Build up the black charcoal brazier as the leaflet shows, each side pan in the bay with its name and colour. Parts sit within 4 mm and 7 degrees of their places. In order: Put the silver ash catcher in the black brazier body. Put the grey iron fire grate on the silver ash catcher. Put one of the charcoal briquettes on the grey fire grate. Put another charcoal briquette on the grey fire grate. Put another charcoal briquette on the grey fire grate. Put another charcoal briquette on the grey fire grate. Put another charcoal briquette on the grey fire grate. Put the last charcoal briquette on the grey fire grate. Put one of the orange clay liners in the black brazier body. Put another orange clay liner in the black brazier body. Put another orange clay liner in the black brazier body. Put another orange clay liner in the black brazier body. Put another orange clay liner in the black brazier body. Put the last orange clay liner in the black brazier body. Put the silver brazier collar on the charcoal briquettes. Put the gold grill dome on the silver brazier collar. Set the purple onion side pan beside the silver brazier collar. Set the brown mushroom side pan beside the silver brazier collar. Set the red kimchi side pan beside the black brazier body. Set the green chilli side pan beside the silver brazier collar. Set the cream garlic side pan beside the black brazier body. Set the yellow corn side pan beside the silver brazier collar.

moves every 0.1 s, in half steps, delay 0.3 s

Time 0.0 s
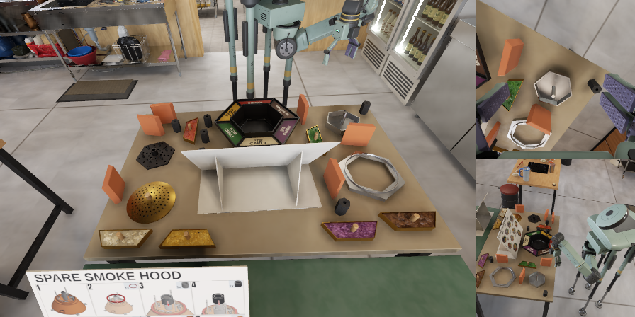C547 R596609479500600500589500545120e639587549

hold
R500494500
R500480500e500482500
R500466500e500464500
R500458500e502456501
R500466500e502464501
R500480500e500478500
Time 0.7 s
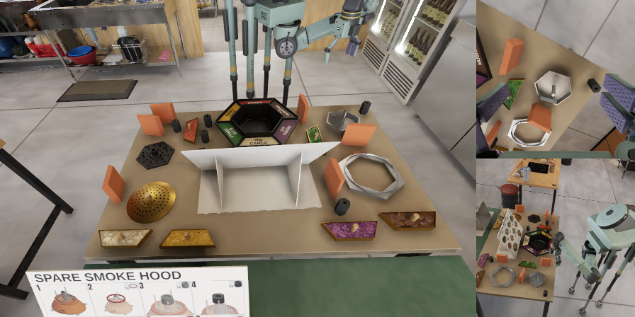C547 R596603479500600500589500545120e638583548

hold
hold
hold
hold
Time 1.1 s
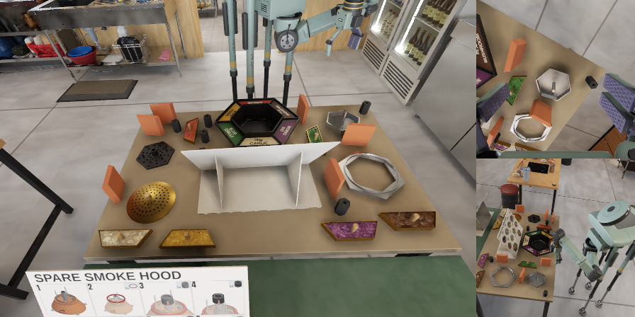C547 R596600479500600500589500545120e639578549

R506514487500500500460e497490505
R514532473500498500460e494486508
R519552458500492500460e498496496
R525568447500488500460
R525574442498486499460
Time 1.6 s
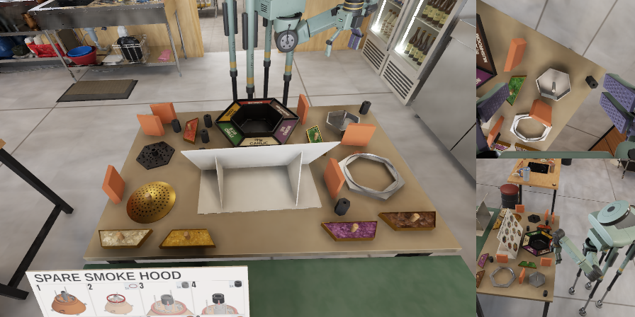C547 R597602478500600500589500546118e638577549

R526578440497486501460
R526578438497486501460
R526578438500486500460
R525578442498488499500
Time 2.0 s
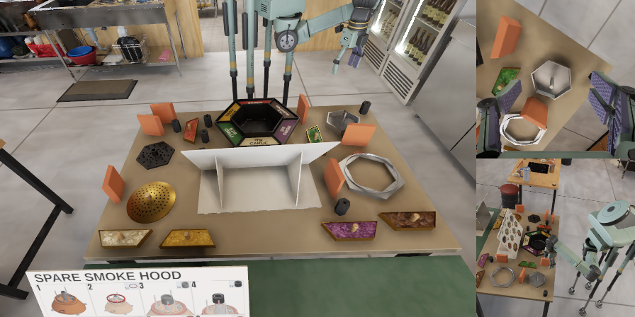C547 R602616467500600501585500553085e639582544

R522578450498492499500
R514564469498496499500
R506548485
R499526494
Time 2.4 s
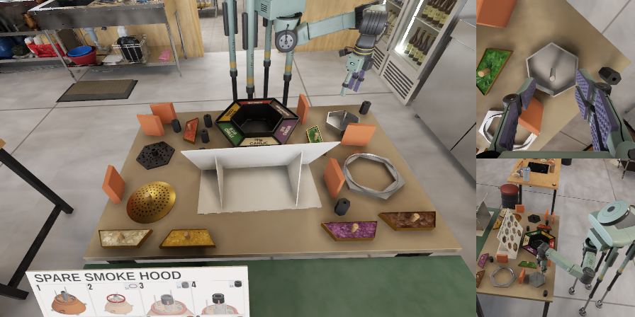C547 R608635453500600501579500561044e640589536

R498508499
hold
hold
R498510499
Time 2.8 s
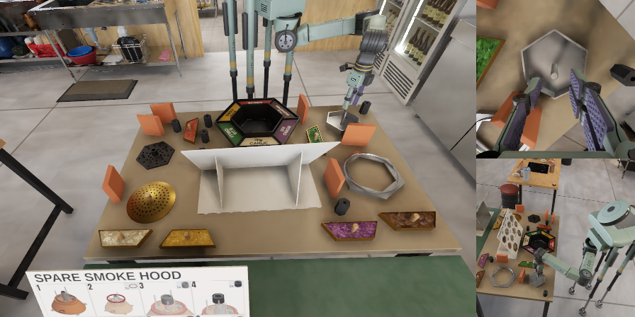C547 R609641451500600500579500561041e641592535

R498524499
R498544499
R498556499
R500550500
R500536500
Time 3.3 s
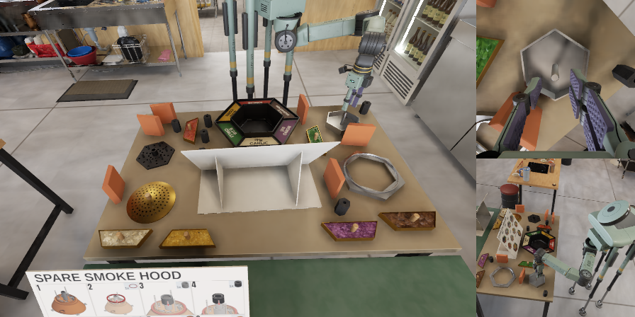C547 R609645451500600500579500561041e641595534

R500518500
hold
hold
R500500500499500502460
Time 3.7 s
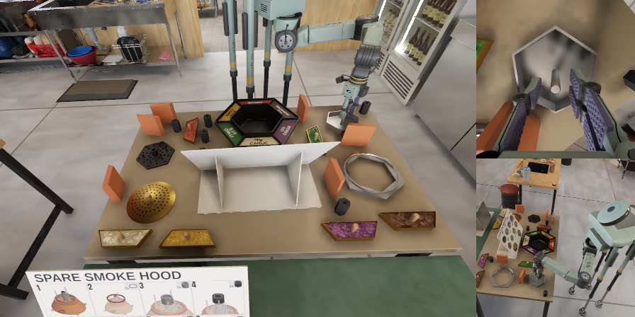C547 R609654451500600500579500561041e642599534

hold
hold
hold
hold
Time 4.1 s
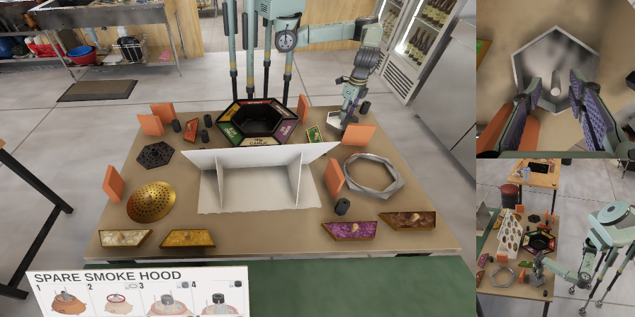C547 R609655451499600500579501561033e642599535

hold
hold
hold
R500496500
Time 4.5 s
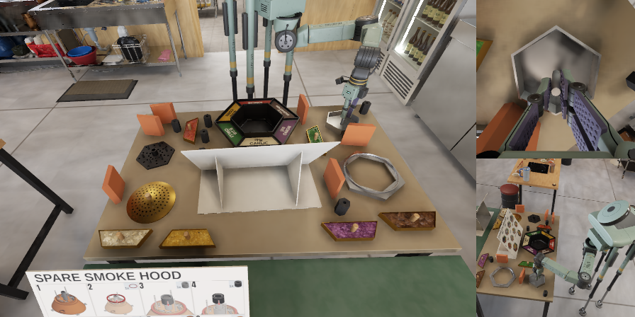C547 R609655451499600500579501561013e642599535

R500478500
R500456500
R500436500
R502428501
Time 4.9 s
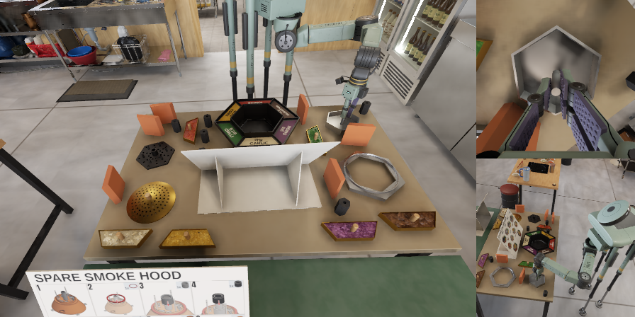C547 R609653451499600500579501561012e642598535

R500452500
R500482500
hold
R500498500
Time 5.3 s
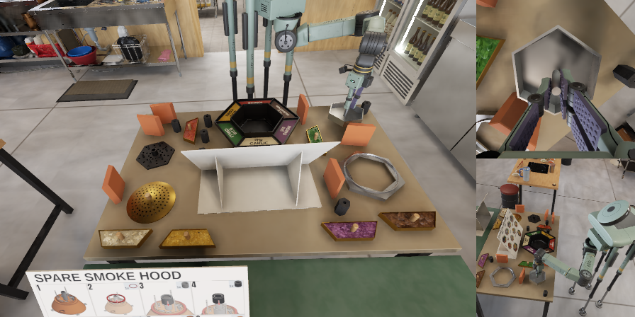C547 R609641451499600500579501561012e641592535

R500494500
R498476499
R494454498
R472434498
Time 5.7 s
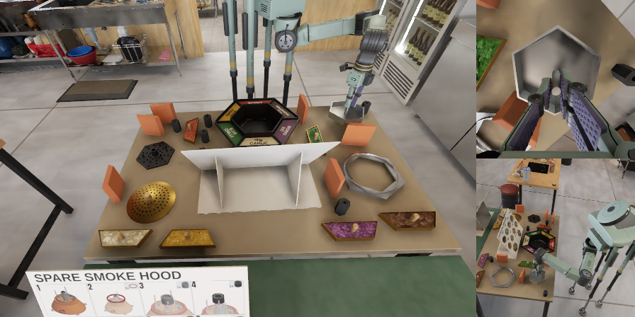C547 R609640451499600500579501561012e641592535

R449426496
R422440493
R403466489500502500500
R396484489500504500500
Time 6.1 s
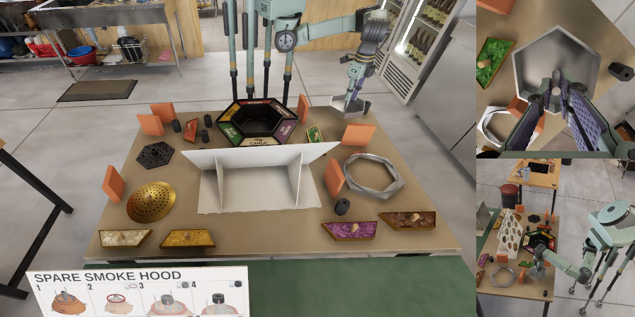C547 R603628450499600500579501561012e638586532

R395488491500504500500
R396490492500504500500e466474450
R395490491500504500500
R395490491500504500500
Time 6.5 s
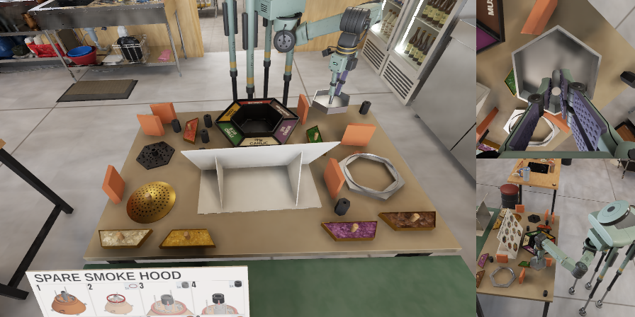C547 R582623448500600500580500560012e632580521

R395490491499504502500
R395490491499504502500
R395490491500504500500e444498433
R393490490500504500500e439512426
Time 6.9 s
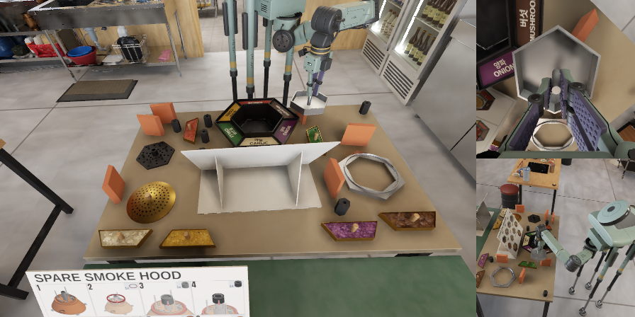C547 R557621445500600500582500557012e623575509

R394490488501504503500
R393490490501504503500
R395494491500504500500
R396516492
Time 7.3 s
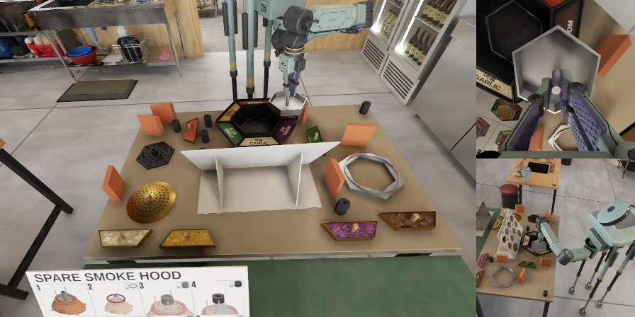C547 R536620443500600500583500555012e609576494

R411542492
R437568493499502502500
R462582496
R484574499499500502500
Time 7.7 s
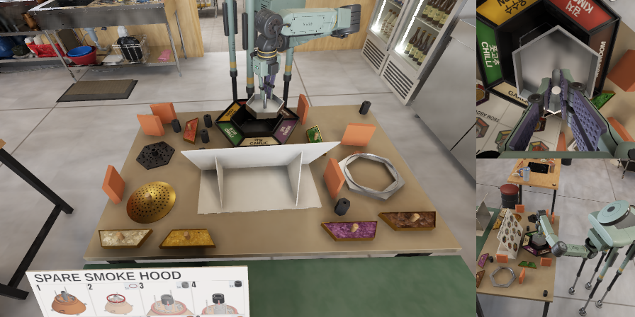C547 R515623441500600501584499554012e593575483

R496554499
R502528501
hold
hold
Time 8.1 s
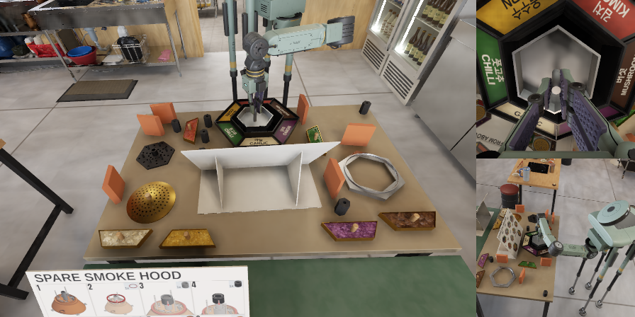C547 R509638441500600500585500553012e591582479

hold
R509512501501500498500
R516526501501502498500
R513530502
R506526502
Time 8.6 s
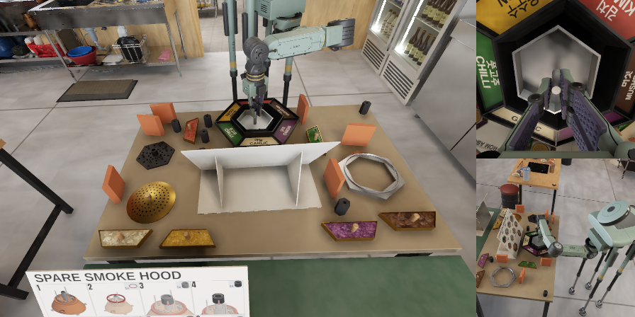C547 R510640441500600500585500553012e592583479

R502524501
R500524500
R499514502
R500504500
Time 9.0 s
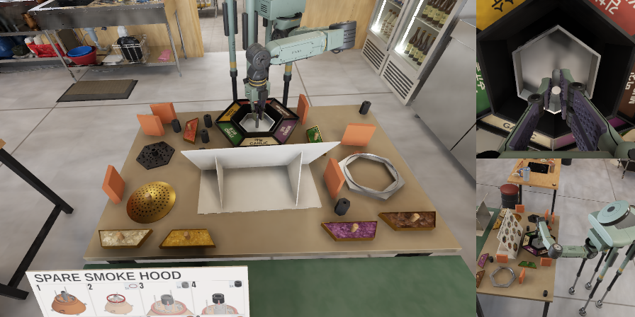C547 R512646441500600501585499553012e594586479

hold
hold
R500502500500500500533
hold
hold
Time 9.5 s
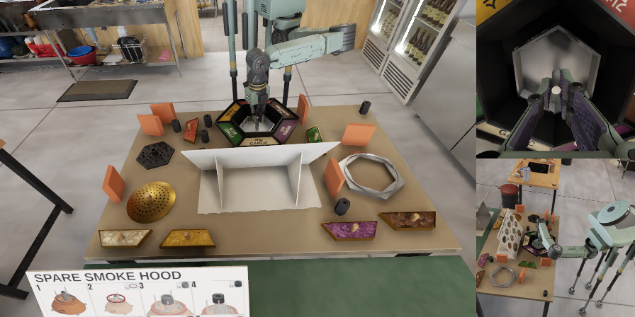C547 R512649441500600501585499553012e594587479

hold
hold
hold
hold
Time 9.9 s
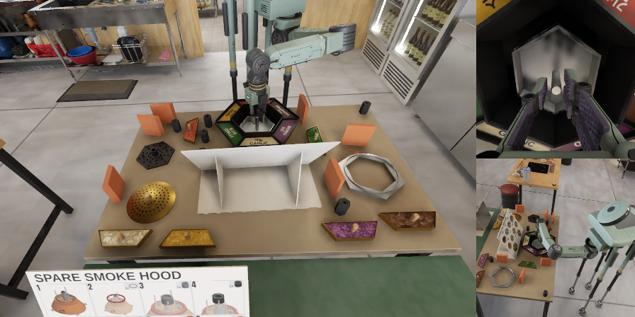C547 R512649441500600501585499553032e594587478

hold
R500488500
R501466498
R485448490500502500500
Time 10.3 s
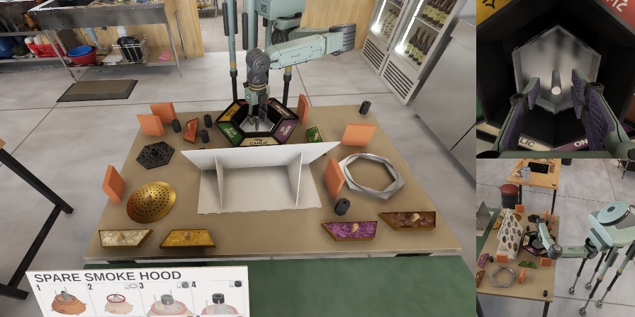C547 R512649441500600501585499553045e594587478

R457442475500506500500
R442460468500510500500
R442484468500510500500
R461500476
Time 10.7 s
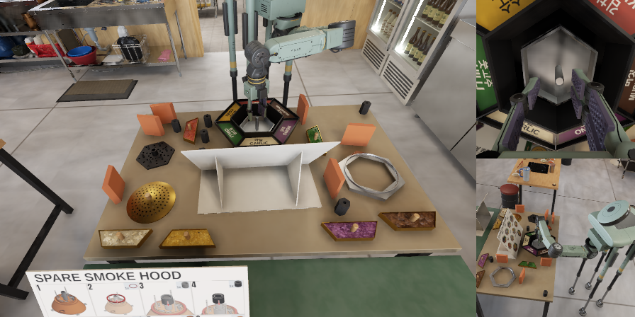C547 R508640439500600501586499551045e589583478

R481502489497502501500
hold
hold
hold
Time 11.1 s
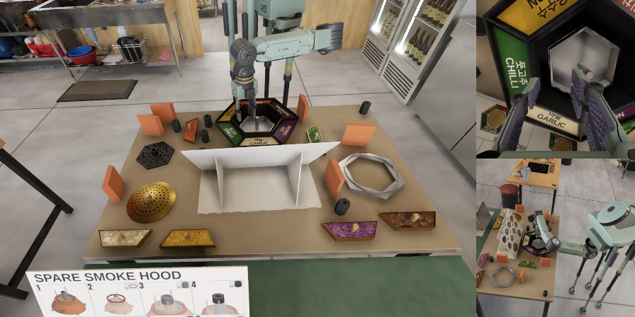C547 R499638434500600501588499547045e580583474

B503500496
B511502486
B523504472
B536506457
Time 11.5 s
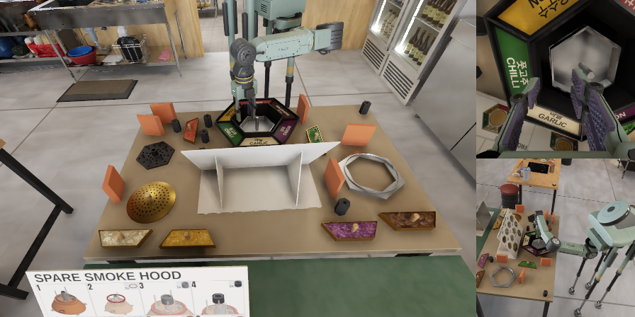C547 R498638434500600500589500546045e580583474

B545506446
B552507437
R499502497 B555507432
B559507428
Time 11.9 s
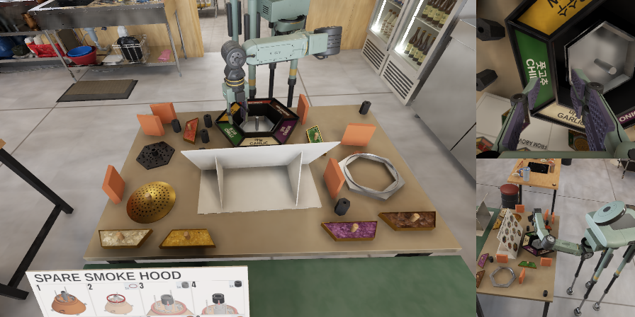C547 R487638427500600500593500536045e572583457

B557507430
B551507438
B543506447
B534505458
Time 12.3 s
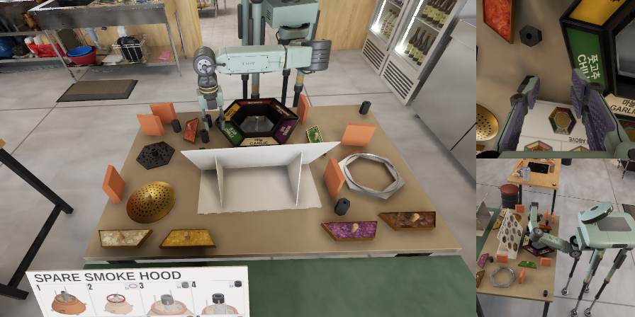C547 R464638418500600500599500516045e553583431

B523503470
B512502484
hold
hold
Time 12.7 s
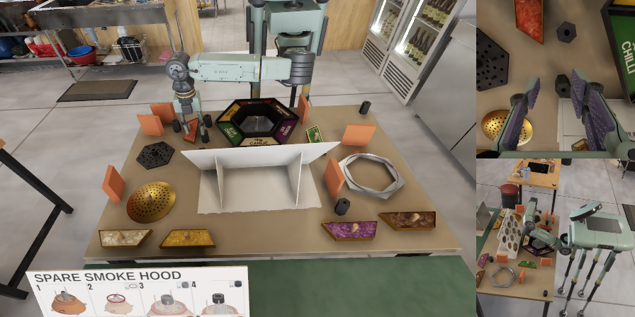C547 R448638416500600500600500502045e538583416

hold
hold
hold
hold
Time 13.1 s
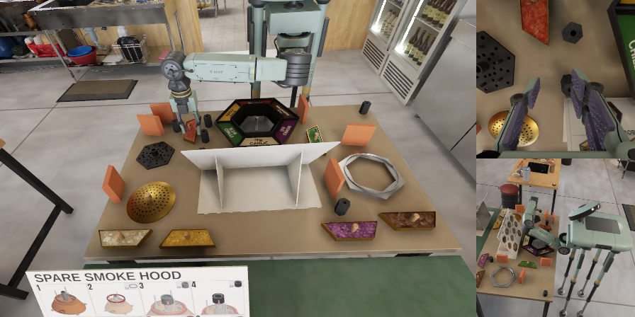C547 R447638416500600500600500502045e538583416

R476504500500502500500
R448508498500504500500
R417514497500510500500
R400516494500516500500
R391518496500518500500
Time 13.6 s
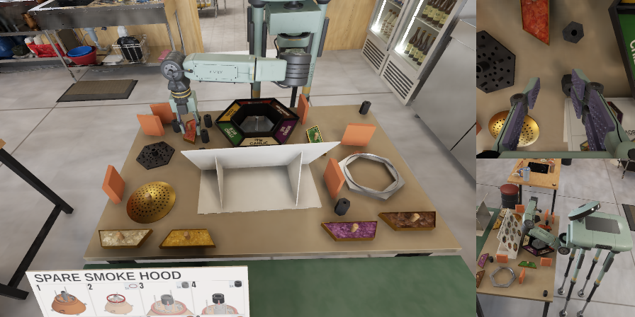C547 R444638416500600500600500501045e532584416

R389520496499520502500
R389526496499518502500
R396528496499516502500
R429534497
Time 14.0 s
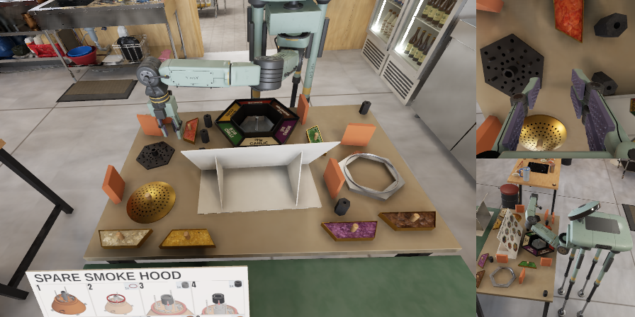C547 R423642415501600501599499490045e509590424

R462536498496504502500
R486524495
R496508499
hold
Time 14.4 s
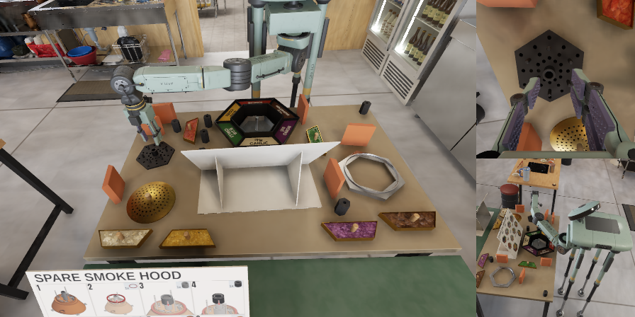C547 R404649414501600501598499480045e491596435

R500500500
R499502497
R498514499502500501500
R500528500
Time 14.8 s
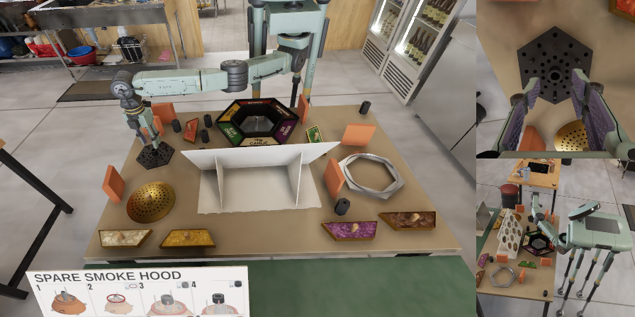C547 R404650414500600500598500480045e491597435

R500544500
R498552499
R497546501
R500532500
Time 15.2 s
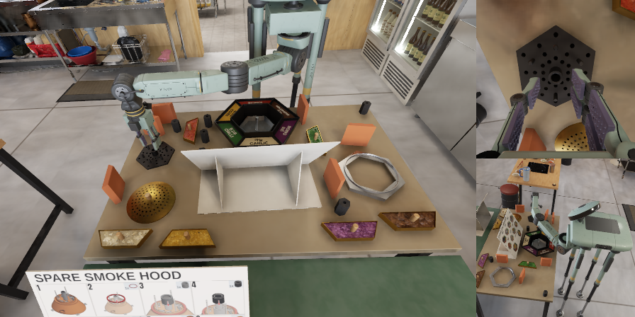C547 R404654414500600501598500480045e492600434

R502516501499500502500
hold
hold
hold
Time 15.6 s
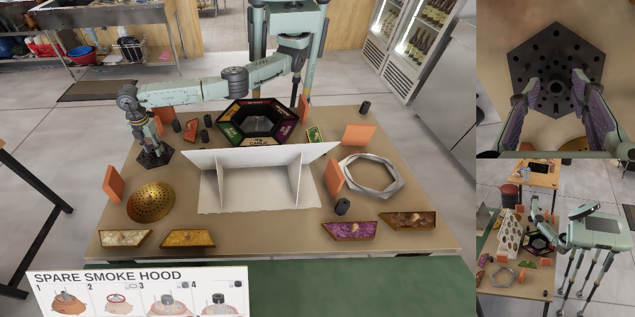C547 R403663414500600500598500480045e492603433

R500500500500500500460
R500500500500500500460
R500500500500500500460
R500500500500500500462
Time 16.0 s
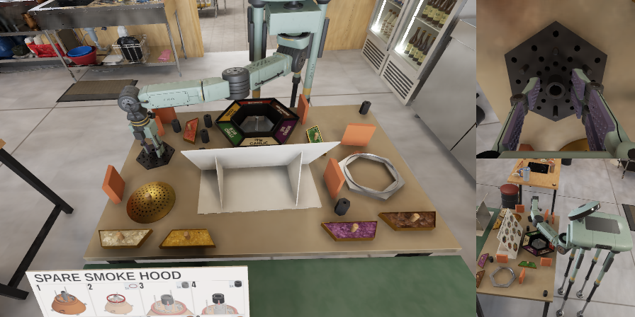C547 R403663414499600500598501480044e492603433

hold
hold
hold
hold
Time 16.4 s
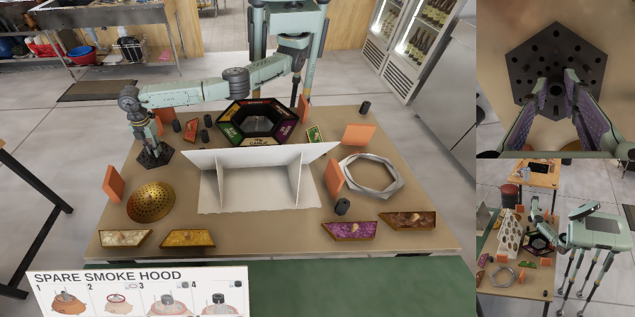C547 R403663414499600500598501480023e492603433

R500496500
R500482500
R500460500
R500436500
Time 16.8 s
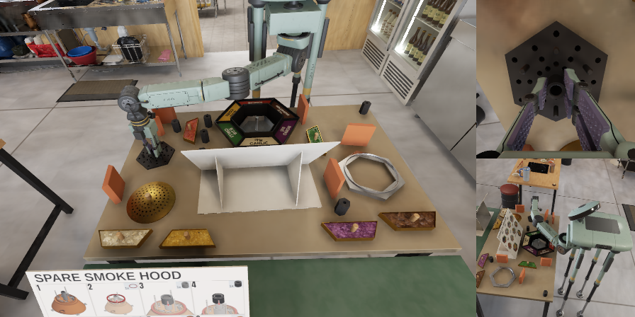C547 R403663414499600500598501480023e492603433

R499426502
R500448500
hold
hold
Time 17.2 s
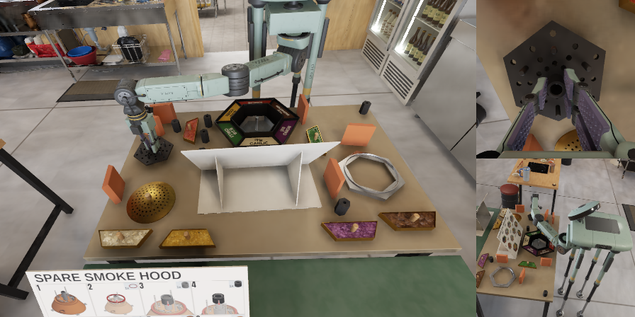C547 R403653414499600500598501480023e492598434

hold
R508472503
R519450508
R550444515500502500500
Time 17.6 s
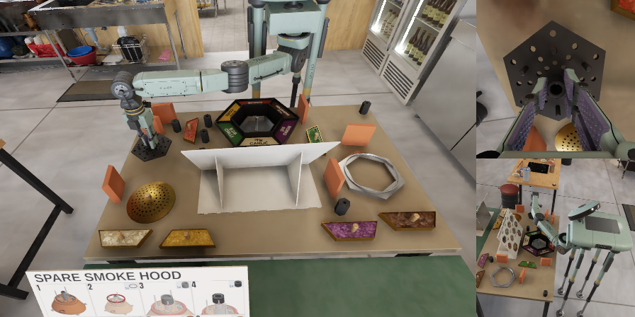C547 R403651414499600500598501480023e492597435

R583452521500504500500
R605466524501508498500
R610476527504512498500
R612482531502514497500
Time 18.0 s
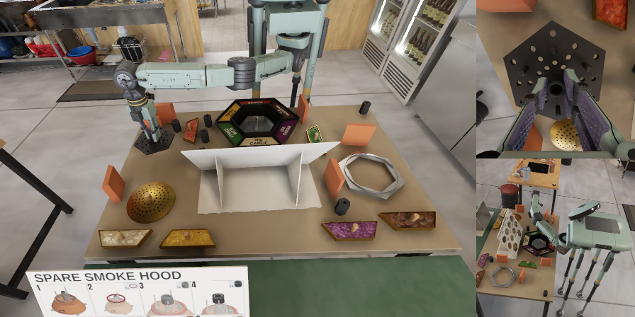C547 R413641417499600499598501479023e504590427

R609484532501514498500
R609486532501512498500
R613486529501512498500
R612486528502514497500e603484488
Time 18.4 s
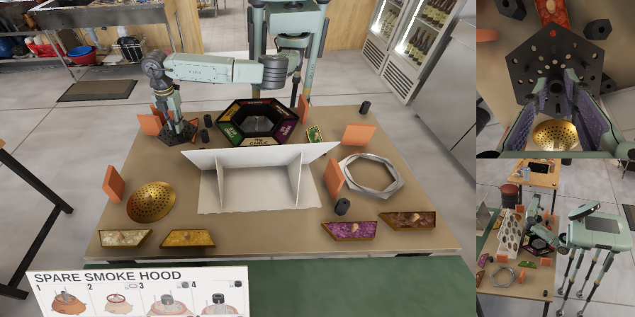C547 R437638423499600499595500470023e527586417

R610486527502514497500e600486496
R607486528501514498500
R610486527501514498500
R608486526502512497500
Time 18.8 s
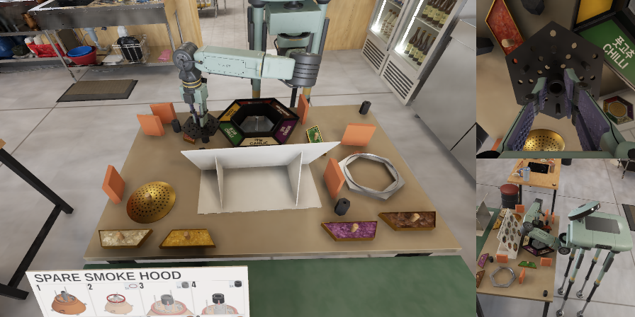C547 R460636429500600499592500461023e549583415

R608488526501512498500
R608490526501514498500
R610490527501514498500
R609494529501510498500
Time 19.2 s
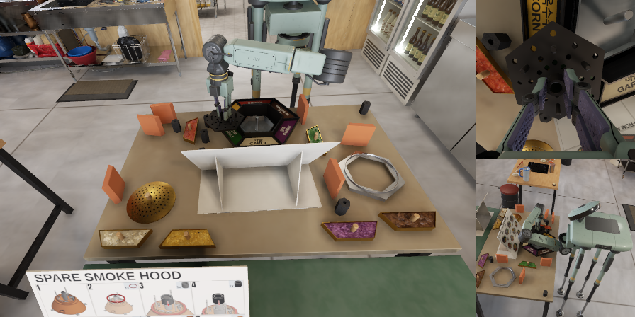C547 R484634435500600499588499452023e572583417

R598502526501506498500
R572516518
R539524510501502498500
R514518505
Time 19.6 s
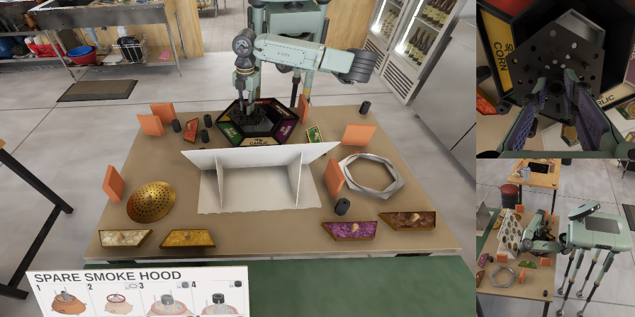C547 R506633441500600499584499445023e593588423

hold
hold
hold
R501500498502500501500
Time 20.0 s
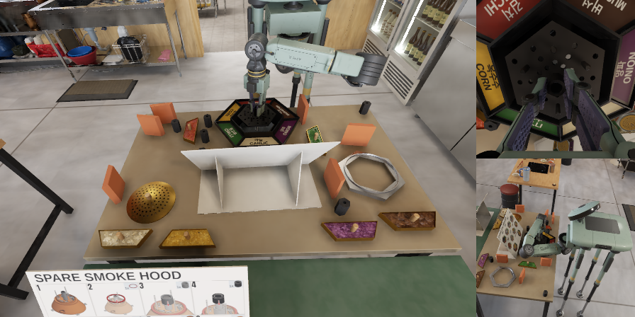C547 R511637442501600499583499444023e598591425

R502504497503500502500
R504510498
R503518499e509508501
R500532500e506510499
R499542502e505518496
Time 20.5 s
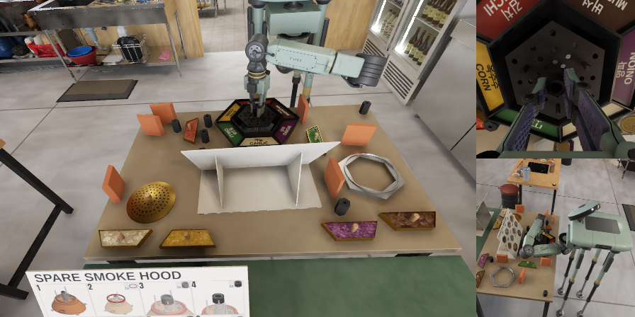C547 R512639441500600501583500444023e599593425

R499538502e505520496
R500528500e501512498
R500514500
hold
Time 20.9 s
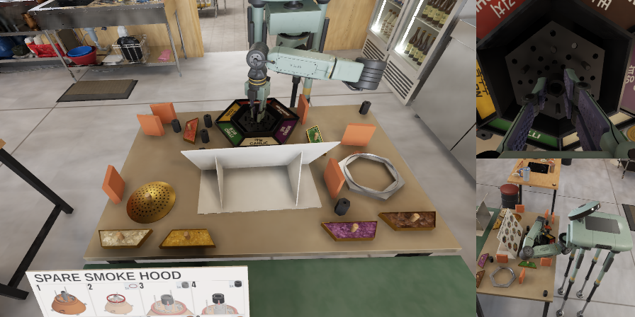C547 R512647442500600501583500444023e600597425

hold
R502504501500500500522
hold
hold
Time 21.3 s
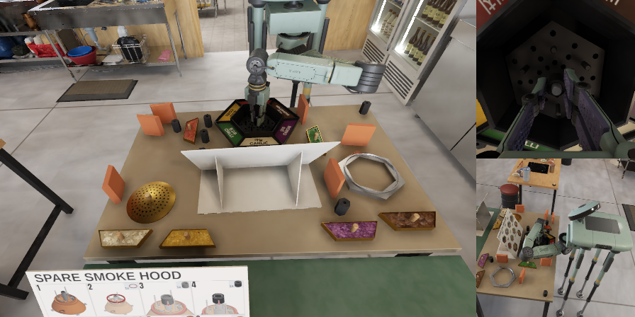C547 R512650442500600501583500444023e600598425

hold
hold
hold
R498490499
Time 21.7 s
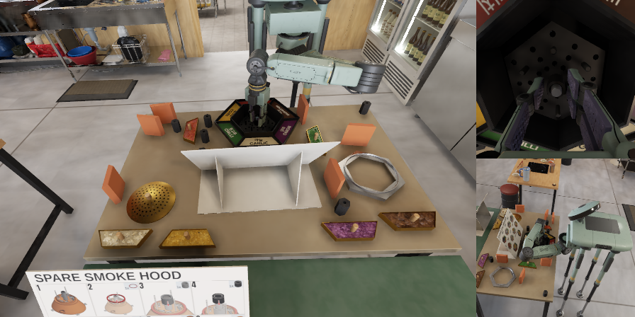C547 R512650442500600501583500444042e600598425

R498472499
R493448500
R482428498
R460430494
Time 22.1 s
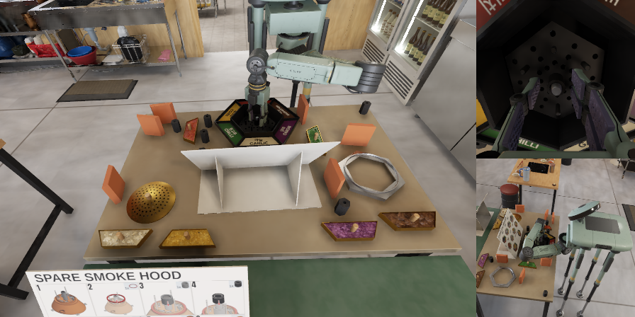C547 R512647442500600501583500444045e600597425

R429448490
R410478489500498500500
R400500487
R398512486499496502500
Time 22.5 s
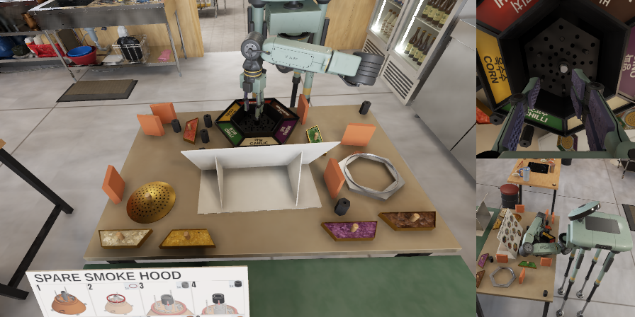C547 R503634440500600501583500444045e590588422

R398518486
R397520487499498502500
R395520486499498502500
R398522486
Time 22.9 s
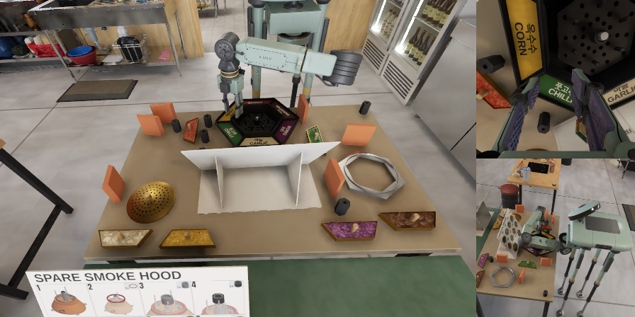C547 R482635437500600501584500446045e569585415

R403528486499498502500
R425534489
R457538495
R484532499
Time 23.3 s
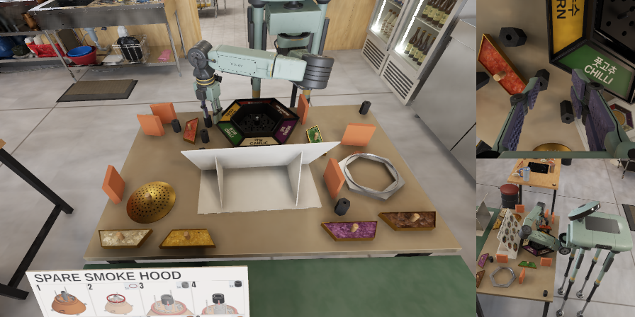C547 R461640435501600501585500447045e548586414

R496516499
hold
hold
hold
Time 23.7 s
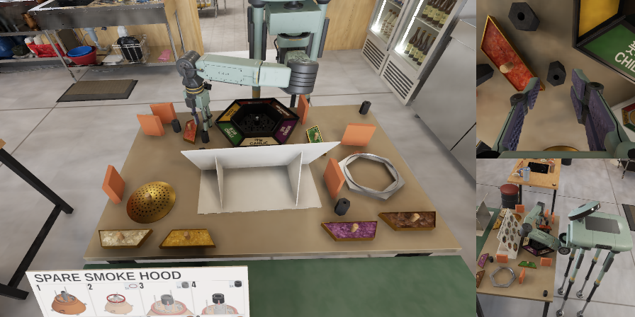C547 R455646434500600501585500448045e543589413

R501504498499504502506
R501508498499512502500
R501510498500520500500
R501510498500522500500
R501510498500520500500
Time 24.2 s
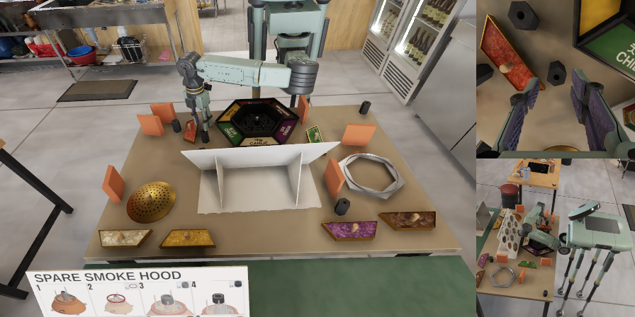C547 R455646434499600500584500446048e543589413

R501512498500516500500
R499528497
R499544497
R500544500
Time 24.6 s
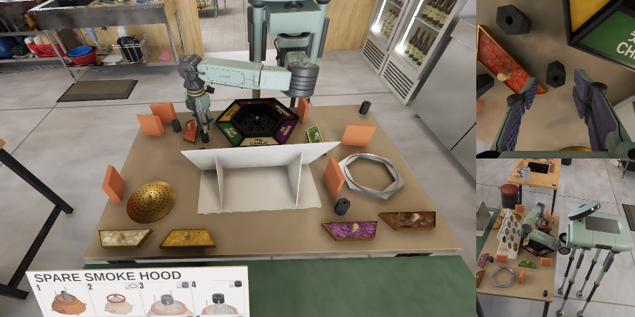C547 R455648433499600500575501434051e543591412

R500530500
R499514502
hold
R500500500
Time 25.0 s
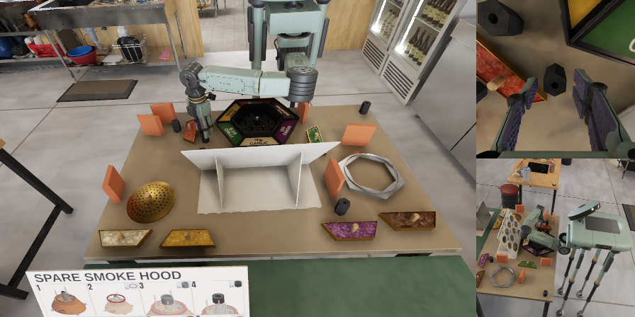C547 R455656433499600500573500432051e543595412

hold
R500500500500500500460
R500500500500500500460
R500500500500500500460
R500500500500500500460
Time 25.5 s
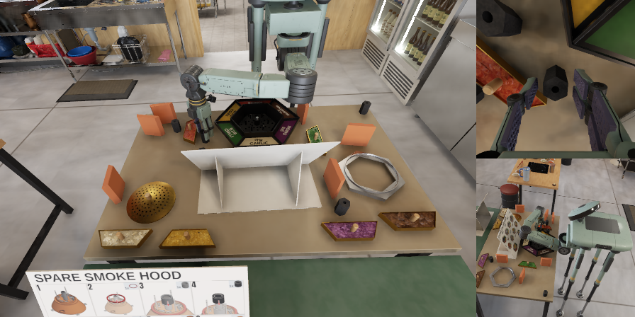C547 R455657433499600500574500432051e543596411

R500500500500500500463
hold
hold
hold
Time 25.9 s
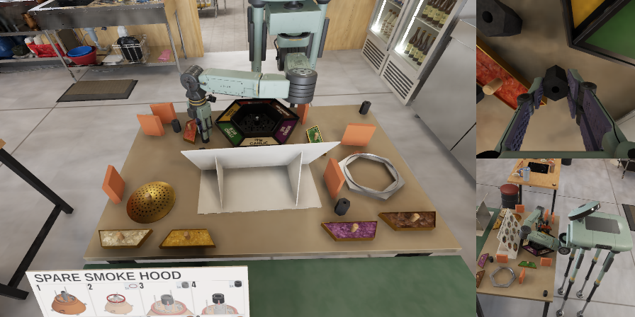C547 R455657433499600500574500432032e543596411

R500496500
R500482500
R500464500
R500448500
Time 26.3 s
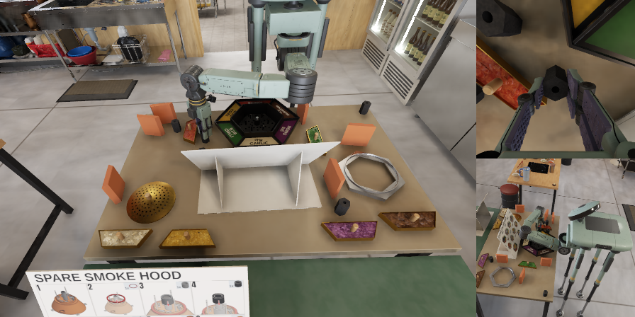C547 R455657433499600500574500432031e543595412

R500440500
R502462501
R500484500
hold
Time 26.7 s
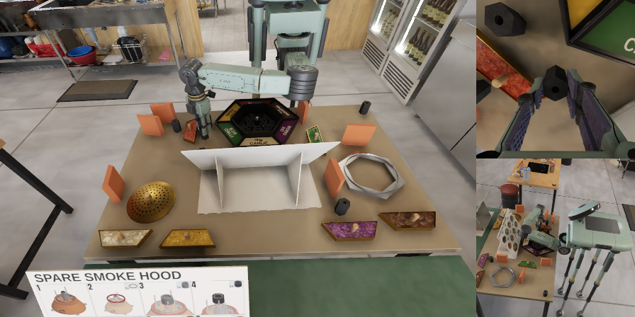C547 R455649433499600500574500432031e543591413

hold
R502476501
R511450502500498500500
R534430507500490500500
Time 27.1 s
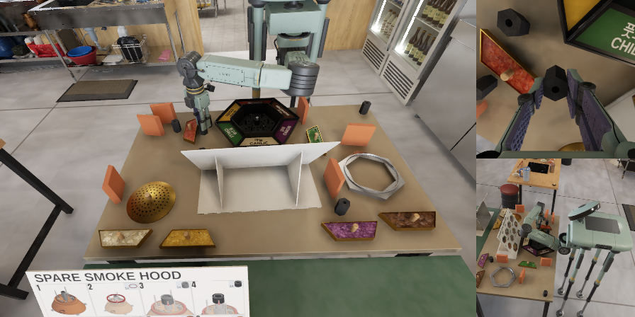C547 R455645433499600500574500432031e543590413

R563426511498478499500e557452512
R588444517500460500500e584452516
R605470521501446498500
R613488522501438498500
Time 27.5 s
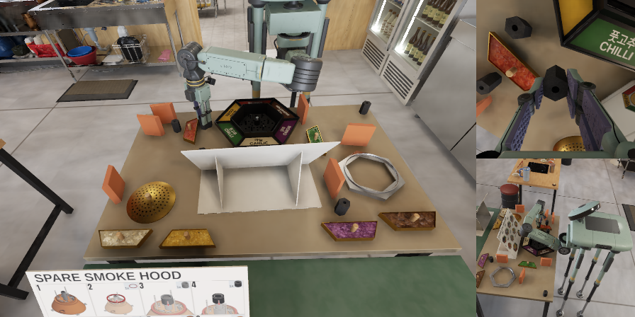C547 R462632435499600499579500438031e550582415

R612496521501438498500e607500520
R613508519501442498500e607524518
R605520517503452499500e601528523
R570534512503470499500
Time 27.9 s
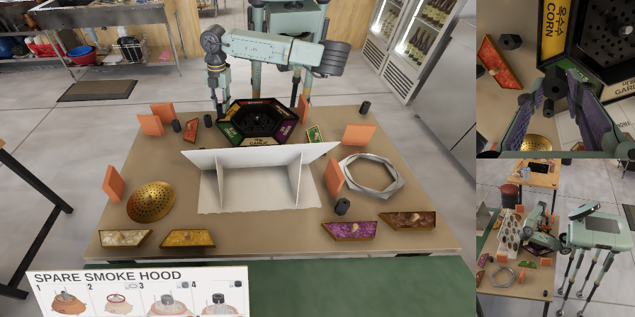C547 R482628439499600498596501471031e573577419

R532540507
R509530504
hold
hold
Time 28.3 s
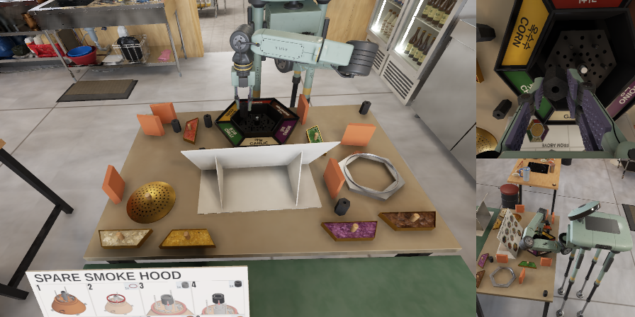C547 R500633442499600499600501500031e589583423

hold
R497508498498498499500
R495516497
R497522498498500499500
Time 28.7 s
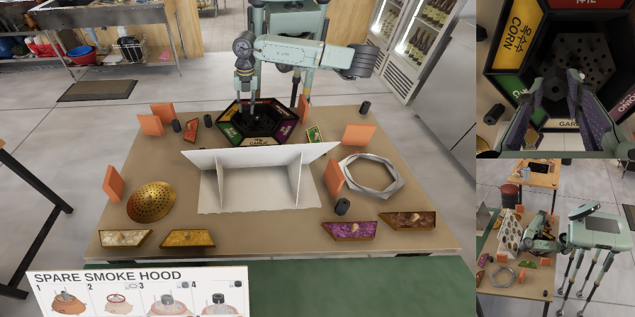C547 R501635442499600499600501500031e589583422

R498522499
R499526502
R501526503
R500518500
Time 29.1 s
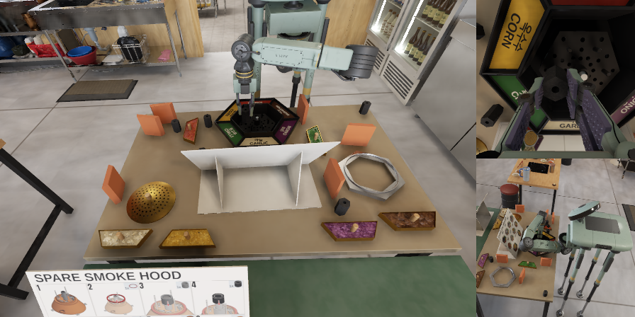C547 R500639441500600498600500500031e588584422

hold
hold
R500502500500500500520
hold
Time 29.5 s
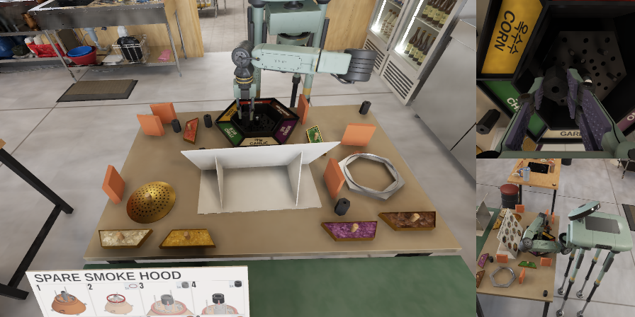C547 R500643442500600498600500500031e588586421

hold
hold
hold
hold
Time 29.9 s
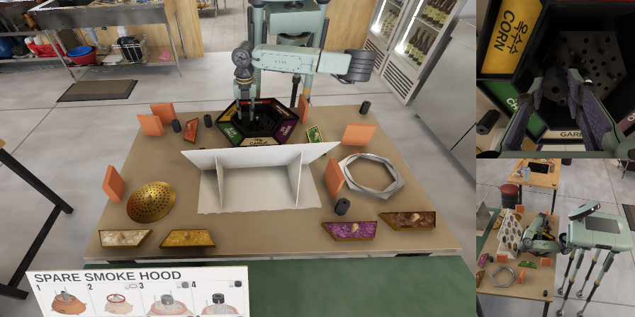C547 R500643442500600498600500500043e588586421

R500496500
R500482500
R496466502
R477448509
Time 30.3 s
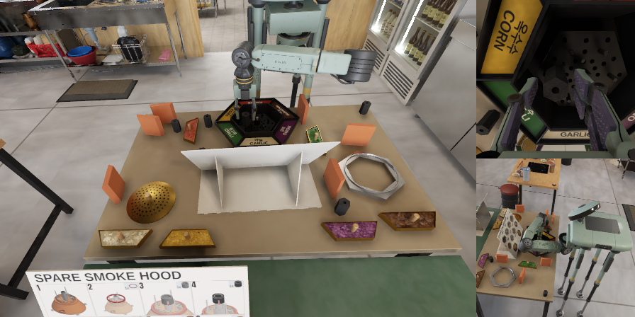C547 R500643442500600498600500500051e588586421

R456444518500502500500
R432462528500506500500
R416490534501510498500
R408508539503512499500e383516468
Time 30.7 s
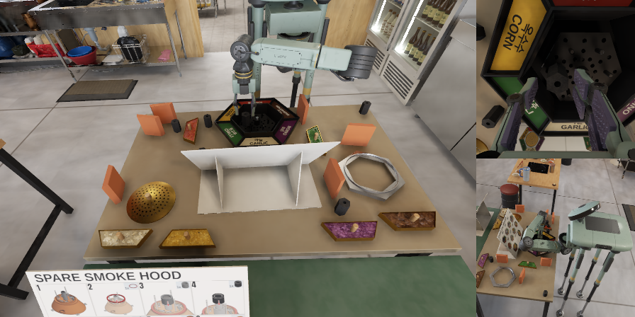C547 R497635443500600498600500500051e582580421

R407516540502512501500e383528473
R408522541502512501500
R412524539502512501500
R417532535501510503500
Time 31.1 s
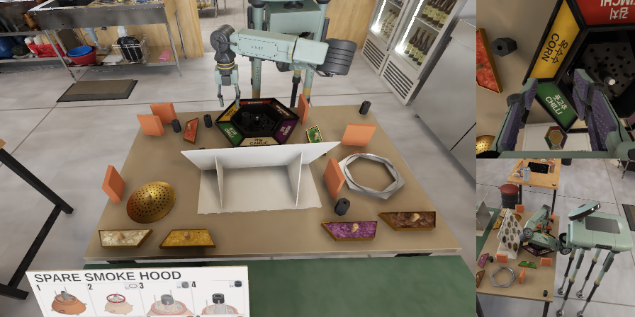C547 R479633450501600500600499493051e558581415

R426542529501508503500
R454544517
R480540508
R496526502
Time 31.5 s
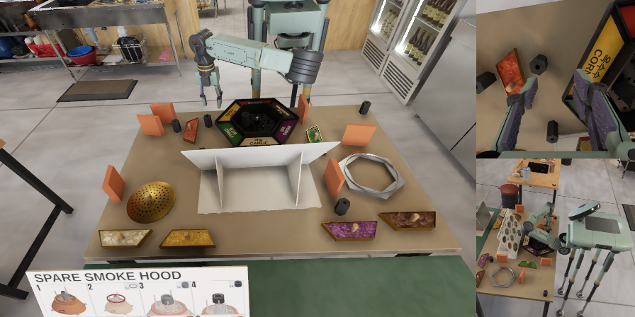C547 R459640459501600500599499484051e538582416

hold
hold
hold
R499504497500490500500
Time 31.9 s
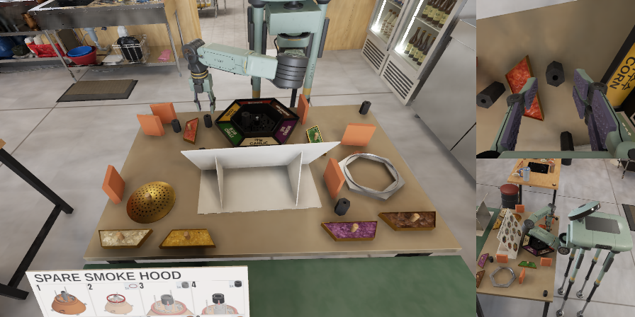C547 R456646460500600500599500484051e535585416

R499508497500480500500
R499510497500476500500
R499514497499480502500
R499530497499488502500
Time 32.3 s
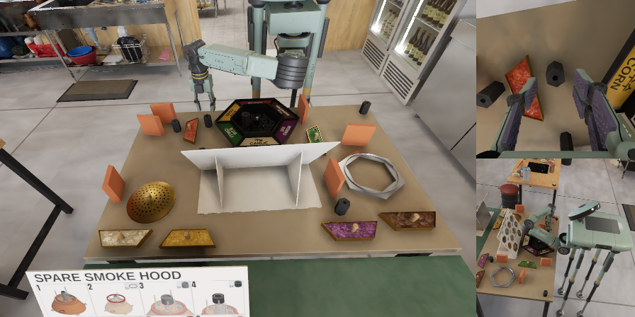C547 R456646460500600500599500489051e535585416

R500544500500496500500
R502542501
R500530500
R500516500
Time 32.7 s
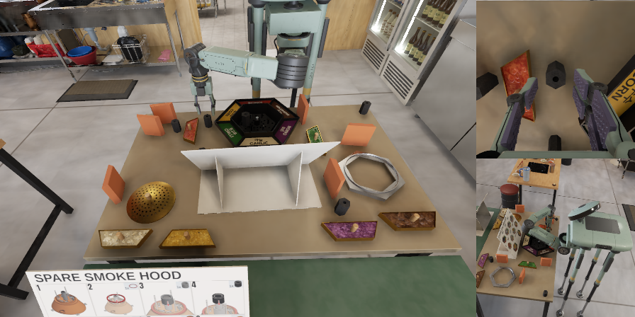C547 R456651459500600500600500501051e535586415

hold
hold
hold
R500500500500500500460
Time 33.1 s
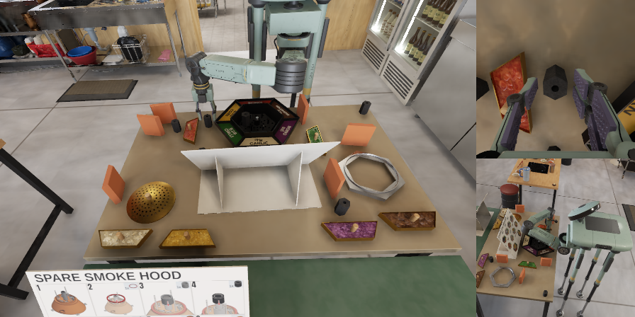C547 R456657459500600500600500501051e535588415

R500500500500500500460
R500500500500500500460
R500500500500500500460
R500500500500500500460
hold
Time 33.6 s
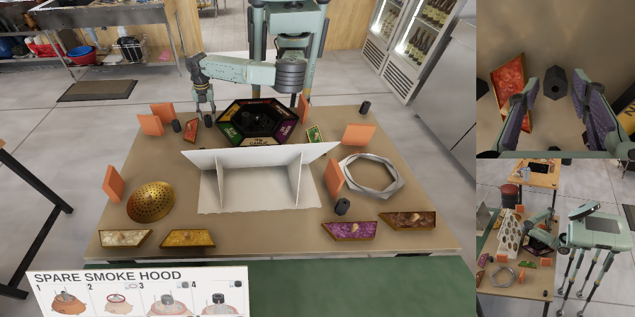C547 R456657460500600500600500501039e535588415

hold
hold
R500490500
R500474500
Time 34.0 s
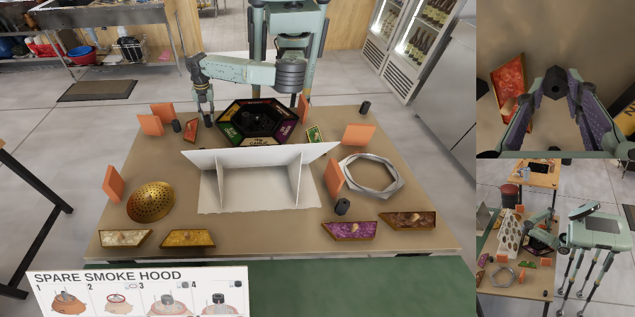C547 R456657460500600500600500501031e535588415

R500454500
R500440500
R500448500
R500474500
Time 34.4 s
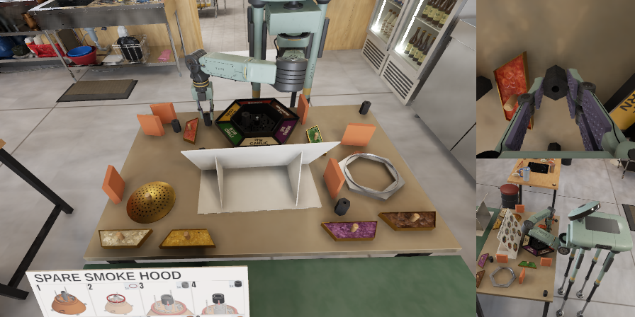C547 R456651460500600500600500501031e535586415

hold
hold
hold
R503478499
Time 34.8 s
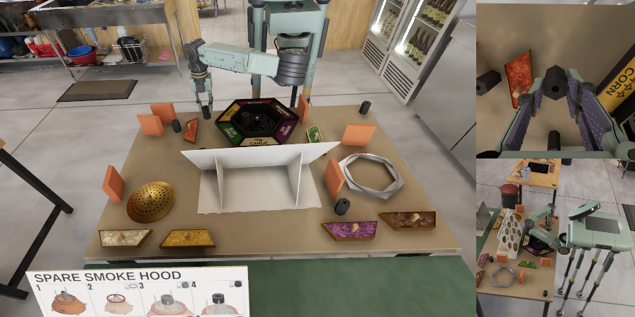C547 R456645460500600500600500501031e536583416

R511454502
R537440506e528494498
R566440509e548510490
R589450508e570506490
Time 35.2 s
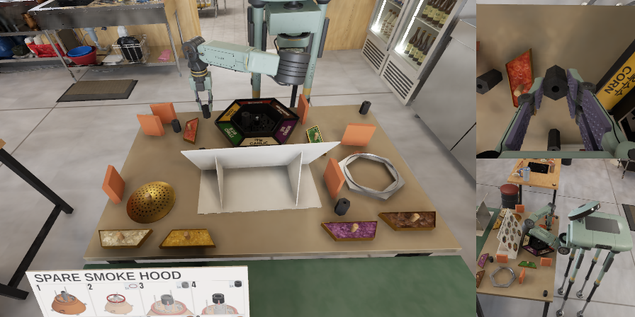C547 R457640460500600500600500501031e537581417

R599464505e581500495
R605472502499500497500
R606476498e602492510
R607480489499502497500e614498515
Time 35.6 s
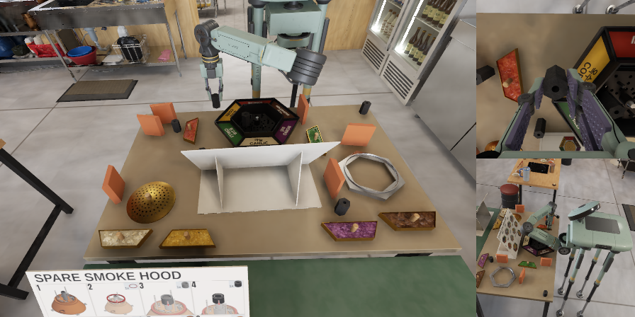C547 R474629461499600499600501501031e551582415

R601488477
R587510462
R568534454499500497500e595540517
R539548468e563526514
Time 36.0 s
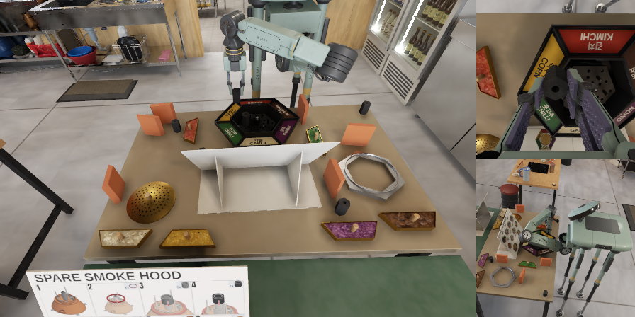C547 R496625459499600499600501500031e575583417

R515544486
R502528497
hold
hold
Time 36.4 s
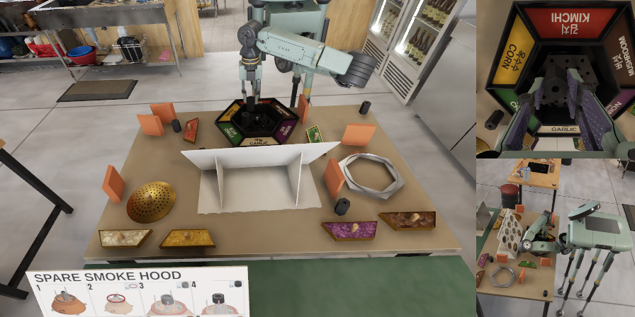C547 R506634452500600499600500500031e588590420

hold
R500508500
R500516500501500503500
R502520501
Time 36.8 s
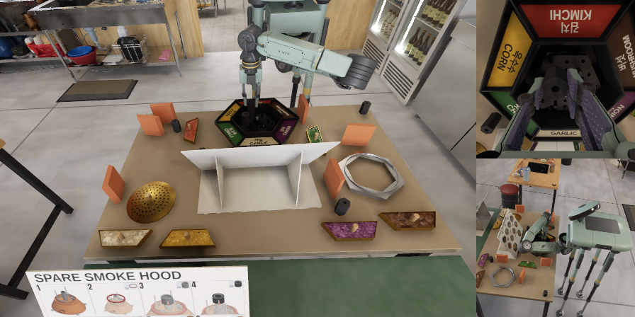C547 R506634452500600498600500500031e588591420

R501522503
R499526502
R500526500
R500516500
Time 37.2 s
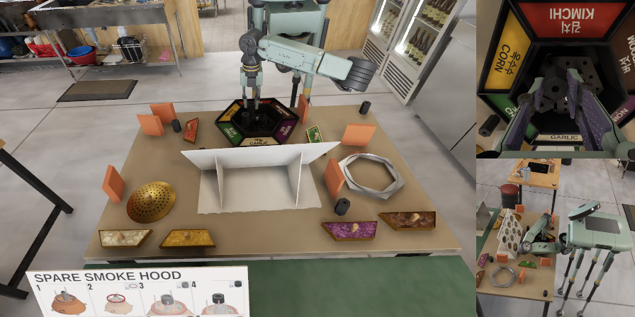C547 R506638453499600498600501500031e589593420

hold
hold
R500500500
R500502500500502500520
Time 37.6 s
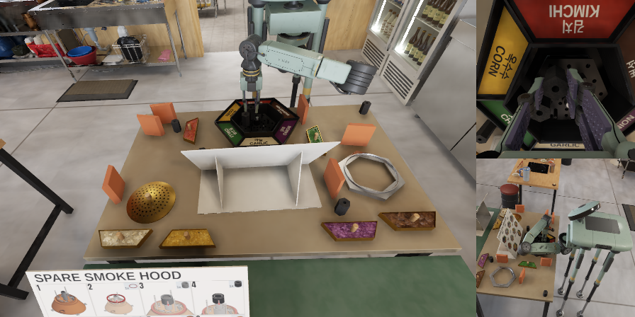C547 R506642453499600498600501500031e589595419

hold
hold
hold
hold
hold
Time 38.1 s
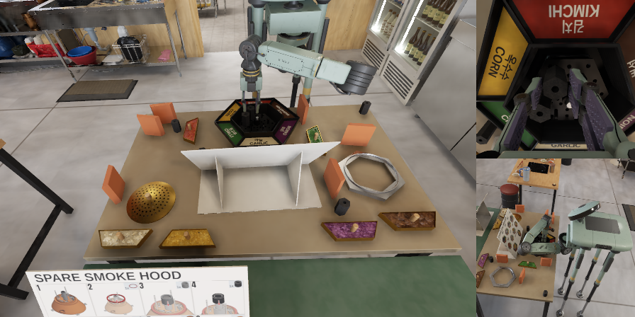C547 R506642453499600499600501499046e589595419

R500496500
R500480500
R494462501
R473448501
R447442500
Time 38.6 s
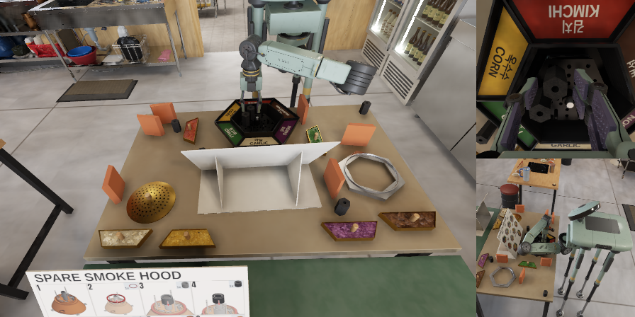C547 R506641453499600499600501499051e589594419

R418458499501498498500
R401486502
R394504502500498500500
R395510501
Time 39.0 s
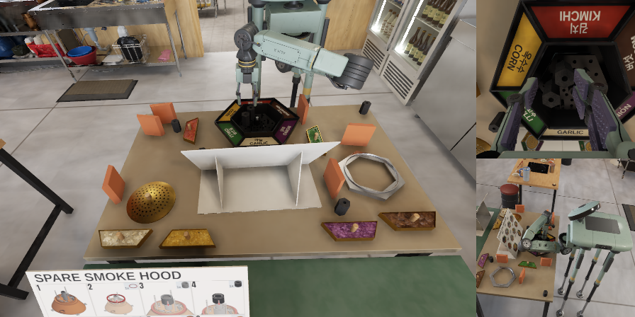C547 R498630453499600499600501499051e577586417

R395512501502498501500
R392514501
R391512500499496502500
R393510500
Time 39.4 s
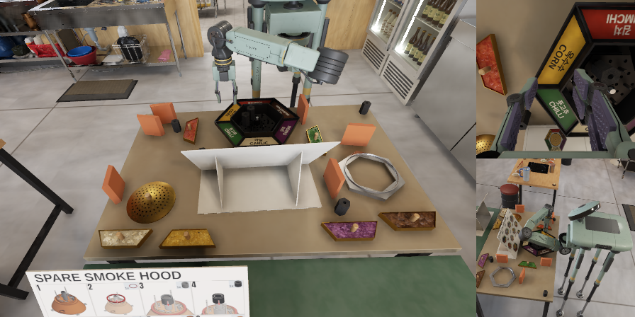C547 R476631453500600499600500500051e554581415

R393510500499498502500
R393514500
R391516500501498503500
R393516500
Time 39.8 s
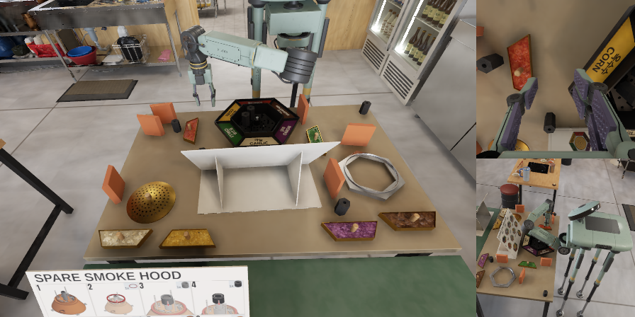C547 R453633453501600500600499502051e533581417

R399526499499498502500
R411540499
R441548501
R476546500
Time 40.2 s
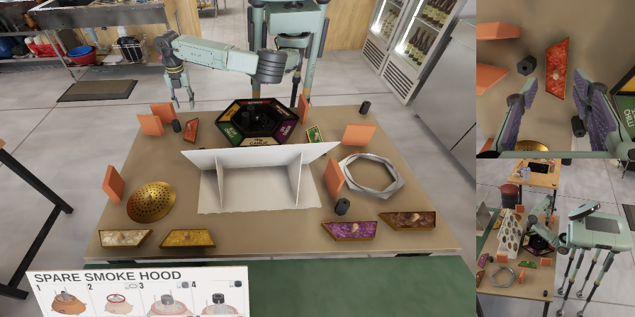C547 R431636453501600500600499504051e513584424

R494528498
hold
hold
hold
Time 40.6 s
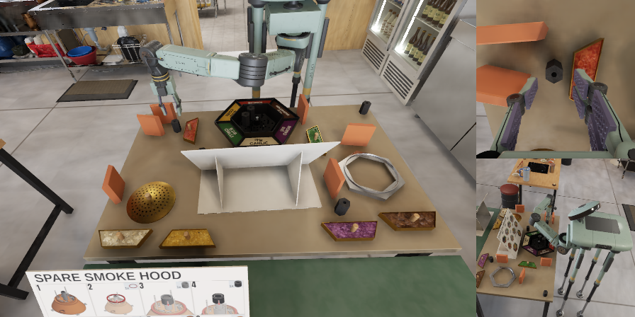C547 R420645453501600500600499504051e506589426

R501514498502504501500
R501530498502506501500
R500544500
R500550500500502500500
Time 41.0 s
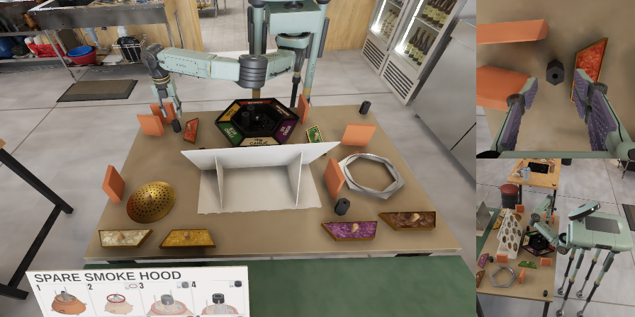C547 R420646453500600500600500503051e506589426

R500542500
R500528500
R500514500
hold
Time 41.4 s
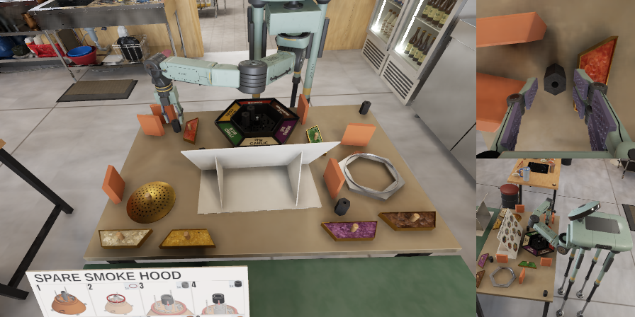C547 R420656453500600500600500501051e506594424

hold
hold
R500500500500500500460
R500500500500500500460
R500500500500500500460
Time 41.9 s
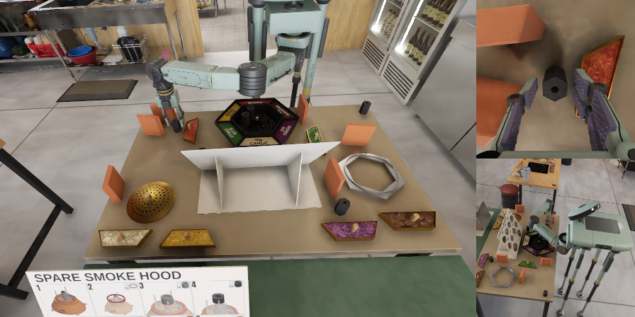C547 R420657453500600500600500501051e506595424

R500500500500500500460
R500500500500500500462
hold
hold
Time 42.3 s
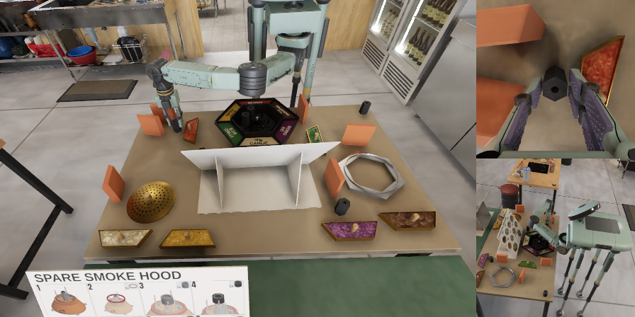C547 R420657453500600500600500501032e506595424

hold
R500490500
R500474500
R502454501
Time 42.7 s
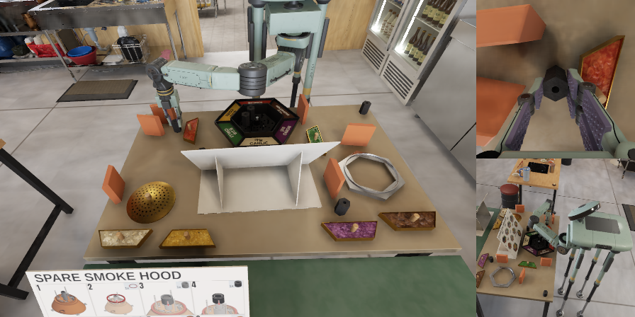C547 R420657453500600500600500501031e506595424

R500438500
R500446500
R500474500
hold
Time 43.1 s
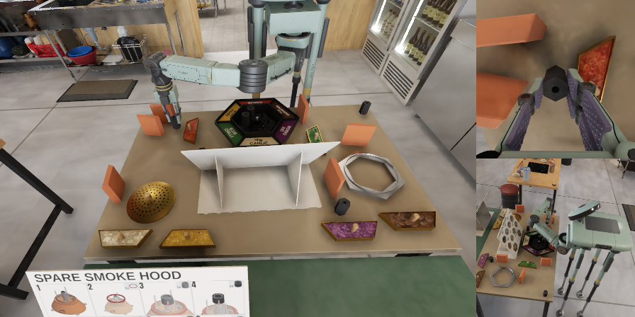C547 R420649453500600500600500501031e507591425

hold
R511484498
R528468495
R558462486
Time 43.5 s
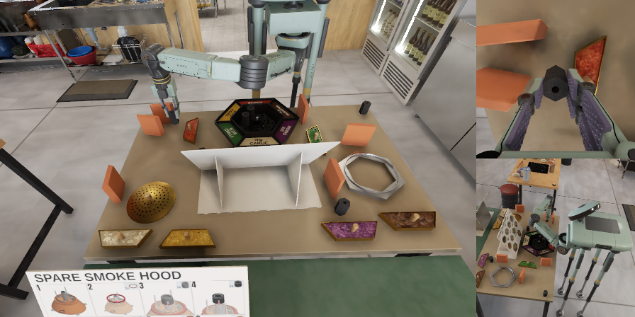C547 R420645453500600500600500501031e507589425

R584466480
R599470476
R605472475
R605472475
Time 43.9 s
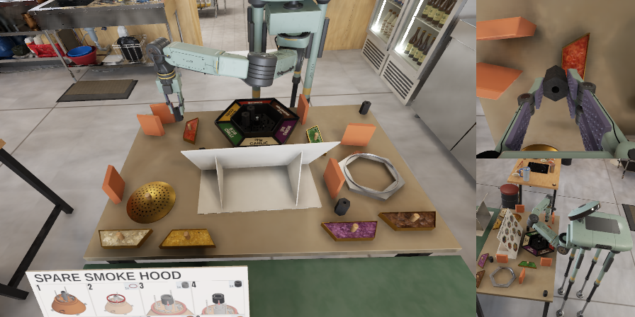C547 R432638450499600500600501501031e517585421

R604472472499500497500
R604472472
R604472472
R603470474
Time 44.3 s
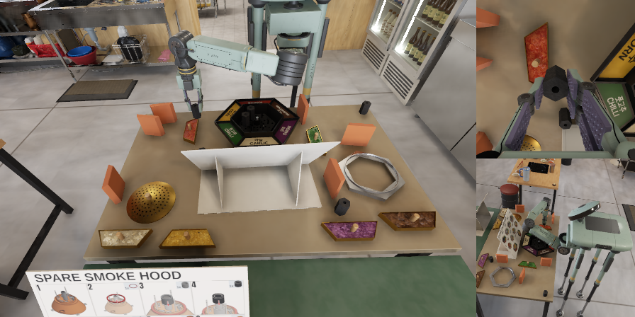C547 R454632445499600500600501501031e539582416

R601470473
R601472473
R604474472
R606482473
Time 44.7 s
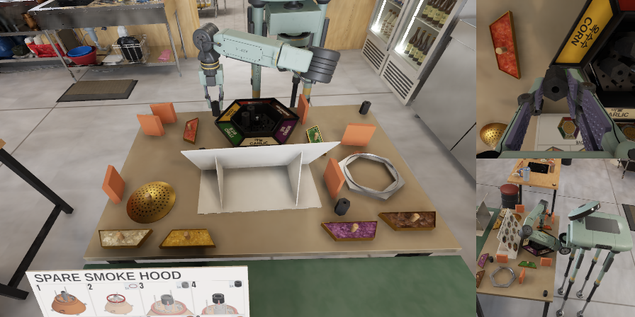C547 R478625439499600499600501501031e562581416

R603496474e608508533
R585530478e598504538
R562560484e574522527
R534566489498502499500
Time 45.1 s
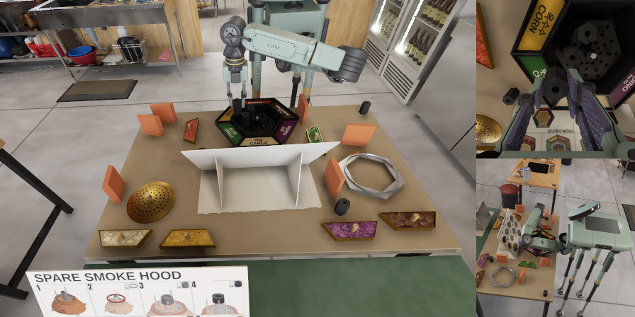C547 R498623434499600500600501501031e585584421

R511552495
R503528499500500500500
R500508500
hold
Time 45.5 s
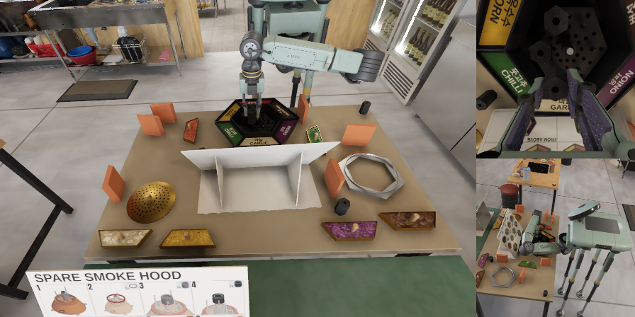C547 R506635432500600499600500500031e595589424

hold
R500506500
R498512499
R498518499
R500522500
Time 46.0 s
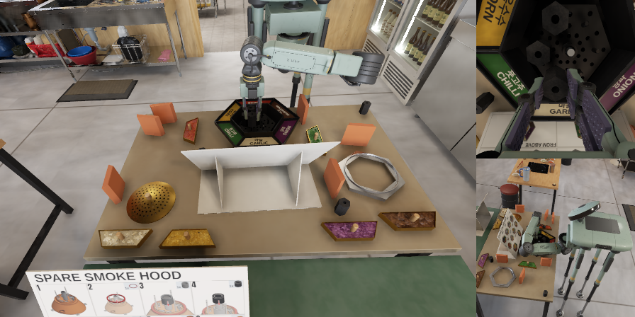C547 R506636432500600499600500500031e595590424

R500526500
R500524500
R500516500
hold
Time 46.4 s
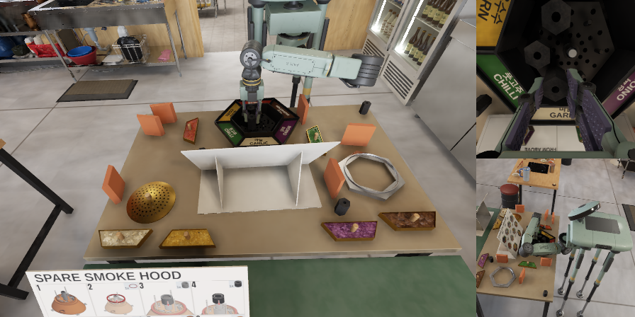C547 R506641431500600499600500500031e595592423

hold
R500500500500500500520
hold
hold
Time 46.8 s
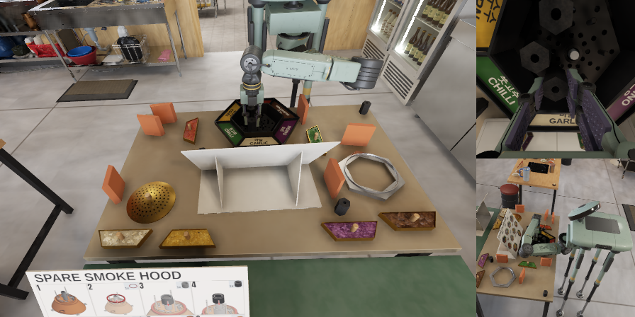C547 R506643431500600499600500500031e596593423

hold
hold
hold
R500496500
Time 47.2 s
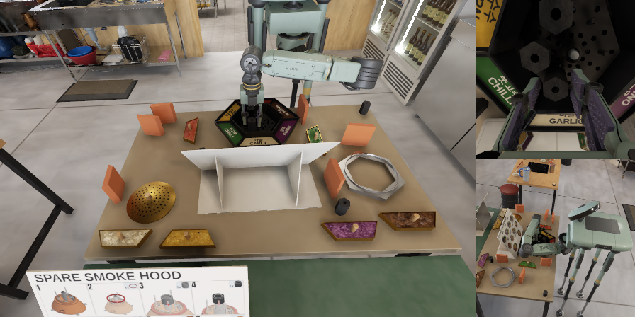C547 R506643431500600499600500500051e596593423

R500478500
R495456497
R473440486500502500500
R446438473500506500500
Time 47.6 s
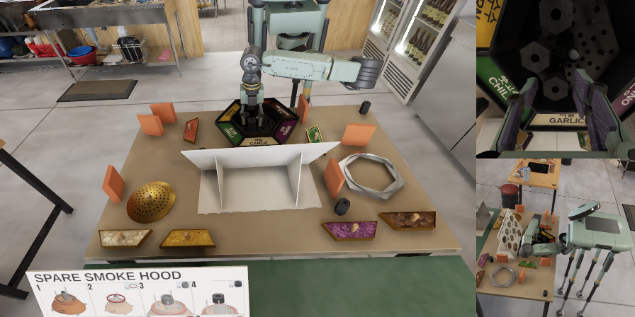C547 R506641431500600499600500500051e595592423

R422462458501514498500
R406494453500520500500
R401518449498522499500
R401524449498522499500
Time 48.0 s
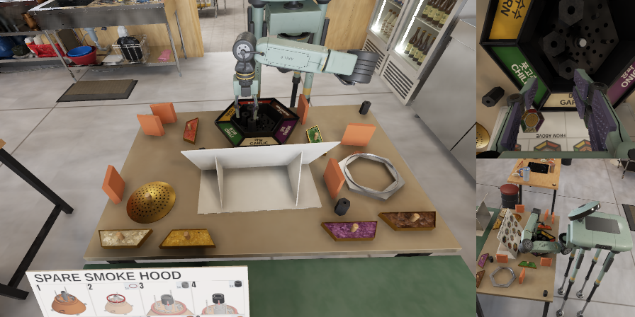C547 R496630426500600500600500495051e584586420

R400524448499522502500
R398526447499522502500
R401532449497520501500
R412540454497516501500
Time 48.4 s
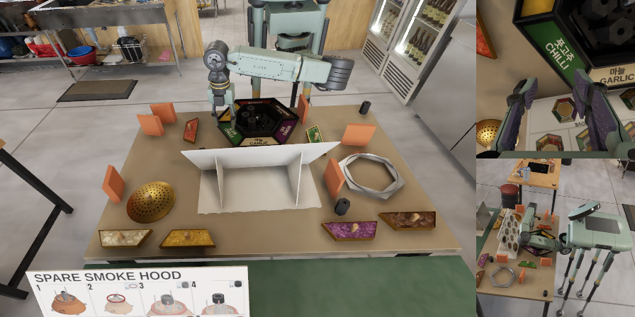C547 R475634415501600500598499479051e563588413

R441544469
R471546485
R492530494
hold
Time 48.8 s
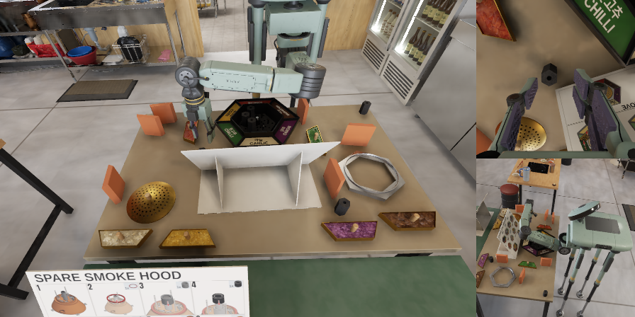C547 R457641406501600500595499468051e546593412

hold
hold
R499514497502504501500
R499528497
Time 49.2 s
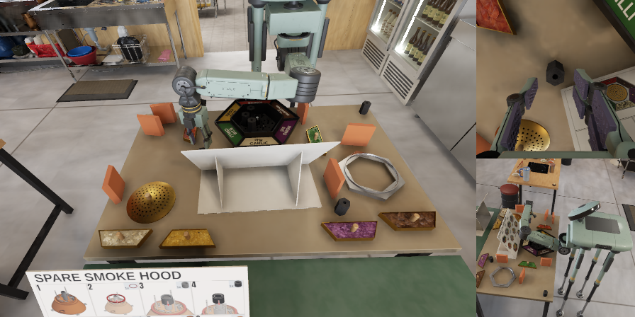C547 R456645405501600499595499468051e545595412

R501544498499504502500
R502550501499502502500
R502544501
R500530500
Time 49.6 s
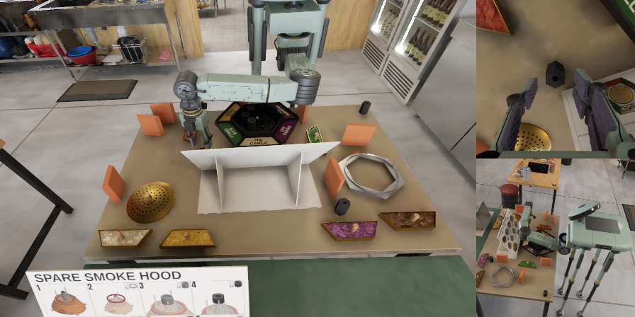C547 R456650405500600500594500466051e546598411

hold
R500504500
hold
hold
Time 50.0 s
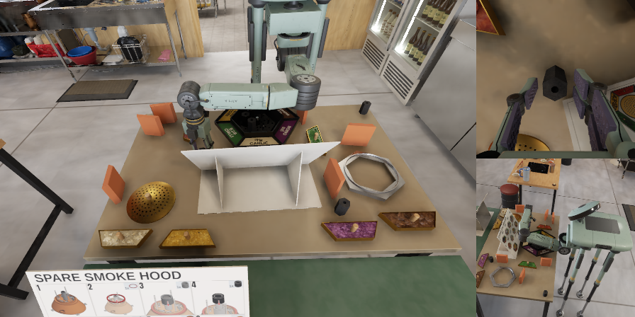C547 R456657405500600500594500466051e546601410

R500500500500500500460
R500498500500500500460
R500500500500500500460
R500500500500500500460
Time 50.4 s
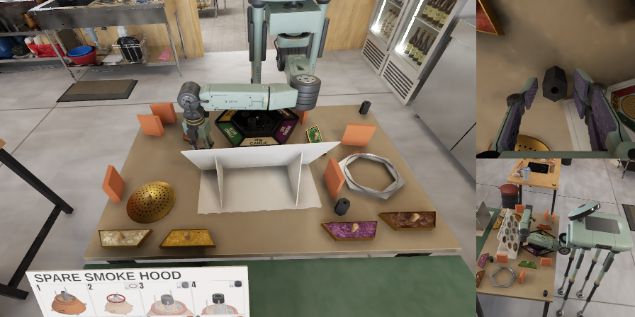C547 R456657405499600500594500466050e547601410

R500500500500500500463
hold
hold
hold
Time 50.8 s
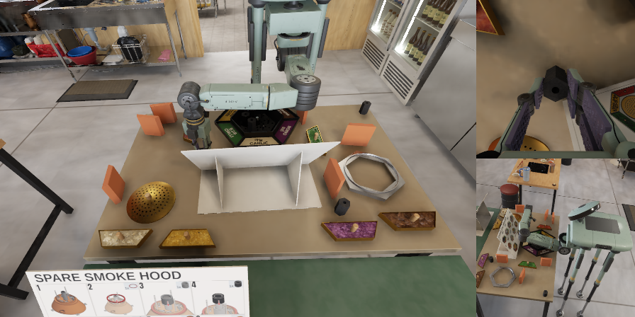C547 R456657405499600500594500466032e547601410

R500498500
R500482500
R500464500
R501446503
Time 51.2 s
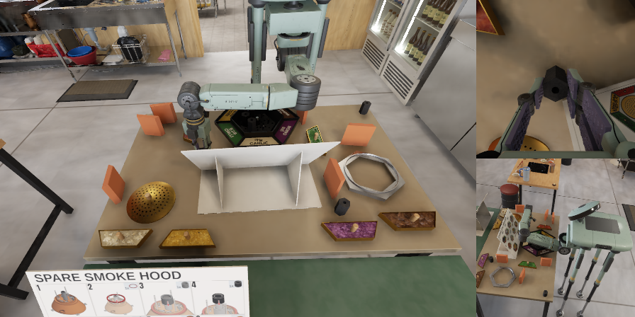C547 R456657405499600500594500466031e547601410

R501440503
R500460500
hold
R500500500
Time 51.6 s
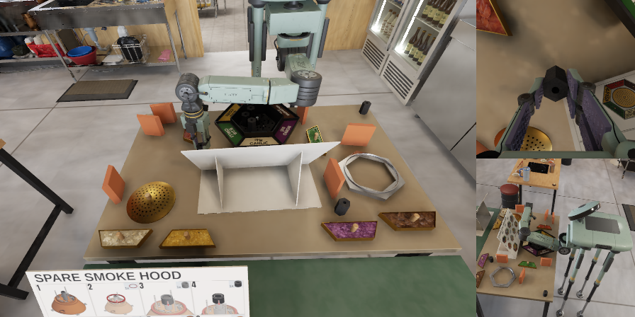C547 R456646405499600500594501466031e546596411

R500500500
R502496501
R506480502
R517462504500496500500
R540448516500482500500
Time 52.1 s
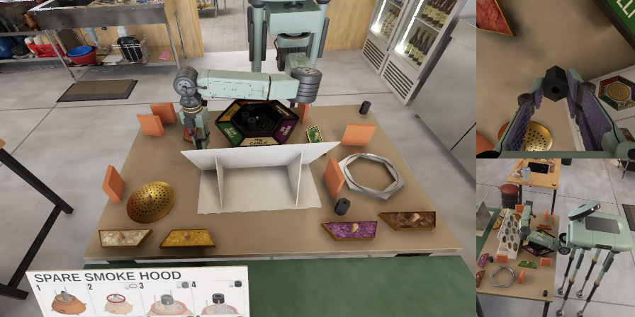C547 R456645405499600500594500466031e546595411

R567446526501468498500
R583456535501452498500
R588462538503440499500
R586468537503436499500
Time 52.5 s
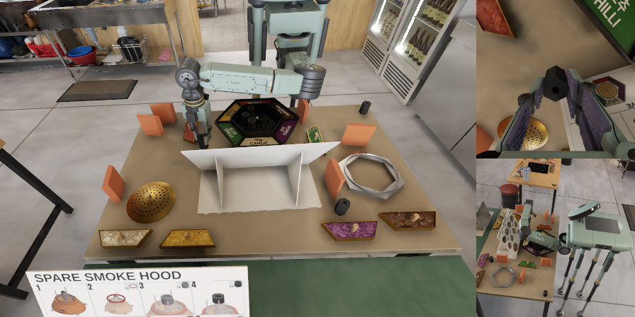C547 R462637408499600499597501474031e554589412

R587470536503434499500
R585472535501434498500
R585472535501434498500
R585474535503434499500
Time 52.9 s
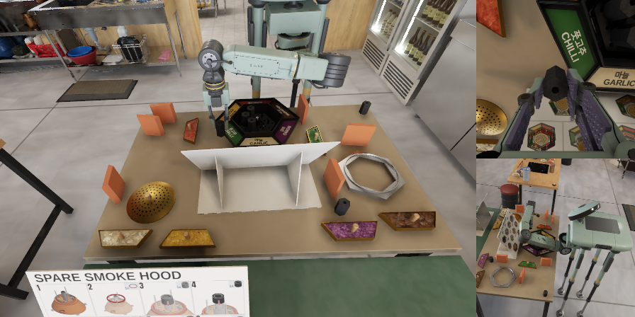C547 R480629415499600499599501517031e572583417

R585476535503434499500
R586486537503434499500
R583500538503440499500e580512543
R575532532501456498500e572538530
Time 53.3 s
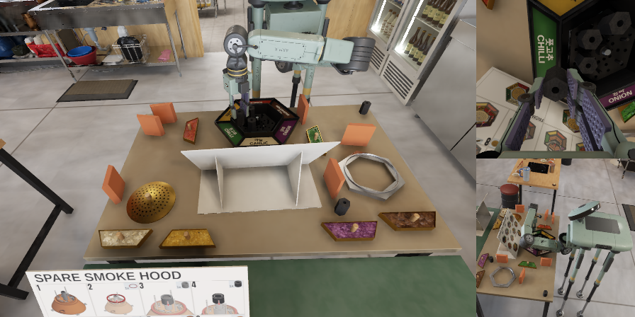C547 R501623424499600499575501566031e591576427

R559560524501476498500e559544521
R534564514501490498500
R513548506
R502528501
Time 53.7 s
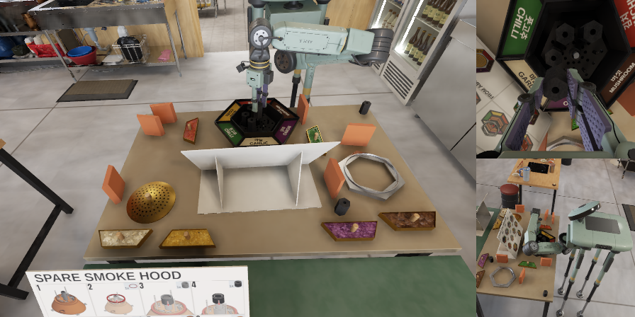C547 R515627430499600499552501586031e606581434

hold
hold
hold
R500506500
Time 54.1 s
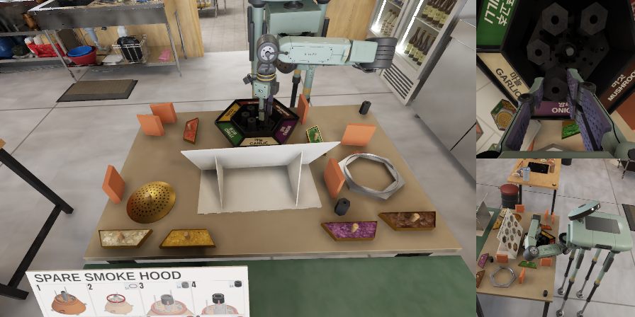C547 R518636431500600500550500587031e608584435

R500514500
R500522500
R500524500
R500526500
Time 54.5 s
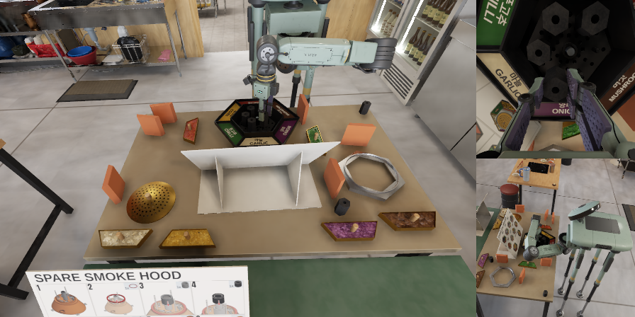C547 R518637431500600500550500587031e608585434

R498526499
R500516500
hold
hold
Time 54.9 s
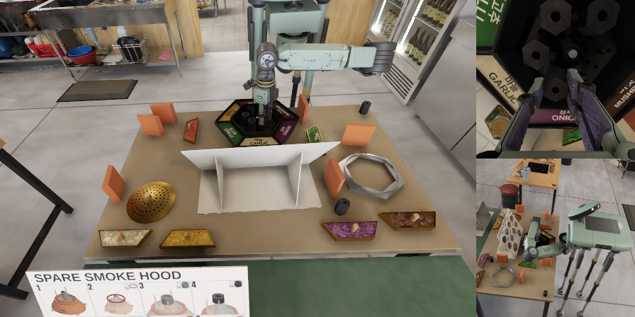C547 R518642431500600500550500587031e608587434

R500500500500500500520
hold
hold
hold
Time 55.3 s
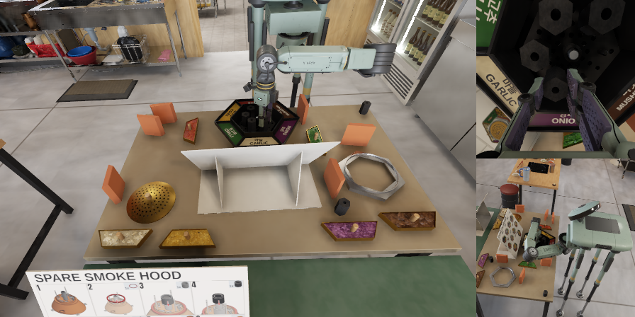C547 R518643431499600500550501587031e608587434

hold
hold
R500490500
R500468500
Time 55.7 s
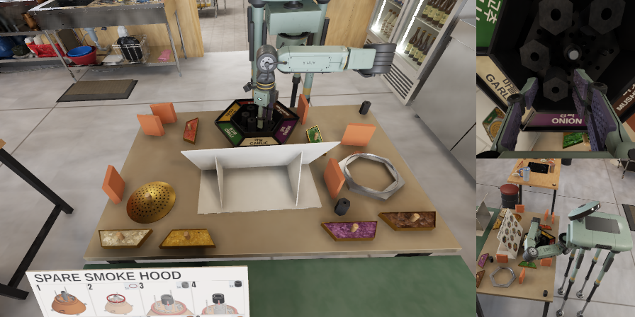C547 R518643431500600500550501587051e608587434

R513444492
R532428481500496500500
R555432465500486500500
R577452448503472499500
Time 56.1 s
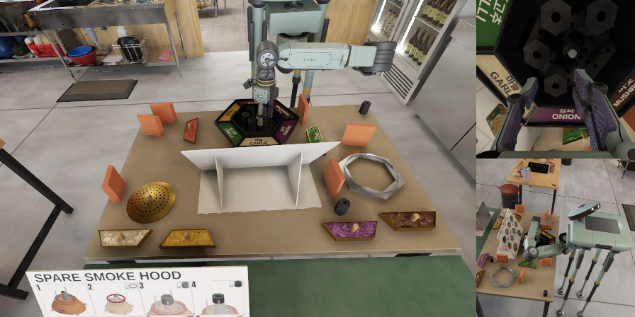C547 R519637431499600499550501587051e609585435

R589474437503458499500
R593486433500448500500
R591492431498444499500
R590496429499442497500
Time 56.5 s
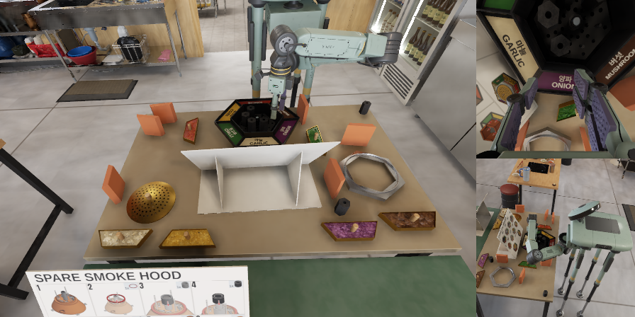C547 R533626421499600500533500595051e619584445

R589496423499440497500
R585496422498442499500
R580494422498442499500
R578494415498440499500
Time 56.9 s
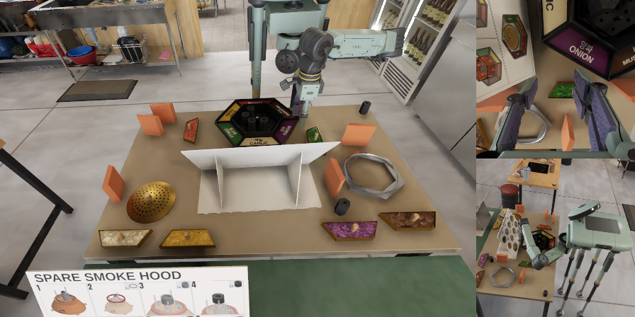C547 R553624405499600500491500600051e626584455

R570496409500440500500
R564496403499440497500
R555496402499442497500
R544494397498442499500
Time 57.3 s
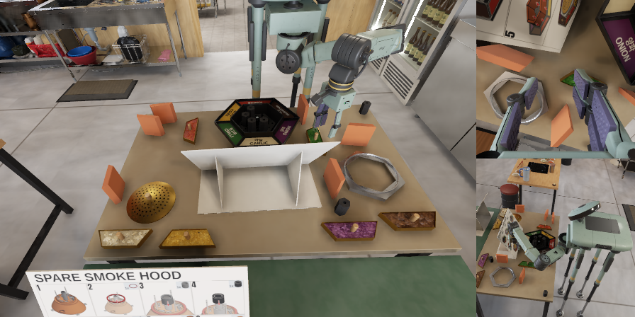C547 R569623388499600500450499586051e625582456

R529494391497444498500
R512496384497444498500
R494512392498452499500
R480538402498466499500
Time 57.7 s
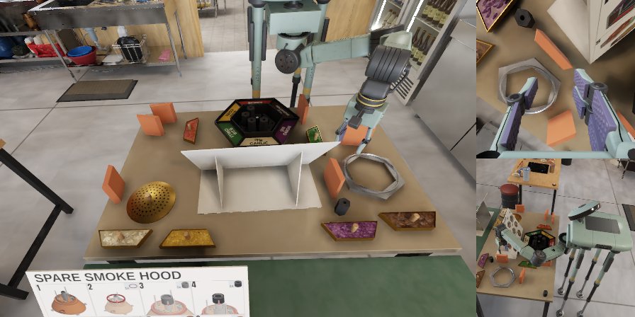C547 R579622366499600501418499558051e617580446

R476568423497480498500
R479592449
R488592475497498498500
R495574489
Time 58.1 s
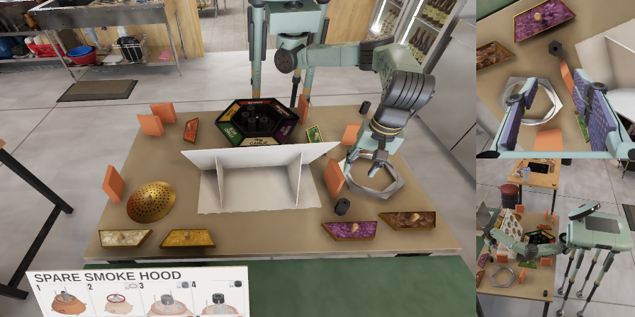C547 R576629346499600501406499534051e603585430

R498548496
R498520499
hold
hold
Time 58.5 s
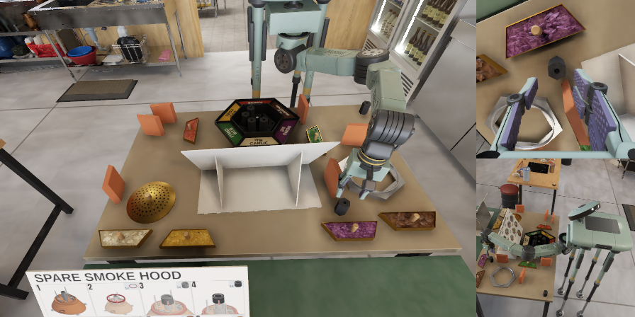C547 R575645342500600500406500533051e603592428

hold
R495512497500498500500
R493526493
R495542494
R497550498
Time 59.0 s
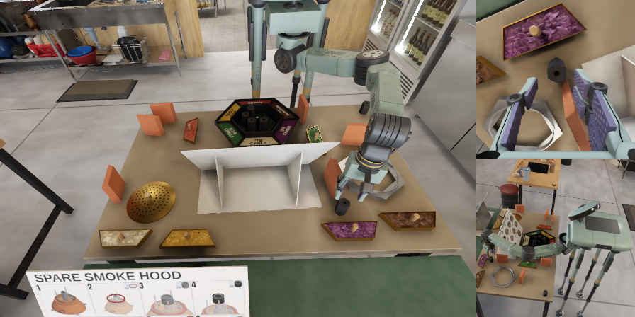C547 R575645342500600500406500533051e603592428

R497544501
R499530502
R500514500
hold
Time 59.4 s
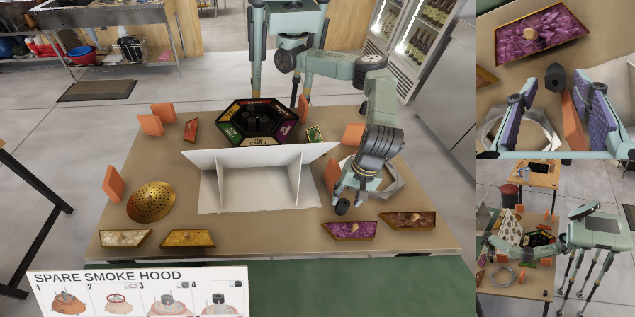C547 R574654341500600500405500533051e603597427

hold
R502500501500498500460
R502500501500498500460
R500500500500500500460
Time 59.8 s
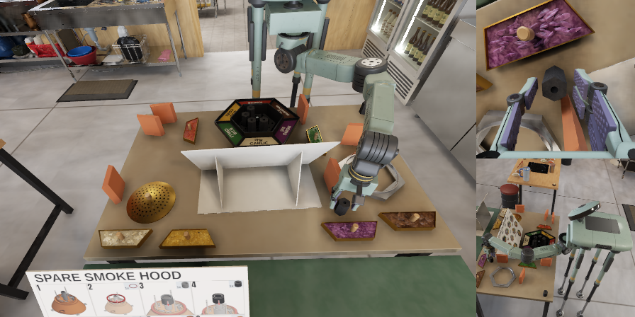C547 R574657341500600500405500533051e604598427

R500500500500500500460
R500500500500500500462
hold
hold
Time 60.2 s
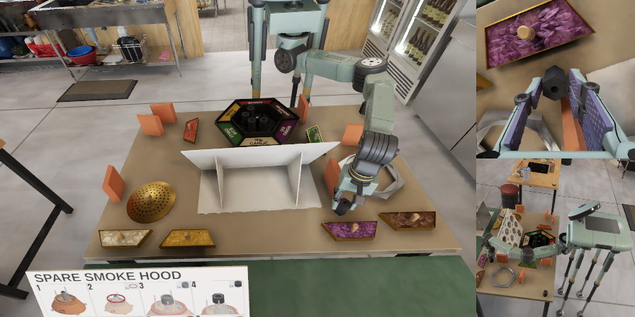C547 R574657342500600500405500532032e604598427

hold
R500496500
R500482500
R500464500
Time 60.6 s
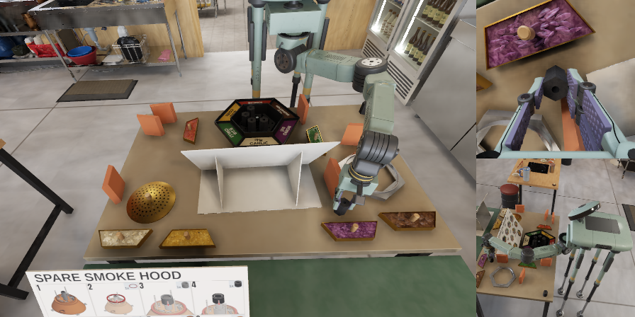C547 R574657342500600500405500532031e604598427

R500446500
R498440499
R497458501
R499486502
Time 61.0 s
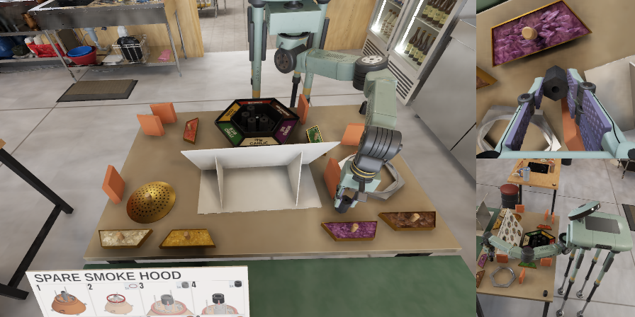C547 R574648341500600500405500532031e603595427

hold
hold
R500480500
R502458501
R503432507
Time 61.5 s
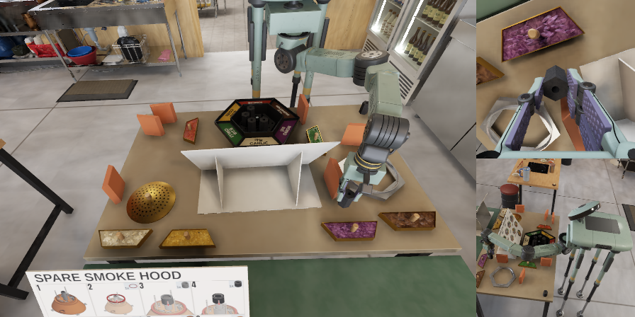C547 R574645342500600500405500532031e602592427

R505416518
R513410538
R517422560
R515444581
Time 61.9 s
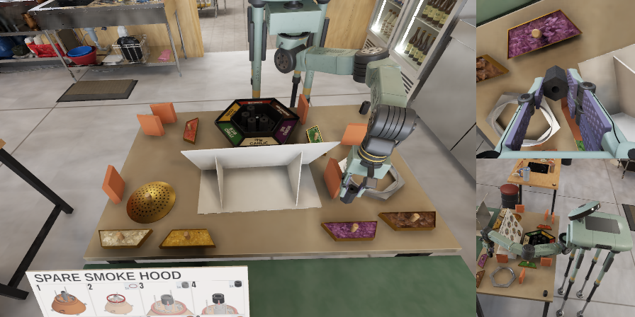C547 R574634343500600499405500532031e601586429

R509464593
R494482600
R481494601
R466502598
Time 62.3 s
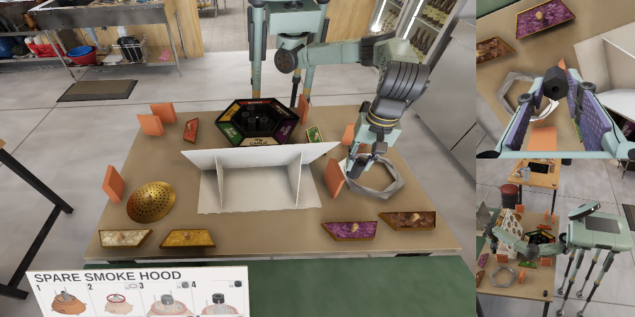C547 R577619357500600499405501532031e612577441

R457506587503500502500
R465518558
R480528530
R493520510
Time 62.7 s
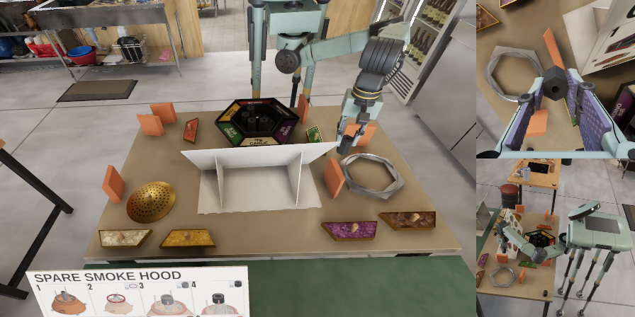C547 R572618377500600498405501532031e620574454

R498508503502500501500
hold
hold
B498499500
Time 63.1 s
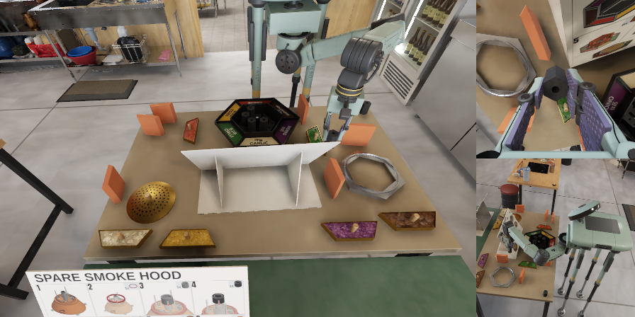C547 R568622383499600500405500532031e622575455

B491497500
B477492500
B463487501
B453483501
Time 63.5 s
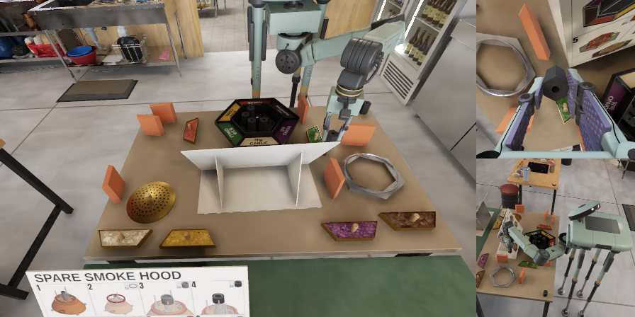C547 R568622384499600500405499532031e621575456

B450483501
B453484500
B462487500
B478492500
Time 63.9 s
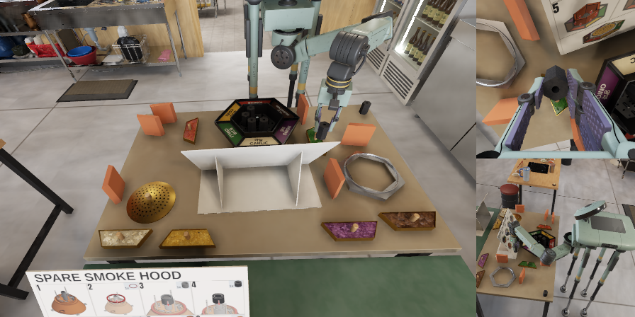C547 R562622400499600500405499532031e615575475

hold
hold
hold
hold
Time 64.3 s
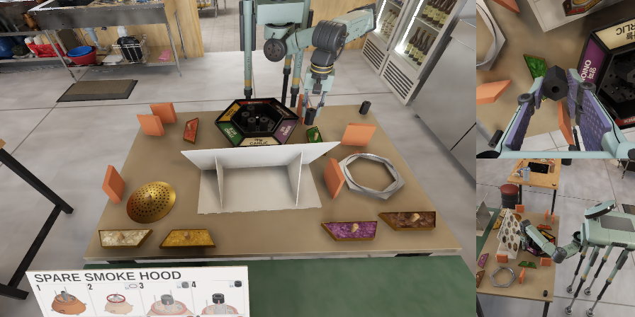C547 R557622415500600500405500532031e611575486

hold
hold
R484500513500504500500
R465496529500512500500
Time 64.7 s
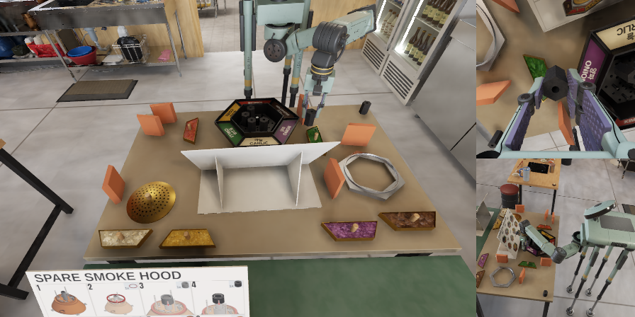C547 R558622414499600500405499532031e611575485

R443494548500530500500
R429494561500548500500
R424494564500556500500
R421494565500556500500
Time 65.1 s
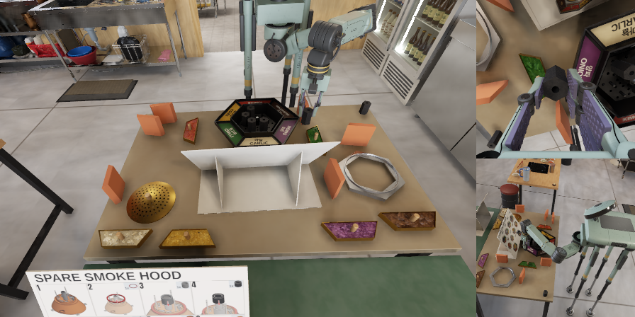C547 R553622418500600500408500538031e611575486

R420500567502558501500
R425510563502554501500
R439538550502538501500
R456564535502520501500
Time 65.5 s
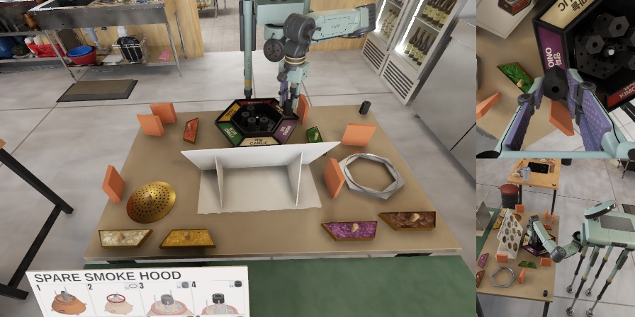C547 R536621432500600499430501572031e609575482

R475566519
R491550506
R500528500
hold
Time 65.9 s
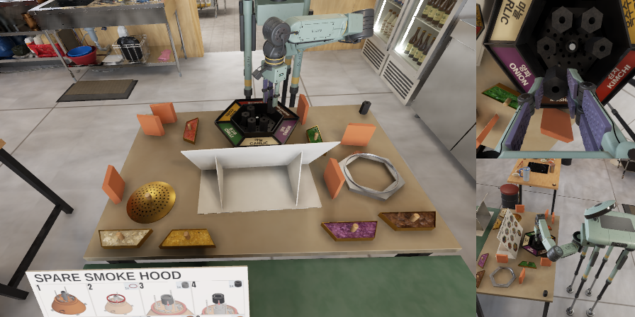C547 R524630441500600500450500587031e607579477

hold
R500498500
hold
hold
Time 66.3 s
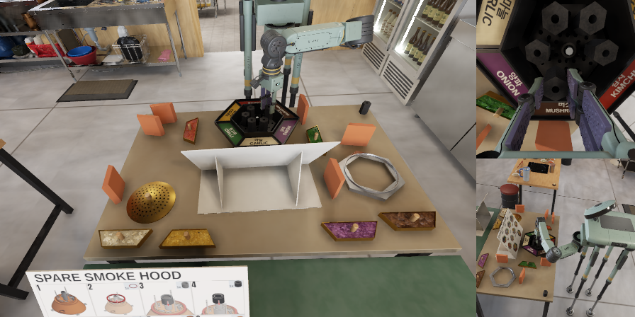C547 R524635442499600500450500586031e607581477

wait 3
R501506496
R499514494
R499520497
R500522500
R500526500
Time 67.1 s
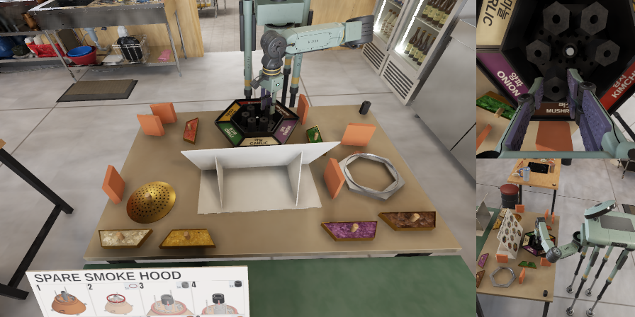C547 R524637441499600500450500586031e607581476

R500526500
R500518500
hold
R500500500
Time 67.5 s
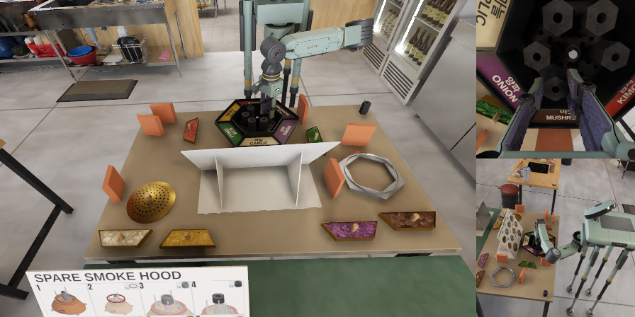C547 R524642441500600500450500586031e608583475

hold
R500500500500500500520
hold
hold
hold
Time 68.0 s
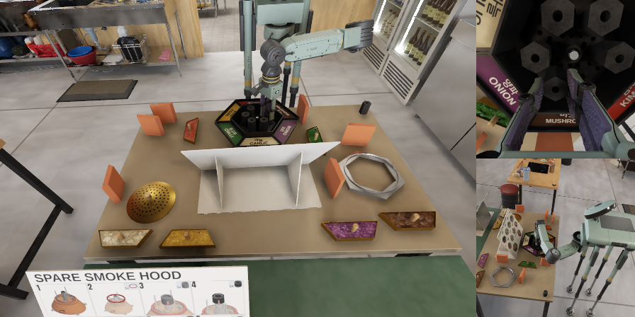C547 R524643441499600500450500586031e608584475

hold
hold
R500496500
R503478499
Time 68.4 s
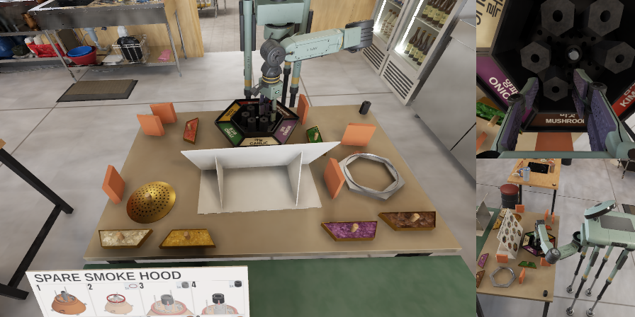C547 R524643441500600500450500586051e608584475

R509458501
R535444509500504500500
R565440515500506500500
R591462524501514498500
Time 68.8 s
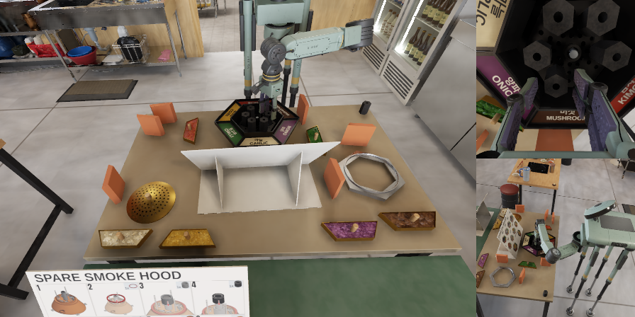C547 R524638441499600500450500586051e608582477

R603490530501522498500
R611506530501528498500
R613510529501530498500e551528606
R613512529501532498500e541506620
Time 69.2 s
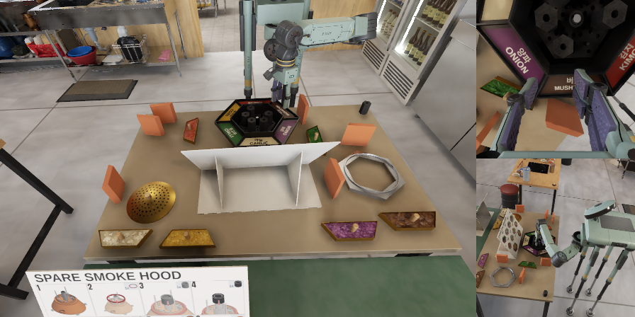C547 R542630446499600500459500591051e619585492

R612512531501532498500e530498625
R611512530501532498500e518494619
R612512528501530498500e511506607
R612512528501530498500e505506603
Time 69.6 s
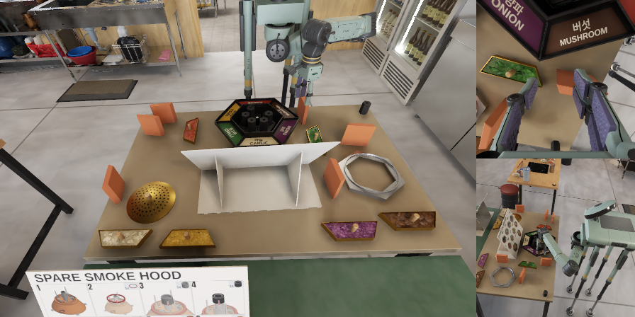C547 R566632452499600499481500598051e628589516

R611512530501532498500e499508594
R612510531499532497500e491500591
R611510530498532499500e491510576
R611512530500532500500e488504567
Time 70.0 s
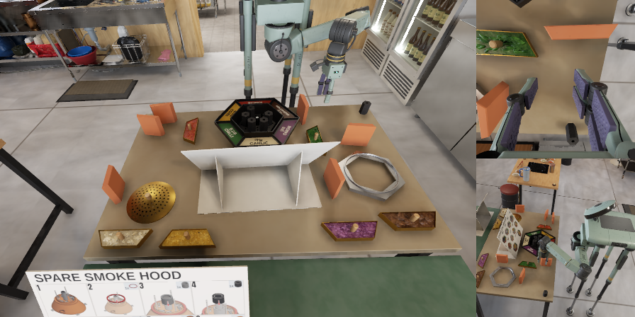C547 R592635459499600500507500600051e629590538

R610512527501532498500e486496556
R612512528499530497500e489508544
R613512529499530497500
R611516530501524498500e494510527
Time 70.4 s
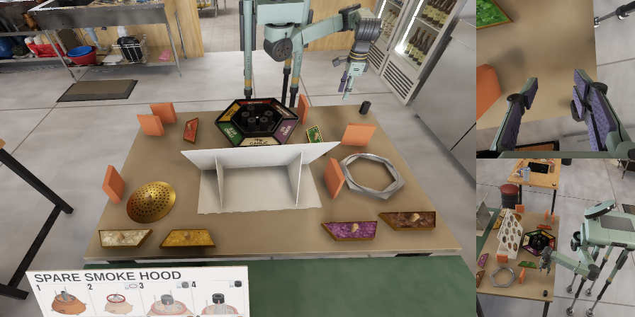C547 R613637465499600500527501596051e626591553

R603524527501516498500e490490522
R574530517499508497500
R540534508
R513524502
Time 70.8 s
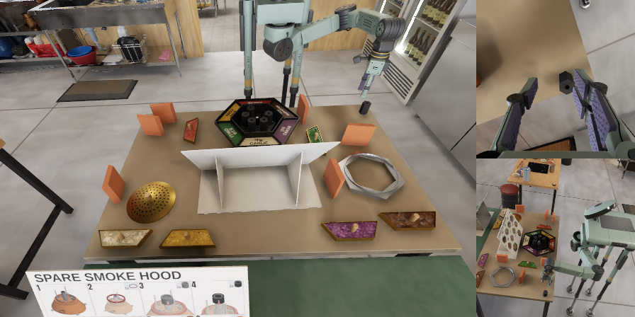C547 R636640471499600500543500590051e625593560

R503510499
hold
hold
R498512496
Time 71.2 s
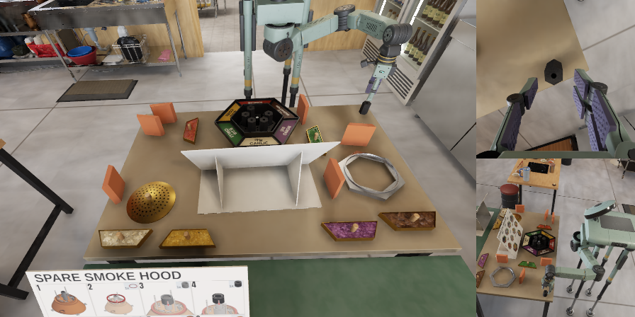C547 R641645472500600499544501590051e625595561

R497526493502502501500
R497542493
R499548497500500500500
R500542500
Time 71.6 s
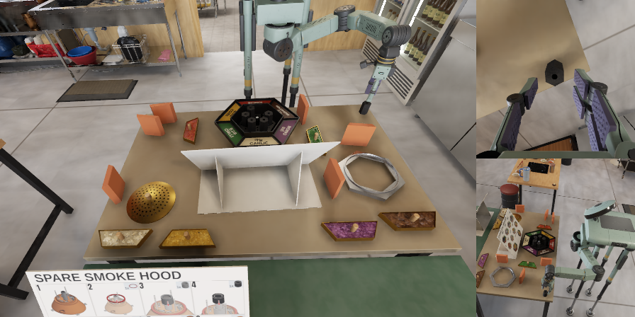C547 R641648472500600500545500589051e625596560

R499530502
R499514502
R500504500
hold
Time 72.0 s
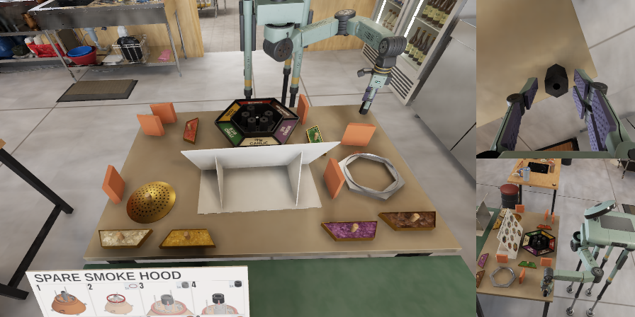C547 R641657471500600500545500589051e626600560

hold
R500500500500500500460
R500500500500500500460
R500500500500500500460
R500500500500500500460
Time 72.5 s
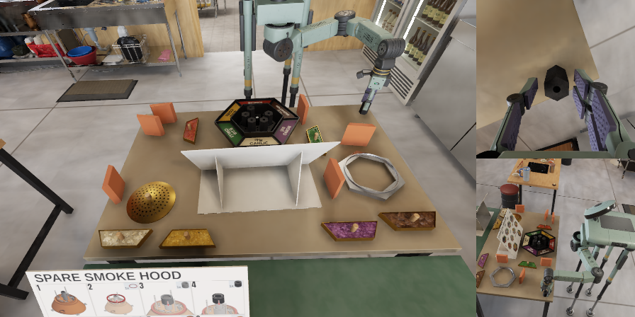C547 R641657471500600500545500589050e626601561

R500500500500500500465
hold
hold
hold
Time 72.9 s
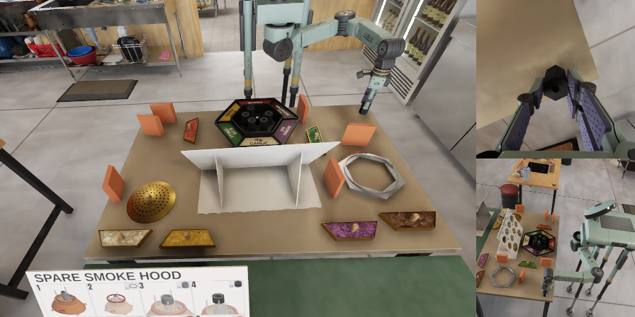C547 R641657471500600500545500589032e626601561

R500498500
R500482500
R500464500
R502446501
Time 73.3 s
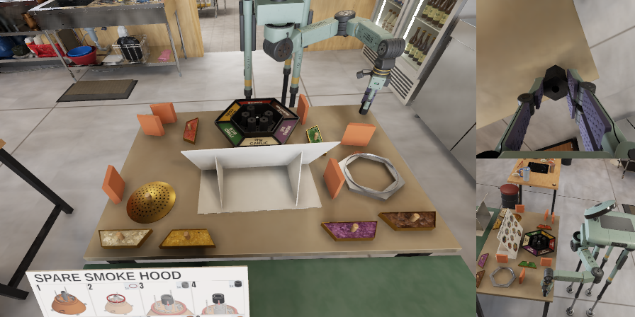C547 R641657471500600500545500589031e626600561

R500440500
R500460500
hold
hold
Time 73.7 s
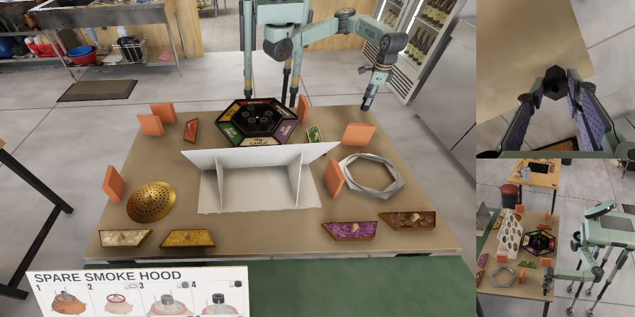C547 R641648472500600500545500589031e625596560

hold
hold
R498476499
R491450499
R465432495
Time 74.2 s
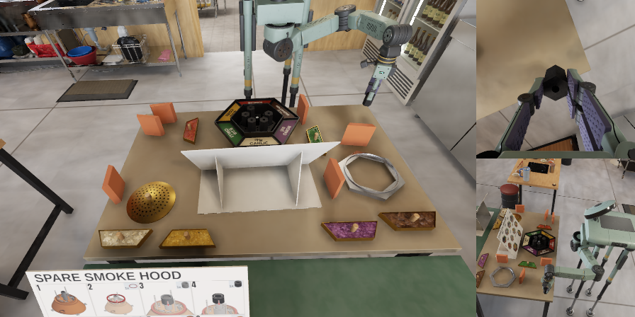C547 R641645472500600500545500589031e625595560

R435432489
R409448484
R398472483
R389484482502502501500e496470481
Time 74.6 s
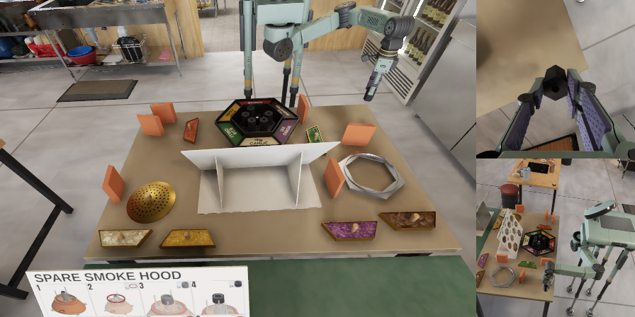C547 R636634471500600500545500589031e624588559

R389488482e498470472
R386488482499502502500e497470469
R389488482499502502500e499470463
R389490485501502503500e506488448
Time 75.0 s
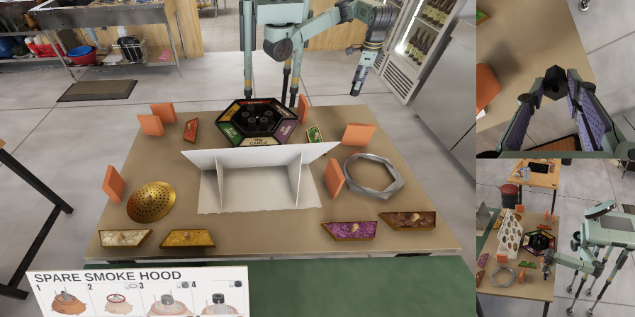C547 R614628467501600500545499589031e623581554

R388490483501502503500e513500436
R388488483e508494428
R388486483499502502500e507496415
R389488482e503494407
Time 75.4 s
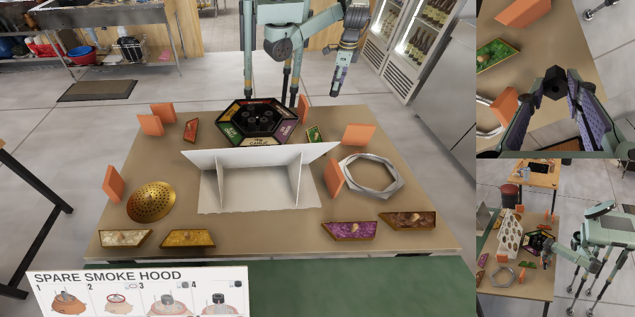C547 R590626463501600500546499589031e624578544

R389490482501502503500e496498393
R389488482e485490391
R386488482499502502500e477494382
R387488481499502502500e470500375
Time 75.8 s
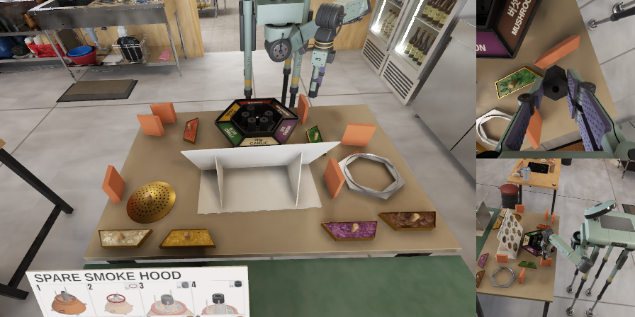C547 R566623460501600500547500588031e624575524

R389490482e457498378
R390494480501502503500e445498382
R392506481e439502388
R409538484e448526399
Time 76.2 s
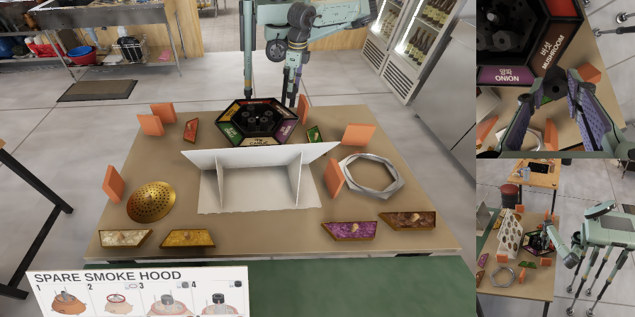C547 R539620455500600500549500587031e617574498

R430566488e459542416
R461570493e481540450
R487556498e496528481
R500532500
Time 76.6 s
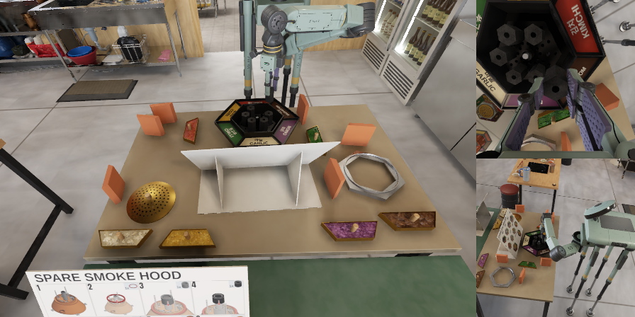C547 R521625452500600501549499587031e606578476

hold
hold
hold
R499510502498502499500
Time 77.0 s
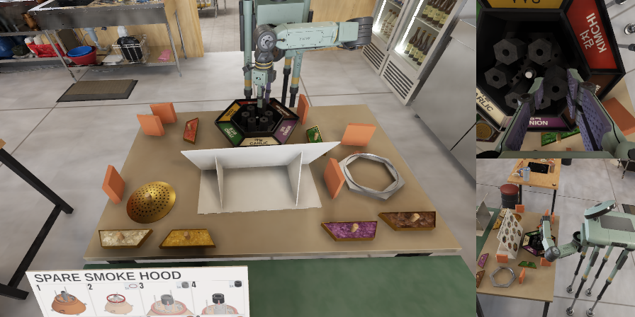C547 R518635452500600500549500587031e606581474

R499520502497504498500
R499524502
R500524500
R500526500
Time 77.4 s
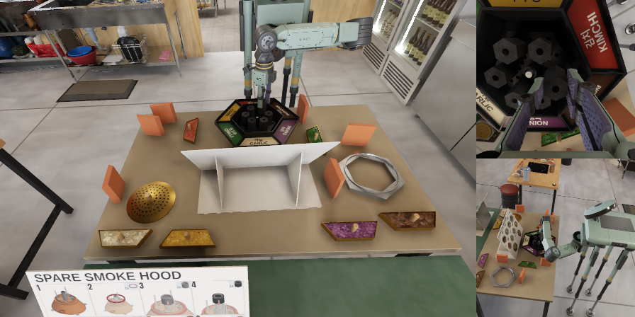C547 R518636452500600499550500587031e605582474

R500526500
R500518500
hold
hold
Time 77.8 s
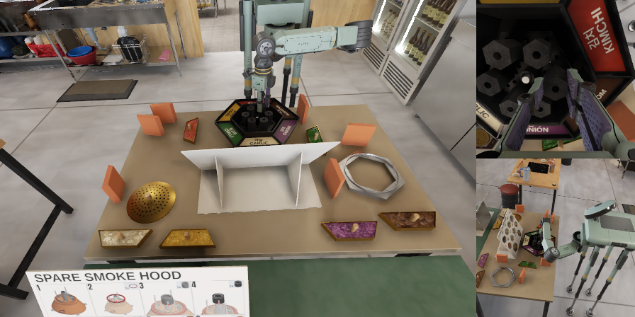C547 R518642452500600499551501586031e606584473

R502504501500500500520
hold
hold
hold
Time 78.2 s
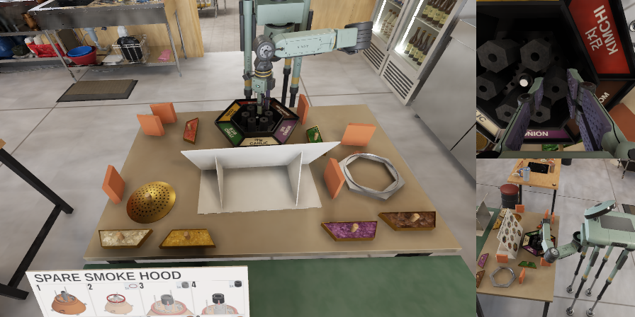C547 R518643452500600499551501586031e606584473

hold
hold
R501488498
R501470498
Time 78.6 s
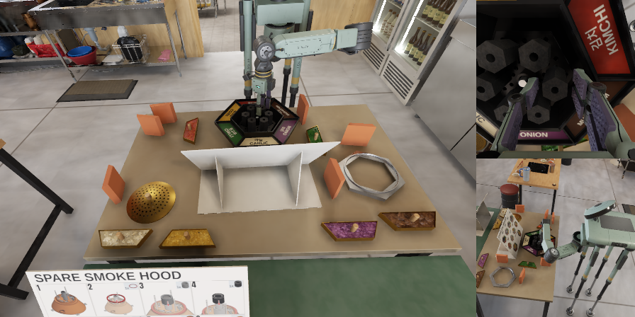C547 R518643452500600499551501586051e606584473

R513452495
R535438488
R562442480500498500500
R584464473500494500500
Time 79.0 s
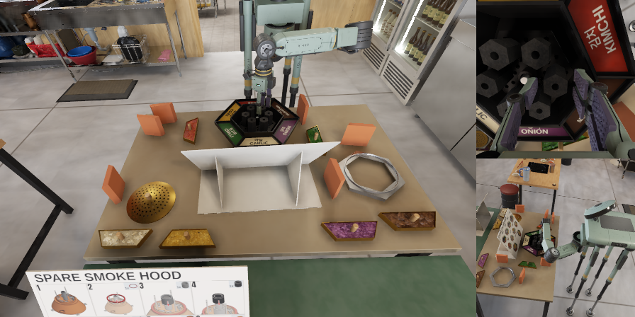C547 R518639452500600499551501586051e606582474

R596482466500488500500
R600492464501486498500
R597496465501488498500
R599500466501488498500e530500562
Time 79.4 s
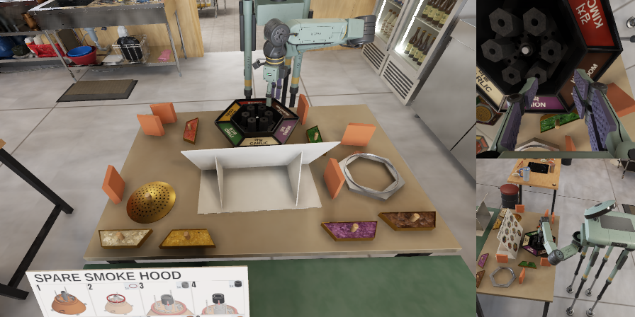C547 R533629447500600498548501588051e616584486

R599500466500486500500e522484564
R603498464500484500500e517490553
R598498463500486500500e516506537
R599500466499486497500
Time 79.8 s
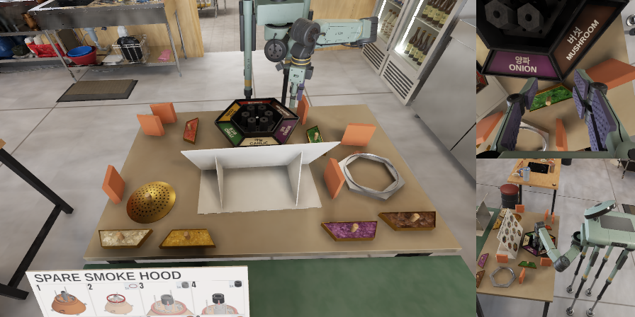C547 R554628440500600499539501592051e622586499

R599500466499488497500
R600500464500488500500
R601502463500486500500e500480522
R600500464499486497500e496472517
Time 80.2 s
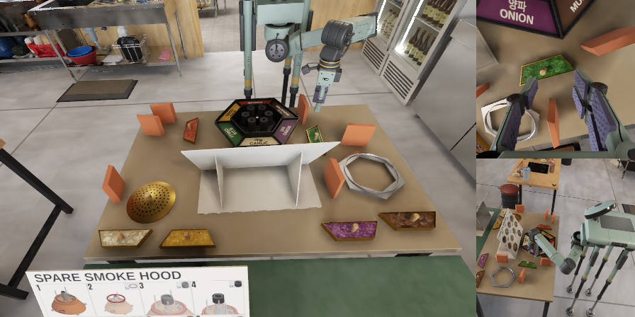C547 R575628432500600500529500596051e625588506

R599498466499488497500e498490503
R595504464498490499500e501506496
R579516470
R546528483
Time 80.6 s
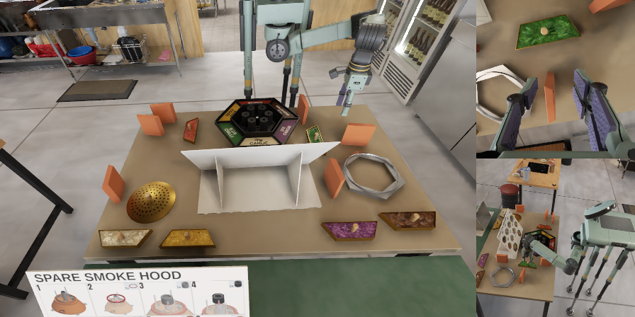C547 R600628424499600500519500598051e625585508

R516528494
R504516498
hold
hold
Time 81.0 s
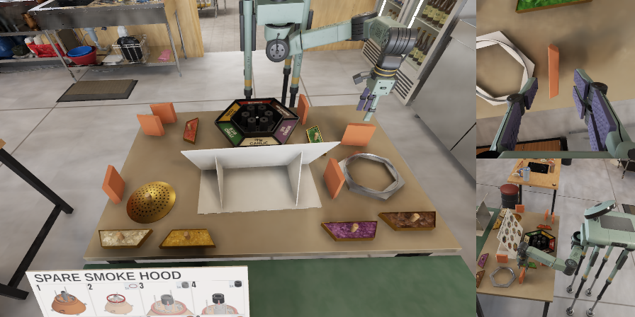C547 R611632420499600500517500599051e626588507

R498500499
hold
R498502499500500500489
R498514499
R497526498
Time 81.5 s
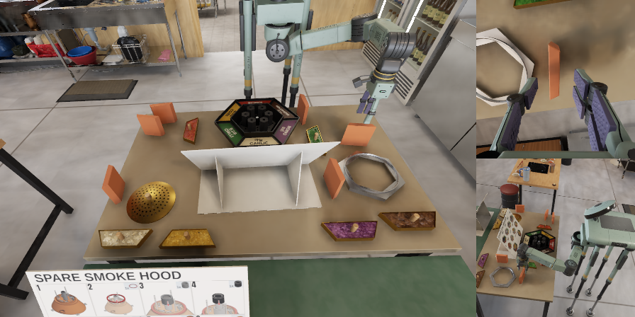C547 R611633420500600500517500599051e626588508

R497538498
R498542499
R498534499
R500524500
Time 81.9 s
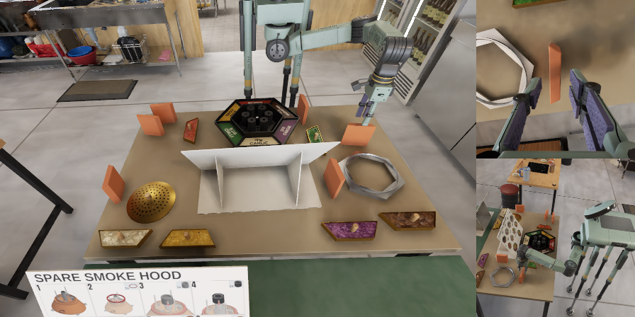C547 R611638419500600500517500599040e627591507

R501510498
hold
R500500500
hold
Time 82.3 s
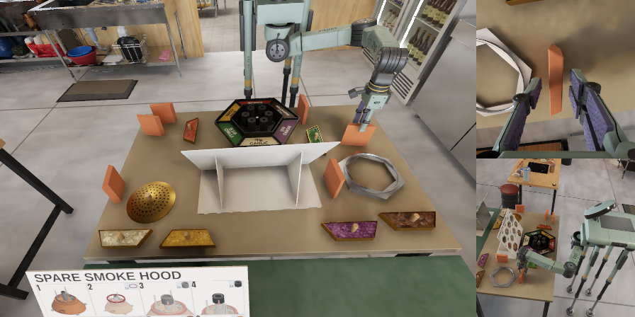C547 R611643419500600500517500599040e627593507

R500500500500500500460
hold
hold
hold
hold
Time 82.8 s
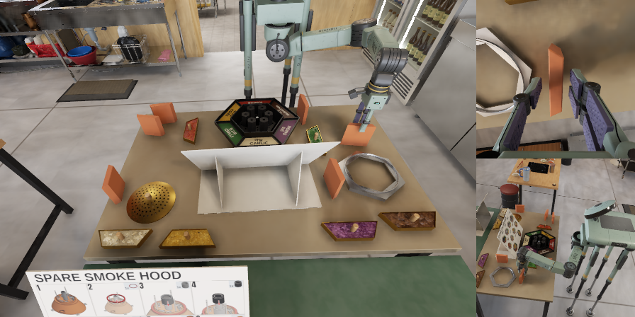C547 R611643419500600500517500599034e627593507

hold
hold
hold
R500498500
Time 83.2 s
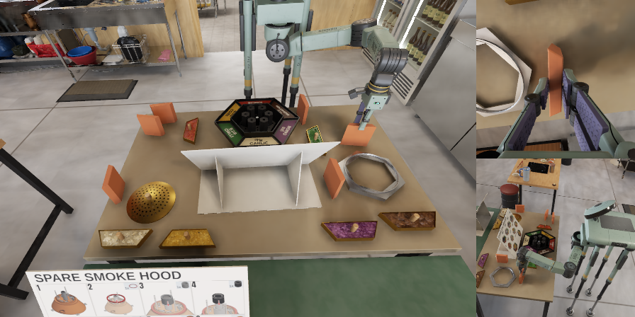C547 R611643419500600500517500599018e627593507

R500484500
R500468500
R500452500
R499446502
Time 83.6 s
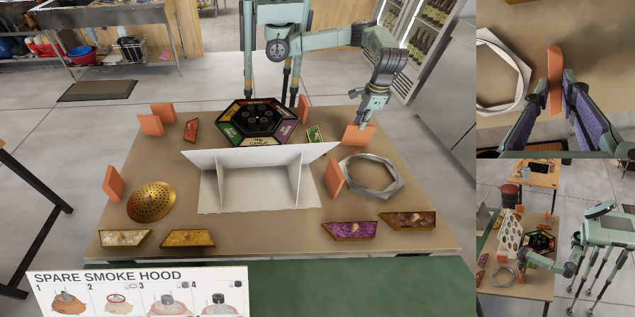C547 R611642419500600500517500599018e627593507

R499464502
R500486500
hold
hold
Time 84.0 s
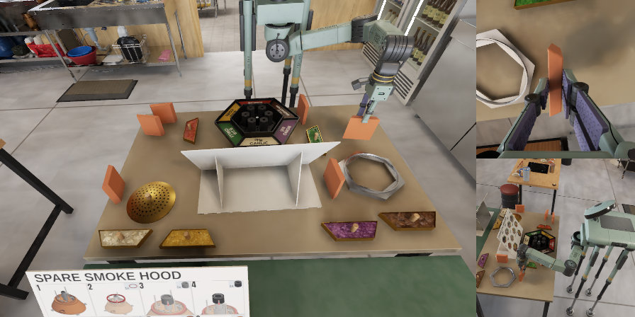C547 R610633419500600500517500599018e626588507

R476492503500496500500
R449486506500490500500
R420478510500476500500
R402470512500460500500
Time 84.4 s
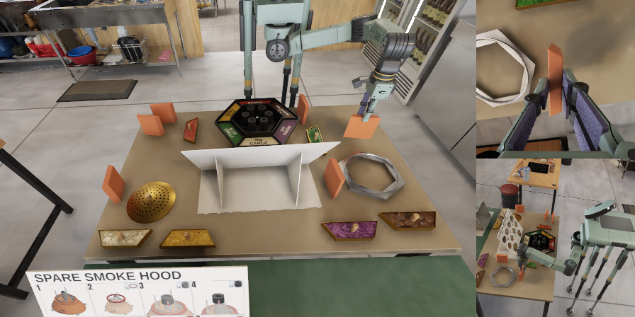C547 R609632419500600500515500599018e626588507

R393468514500448500500
R392468516502444501500
R389468516501442503500
R391468517500444500500e477472470
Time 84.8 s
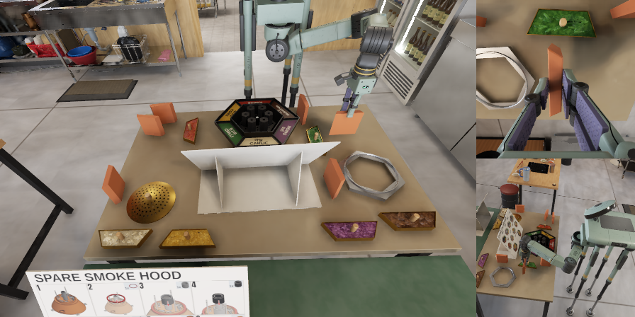C547 R589627422501600500489501599018e623581505

R392468516500444500500e476480461
R392468513499444502500e472488452
R391468515500442500500e468492444
R393470514500444500500e463492441
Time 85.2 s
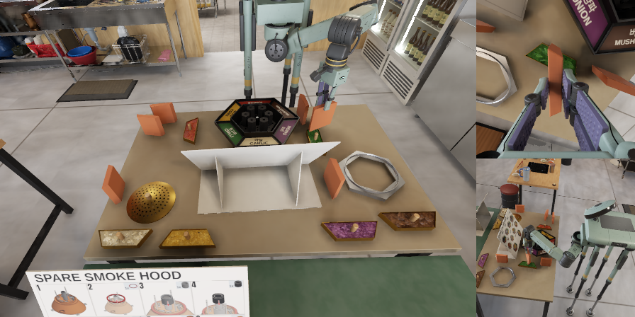C547 R566621425501600500449501586018e617574498

R391472515500450500500e459496436
R398482515500460500500e457488446
R427502511499476502500e469492464
R459518506499490502500e487512474
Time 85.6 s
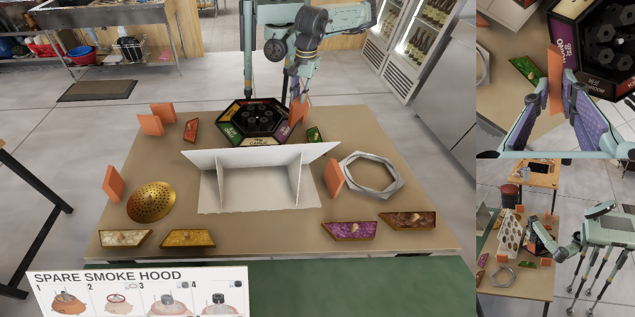C547 R543614428501600500419501559018e609572485

R484518501e499518484
Re502510494
hold
hold
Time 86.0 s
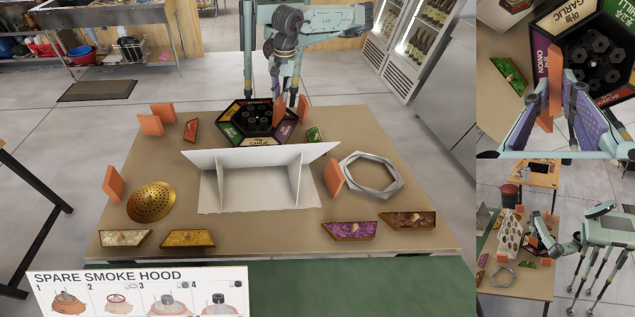C547 R532617429501600499413501550018e605573479

R495502504501500498500
R488508506
R488510506501500498500
R492508504
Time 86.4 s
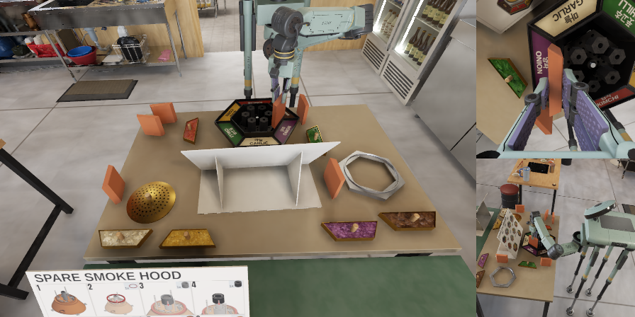C547 R531617430501600500413501550018e605573479

R498512503
R500520500
R501538498
R500554500
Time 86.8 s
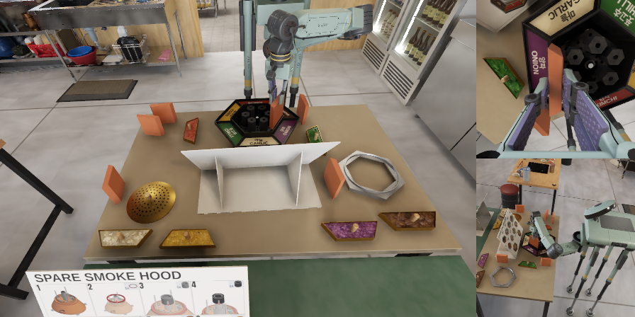C547 R529620431502600500413501550018e604574478

R500560500
R500558500
R500546500
R502532501
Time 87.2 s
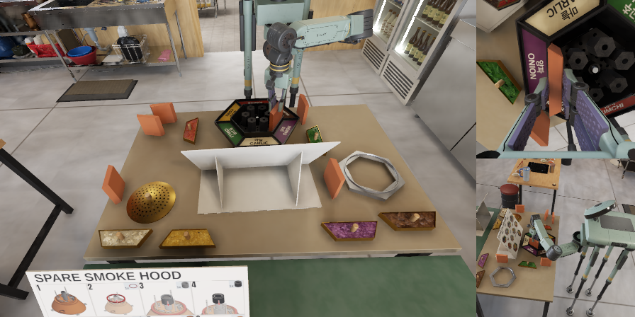C547 R529630431502600500413501550018e606578476

R502516501
hold
hold
hold
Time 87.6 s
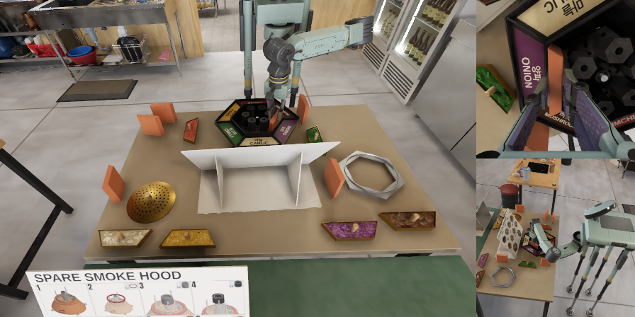C547 R530638431501600500413501550018e607581476

R500500500500500500521
hold
hold
hold
hold
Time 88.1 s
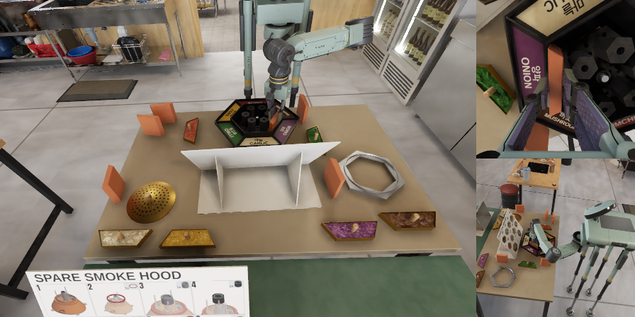C547 R530638431501600500413501550023e607581476

hold
R500490500
R501472503
R514458515500496500500
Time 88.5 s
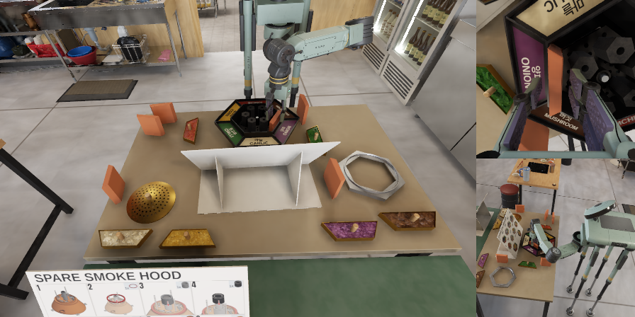C547 R530638431501600500413501550039e607581476

R536452537500488500500
R553460553500480500500
R565476561500470500500
R566490563502466501500
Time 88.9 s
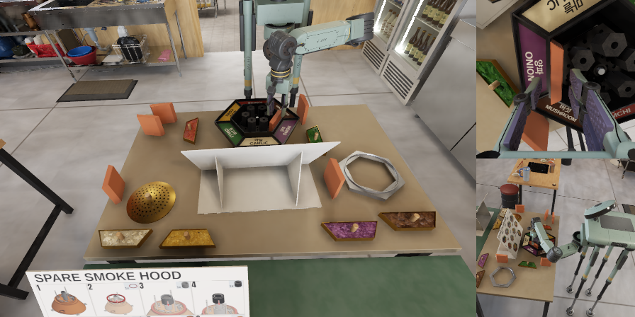C547 R533630434501600500412501547039e609578481

R568498564502464501500
R566502563502462501500
R568504564502462501500
R570506565503464499500
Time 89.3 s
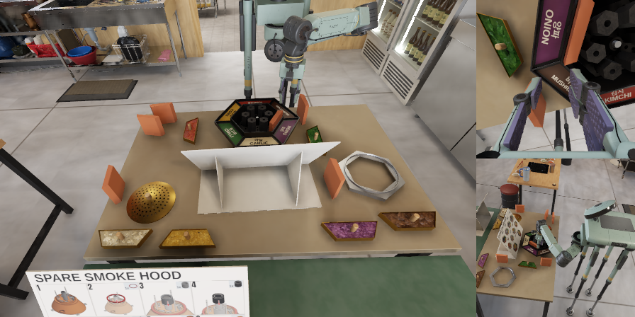C547 R547627448501600500403501525039e619577500

R570510565503468499500
R556520553500476500500
R535530534
R514528515
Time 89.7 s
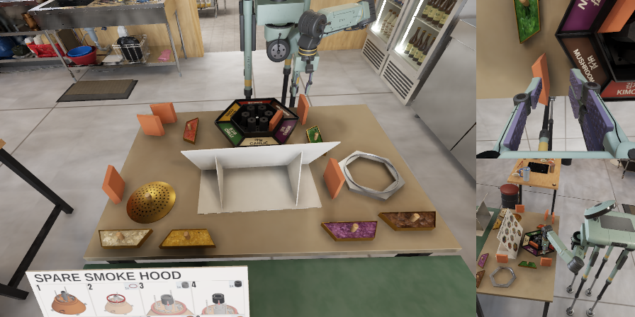C547 R561628461500600500400500499039e626580523

R505514503503500499500
hold
hold
hold
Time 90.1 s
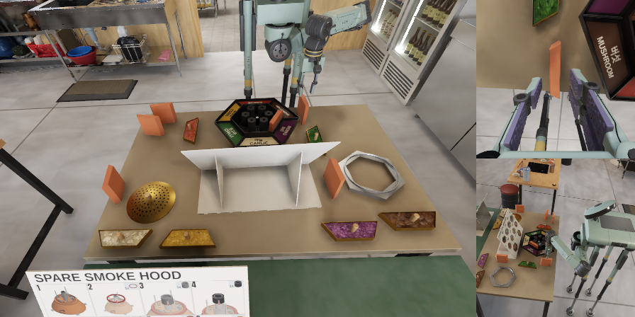C547 R566633466500600500400500494039e628584531

R499510494
R500522493
R499540494
R498550499
R500546500
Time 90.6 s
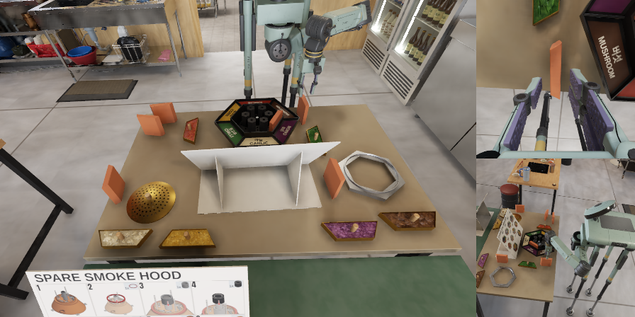C547 R566635465500600500400500494039e628585530

R500530500
R500514500
R500504500
hold
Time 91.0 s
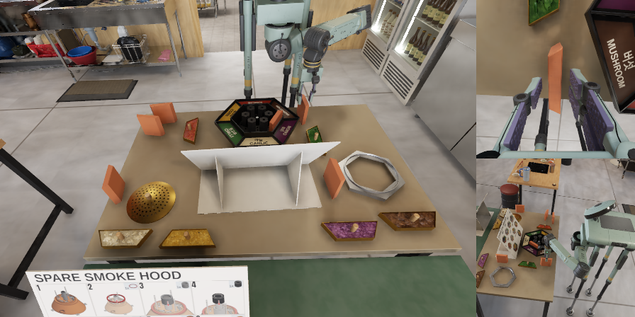C547 R566644465500600501400500494039e629588529

hold
R500500500498500499461
hold
hold
hold
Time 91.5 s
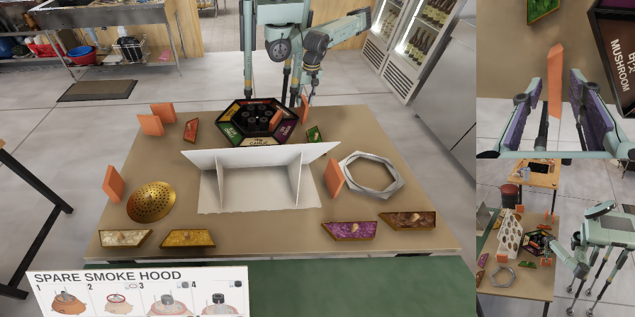C547 R566645465500600500400500494039e629588529

hold
hold
hold
hold
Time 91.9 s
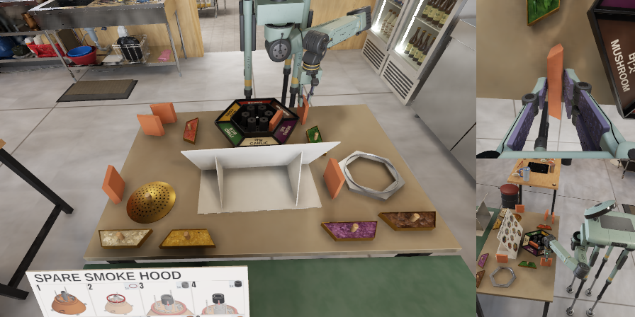C547 R566645465501600500400500494018e629588529

R500496500
R500480500
R502460501
R502442501
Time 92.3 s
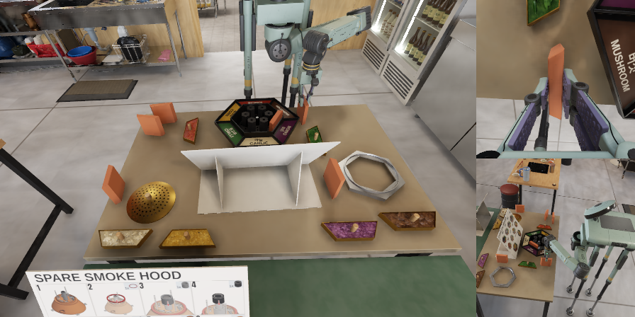C547 R566645465500600500400500494018e629588529

R501434498
R501456498
R500484500
hold
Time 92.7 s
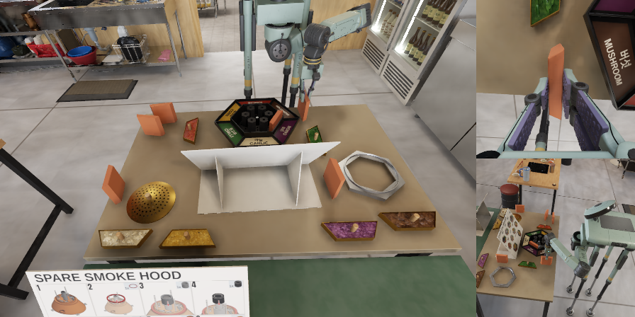C547 R566636465500600500400500494018e627584530

hold
R497478501
R493454500
R473434496500502500500
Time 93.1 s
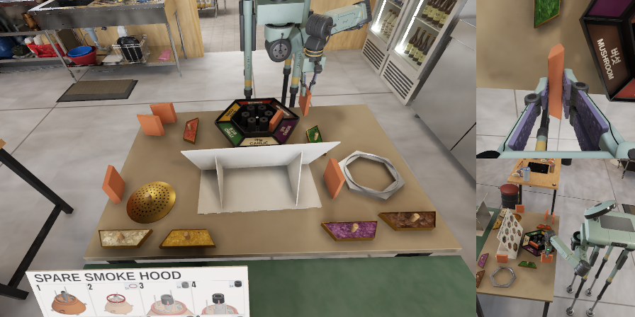C547 R566632465500600500400500494018e627583530

R450424492502506501500
R426438488502514501500e479468418
R408458485500520500500e478486390
R398476486500524500500
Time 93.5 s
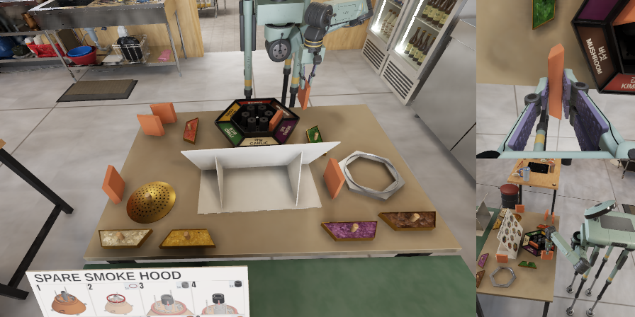C547 R561619464500600500400500496018e624575526

R395488486500526500500e454470401
R396492485499528502500e451490388
R396494482501528503500e442500383
R396494482501528503500e433510381
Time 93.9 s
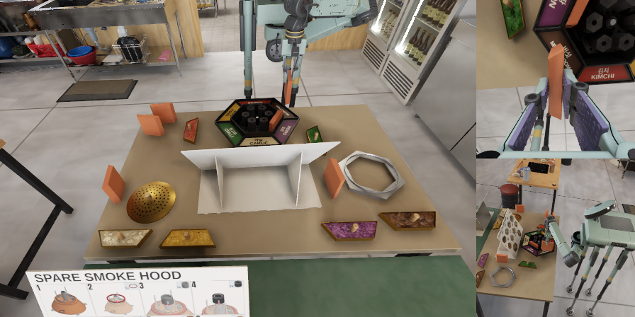C547 R539613461501600500401501513018e617570503

R396494485499528502500e423504393
R396496485499526502500e417508399
R395500483499526502500e410514404
R395510483502522501500e408508422
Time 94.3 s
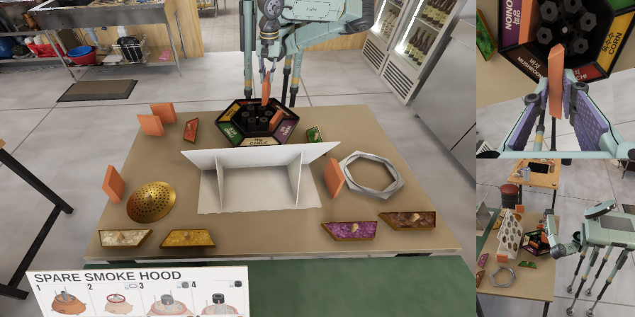C547 R517612457501600501406500534018e602570478

R406518484500516500500e416498445
R436528490499510502500e448502467
R473534496
R494524498
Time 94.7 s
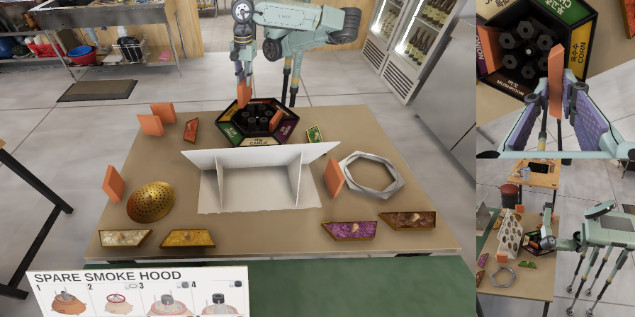C547 R495614454501600501412500548018e583571461

R501508498
hold
hold
R507502493
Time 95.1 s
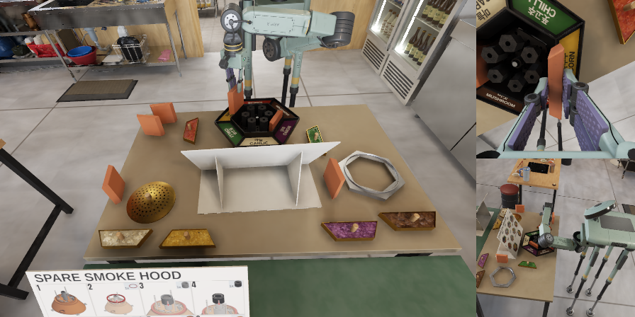C547 R491619453500600501413500550018e580572459

R512506486
R512508489
R508508496
R503512499
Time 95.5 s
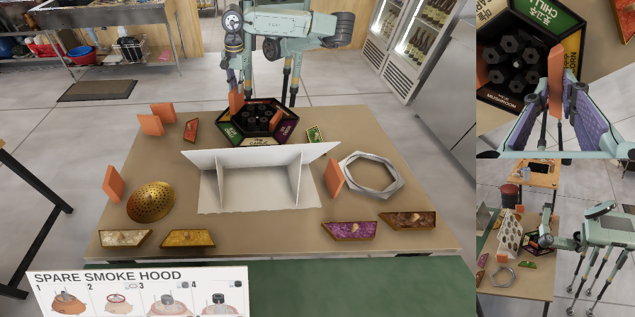C547 R493620451500600501413500550018e582573459

R500520500
R500538500
R500554500
R500562500
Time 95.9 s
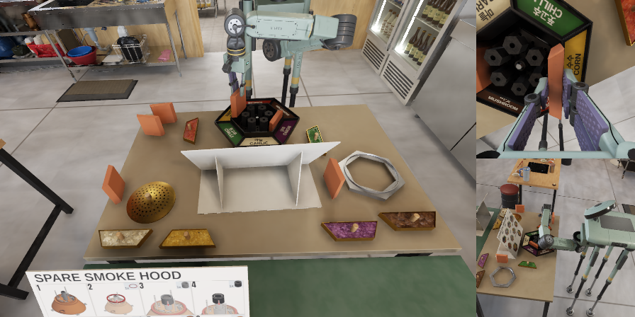C547 R494623451500600501413500550018e583575459

R500560500499500502500
R500548500
R502532501
R502514501
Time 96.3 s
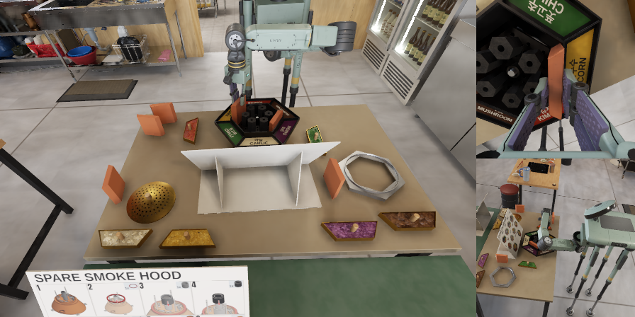C547 R494636451500600500413500550018e584580457

R500504500
hold
hold
R500502500500500500515
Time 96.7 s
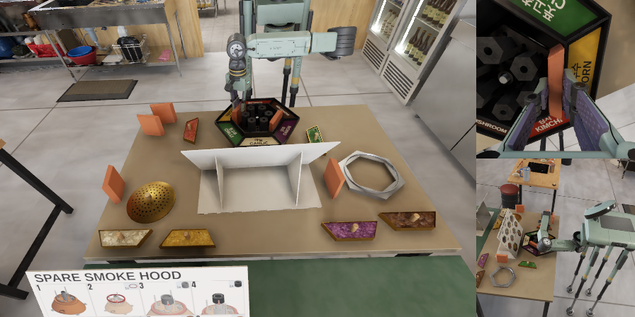C547 R494640451499600500413499550018e584582456

R500502500500500500512
hold
hold
hold
hold
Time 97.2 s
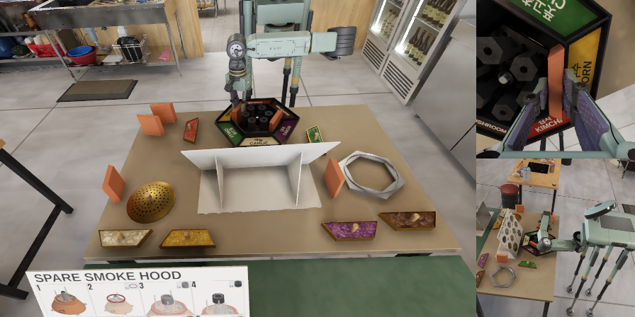C547 R494640451499600500413500550027e584582456

R500488500
R500468500
R486446503500502500500
R461428507500504500500
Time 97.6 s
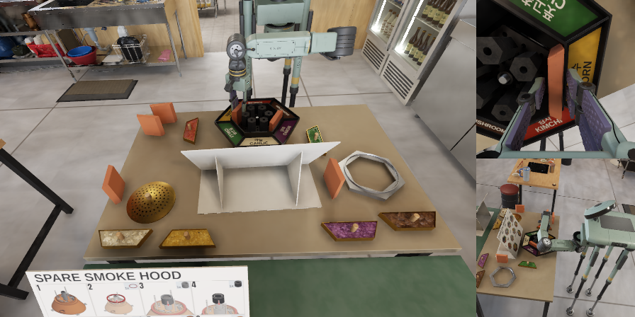C547 R494639451499600500413499550030e584581457

R433436512501510498500e427488469
R413462518501522498500e402514452
R397486519500532500500e390514456
R393498521500536500500e388506469
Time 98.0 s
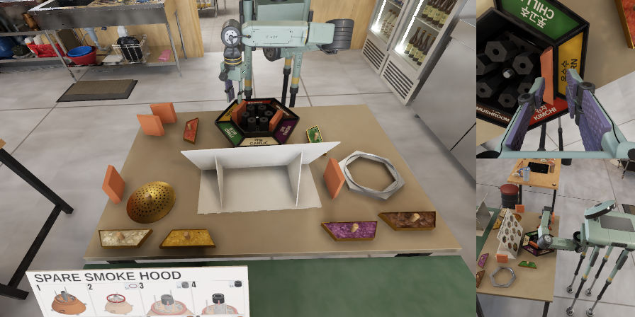C547 R486626453500600500415500553030e576576454

R393502521498538499500e388502479
R392506523499538502500e388504486
R389506523499538502500e386508492
R390506522499538502500
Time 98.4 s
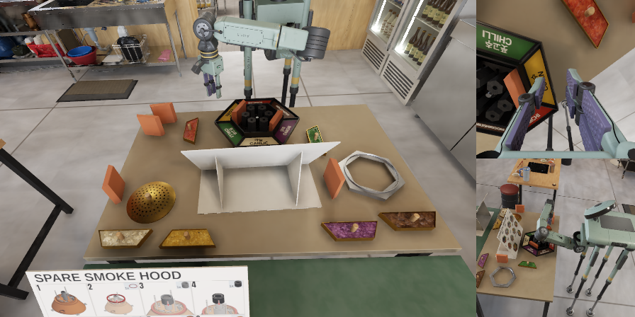C547 R464624457501600501431500572030e552578447

R389506523499540502500
R390508522499540502500
R392508520499540502500
R390508522499540502500
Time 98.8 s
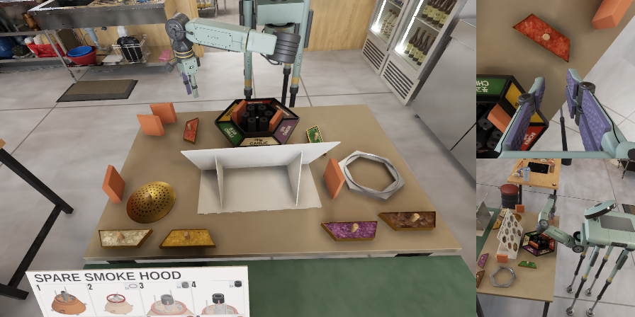C547 R440625462501600500454500589030e528580447

R390510522499536502500e397504541
R394514520499526502500
R415520514498518503500
R447532510
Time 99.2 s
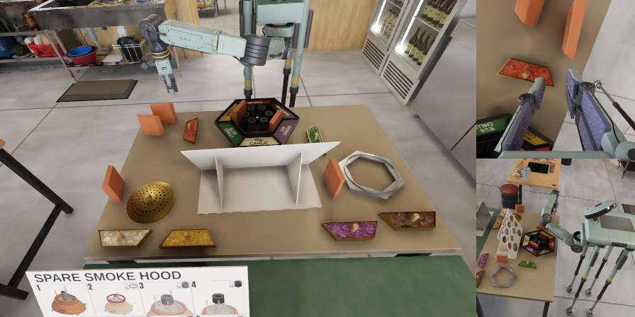C547 R415627467502600500483500599030e504582453

R478530504
R496518499
hold
hold
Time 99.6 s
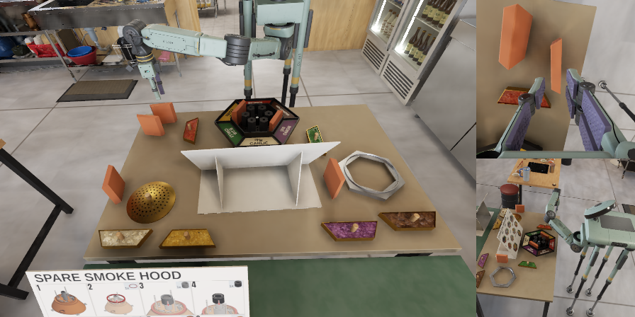C547 R405632469501600500489500599030e493585459

hold
R493512500502500501509
R487528501
R490546500
R497554501
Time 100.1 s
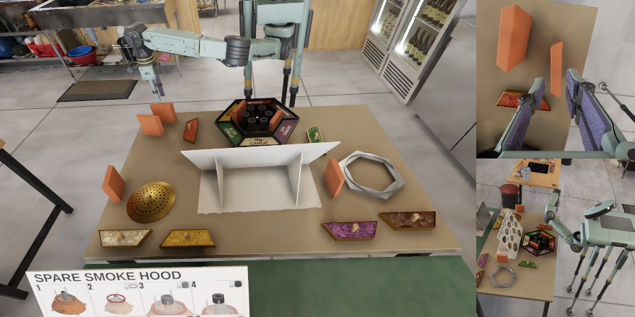C547 R404633469500600500489500599031e493586458

R501548498
R501532498
R499516502
hold
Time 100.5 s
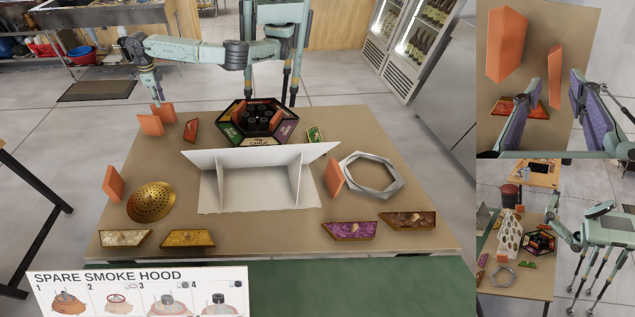C547 R403643469500600500489500599039e493591457

R500500500
hold
R500500500500500500461
R500500500
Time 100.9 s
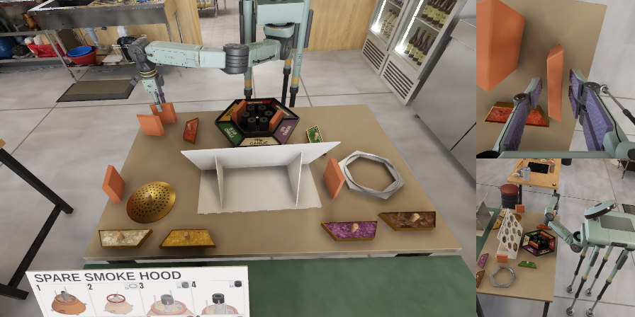C547 R403646469500600500489500599039e493592457

hold
hold
hold
hold
hold
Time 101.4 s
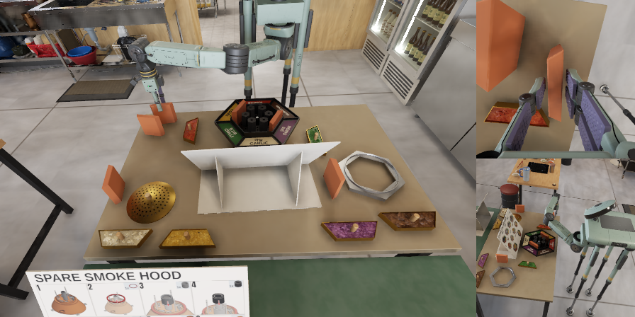C547 R403646469500600500489500599021e493592457

hold
R500496500
R500480500
R499460502
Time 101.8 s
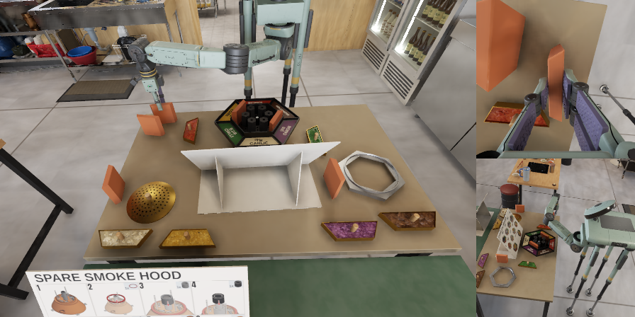C547 R403646469500600500489500599018e493592457

R499440502
R499432502
R501452498
hold
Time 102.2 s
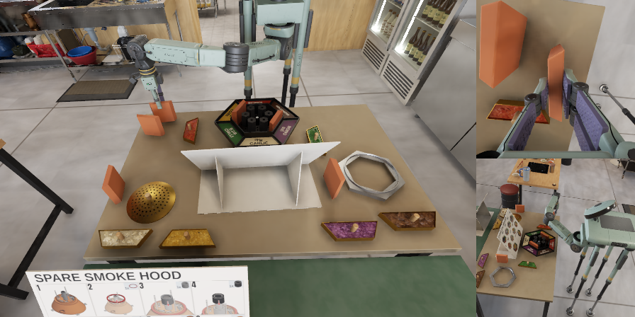C547 R403640469500600500489500599018e492588458

hold
hold
R514482500
R532466500
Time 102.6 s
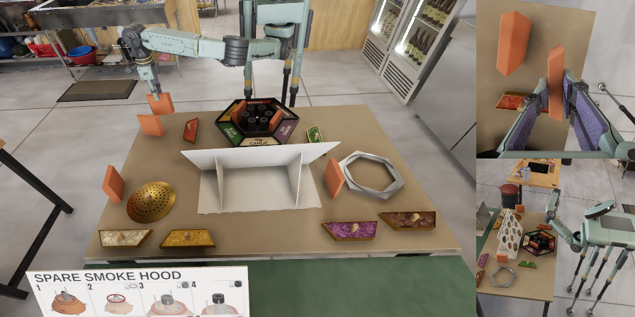C547 R403633469500600500489500599018e492586459

R564458498500502500500
R593464496
R607468493503502499500
R609470493503504499500
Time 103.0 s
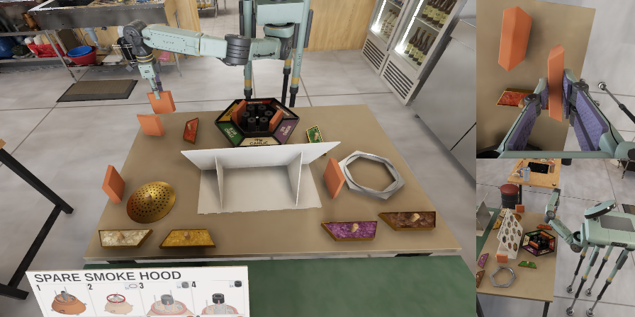C547 R408628469500600500489500599018e499582456

R609472493501504498500
R611472494499504497500
R613472495499504497500
R611474494501504498500
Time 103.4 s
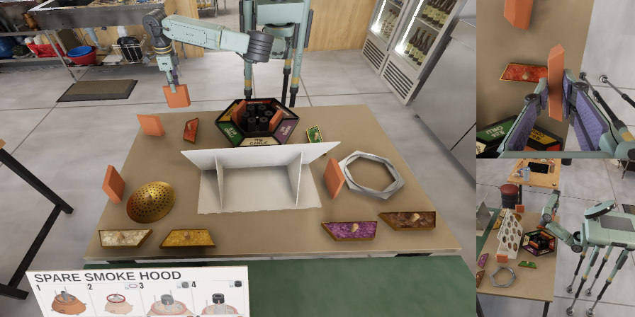C547 R433621467499600500492500600018e521578449

R611474494502504497500e599506493
R611474494502504497500
R611474494501504498500
R613472495501504498500
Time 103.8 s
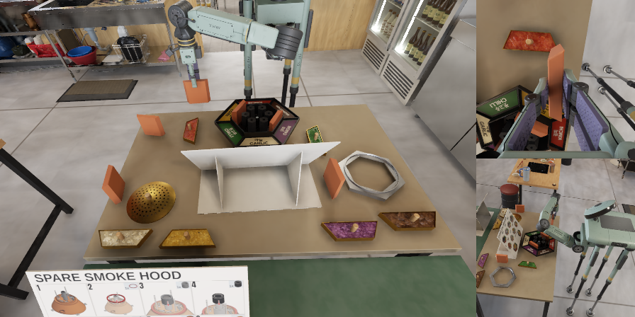C547 R457616466499600500495500600018e543577447

R613472495501504498500
R613474495501504498500e610492537
R614478496501504498500e612494545
R610488498e607500552
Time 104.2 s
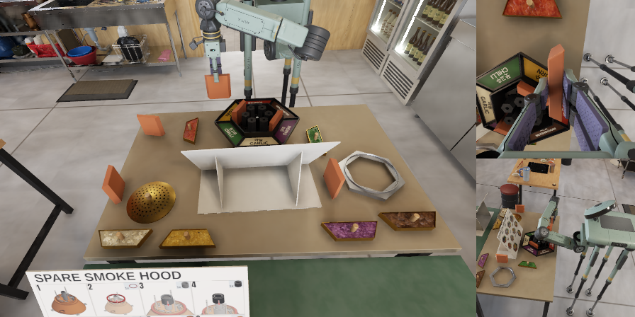C547 R478611465499600500497500600018e565579449

R599516498501502498500e603506559
R584542497e597504567
R554554499e568510546
R523548499e529516518
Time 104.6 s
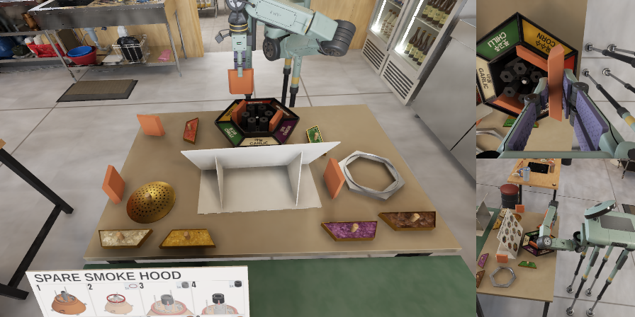C547 R501608465499600500499500600018e589579460

R501528498e507510500
hold
R500498500
hold
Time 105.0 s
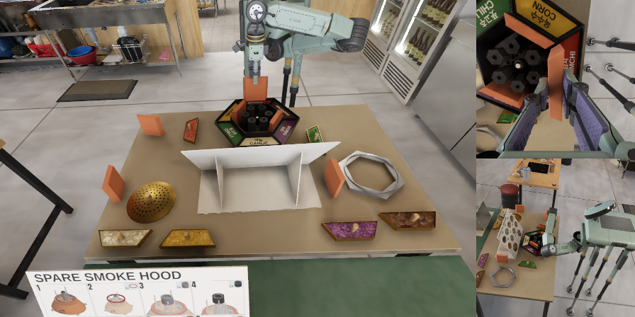C547 R511619465500600501500499600018e598582466

hold
R502504494501500498500
R504508488
R502510487
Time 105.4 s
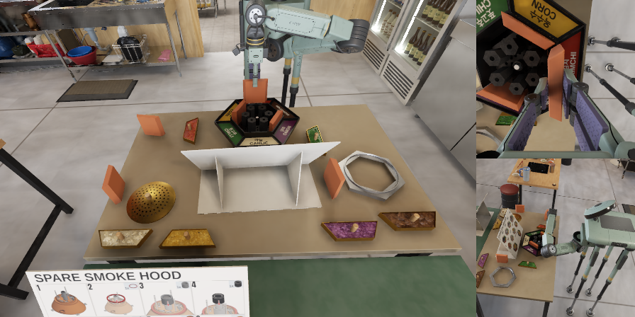C547 R511619464500600500500500600018e598582466

R501508491
R501512496
R501520498
R500538500
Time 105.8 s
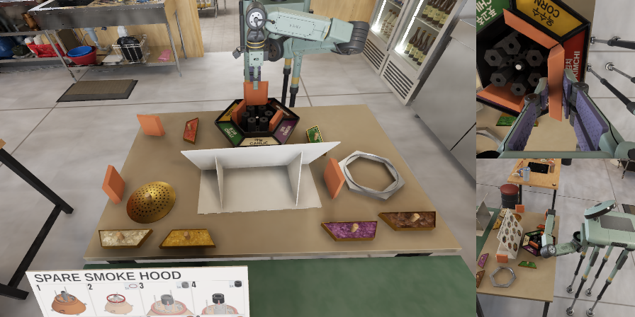C547 R511621462500600501500499600018e598583466

R499556502
R499562502
R500560500
R500546500
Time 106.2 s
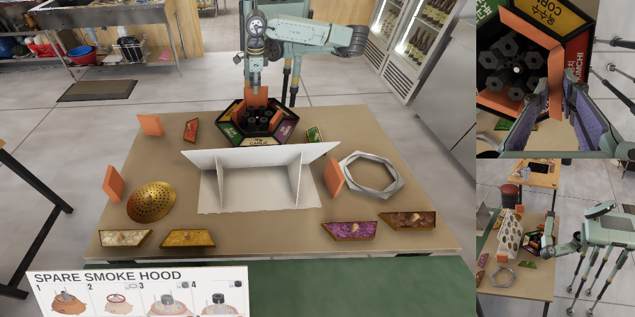C547 R511631462501600501500499600018e599587465

R502534501
R502516501
hold
hold
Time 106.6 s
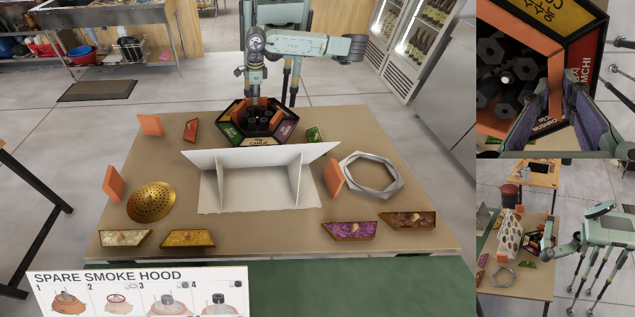C547 R511640462500600501500499600018e600592464

hold
R500502500501500498514
R500502500501500498512
hold
hold
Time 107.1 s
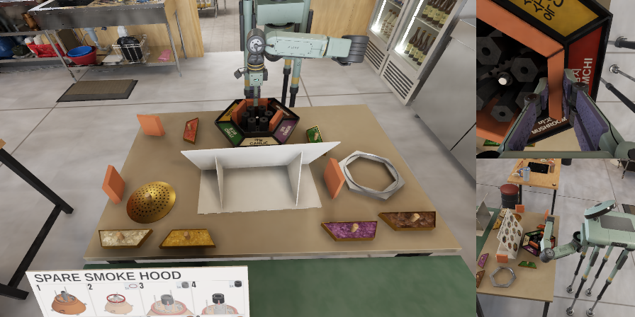C547 R511641462500600501500499600018e601592464

hold
hold
R498488499
R497468501
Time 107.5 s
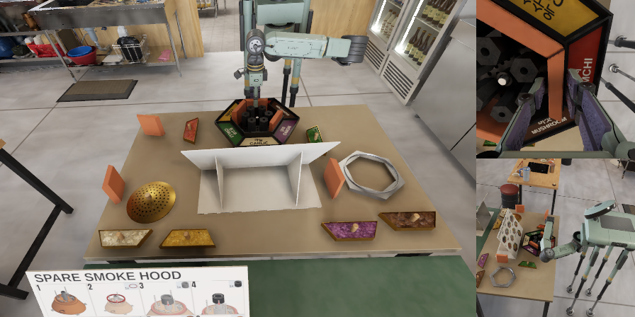C547 R511641462501600501500499600030e600592464

R485448504500502500500
R462432510
R434438518500504500500
R408464524500510500500
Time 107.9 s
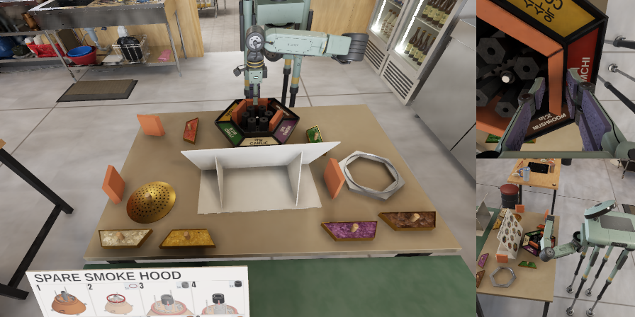C547 R509633463501600501501499600030e599588464

R394490527500512500500
R393504528499512502500
R392508530501512503500e388486462
R393508528501512503500e380518456
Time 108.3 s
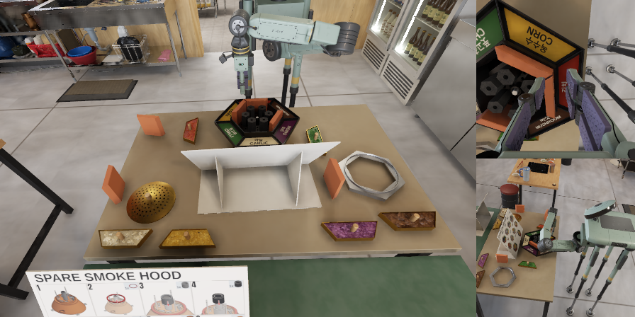C547 R492626467501600501506499600030e580578456

R393510528499512502500e378522462
R395512530499512502500
R407508526499510502500
R429506519499506502500
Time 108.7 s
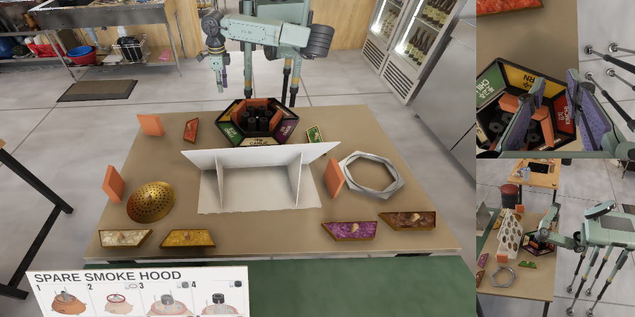C547 R469628473501600501515499599030e555578447

R457504509
hold
R497500501
hold
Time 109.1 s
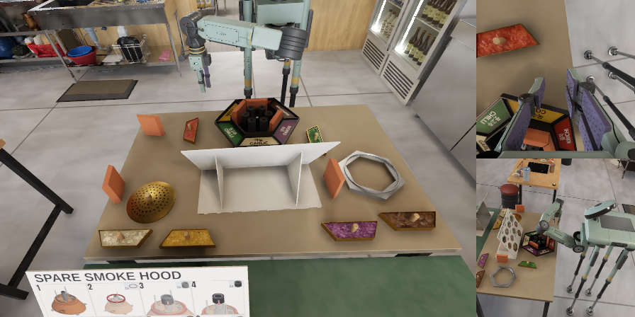C547 R454629477501600500520500598030e538577447

hold
B501499500
B503495500
B506488500
R498502499 B509482500
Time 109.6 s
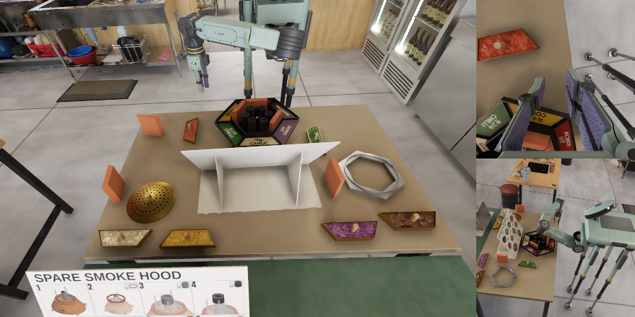C547 R453629477500600500520500598030e538577447

B512476500
B514471500
B516468500
B518463500
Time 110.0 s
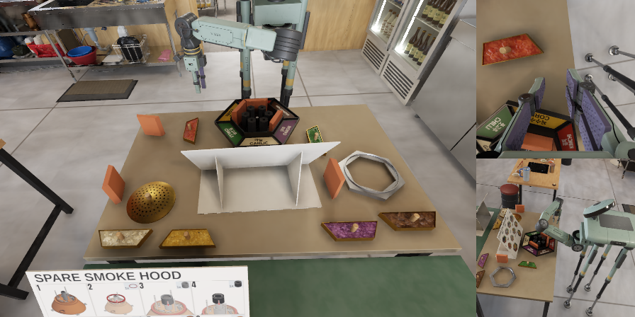C547 R446629474500600500520500598030e531577443

B519461500
B520458500
B520459499
B521458499
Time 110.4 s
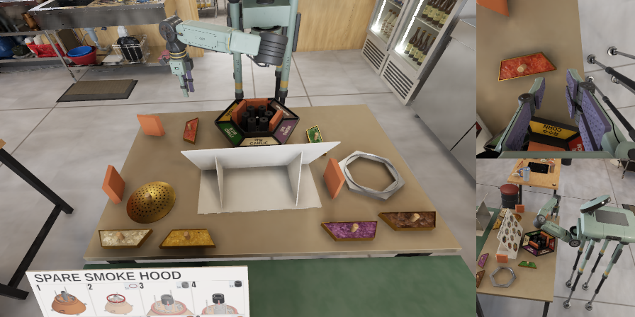C547 R433629467500600500520500598030e515577435

B521459500
B519460500
B518463500
B516467500
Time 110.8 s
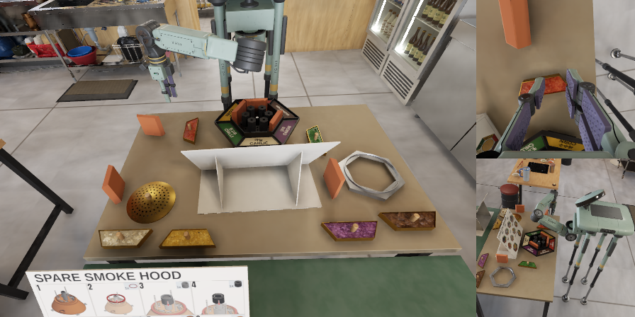C547 R415629459500600500520500598030e498577427

R500500500 B514473500
B511478500
B508483500
B505488500
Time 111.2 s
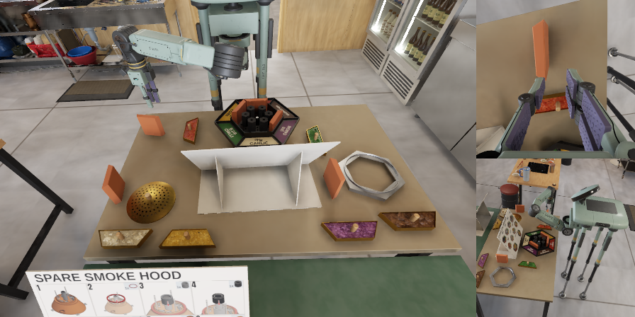C547 R400629451501600500520500598030e483577420

hold
hold
hold
hold
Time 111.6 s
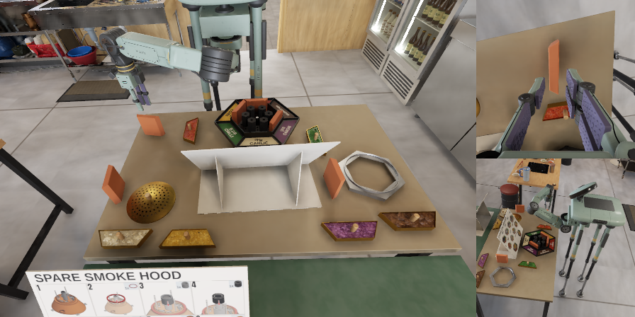C547 R393629448501600500520500598030e478577417

hold
hold
hold
R496514499
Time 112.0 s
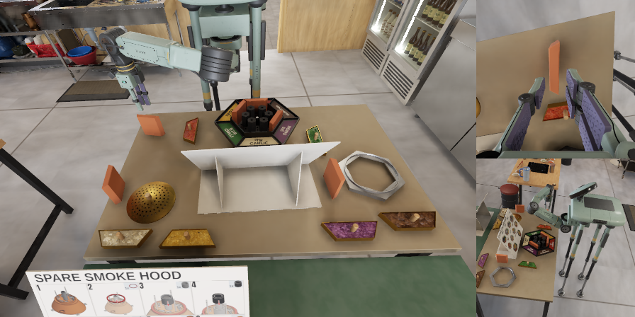C547 R394629448500600500520500598030e478577417

R492524497
R494520498
hold
hold
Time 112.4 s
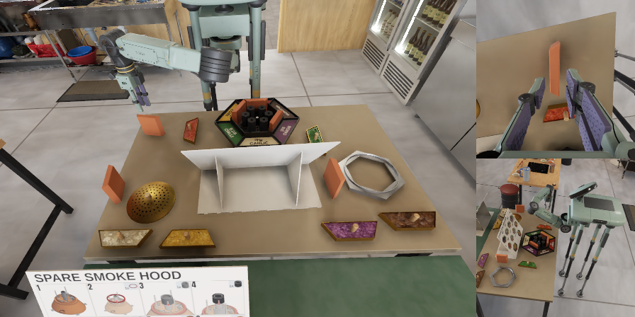C547 R393632448500600500520500598030e477578417

hold
R501512498499500502509
R503526499
R503544499
R500554500
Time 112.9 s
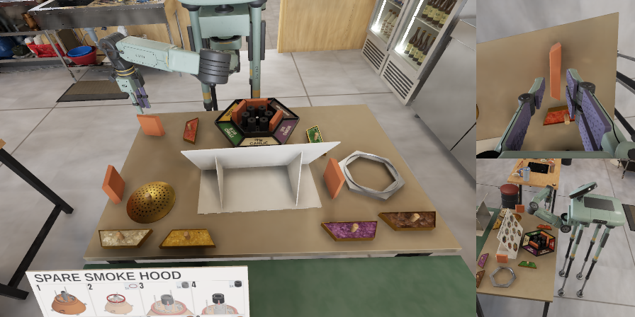C547 R393633448500600500520500598030e477579416

R500546500
R500532500
R500516500
hold
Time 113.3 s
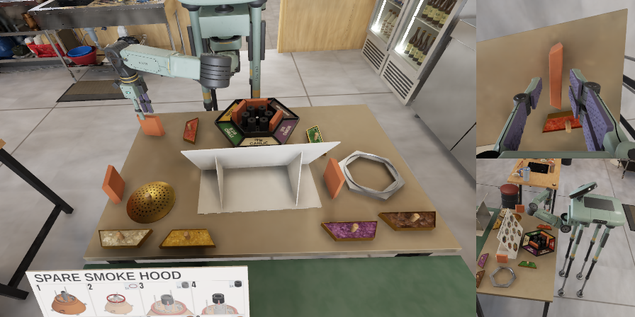C547 R393643448500600500520500598039e477583415

hold
hold
hold
R500500500500500500461
hold
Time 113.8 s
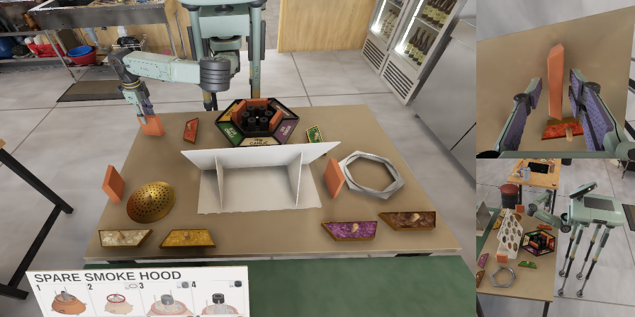C547 R393645448500600500520500598039e477584415

hold
hold
hold
hold
hold
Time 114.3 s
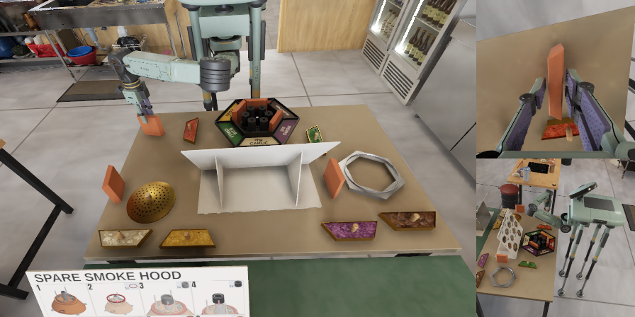C547 R393645448500600500520500598020e477584415

hold
R500490500
R500472500
R500452500
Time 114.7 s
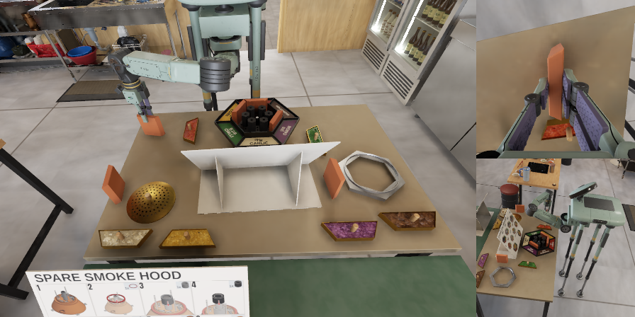C547 R393645448500600500520500598018e477584415

R500434500
R500442500
hold
R500494500
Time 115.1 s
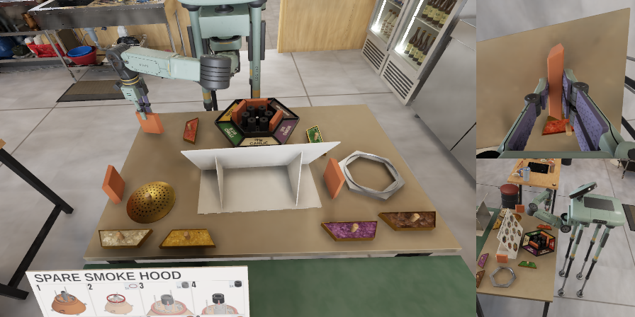C547 R393638448500600500520500598018e478580416

hold
hold
hold
hold
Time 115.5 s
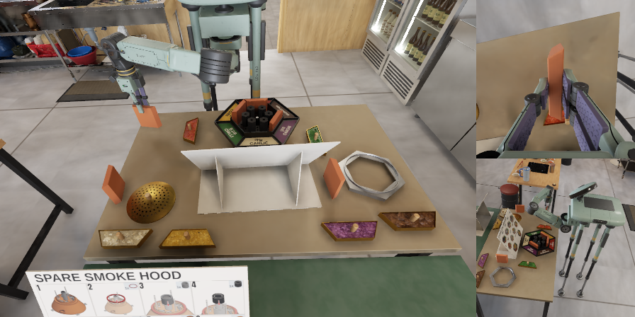C547 R393633448500600500520500598018e478578417

R499498502
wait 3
R522492496500496500500
R547484491500490500500
R572476487502472501500
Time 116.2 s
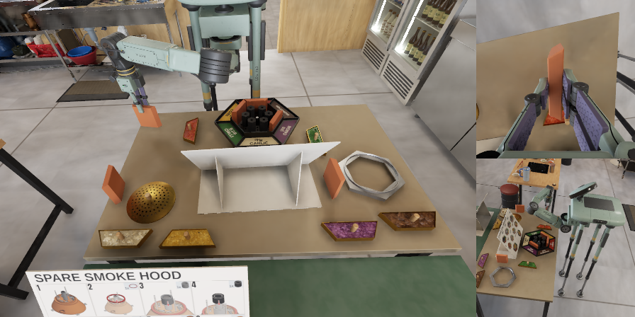C547 R393633448500600500520500598018e478578417

R586474484500454500500e591504505
R589474484501442498500e589516505
R589474484501434498500e591502516
R586472484501432498500
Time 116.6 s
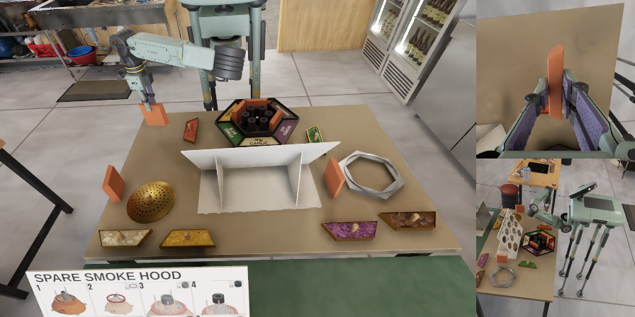C547 R407629445499600500501500600018e493577418

R586472484499432497500
R586474484501432498500
R585476483501432498500
R583474485501434498500
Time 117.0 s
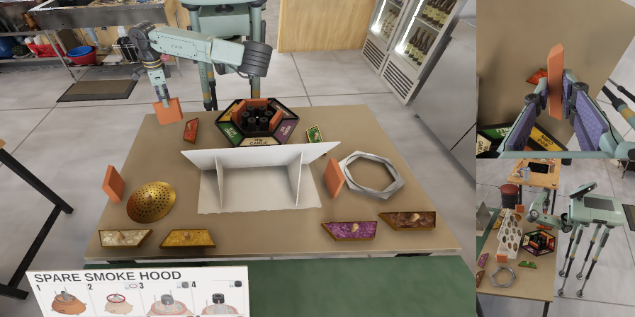C547 R425623442499600499454500589018e513576424

R586472484499432497500
R585474486500434500500
R586476484500432500500
R585474483501432498500e568494578
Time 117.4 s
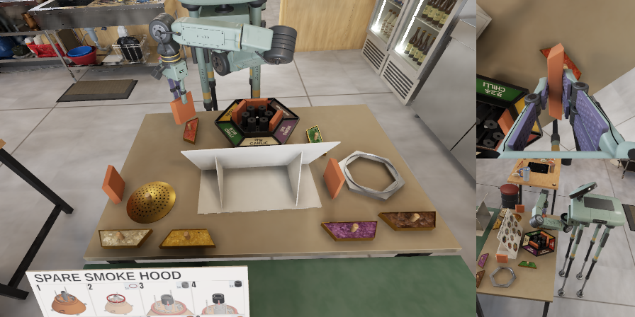C547 R443618439500600500417500556018e533572437

R585474483501434498500e558496579
R585474483501434498500e554496583
R586474484501434498500
R586476484499434497500
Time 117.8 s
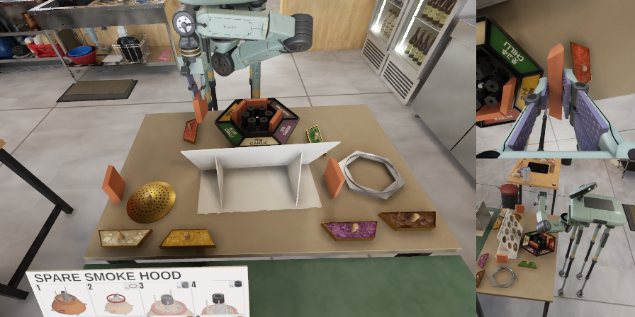C547 R462613435500600500400500509018e548571454

R587484482498438499500
R586510484500454500500
R581536485500472500500
R547548491
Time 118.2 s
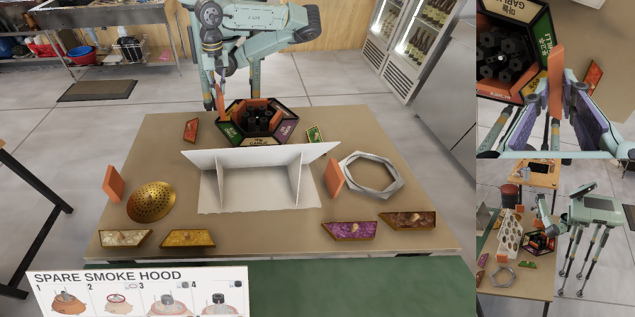C547 R480608432500600499408500462018e557570473

R517546497499498497500
R500528500
R498508499500500500500
R500498500
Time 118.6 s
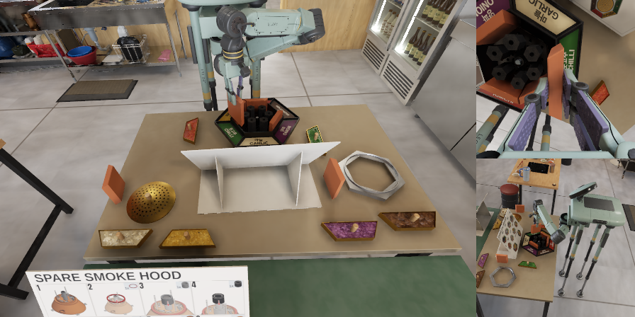C547 R492618430501600500413501450018e563577481

hold
R500500500
R506506502
R512512504502502501500
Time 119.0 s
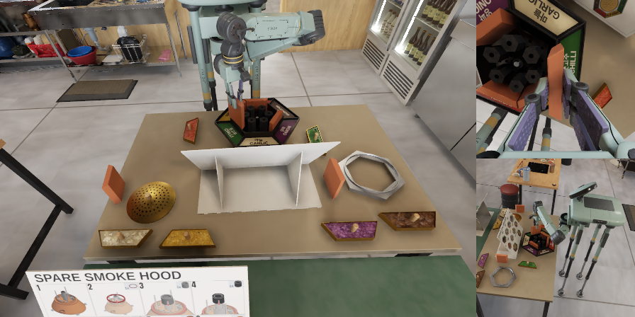C547 R492618430500600500413500450018e563577481

R513512506
R509510504
R503512502
R500520500
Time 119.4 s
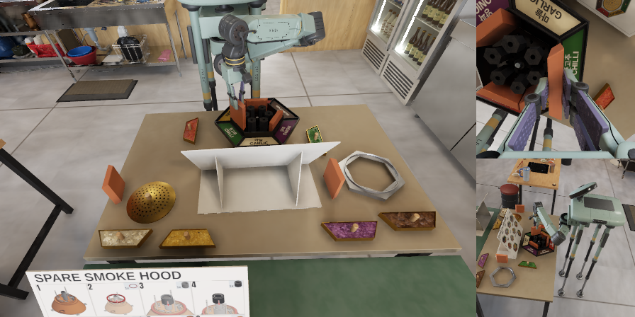C547 R494621431500600500413500451018e565580483

R500538500e506520495
R500556500e509530494
R500564500e509530497
R500560500e507526497
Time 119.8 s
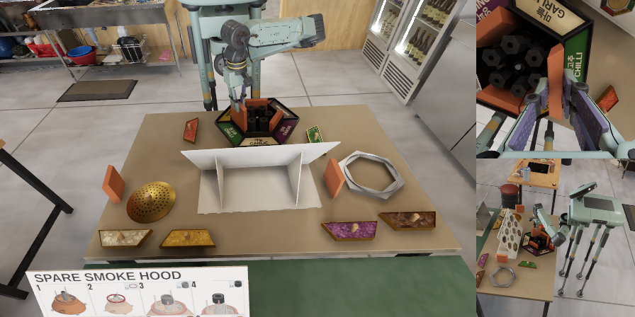C547 R494628431500600500413500451018e566582483

R499548502
R499532502
R500516500
hold
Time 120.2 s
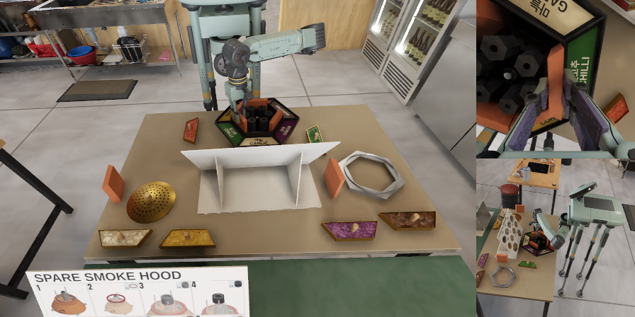C547 R494639431500600501413500451018e567588482

hold
R500506500500500500514
R500506500500500500512
hold
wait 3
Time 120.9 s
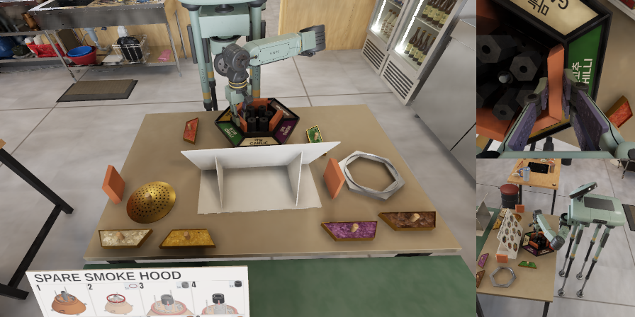C547 R494640431500600500413500451018e568588482

hold
hold
R500496500
R500478500
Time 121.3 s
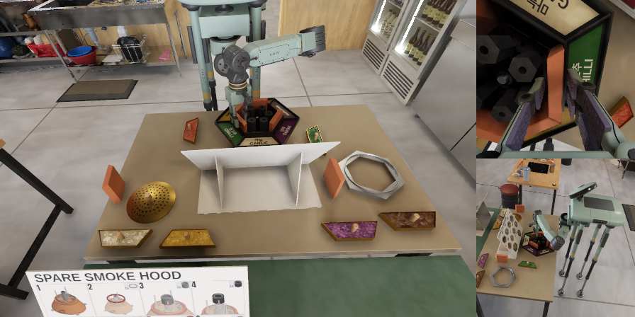C547 R494641431500600500413500451030e568589482

R504454498
R520428489
R537416477
R562426463500506500500
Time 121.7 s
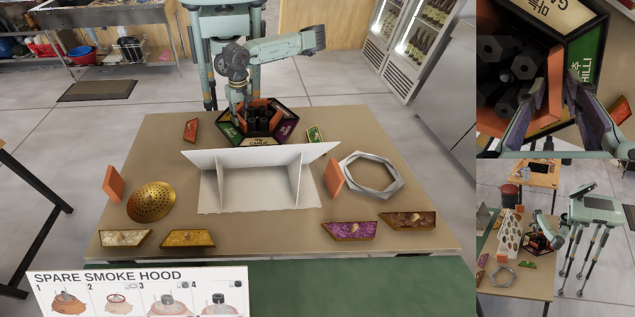C547 R495635431500600500413500451030e567587483

R582448452499510497500e498480528
R592462444497514498500e497484525
R596468442497516498500e500494514
R597472440495518497500e495484511
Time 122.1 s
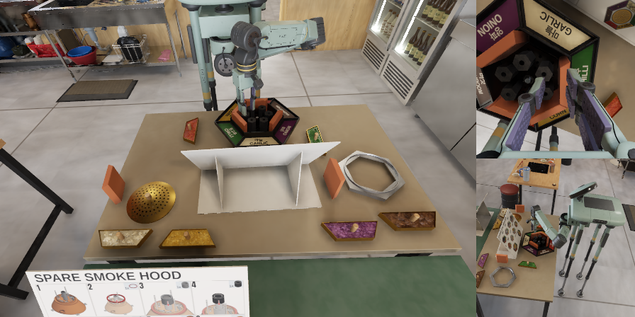C547 R507621424500600500411500454030e567583487

R594474441495518497500e494482505
R592470440495518497500
R595470436495516497500
R595472432495516497500
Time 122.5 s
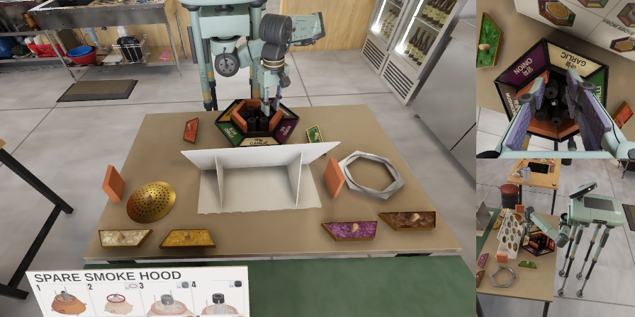C547 R527614411501600497406500466030e566580490

R592472430492518497500
R589470428492518497500
R586472428495518497500
R584472424495518497500
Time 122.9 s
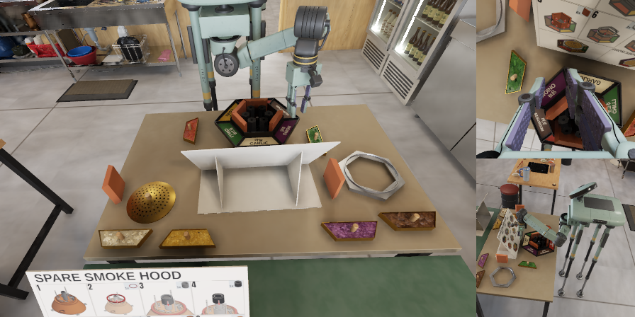C547 R547608397501600493403499478030e565581483

R580476419495516497500
R572494416495514497500
R561520418495510497500
R541558436495506497500
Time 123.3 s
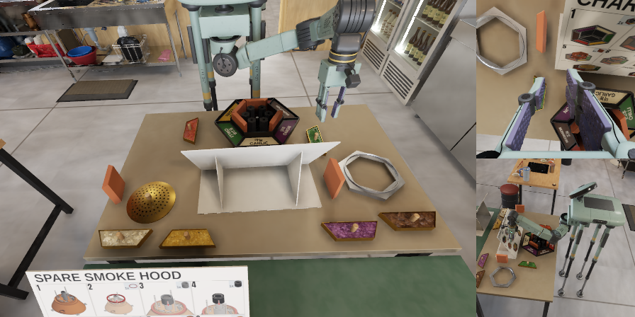C547 R564601381500600491400499490030e560579469

R522594461
R510612482
R503612492
R499590497
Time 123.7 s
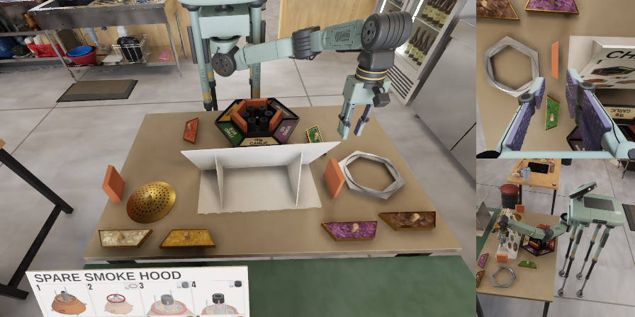C547 R573612368500599489400499495030e557584458

R498562499
R500534500
R500510500
hold
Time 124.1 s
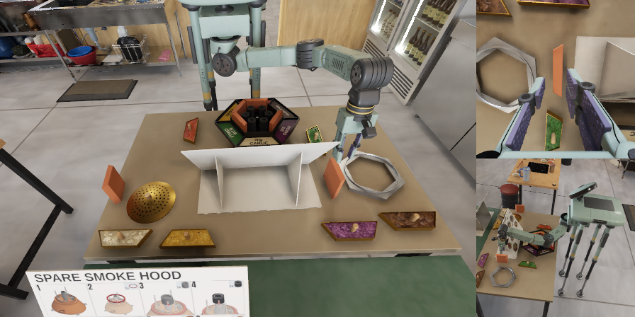C547 R574631367501599488400500495030e562594461

hold
R496512495500502500509
R494526491
R494544491
R498554496
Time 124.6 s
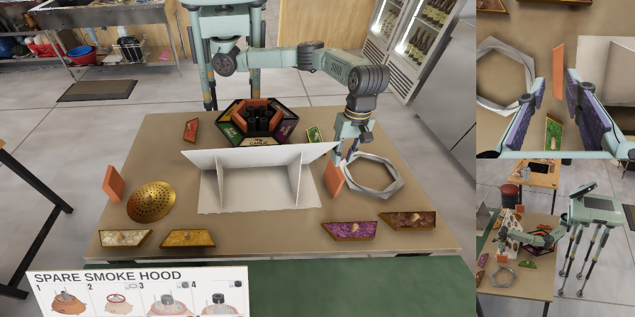C547 R574633367501599488400500495030e562595462

R500550500
R502532501499500502500
R500514500
hold
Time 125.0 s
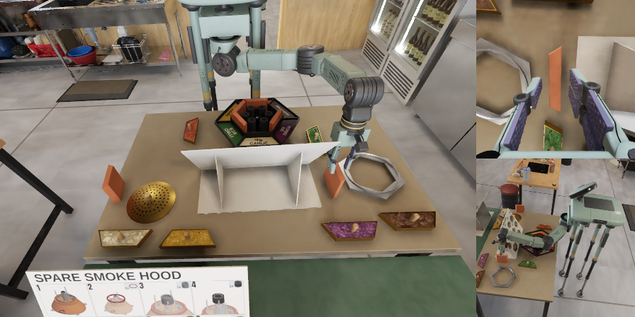C547 R573644366501599488400500496039e563600462

R500500500
hold
R500500500500500500461
hold
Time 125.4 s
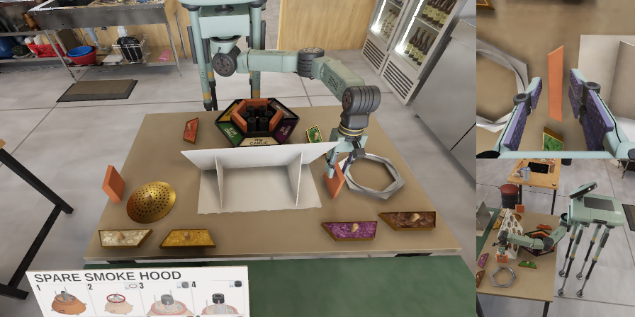C547 R573646366500599488400500496039e563601462

hold
hold
hold
hold
hold
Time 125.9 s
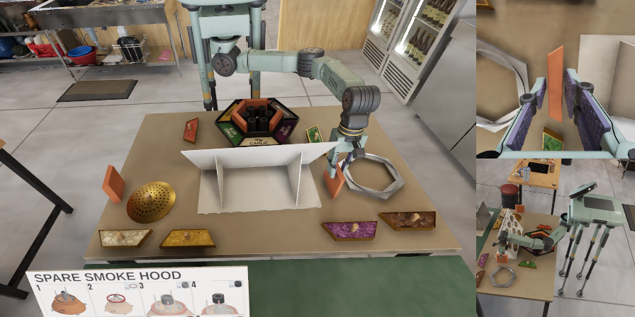C547 R573646366500599488400500496019e563601462

hold
R500496500
R500482500
R500460500
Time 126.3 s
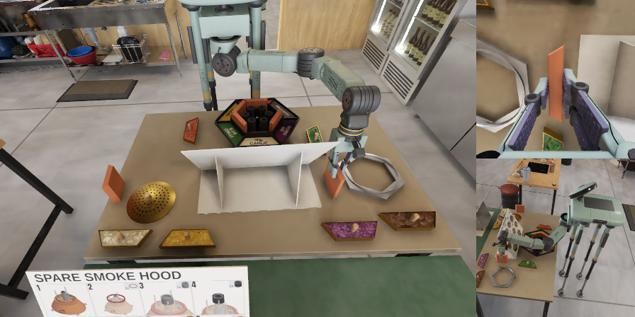C547 R573646366500599488400499496018e563601462

R500440500
R500434500
R500454500
hold
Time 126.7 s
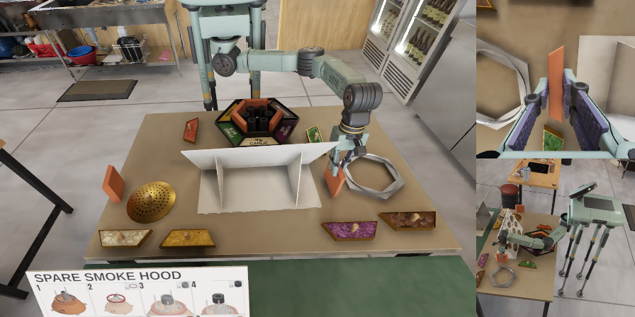C547 R573640366500599488400499496018e562598461

hold
hold
R499474502
R499446502
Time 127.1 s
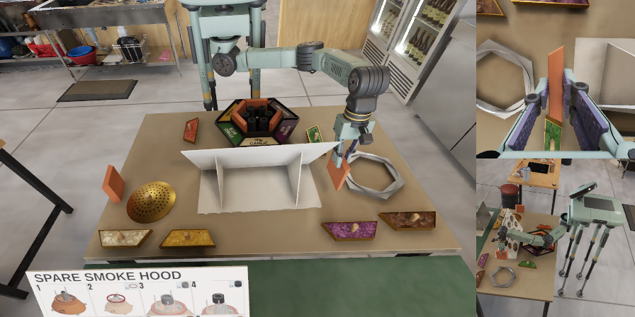C547 R573633366500599488400500496018e561595460

R499416504
R501400513500498500500
R500400532500494500500
R494408552500488500500
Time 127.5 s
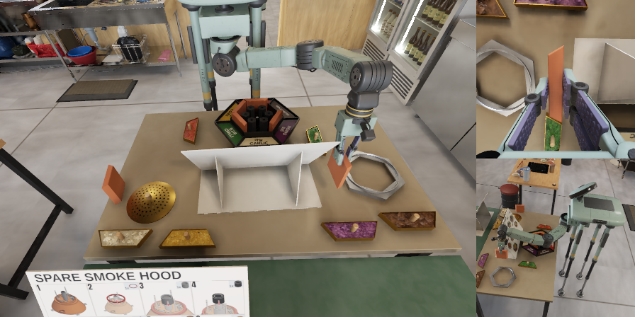C547 R573626366500599488400499496018e559589459

R481440574501470498500e521476565
R464470592500450500500
R445490594502440501500
R430496588502436504500
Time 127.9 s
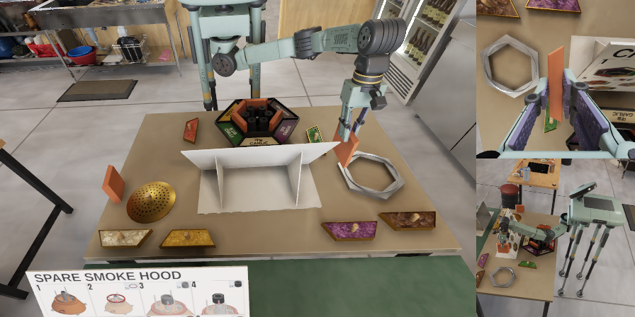C547 R572606374501599487401500489018e560580467

R419500575501432503500
R412504568502430501500
R406502562503432502500e498486530
R404502558502434504500e501498513
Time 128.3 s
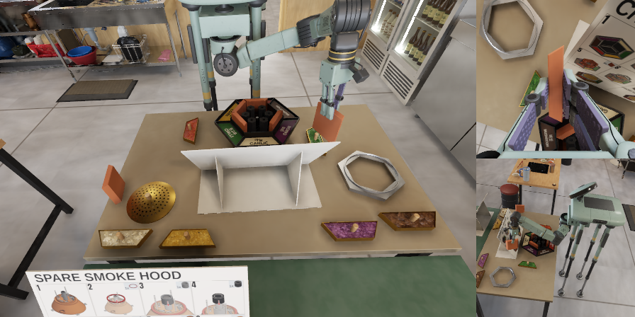C547 R559603393507599489415500447018e564577485

R402502551501434503500e500500500
R397504551502432501500e495494489
R395506547502434501500e492492480
R400512540501442503500e494500469
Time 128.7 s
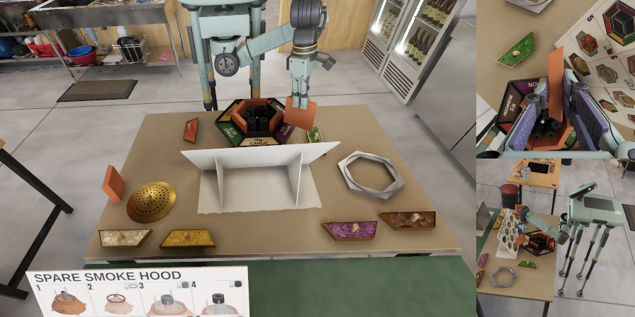C547 R540604406510599493450499413018e564575489

R411536534501458503500e499508470
R431560526502476501500e502512480
R458566515
R482554505
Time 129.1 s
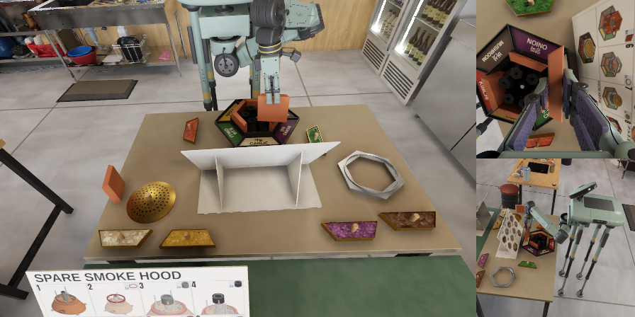C547 R518606416512599498493499400018e563575484

R496530499
hold
hold
hold
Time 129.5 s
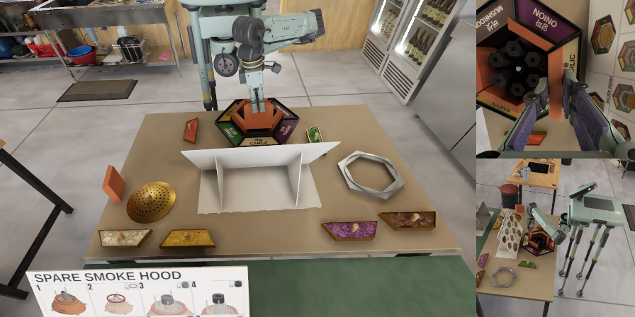C547 R511619418512599500500500400018e564578483

R503502507
R505506513497500501500
R505506513
R502506511
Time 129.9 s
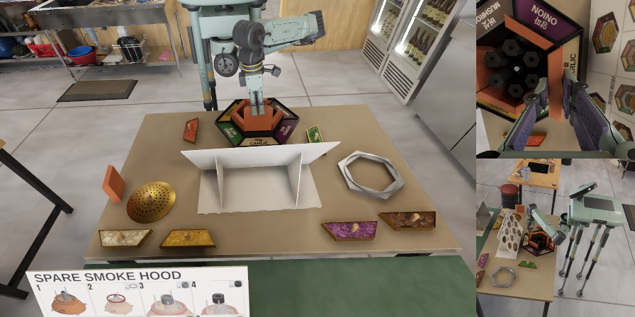C547 R511620419512599500500500400018e564578483

R499512504
R499522502
R500538500
R500554500
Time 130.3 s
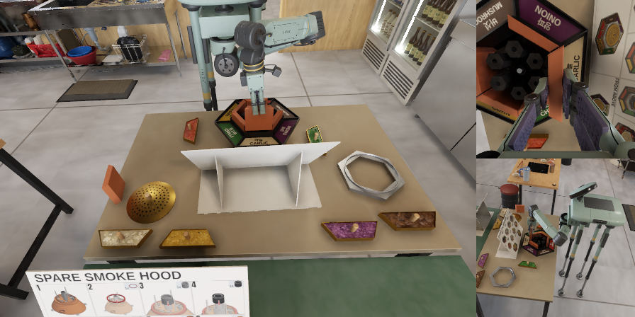C547 R512622421512599498500498400018e565579486

R500562500
R498560499
R500548500
R500532500e505520496
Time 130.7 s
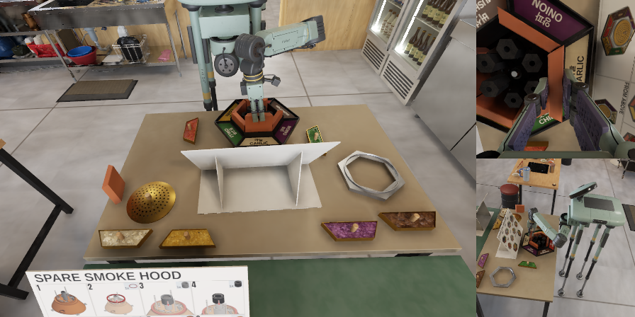C547 R512633421512599499500499400018e567584486

R500516500
hold
hold
R500500500500500500515
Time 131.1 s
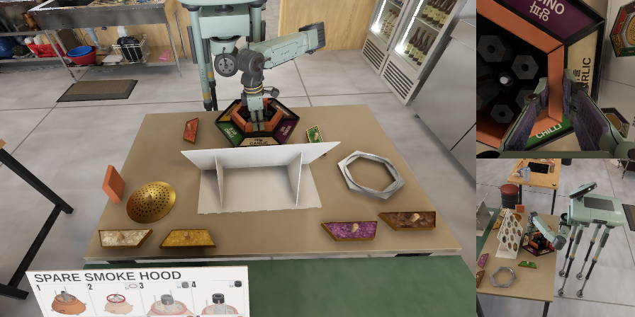C547 R512641421512599499500499400018e568588485

R500500500500500500506
hold
hold
R500496500
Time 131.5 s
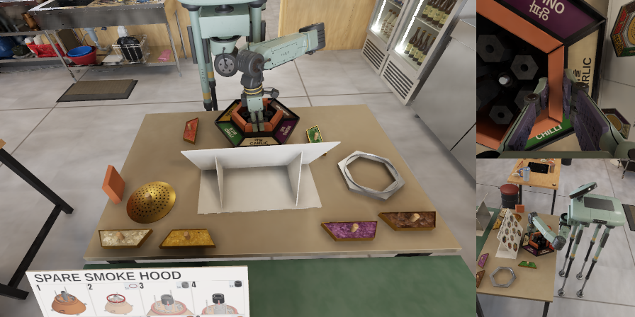C547 R512641421512599499500499400024e568588485

R498480499
R495458497
R475438490500502500500
R452430482500504500500
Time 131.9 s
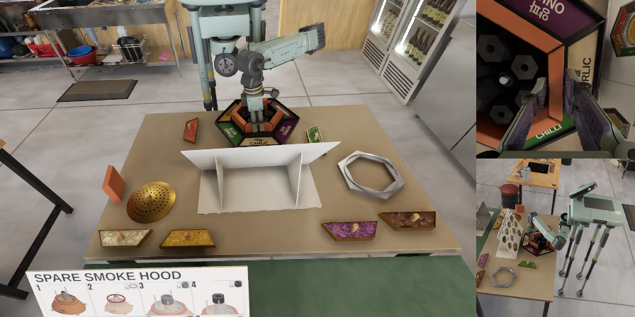C547 R512639421512599499500499400024e568587485

R427448472502512501500
R408472464502520501500e462474411
R398492461501528503500
R395502462501536503500
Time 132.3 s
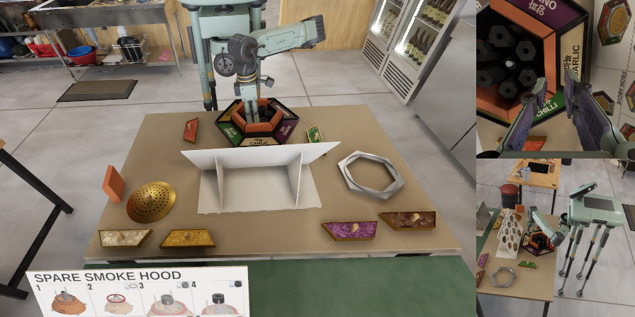C547 R500625416511599498493499400024e563578477

R395504462501538503500
R396502460499540504500
R399502460501540506500e438508414
R401502461502538504500e433512417
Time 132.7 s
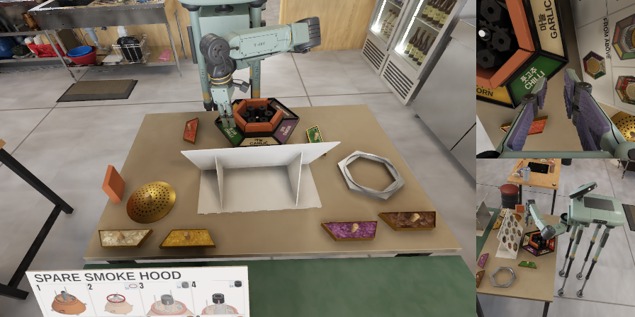C547 R480625409510599497472500404024e551575456

R396504460501540503500
R395504459499540504500
R396502457499540504500
R399504460501540503500
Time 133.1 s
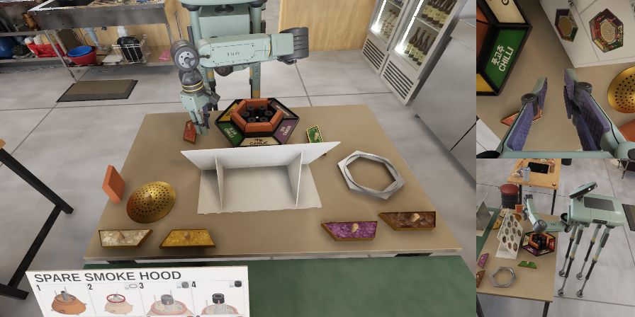C547 R458626400506600496445500416024e536576438

R395504459502540504500
R394504456502540504500
R400504458501538503500
R402504459501538503500e404522463
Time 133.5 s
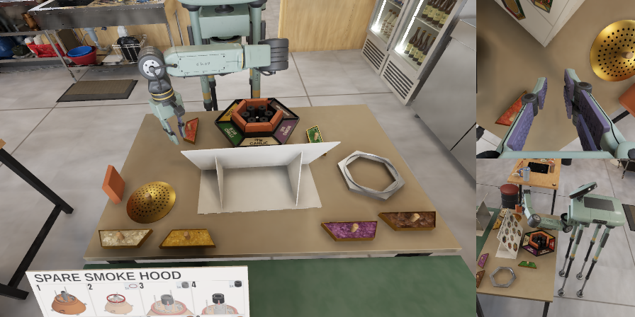C547 R435626391503600497423500436024e517578424

R397504459501540503500
R398504461502540501500
R396502460502538501500
R395502459501536503500
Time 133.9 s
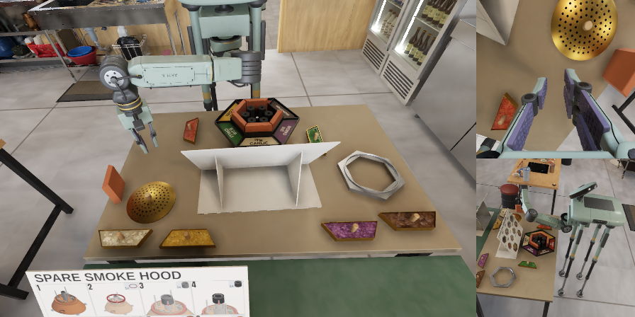C547 R414627382501600499408500461024e495582416

R400508458499526502500
R405514461499518502500
R434526472
R465534483497502501500
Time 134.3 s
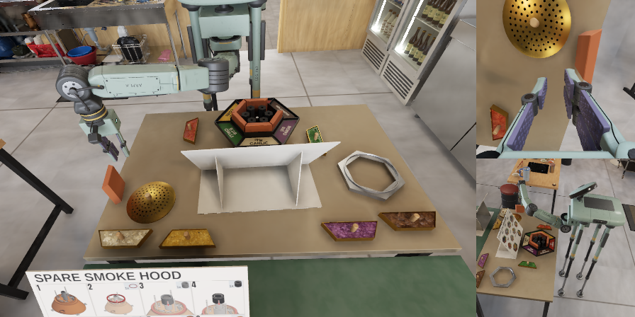C547 R389628373500600501401501486024e469585415

R491526492
R501510496
R502500497
hold
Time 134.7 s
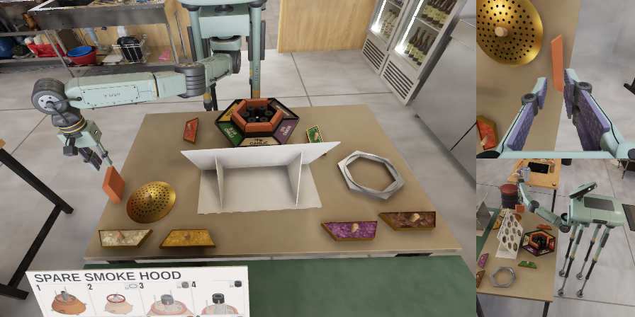C547 R382633370500600500401500489024e457589417

R499502497500500500515
R499512487500496500500
R499526477499490502500
R500544483
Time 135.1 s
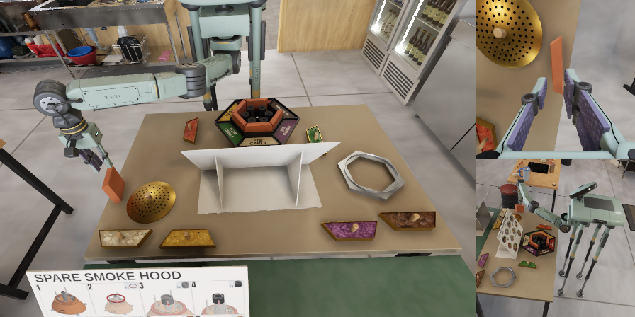C547 R382633370500600500401500489025e457589417

R500554493
R499548497
R500532500
R500514500
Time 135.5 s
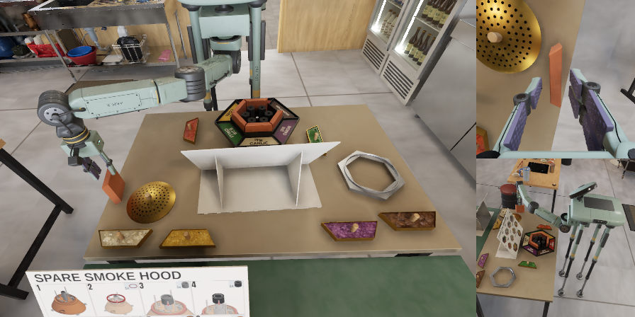C547 R382641367500600500401500484039e457593416

R500504500
hold
hold
R500500500500500500461
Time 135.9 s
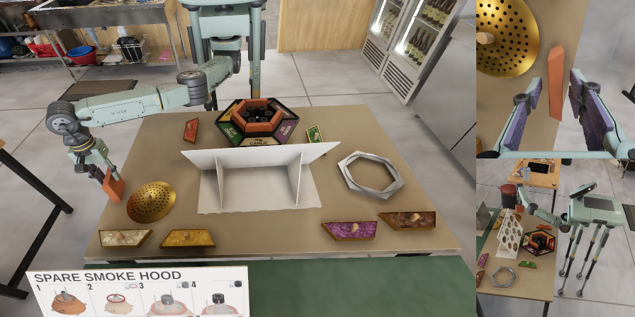C547 R382646367500600499401499484039e458595415

hold
hold
hold
hold
hold
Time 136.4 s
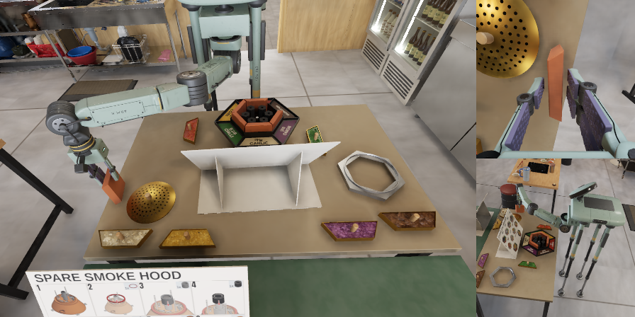C547 R382646367500600499401499484021e458595415

hold
hold
R500490500
R500472500
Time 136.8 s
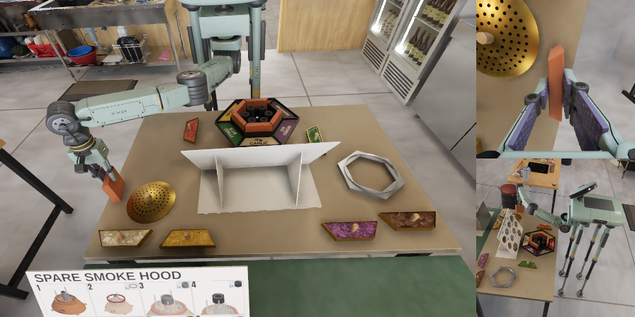C547 R382646367500600499401499484018e458595415

R500448500
R502430501
R502440501
R500468500
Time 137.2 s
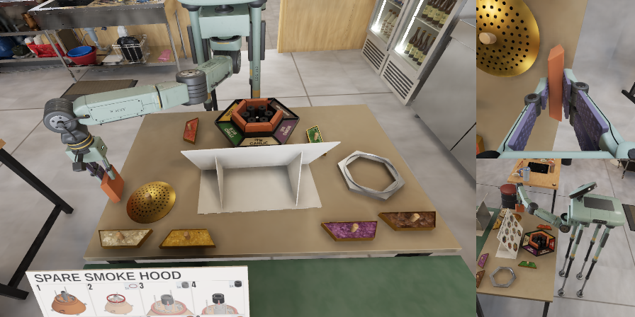C547 R382640367500600500401499484018e457593416

hold
hold
hold
R502474501
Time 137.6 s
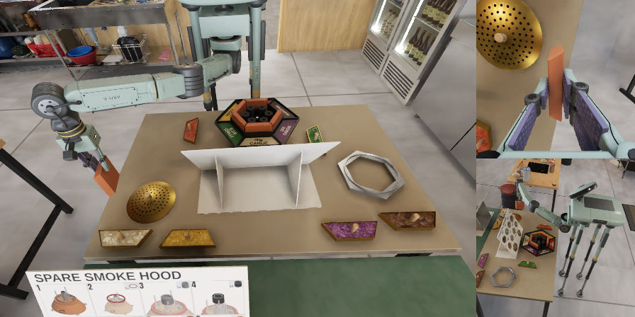C547 R382633367500600500401500484018e455589417

R503446502
R515416510
R532406520500502500500
R559418534500510500500
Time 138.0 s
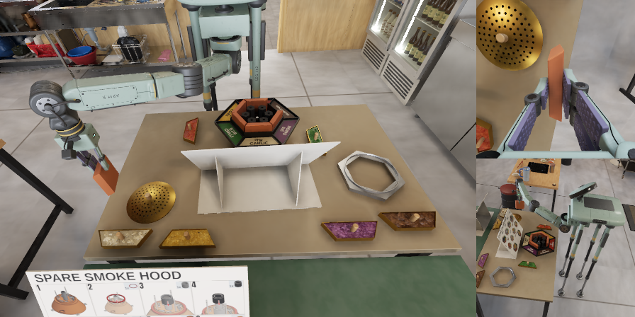C547 R382627367500600500401499484018e454587418

R581444544501520498500
R597470552503534499500
R601486557503548499500
R605494560503558499500e626508497
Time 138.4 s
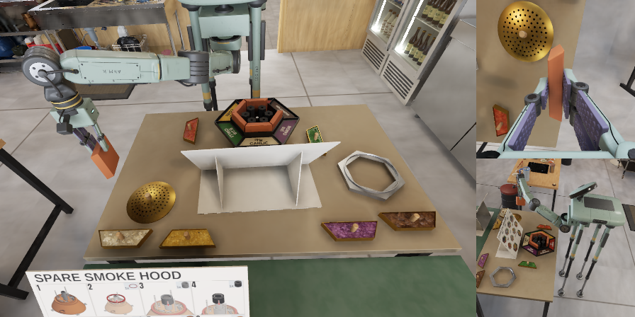C547 R393611373500600499400499492018e468578418

R601494557504560498500
R603496559504562498500
R602496560503564499500
R602496560501564498500e607500532
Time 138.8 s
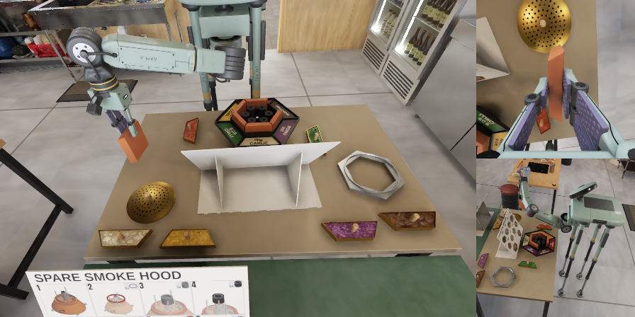C547 R415609386499600499405500530018e495578418

R601496557501564498500e603494541
R598494558503564499500e599490551
R603494559504564498500e596500554
R601494557504562498500e592500561
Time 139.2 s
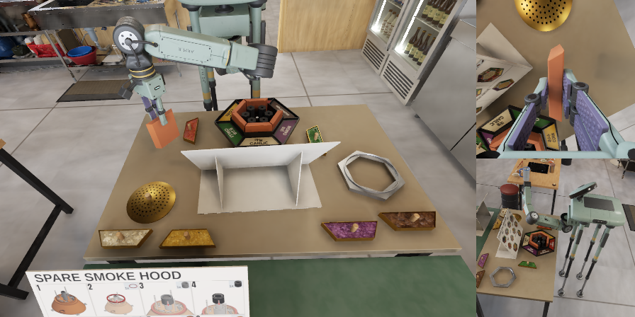C547 R439608400500600499433501574018e517578424

R601496557503564499500e591500572
R600496556501562498500e588490587
R601496557501564498500e586500591
R603494559501564498500e580504596
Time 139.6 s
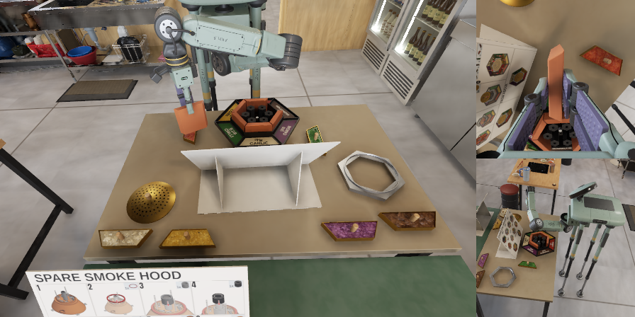C547 R460608412500600500473500596018e538578438

R601494557503562499500e573504606
R601494557503564499500e565502617
R598494558501564498500e555508621
R598494558501564498500e548512625
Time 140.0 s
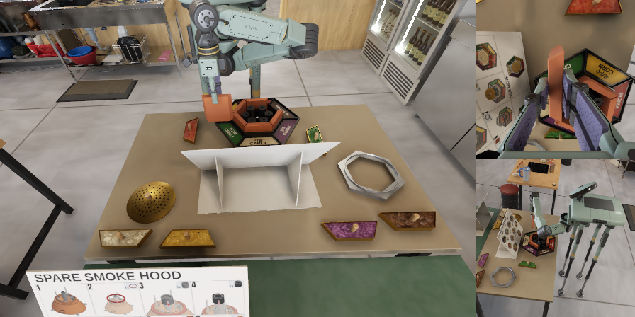C547 R479607423500600499514501599018e556579459

R598496558503562499500e539518626
R600496559503562499500e530524625
R603496559500562500500e521530628
R601498557500552500500e508524629
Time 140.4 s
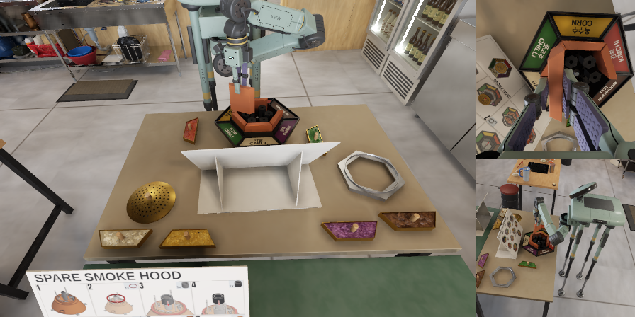C547 R500606436500600500556500583018e566581486

R598504558501542498500e496520629
R587528550501526498500e485516628
R570550539500514500500e476512617
R545558523e475502590
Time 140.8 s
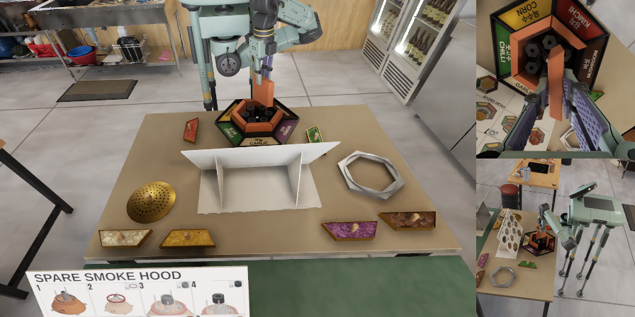C547 R522606448500600499583500555018e568587513

R516550509e481494552
R502530501e489492524
hold
hold
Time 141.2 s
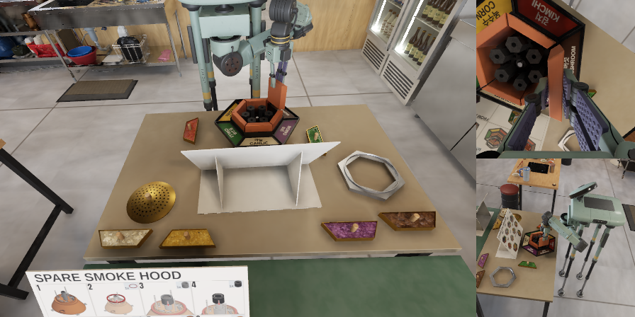C547 R531617454500600500587500550018e564589532

hold
R495504497e497492501
R490510493501500498500e494480501
R490510493e491474503
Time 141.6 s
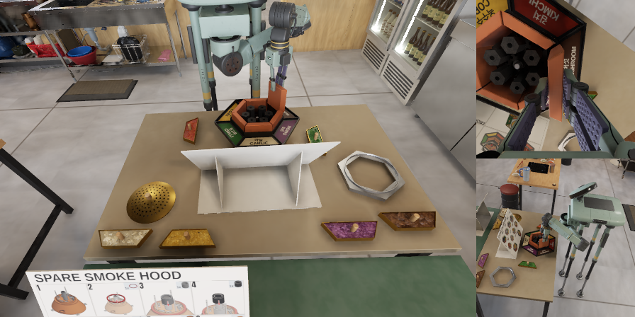C547 R531619454500600499587500550018e563588533

R493508495e491480506
R497512498e495492507
R500520500e499504504
R500536500e504516505
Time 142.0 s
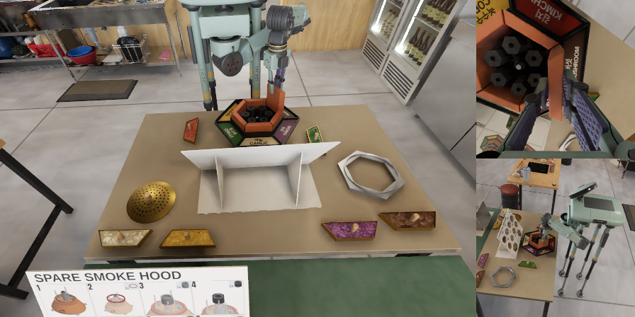C547 R530621452501600500587499550018e561584533

R500552500e507526505
R501562498e508528506
R501562498e507528505
R501548498e507524505
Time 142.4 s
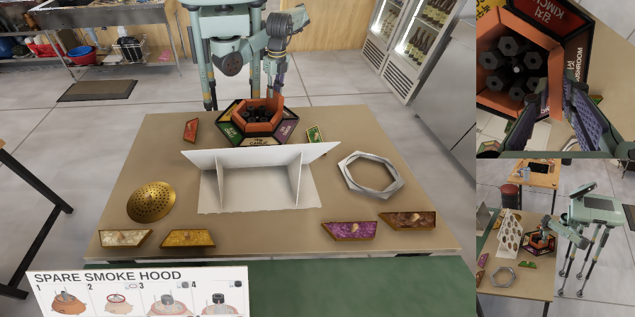C547 R529629452501600500587499550018e562587534

R500534500e503516502
R500516500
hold
hold
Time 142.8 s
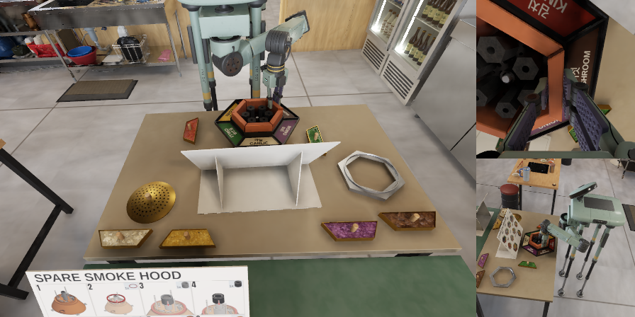C547 R530640452501600500587499550018e563592535

R500500500500500500515
R500500500500500500512
hold
R500500500
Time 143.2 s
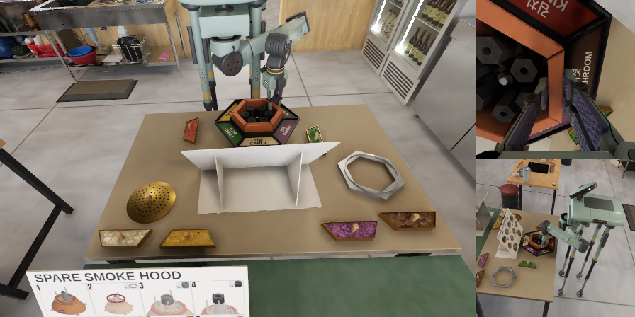C547 R530641452501600500587499550022e563592535

R500498500
R501480498
R507458497
R525440485500490500500
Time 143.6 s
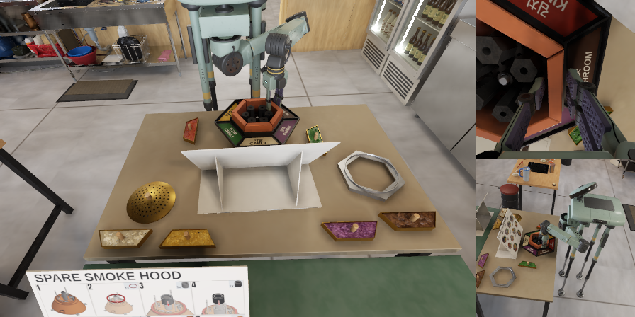C547 R530640452501600500587499550030e563592535

R545434473500476500500
R553454466500456500500e490454486
R552480467500440500500e488454489
R548496470500432500500e488460492
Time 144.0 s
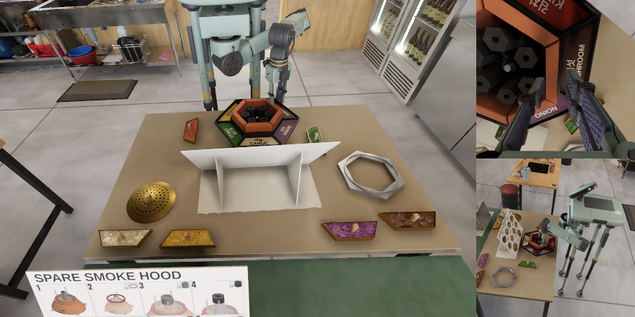C547 R535629449501600500582499557030e563587533

R543504473498432499500e499488487
R537508477498432499500e507506486
R537506477500432500500e505496486
R540506477500430500500e500486486
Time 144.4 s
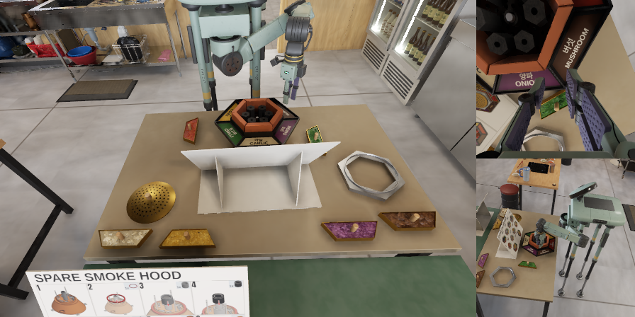C547 R545627443500600500547499588030e561580530

R539506476499432497500e508506481
R539506476499432497500e509508480
R537506474500432500500
R536504476498432499500e505498482
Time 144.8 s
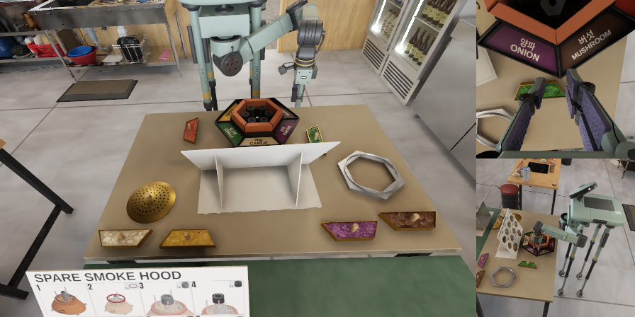C547 R553628438500600501499499600030e562580527

R536506476498432499500e511512481
R537508477500432500500e506504480
R537506477500432500500
R539504476499432497500
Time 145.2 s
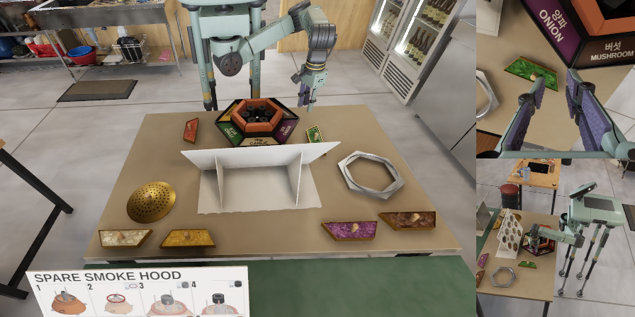C547 R561629433500600500450500587030e564580522

R539504476499430497500e506500477
R539506476498432499500e511516476
R539506476498432499500e507508476
R537506477500432500500
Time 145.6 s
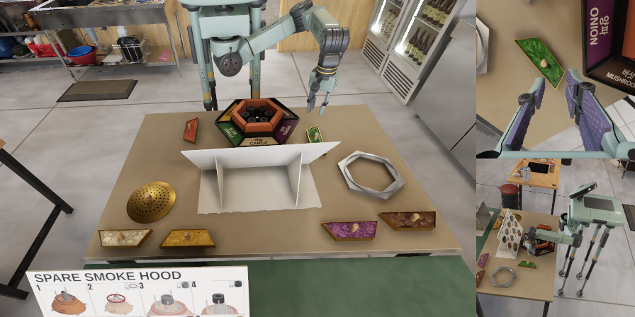C547 R569630428500600501414499551030e564579517

R536506476500432500500
R539506476498432499500
R539506476499432497500e506506473
R539506476501432498500e510520471
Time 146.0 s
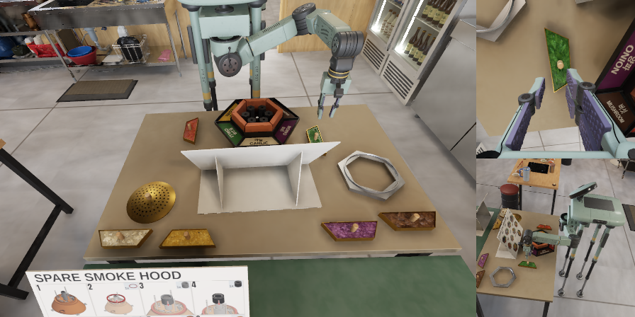C547 R578632422499600501400499503030e565579511

R537508474500430500500e507514468
R537506477498432499500
R537504477499432497500
R537504477501432498500
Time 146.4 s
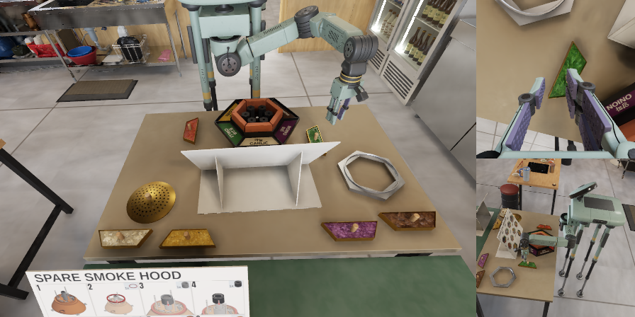C547 R586633417499600501412499453030e567581505

R539506476500432500500
R539508476498432499500
R539508476499432497500
R544514472501432498500
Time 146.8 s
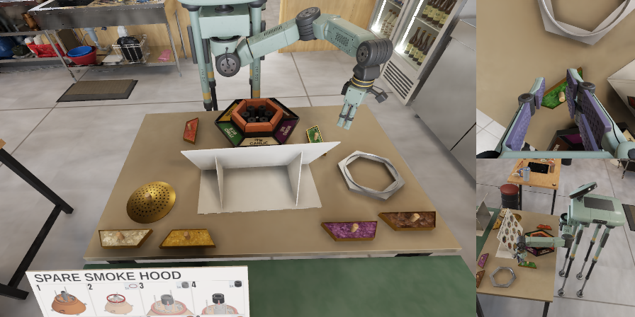C547 R594634412499600500446500416030e567580498

R550526466500436500500
R553552466498452499500
R548572470499472497500
R530574482501486498500
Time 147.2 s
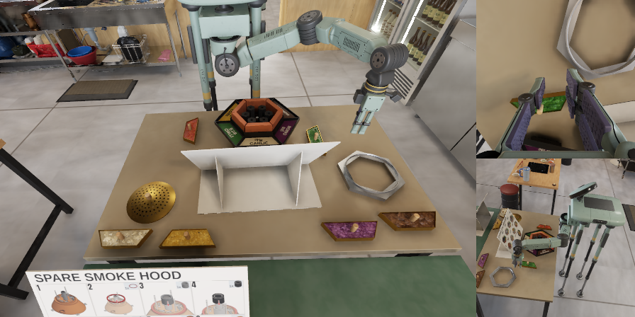C547 R604638406499600500493500400030e566582488

R511558491
R501530498
hold
hold
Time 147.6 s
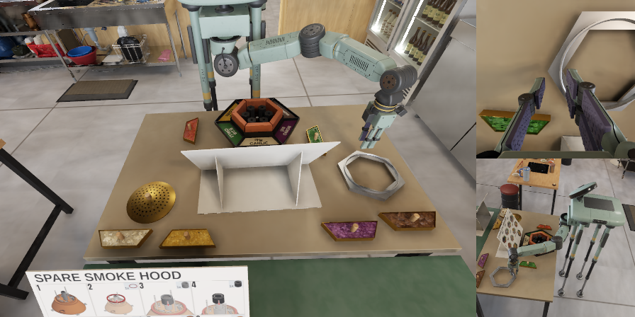C547 R610652402499600501507501400030e568590481

hold
R499500502498500499530
hold
hold
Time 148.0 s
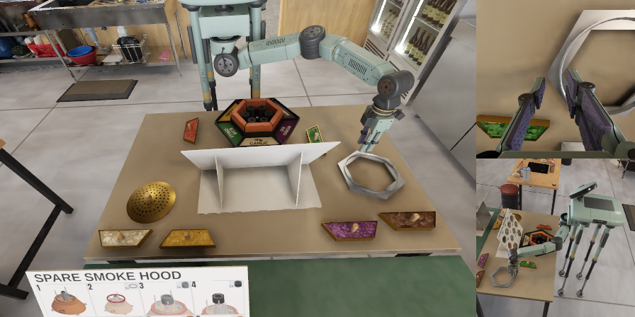C547 R610653402500600500506500400030e568591481

hold
hold
hold
hold
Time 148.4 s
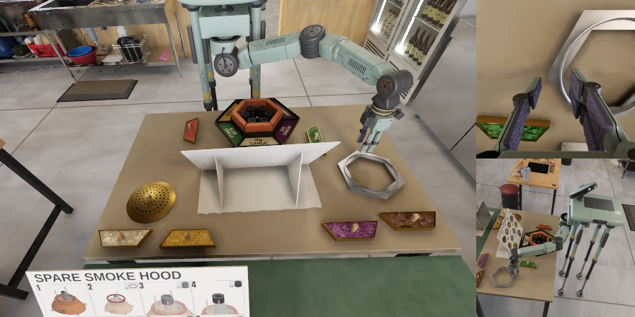C547 R610653402500600500507500400049e568590482

hold
R501506498
R503516495
R502534494
R501554496
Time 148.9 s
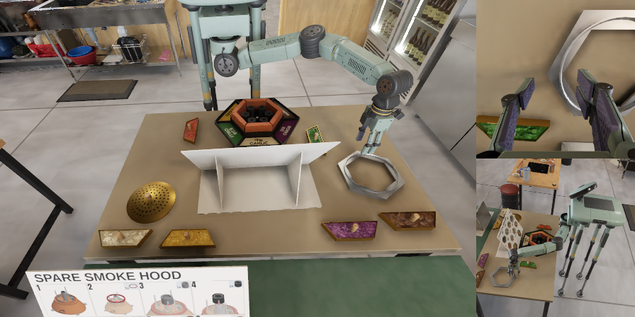C547 R610653402500600500507500400060e568591482

R500558500
R500542500498500499500
R499526502
hold
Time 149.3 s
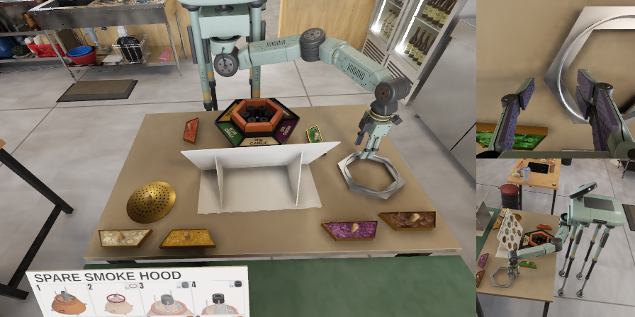C547 R610663401500600500506500400060e569595481

hold
hold
hold
R500500500500500500460
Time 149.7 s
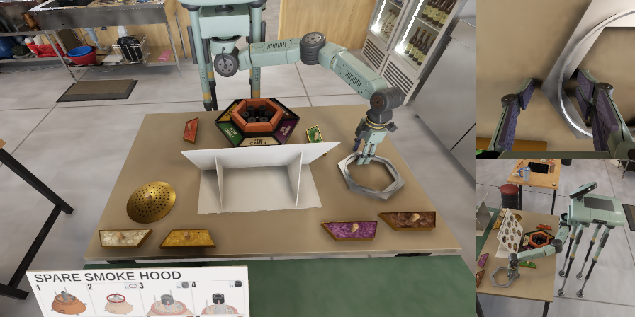C547 R610666401500600499507499400060e569597482

R500500500500500500460
R500500500500500500460
R500500500500500500460
R500500500500500500460
R500500500500500500460
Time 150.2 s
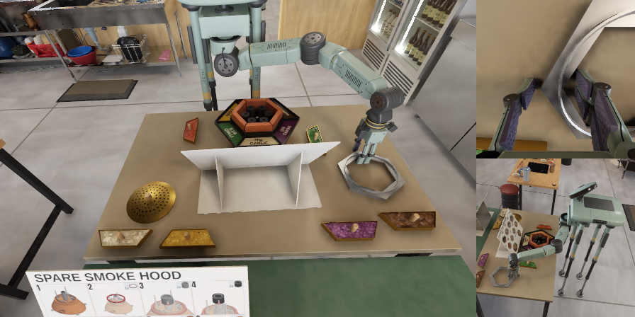C547 R610666401500600499507499400046e569597482

R500500500500500500490
R500500500500500500490
R500496500500498500490
R500480500
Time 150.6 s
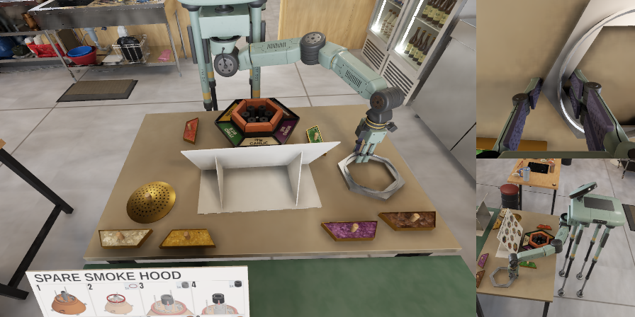C547 R610666401500600499506499400041e569597482

R500458500
R499432497
R501422498
R501446498
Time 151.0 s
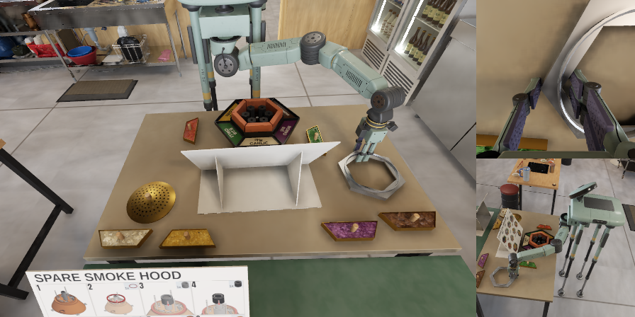C547 R610663401500600501507501400041e569595481

R501478498496500499500
hold
hold
R500472500
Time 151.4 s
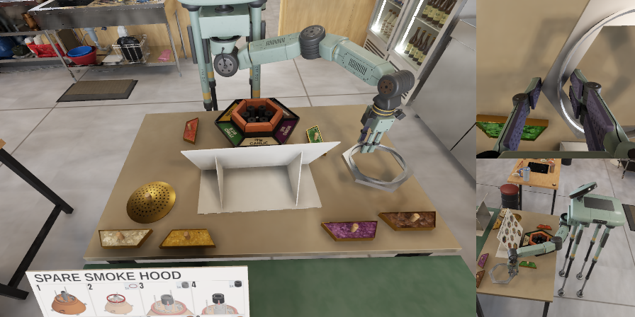C547 R610653401500600501507500400041e568590480

R499444502496500499500
R499412502
R497396508
R485394521496504499500
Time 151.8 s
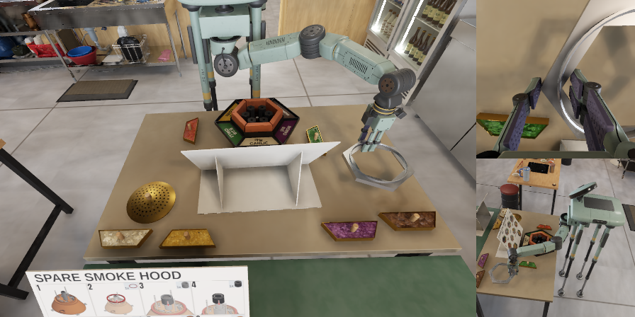C547 R610647401500600500507500400041e567588480

R470402540497512501500e496460548
R450426558497530501500e507478575
R430446566497550501500e510490592
R417468567497562501500
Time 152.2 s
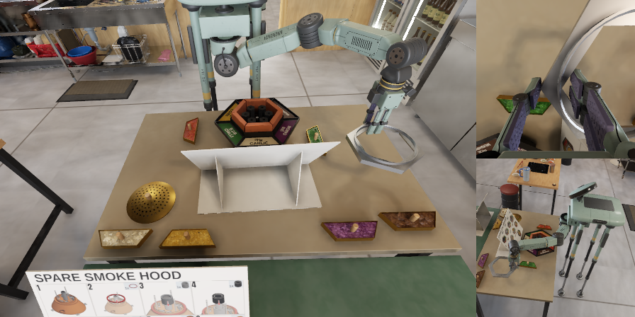C547 R607627406501600500503500400041e565579485

R409482561499566502500
R407492555499566502500
R402498551499568502500
R402500547498568503500
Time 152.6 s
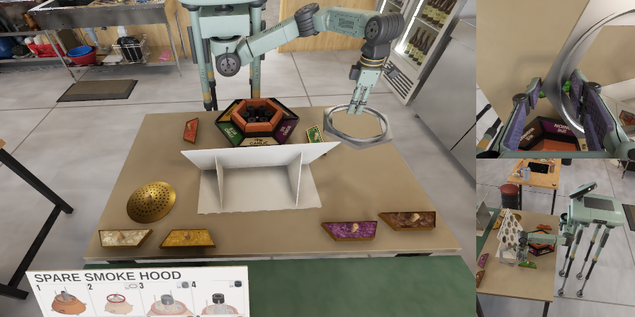C547 R591619419501600499461500408041e565576504

R402500544499568504500
R398500542499568504500
R396502542499568504500
R398506539499566504500
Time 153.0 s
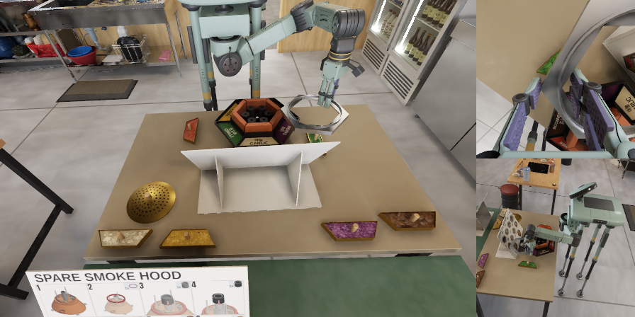C547 R570619429502600499421501439041e564577518

R399512537499564504500
R399524535499552504500
R411536531501534506500
R440546520501518506500
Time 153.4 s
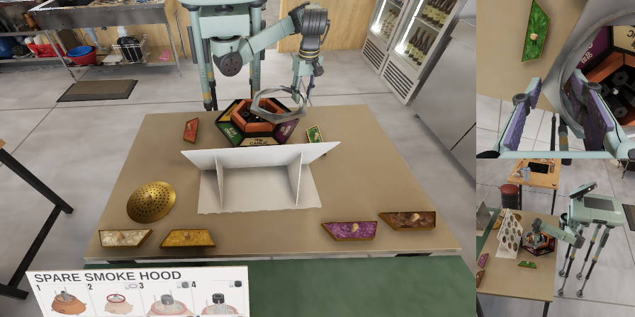C547 R548621438502600499401502485041e564582524

R473544508
R492528502
hold
R500498500499502504500
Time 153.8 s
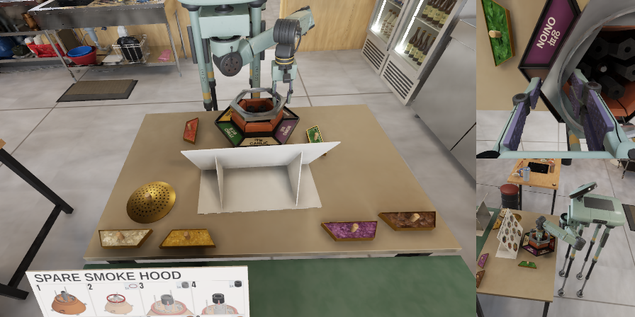C547 R535630442503600499400503501041e565586526

R500496500501502506500
hold
hold
R497510498
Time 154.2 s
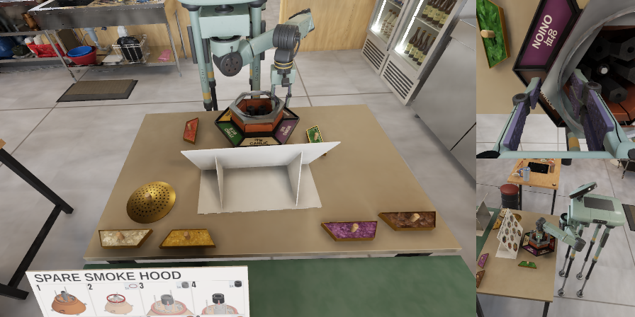C547 R535631442501600499400501502041e565587526

R496520495501498506500
R498518496
R498510499
R500508500
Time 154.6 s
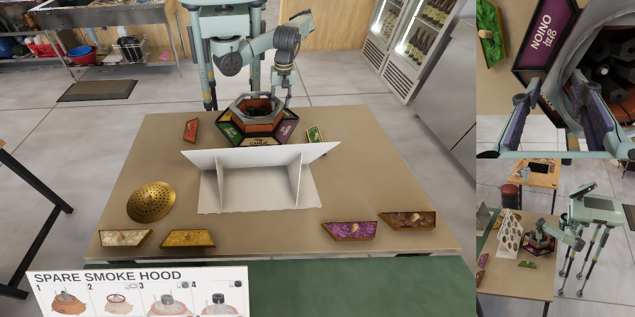C547 R535634441501600500400501501041e566588525

R502510501
R500516500
R500516500
hold
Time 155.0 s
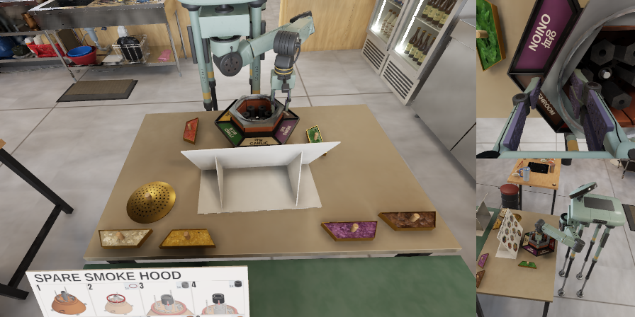C547 R535636441500600500400500501041e566590525

R500504500501500503500
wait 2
R500506500500500500515
R500506500500500500514
R500506500502500501500
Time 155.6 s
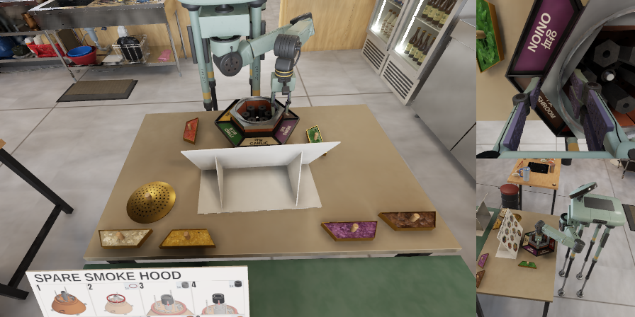C547 R535638441500600500400500501041e567591525

hold
hold
hold
R498490499
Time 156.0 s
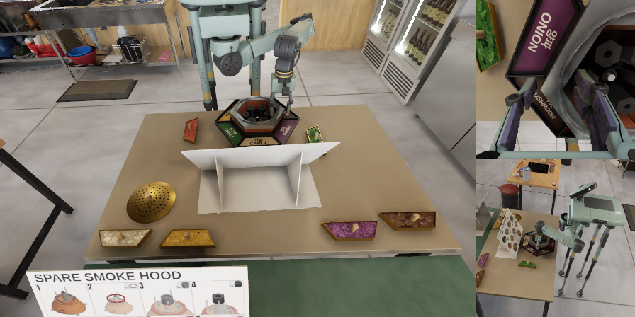C547 R535639441500600500400500501055e567591525

R497470498
R482450488
R456442469
R429454451500496500500
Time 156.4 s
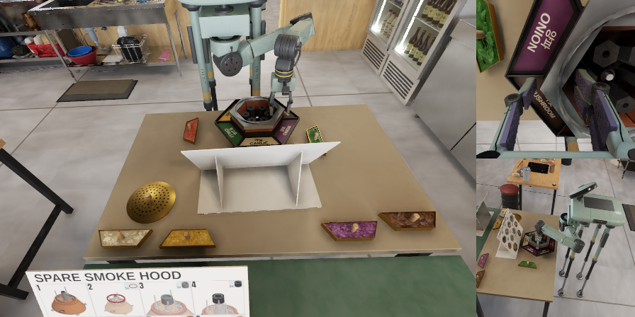C547 R534634441500600500400500501055e566589524

R413472440500492500500
R409486435500490500500e490454391
R404494434500488500500e495482377
R404498434500486500500e494506367
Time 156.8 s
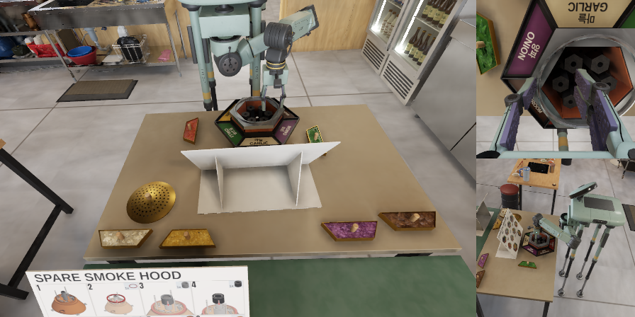C547 R521626432500600500400500498055e565578509

R406500435499486502500e484508372
R404500434499486502500e472508374
R405500437499486502500e462508379
R404502439497486501500e449496390
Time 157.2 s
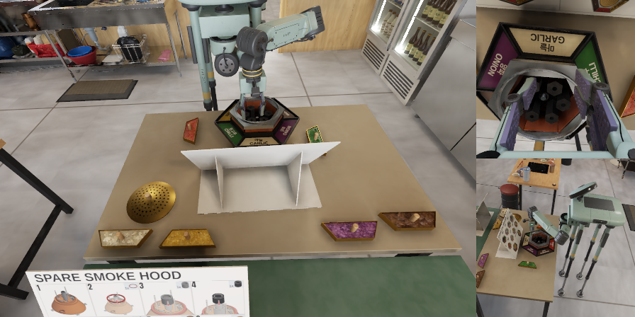C547 R501625417500600501401500489055e563576482

R405502437497486501500e443498395
R406500435499486502500e436508395
R407500434500486500500e429504405
R406500435500486500500
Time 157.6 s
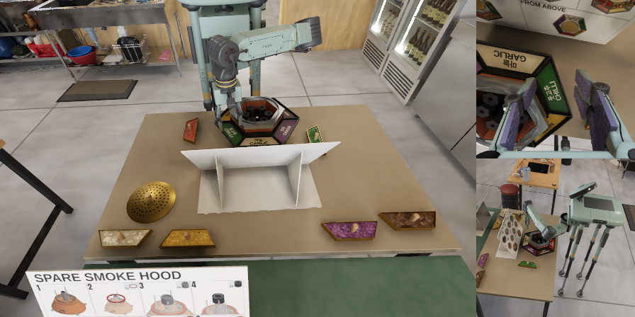C547 R478625402500600501403500477055e552576457

R404500434497488501500
R406498433497488501500e418518422
R408498432497486501500e414528424
R406500433497486501500
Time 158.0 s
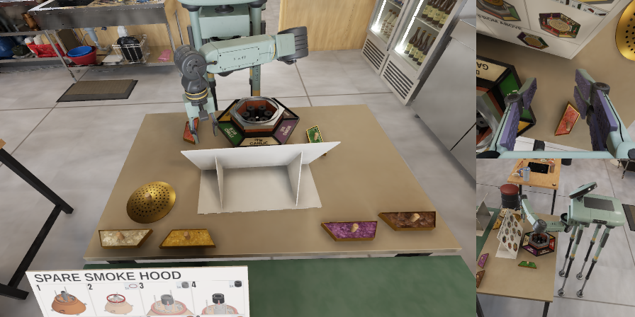C547 R460625390500600502405501469055e535575437

R407500434497486501500
R406500435497486501500
R407506434497486501500
R407518434497488501500
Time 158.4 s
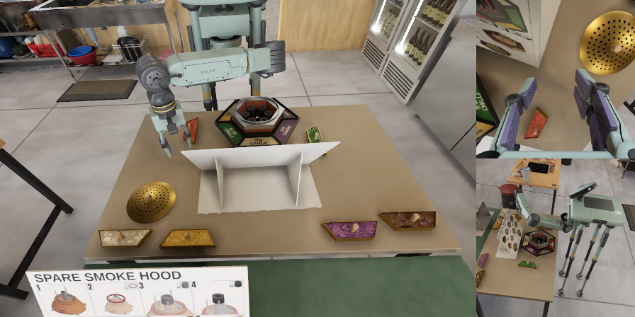C547 R440624376500600501409501459055e514578423

R415538439499492502500
R432564451
R453590463497498501500
R474594477
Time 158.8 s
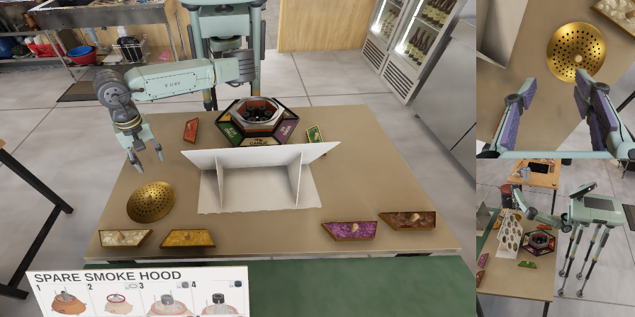C547 R420628362500600502413501452055e491582416

R492578490
R499552497
hold
R503504499
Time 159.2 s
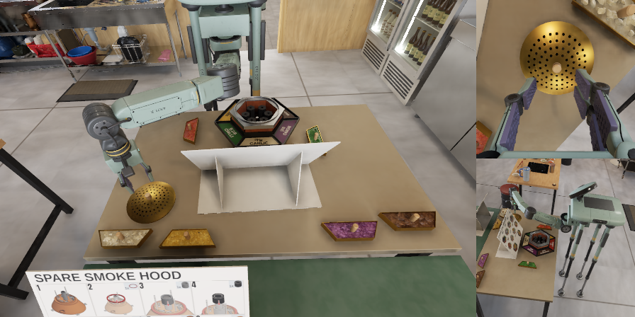C547 R413645357500600501413501451055e484591413

R503500499
hold
hold
R501500498500508500485
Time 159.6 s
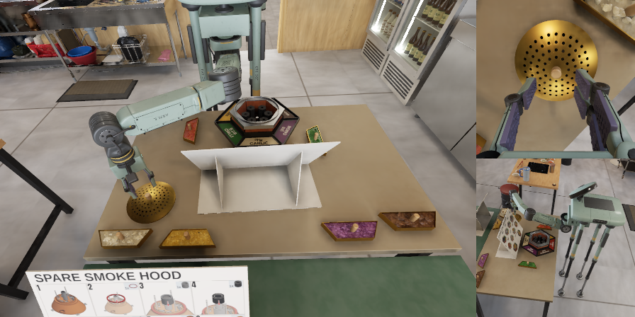C547 R413648357500600501413500451055e485592412

R501498498500518500500
R499498497500524500500
R499498497500530500500
R499498497500534500500
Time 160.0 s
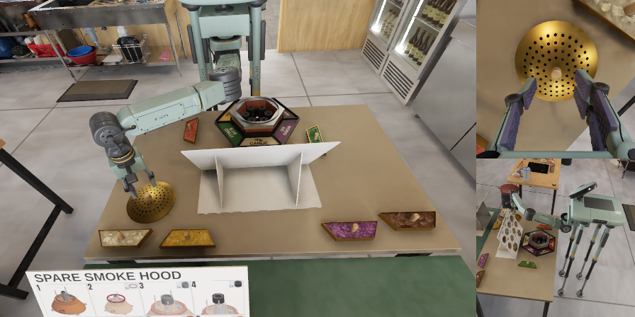C547 R413648357500600501410500456049e485592412

R501498498500536500500
R501498498500534500500
R501498498498530499500
R499498497498526499500
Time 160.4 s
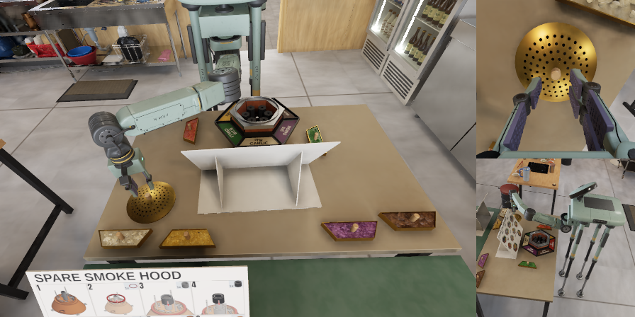C547 R413648357500600501402500483040e484592412

R498504499500520500500
R500536500
R500566500
R501560498500500500500
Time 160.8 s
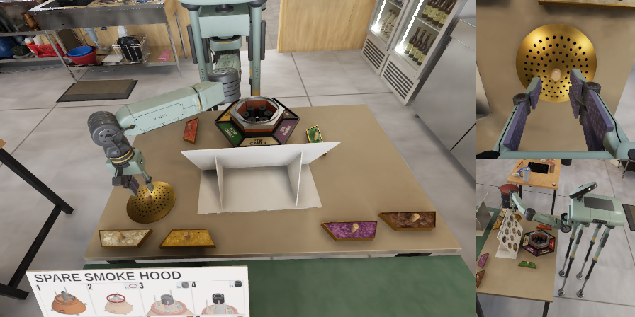C547 R413647356500600500400500499040e484593412

R502534501
R502514501
hold
hold
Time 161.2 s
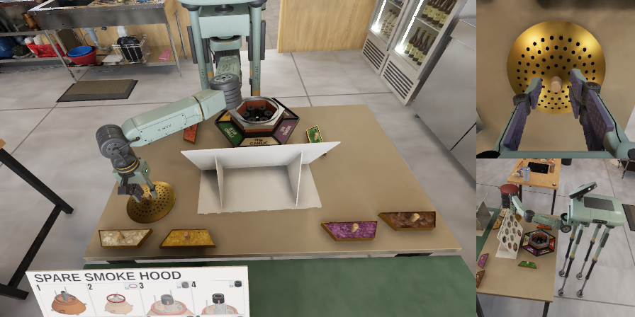C547 R413659356500600500400500500040e485598411

hold
R500498500500500500460
hold
hold
hold
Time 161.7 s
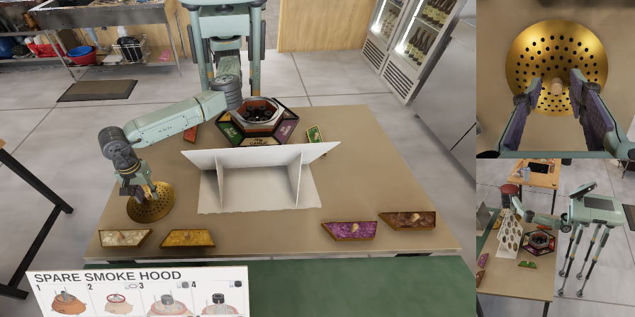C547 R414659356500600500400500500040e485598411

hold
hold
hold
hold
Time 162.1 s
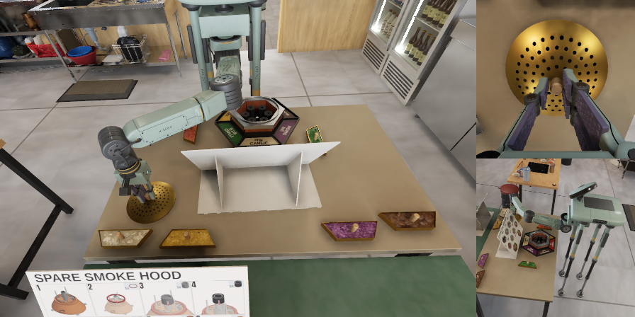C547 R414659356500600500400500500017e485598411

R500498500
R500484500
R498464499
R498442499
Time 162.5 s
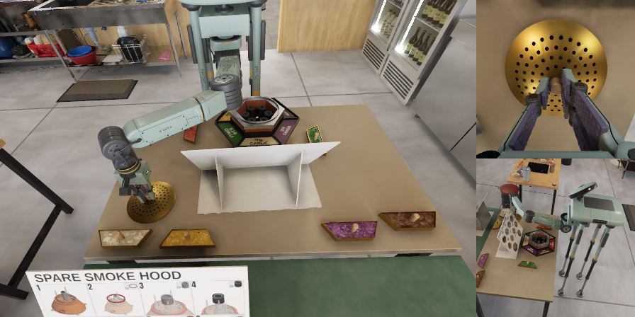C547 R414659356500600500400500500017e485598411

R500434500
R501454503
R500482500
R500498500
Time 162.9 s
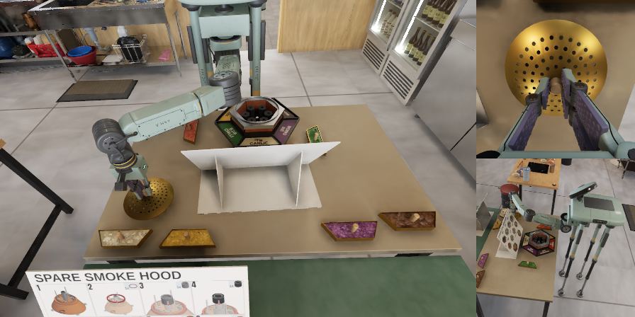C547 R413649356500600500400500500017e484593412

hold
R499492502
R500472500
R500446500
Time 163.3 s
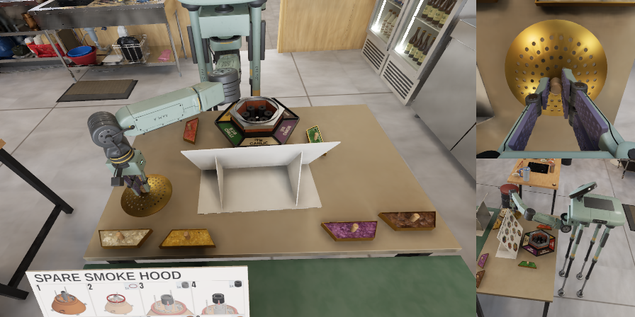C547 R413647356500600500400500500017e484593412

R499416502
R499396504
R504390512
R513390523
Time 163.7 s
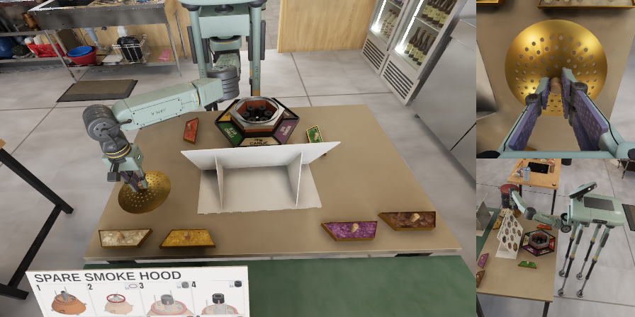C547 R413637356500600500400500500017e482588413

R528404544500498500500
R543424561500496500500
R559448572500492500500
R571466580502488501500
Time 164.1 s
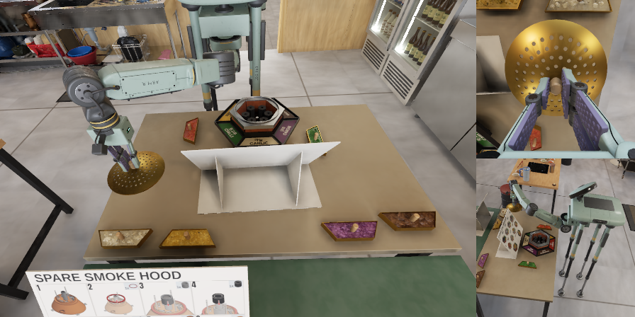C547 R417613363500600500400500499017e484577417

R578486580503486499500e605486531
R583494581503484499500
R585498578503484499500
R588498577503484499500
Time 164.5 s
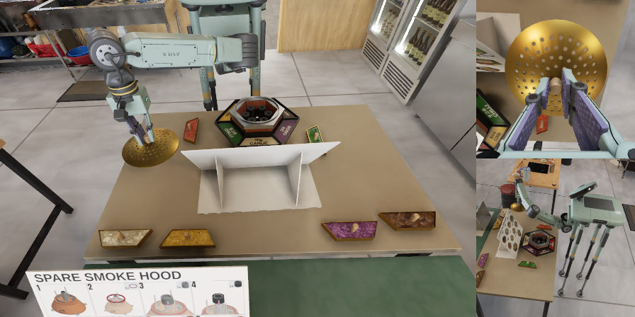C547 R430607378500600499400500492017e505570423

R585500573503486499500
R587502572503484499500
R588500570503484499500
R586498569503484499500
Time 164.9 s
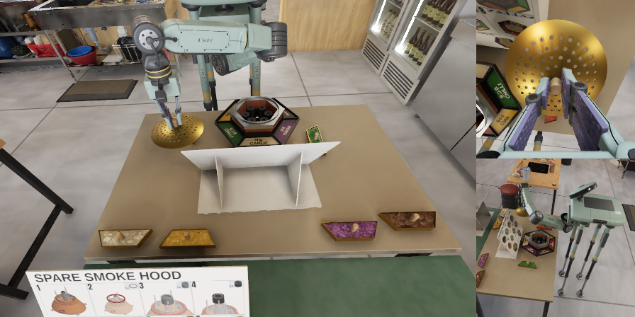C547 R448607394500600499402500481017e526569435

R591500570503484499500e581518573
R591500570503484499500
R592500568503484499500
R592498568503484499500
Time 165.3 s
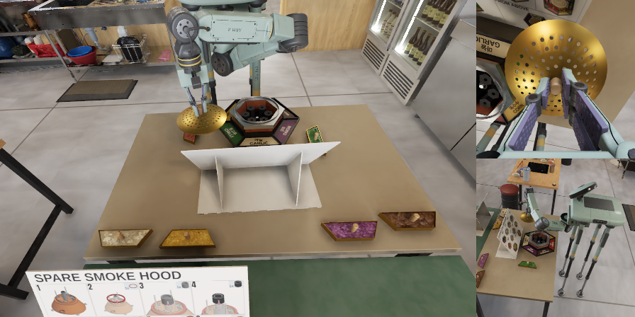C547 R469608411500600500405500468017e544570450

R593498566502484501500
R593500566500486500500
R594508567501486498500e546520624
R591516565503488499500e532506641
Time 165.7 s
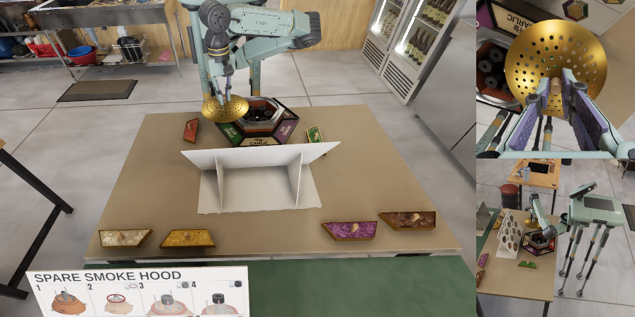C547 R486608424500600500409500458017e559575469

R587532557502490501500e522510641
R575546549e509514628
R549554531e503516584
R521548515501498498500
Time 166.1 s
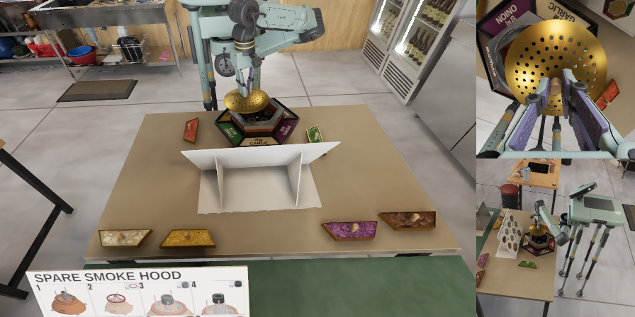C547 R505612437500600500413500451017e566579497

R503528502
hold
hold
hold
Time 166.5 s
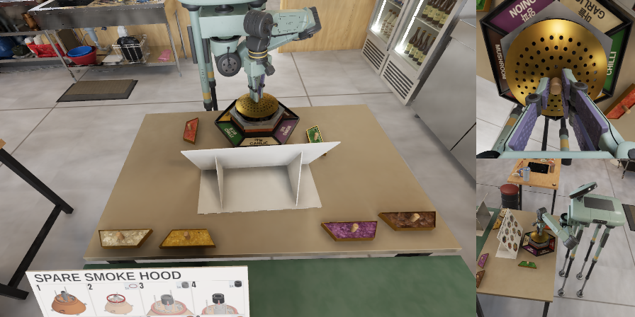C547 R512622441501600501414501450017e567583509

R501506498
R499514497
R499520497
R501522498
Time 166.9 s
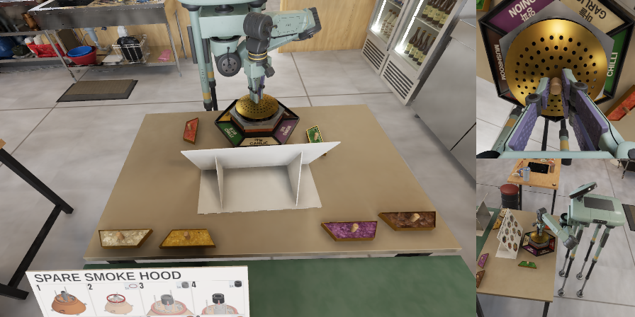C547 R512622441501600501414501450017e567583509

R500516500
hold
hold
R500500500500500500520
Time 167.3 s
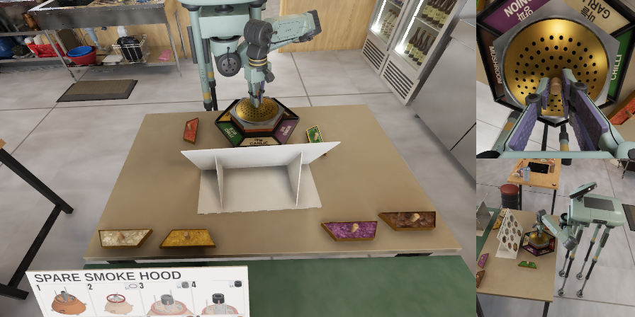C547 R512627441501600501414501450017e568585508

hold
hold
hold
hold
hold
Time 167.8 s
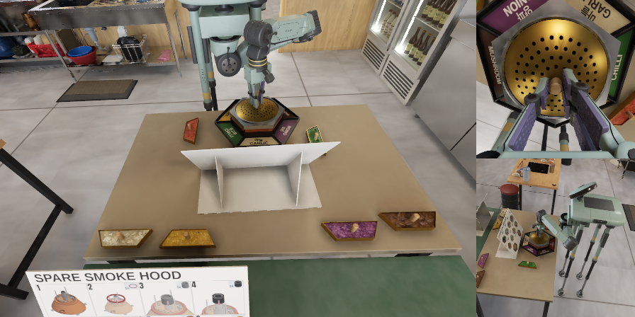C547 R512627441501600501414501450025e568585508

R500488500
R501464498
R506452487
R514462469499500502500
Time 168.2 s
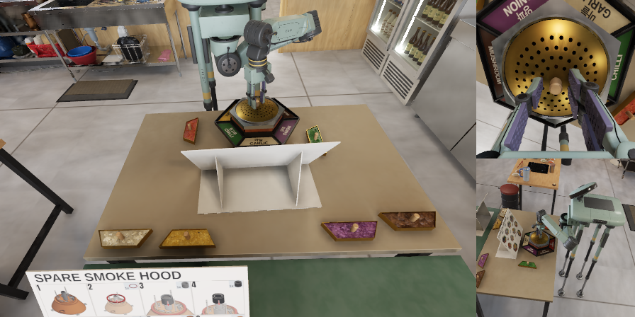C547 R512627441501600501414501450037e568584508

R515478467
R510492482
hold
R500500500
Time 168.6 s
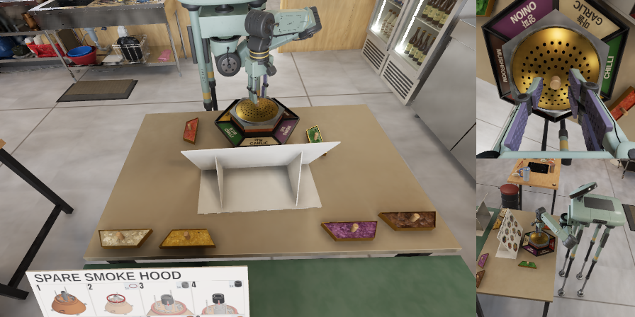C547 R514618437500600500414500450037e567581505

hold
B500502500
B501505500
B502510500
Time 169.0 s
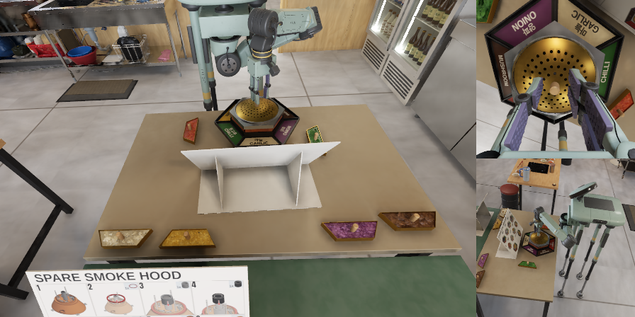C547 R515618435500600500414500450037e567581505

B503516500
B503522500
B504527500
B505531500
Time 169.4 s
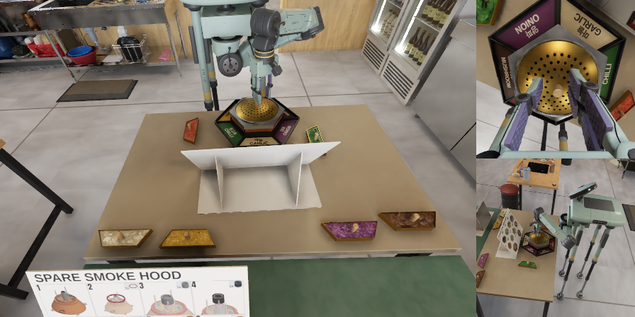C547 R518618435500600500414500450037e571581504

B506534500
B506537500
B507540500
B507542500
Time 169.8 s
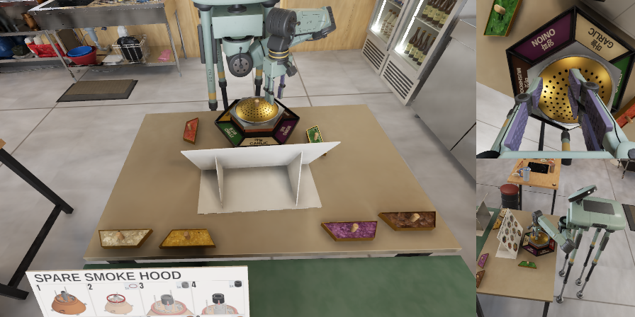C547 R531618433500600500414500450037e584581502

B507542500
B507543501
B507542501
B507541500
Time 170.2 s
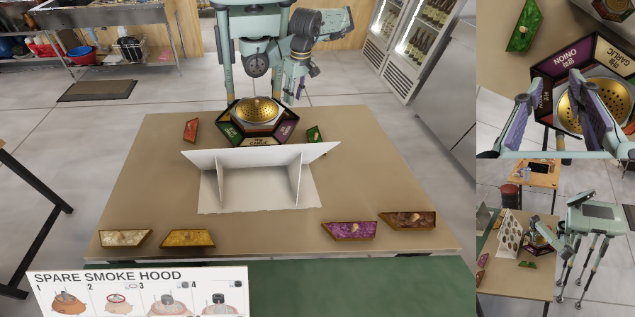C547 R549618430500600500414500450037e601581500

B507539500
B506536500
B505533500
B505530500
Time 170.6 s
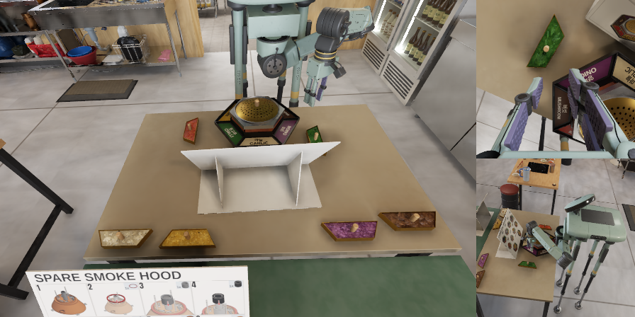C547 R567618427500600500414500449037e619581497

B504525500
B504520500
B503515500
B502509500
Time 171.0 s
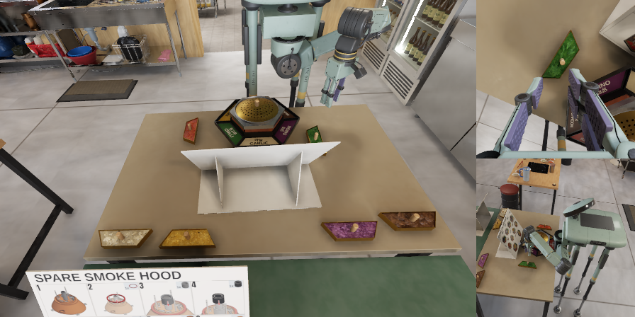C547 R581618425500600500414500449037e632581495

hold
hold
hold
hold
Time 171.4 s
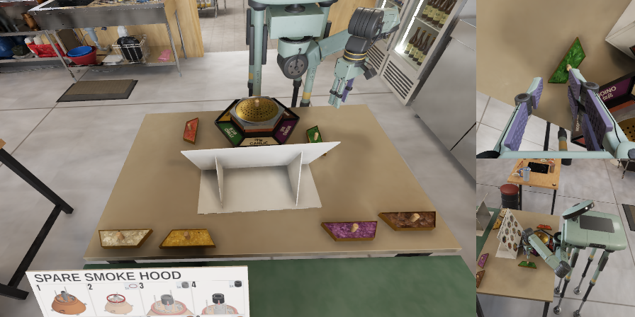C547 R584618424500600500414500449037e637581494

hold
R497506476
R495512451500502500500
R494518421500508500500
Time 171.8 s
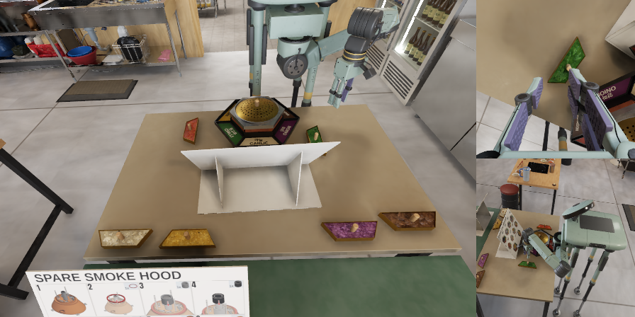C547 R584618424500600500414500449037e636581494

R493520401500512500500
R492524392500516500500
R490526391498520499500
R489528388497520501500
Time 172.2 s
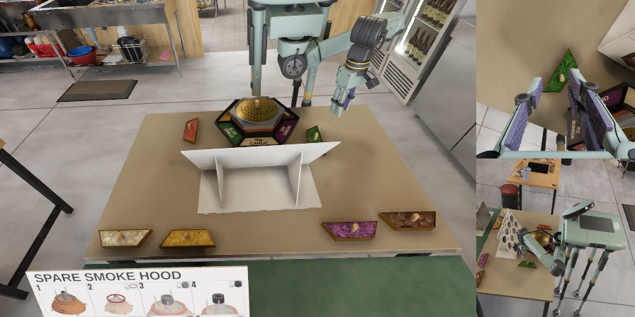C547 R583621409500600501411500454037e636580479

R489528386497520501500
R491526389497520501500
R490526391497520498500
R490524391497520498500
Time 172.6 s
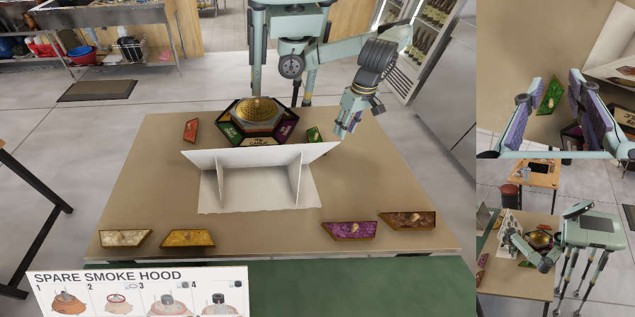C547 R581627385499600501406500467037e631582458

R491524389497520501500
R493524391497520501500
R493526393497520501500
R492526392497520501500
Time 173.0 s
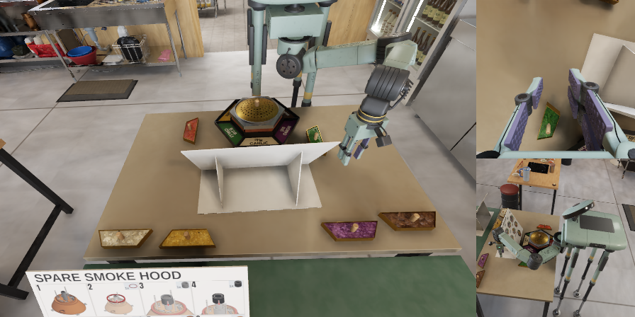C547 R579632362500600501402500481037e622586439

R490528391497518498500
R489530393497516498500
R490534398497512501500
R493538429497506501500
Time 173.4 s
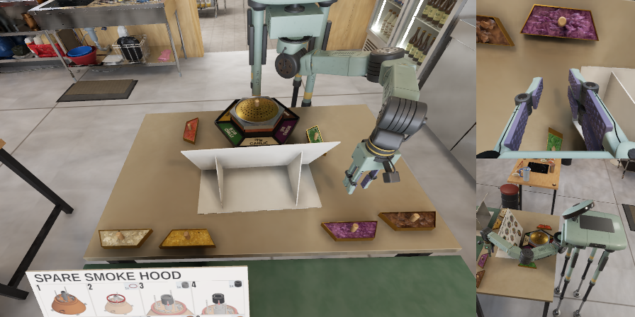C547 R578638339500600501400500495037e608590422

R498538464497502498500
R500524486
hold
hold
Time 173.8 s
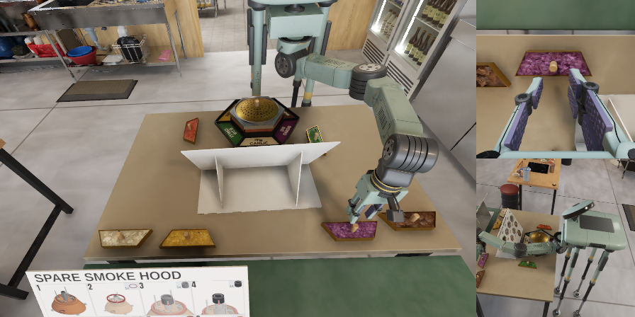C547 R576645324500600501400500500037e594596411

hold
R504512498
R508526496499498502500
R507542497
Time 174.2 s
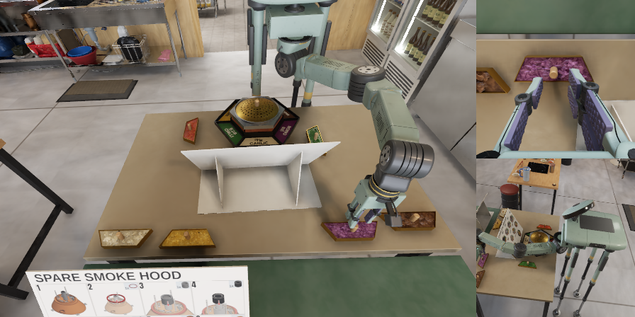C547 R576646323500600500400500500037e594596411

R503550499
R499544502
R499530502
hold
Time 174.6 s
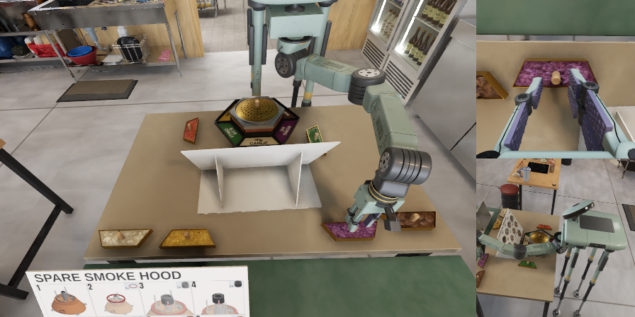C547 R577654323499600500400499500037e596600411

R500504500
hold
hold
hold
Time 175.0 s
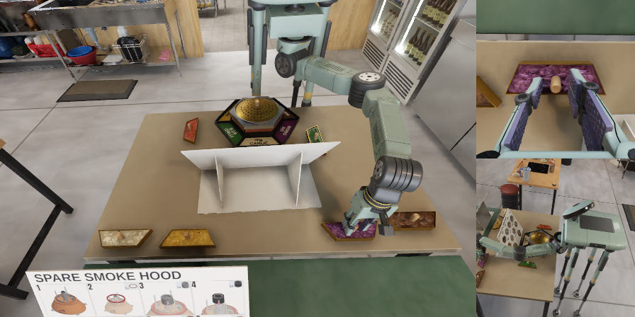C547 R577658323499600500400499500037e597602411

R500500500500500500463
hold
hold
hold
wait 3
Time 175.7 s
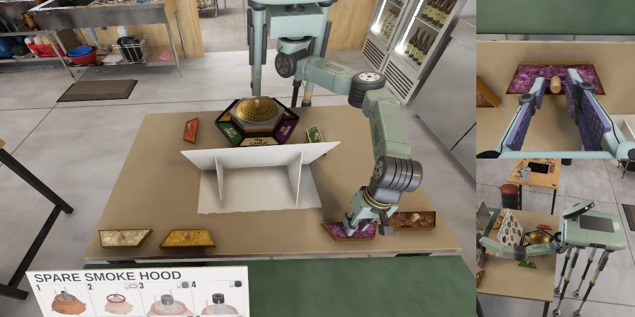C547 R577658323499600500400499500022e597602411

hold
R500496500
R501482498
R501464498
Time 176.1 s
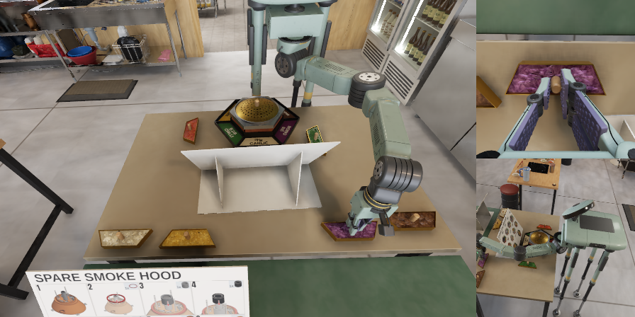C547 R577658323499600500400499499013e597602411

R500444500
R499438502
R500456500
R500484500
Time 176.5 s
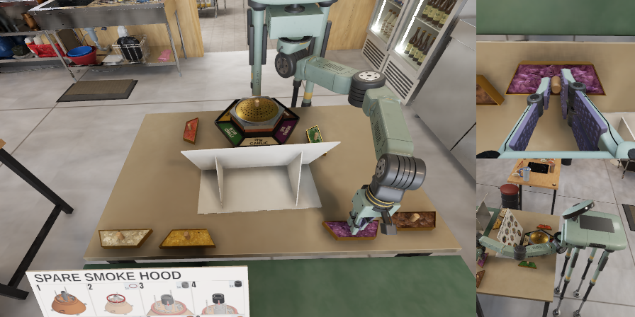C547 R577654323499600500400499500013e596599411

hold
hold
R510492521500502500500
R522484546500506500500
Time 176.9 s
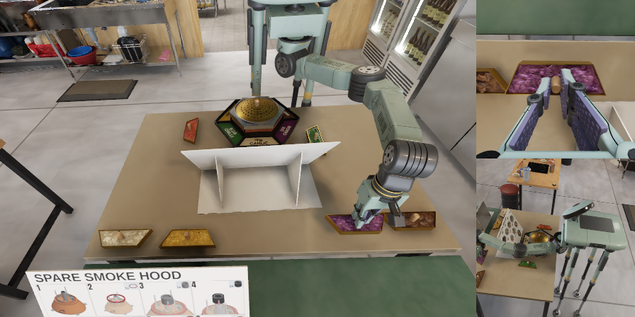C547 R577646323499600500400499500013e594596411

R535476573500518500500
R538472589500532500500e588488570
R536470603502546501500e588492580
R531468606502556501500
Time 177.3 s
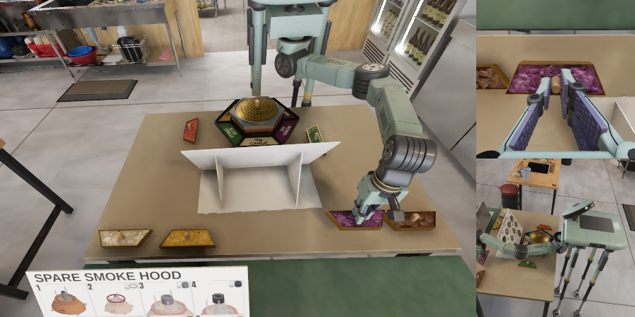C547 R580645329500600499400500503013e605594418

R526468607502562501500
R520468608502562501500
R509468611503562499500
R499468611503562499500e541480584
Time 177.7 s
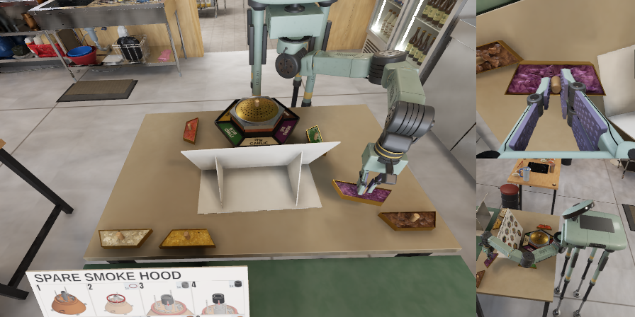C547 R587639350500600498407501538013e622592436

R487468610503562499500e531468582
R475468607503562502500e525480570
R461470602503562502500e520494555
R453470596502562501500e510482548
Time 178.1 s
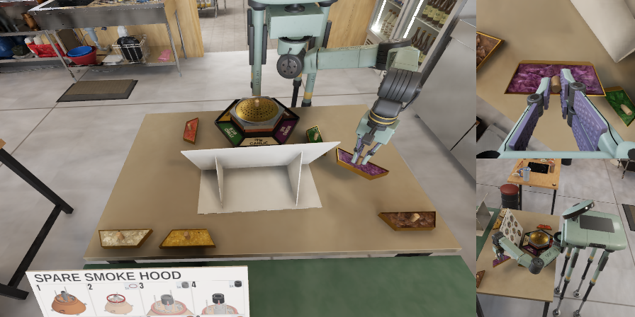C547 R588632374500600498433501574013e632588455

R442470591503562499500e504468544
R434468586503562499500e499476523
R424468579502562501500
R421468572502562501500
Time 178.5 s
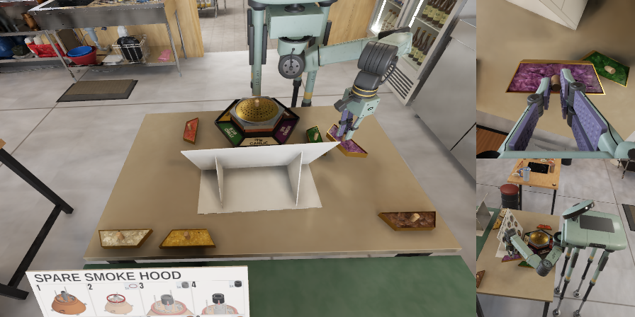C547 R580626395499600499473501596013e634584466

R412468568502562501500
R407472565502560501500
R404486558502550501500
R413506549502534501500
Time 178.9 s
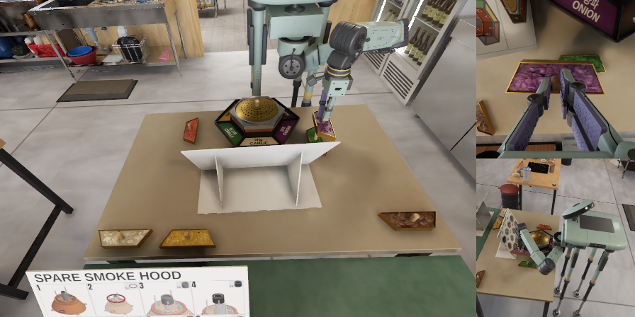C547 R561619413499600499523501597013e633582463

R432544536502520501500e479494456
R456574521e490510472
R479576510e501520484
R492558504
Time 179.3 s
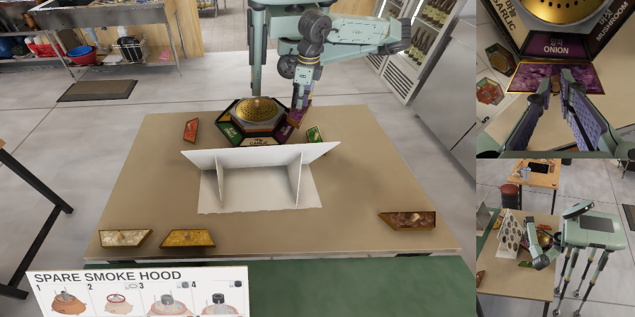C547 R545619423500600500548500588013e627579452

R496536502e505526489
R493520503e502526482
R494510501
hold
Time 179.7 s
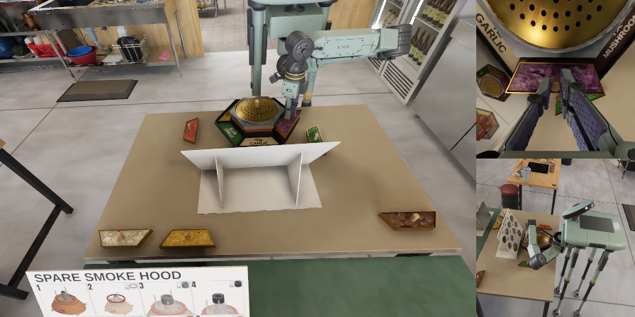C547 R541634425499600500549500587013e627583449

hold
hold
R507498490
R511500484499500497500
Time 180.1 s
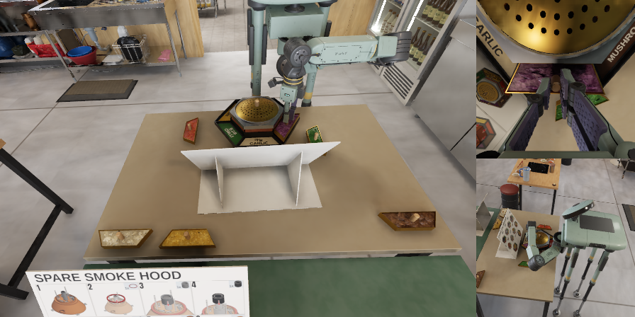C547 R540636425499600500549500587013e627585447

hold
R498502499
R496504502
R499506502
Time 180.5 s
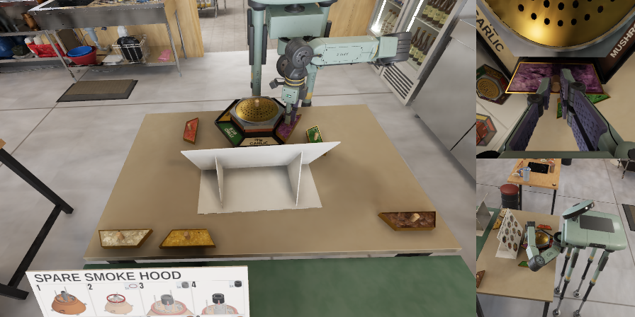C547 R541636423500600500549500587013e627586447

R500508500
R500510500
R500516500
R500520500
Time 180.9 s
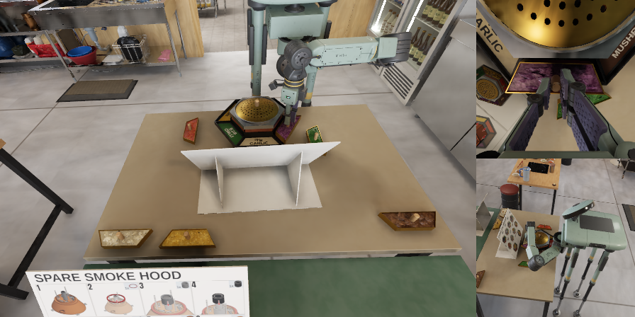C547 R541637423500600500549500587013e627586447

hold
R504518498
hold
hold
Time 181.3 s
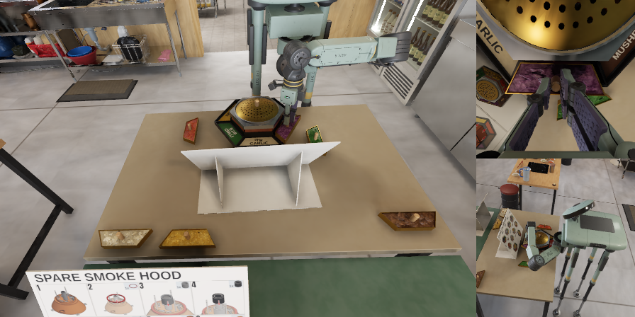C547 R540638424500600500549500587013e627586447

R507506497
R507498497
R504496498
hold
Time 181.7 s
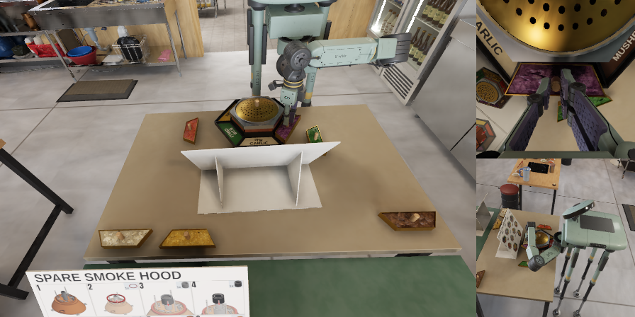C547 R540638423500600500549501587013e627586447

hold
hold
hold
hold
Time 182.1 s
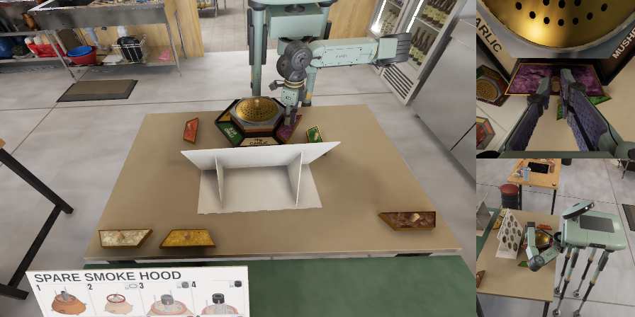C547 R541638423500600500549500587013e627586447

hold
R498500499
hold
hold
hold
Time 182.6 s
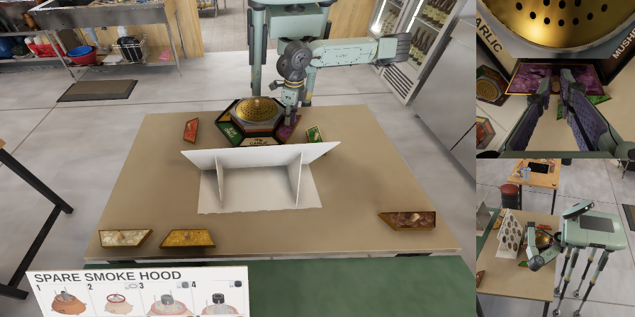C547 R541638423500600500549500587013e627586447

R498494503
R497490508
R496490509
R495494511
R494498508
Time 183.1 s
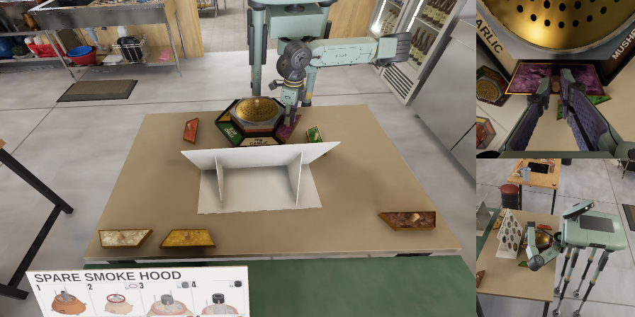C547 R540637424500600500549500587013e627585447

hold
hold
hold
R500498500502498504500
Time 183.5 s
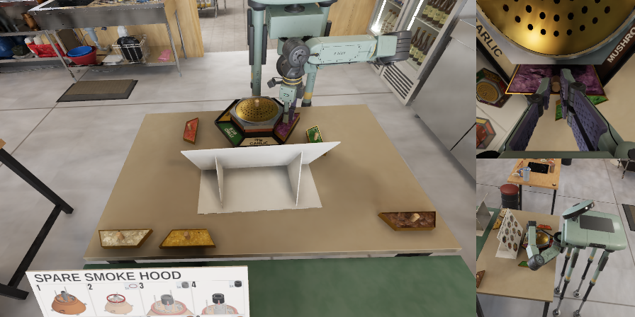C547 R539636425500600500549500587013e627585447

R500500500504498508500
R500502500503498507500
R500506500
R500510500
R500512500
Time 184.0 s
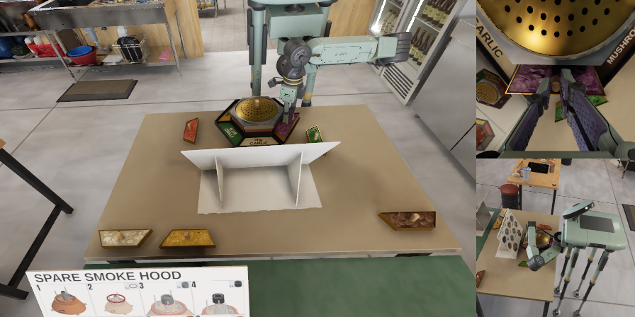C547 R539636425497600502548500588013e628587448

R502512501
R501512503
hold
hold
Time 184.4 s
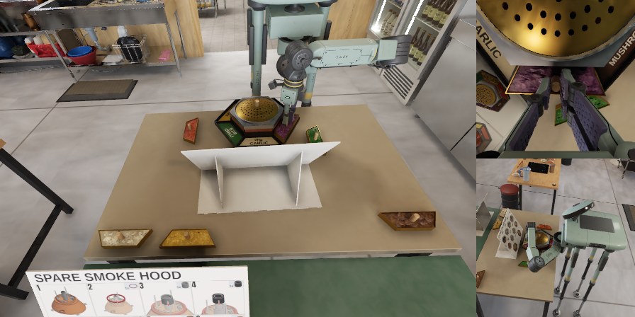C547 R539639425496600502548500588013e628588448

hold
R500502500500500500524
hold
hold
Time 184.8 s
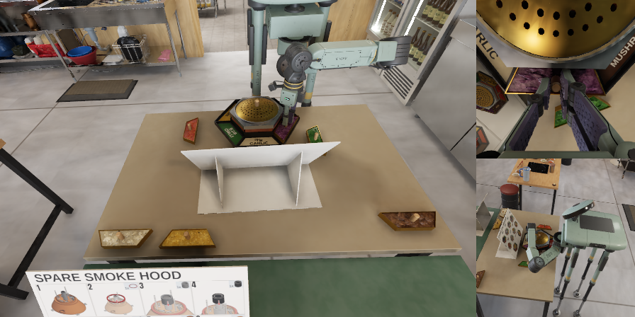C547 R539640425496600502548500588013e629589448

hold
hold
hold
R501488498
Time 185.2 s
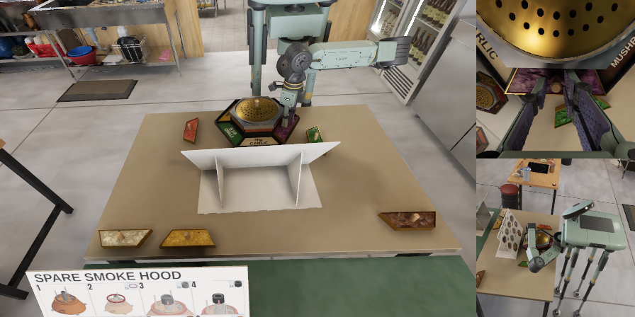C547 R539640425496600501548500588033e629589448

R501468498
R512448489500498500500
R531434475500496500500
R554444457500486500500
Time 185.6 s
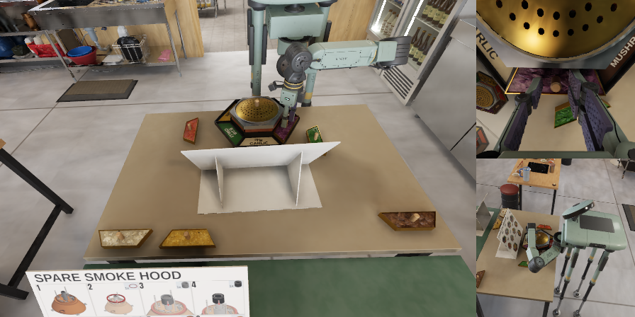C547 R540638425496600502548500588037e628588448

R572472441501472498500
R582498430501458498500
R583510426499446497500
R583514426499440497500
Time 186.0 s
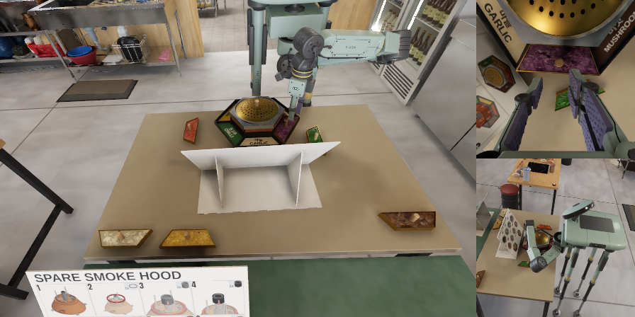C547 R548626419496600501541501591037e631587455

R581514425499438497500
R580516422499438497500
R582516420499438497500
R579516421498440496500
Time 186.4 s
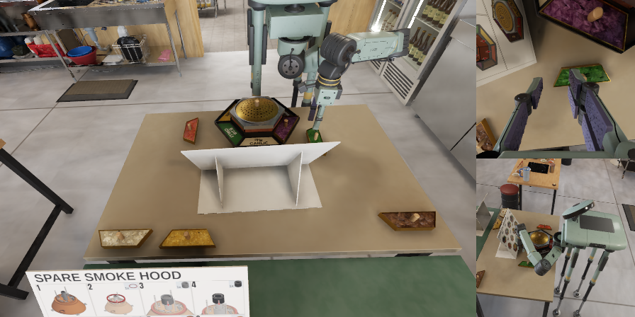C547 R565628403497600501503499600037e634587461

R576516418498438496500
R573518415499436497500
R573518415499438497500
R572518413498440496500
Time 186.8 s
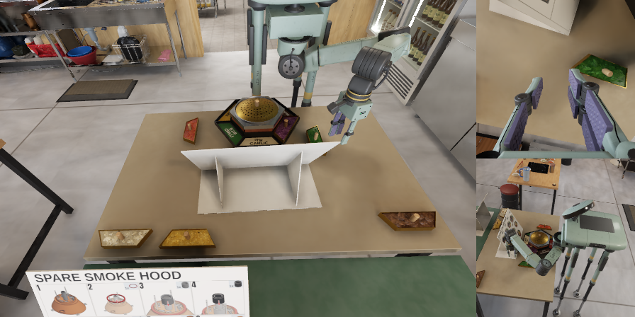C547 R582631386498600500459499591037e633586460

R573518412497438498500
R570518409498438499500
R567516410499438497500
R564516411499440497500
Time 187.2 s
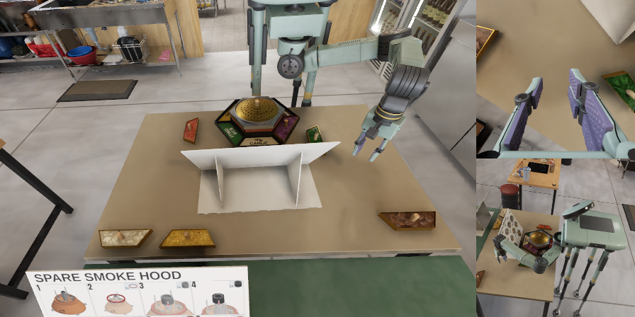C547 R598635368499600500423499564037e629586451

R565516409499442497500
R562520409499450497500
R555522414498464496500
R544526426498478496500
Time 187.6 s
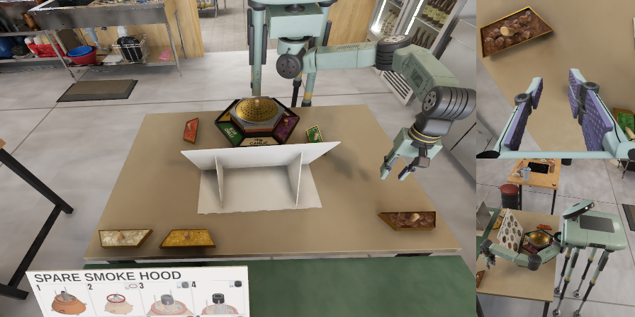C547 R614638347499600501402498520037e621588436

R527534450
R513536475498496496500
R507522490
R501506496498500499500
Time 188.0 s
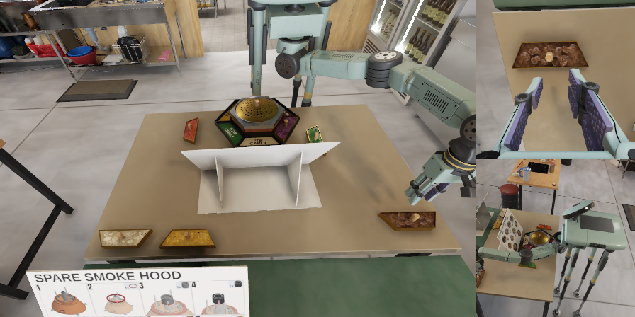C547 R623643333499600501400499501037e607594420

hold
hold
R500514493498500499500
R499528487
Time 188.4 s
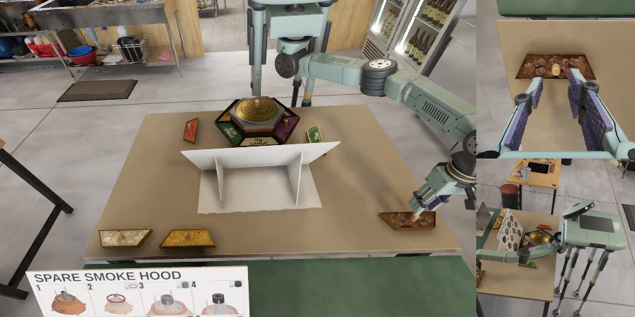C547 R624647331500600501400500501037e607596419

R498542489
R501548496
R501542498
R500530500
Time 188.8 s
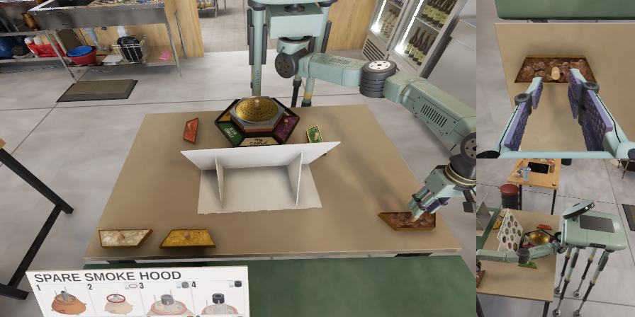C547 R624652329500600500400500501037e606598418

R500514500
hold
hold
hold
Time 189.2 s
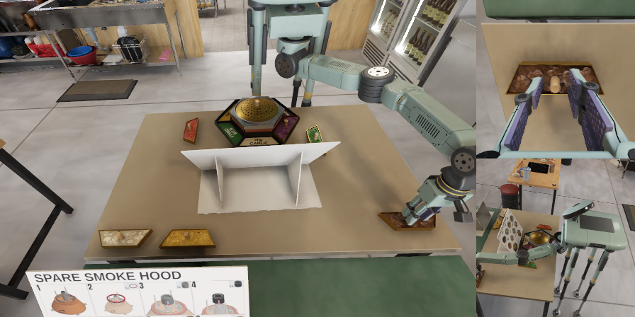C547 R624659329500600500400500501037e607602418

R500500500500500500463
hold
hold
hold
hold
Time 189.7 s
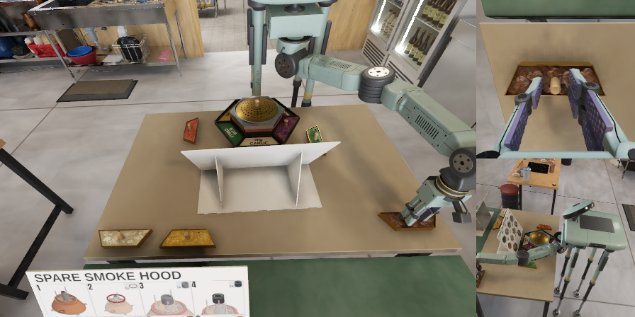C547 R624659329500600500400500501034e607602418

hold
hold
hold
R498496499
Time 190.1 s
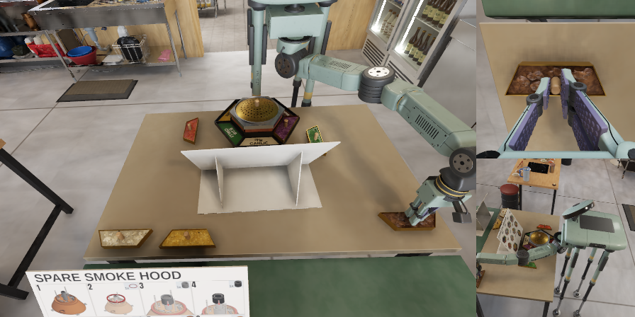C547 R624659329500600500400500501014e607602418

R498482499
R500462500
R502444501
R502438501
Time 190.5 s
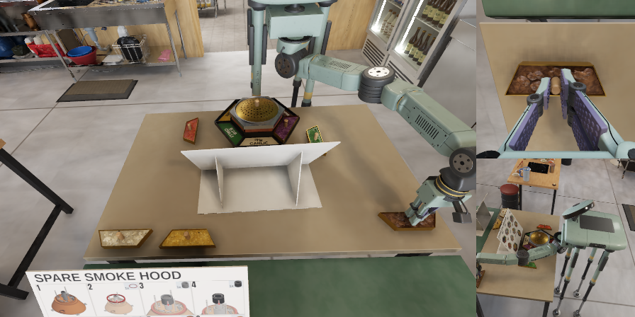C547 R624658329500600500400500501013e607601418

R500458500
hold
R500500500500500500500
hold
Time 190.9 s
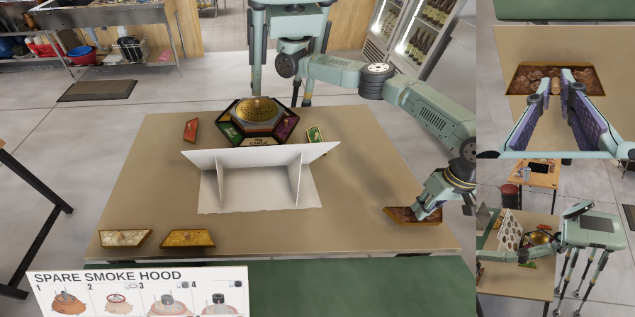C547 R624647329500600500400500501013e604596417

R502494501
R502480508
R504464519500502500500
R512456550500510500500
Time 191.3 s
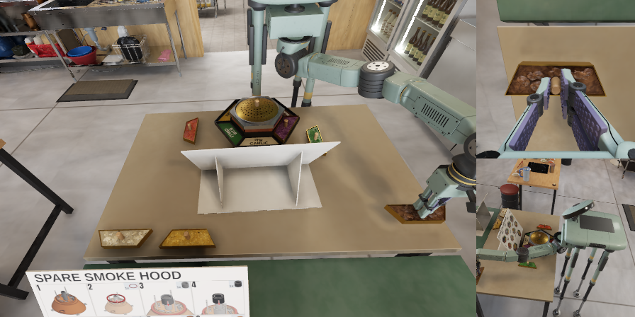C547 R624647329500600500400500501013e604596417

R519458581500518500500
R525464602499530502500
R524468606501538503500
R522472605503542502500
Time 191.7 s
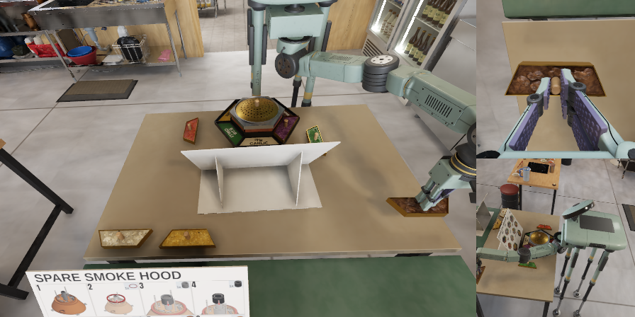C547 R626640337501600499400501506013e616590429

R524474606503544502500
R526476607502544501500
R526474607502544501500
R524474609502544501500
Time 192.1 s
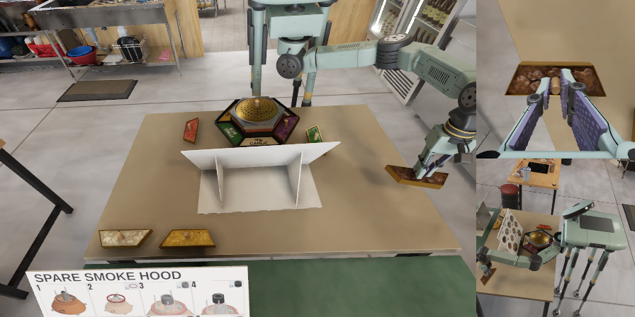C547 R631634359501600499406501533013e630585452

R524474609502544501500
R524476606502542501500
R527476606502542501500
R527474609502540501500
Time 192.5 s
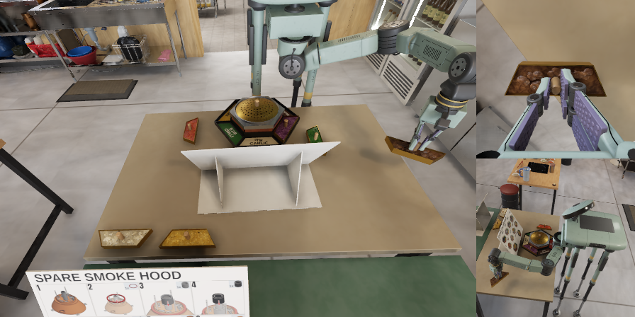C547 R636628382501600498421501561013e636584475

R525474602502534501500
R520480584503524499500
R515488556
R508494530502504501500
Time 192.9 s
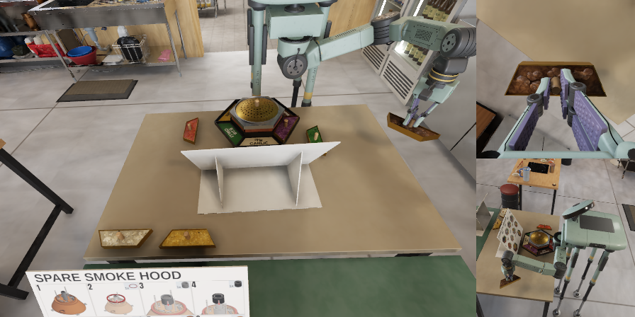C547 R642623408500600498445502583013e637584496

hold
hold
hold
B500499500
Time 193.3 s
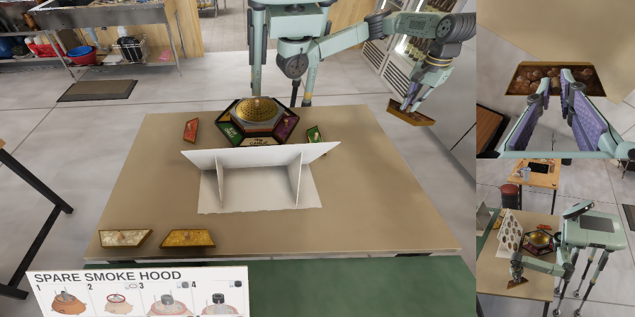C547 R644621415500600499449501586013e637585503

B498496500
B496492500
B495487500
B494483500
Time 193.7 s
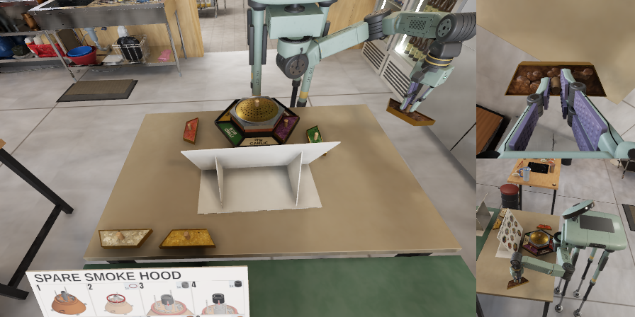C547 R644621415500600499449501586013e636585503

B492479500
B490476500
B488472500
B487469499
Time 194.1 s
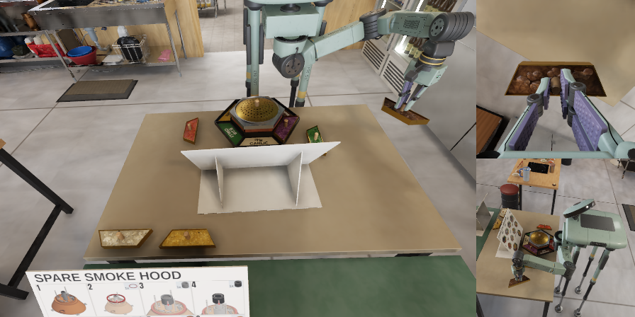C547 R638621418500600499449501586013e629585505

B486467499
B485464500
B484461500
B483459500
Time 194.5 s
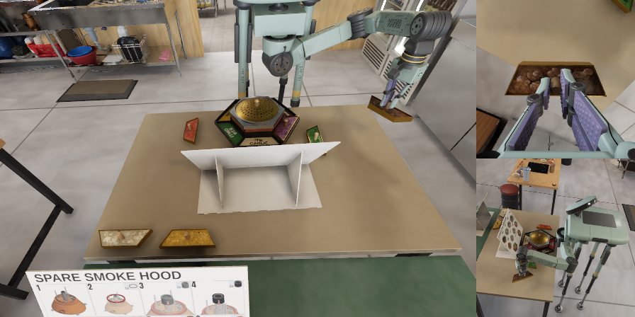C547 R623621423500600499449501586013e616585511

B483458499
B482457499
B482456500
B482455500
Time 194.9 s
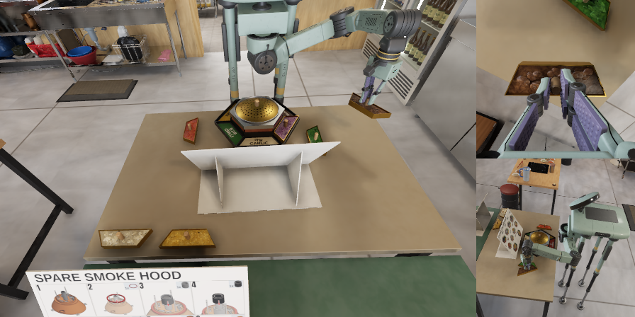C547 R608621429500600499449501586013e599585518

B482455500
B481456499
B482457500
B482457500
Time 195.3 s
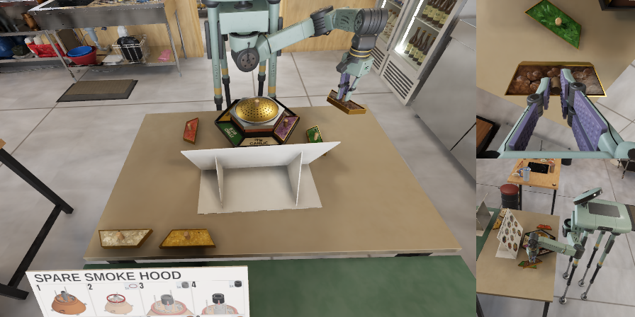C547 R589621437500600499449501586013e580585525

B483459500
B484461499
B486464499
B486466500
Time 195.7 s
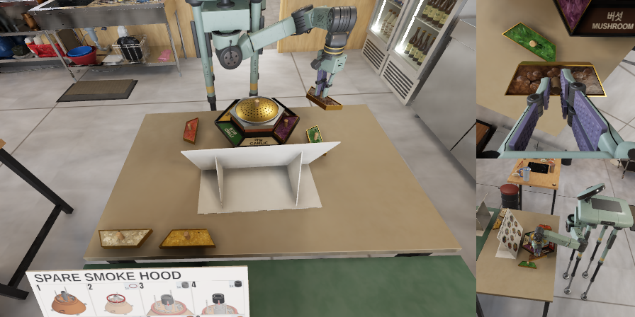C547 R570621445500600499449501586013e561585533

B487470500
B489473500
B490476500
B492481500
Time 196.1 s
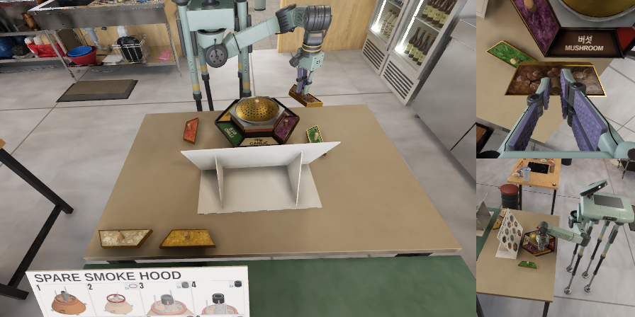C547 R555621451500600499450501586013e547585539

B494485499
B496489500
B497492500
hold
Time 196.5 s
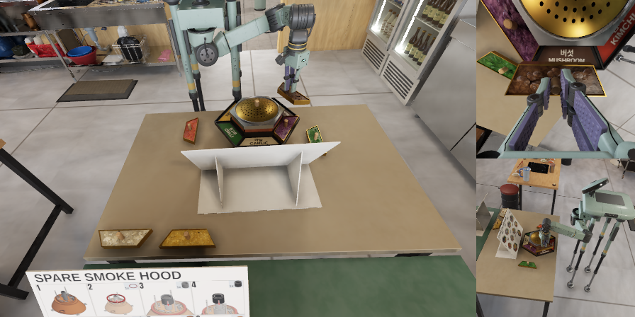C547 R545621455500600499450501586013e538585542

hold
hold
hold
hold
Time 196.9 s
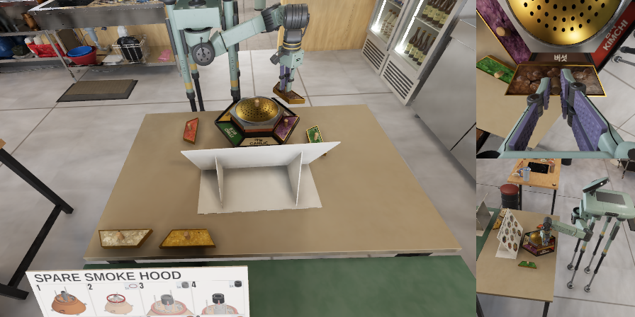C547 R542621456500600499450501586013e536585543

R493496507
R488502514
R489532512
R493564507
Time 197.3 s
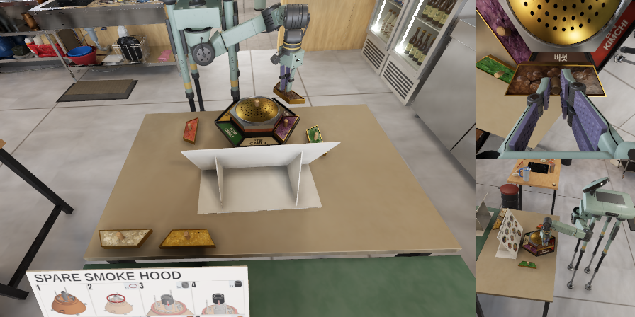C547 R542621456500600499450501586013e536585543

R498566503
R499550502
R496530499
R494520498
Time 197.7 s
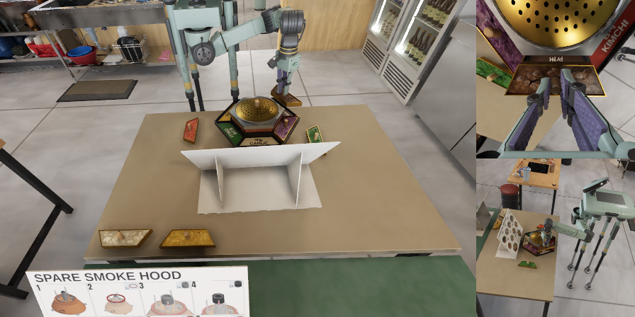C547 R540630458500600499450501586013e537590547

R497508498
R498502499
hold
hold
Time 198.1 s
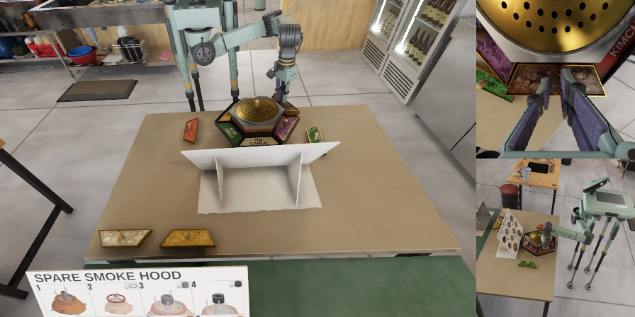C547 R540636458500600499450501586013e537592547

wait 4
R502498501
hold
hold
hold
R498498496501500498500
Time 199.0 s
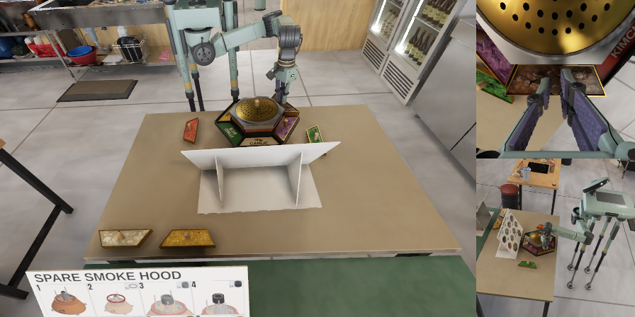C547 R540637458500600499450501586013e537593547

R496500495502502497500
R496504495
R498506499
R500510500
R502512501
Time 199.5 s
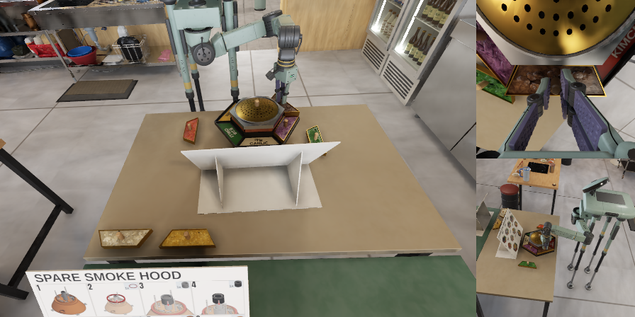C547 R539637457501600500450500587013e538592546

R500512500
R500510500
hold
R502502501
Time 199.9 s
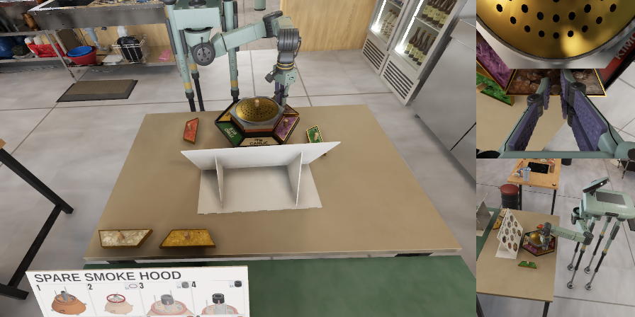C547 R539639457501600500450500587013e538593546

hold
hold
R500500500501500498523
hold
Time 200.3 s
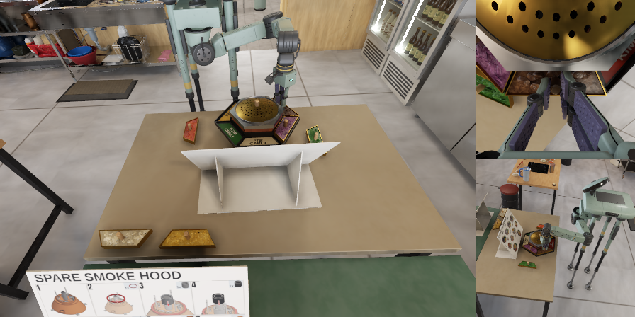C547 R539641457501600500450500587013e538594546

hold
hold
hold
hold
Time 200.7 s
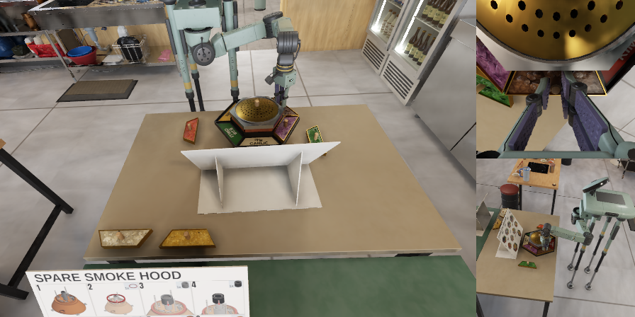C547 R539641457502600501450500587022e538594546

R500496500
R499478502
R496456502
R487428501
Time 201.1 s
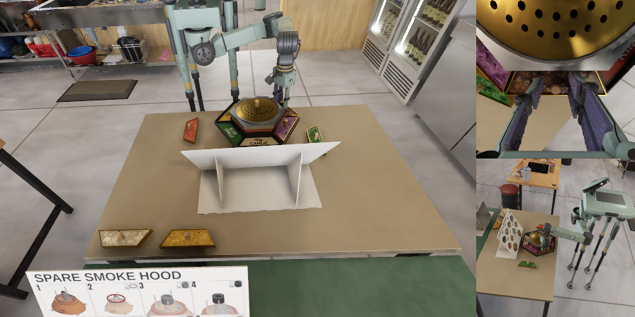C547 R539641457502600501450500587037e538593546

R472410502500502500500
R444418508500504500500
R417438511500508500500
R401474510500512500500
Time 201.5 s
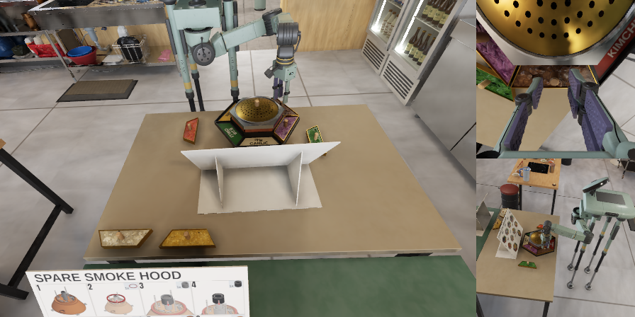C547 R537629457502600500450501587037e536586545

R391500507501516503500
R386514504501520503500
R382516502501520503500e499488473
R384514500501520503500e497482462
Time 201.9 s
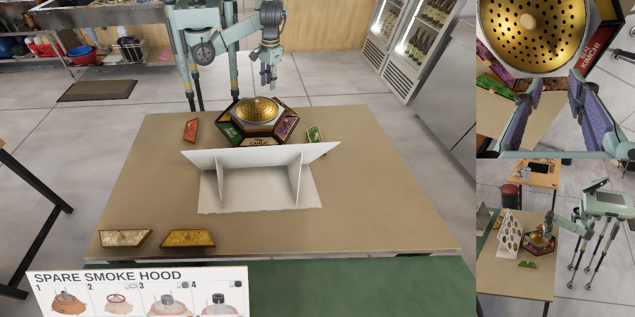C547 R519619459503600500457501590037e535581544

R384512496501520503500
R386512492501520503500
R384514488501520503500
R385512484501520503500e496500400
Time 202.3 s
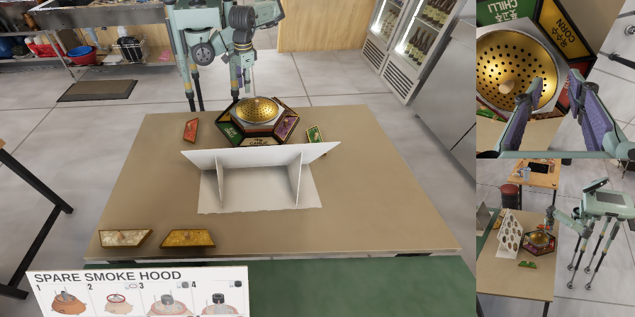C547 R495621459502600500470501595037e534577537

R386512482501520503500e489504388
R387514478499518502500e481508380
R388514476499518502500e470510375
R388524472501518503500e460510375
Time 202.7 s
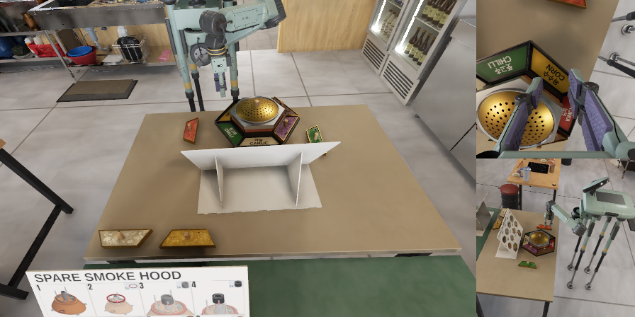C547 R470623456502600500485500599037e532575517

R398540471501514503500e456526380
R421566477e465540403
R447586485499502502500
R473580494499502502500
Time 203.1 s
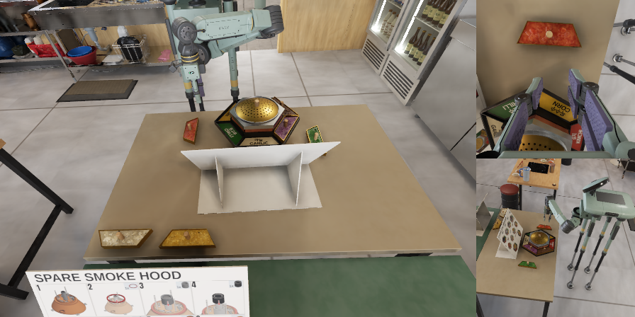C547 R447628451501600500497500600037e524578490

R491560499
R498534499
hold
hold
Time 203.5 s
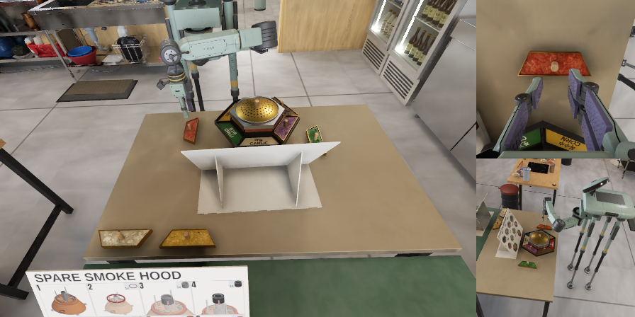C547 R437644448501600500500500600037e521584480

R502500501
R500504500
R498514499
R494528498501500503500
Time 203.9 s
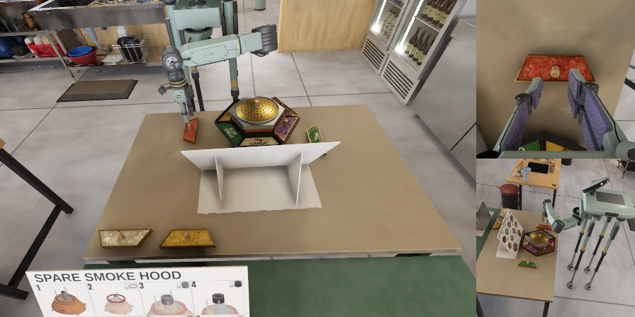C547 R437646448501600500500500600037e521585480

R496542499
R498550499
R500542500
R500528500
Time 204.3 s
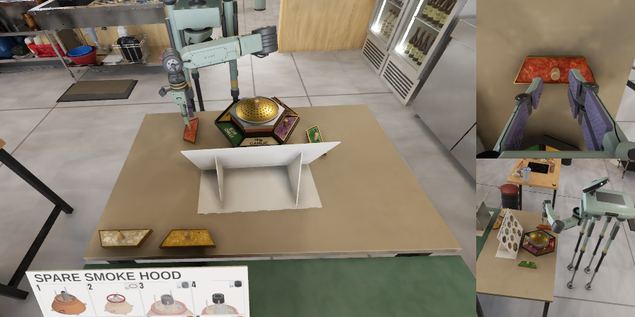C547 R436651448500600500500500600037e522588479

R500514500
hold
hold
hold
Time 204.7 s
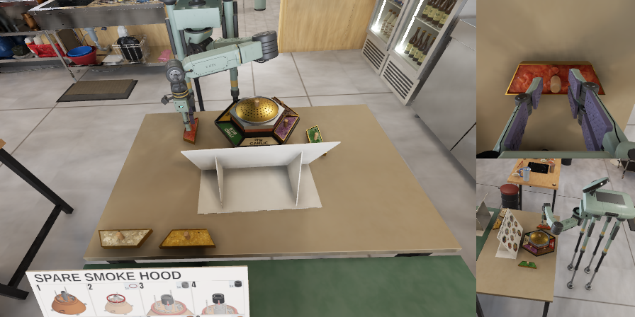C547 R436659448499600500500500600037e522591478

R500498500500500500463
hold
R500500500
hold
hold
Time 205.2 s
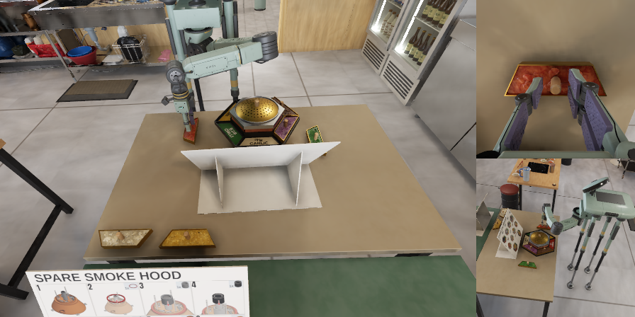C547 R436659448499600500500500600032e522591478

hold
hold
hold
R500490500
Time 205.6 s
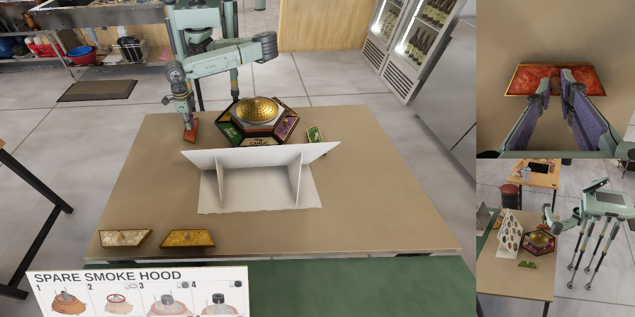C547 R436659448499600500500500600014e522591478

R500474500
R501456498
R500440500
R498446499
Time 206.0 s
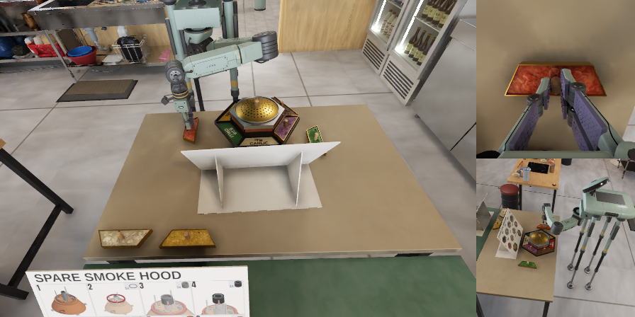C547 R436656448499600500500500600013e522590479

R500474500
hold
R500500500
hold
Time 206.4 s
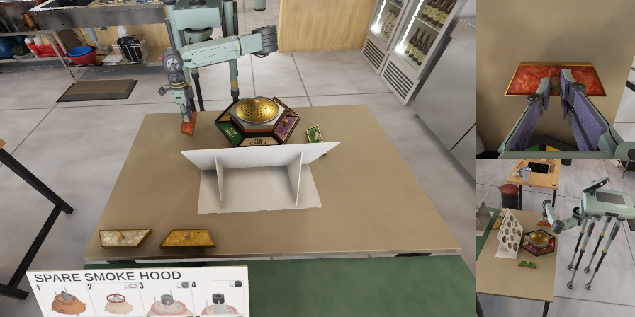C547 R436647448499600500500500600013e521585480

R500486500
R500464500
R505434503
R512410511498498499500
R529406525500492500500
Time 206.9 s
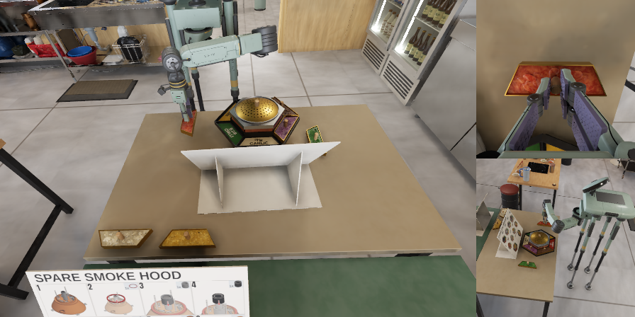C547 R436645448499600500500500600013e521584480

R549416538500482500500
R567438551500464500500
R580466560501446498500
R587484564503436499500
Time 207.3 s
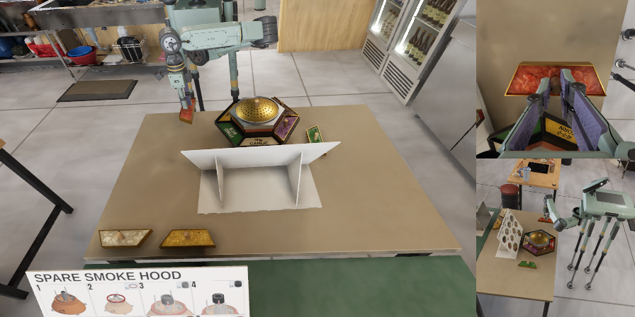C547 R442625453499600499493501600013e524578490

R591488565502432501500
R593488559500432500500
R595488556500432500500
R599488551503432499500
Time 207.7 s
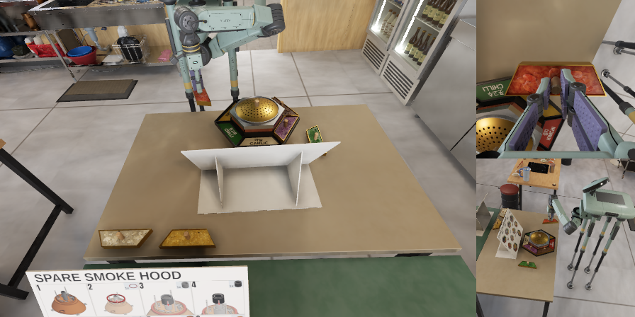C547 R457620464499600499458501591013e533578517

R602488546503430499500
R605488534501430498500
R605488521498432499500e476504595
R608496506498434499500e476500573
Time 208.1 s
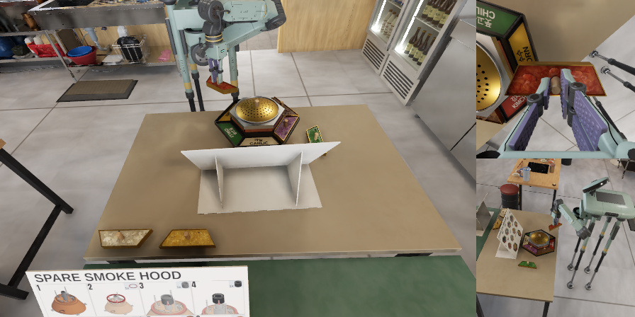C547 R481617477499600499415500553013e534582546

R607510489501442498500e487500544
R591536477501458498500
R563570473499478497500
R534584479498492499500
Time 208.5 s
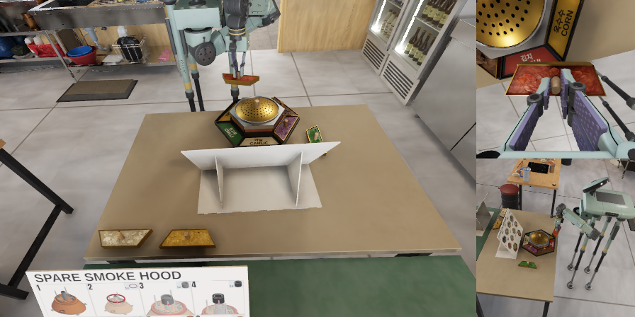C547 R500616479500600498401500515013e530583561

R513570492498498499500
R504548498
R501530496
R499516494
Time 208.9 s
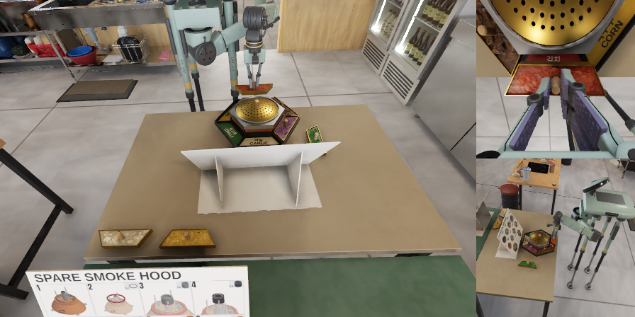C547 R512631475500600498400500500013e532590562

hold
hold
hold
R501502496
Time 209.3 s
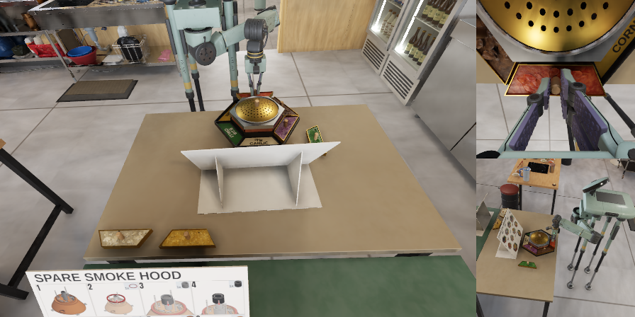C547 R512636474501600498400501500013e533592562

R501504491499498502500
R501504491
R499506497
R500508500
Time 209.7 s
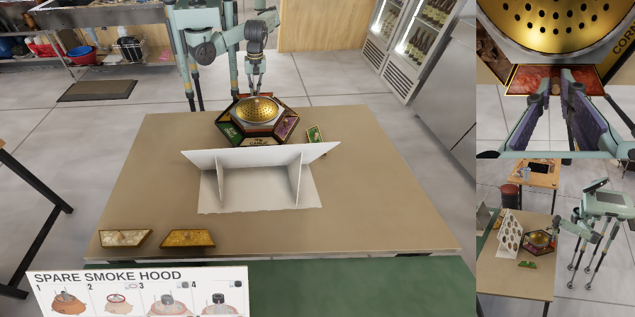C547 R512637473500600497400500499013e533592561

R500512500
R500512500
R500510500
hold
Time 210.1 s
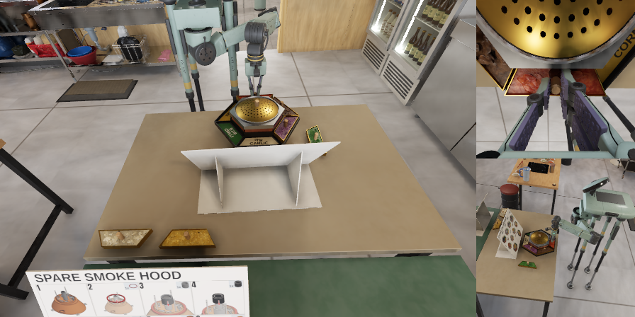C547 R512639473500600497400500499013e534593561

R500500500
hold
hold
R500500500500500500523
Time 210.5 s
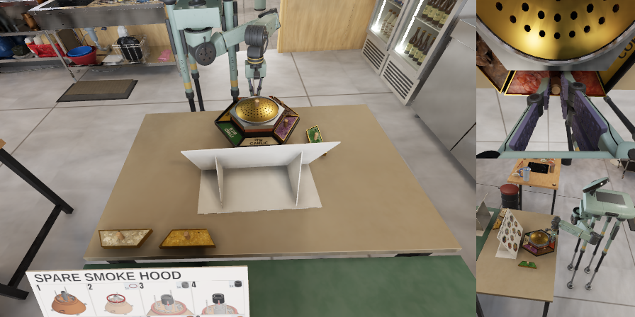C547 R512640473500600497400500499013e534594561

hold
hold
hold
hold
hold
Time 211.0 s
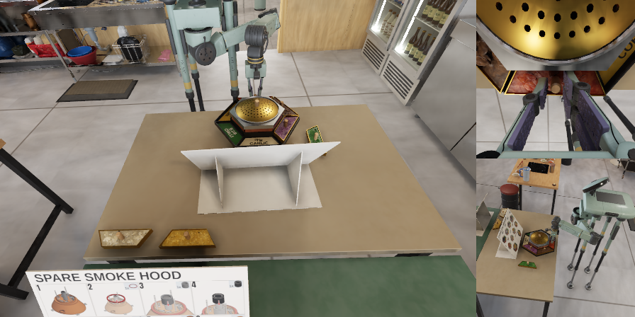C547 R512640473500600497400500499034e534594561

R500488500
R501468498
R508440498
R522418496500498500500
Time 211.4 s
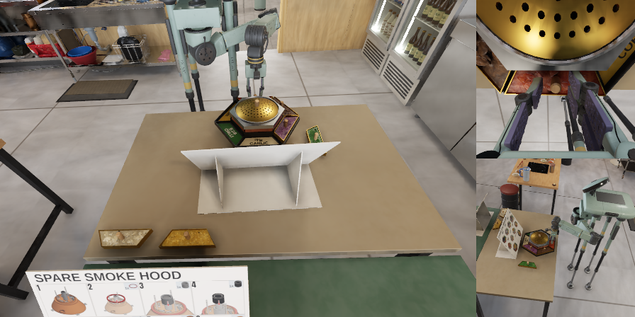C547 R512639473500600497400500499037e534593561

R547422491500486500500
R577448483502468501500
R597480475502448501500
R603504467501438498500
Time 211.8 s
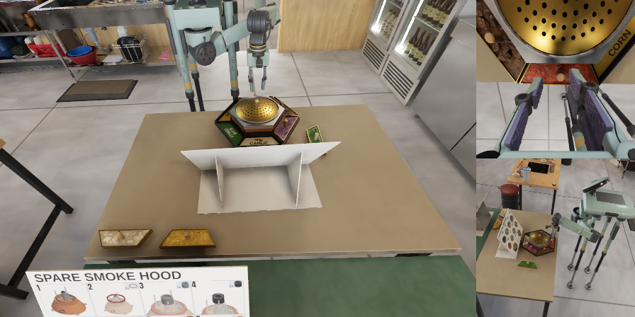C547 R517624472500600497400500495037e532587559

R602516458501430498500
R597520450501430498500
R594520441501430498500
R589518430501430498500
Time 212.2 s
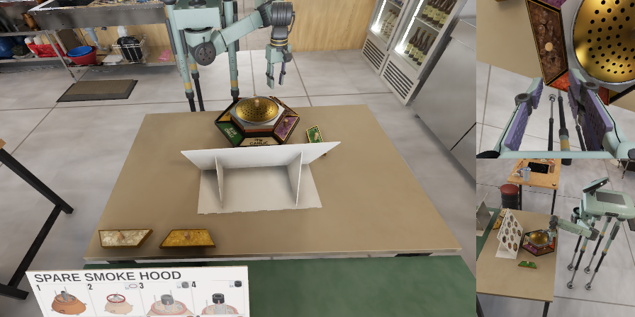C547 R538623465500600498411499454037e533582554

R580518422499428497500
R573520415499428497500
R563522412498430499500
R557526403498432499500
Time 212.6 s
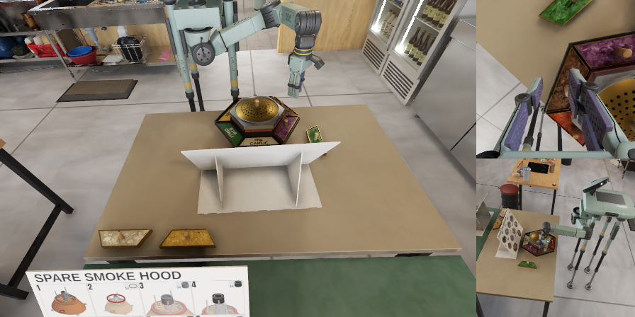C547 R557627451500600500446500416037e535581537

R546542408499444497500
R533564421499464497500
R520574446499484497500
R509568472
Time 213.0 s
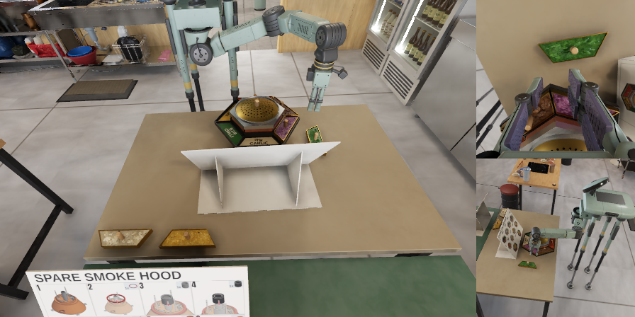C547 R569632432499600500490500400037e535584514

R502546489
R498522499
hold
hold
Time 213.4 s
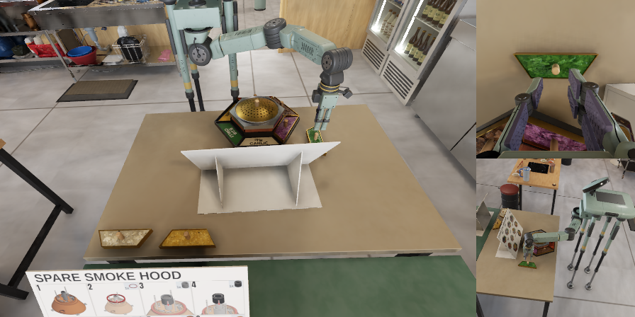C547 R572646424500600500497500400037e535591507

hold
R507512500500498500500
R513526499
R508542498
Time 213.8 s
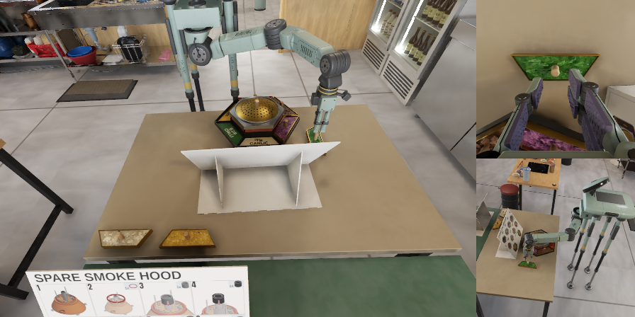C547 R571646424500600500497500400037e536591507

R503548499
R500544500
R500530500
R500514500
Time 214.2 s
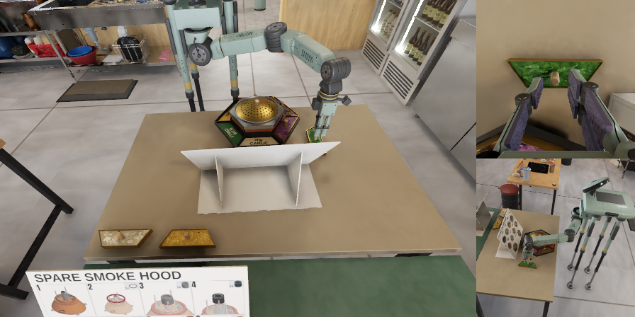C547 R573654424500600500498500400037e536595507

R500504500
hold
hold
R500500500500500500463
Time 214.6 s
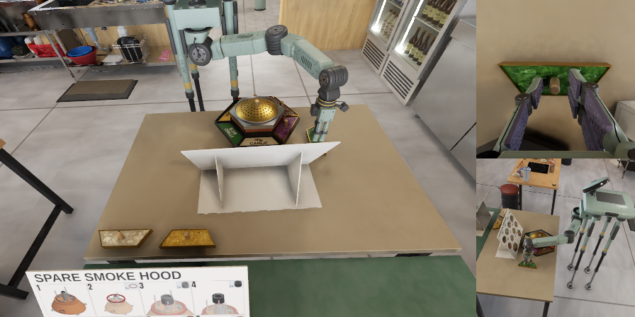C547 R573658424500600500498500400037e537597507

hold
hold
hold
hold
hold
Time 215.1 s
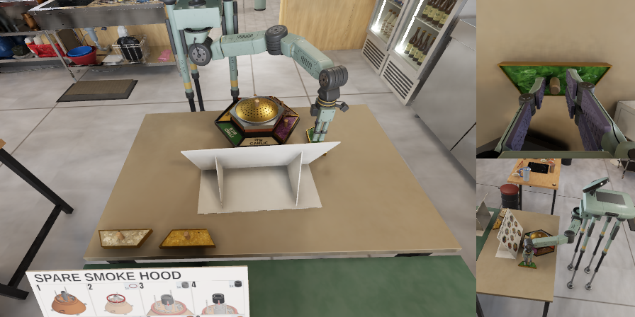C547 R573658424500600500498500400017e537597507

hold
hold
R500490500
R500474500
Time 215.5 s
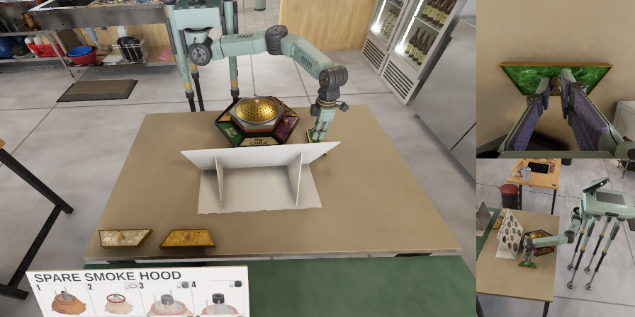C547 R573658424500600500498500400014e537597507

R500454500
R499436502
R499442502
R500470500
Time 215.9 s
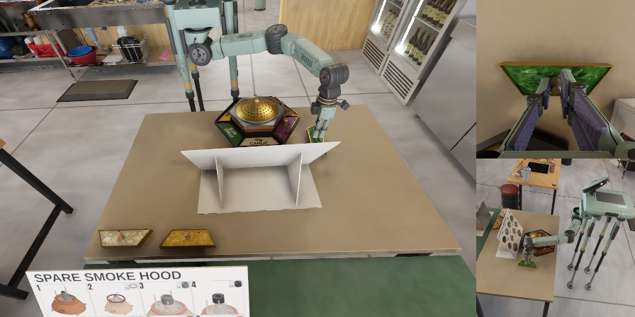C547 R573654424500600500498500400014e536594507

R500494500
hold
hold
R499476497
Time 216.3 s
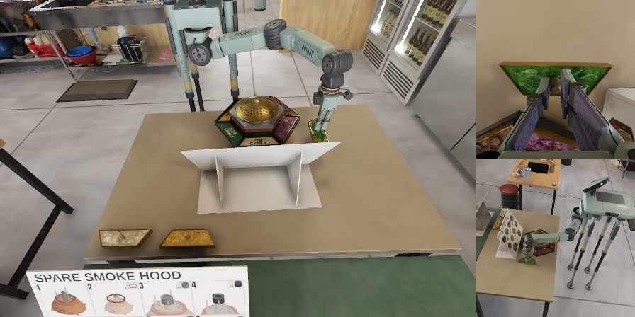C547 R573646424500600500498500400014e536591507

R497452493
R487428477500506500500
R477420460500512500500
R461432444500530500500
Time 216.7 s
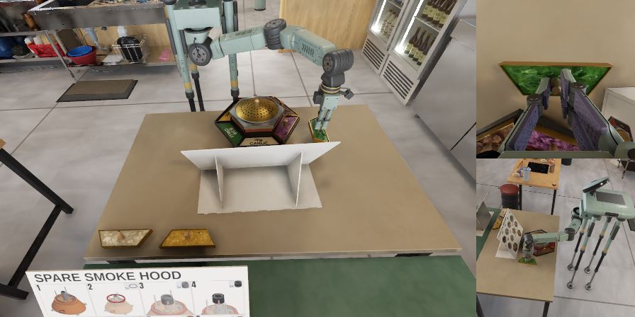C547 R573642424500600500498500400014e535589505

R447452437501548498500
R436468441501560498500
R435478457500562500500
R429480468498566499500
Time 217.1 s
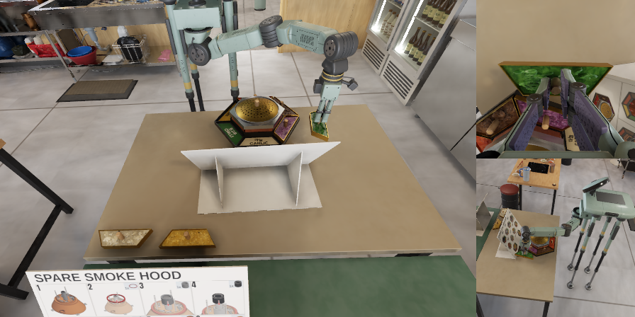C547 R565628413500600500476500403014e529584493

R429482480498566499500
R426482488500566500500
R421482494502566501500
R420480500500564500500
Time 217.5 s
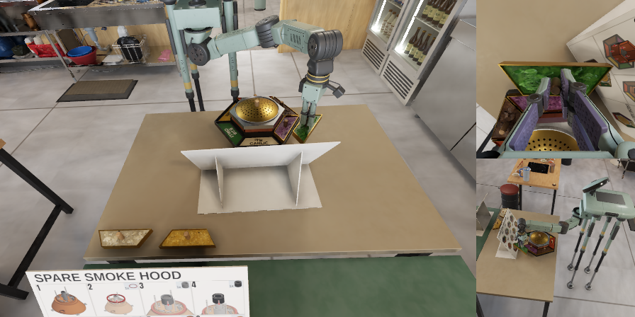C547 R550623405501600499434500425014e526581491

R423480506499564502500
R424482511499566502500
R424484516502566501500
R423482520502566501500
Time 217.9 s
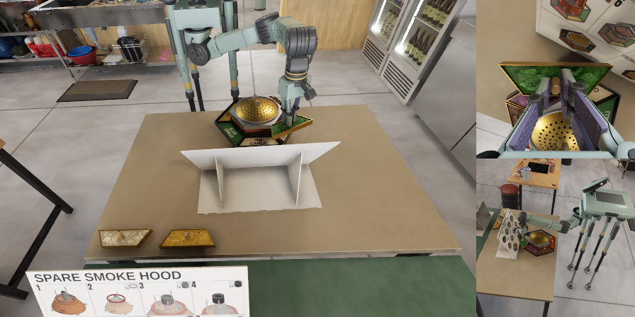C547 R532619405501600499405501470014e527579493

R428480523501564503500
R427480525499566502500
R427482528500566500500
R426482529500566500500
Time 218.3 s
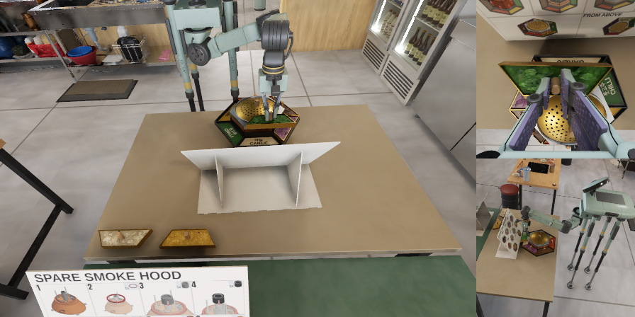C547 R517616409501600498401501513014e527578497

R430484532501564503500
R431488533501564503500
R427494535502564501500
R426518537502552501500
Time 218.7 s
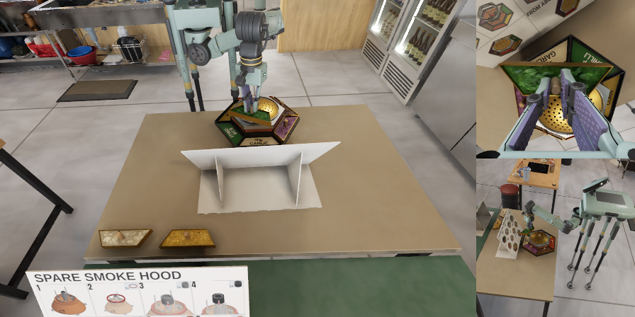C547 R502613415500600498419501558014e528578499

R431546537502536501500
R450576526502518501500
R471590514
R489580505501500503500
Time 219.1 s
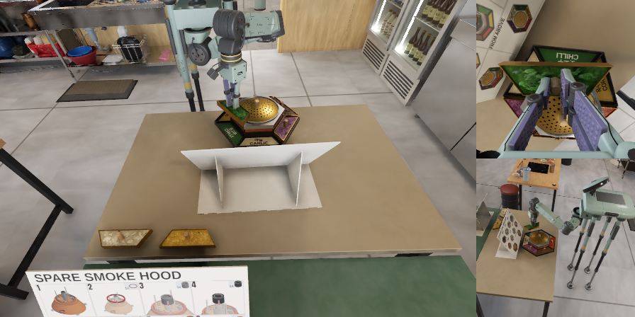C547 R486617423499600498447501585014e530581499

R499556502499500502500
R503536502
R505522503
R505510503
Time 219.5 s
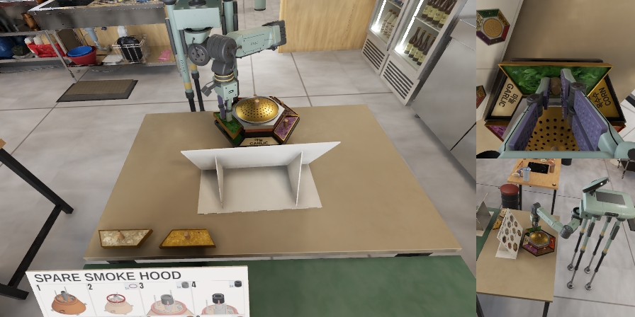C547 R483633424498600498450501586014e533589499

hold
hold
hold
R502500501503498499500
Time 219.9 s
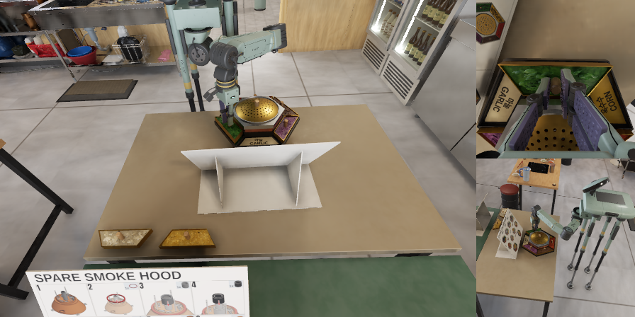C547 R483636425498600498449501586014e534591500

R502502501504498498500
R502504501
R501506498
R500510500
R500512500
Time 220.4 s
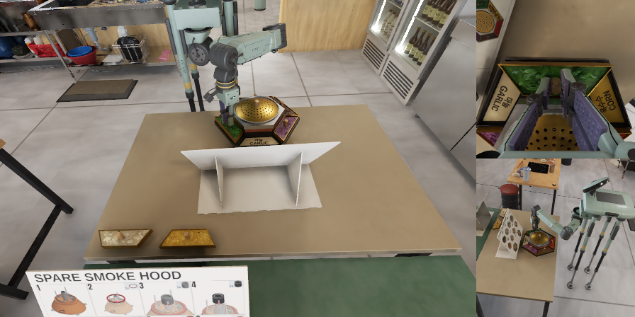C547 R484637425499600500449500586014e533590500

R502512501
R500510500
R500506500
hold
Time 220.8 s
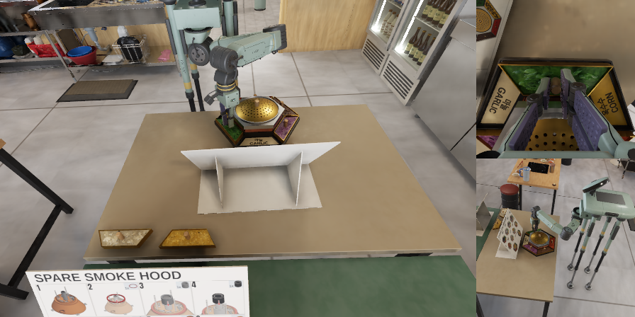C547 R484640425499600500449500586014e534592500

hold
R500502500502500501523
hold
hold
hold
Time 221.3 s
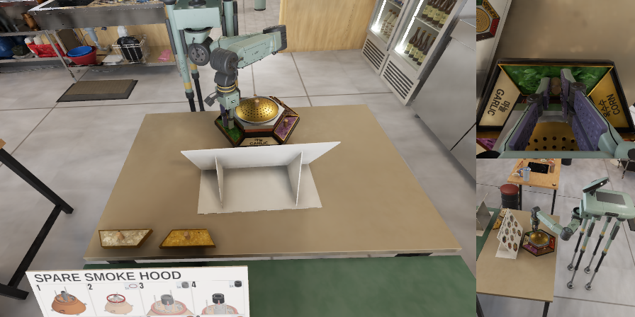C547 R484640425499600500449499586016e534592500

hold
hold
R500490500
R500472500
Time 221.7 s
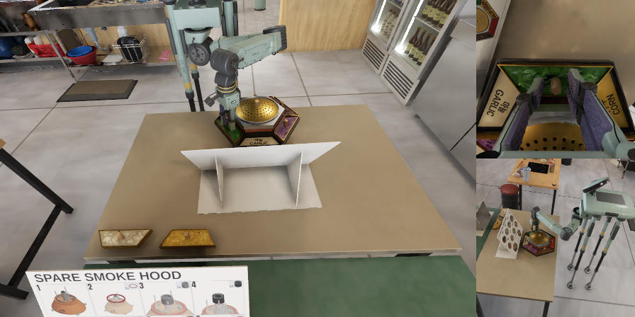C547 R484641425499600501449499586037e534592500

R495454494500508500500
R484444484500520500500
R475454476498536499500
R469480471498552499500e478486461
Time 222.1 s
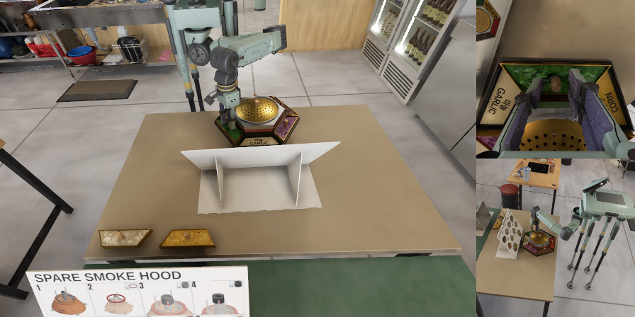C547 R484637425499600501449499586037e533590499

R467504470501558498500e477486463
R465512469501560498500e478496461
R470518472500550500500
R482524480500528500500
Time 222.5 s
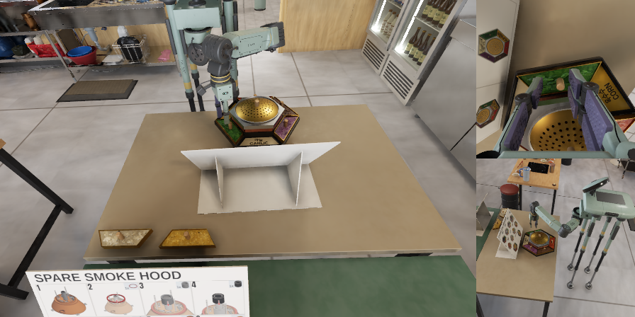C547 R478629420500600500477500597037e528586491

R491522489500512500500
hold
hold
hold
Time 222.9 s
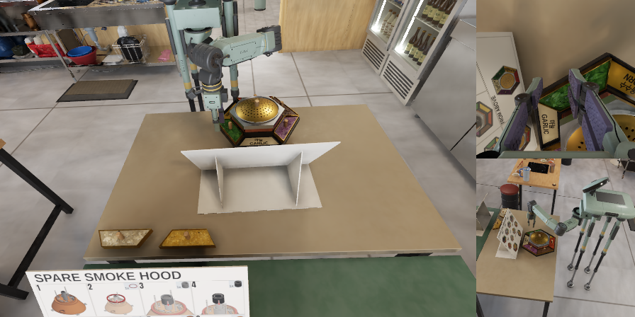C547 R473634415500600501507499600037e526589485

B504501497
B514502488
B529504475
R498504496500500500500 B544505463
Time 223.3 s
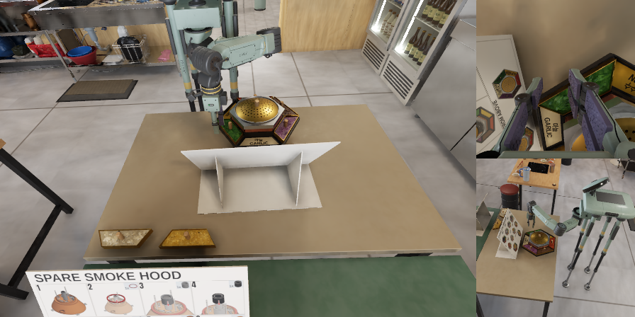C547 R473634414500600501508499600037e526589485

B554506455
B558506452
B557506452
B553506455
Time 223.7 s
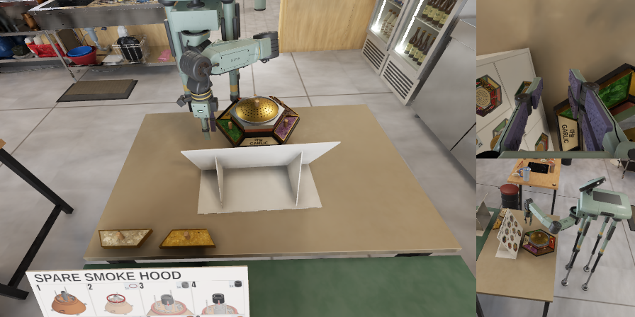C547 R457634396500600501517499598037e517589461

R500502500 B543505464
B531504474
B515502487
hold
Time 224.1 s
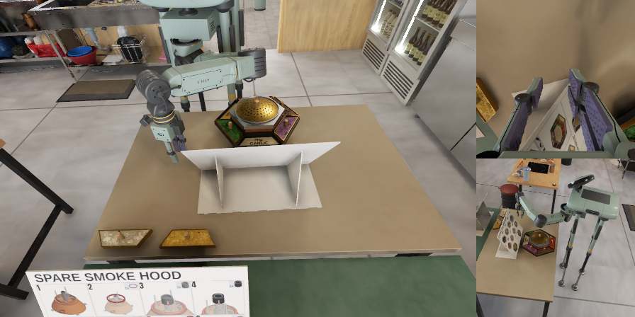C547 R434635374500600501530499595037e502589431

hold
hold
hold
hold
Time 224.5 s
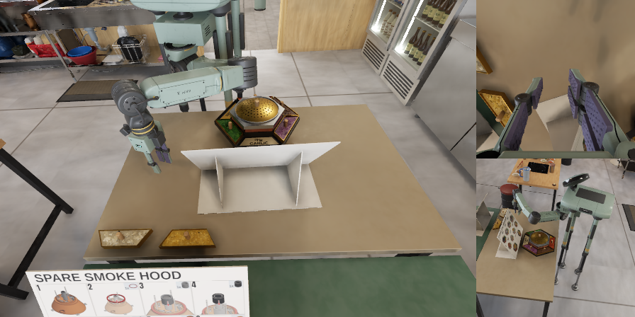C547 R430634371501600501532499595037e499589426

hold
R488504479500506500500
R473508457500516500500
R463510438500536500500
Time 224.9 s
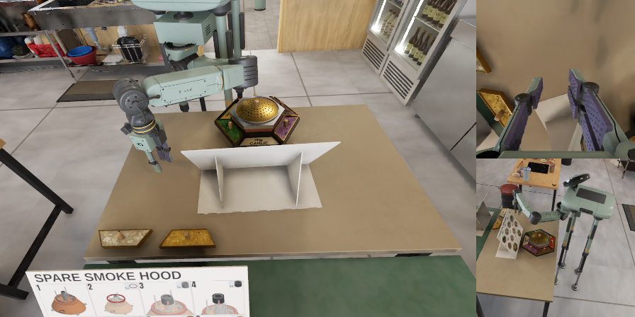C547 R430634371500600501532499595037e499589426

R458510427500554500500
R454510422499564502500
R452510421497566501500
R452510421497568501500
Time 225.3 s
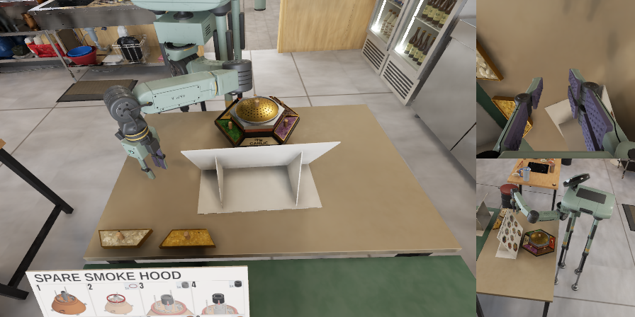C547 R424636361500600501550499587037e489591417

R454510422497566501500
R454512422497566501500
R452514421497566501500
R450518417497564501500
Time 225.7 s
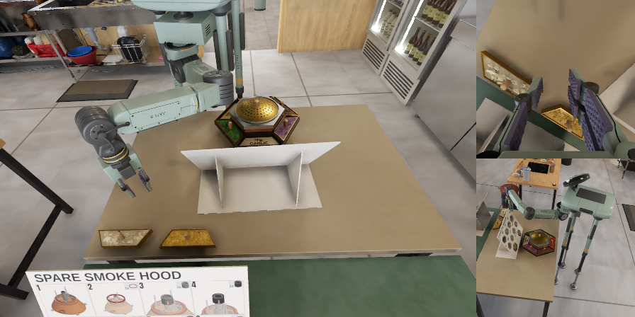C547 R414638344500600501585499553037e473594407

R455524421497554501500
R466530443497534501500
R483534469
R495522487
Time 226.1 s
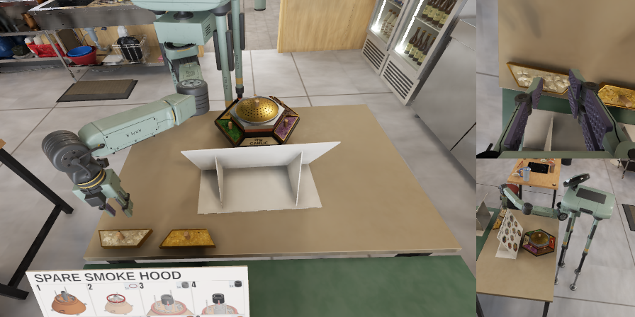C547 R403642325500600502600500505037e450597400

hold
R500500500498502499500
hold
hold
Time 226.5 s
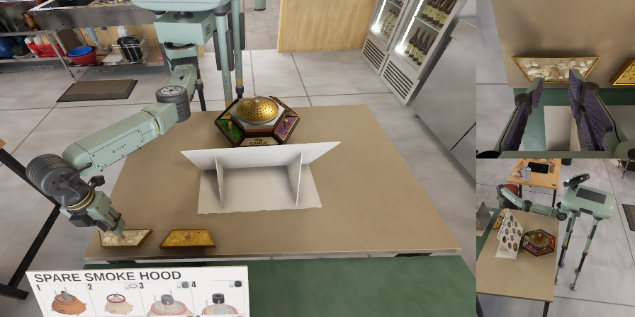C547 R400647321500600501600500500037e444599399

R499510502499498502500
R499524504499496502500
R501542503
R501550503
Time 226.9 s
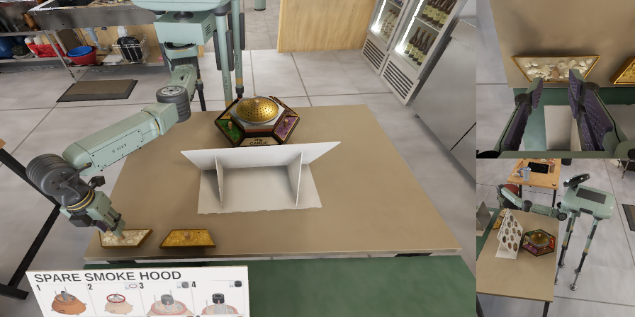C547 R400647321500600500600500499037e445599399

R499544502
R500528500
R500514500
hold
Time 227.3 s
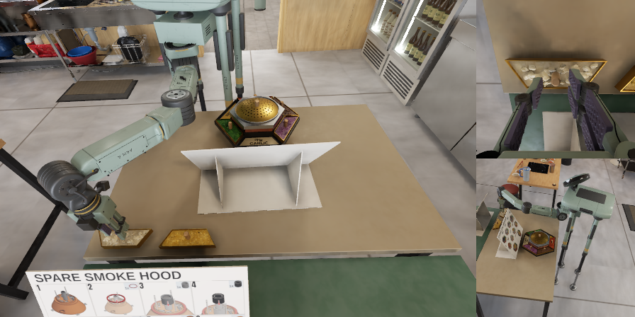C547 R400656322500600500600500500037e448604399

hold
hold
R500498500500500500463
hold
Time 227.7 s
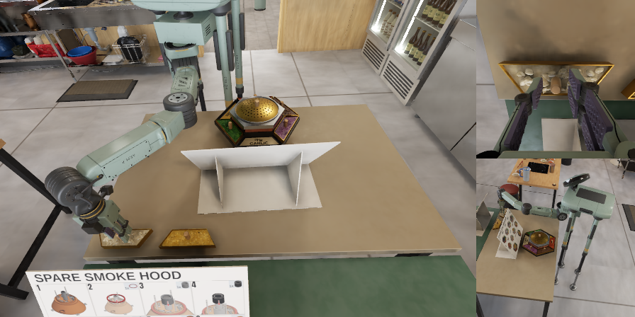C547 R400658322500600500600500500037e448605399

R500500500
hold
hold
hold
hold
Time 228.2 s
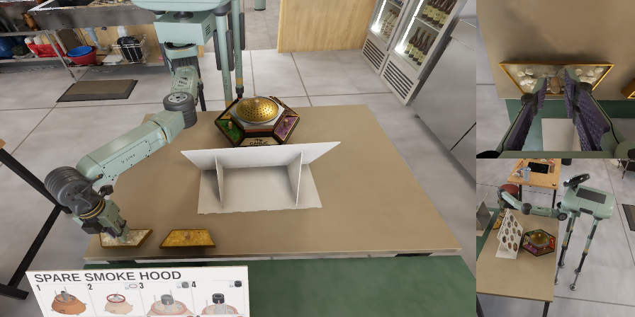C547 R400658322500600500600500500017e448605399

hold
R500490500
R500474500
R500452500
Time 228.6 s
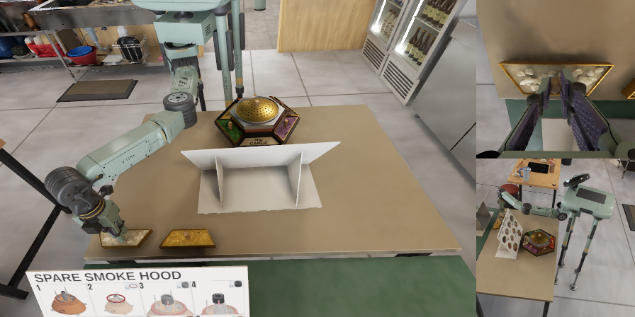C547 R400658322500600500600500501013e448605399

R500436500
R500444500
R500472500
hold
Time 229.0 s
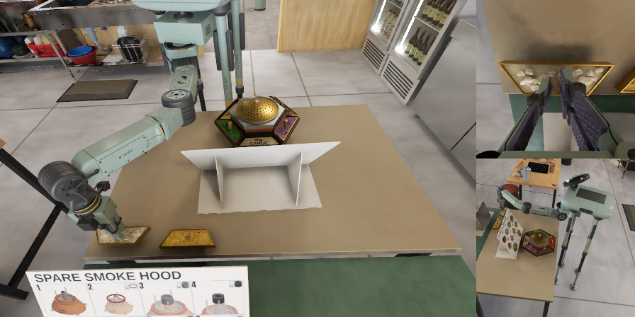C547 R400650322499600500600501500013e447600399

R500500500
hold
hold
R501492523500498500500
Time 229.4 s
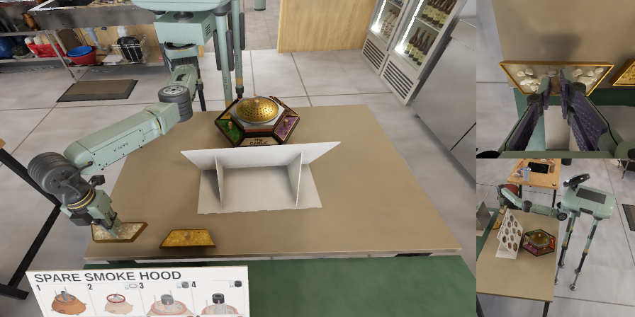C547 R400646322500600500600500500013e446599399

R505486549500494500500
R510478580500484500500
R515476598502472501500
R518476607502456501500
R522474610502444501500
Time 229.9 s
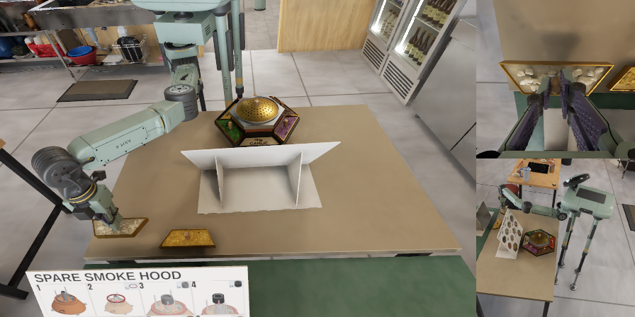C547 R401645329500600499600500504013e458597401

R526474607503436499500
R528474604504432501500
R533474603504430501500
R542474602502430501500
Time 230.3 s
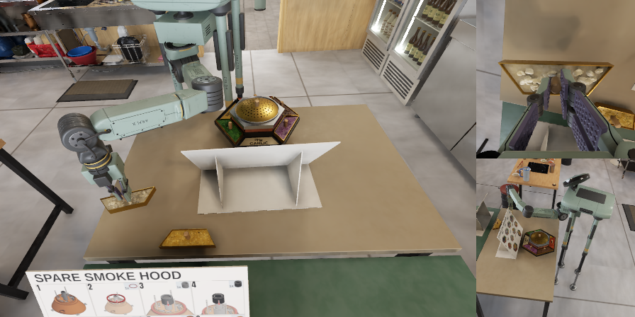C547 R405640351500600498593501537013e477594409

R548474596502432501500
R553474592504432501500
R558474588504432501500
R566474584502432501500
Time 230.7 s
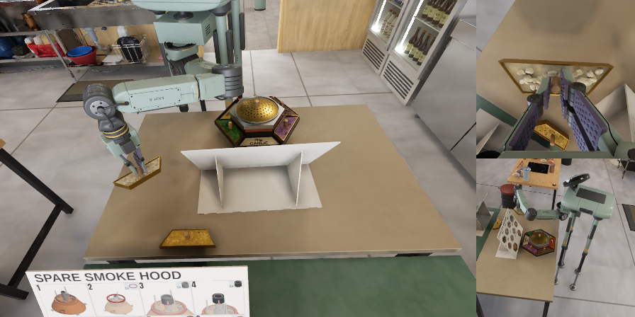C547 R413635373500600498563502578013e492588420

R573474577502430501500
R581474570503430499500
R588474563503430499500
R591474555502432501500
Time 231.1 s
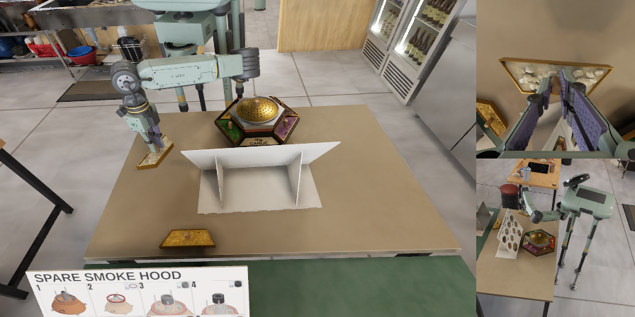C547 R425629392499600498518502598013e506582438

R595472546502432501500
R600472538501430498500
R605472531501430498500
R607474525500430500500
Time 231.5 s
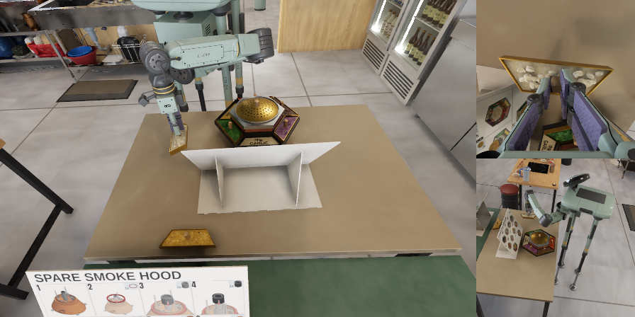C547 R444624404499600499468501595013e517578461

R608474516500430500500
R610474510501430498500e507504571
R607474503501432498500e503504553
R607474496500434500500e502506540
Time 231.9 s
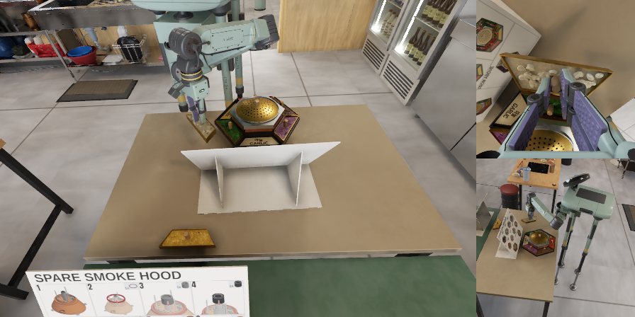C547 R466619411500600499425501567013e521577483

R608474492500440500500e500502529
R604482489499450497500
R600510489499464497500
R590542489498478499500e503510517
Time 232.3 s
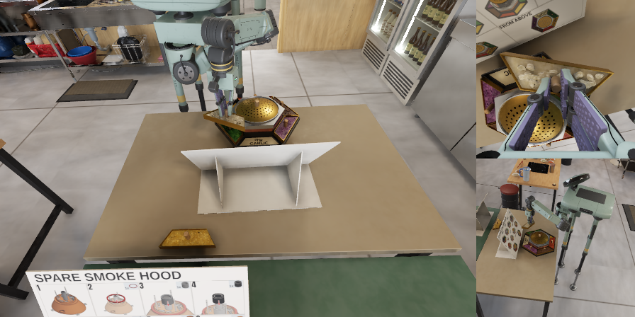C547 R489613411500600499403500523013e521578492

R562574491500490500500e508522517
R533590494
R512580494
R504560498
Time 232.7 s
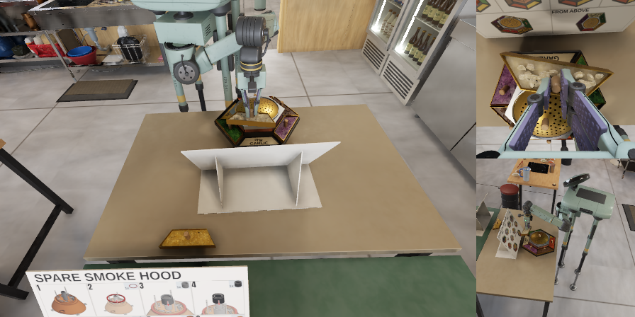C547 R509618409500600499400500500013e522581496

R499538504
R498522506
hold
R501502503
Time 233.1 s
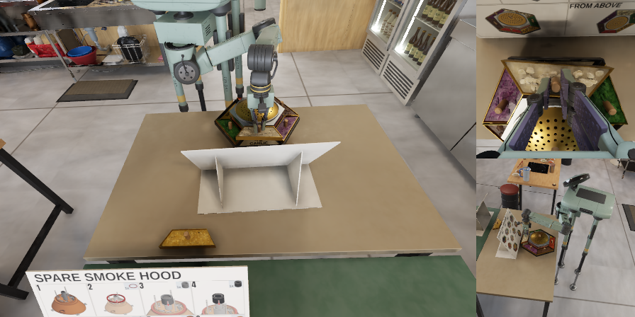C547 R512634408501600500400501500013e524587497

hold
hold
R502504504499494502500
R504508508498488503500
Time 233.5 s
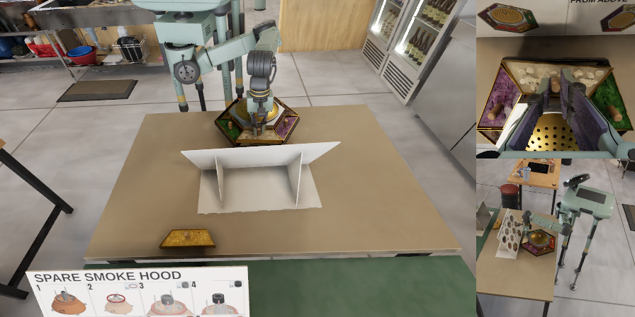C547 R512636409501600499400501499013e524588498

R503512507
R502510504500498500500
R501510503
R501512503
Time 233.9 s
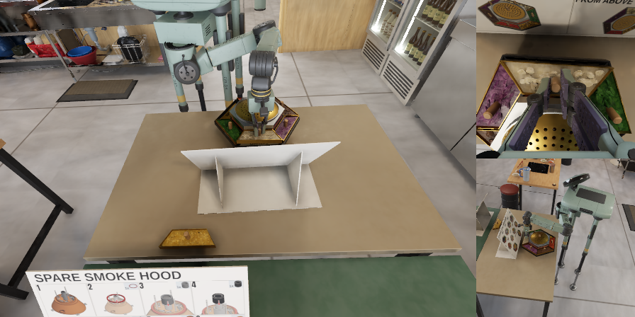C547 R512637410499600497400499494013e524589500

R499512502
R499512502
hold
hold
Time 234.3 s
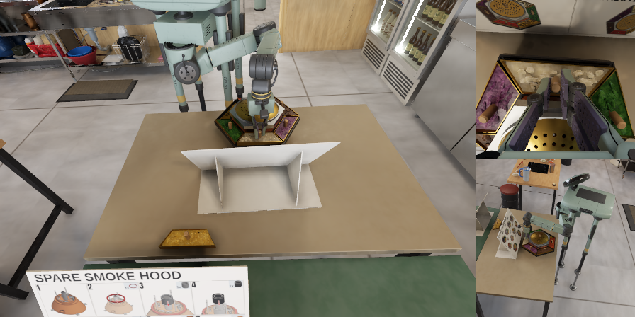C547 R512640410500600498400500494013e524590500

R503506499500500500524
hold
hold
hold
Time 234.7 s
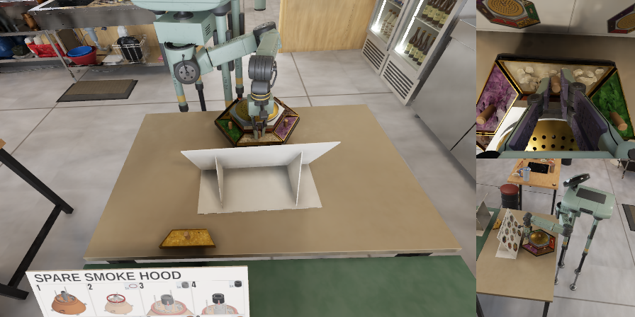C547 R512641410500600498400500494015e524590500

hold
hold
R500498500
R500480500
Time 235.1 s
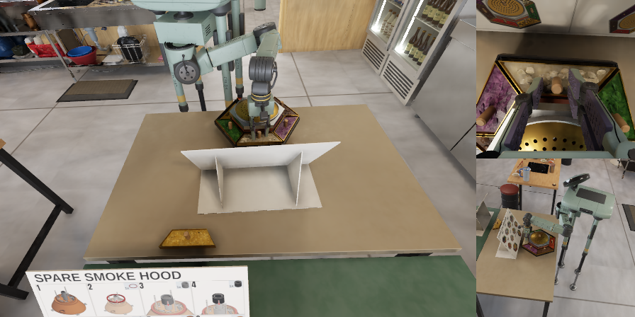C547 R513641410500600498400500494037e524590500

R497458501
R479436495
R458428491
R428450485
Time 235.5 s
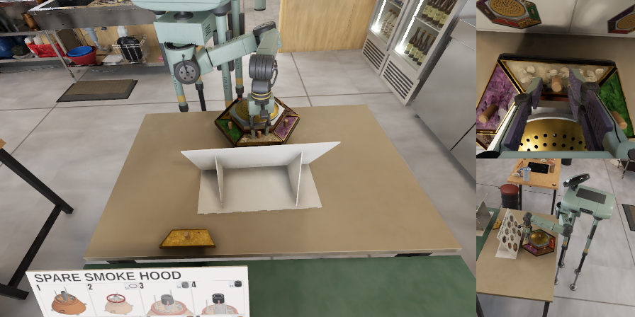C547 R512635410500600498400500494037e524588500

R404476480
R395494479
R393500480
R393504480501502503500e498498433
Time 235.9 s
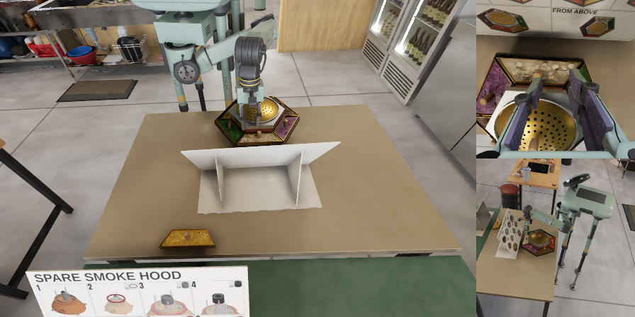C547 R495626406500600498400500494037e522581494

R395504476e500512420
R394504471e490500413
R398502469502502501500
R395504462e474494400
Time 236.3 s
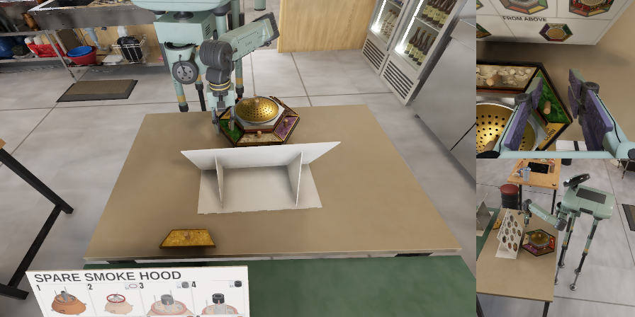C547 R475626402500600498400500494037e521579480

R404506453e472512393
R410508440499502502500e462508393
R417508431e452498401
R429510420
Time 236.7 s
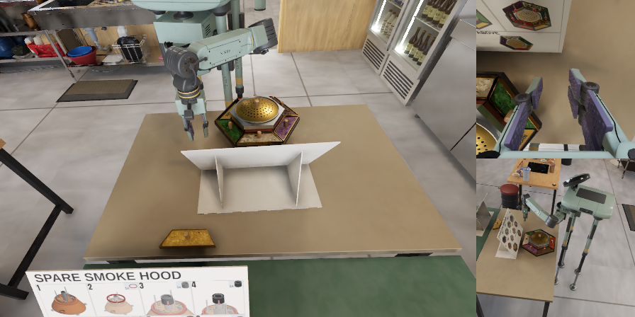C547 R453627394500600499400500495037e516577459

R443512407500502500500
R458514398
R472514396
R483516394497502501500
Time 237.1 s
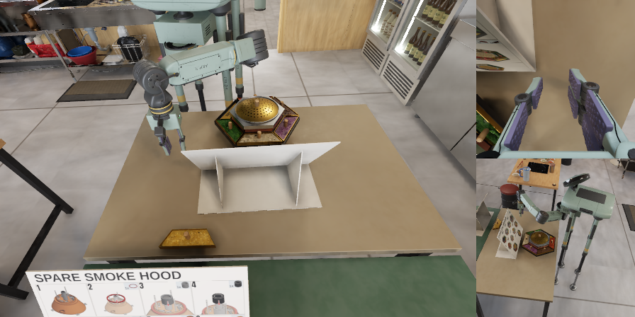C547 R438629377500600500400500497037e504577438

R492516392
R503518390
R519520392497502501500
R539526398
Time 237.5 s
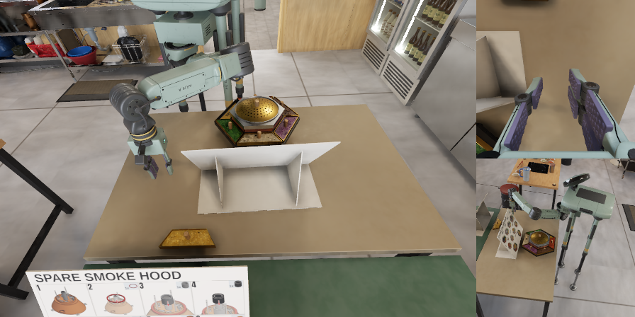C547 R433632355500600500400500498037e491581423

R555530406
R570530419498500499500
R580526433
R571520449
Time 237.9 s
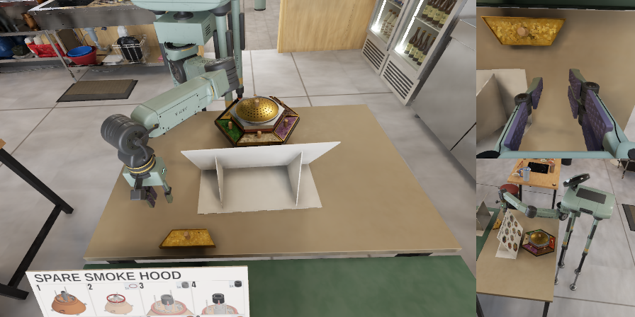C547 R441638331499600501400499499037e480587413

R553514466
R531508483
hold
hold
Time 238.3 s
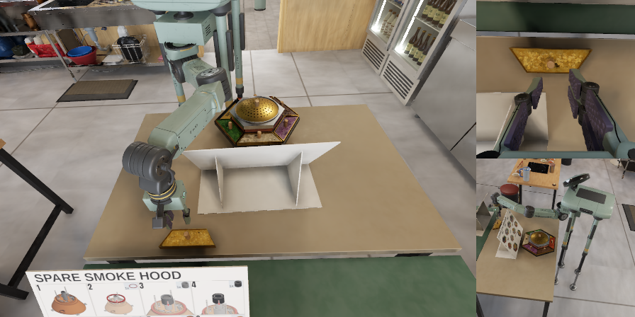C547 R453642322499600501400499498037e475592408

hold
hold
hold
R500500500e498486503
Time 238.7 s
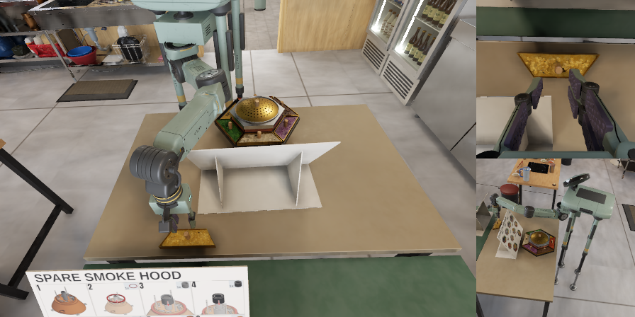C547 R454642321500600500400500499037e475592409

Re492470504
Re487462505
Re484460506
Re482462505
Re481464504
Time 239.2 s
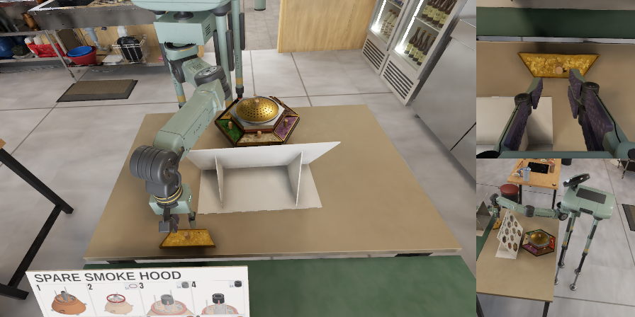C547 R454643321500600500400500499037e474587409

Re479468502
Re476468503
Re473470503
R500500500e472474502
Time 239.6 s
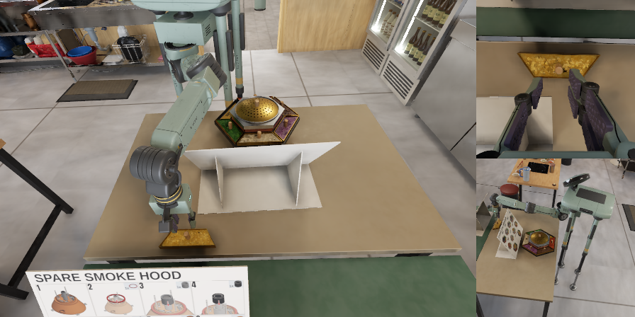C547 R454642321500600500400500499037e470579410

Re470476501
Re476480500
hold
hold
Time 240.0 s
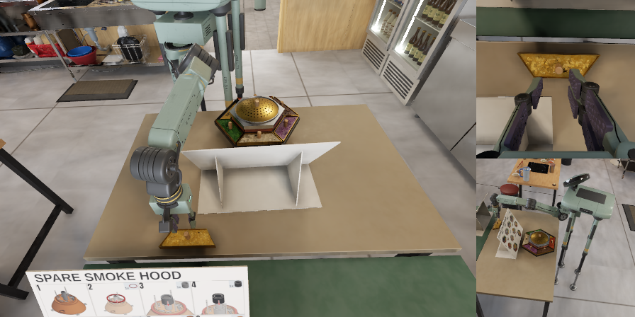C547 R454643321500600500400500499037e464573411

R498504499
R495514497500502500500
R492526494e507520493
R492532494500502500500e516528491
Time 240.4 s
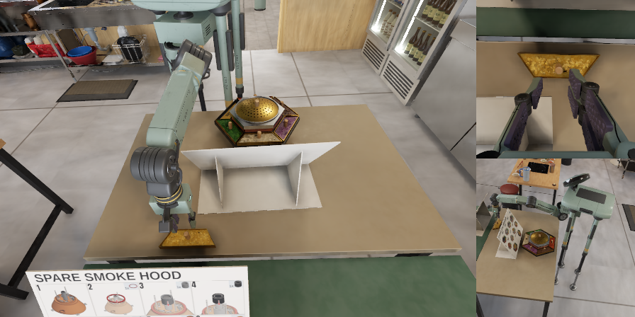C547 R454643321500600500400500499037e462572411

R493530495500502500500e515526493
R497518498
hold
hold
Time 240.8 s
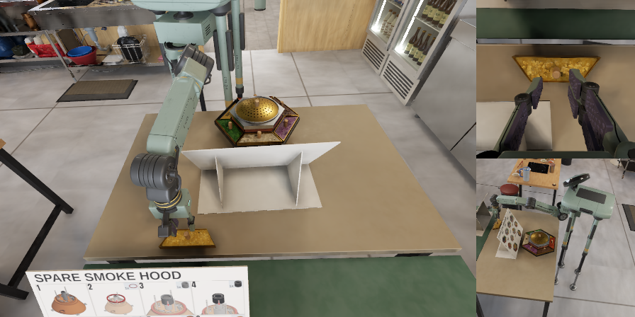C547 R452648320500600500400500500037e464577409

R500500500
hold
R500502500
R500506500e507506500
R500526500e516518499
R500544500e519528496
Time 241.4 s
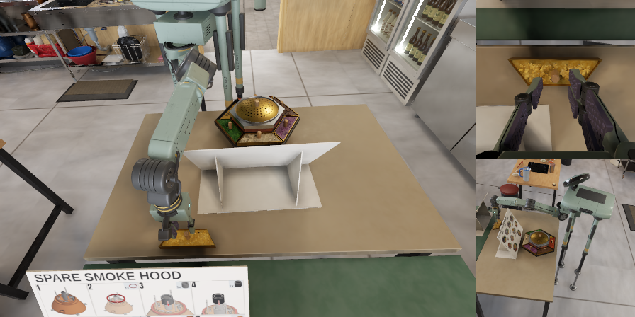C547 R452649320500600500400500500037e465578409

R499546502e517526497
R500528500498500499500e512518496
R500512500
R500504500
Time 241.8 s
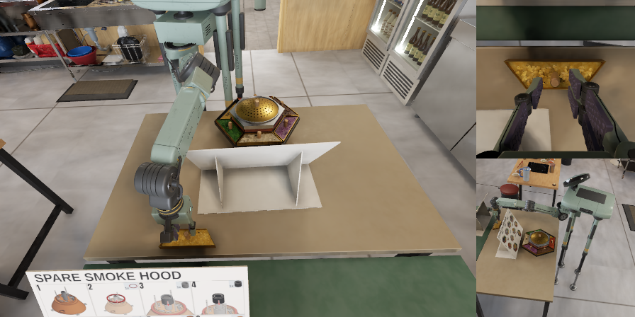C547 R452656320500600500400500500037e468582408

hold
hold
R500500500500500500463
hold
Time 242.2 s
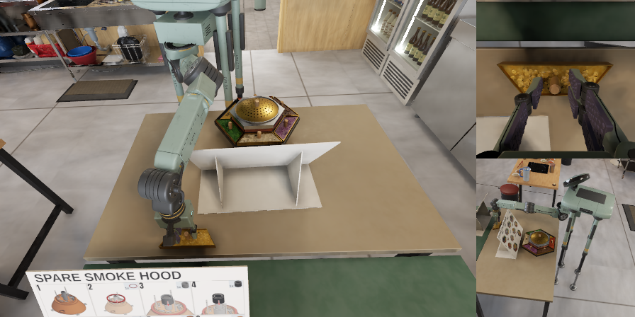C547 R452659320500600499400500500037e469584408

hold
hold
hold
hold
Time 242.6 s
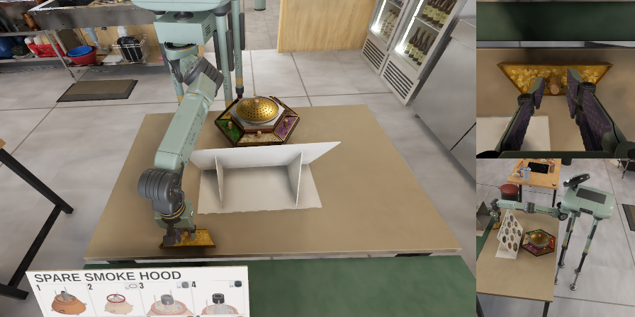C547 R452659320500600499400500500024e469584408

hold
hold
R500496500
R500482500
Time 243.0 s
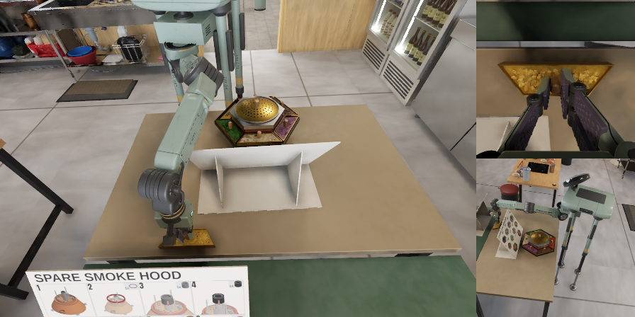C547 R452659320500600499400500500014e469584408

R498462499e504500501
R498442499e509502501
R500438500e503496502
R500458500
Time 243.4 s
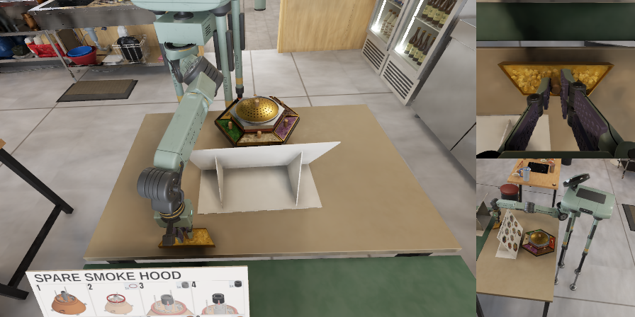C547 R452655320500600499400500501013e469583409

R500484500
hold
hold
R492482504
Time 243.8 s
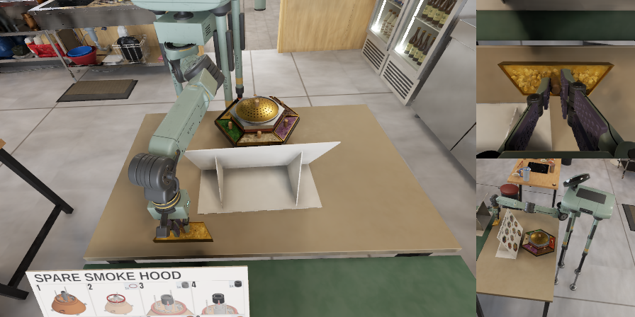C547 R452646320500600499400500500013e470582409

R482464509500502500500
R457456527500514500500e511480512
R434462547500530500500e529488515
R433470558500546500500e541500518
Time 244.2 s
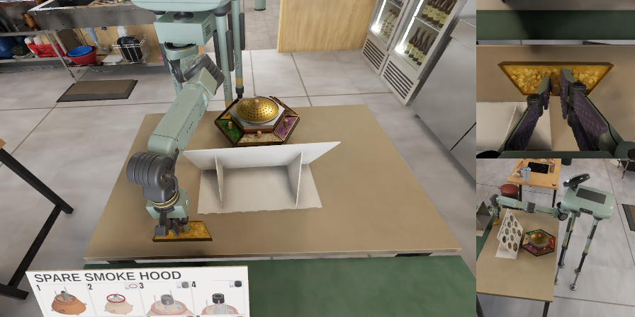C547 R450643321500600499400500501013e469580410

R440472566502560501500e545510519
R455476573502566501500e547506523
R463478579501568503500e549506524
R475478585501568503500e554512527
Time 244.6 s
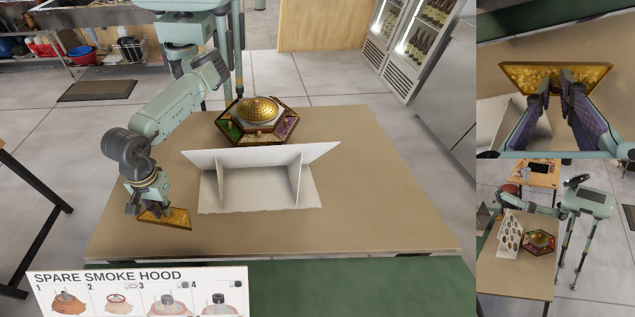C547 R437636332501600499405501532013e477579414

R486478587502568501500
R497480585502568501500
R506480587502568501500
R512482588503568502500
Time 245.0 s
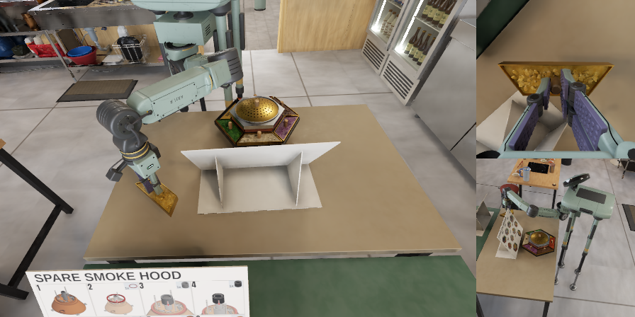C547 R431632350499600498432501574013e488580421

R515480588504568501500
R519480586504568501500
R523482584502568501500
R527482581502566501500e543504551
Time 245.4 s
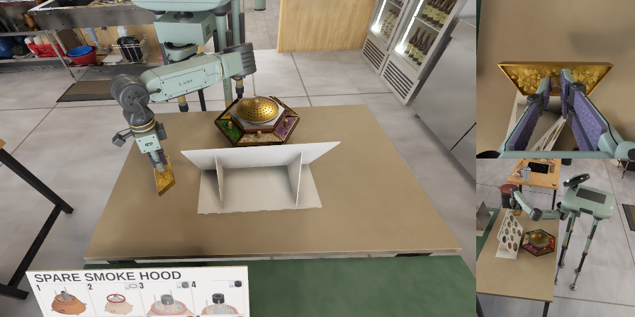C547 R433627368498600499476501597013e499580430

R528482583504568501500e540504552
R531482582504568501500
R534480584504568501500e540508559
R538480587503560502500e536496571
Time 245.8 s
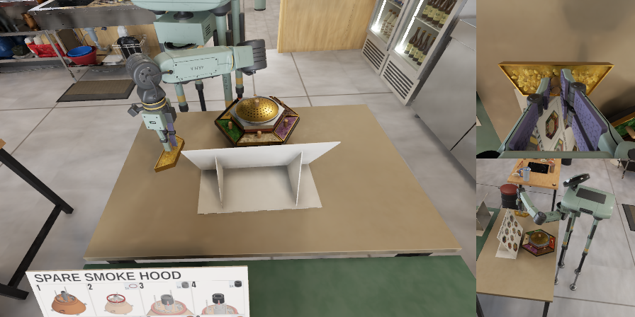C547 R438623386498600500525501597013e508582441

R540480586502552501500e535492580
R534482570503534499500e523484572
R525486551503518499500e515486556
R513494526e507494529
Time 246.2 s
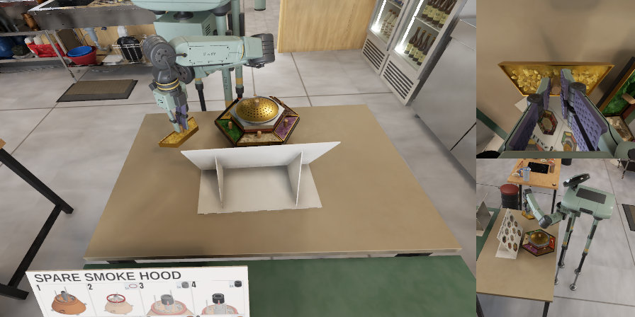C547 R445619404497600501564501576013e517583456

hold
hold
R500498500
hold
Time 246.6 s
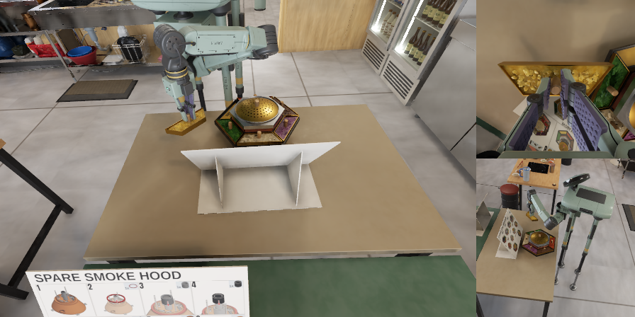C547 R449618411498600502570500571013e519581463

hold
hold
R499498502
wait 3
B496499503
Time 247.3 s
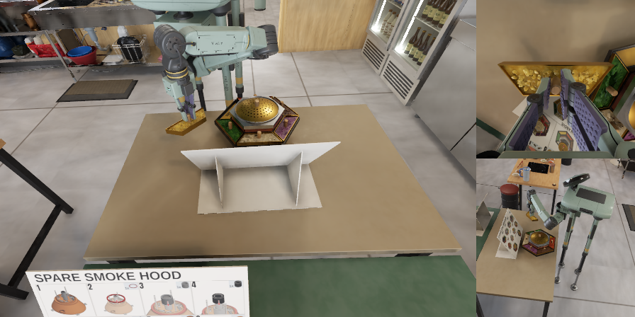C547 R449618411498600502570500571013e519581463

B485498512
B471495525
B457493538
B448491546
B443490549
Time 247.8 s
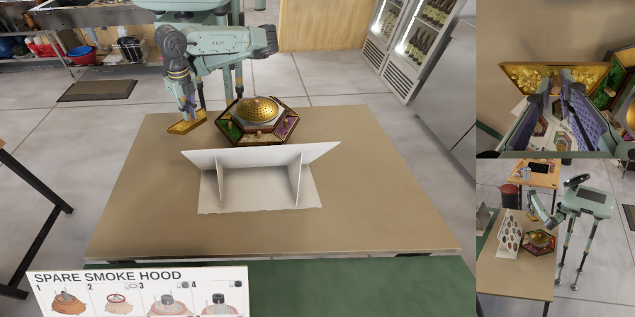C547 R452618414498600503569499573013e522581472

B443489549
B447490546
B456492538
B469495527
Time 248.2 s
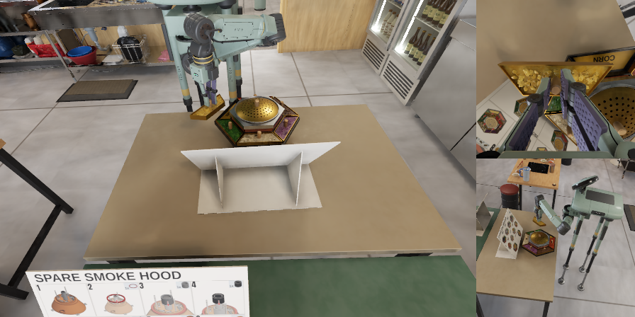C547 R471618439497600502558500581013e533581506

B485498514
hold
hold
hold
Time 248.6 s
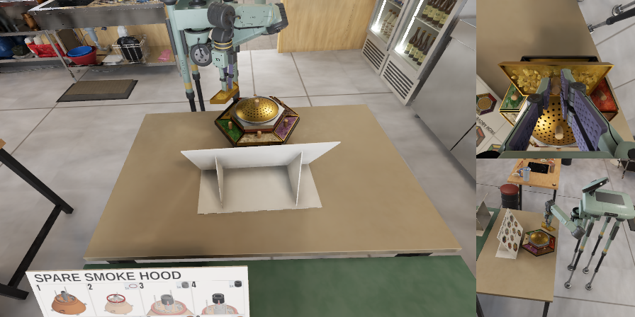C547 R483617459497600501549500587013e537581528

hold
hold
hold
R500516500
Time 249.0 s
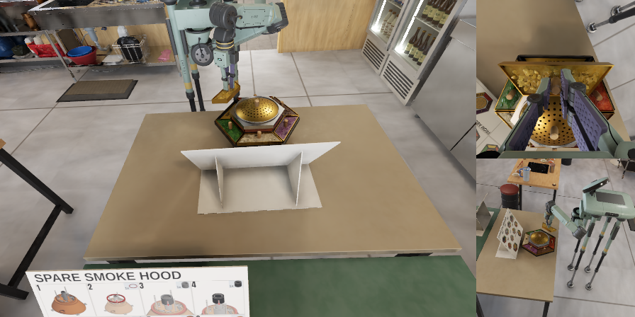C547 R483618458497600502549500587013e537581527

R498536499
R499556497
R499566497
R499558497500502500500
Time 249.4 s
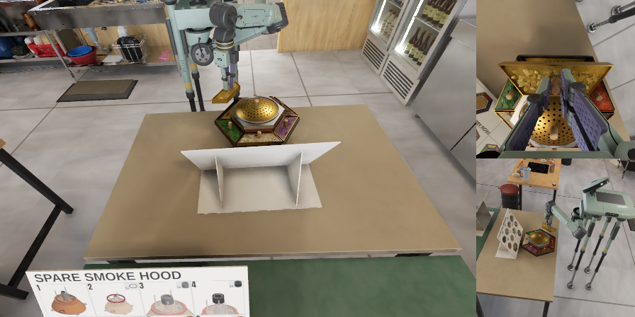C547 R483620459497600502549500587013e537583527

R499542497
R502526497
R504518498
R506510499
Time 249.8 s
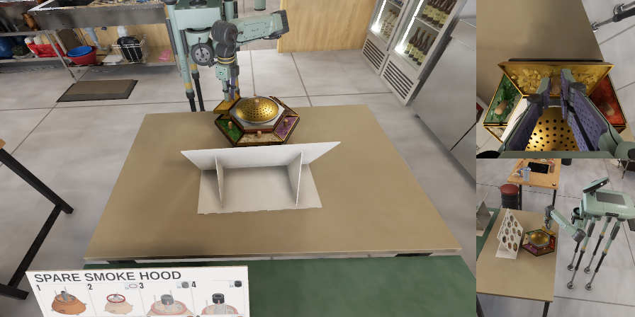C547 R483633458497600502550500587013e539589527

hold
hold
hold
hold
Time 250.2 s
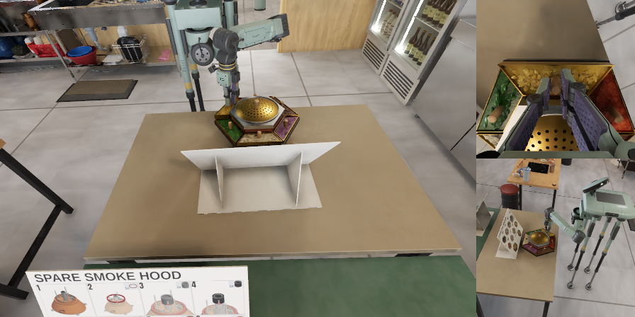C547 R483637457497600502550500587013e540591527

hold
R499498497
hold
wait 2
R502502501498500499500
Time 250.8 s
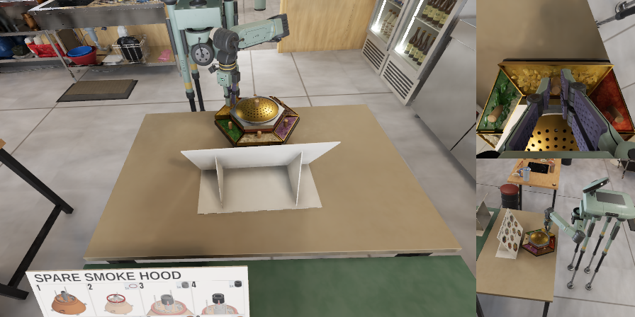C547 R483636457497600502550500587013e540590527

R503504502497500498500
R503506502
R502506501
R500510500
R500512500
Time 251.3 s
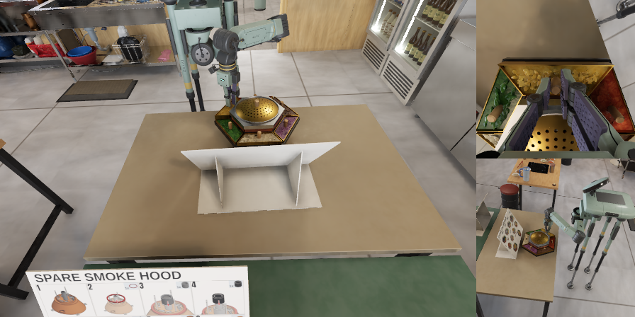C547 R484637457498600500550500587013e540591528

R500512500
R500510500
Re499496502
hold
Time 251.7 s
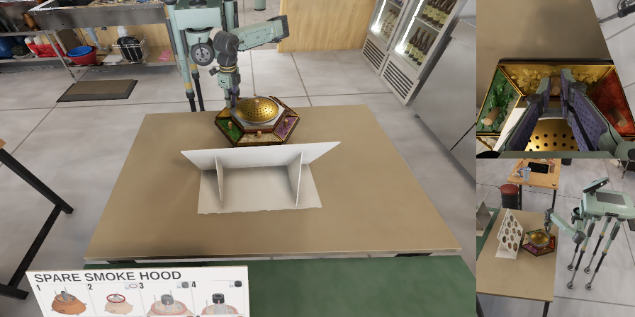C547 R484640457498600500550500587013e540592528

R500502500
hold
R500504500500500500523
hold
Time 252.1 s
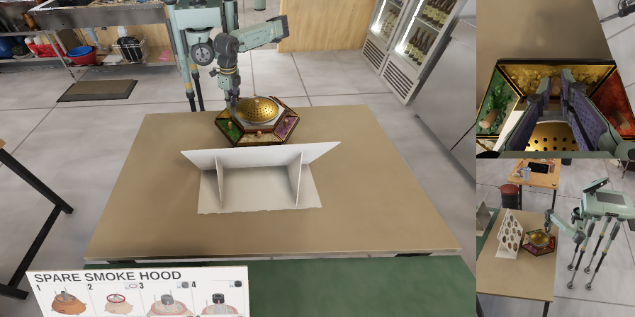C547 R484641457498600500550500587013e540592528

hold
hold
hold
hold
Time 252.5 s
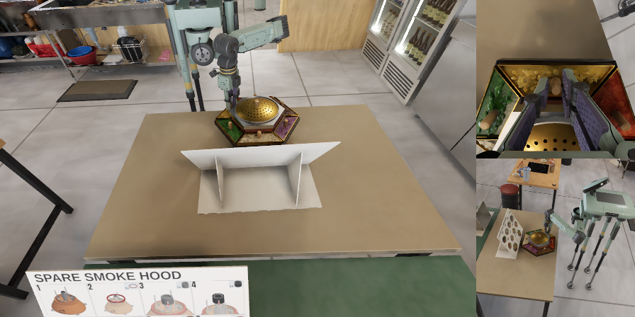C547 R484641457498600500550500587026e540592528

R500496500
R500480500
R500458500
R500430500
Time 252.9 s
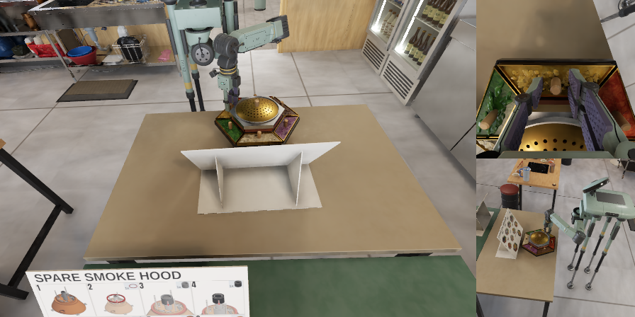C547 R484641457498600500550500587037e540592528

R500410500
R500400500499500497500
R500400500e482448498
R500418500e483456496
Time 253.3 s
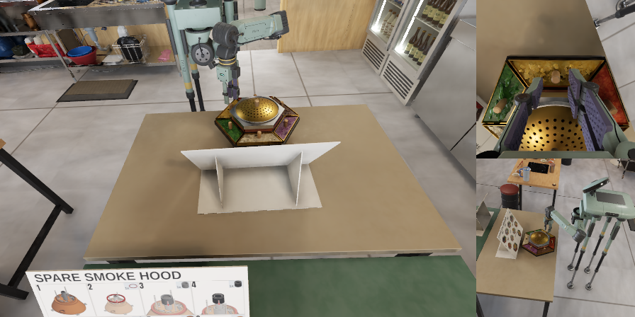C547 R484627457498600500550501587037e538586528

R500444500e488472496
R500470500
hold
hold
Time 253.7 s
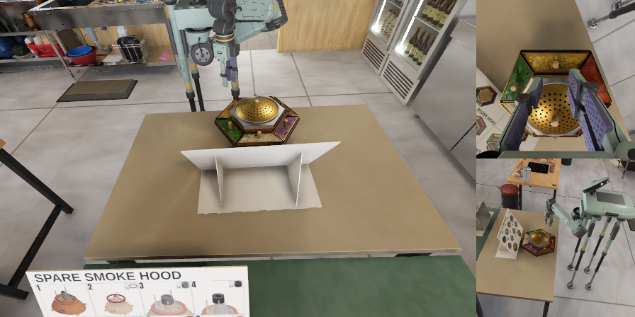C547 R484609458500600500550500587037e535577527

hold
hold
hold
hold
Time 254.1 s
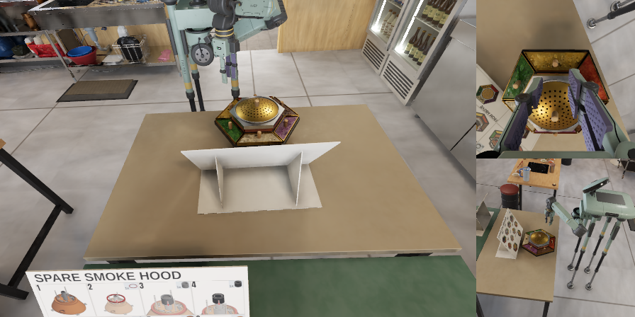C547 R484608458500600500550500587037e535576527

hold
hold
hold
hold
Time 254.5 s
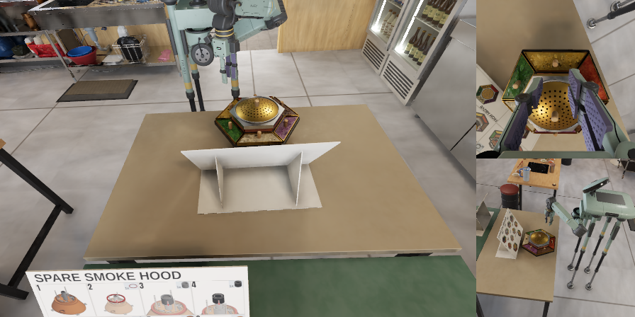C547 R484608458500600500550500587037e535576527

hold
hold
hold
hold
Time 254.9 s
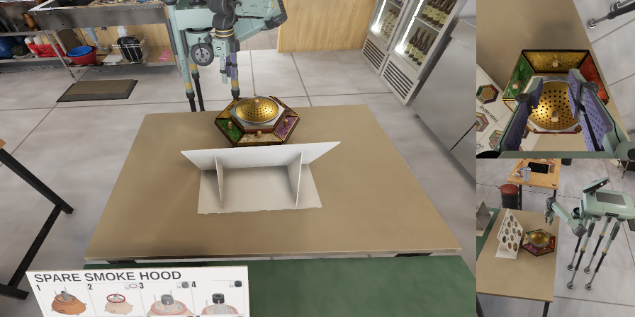C547 R484608458500600500550500587037e535576527

done
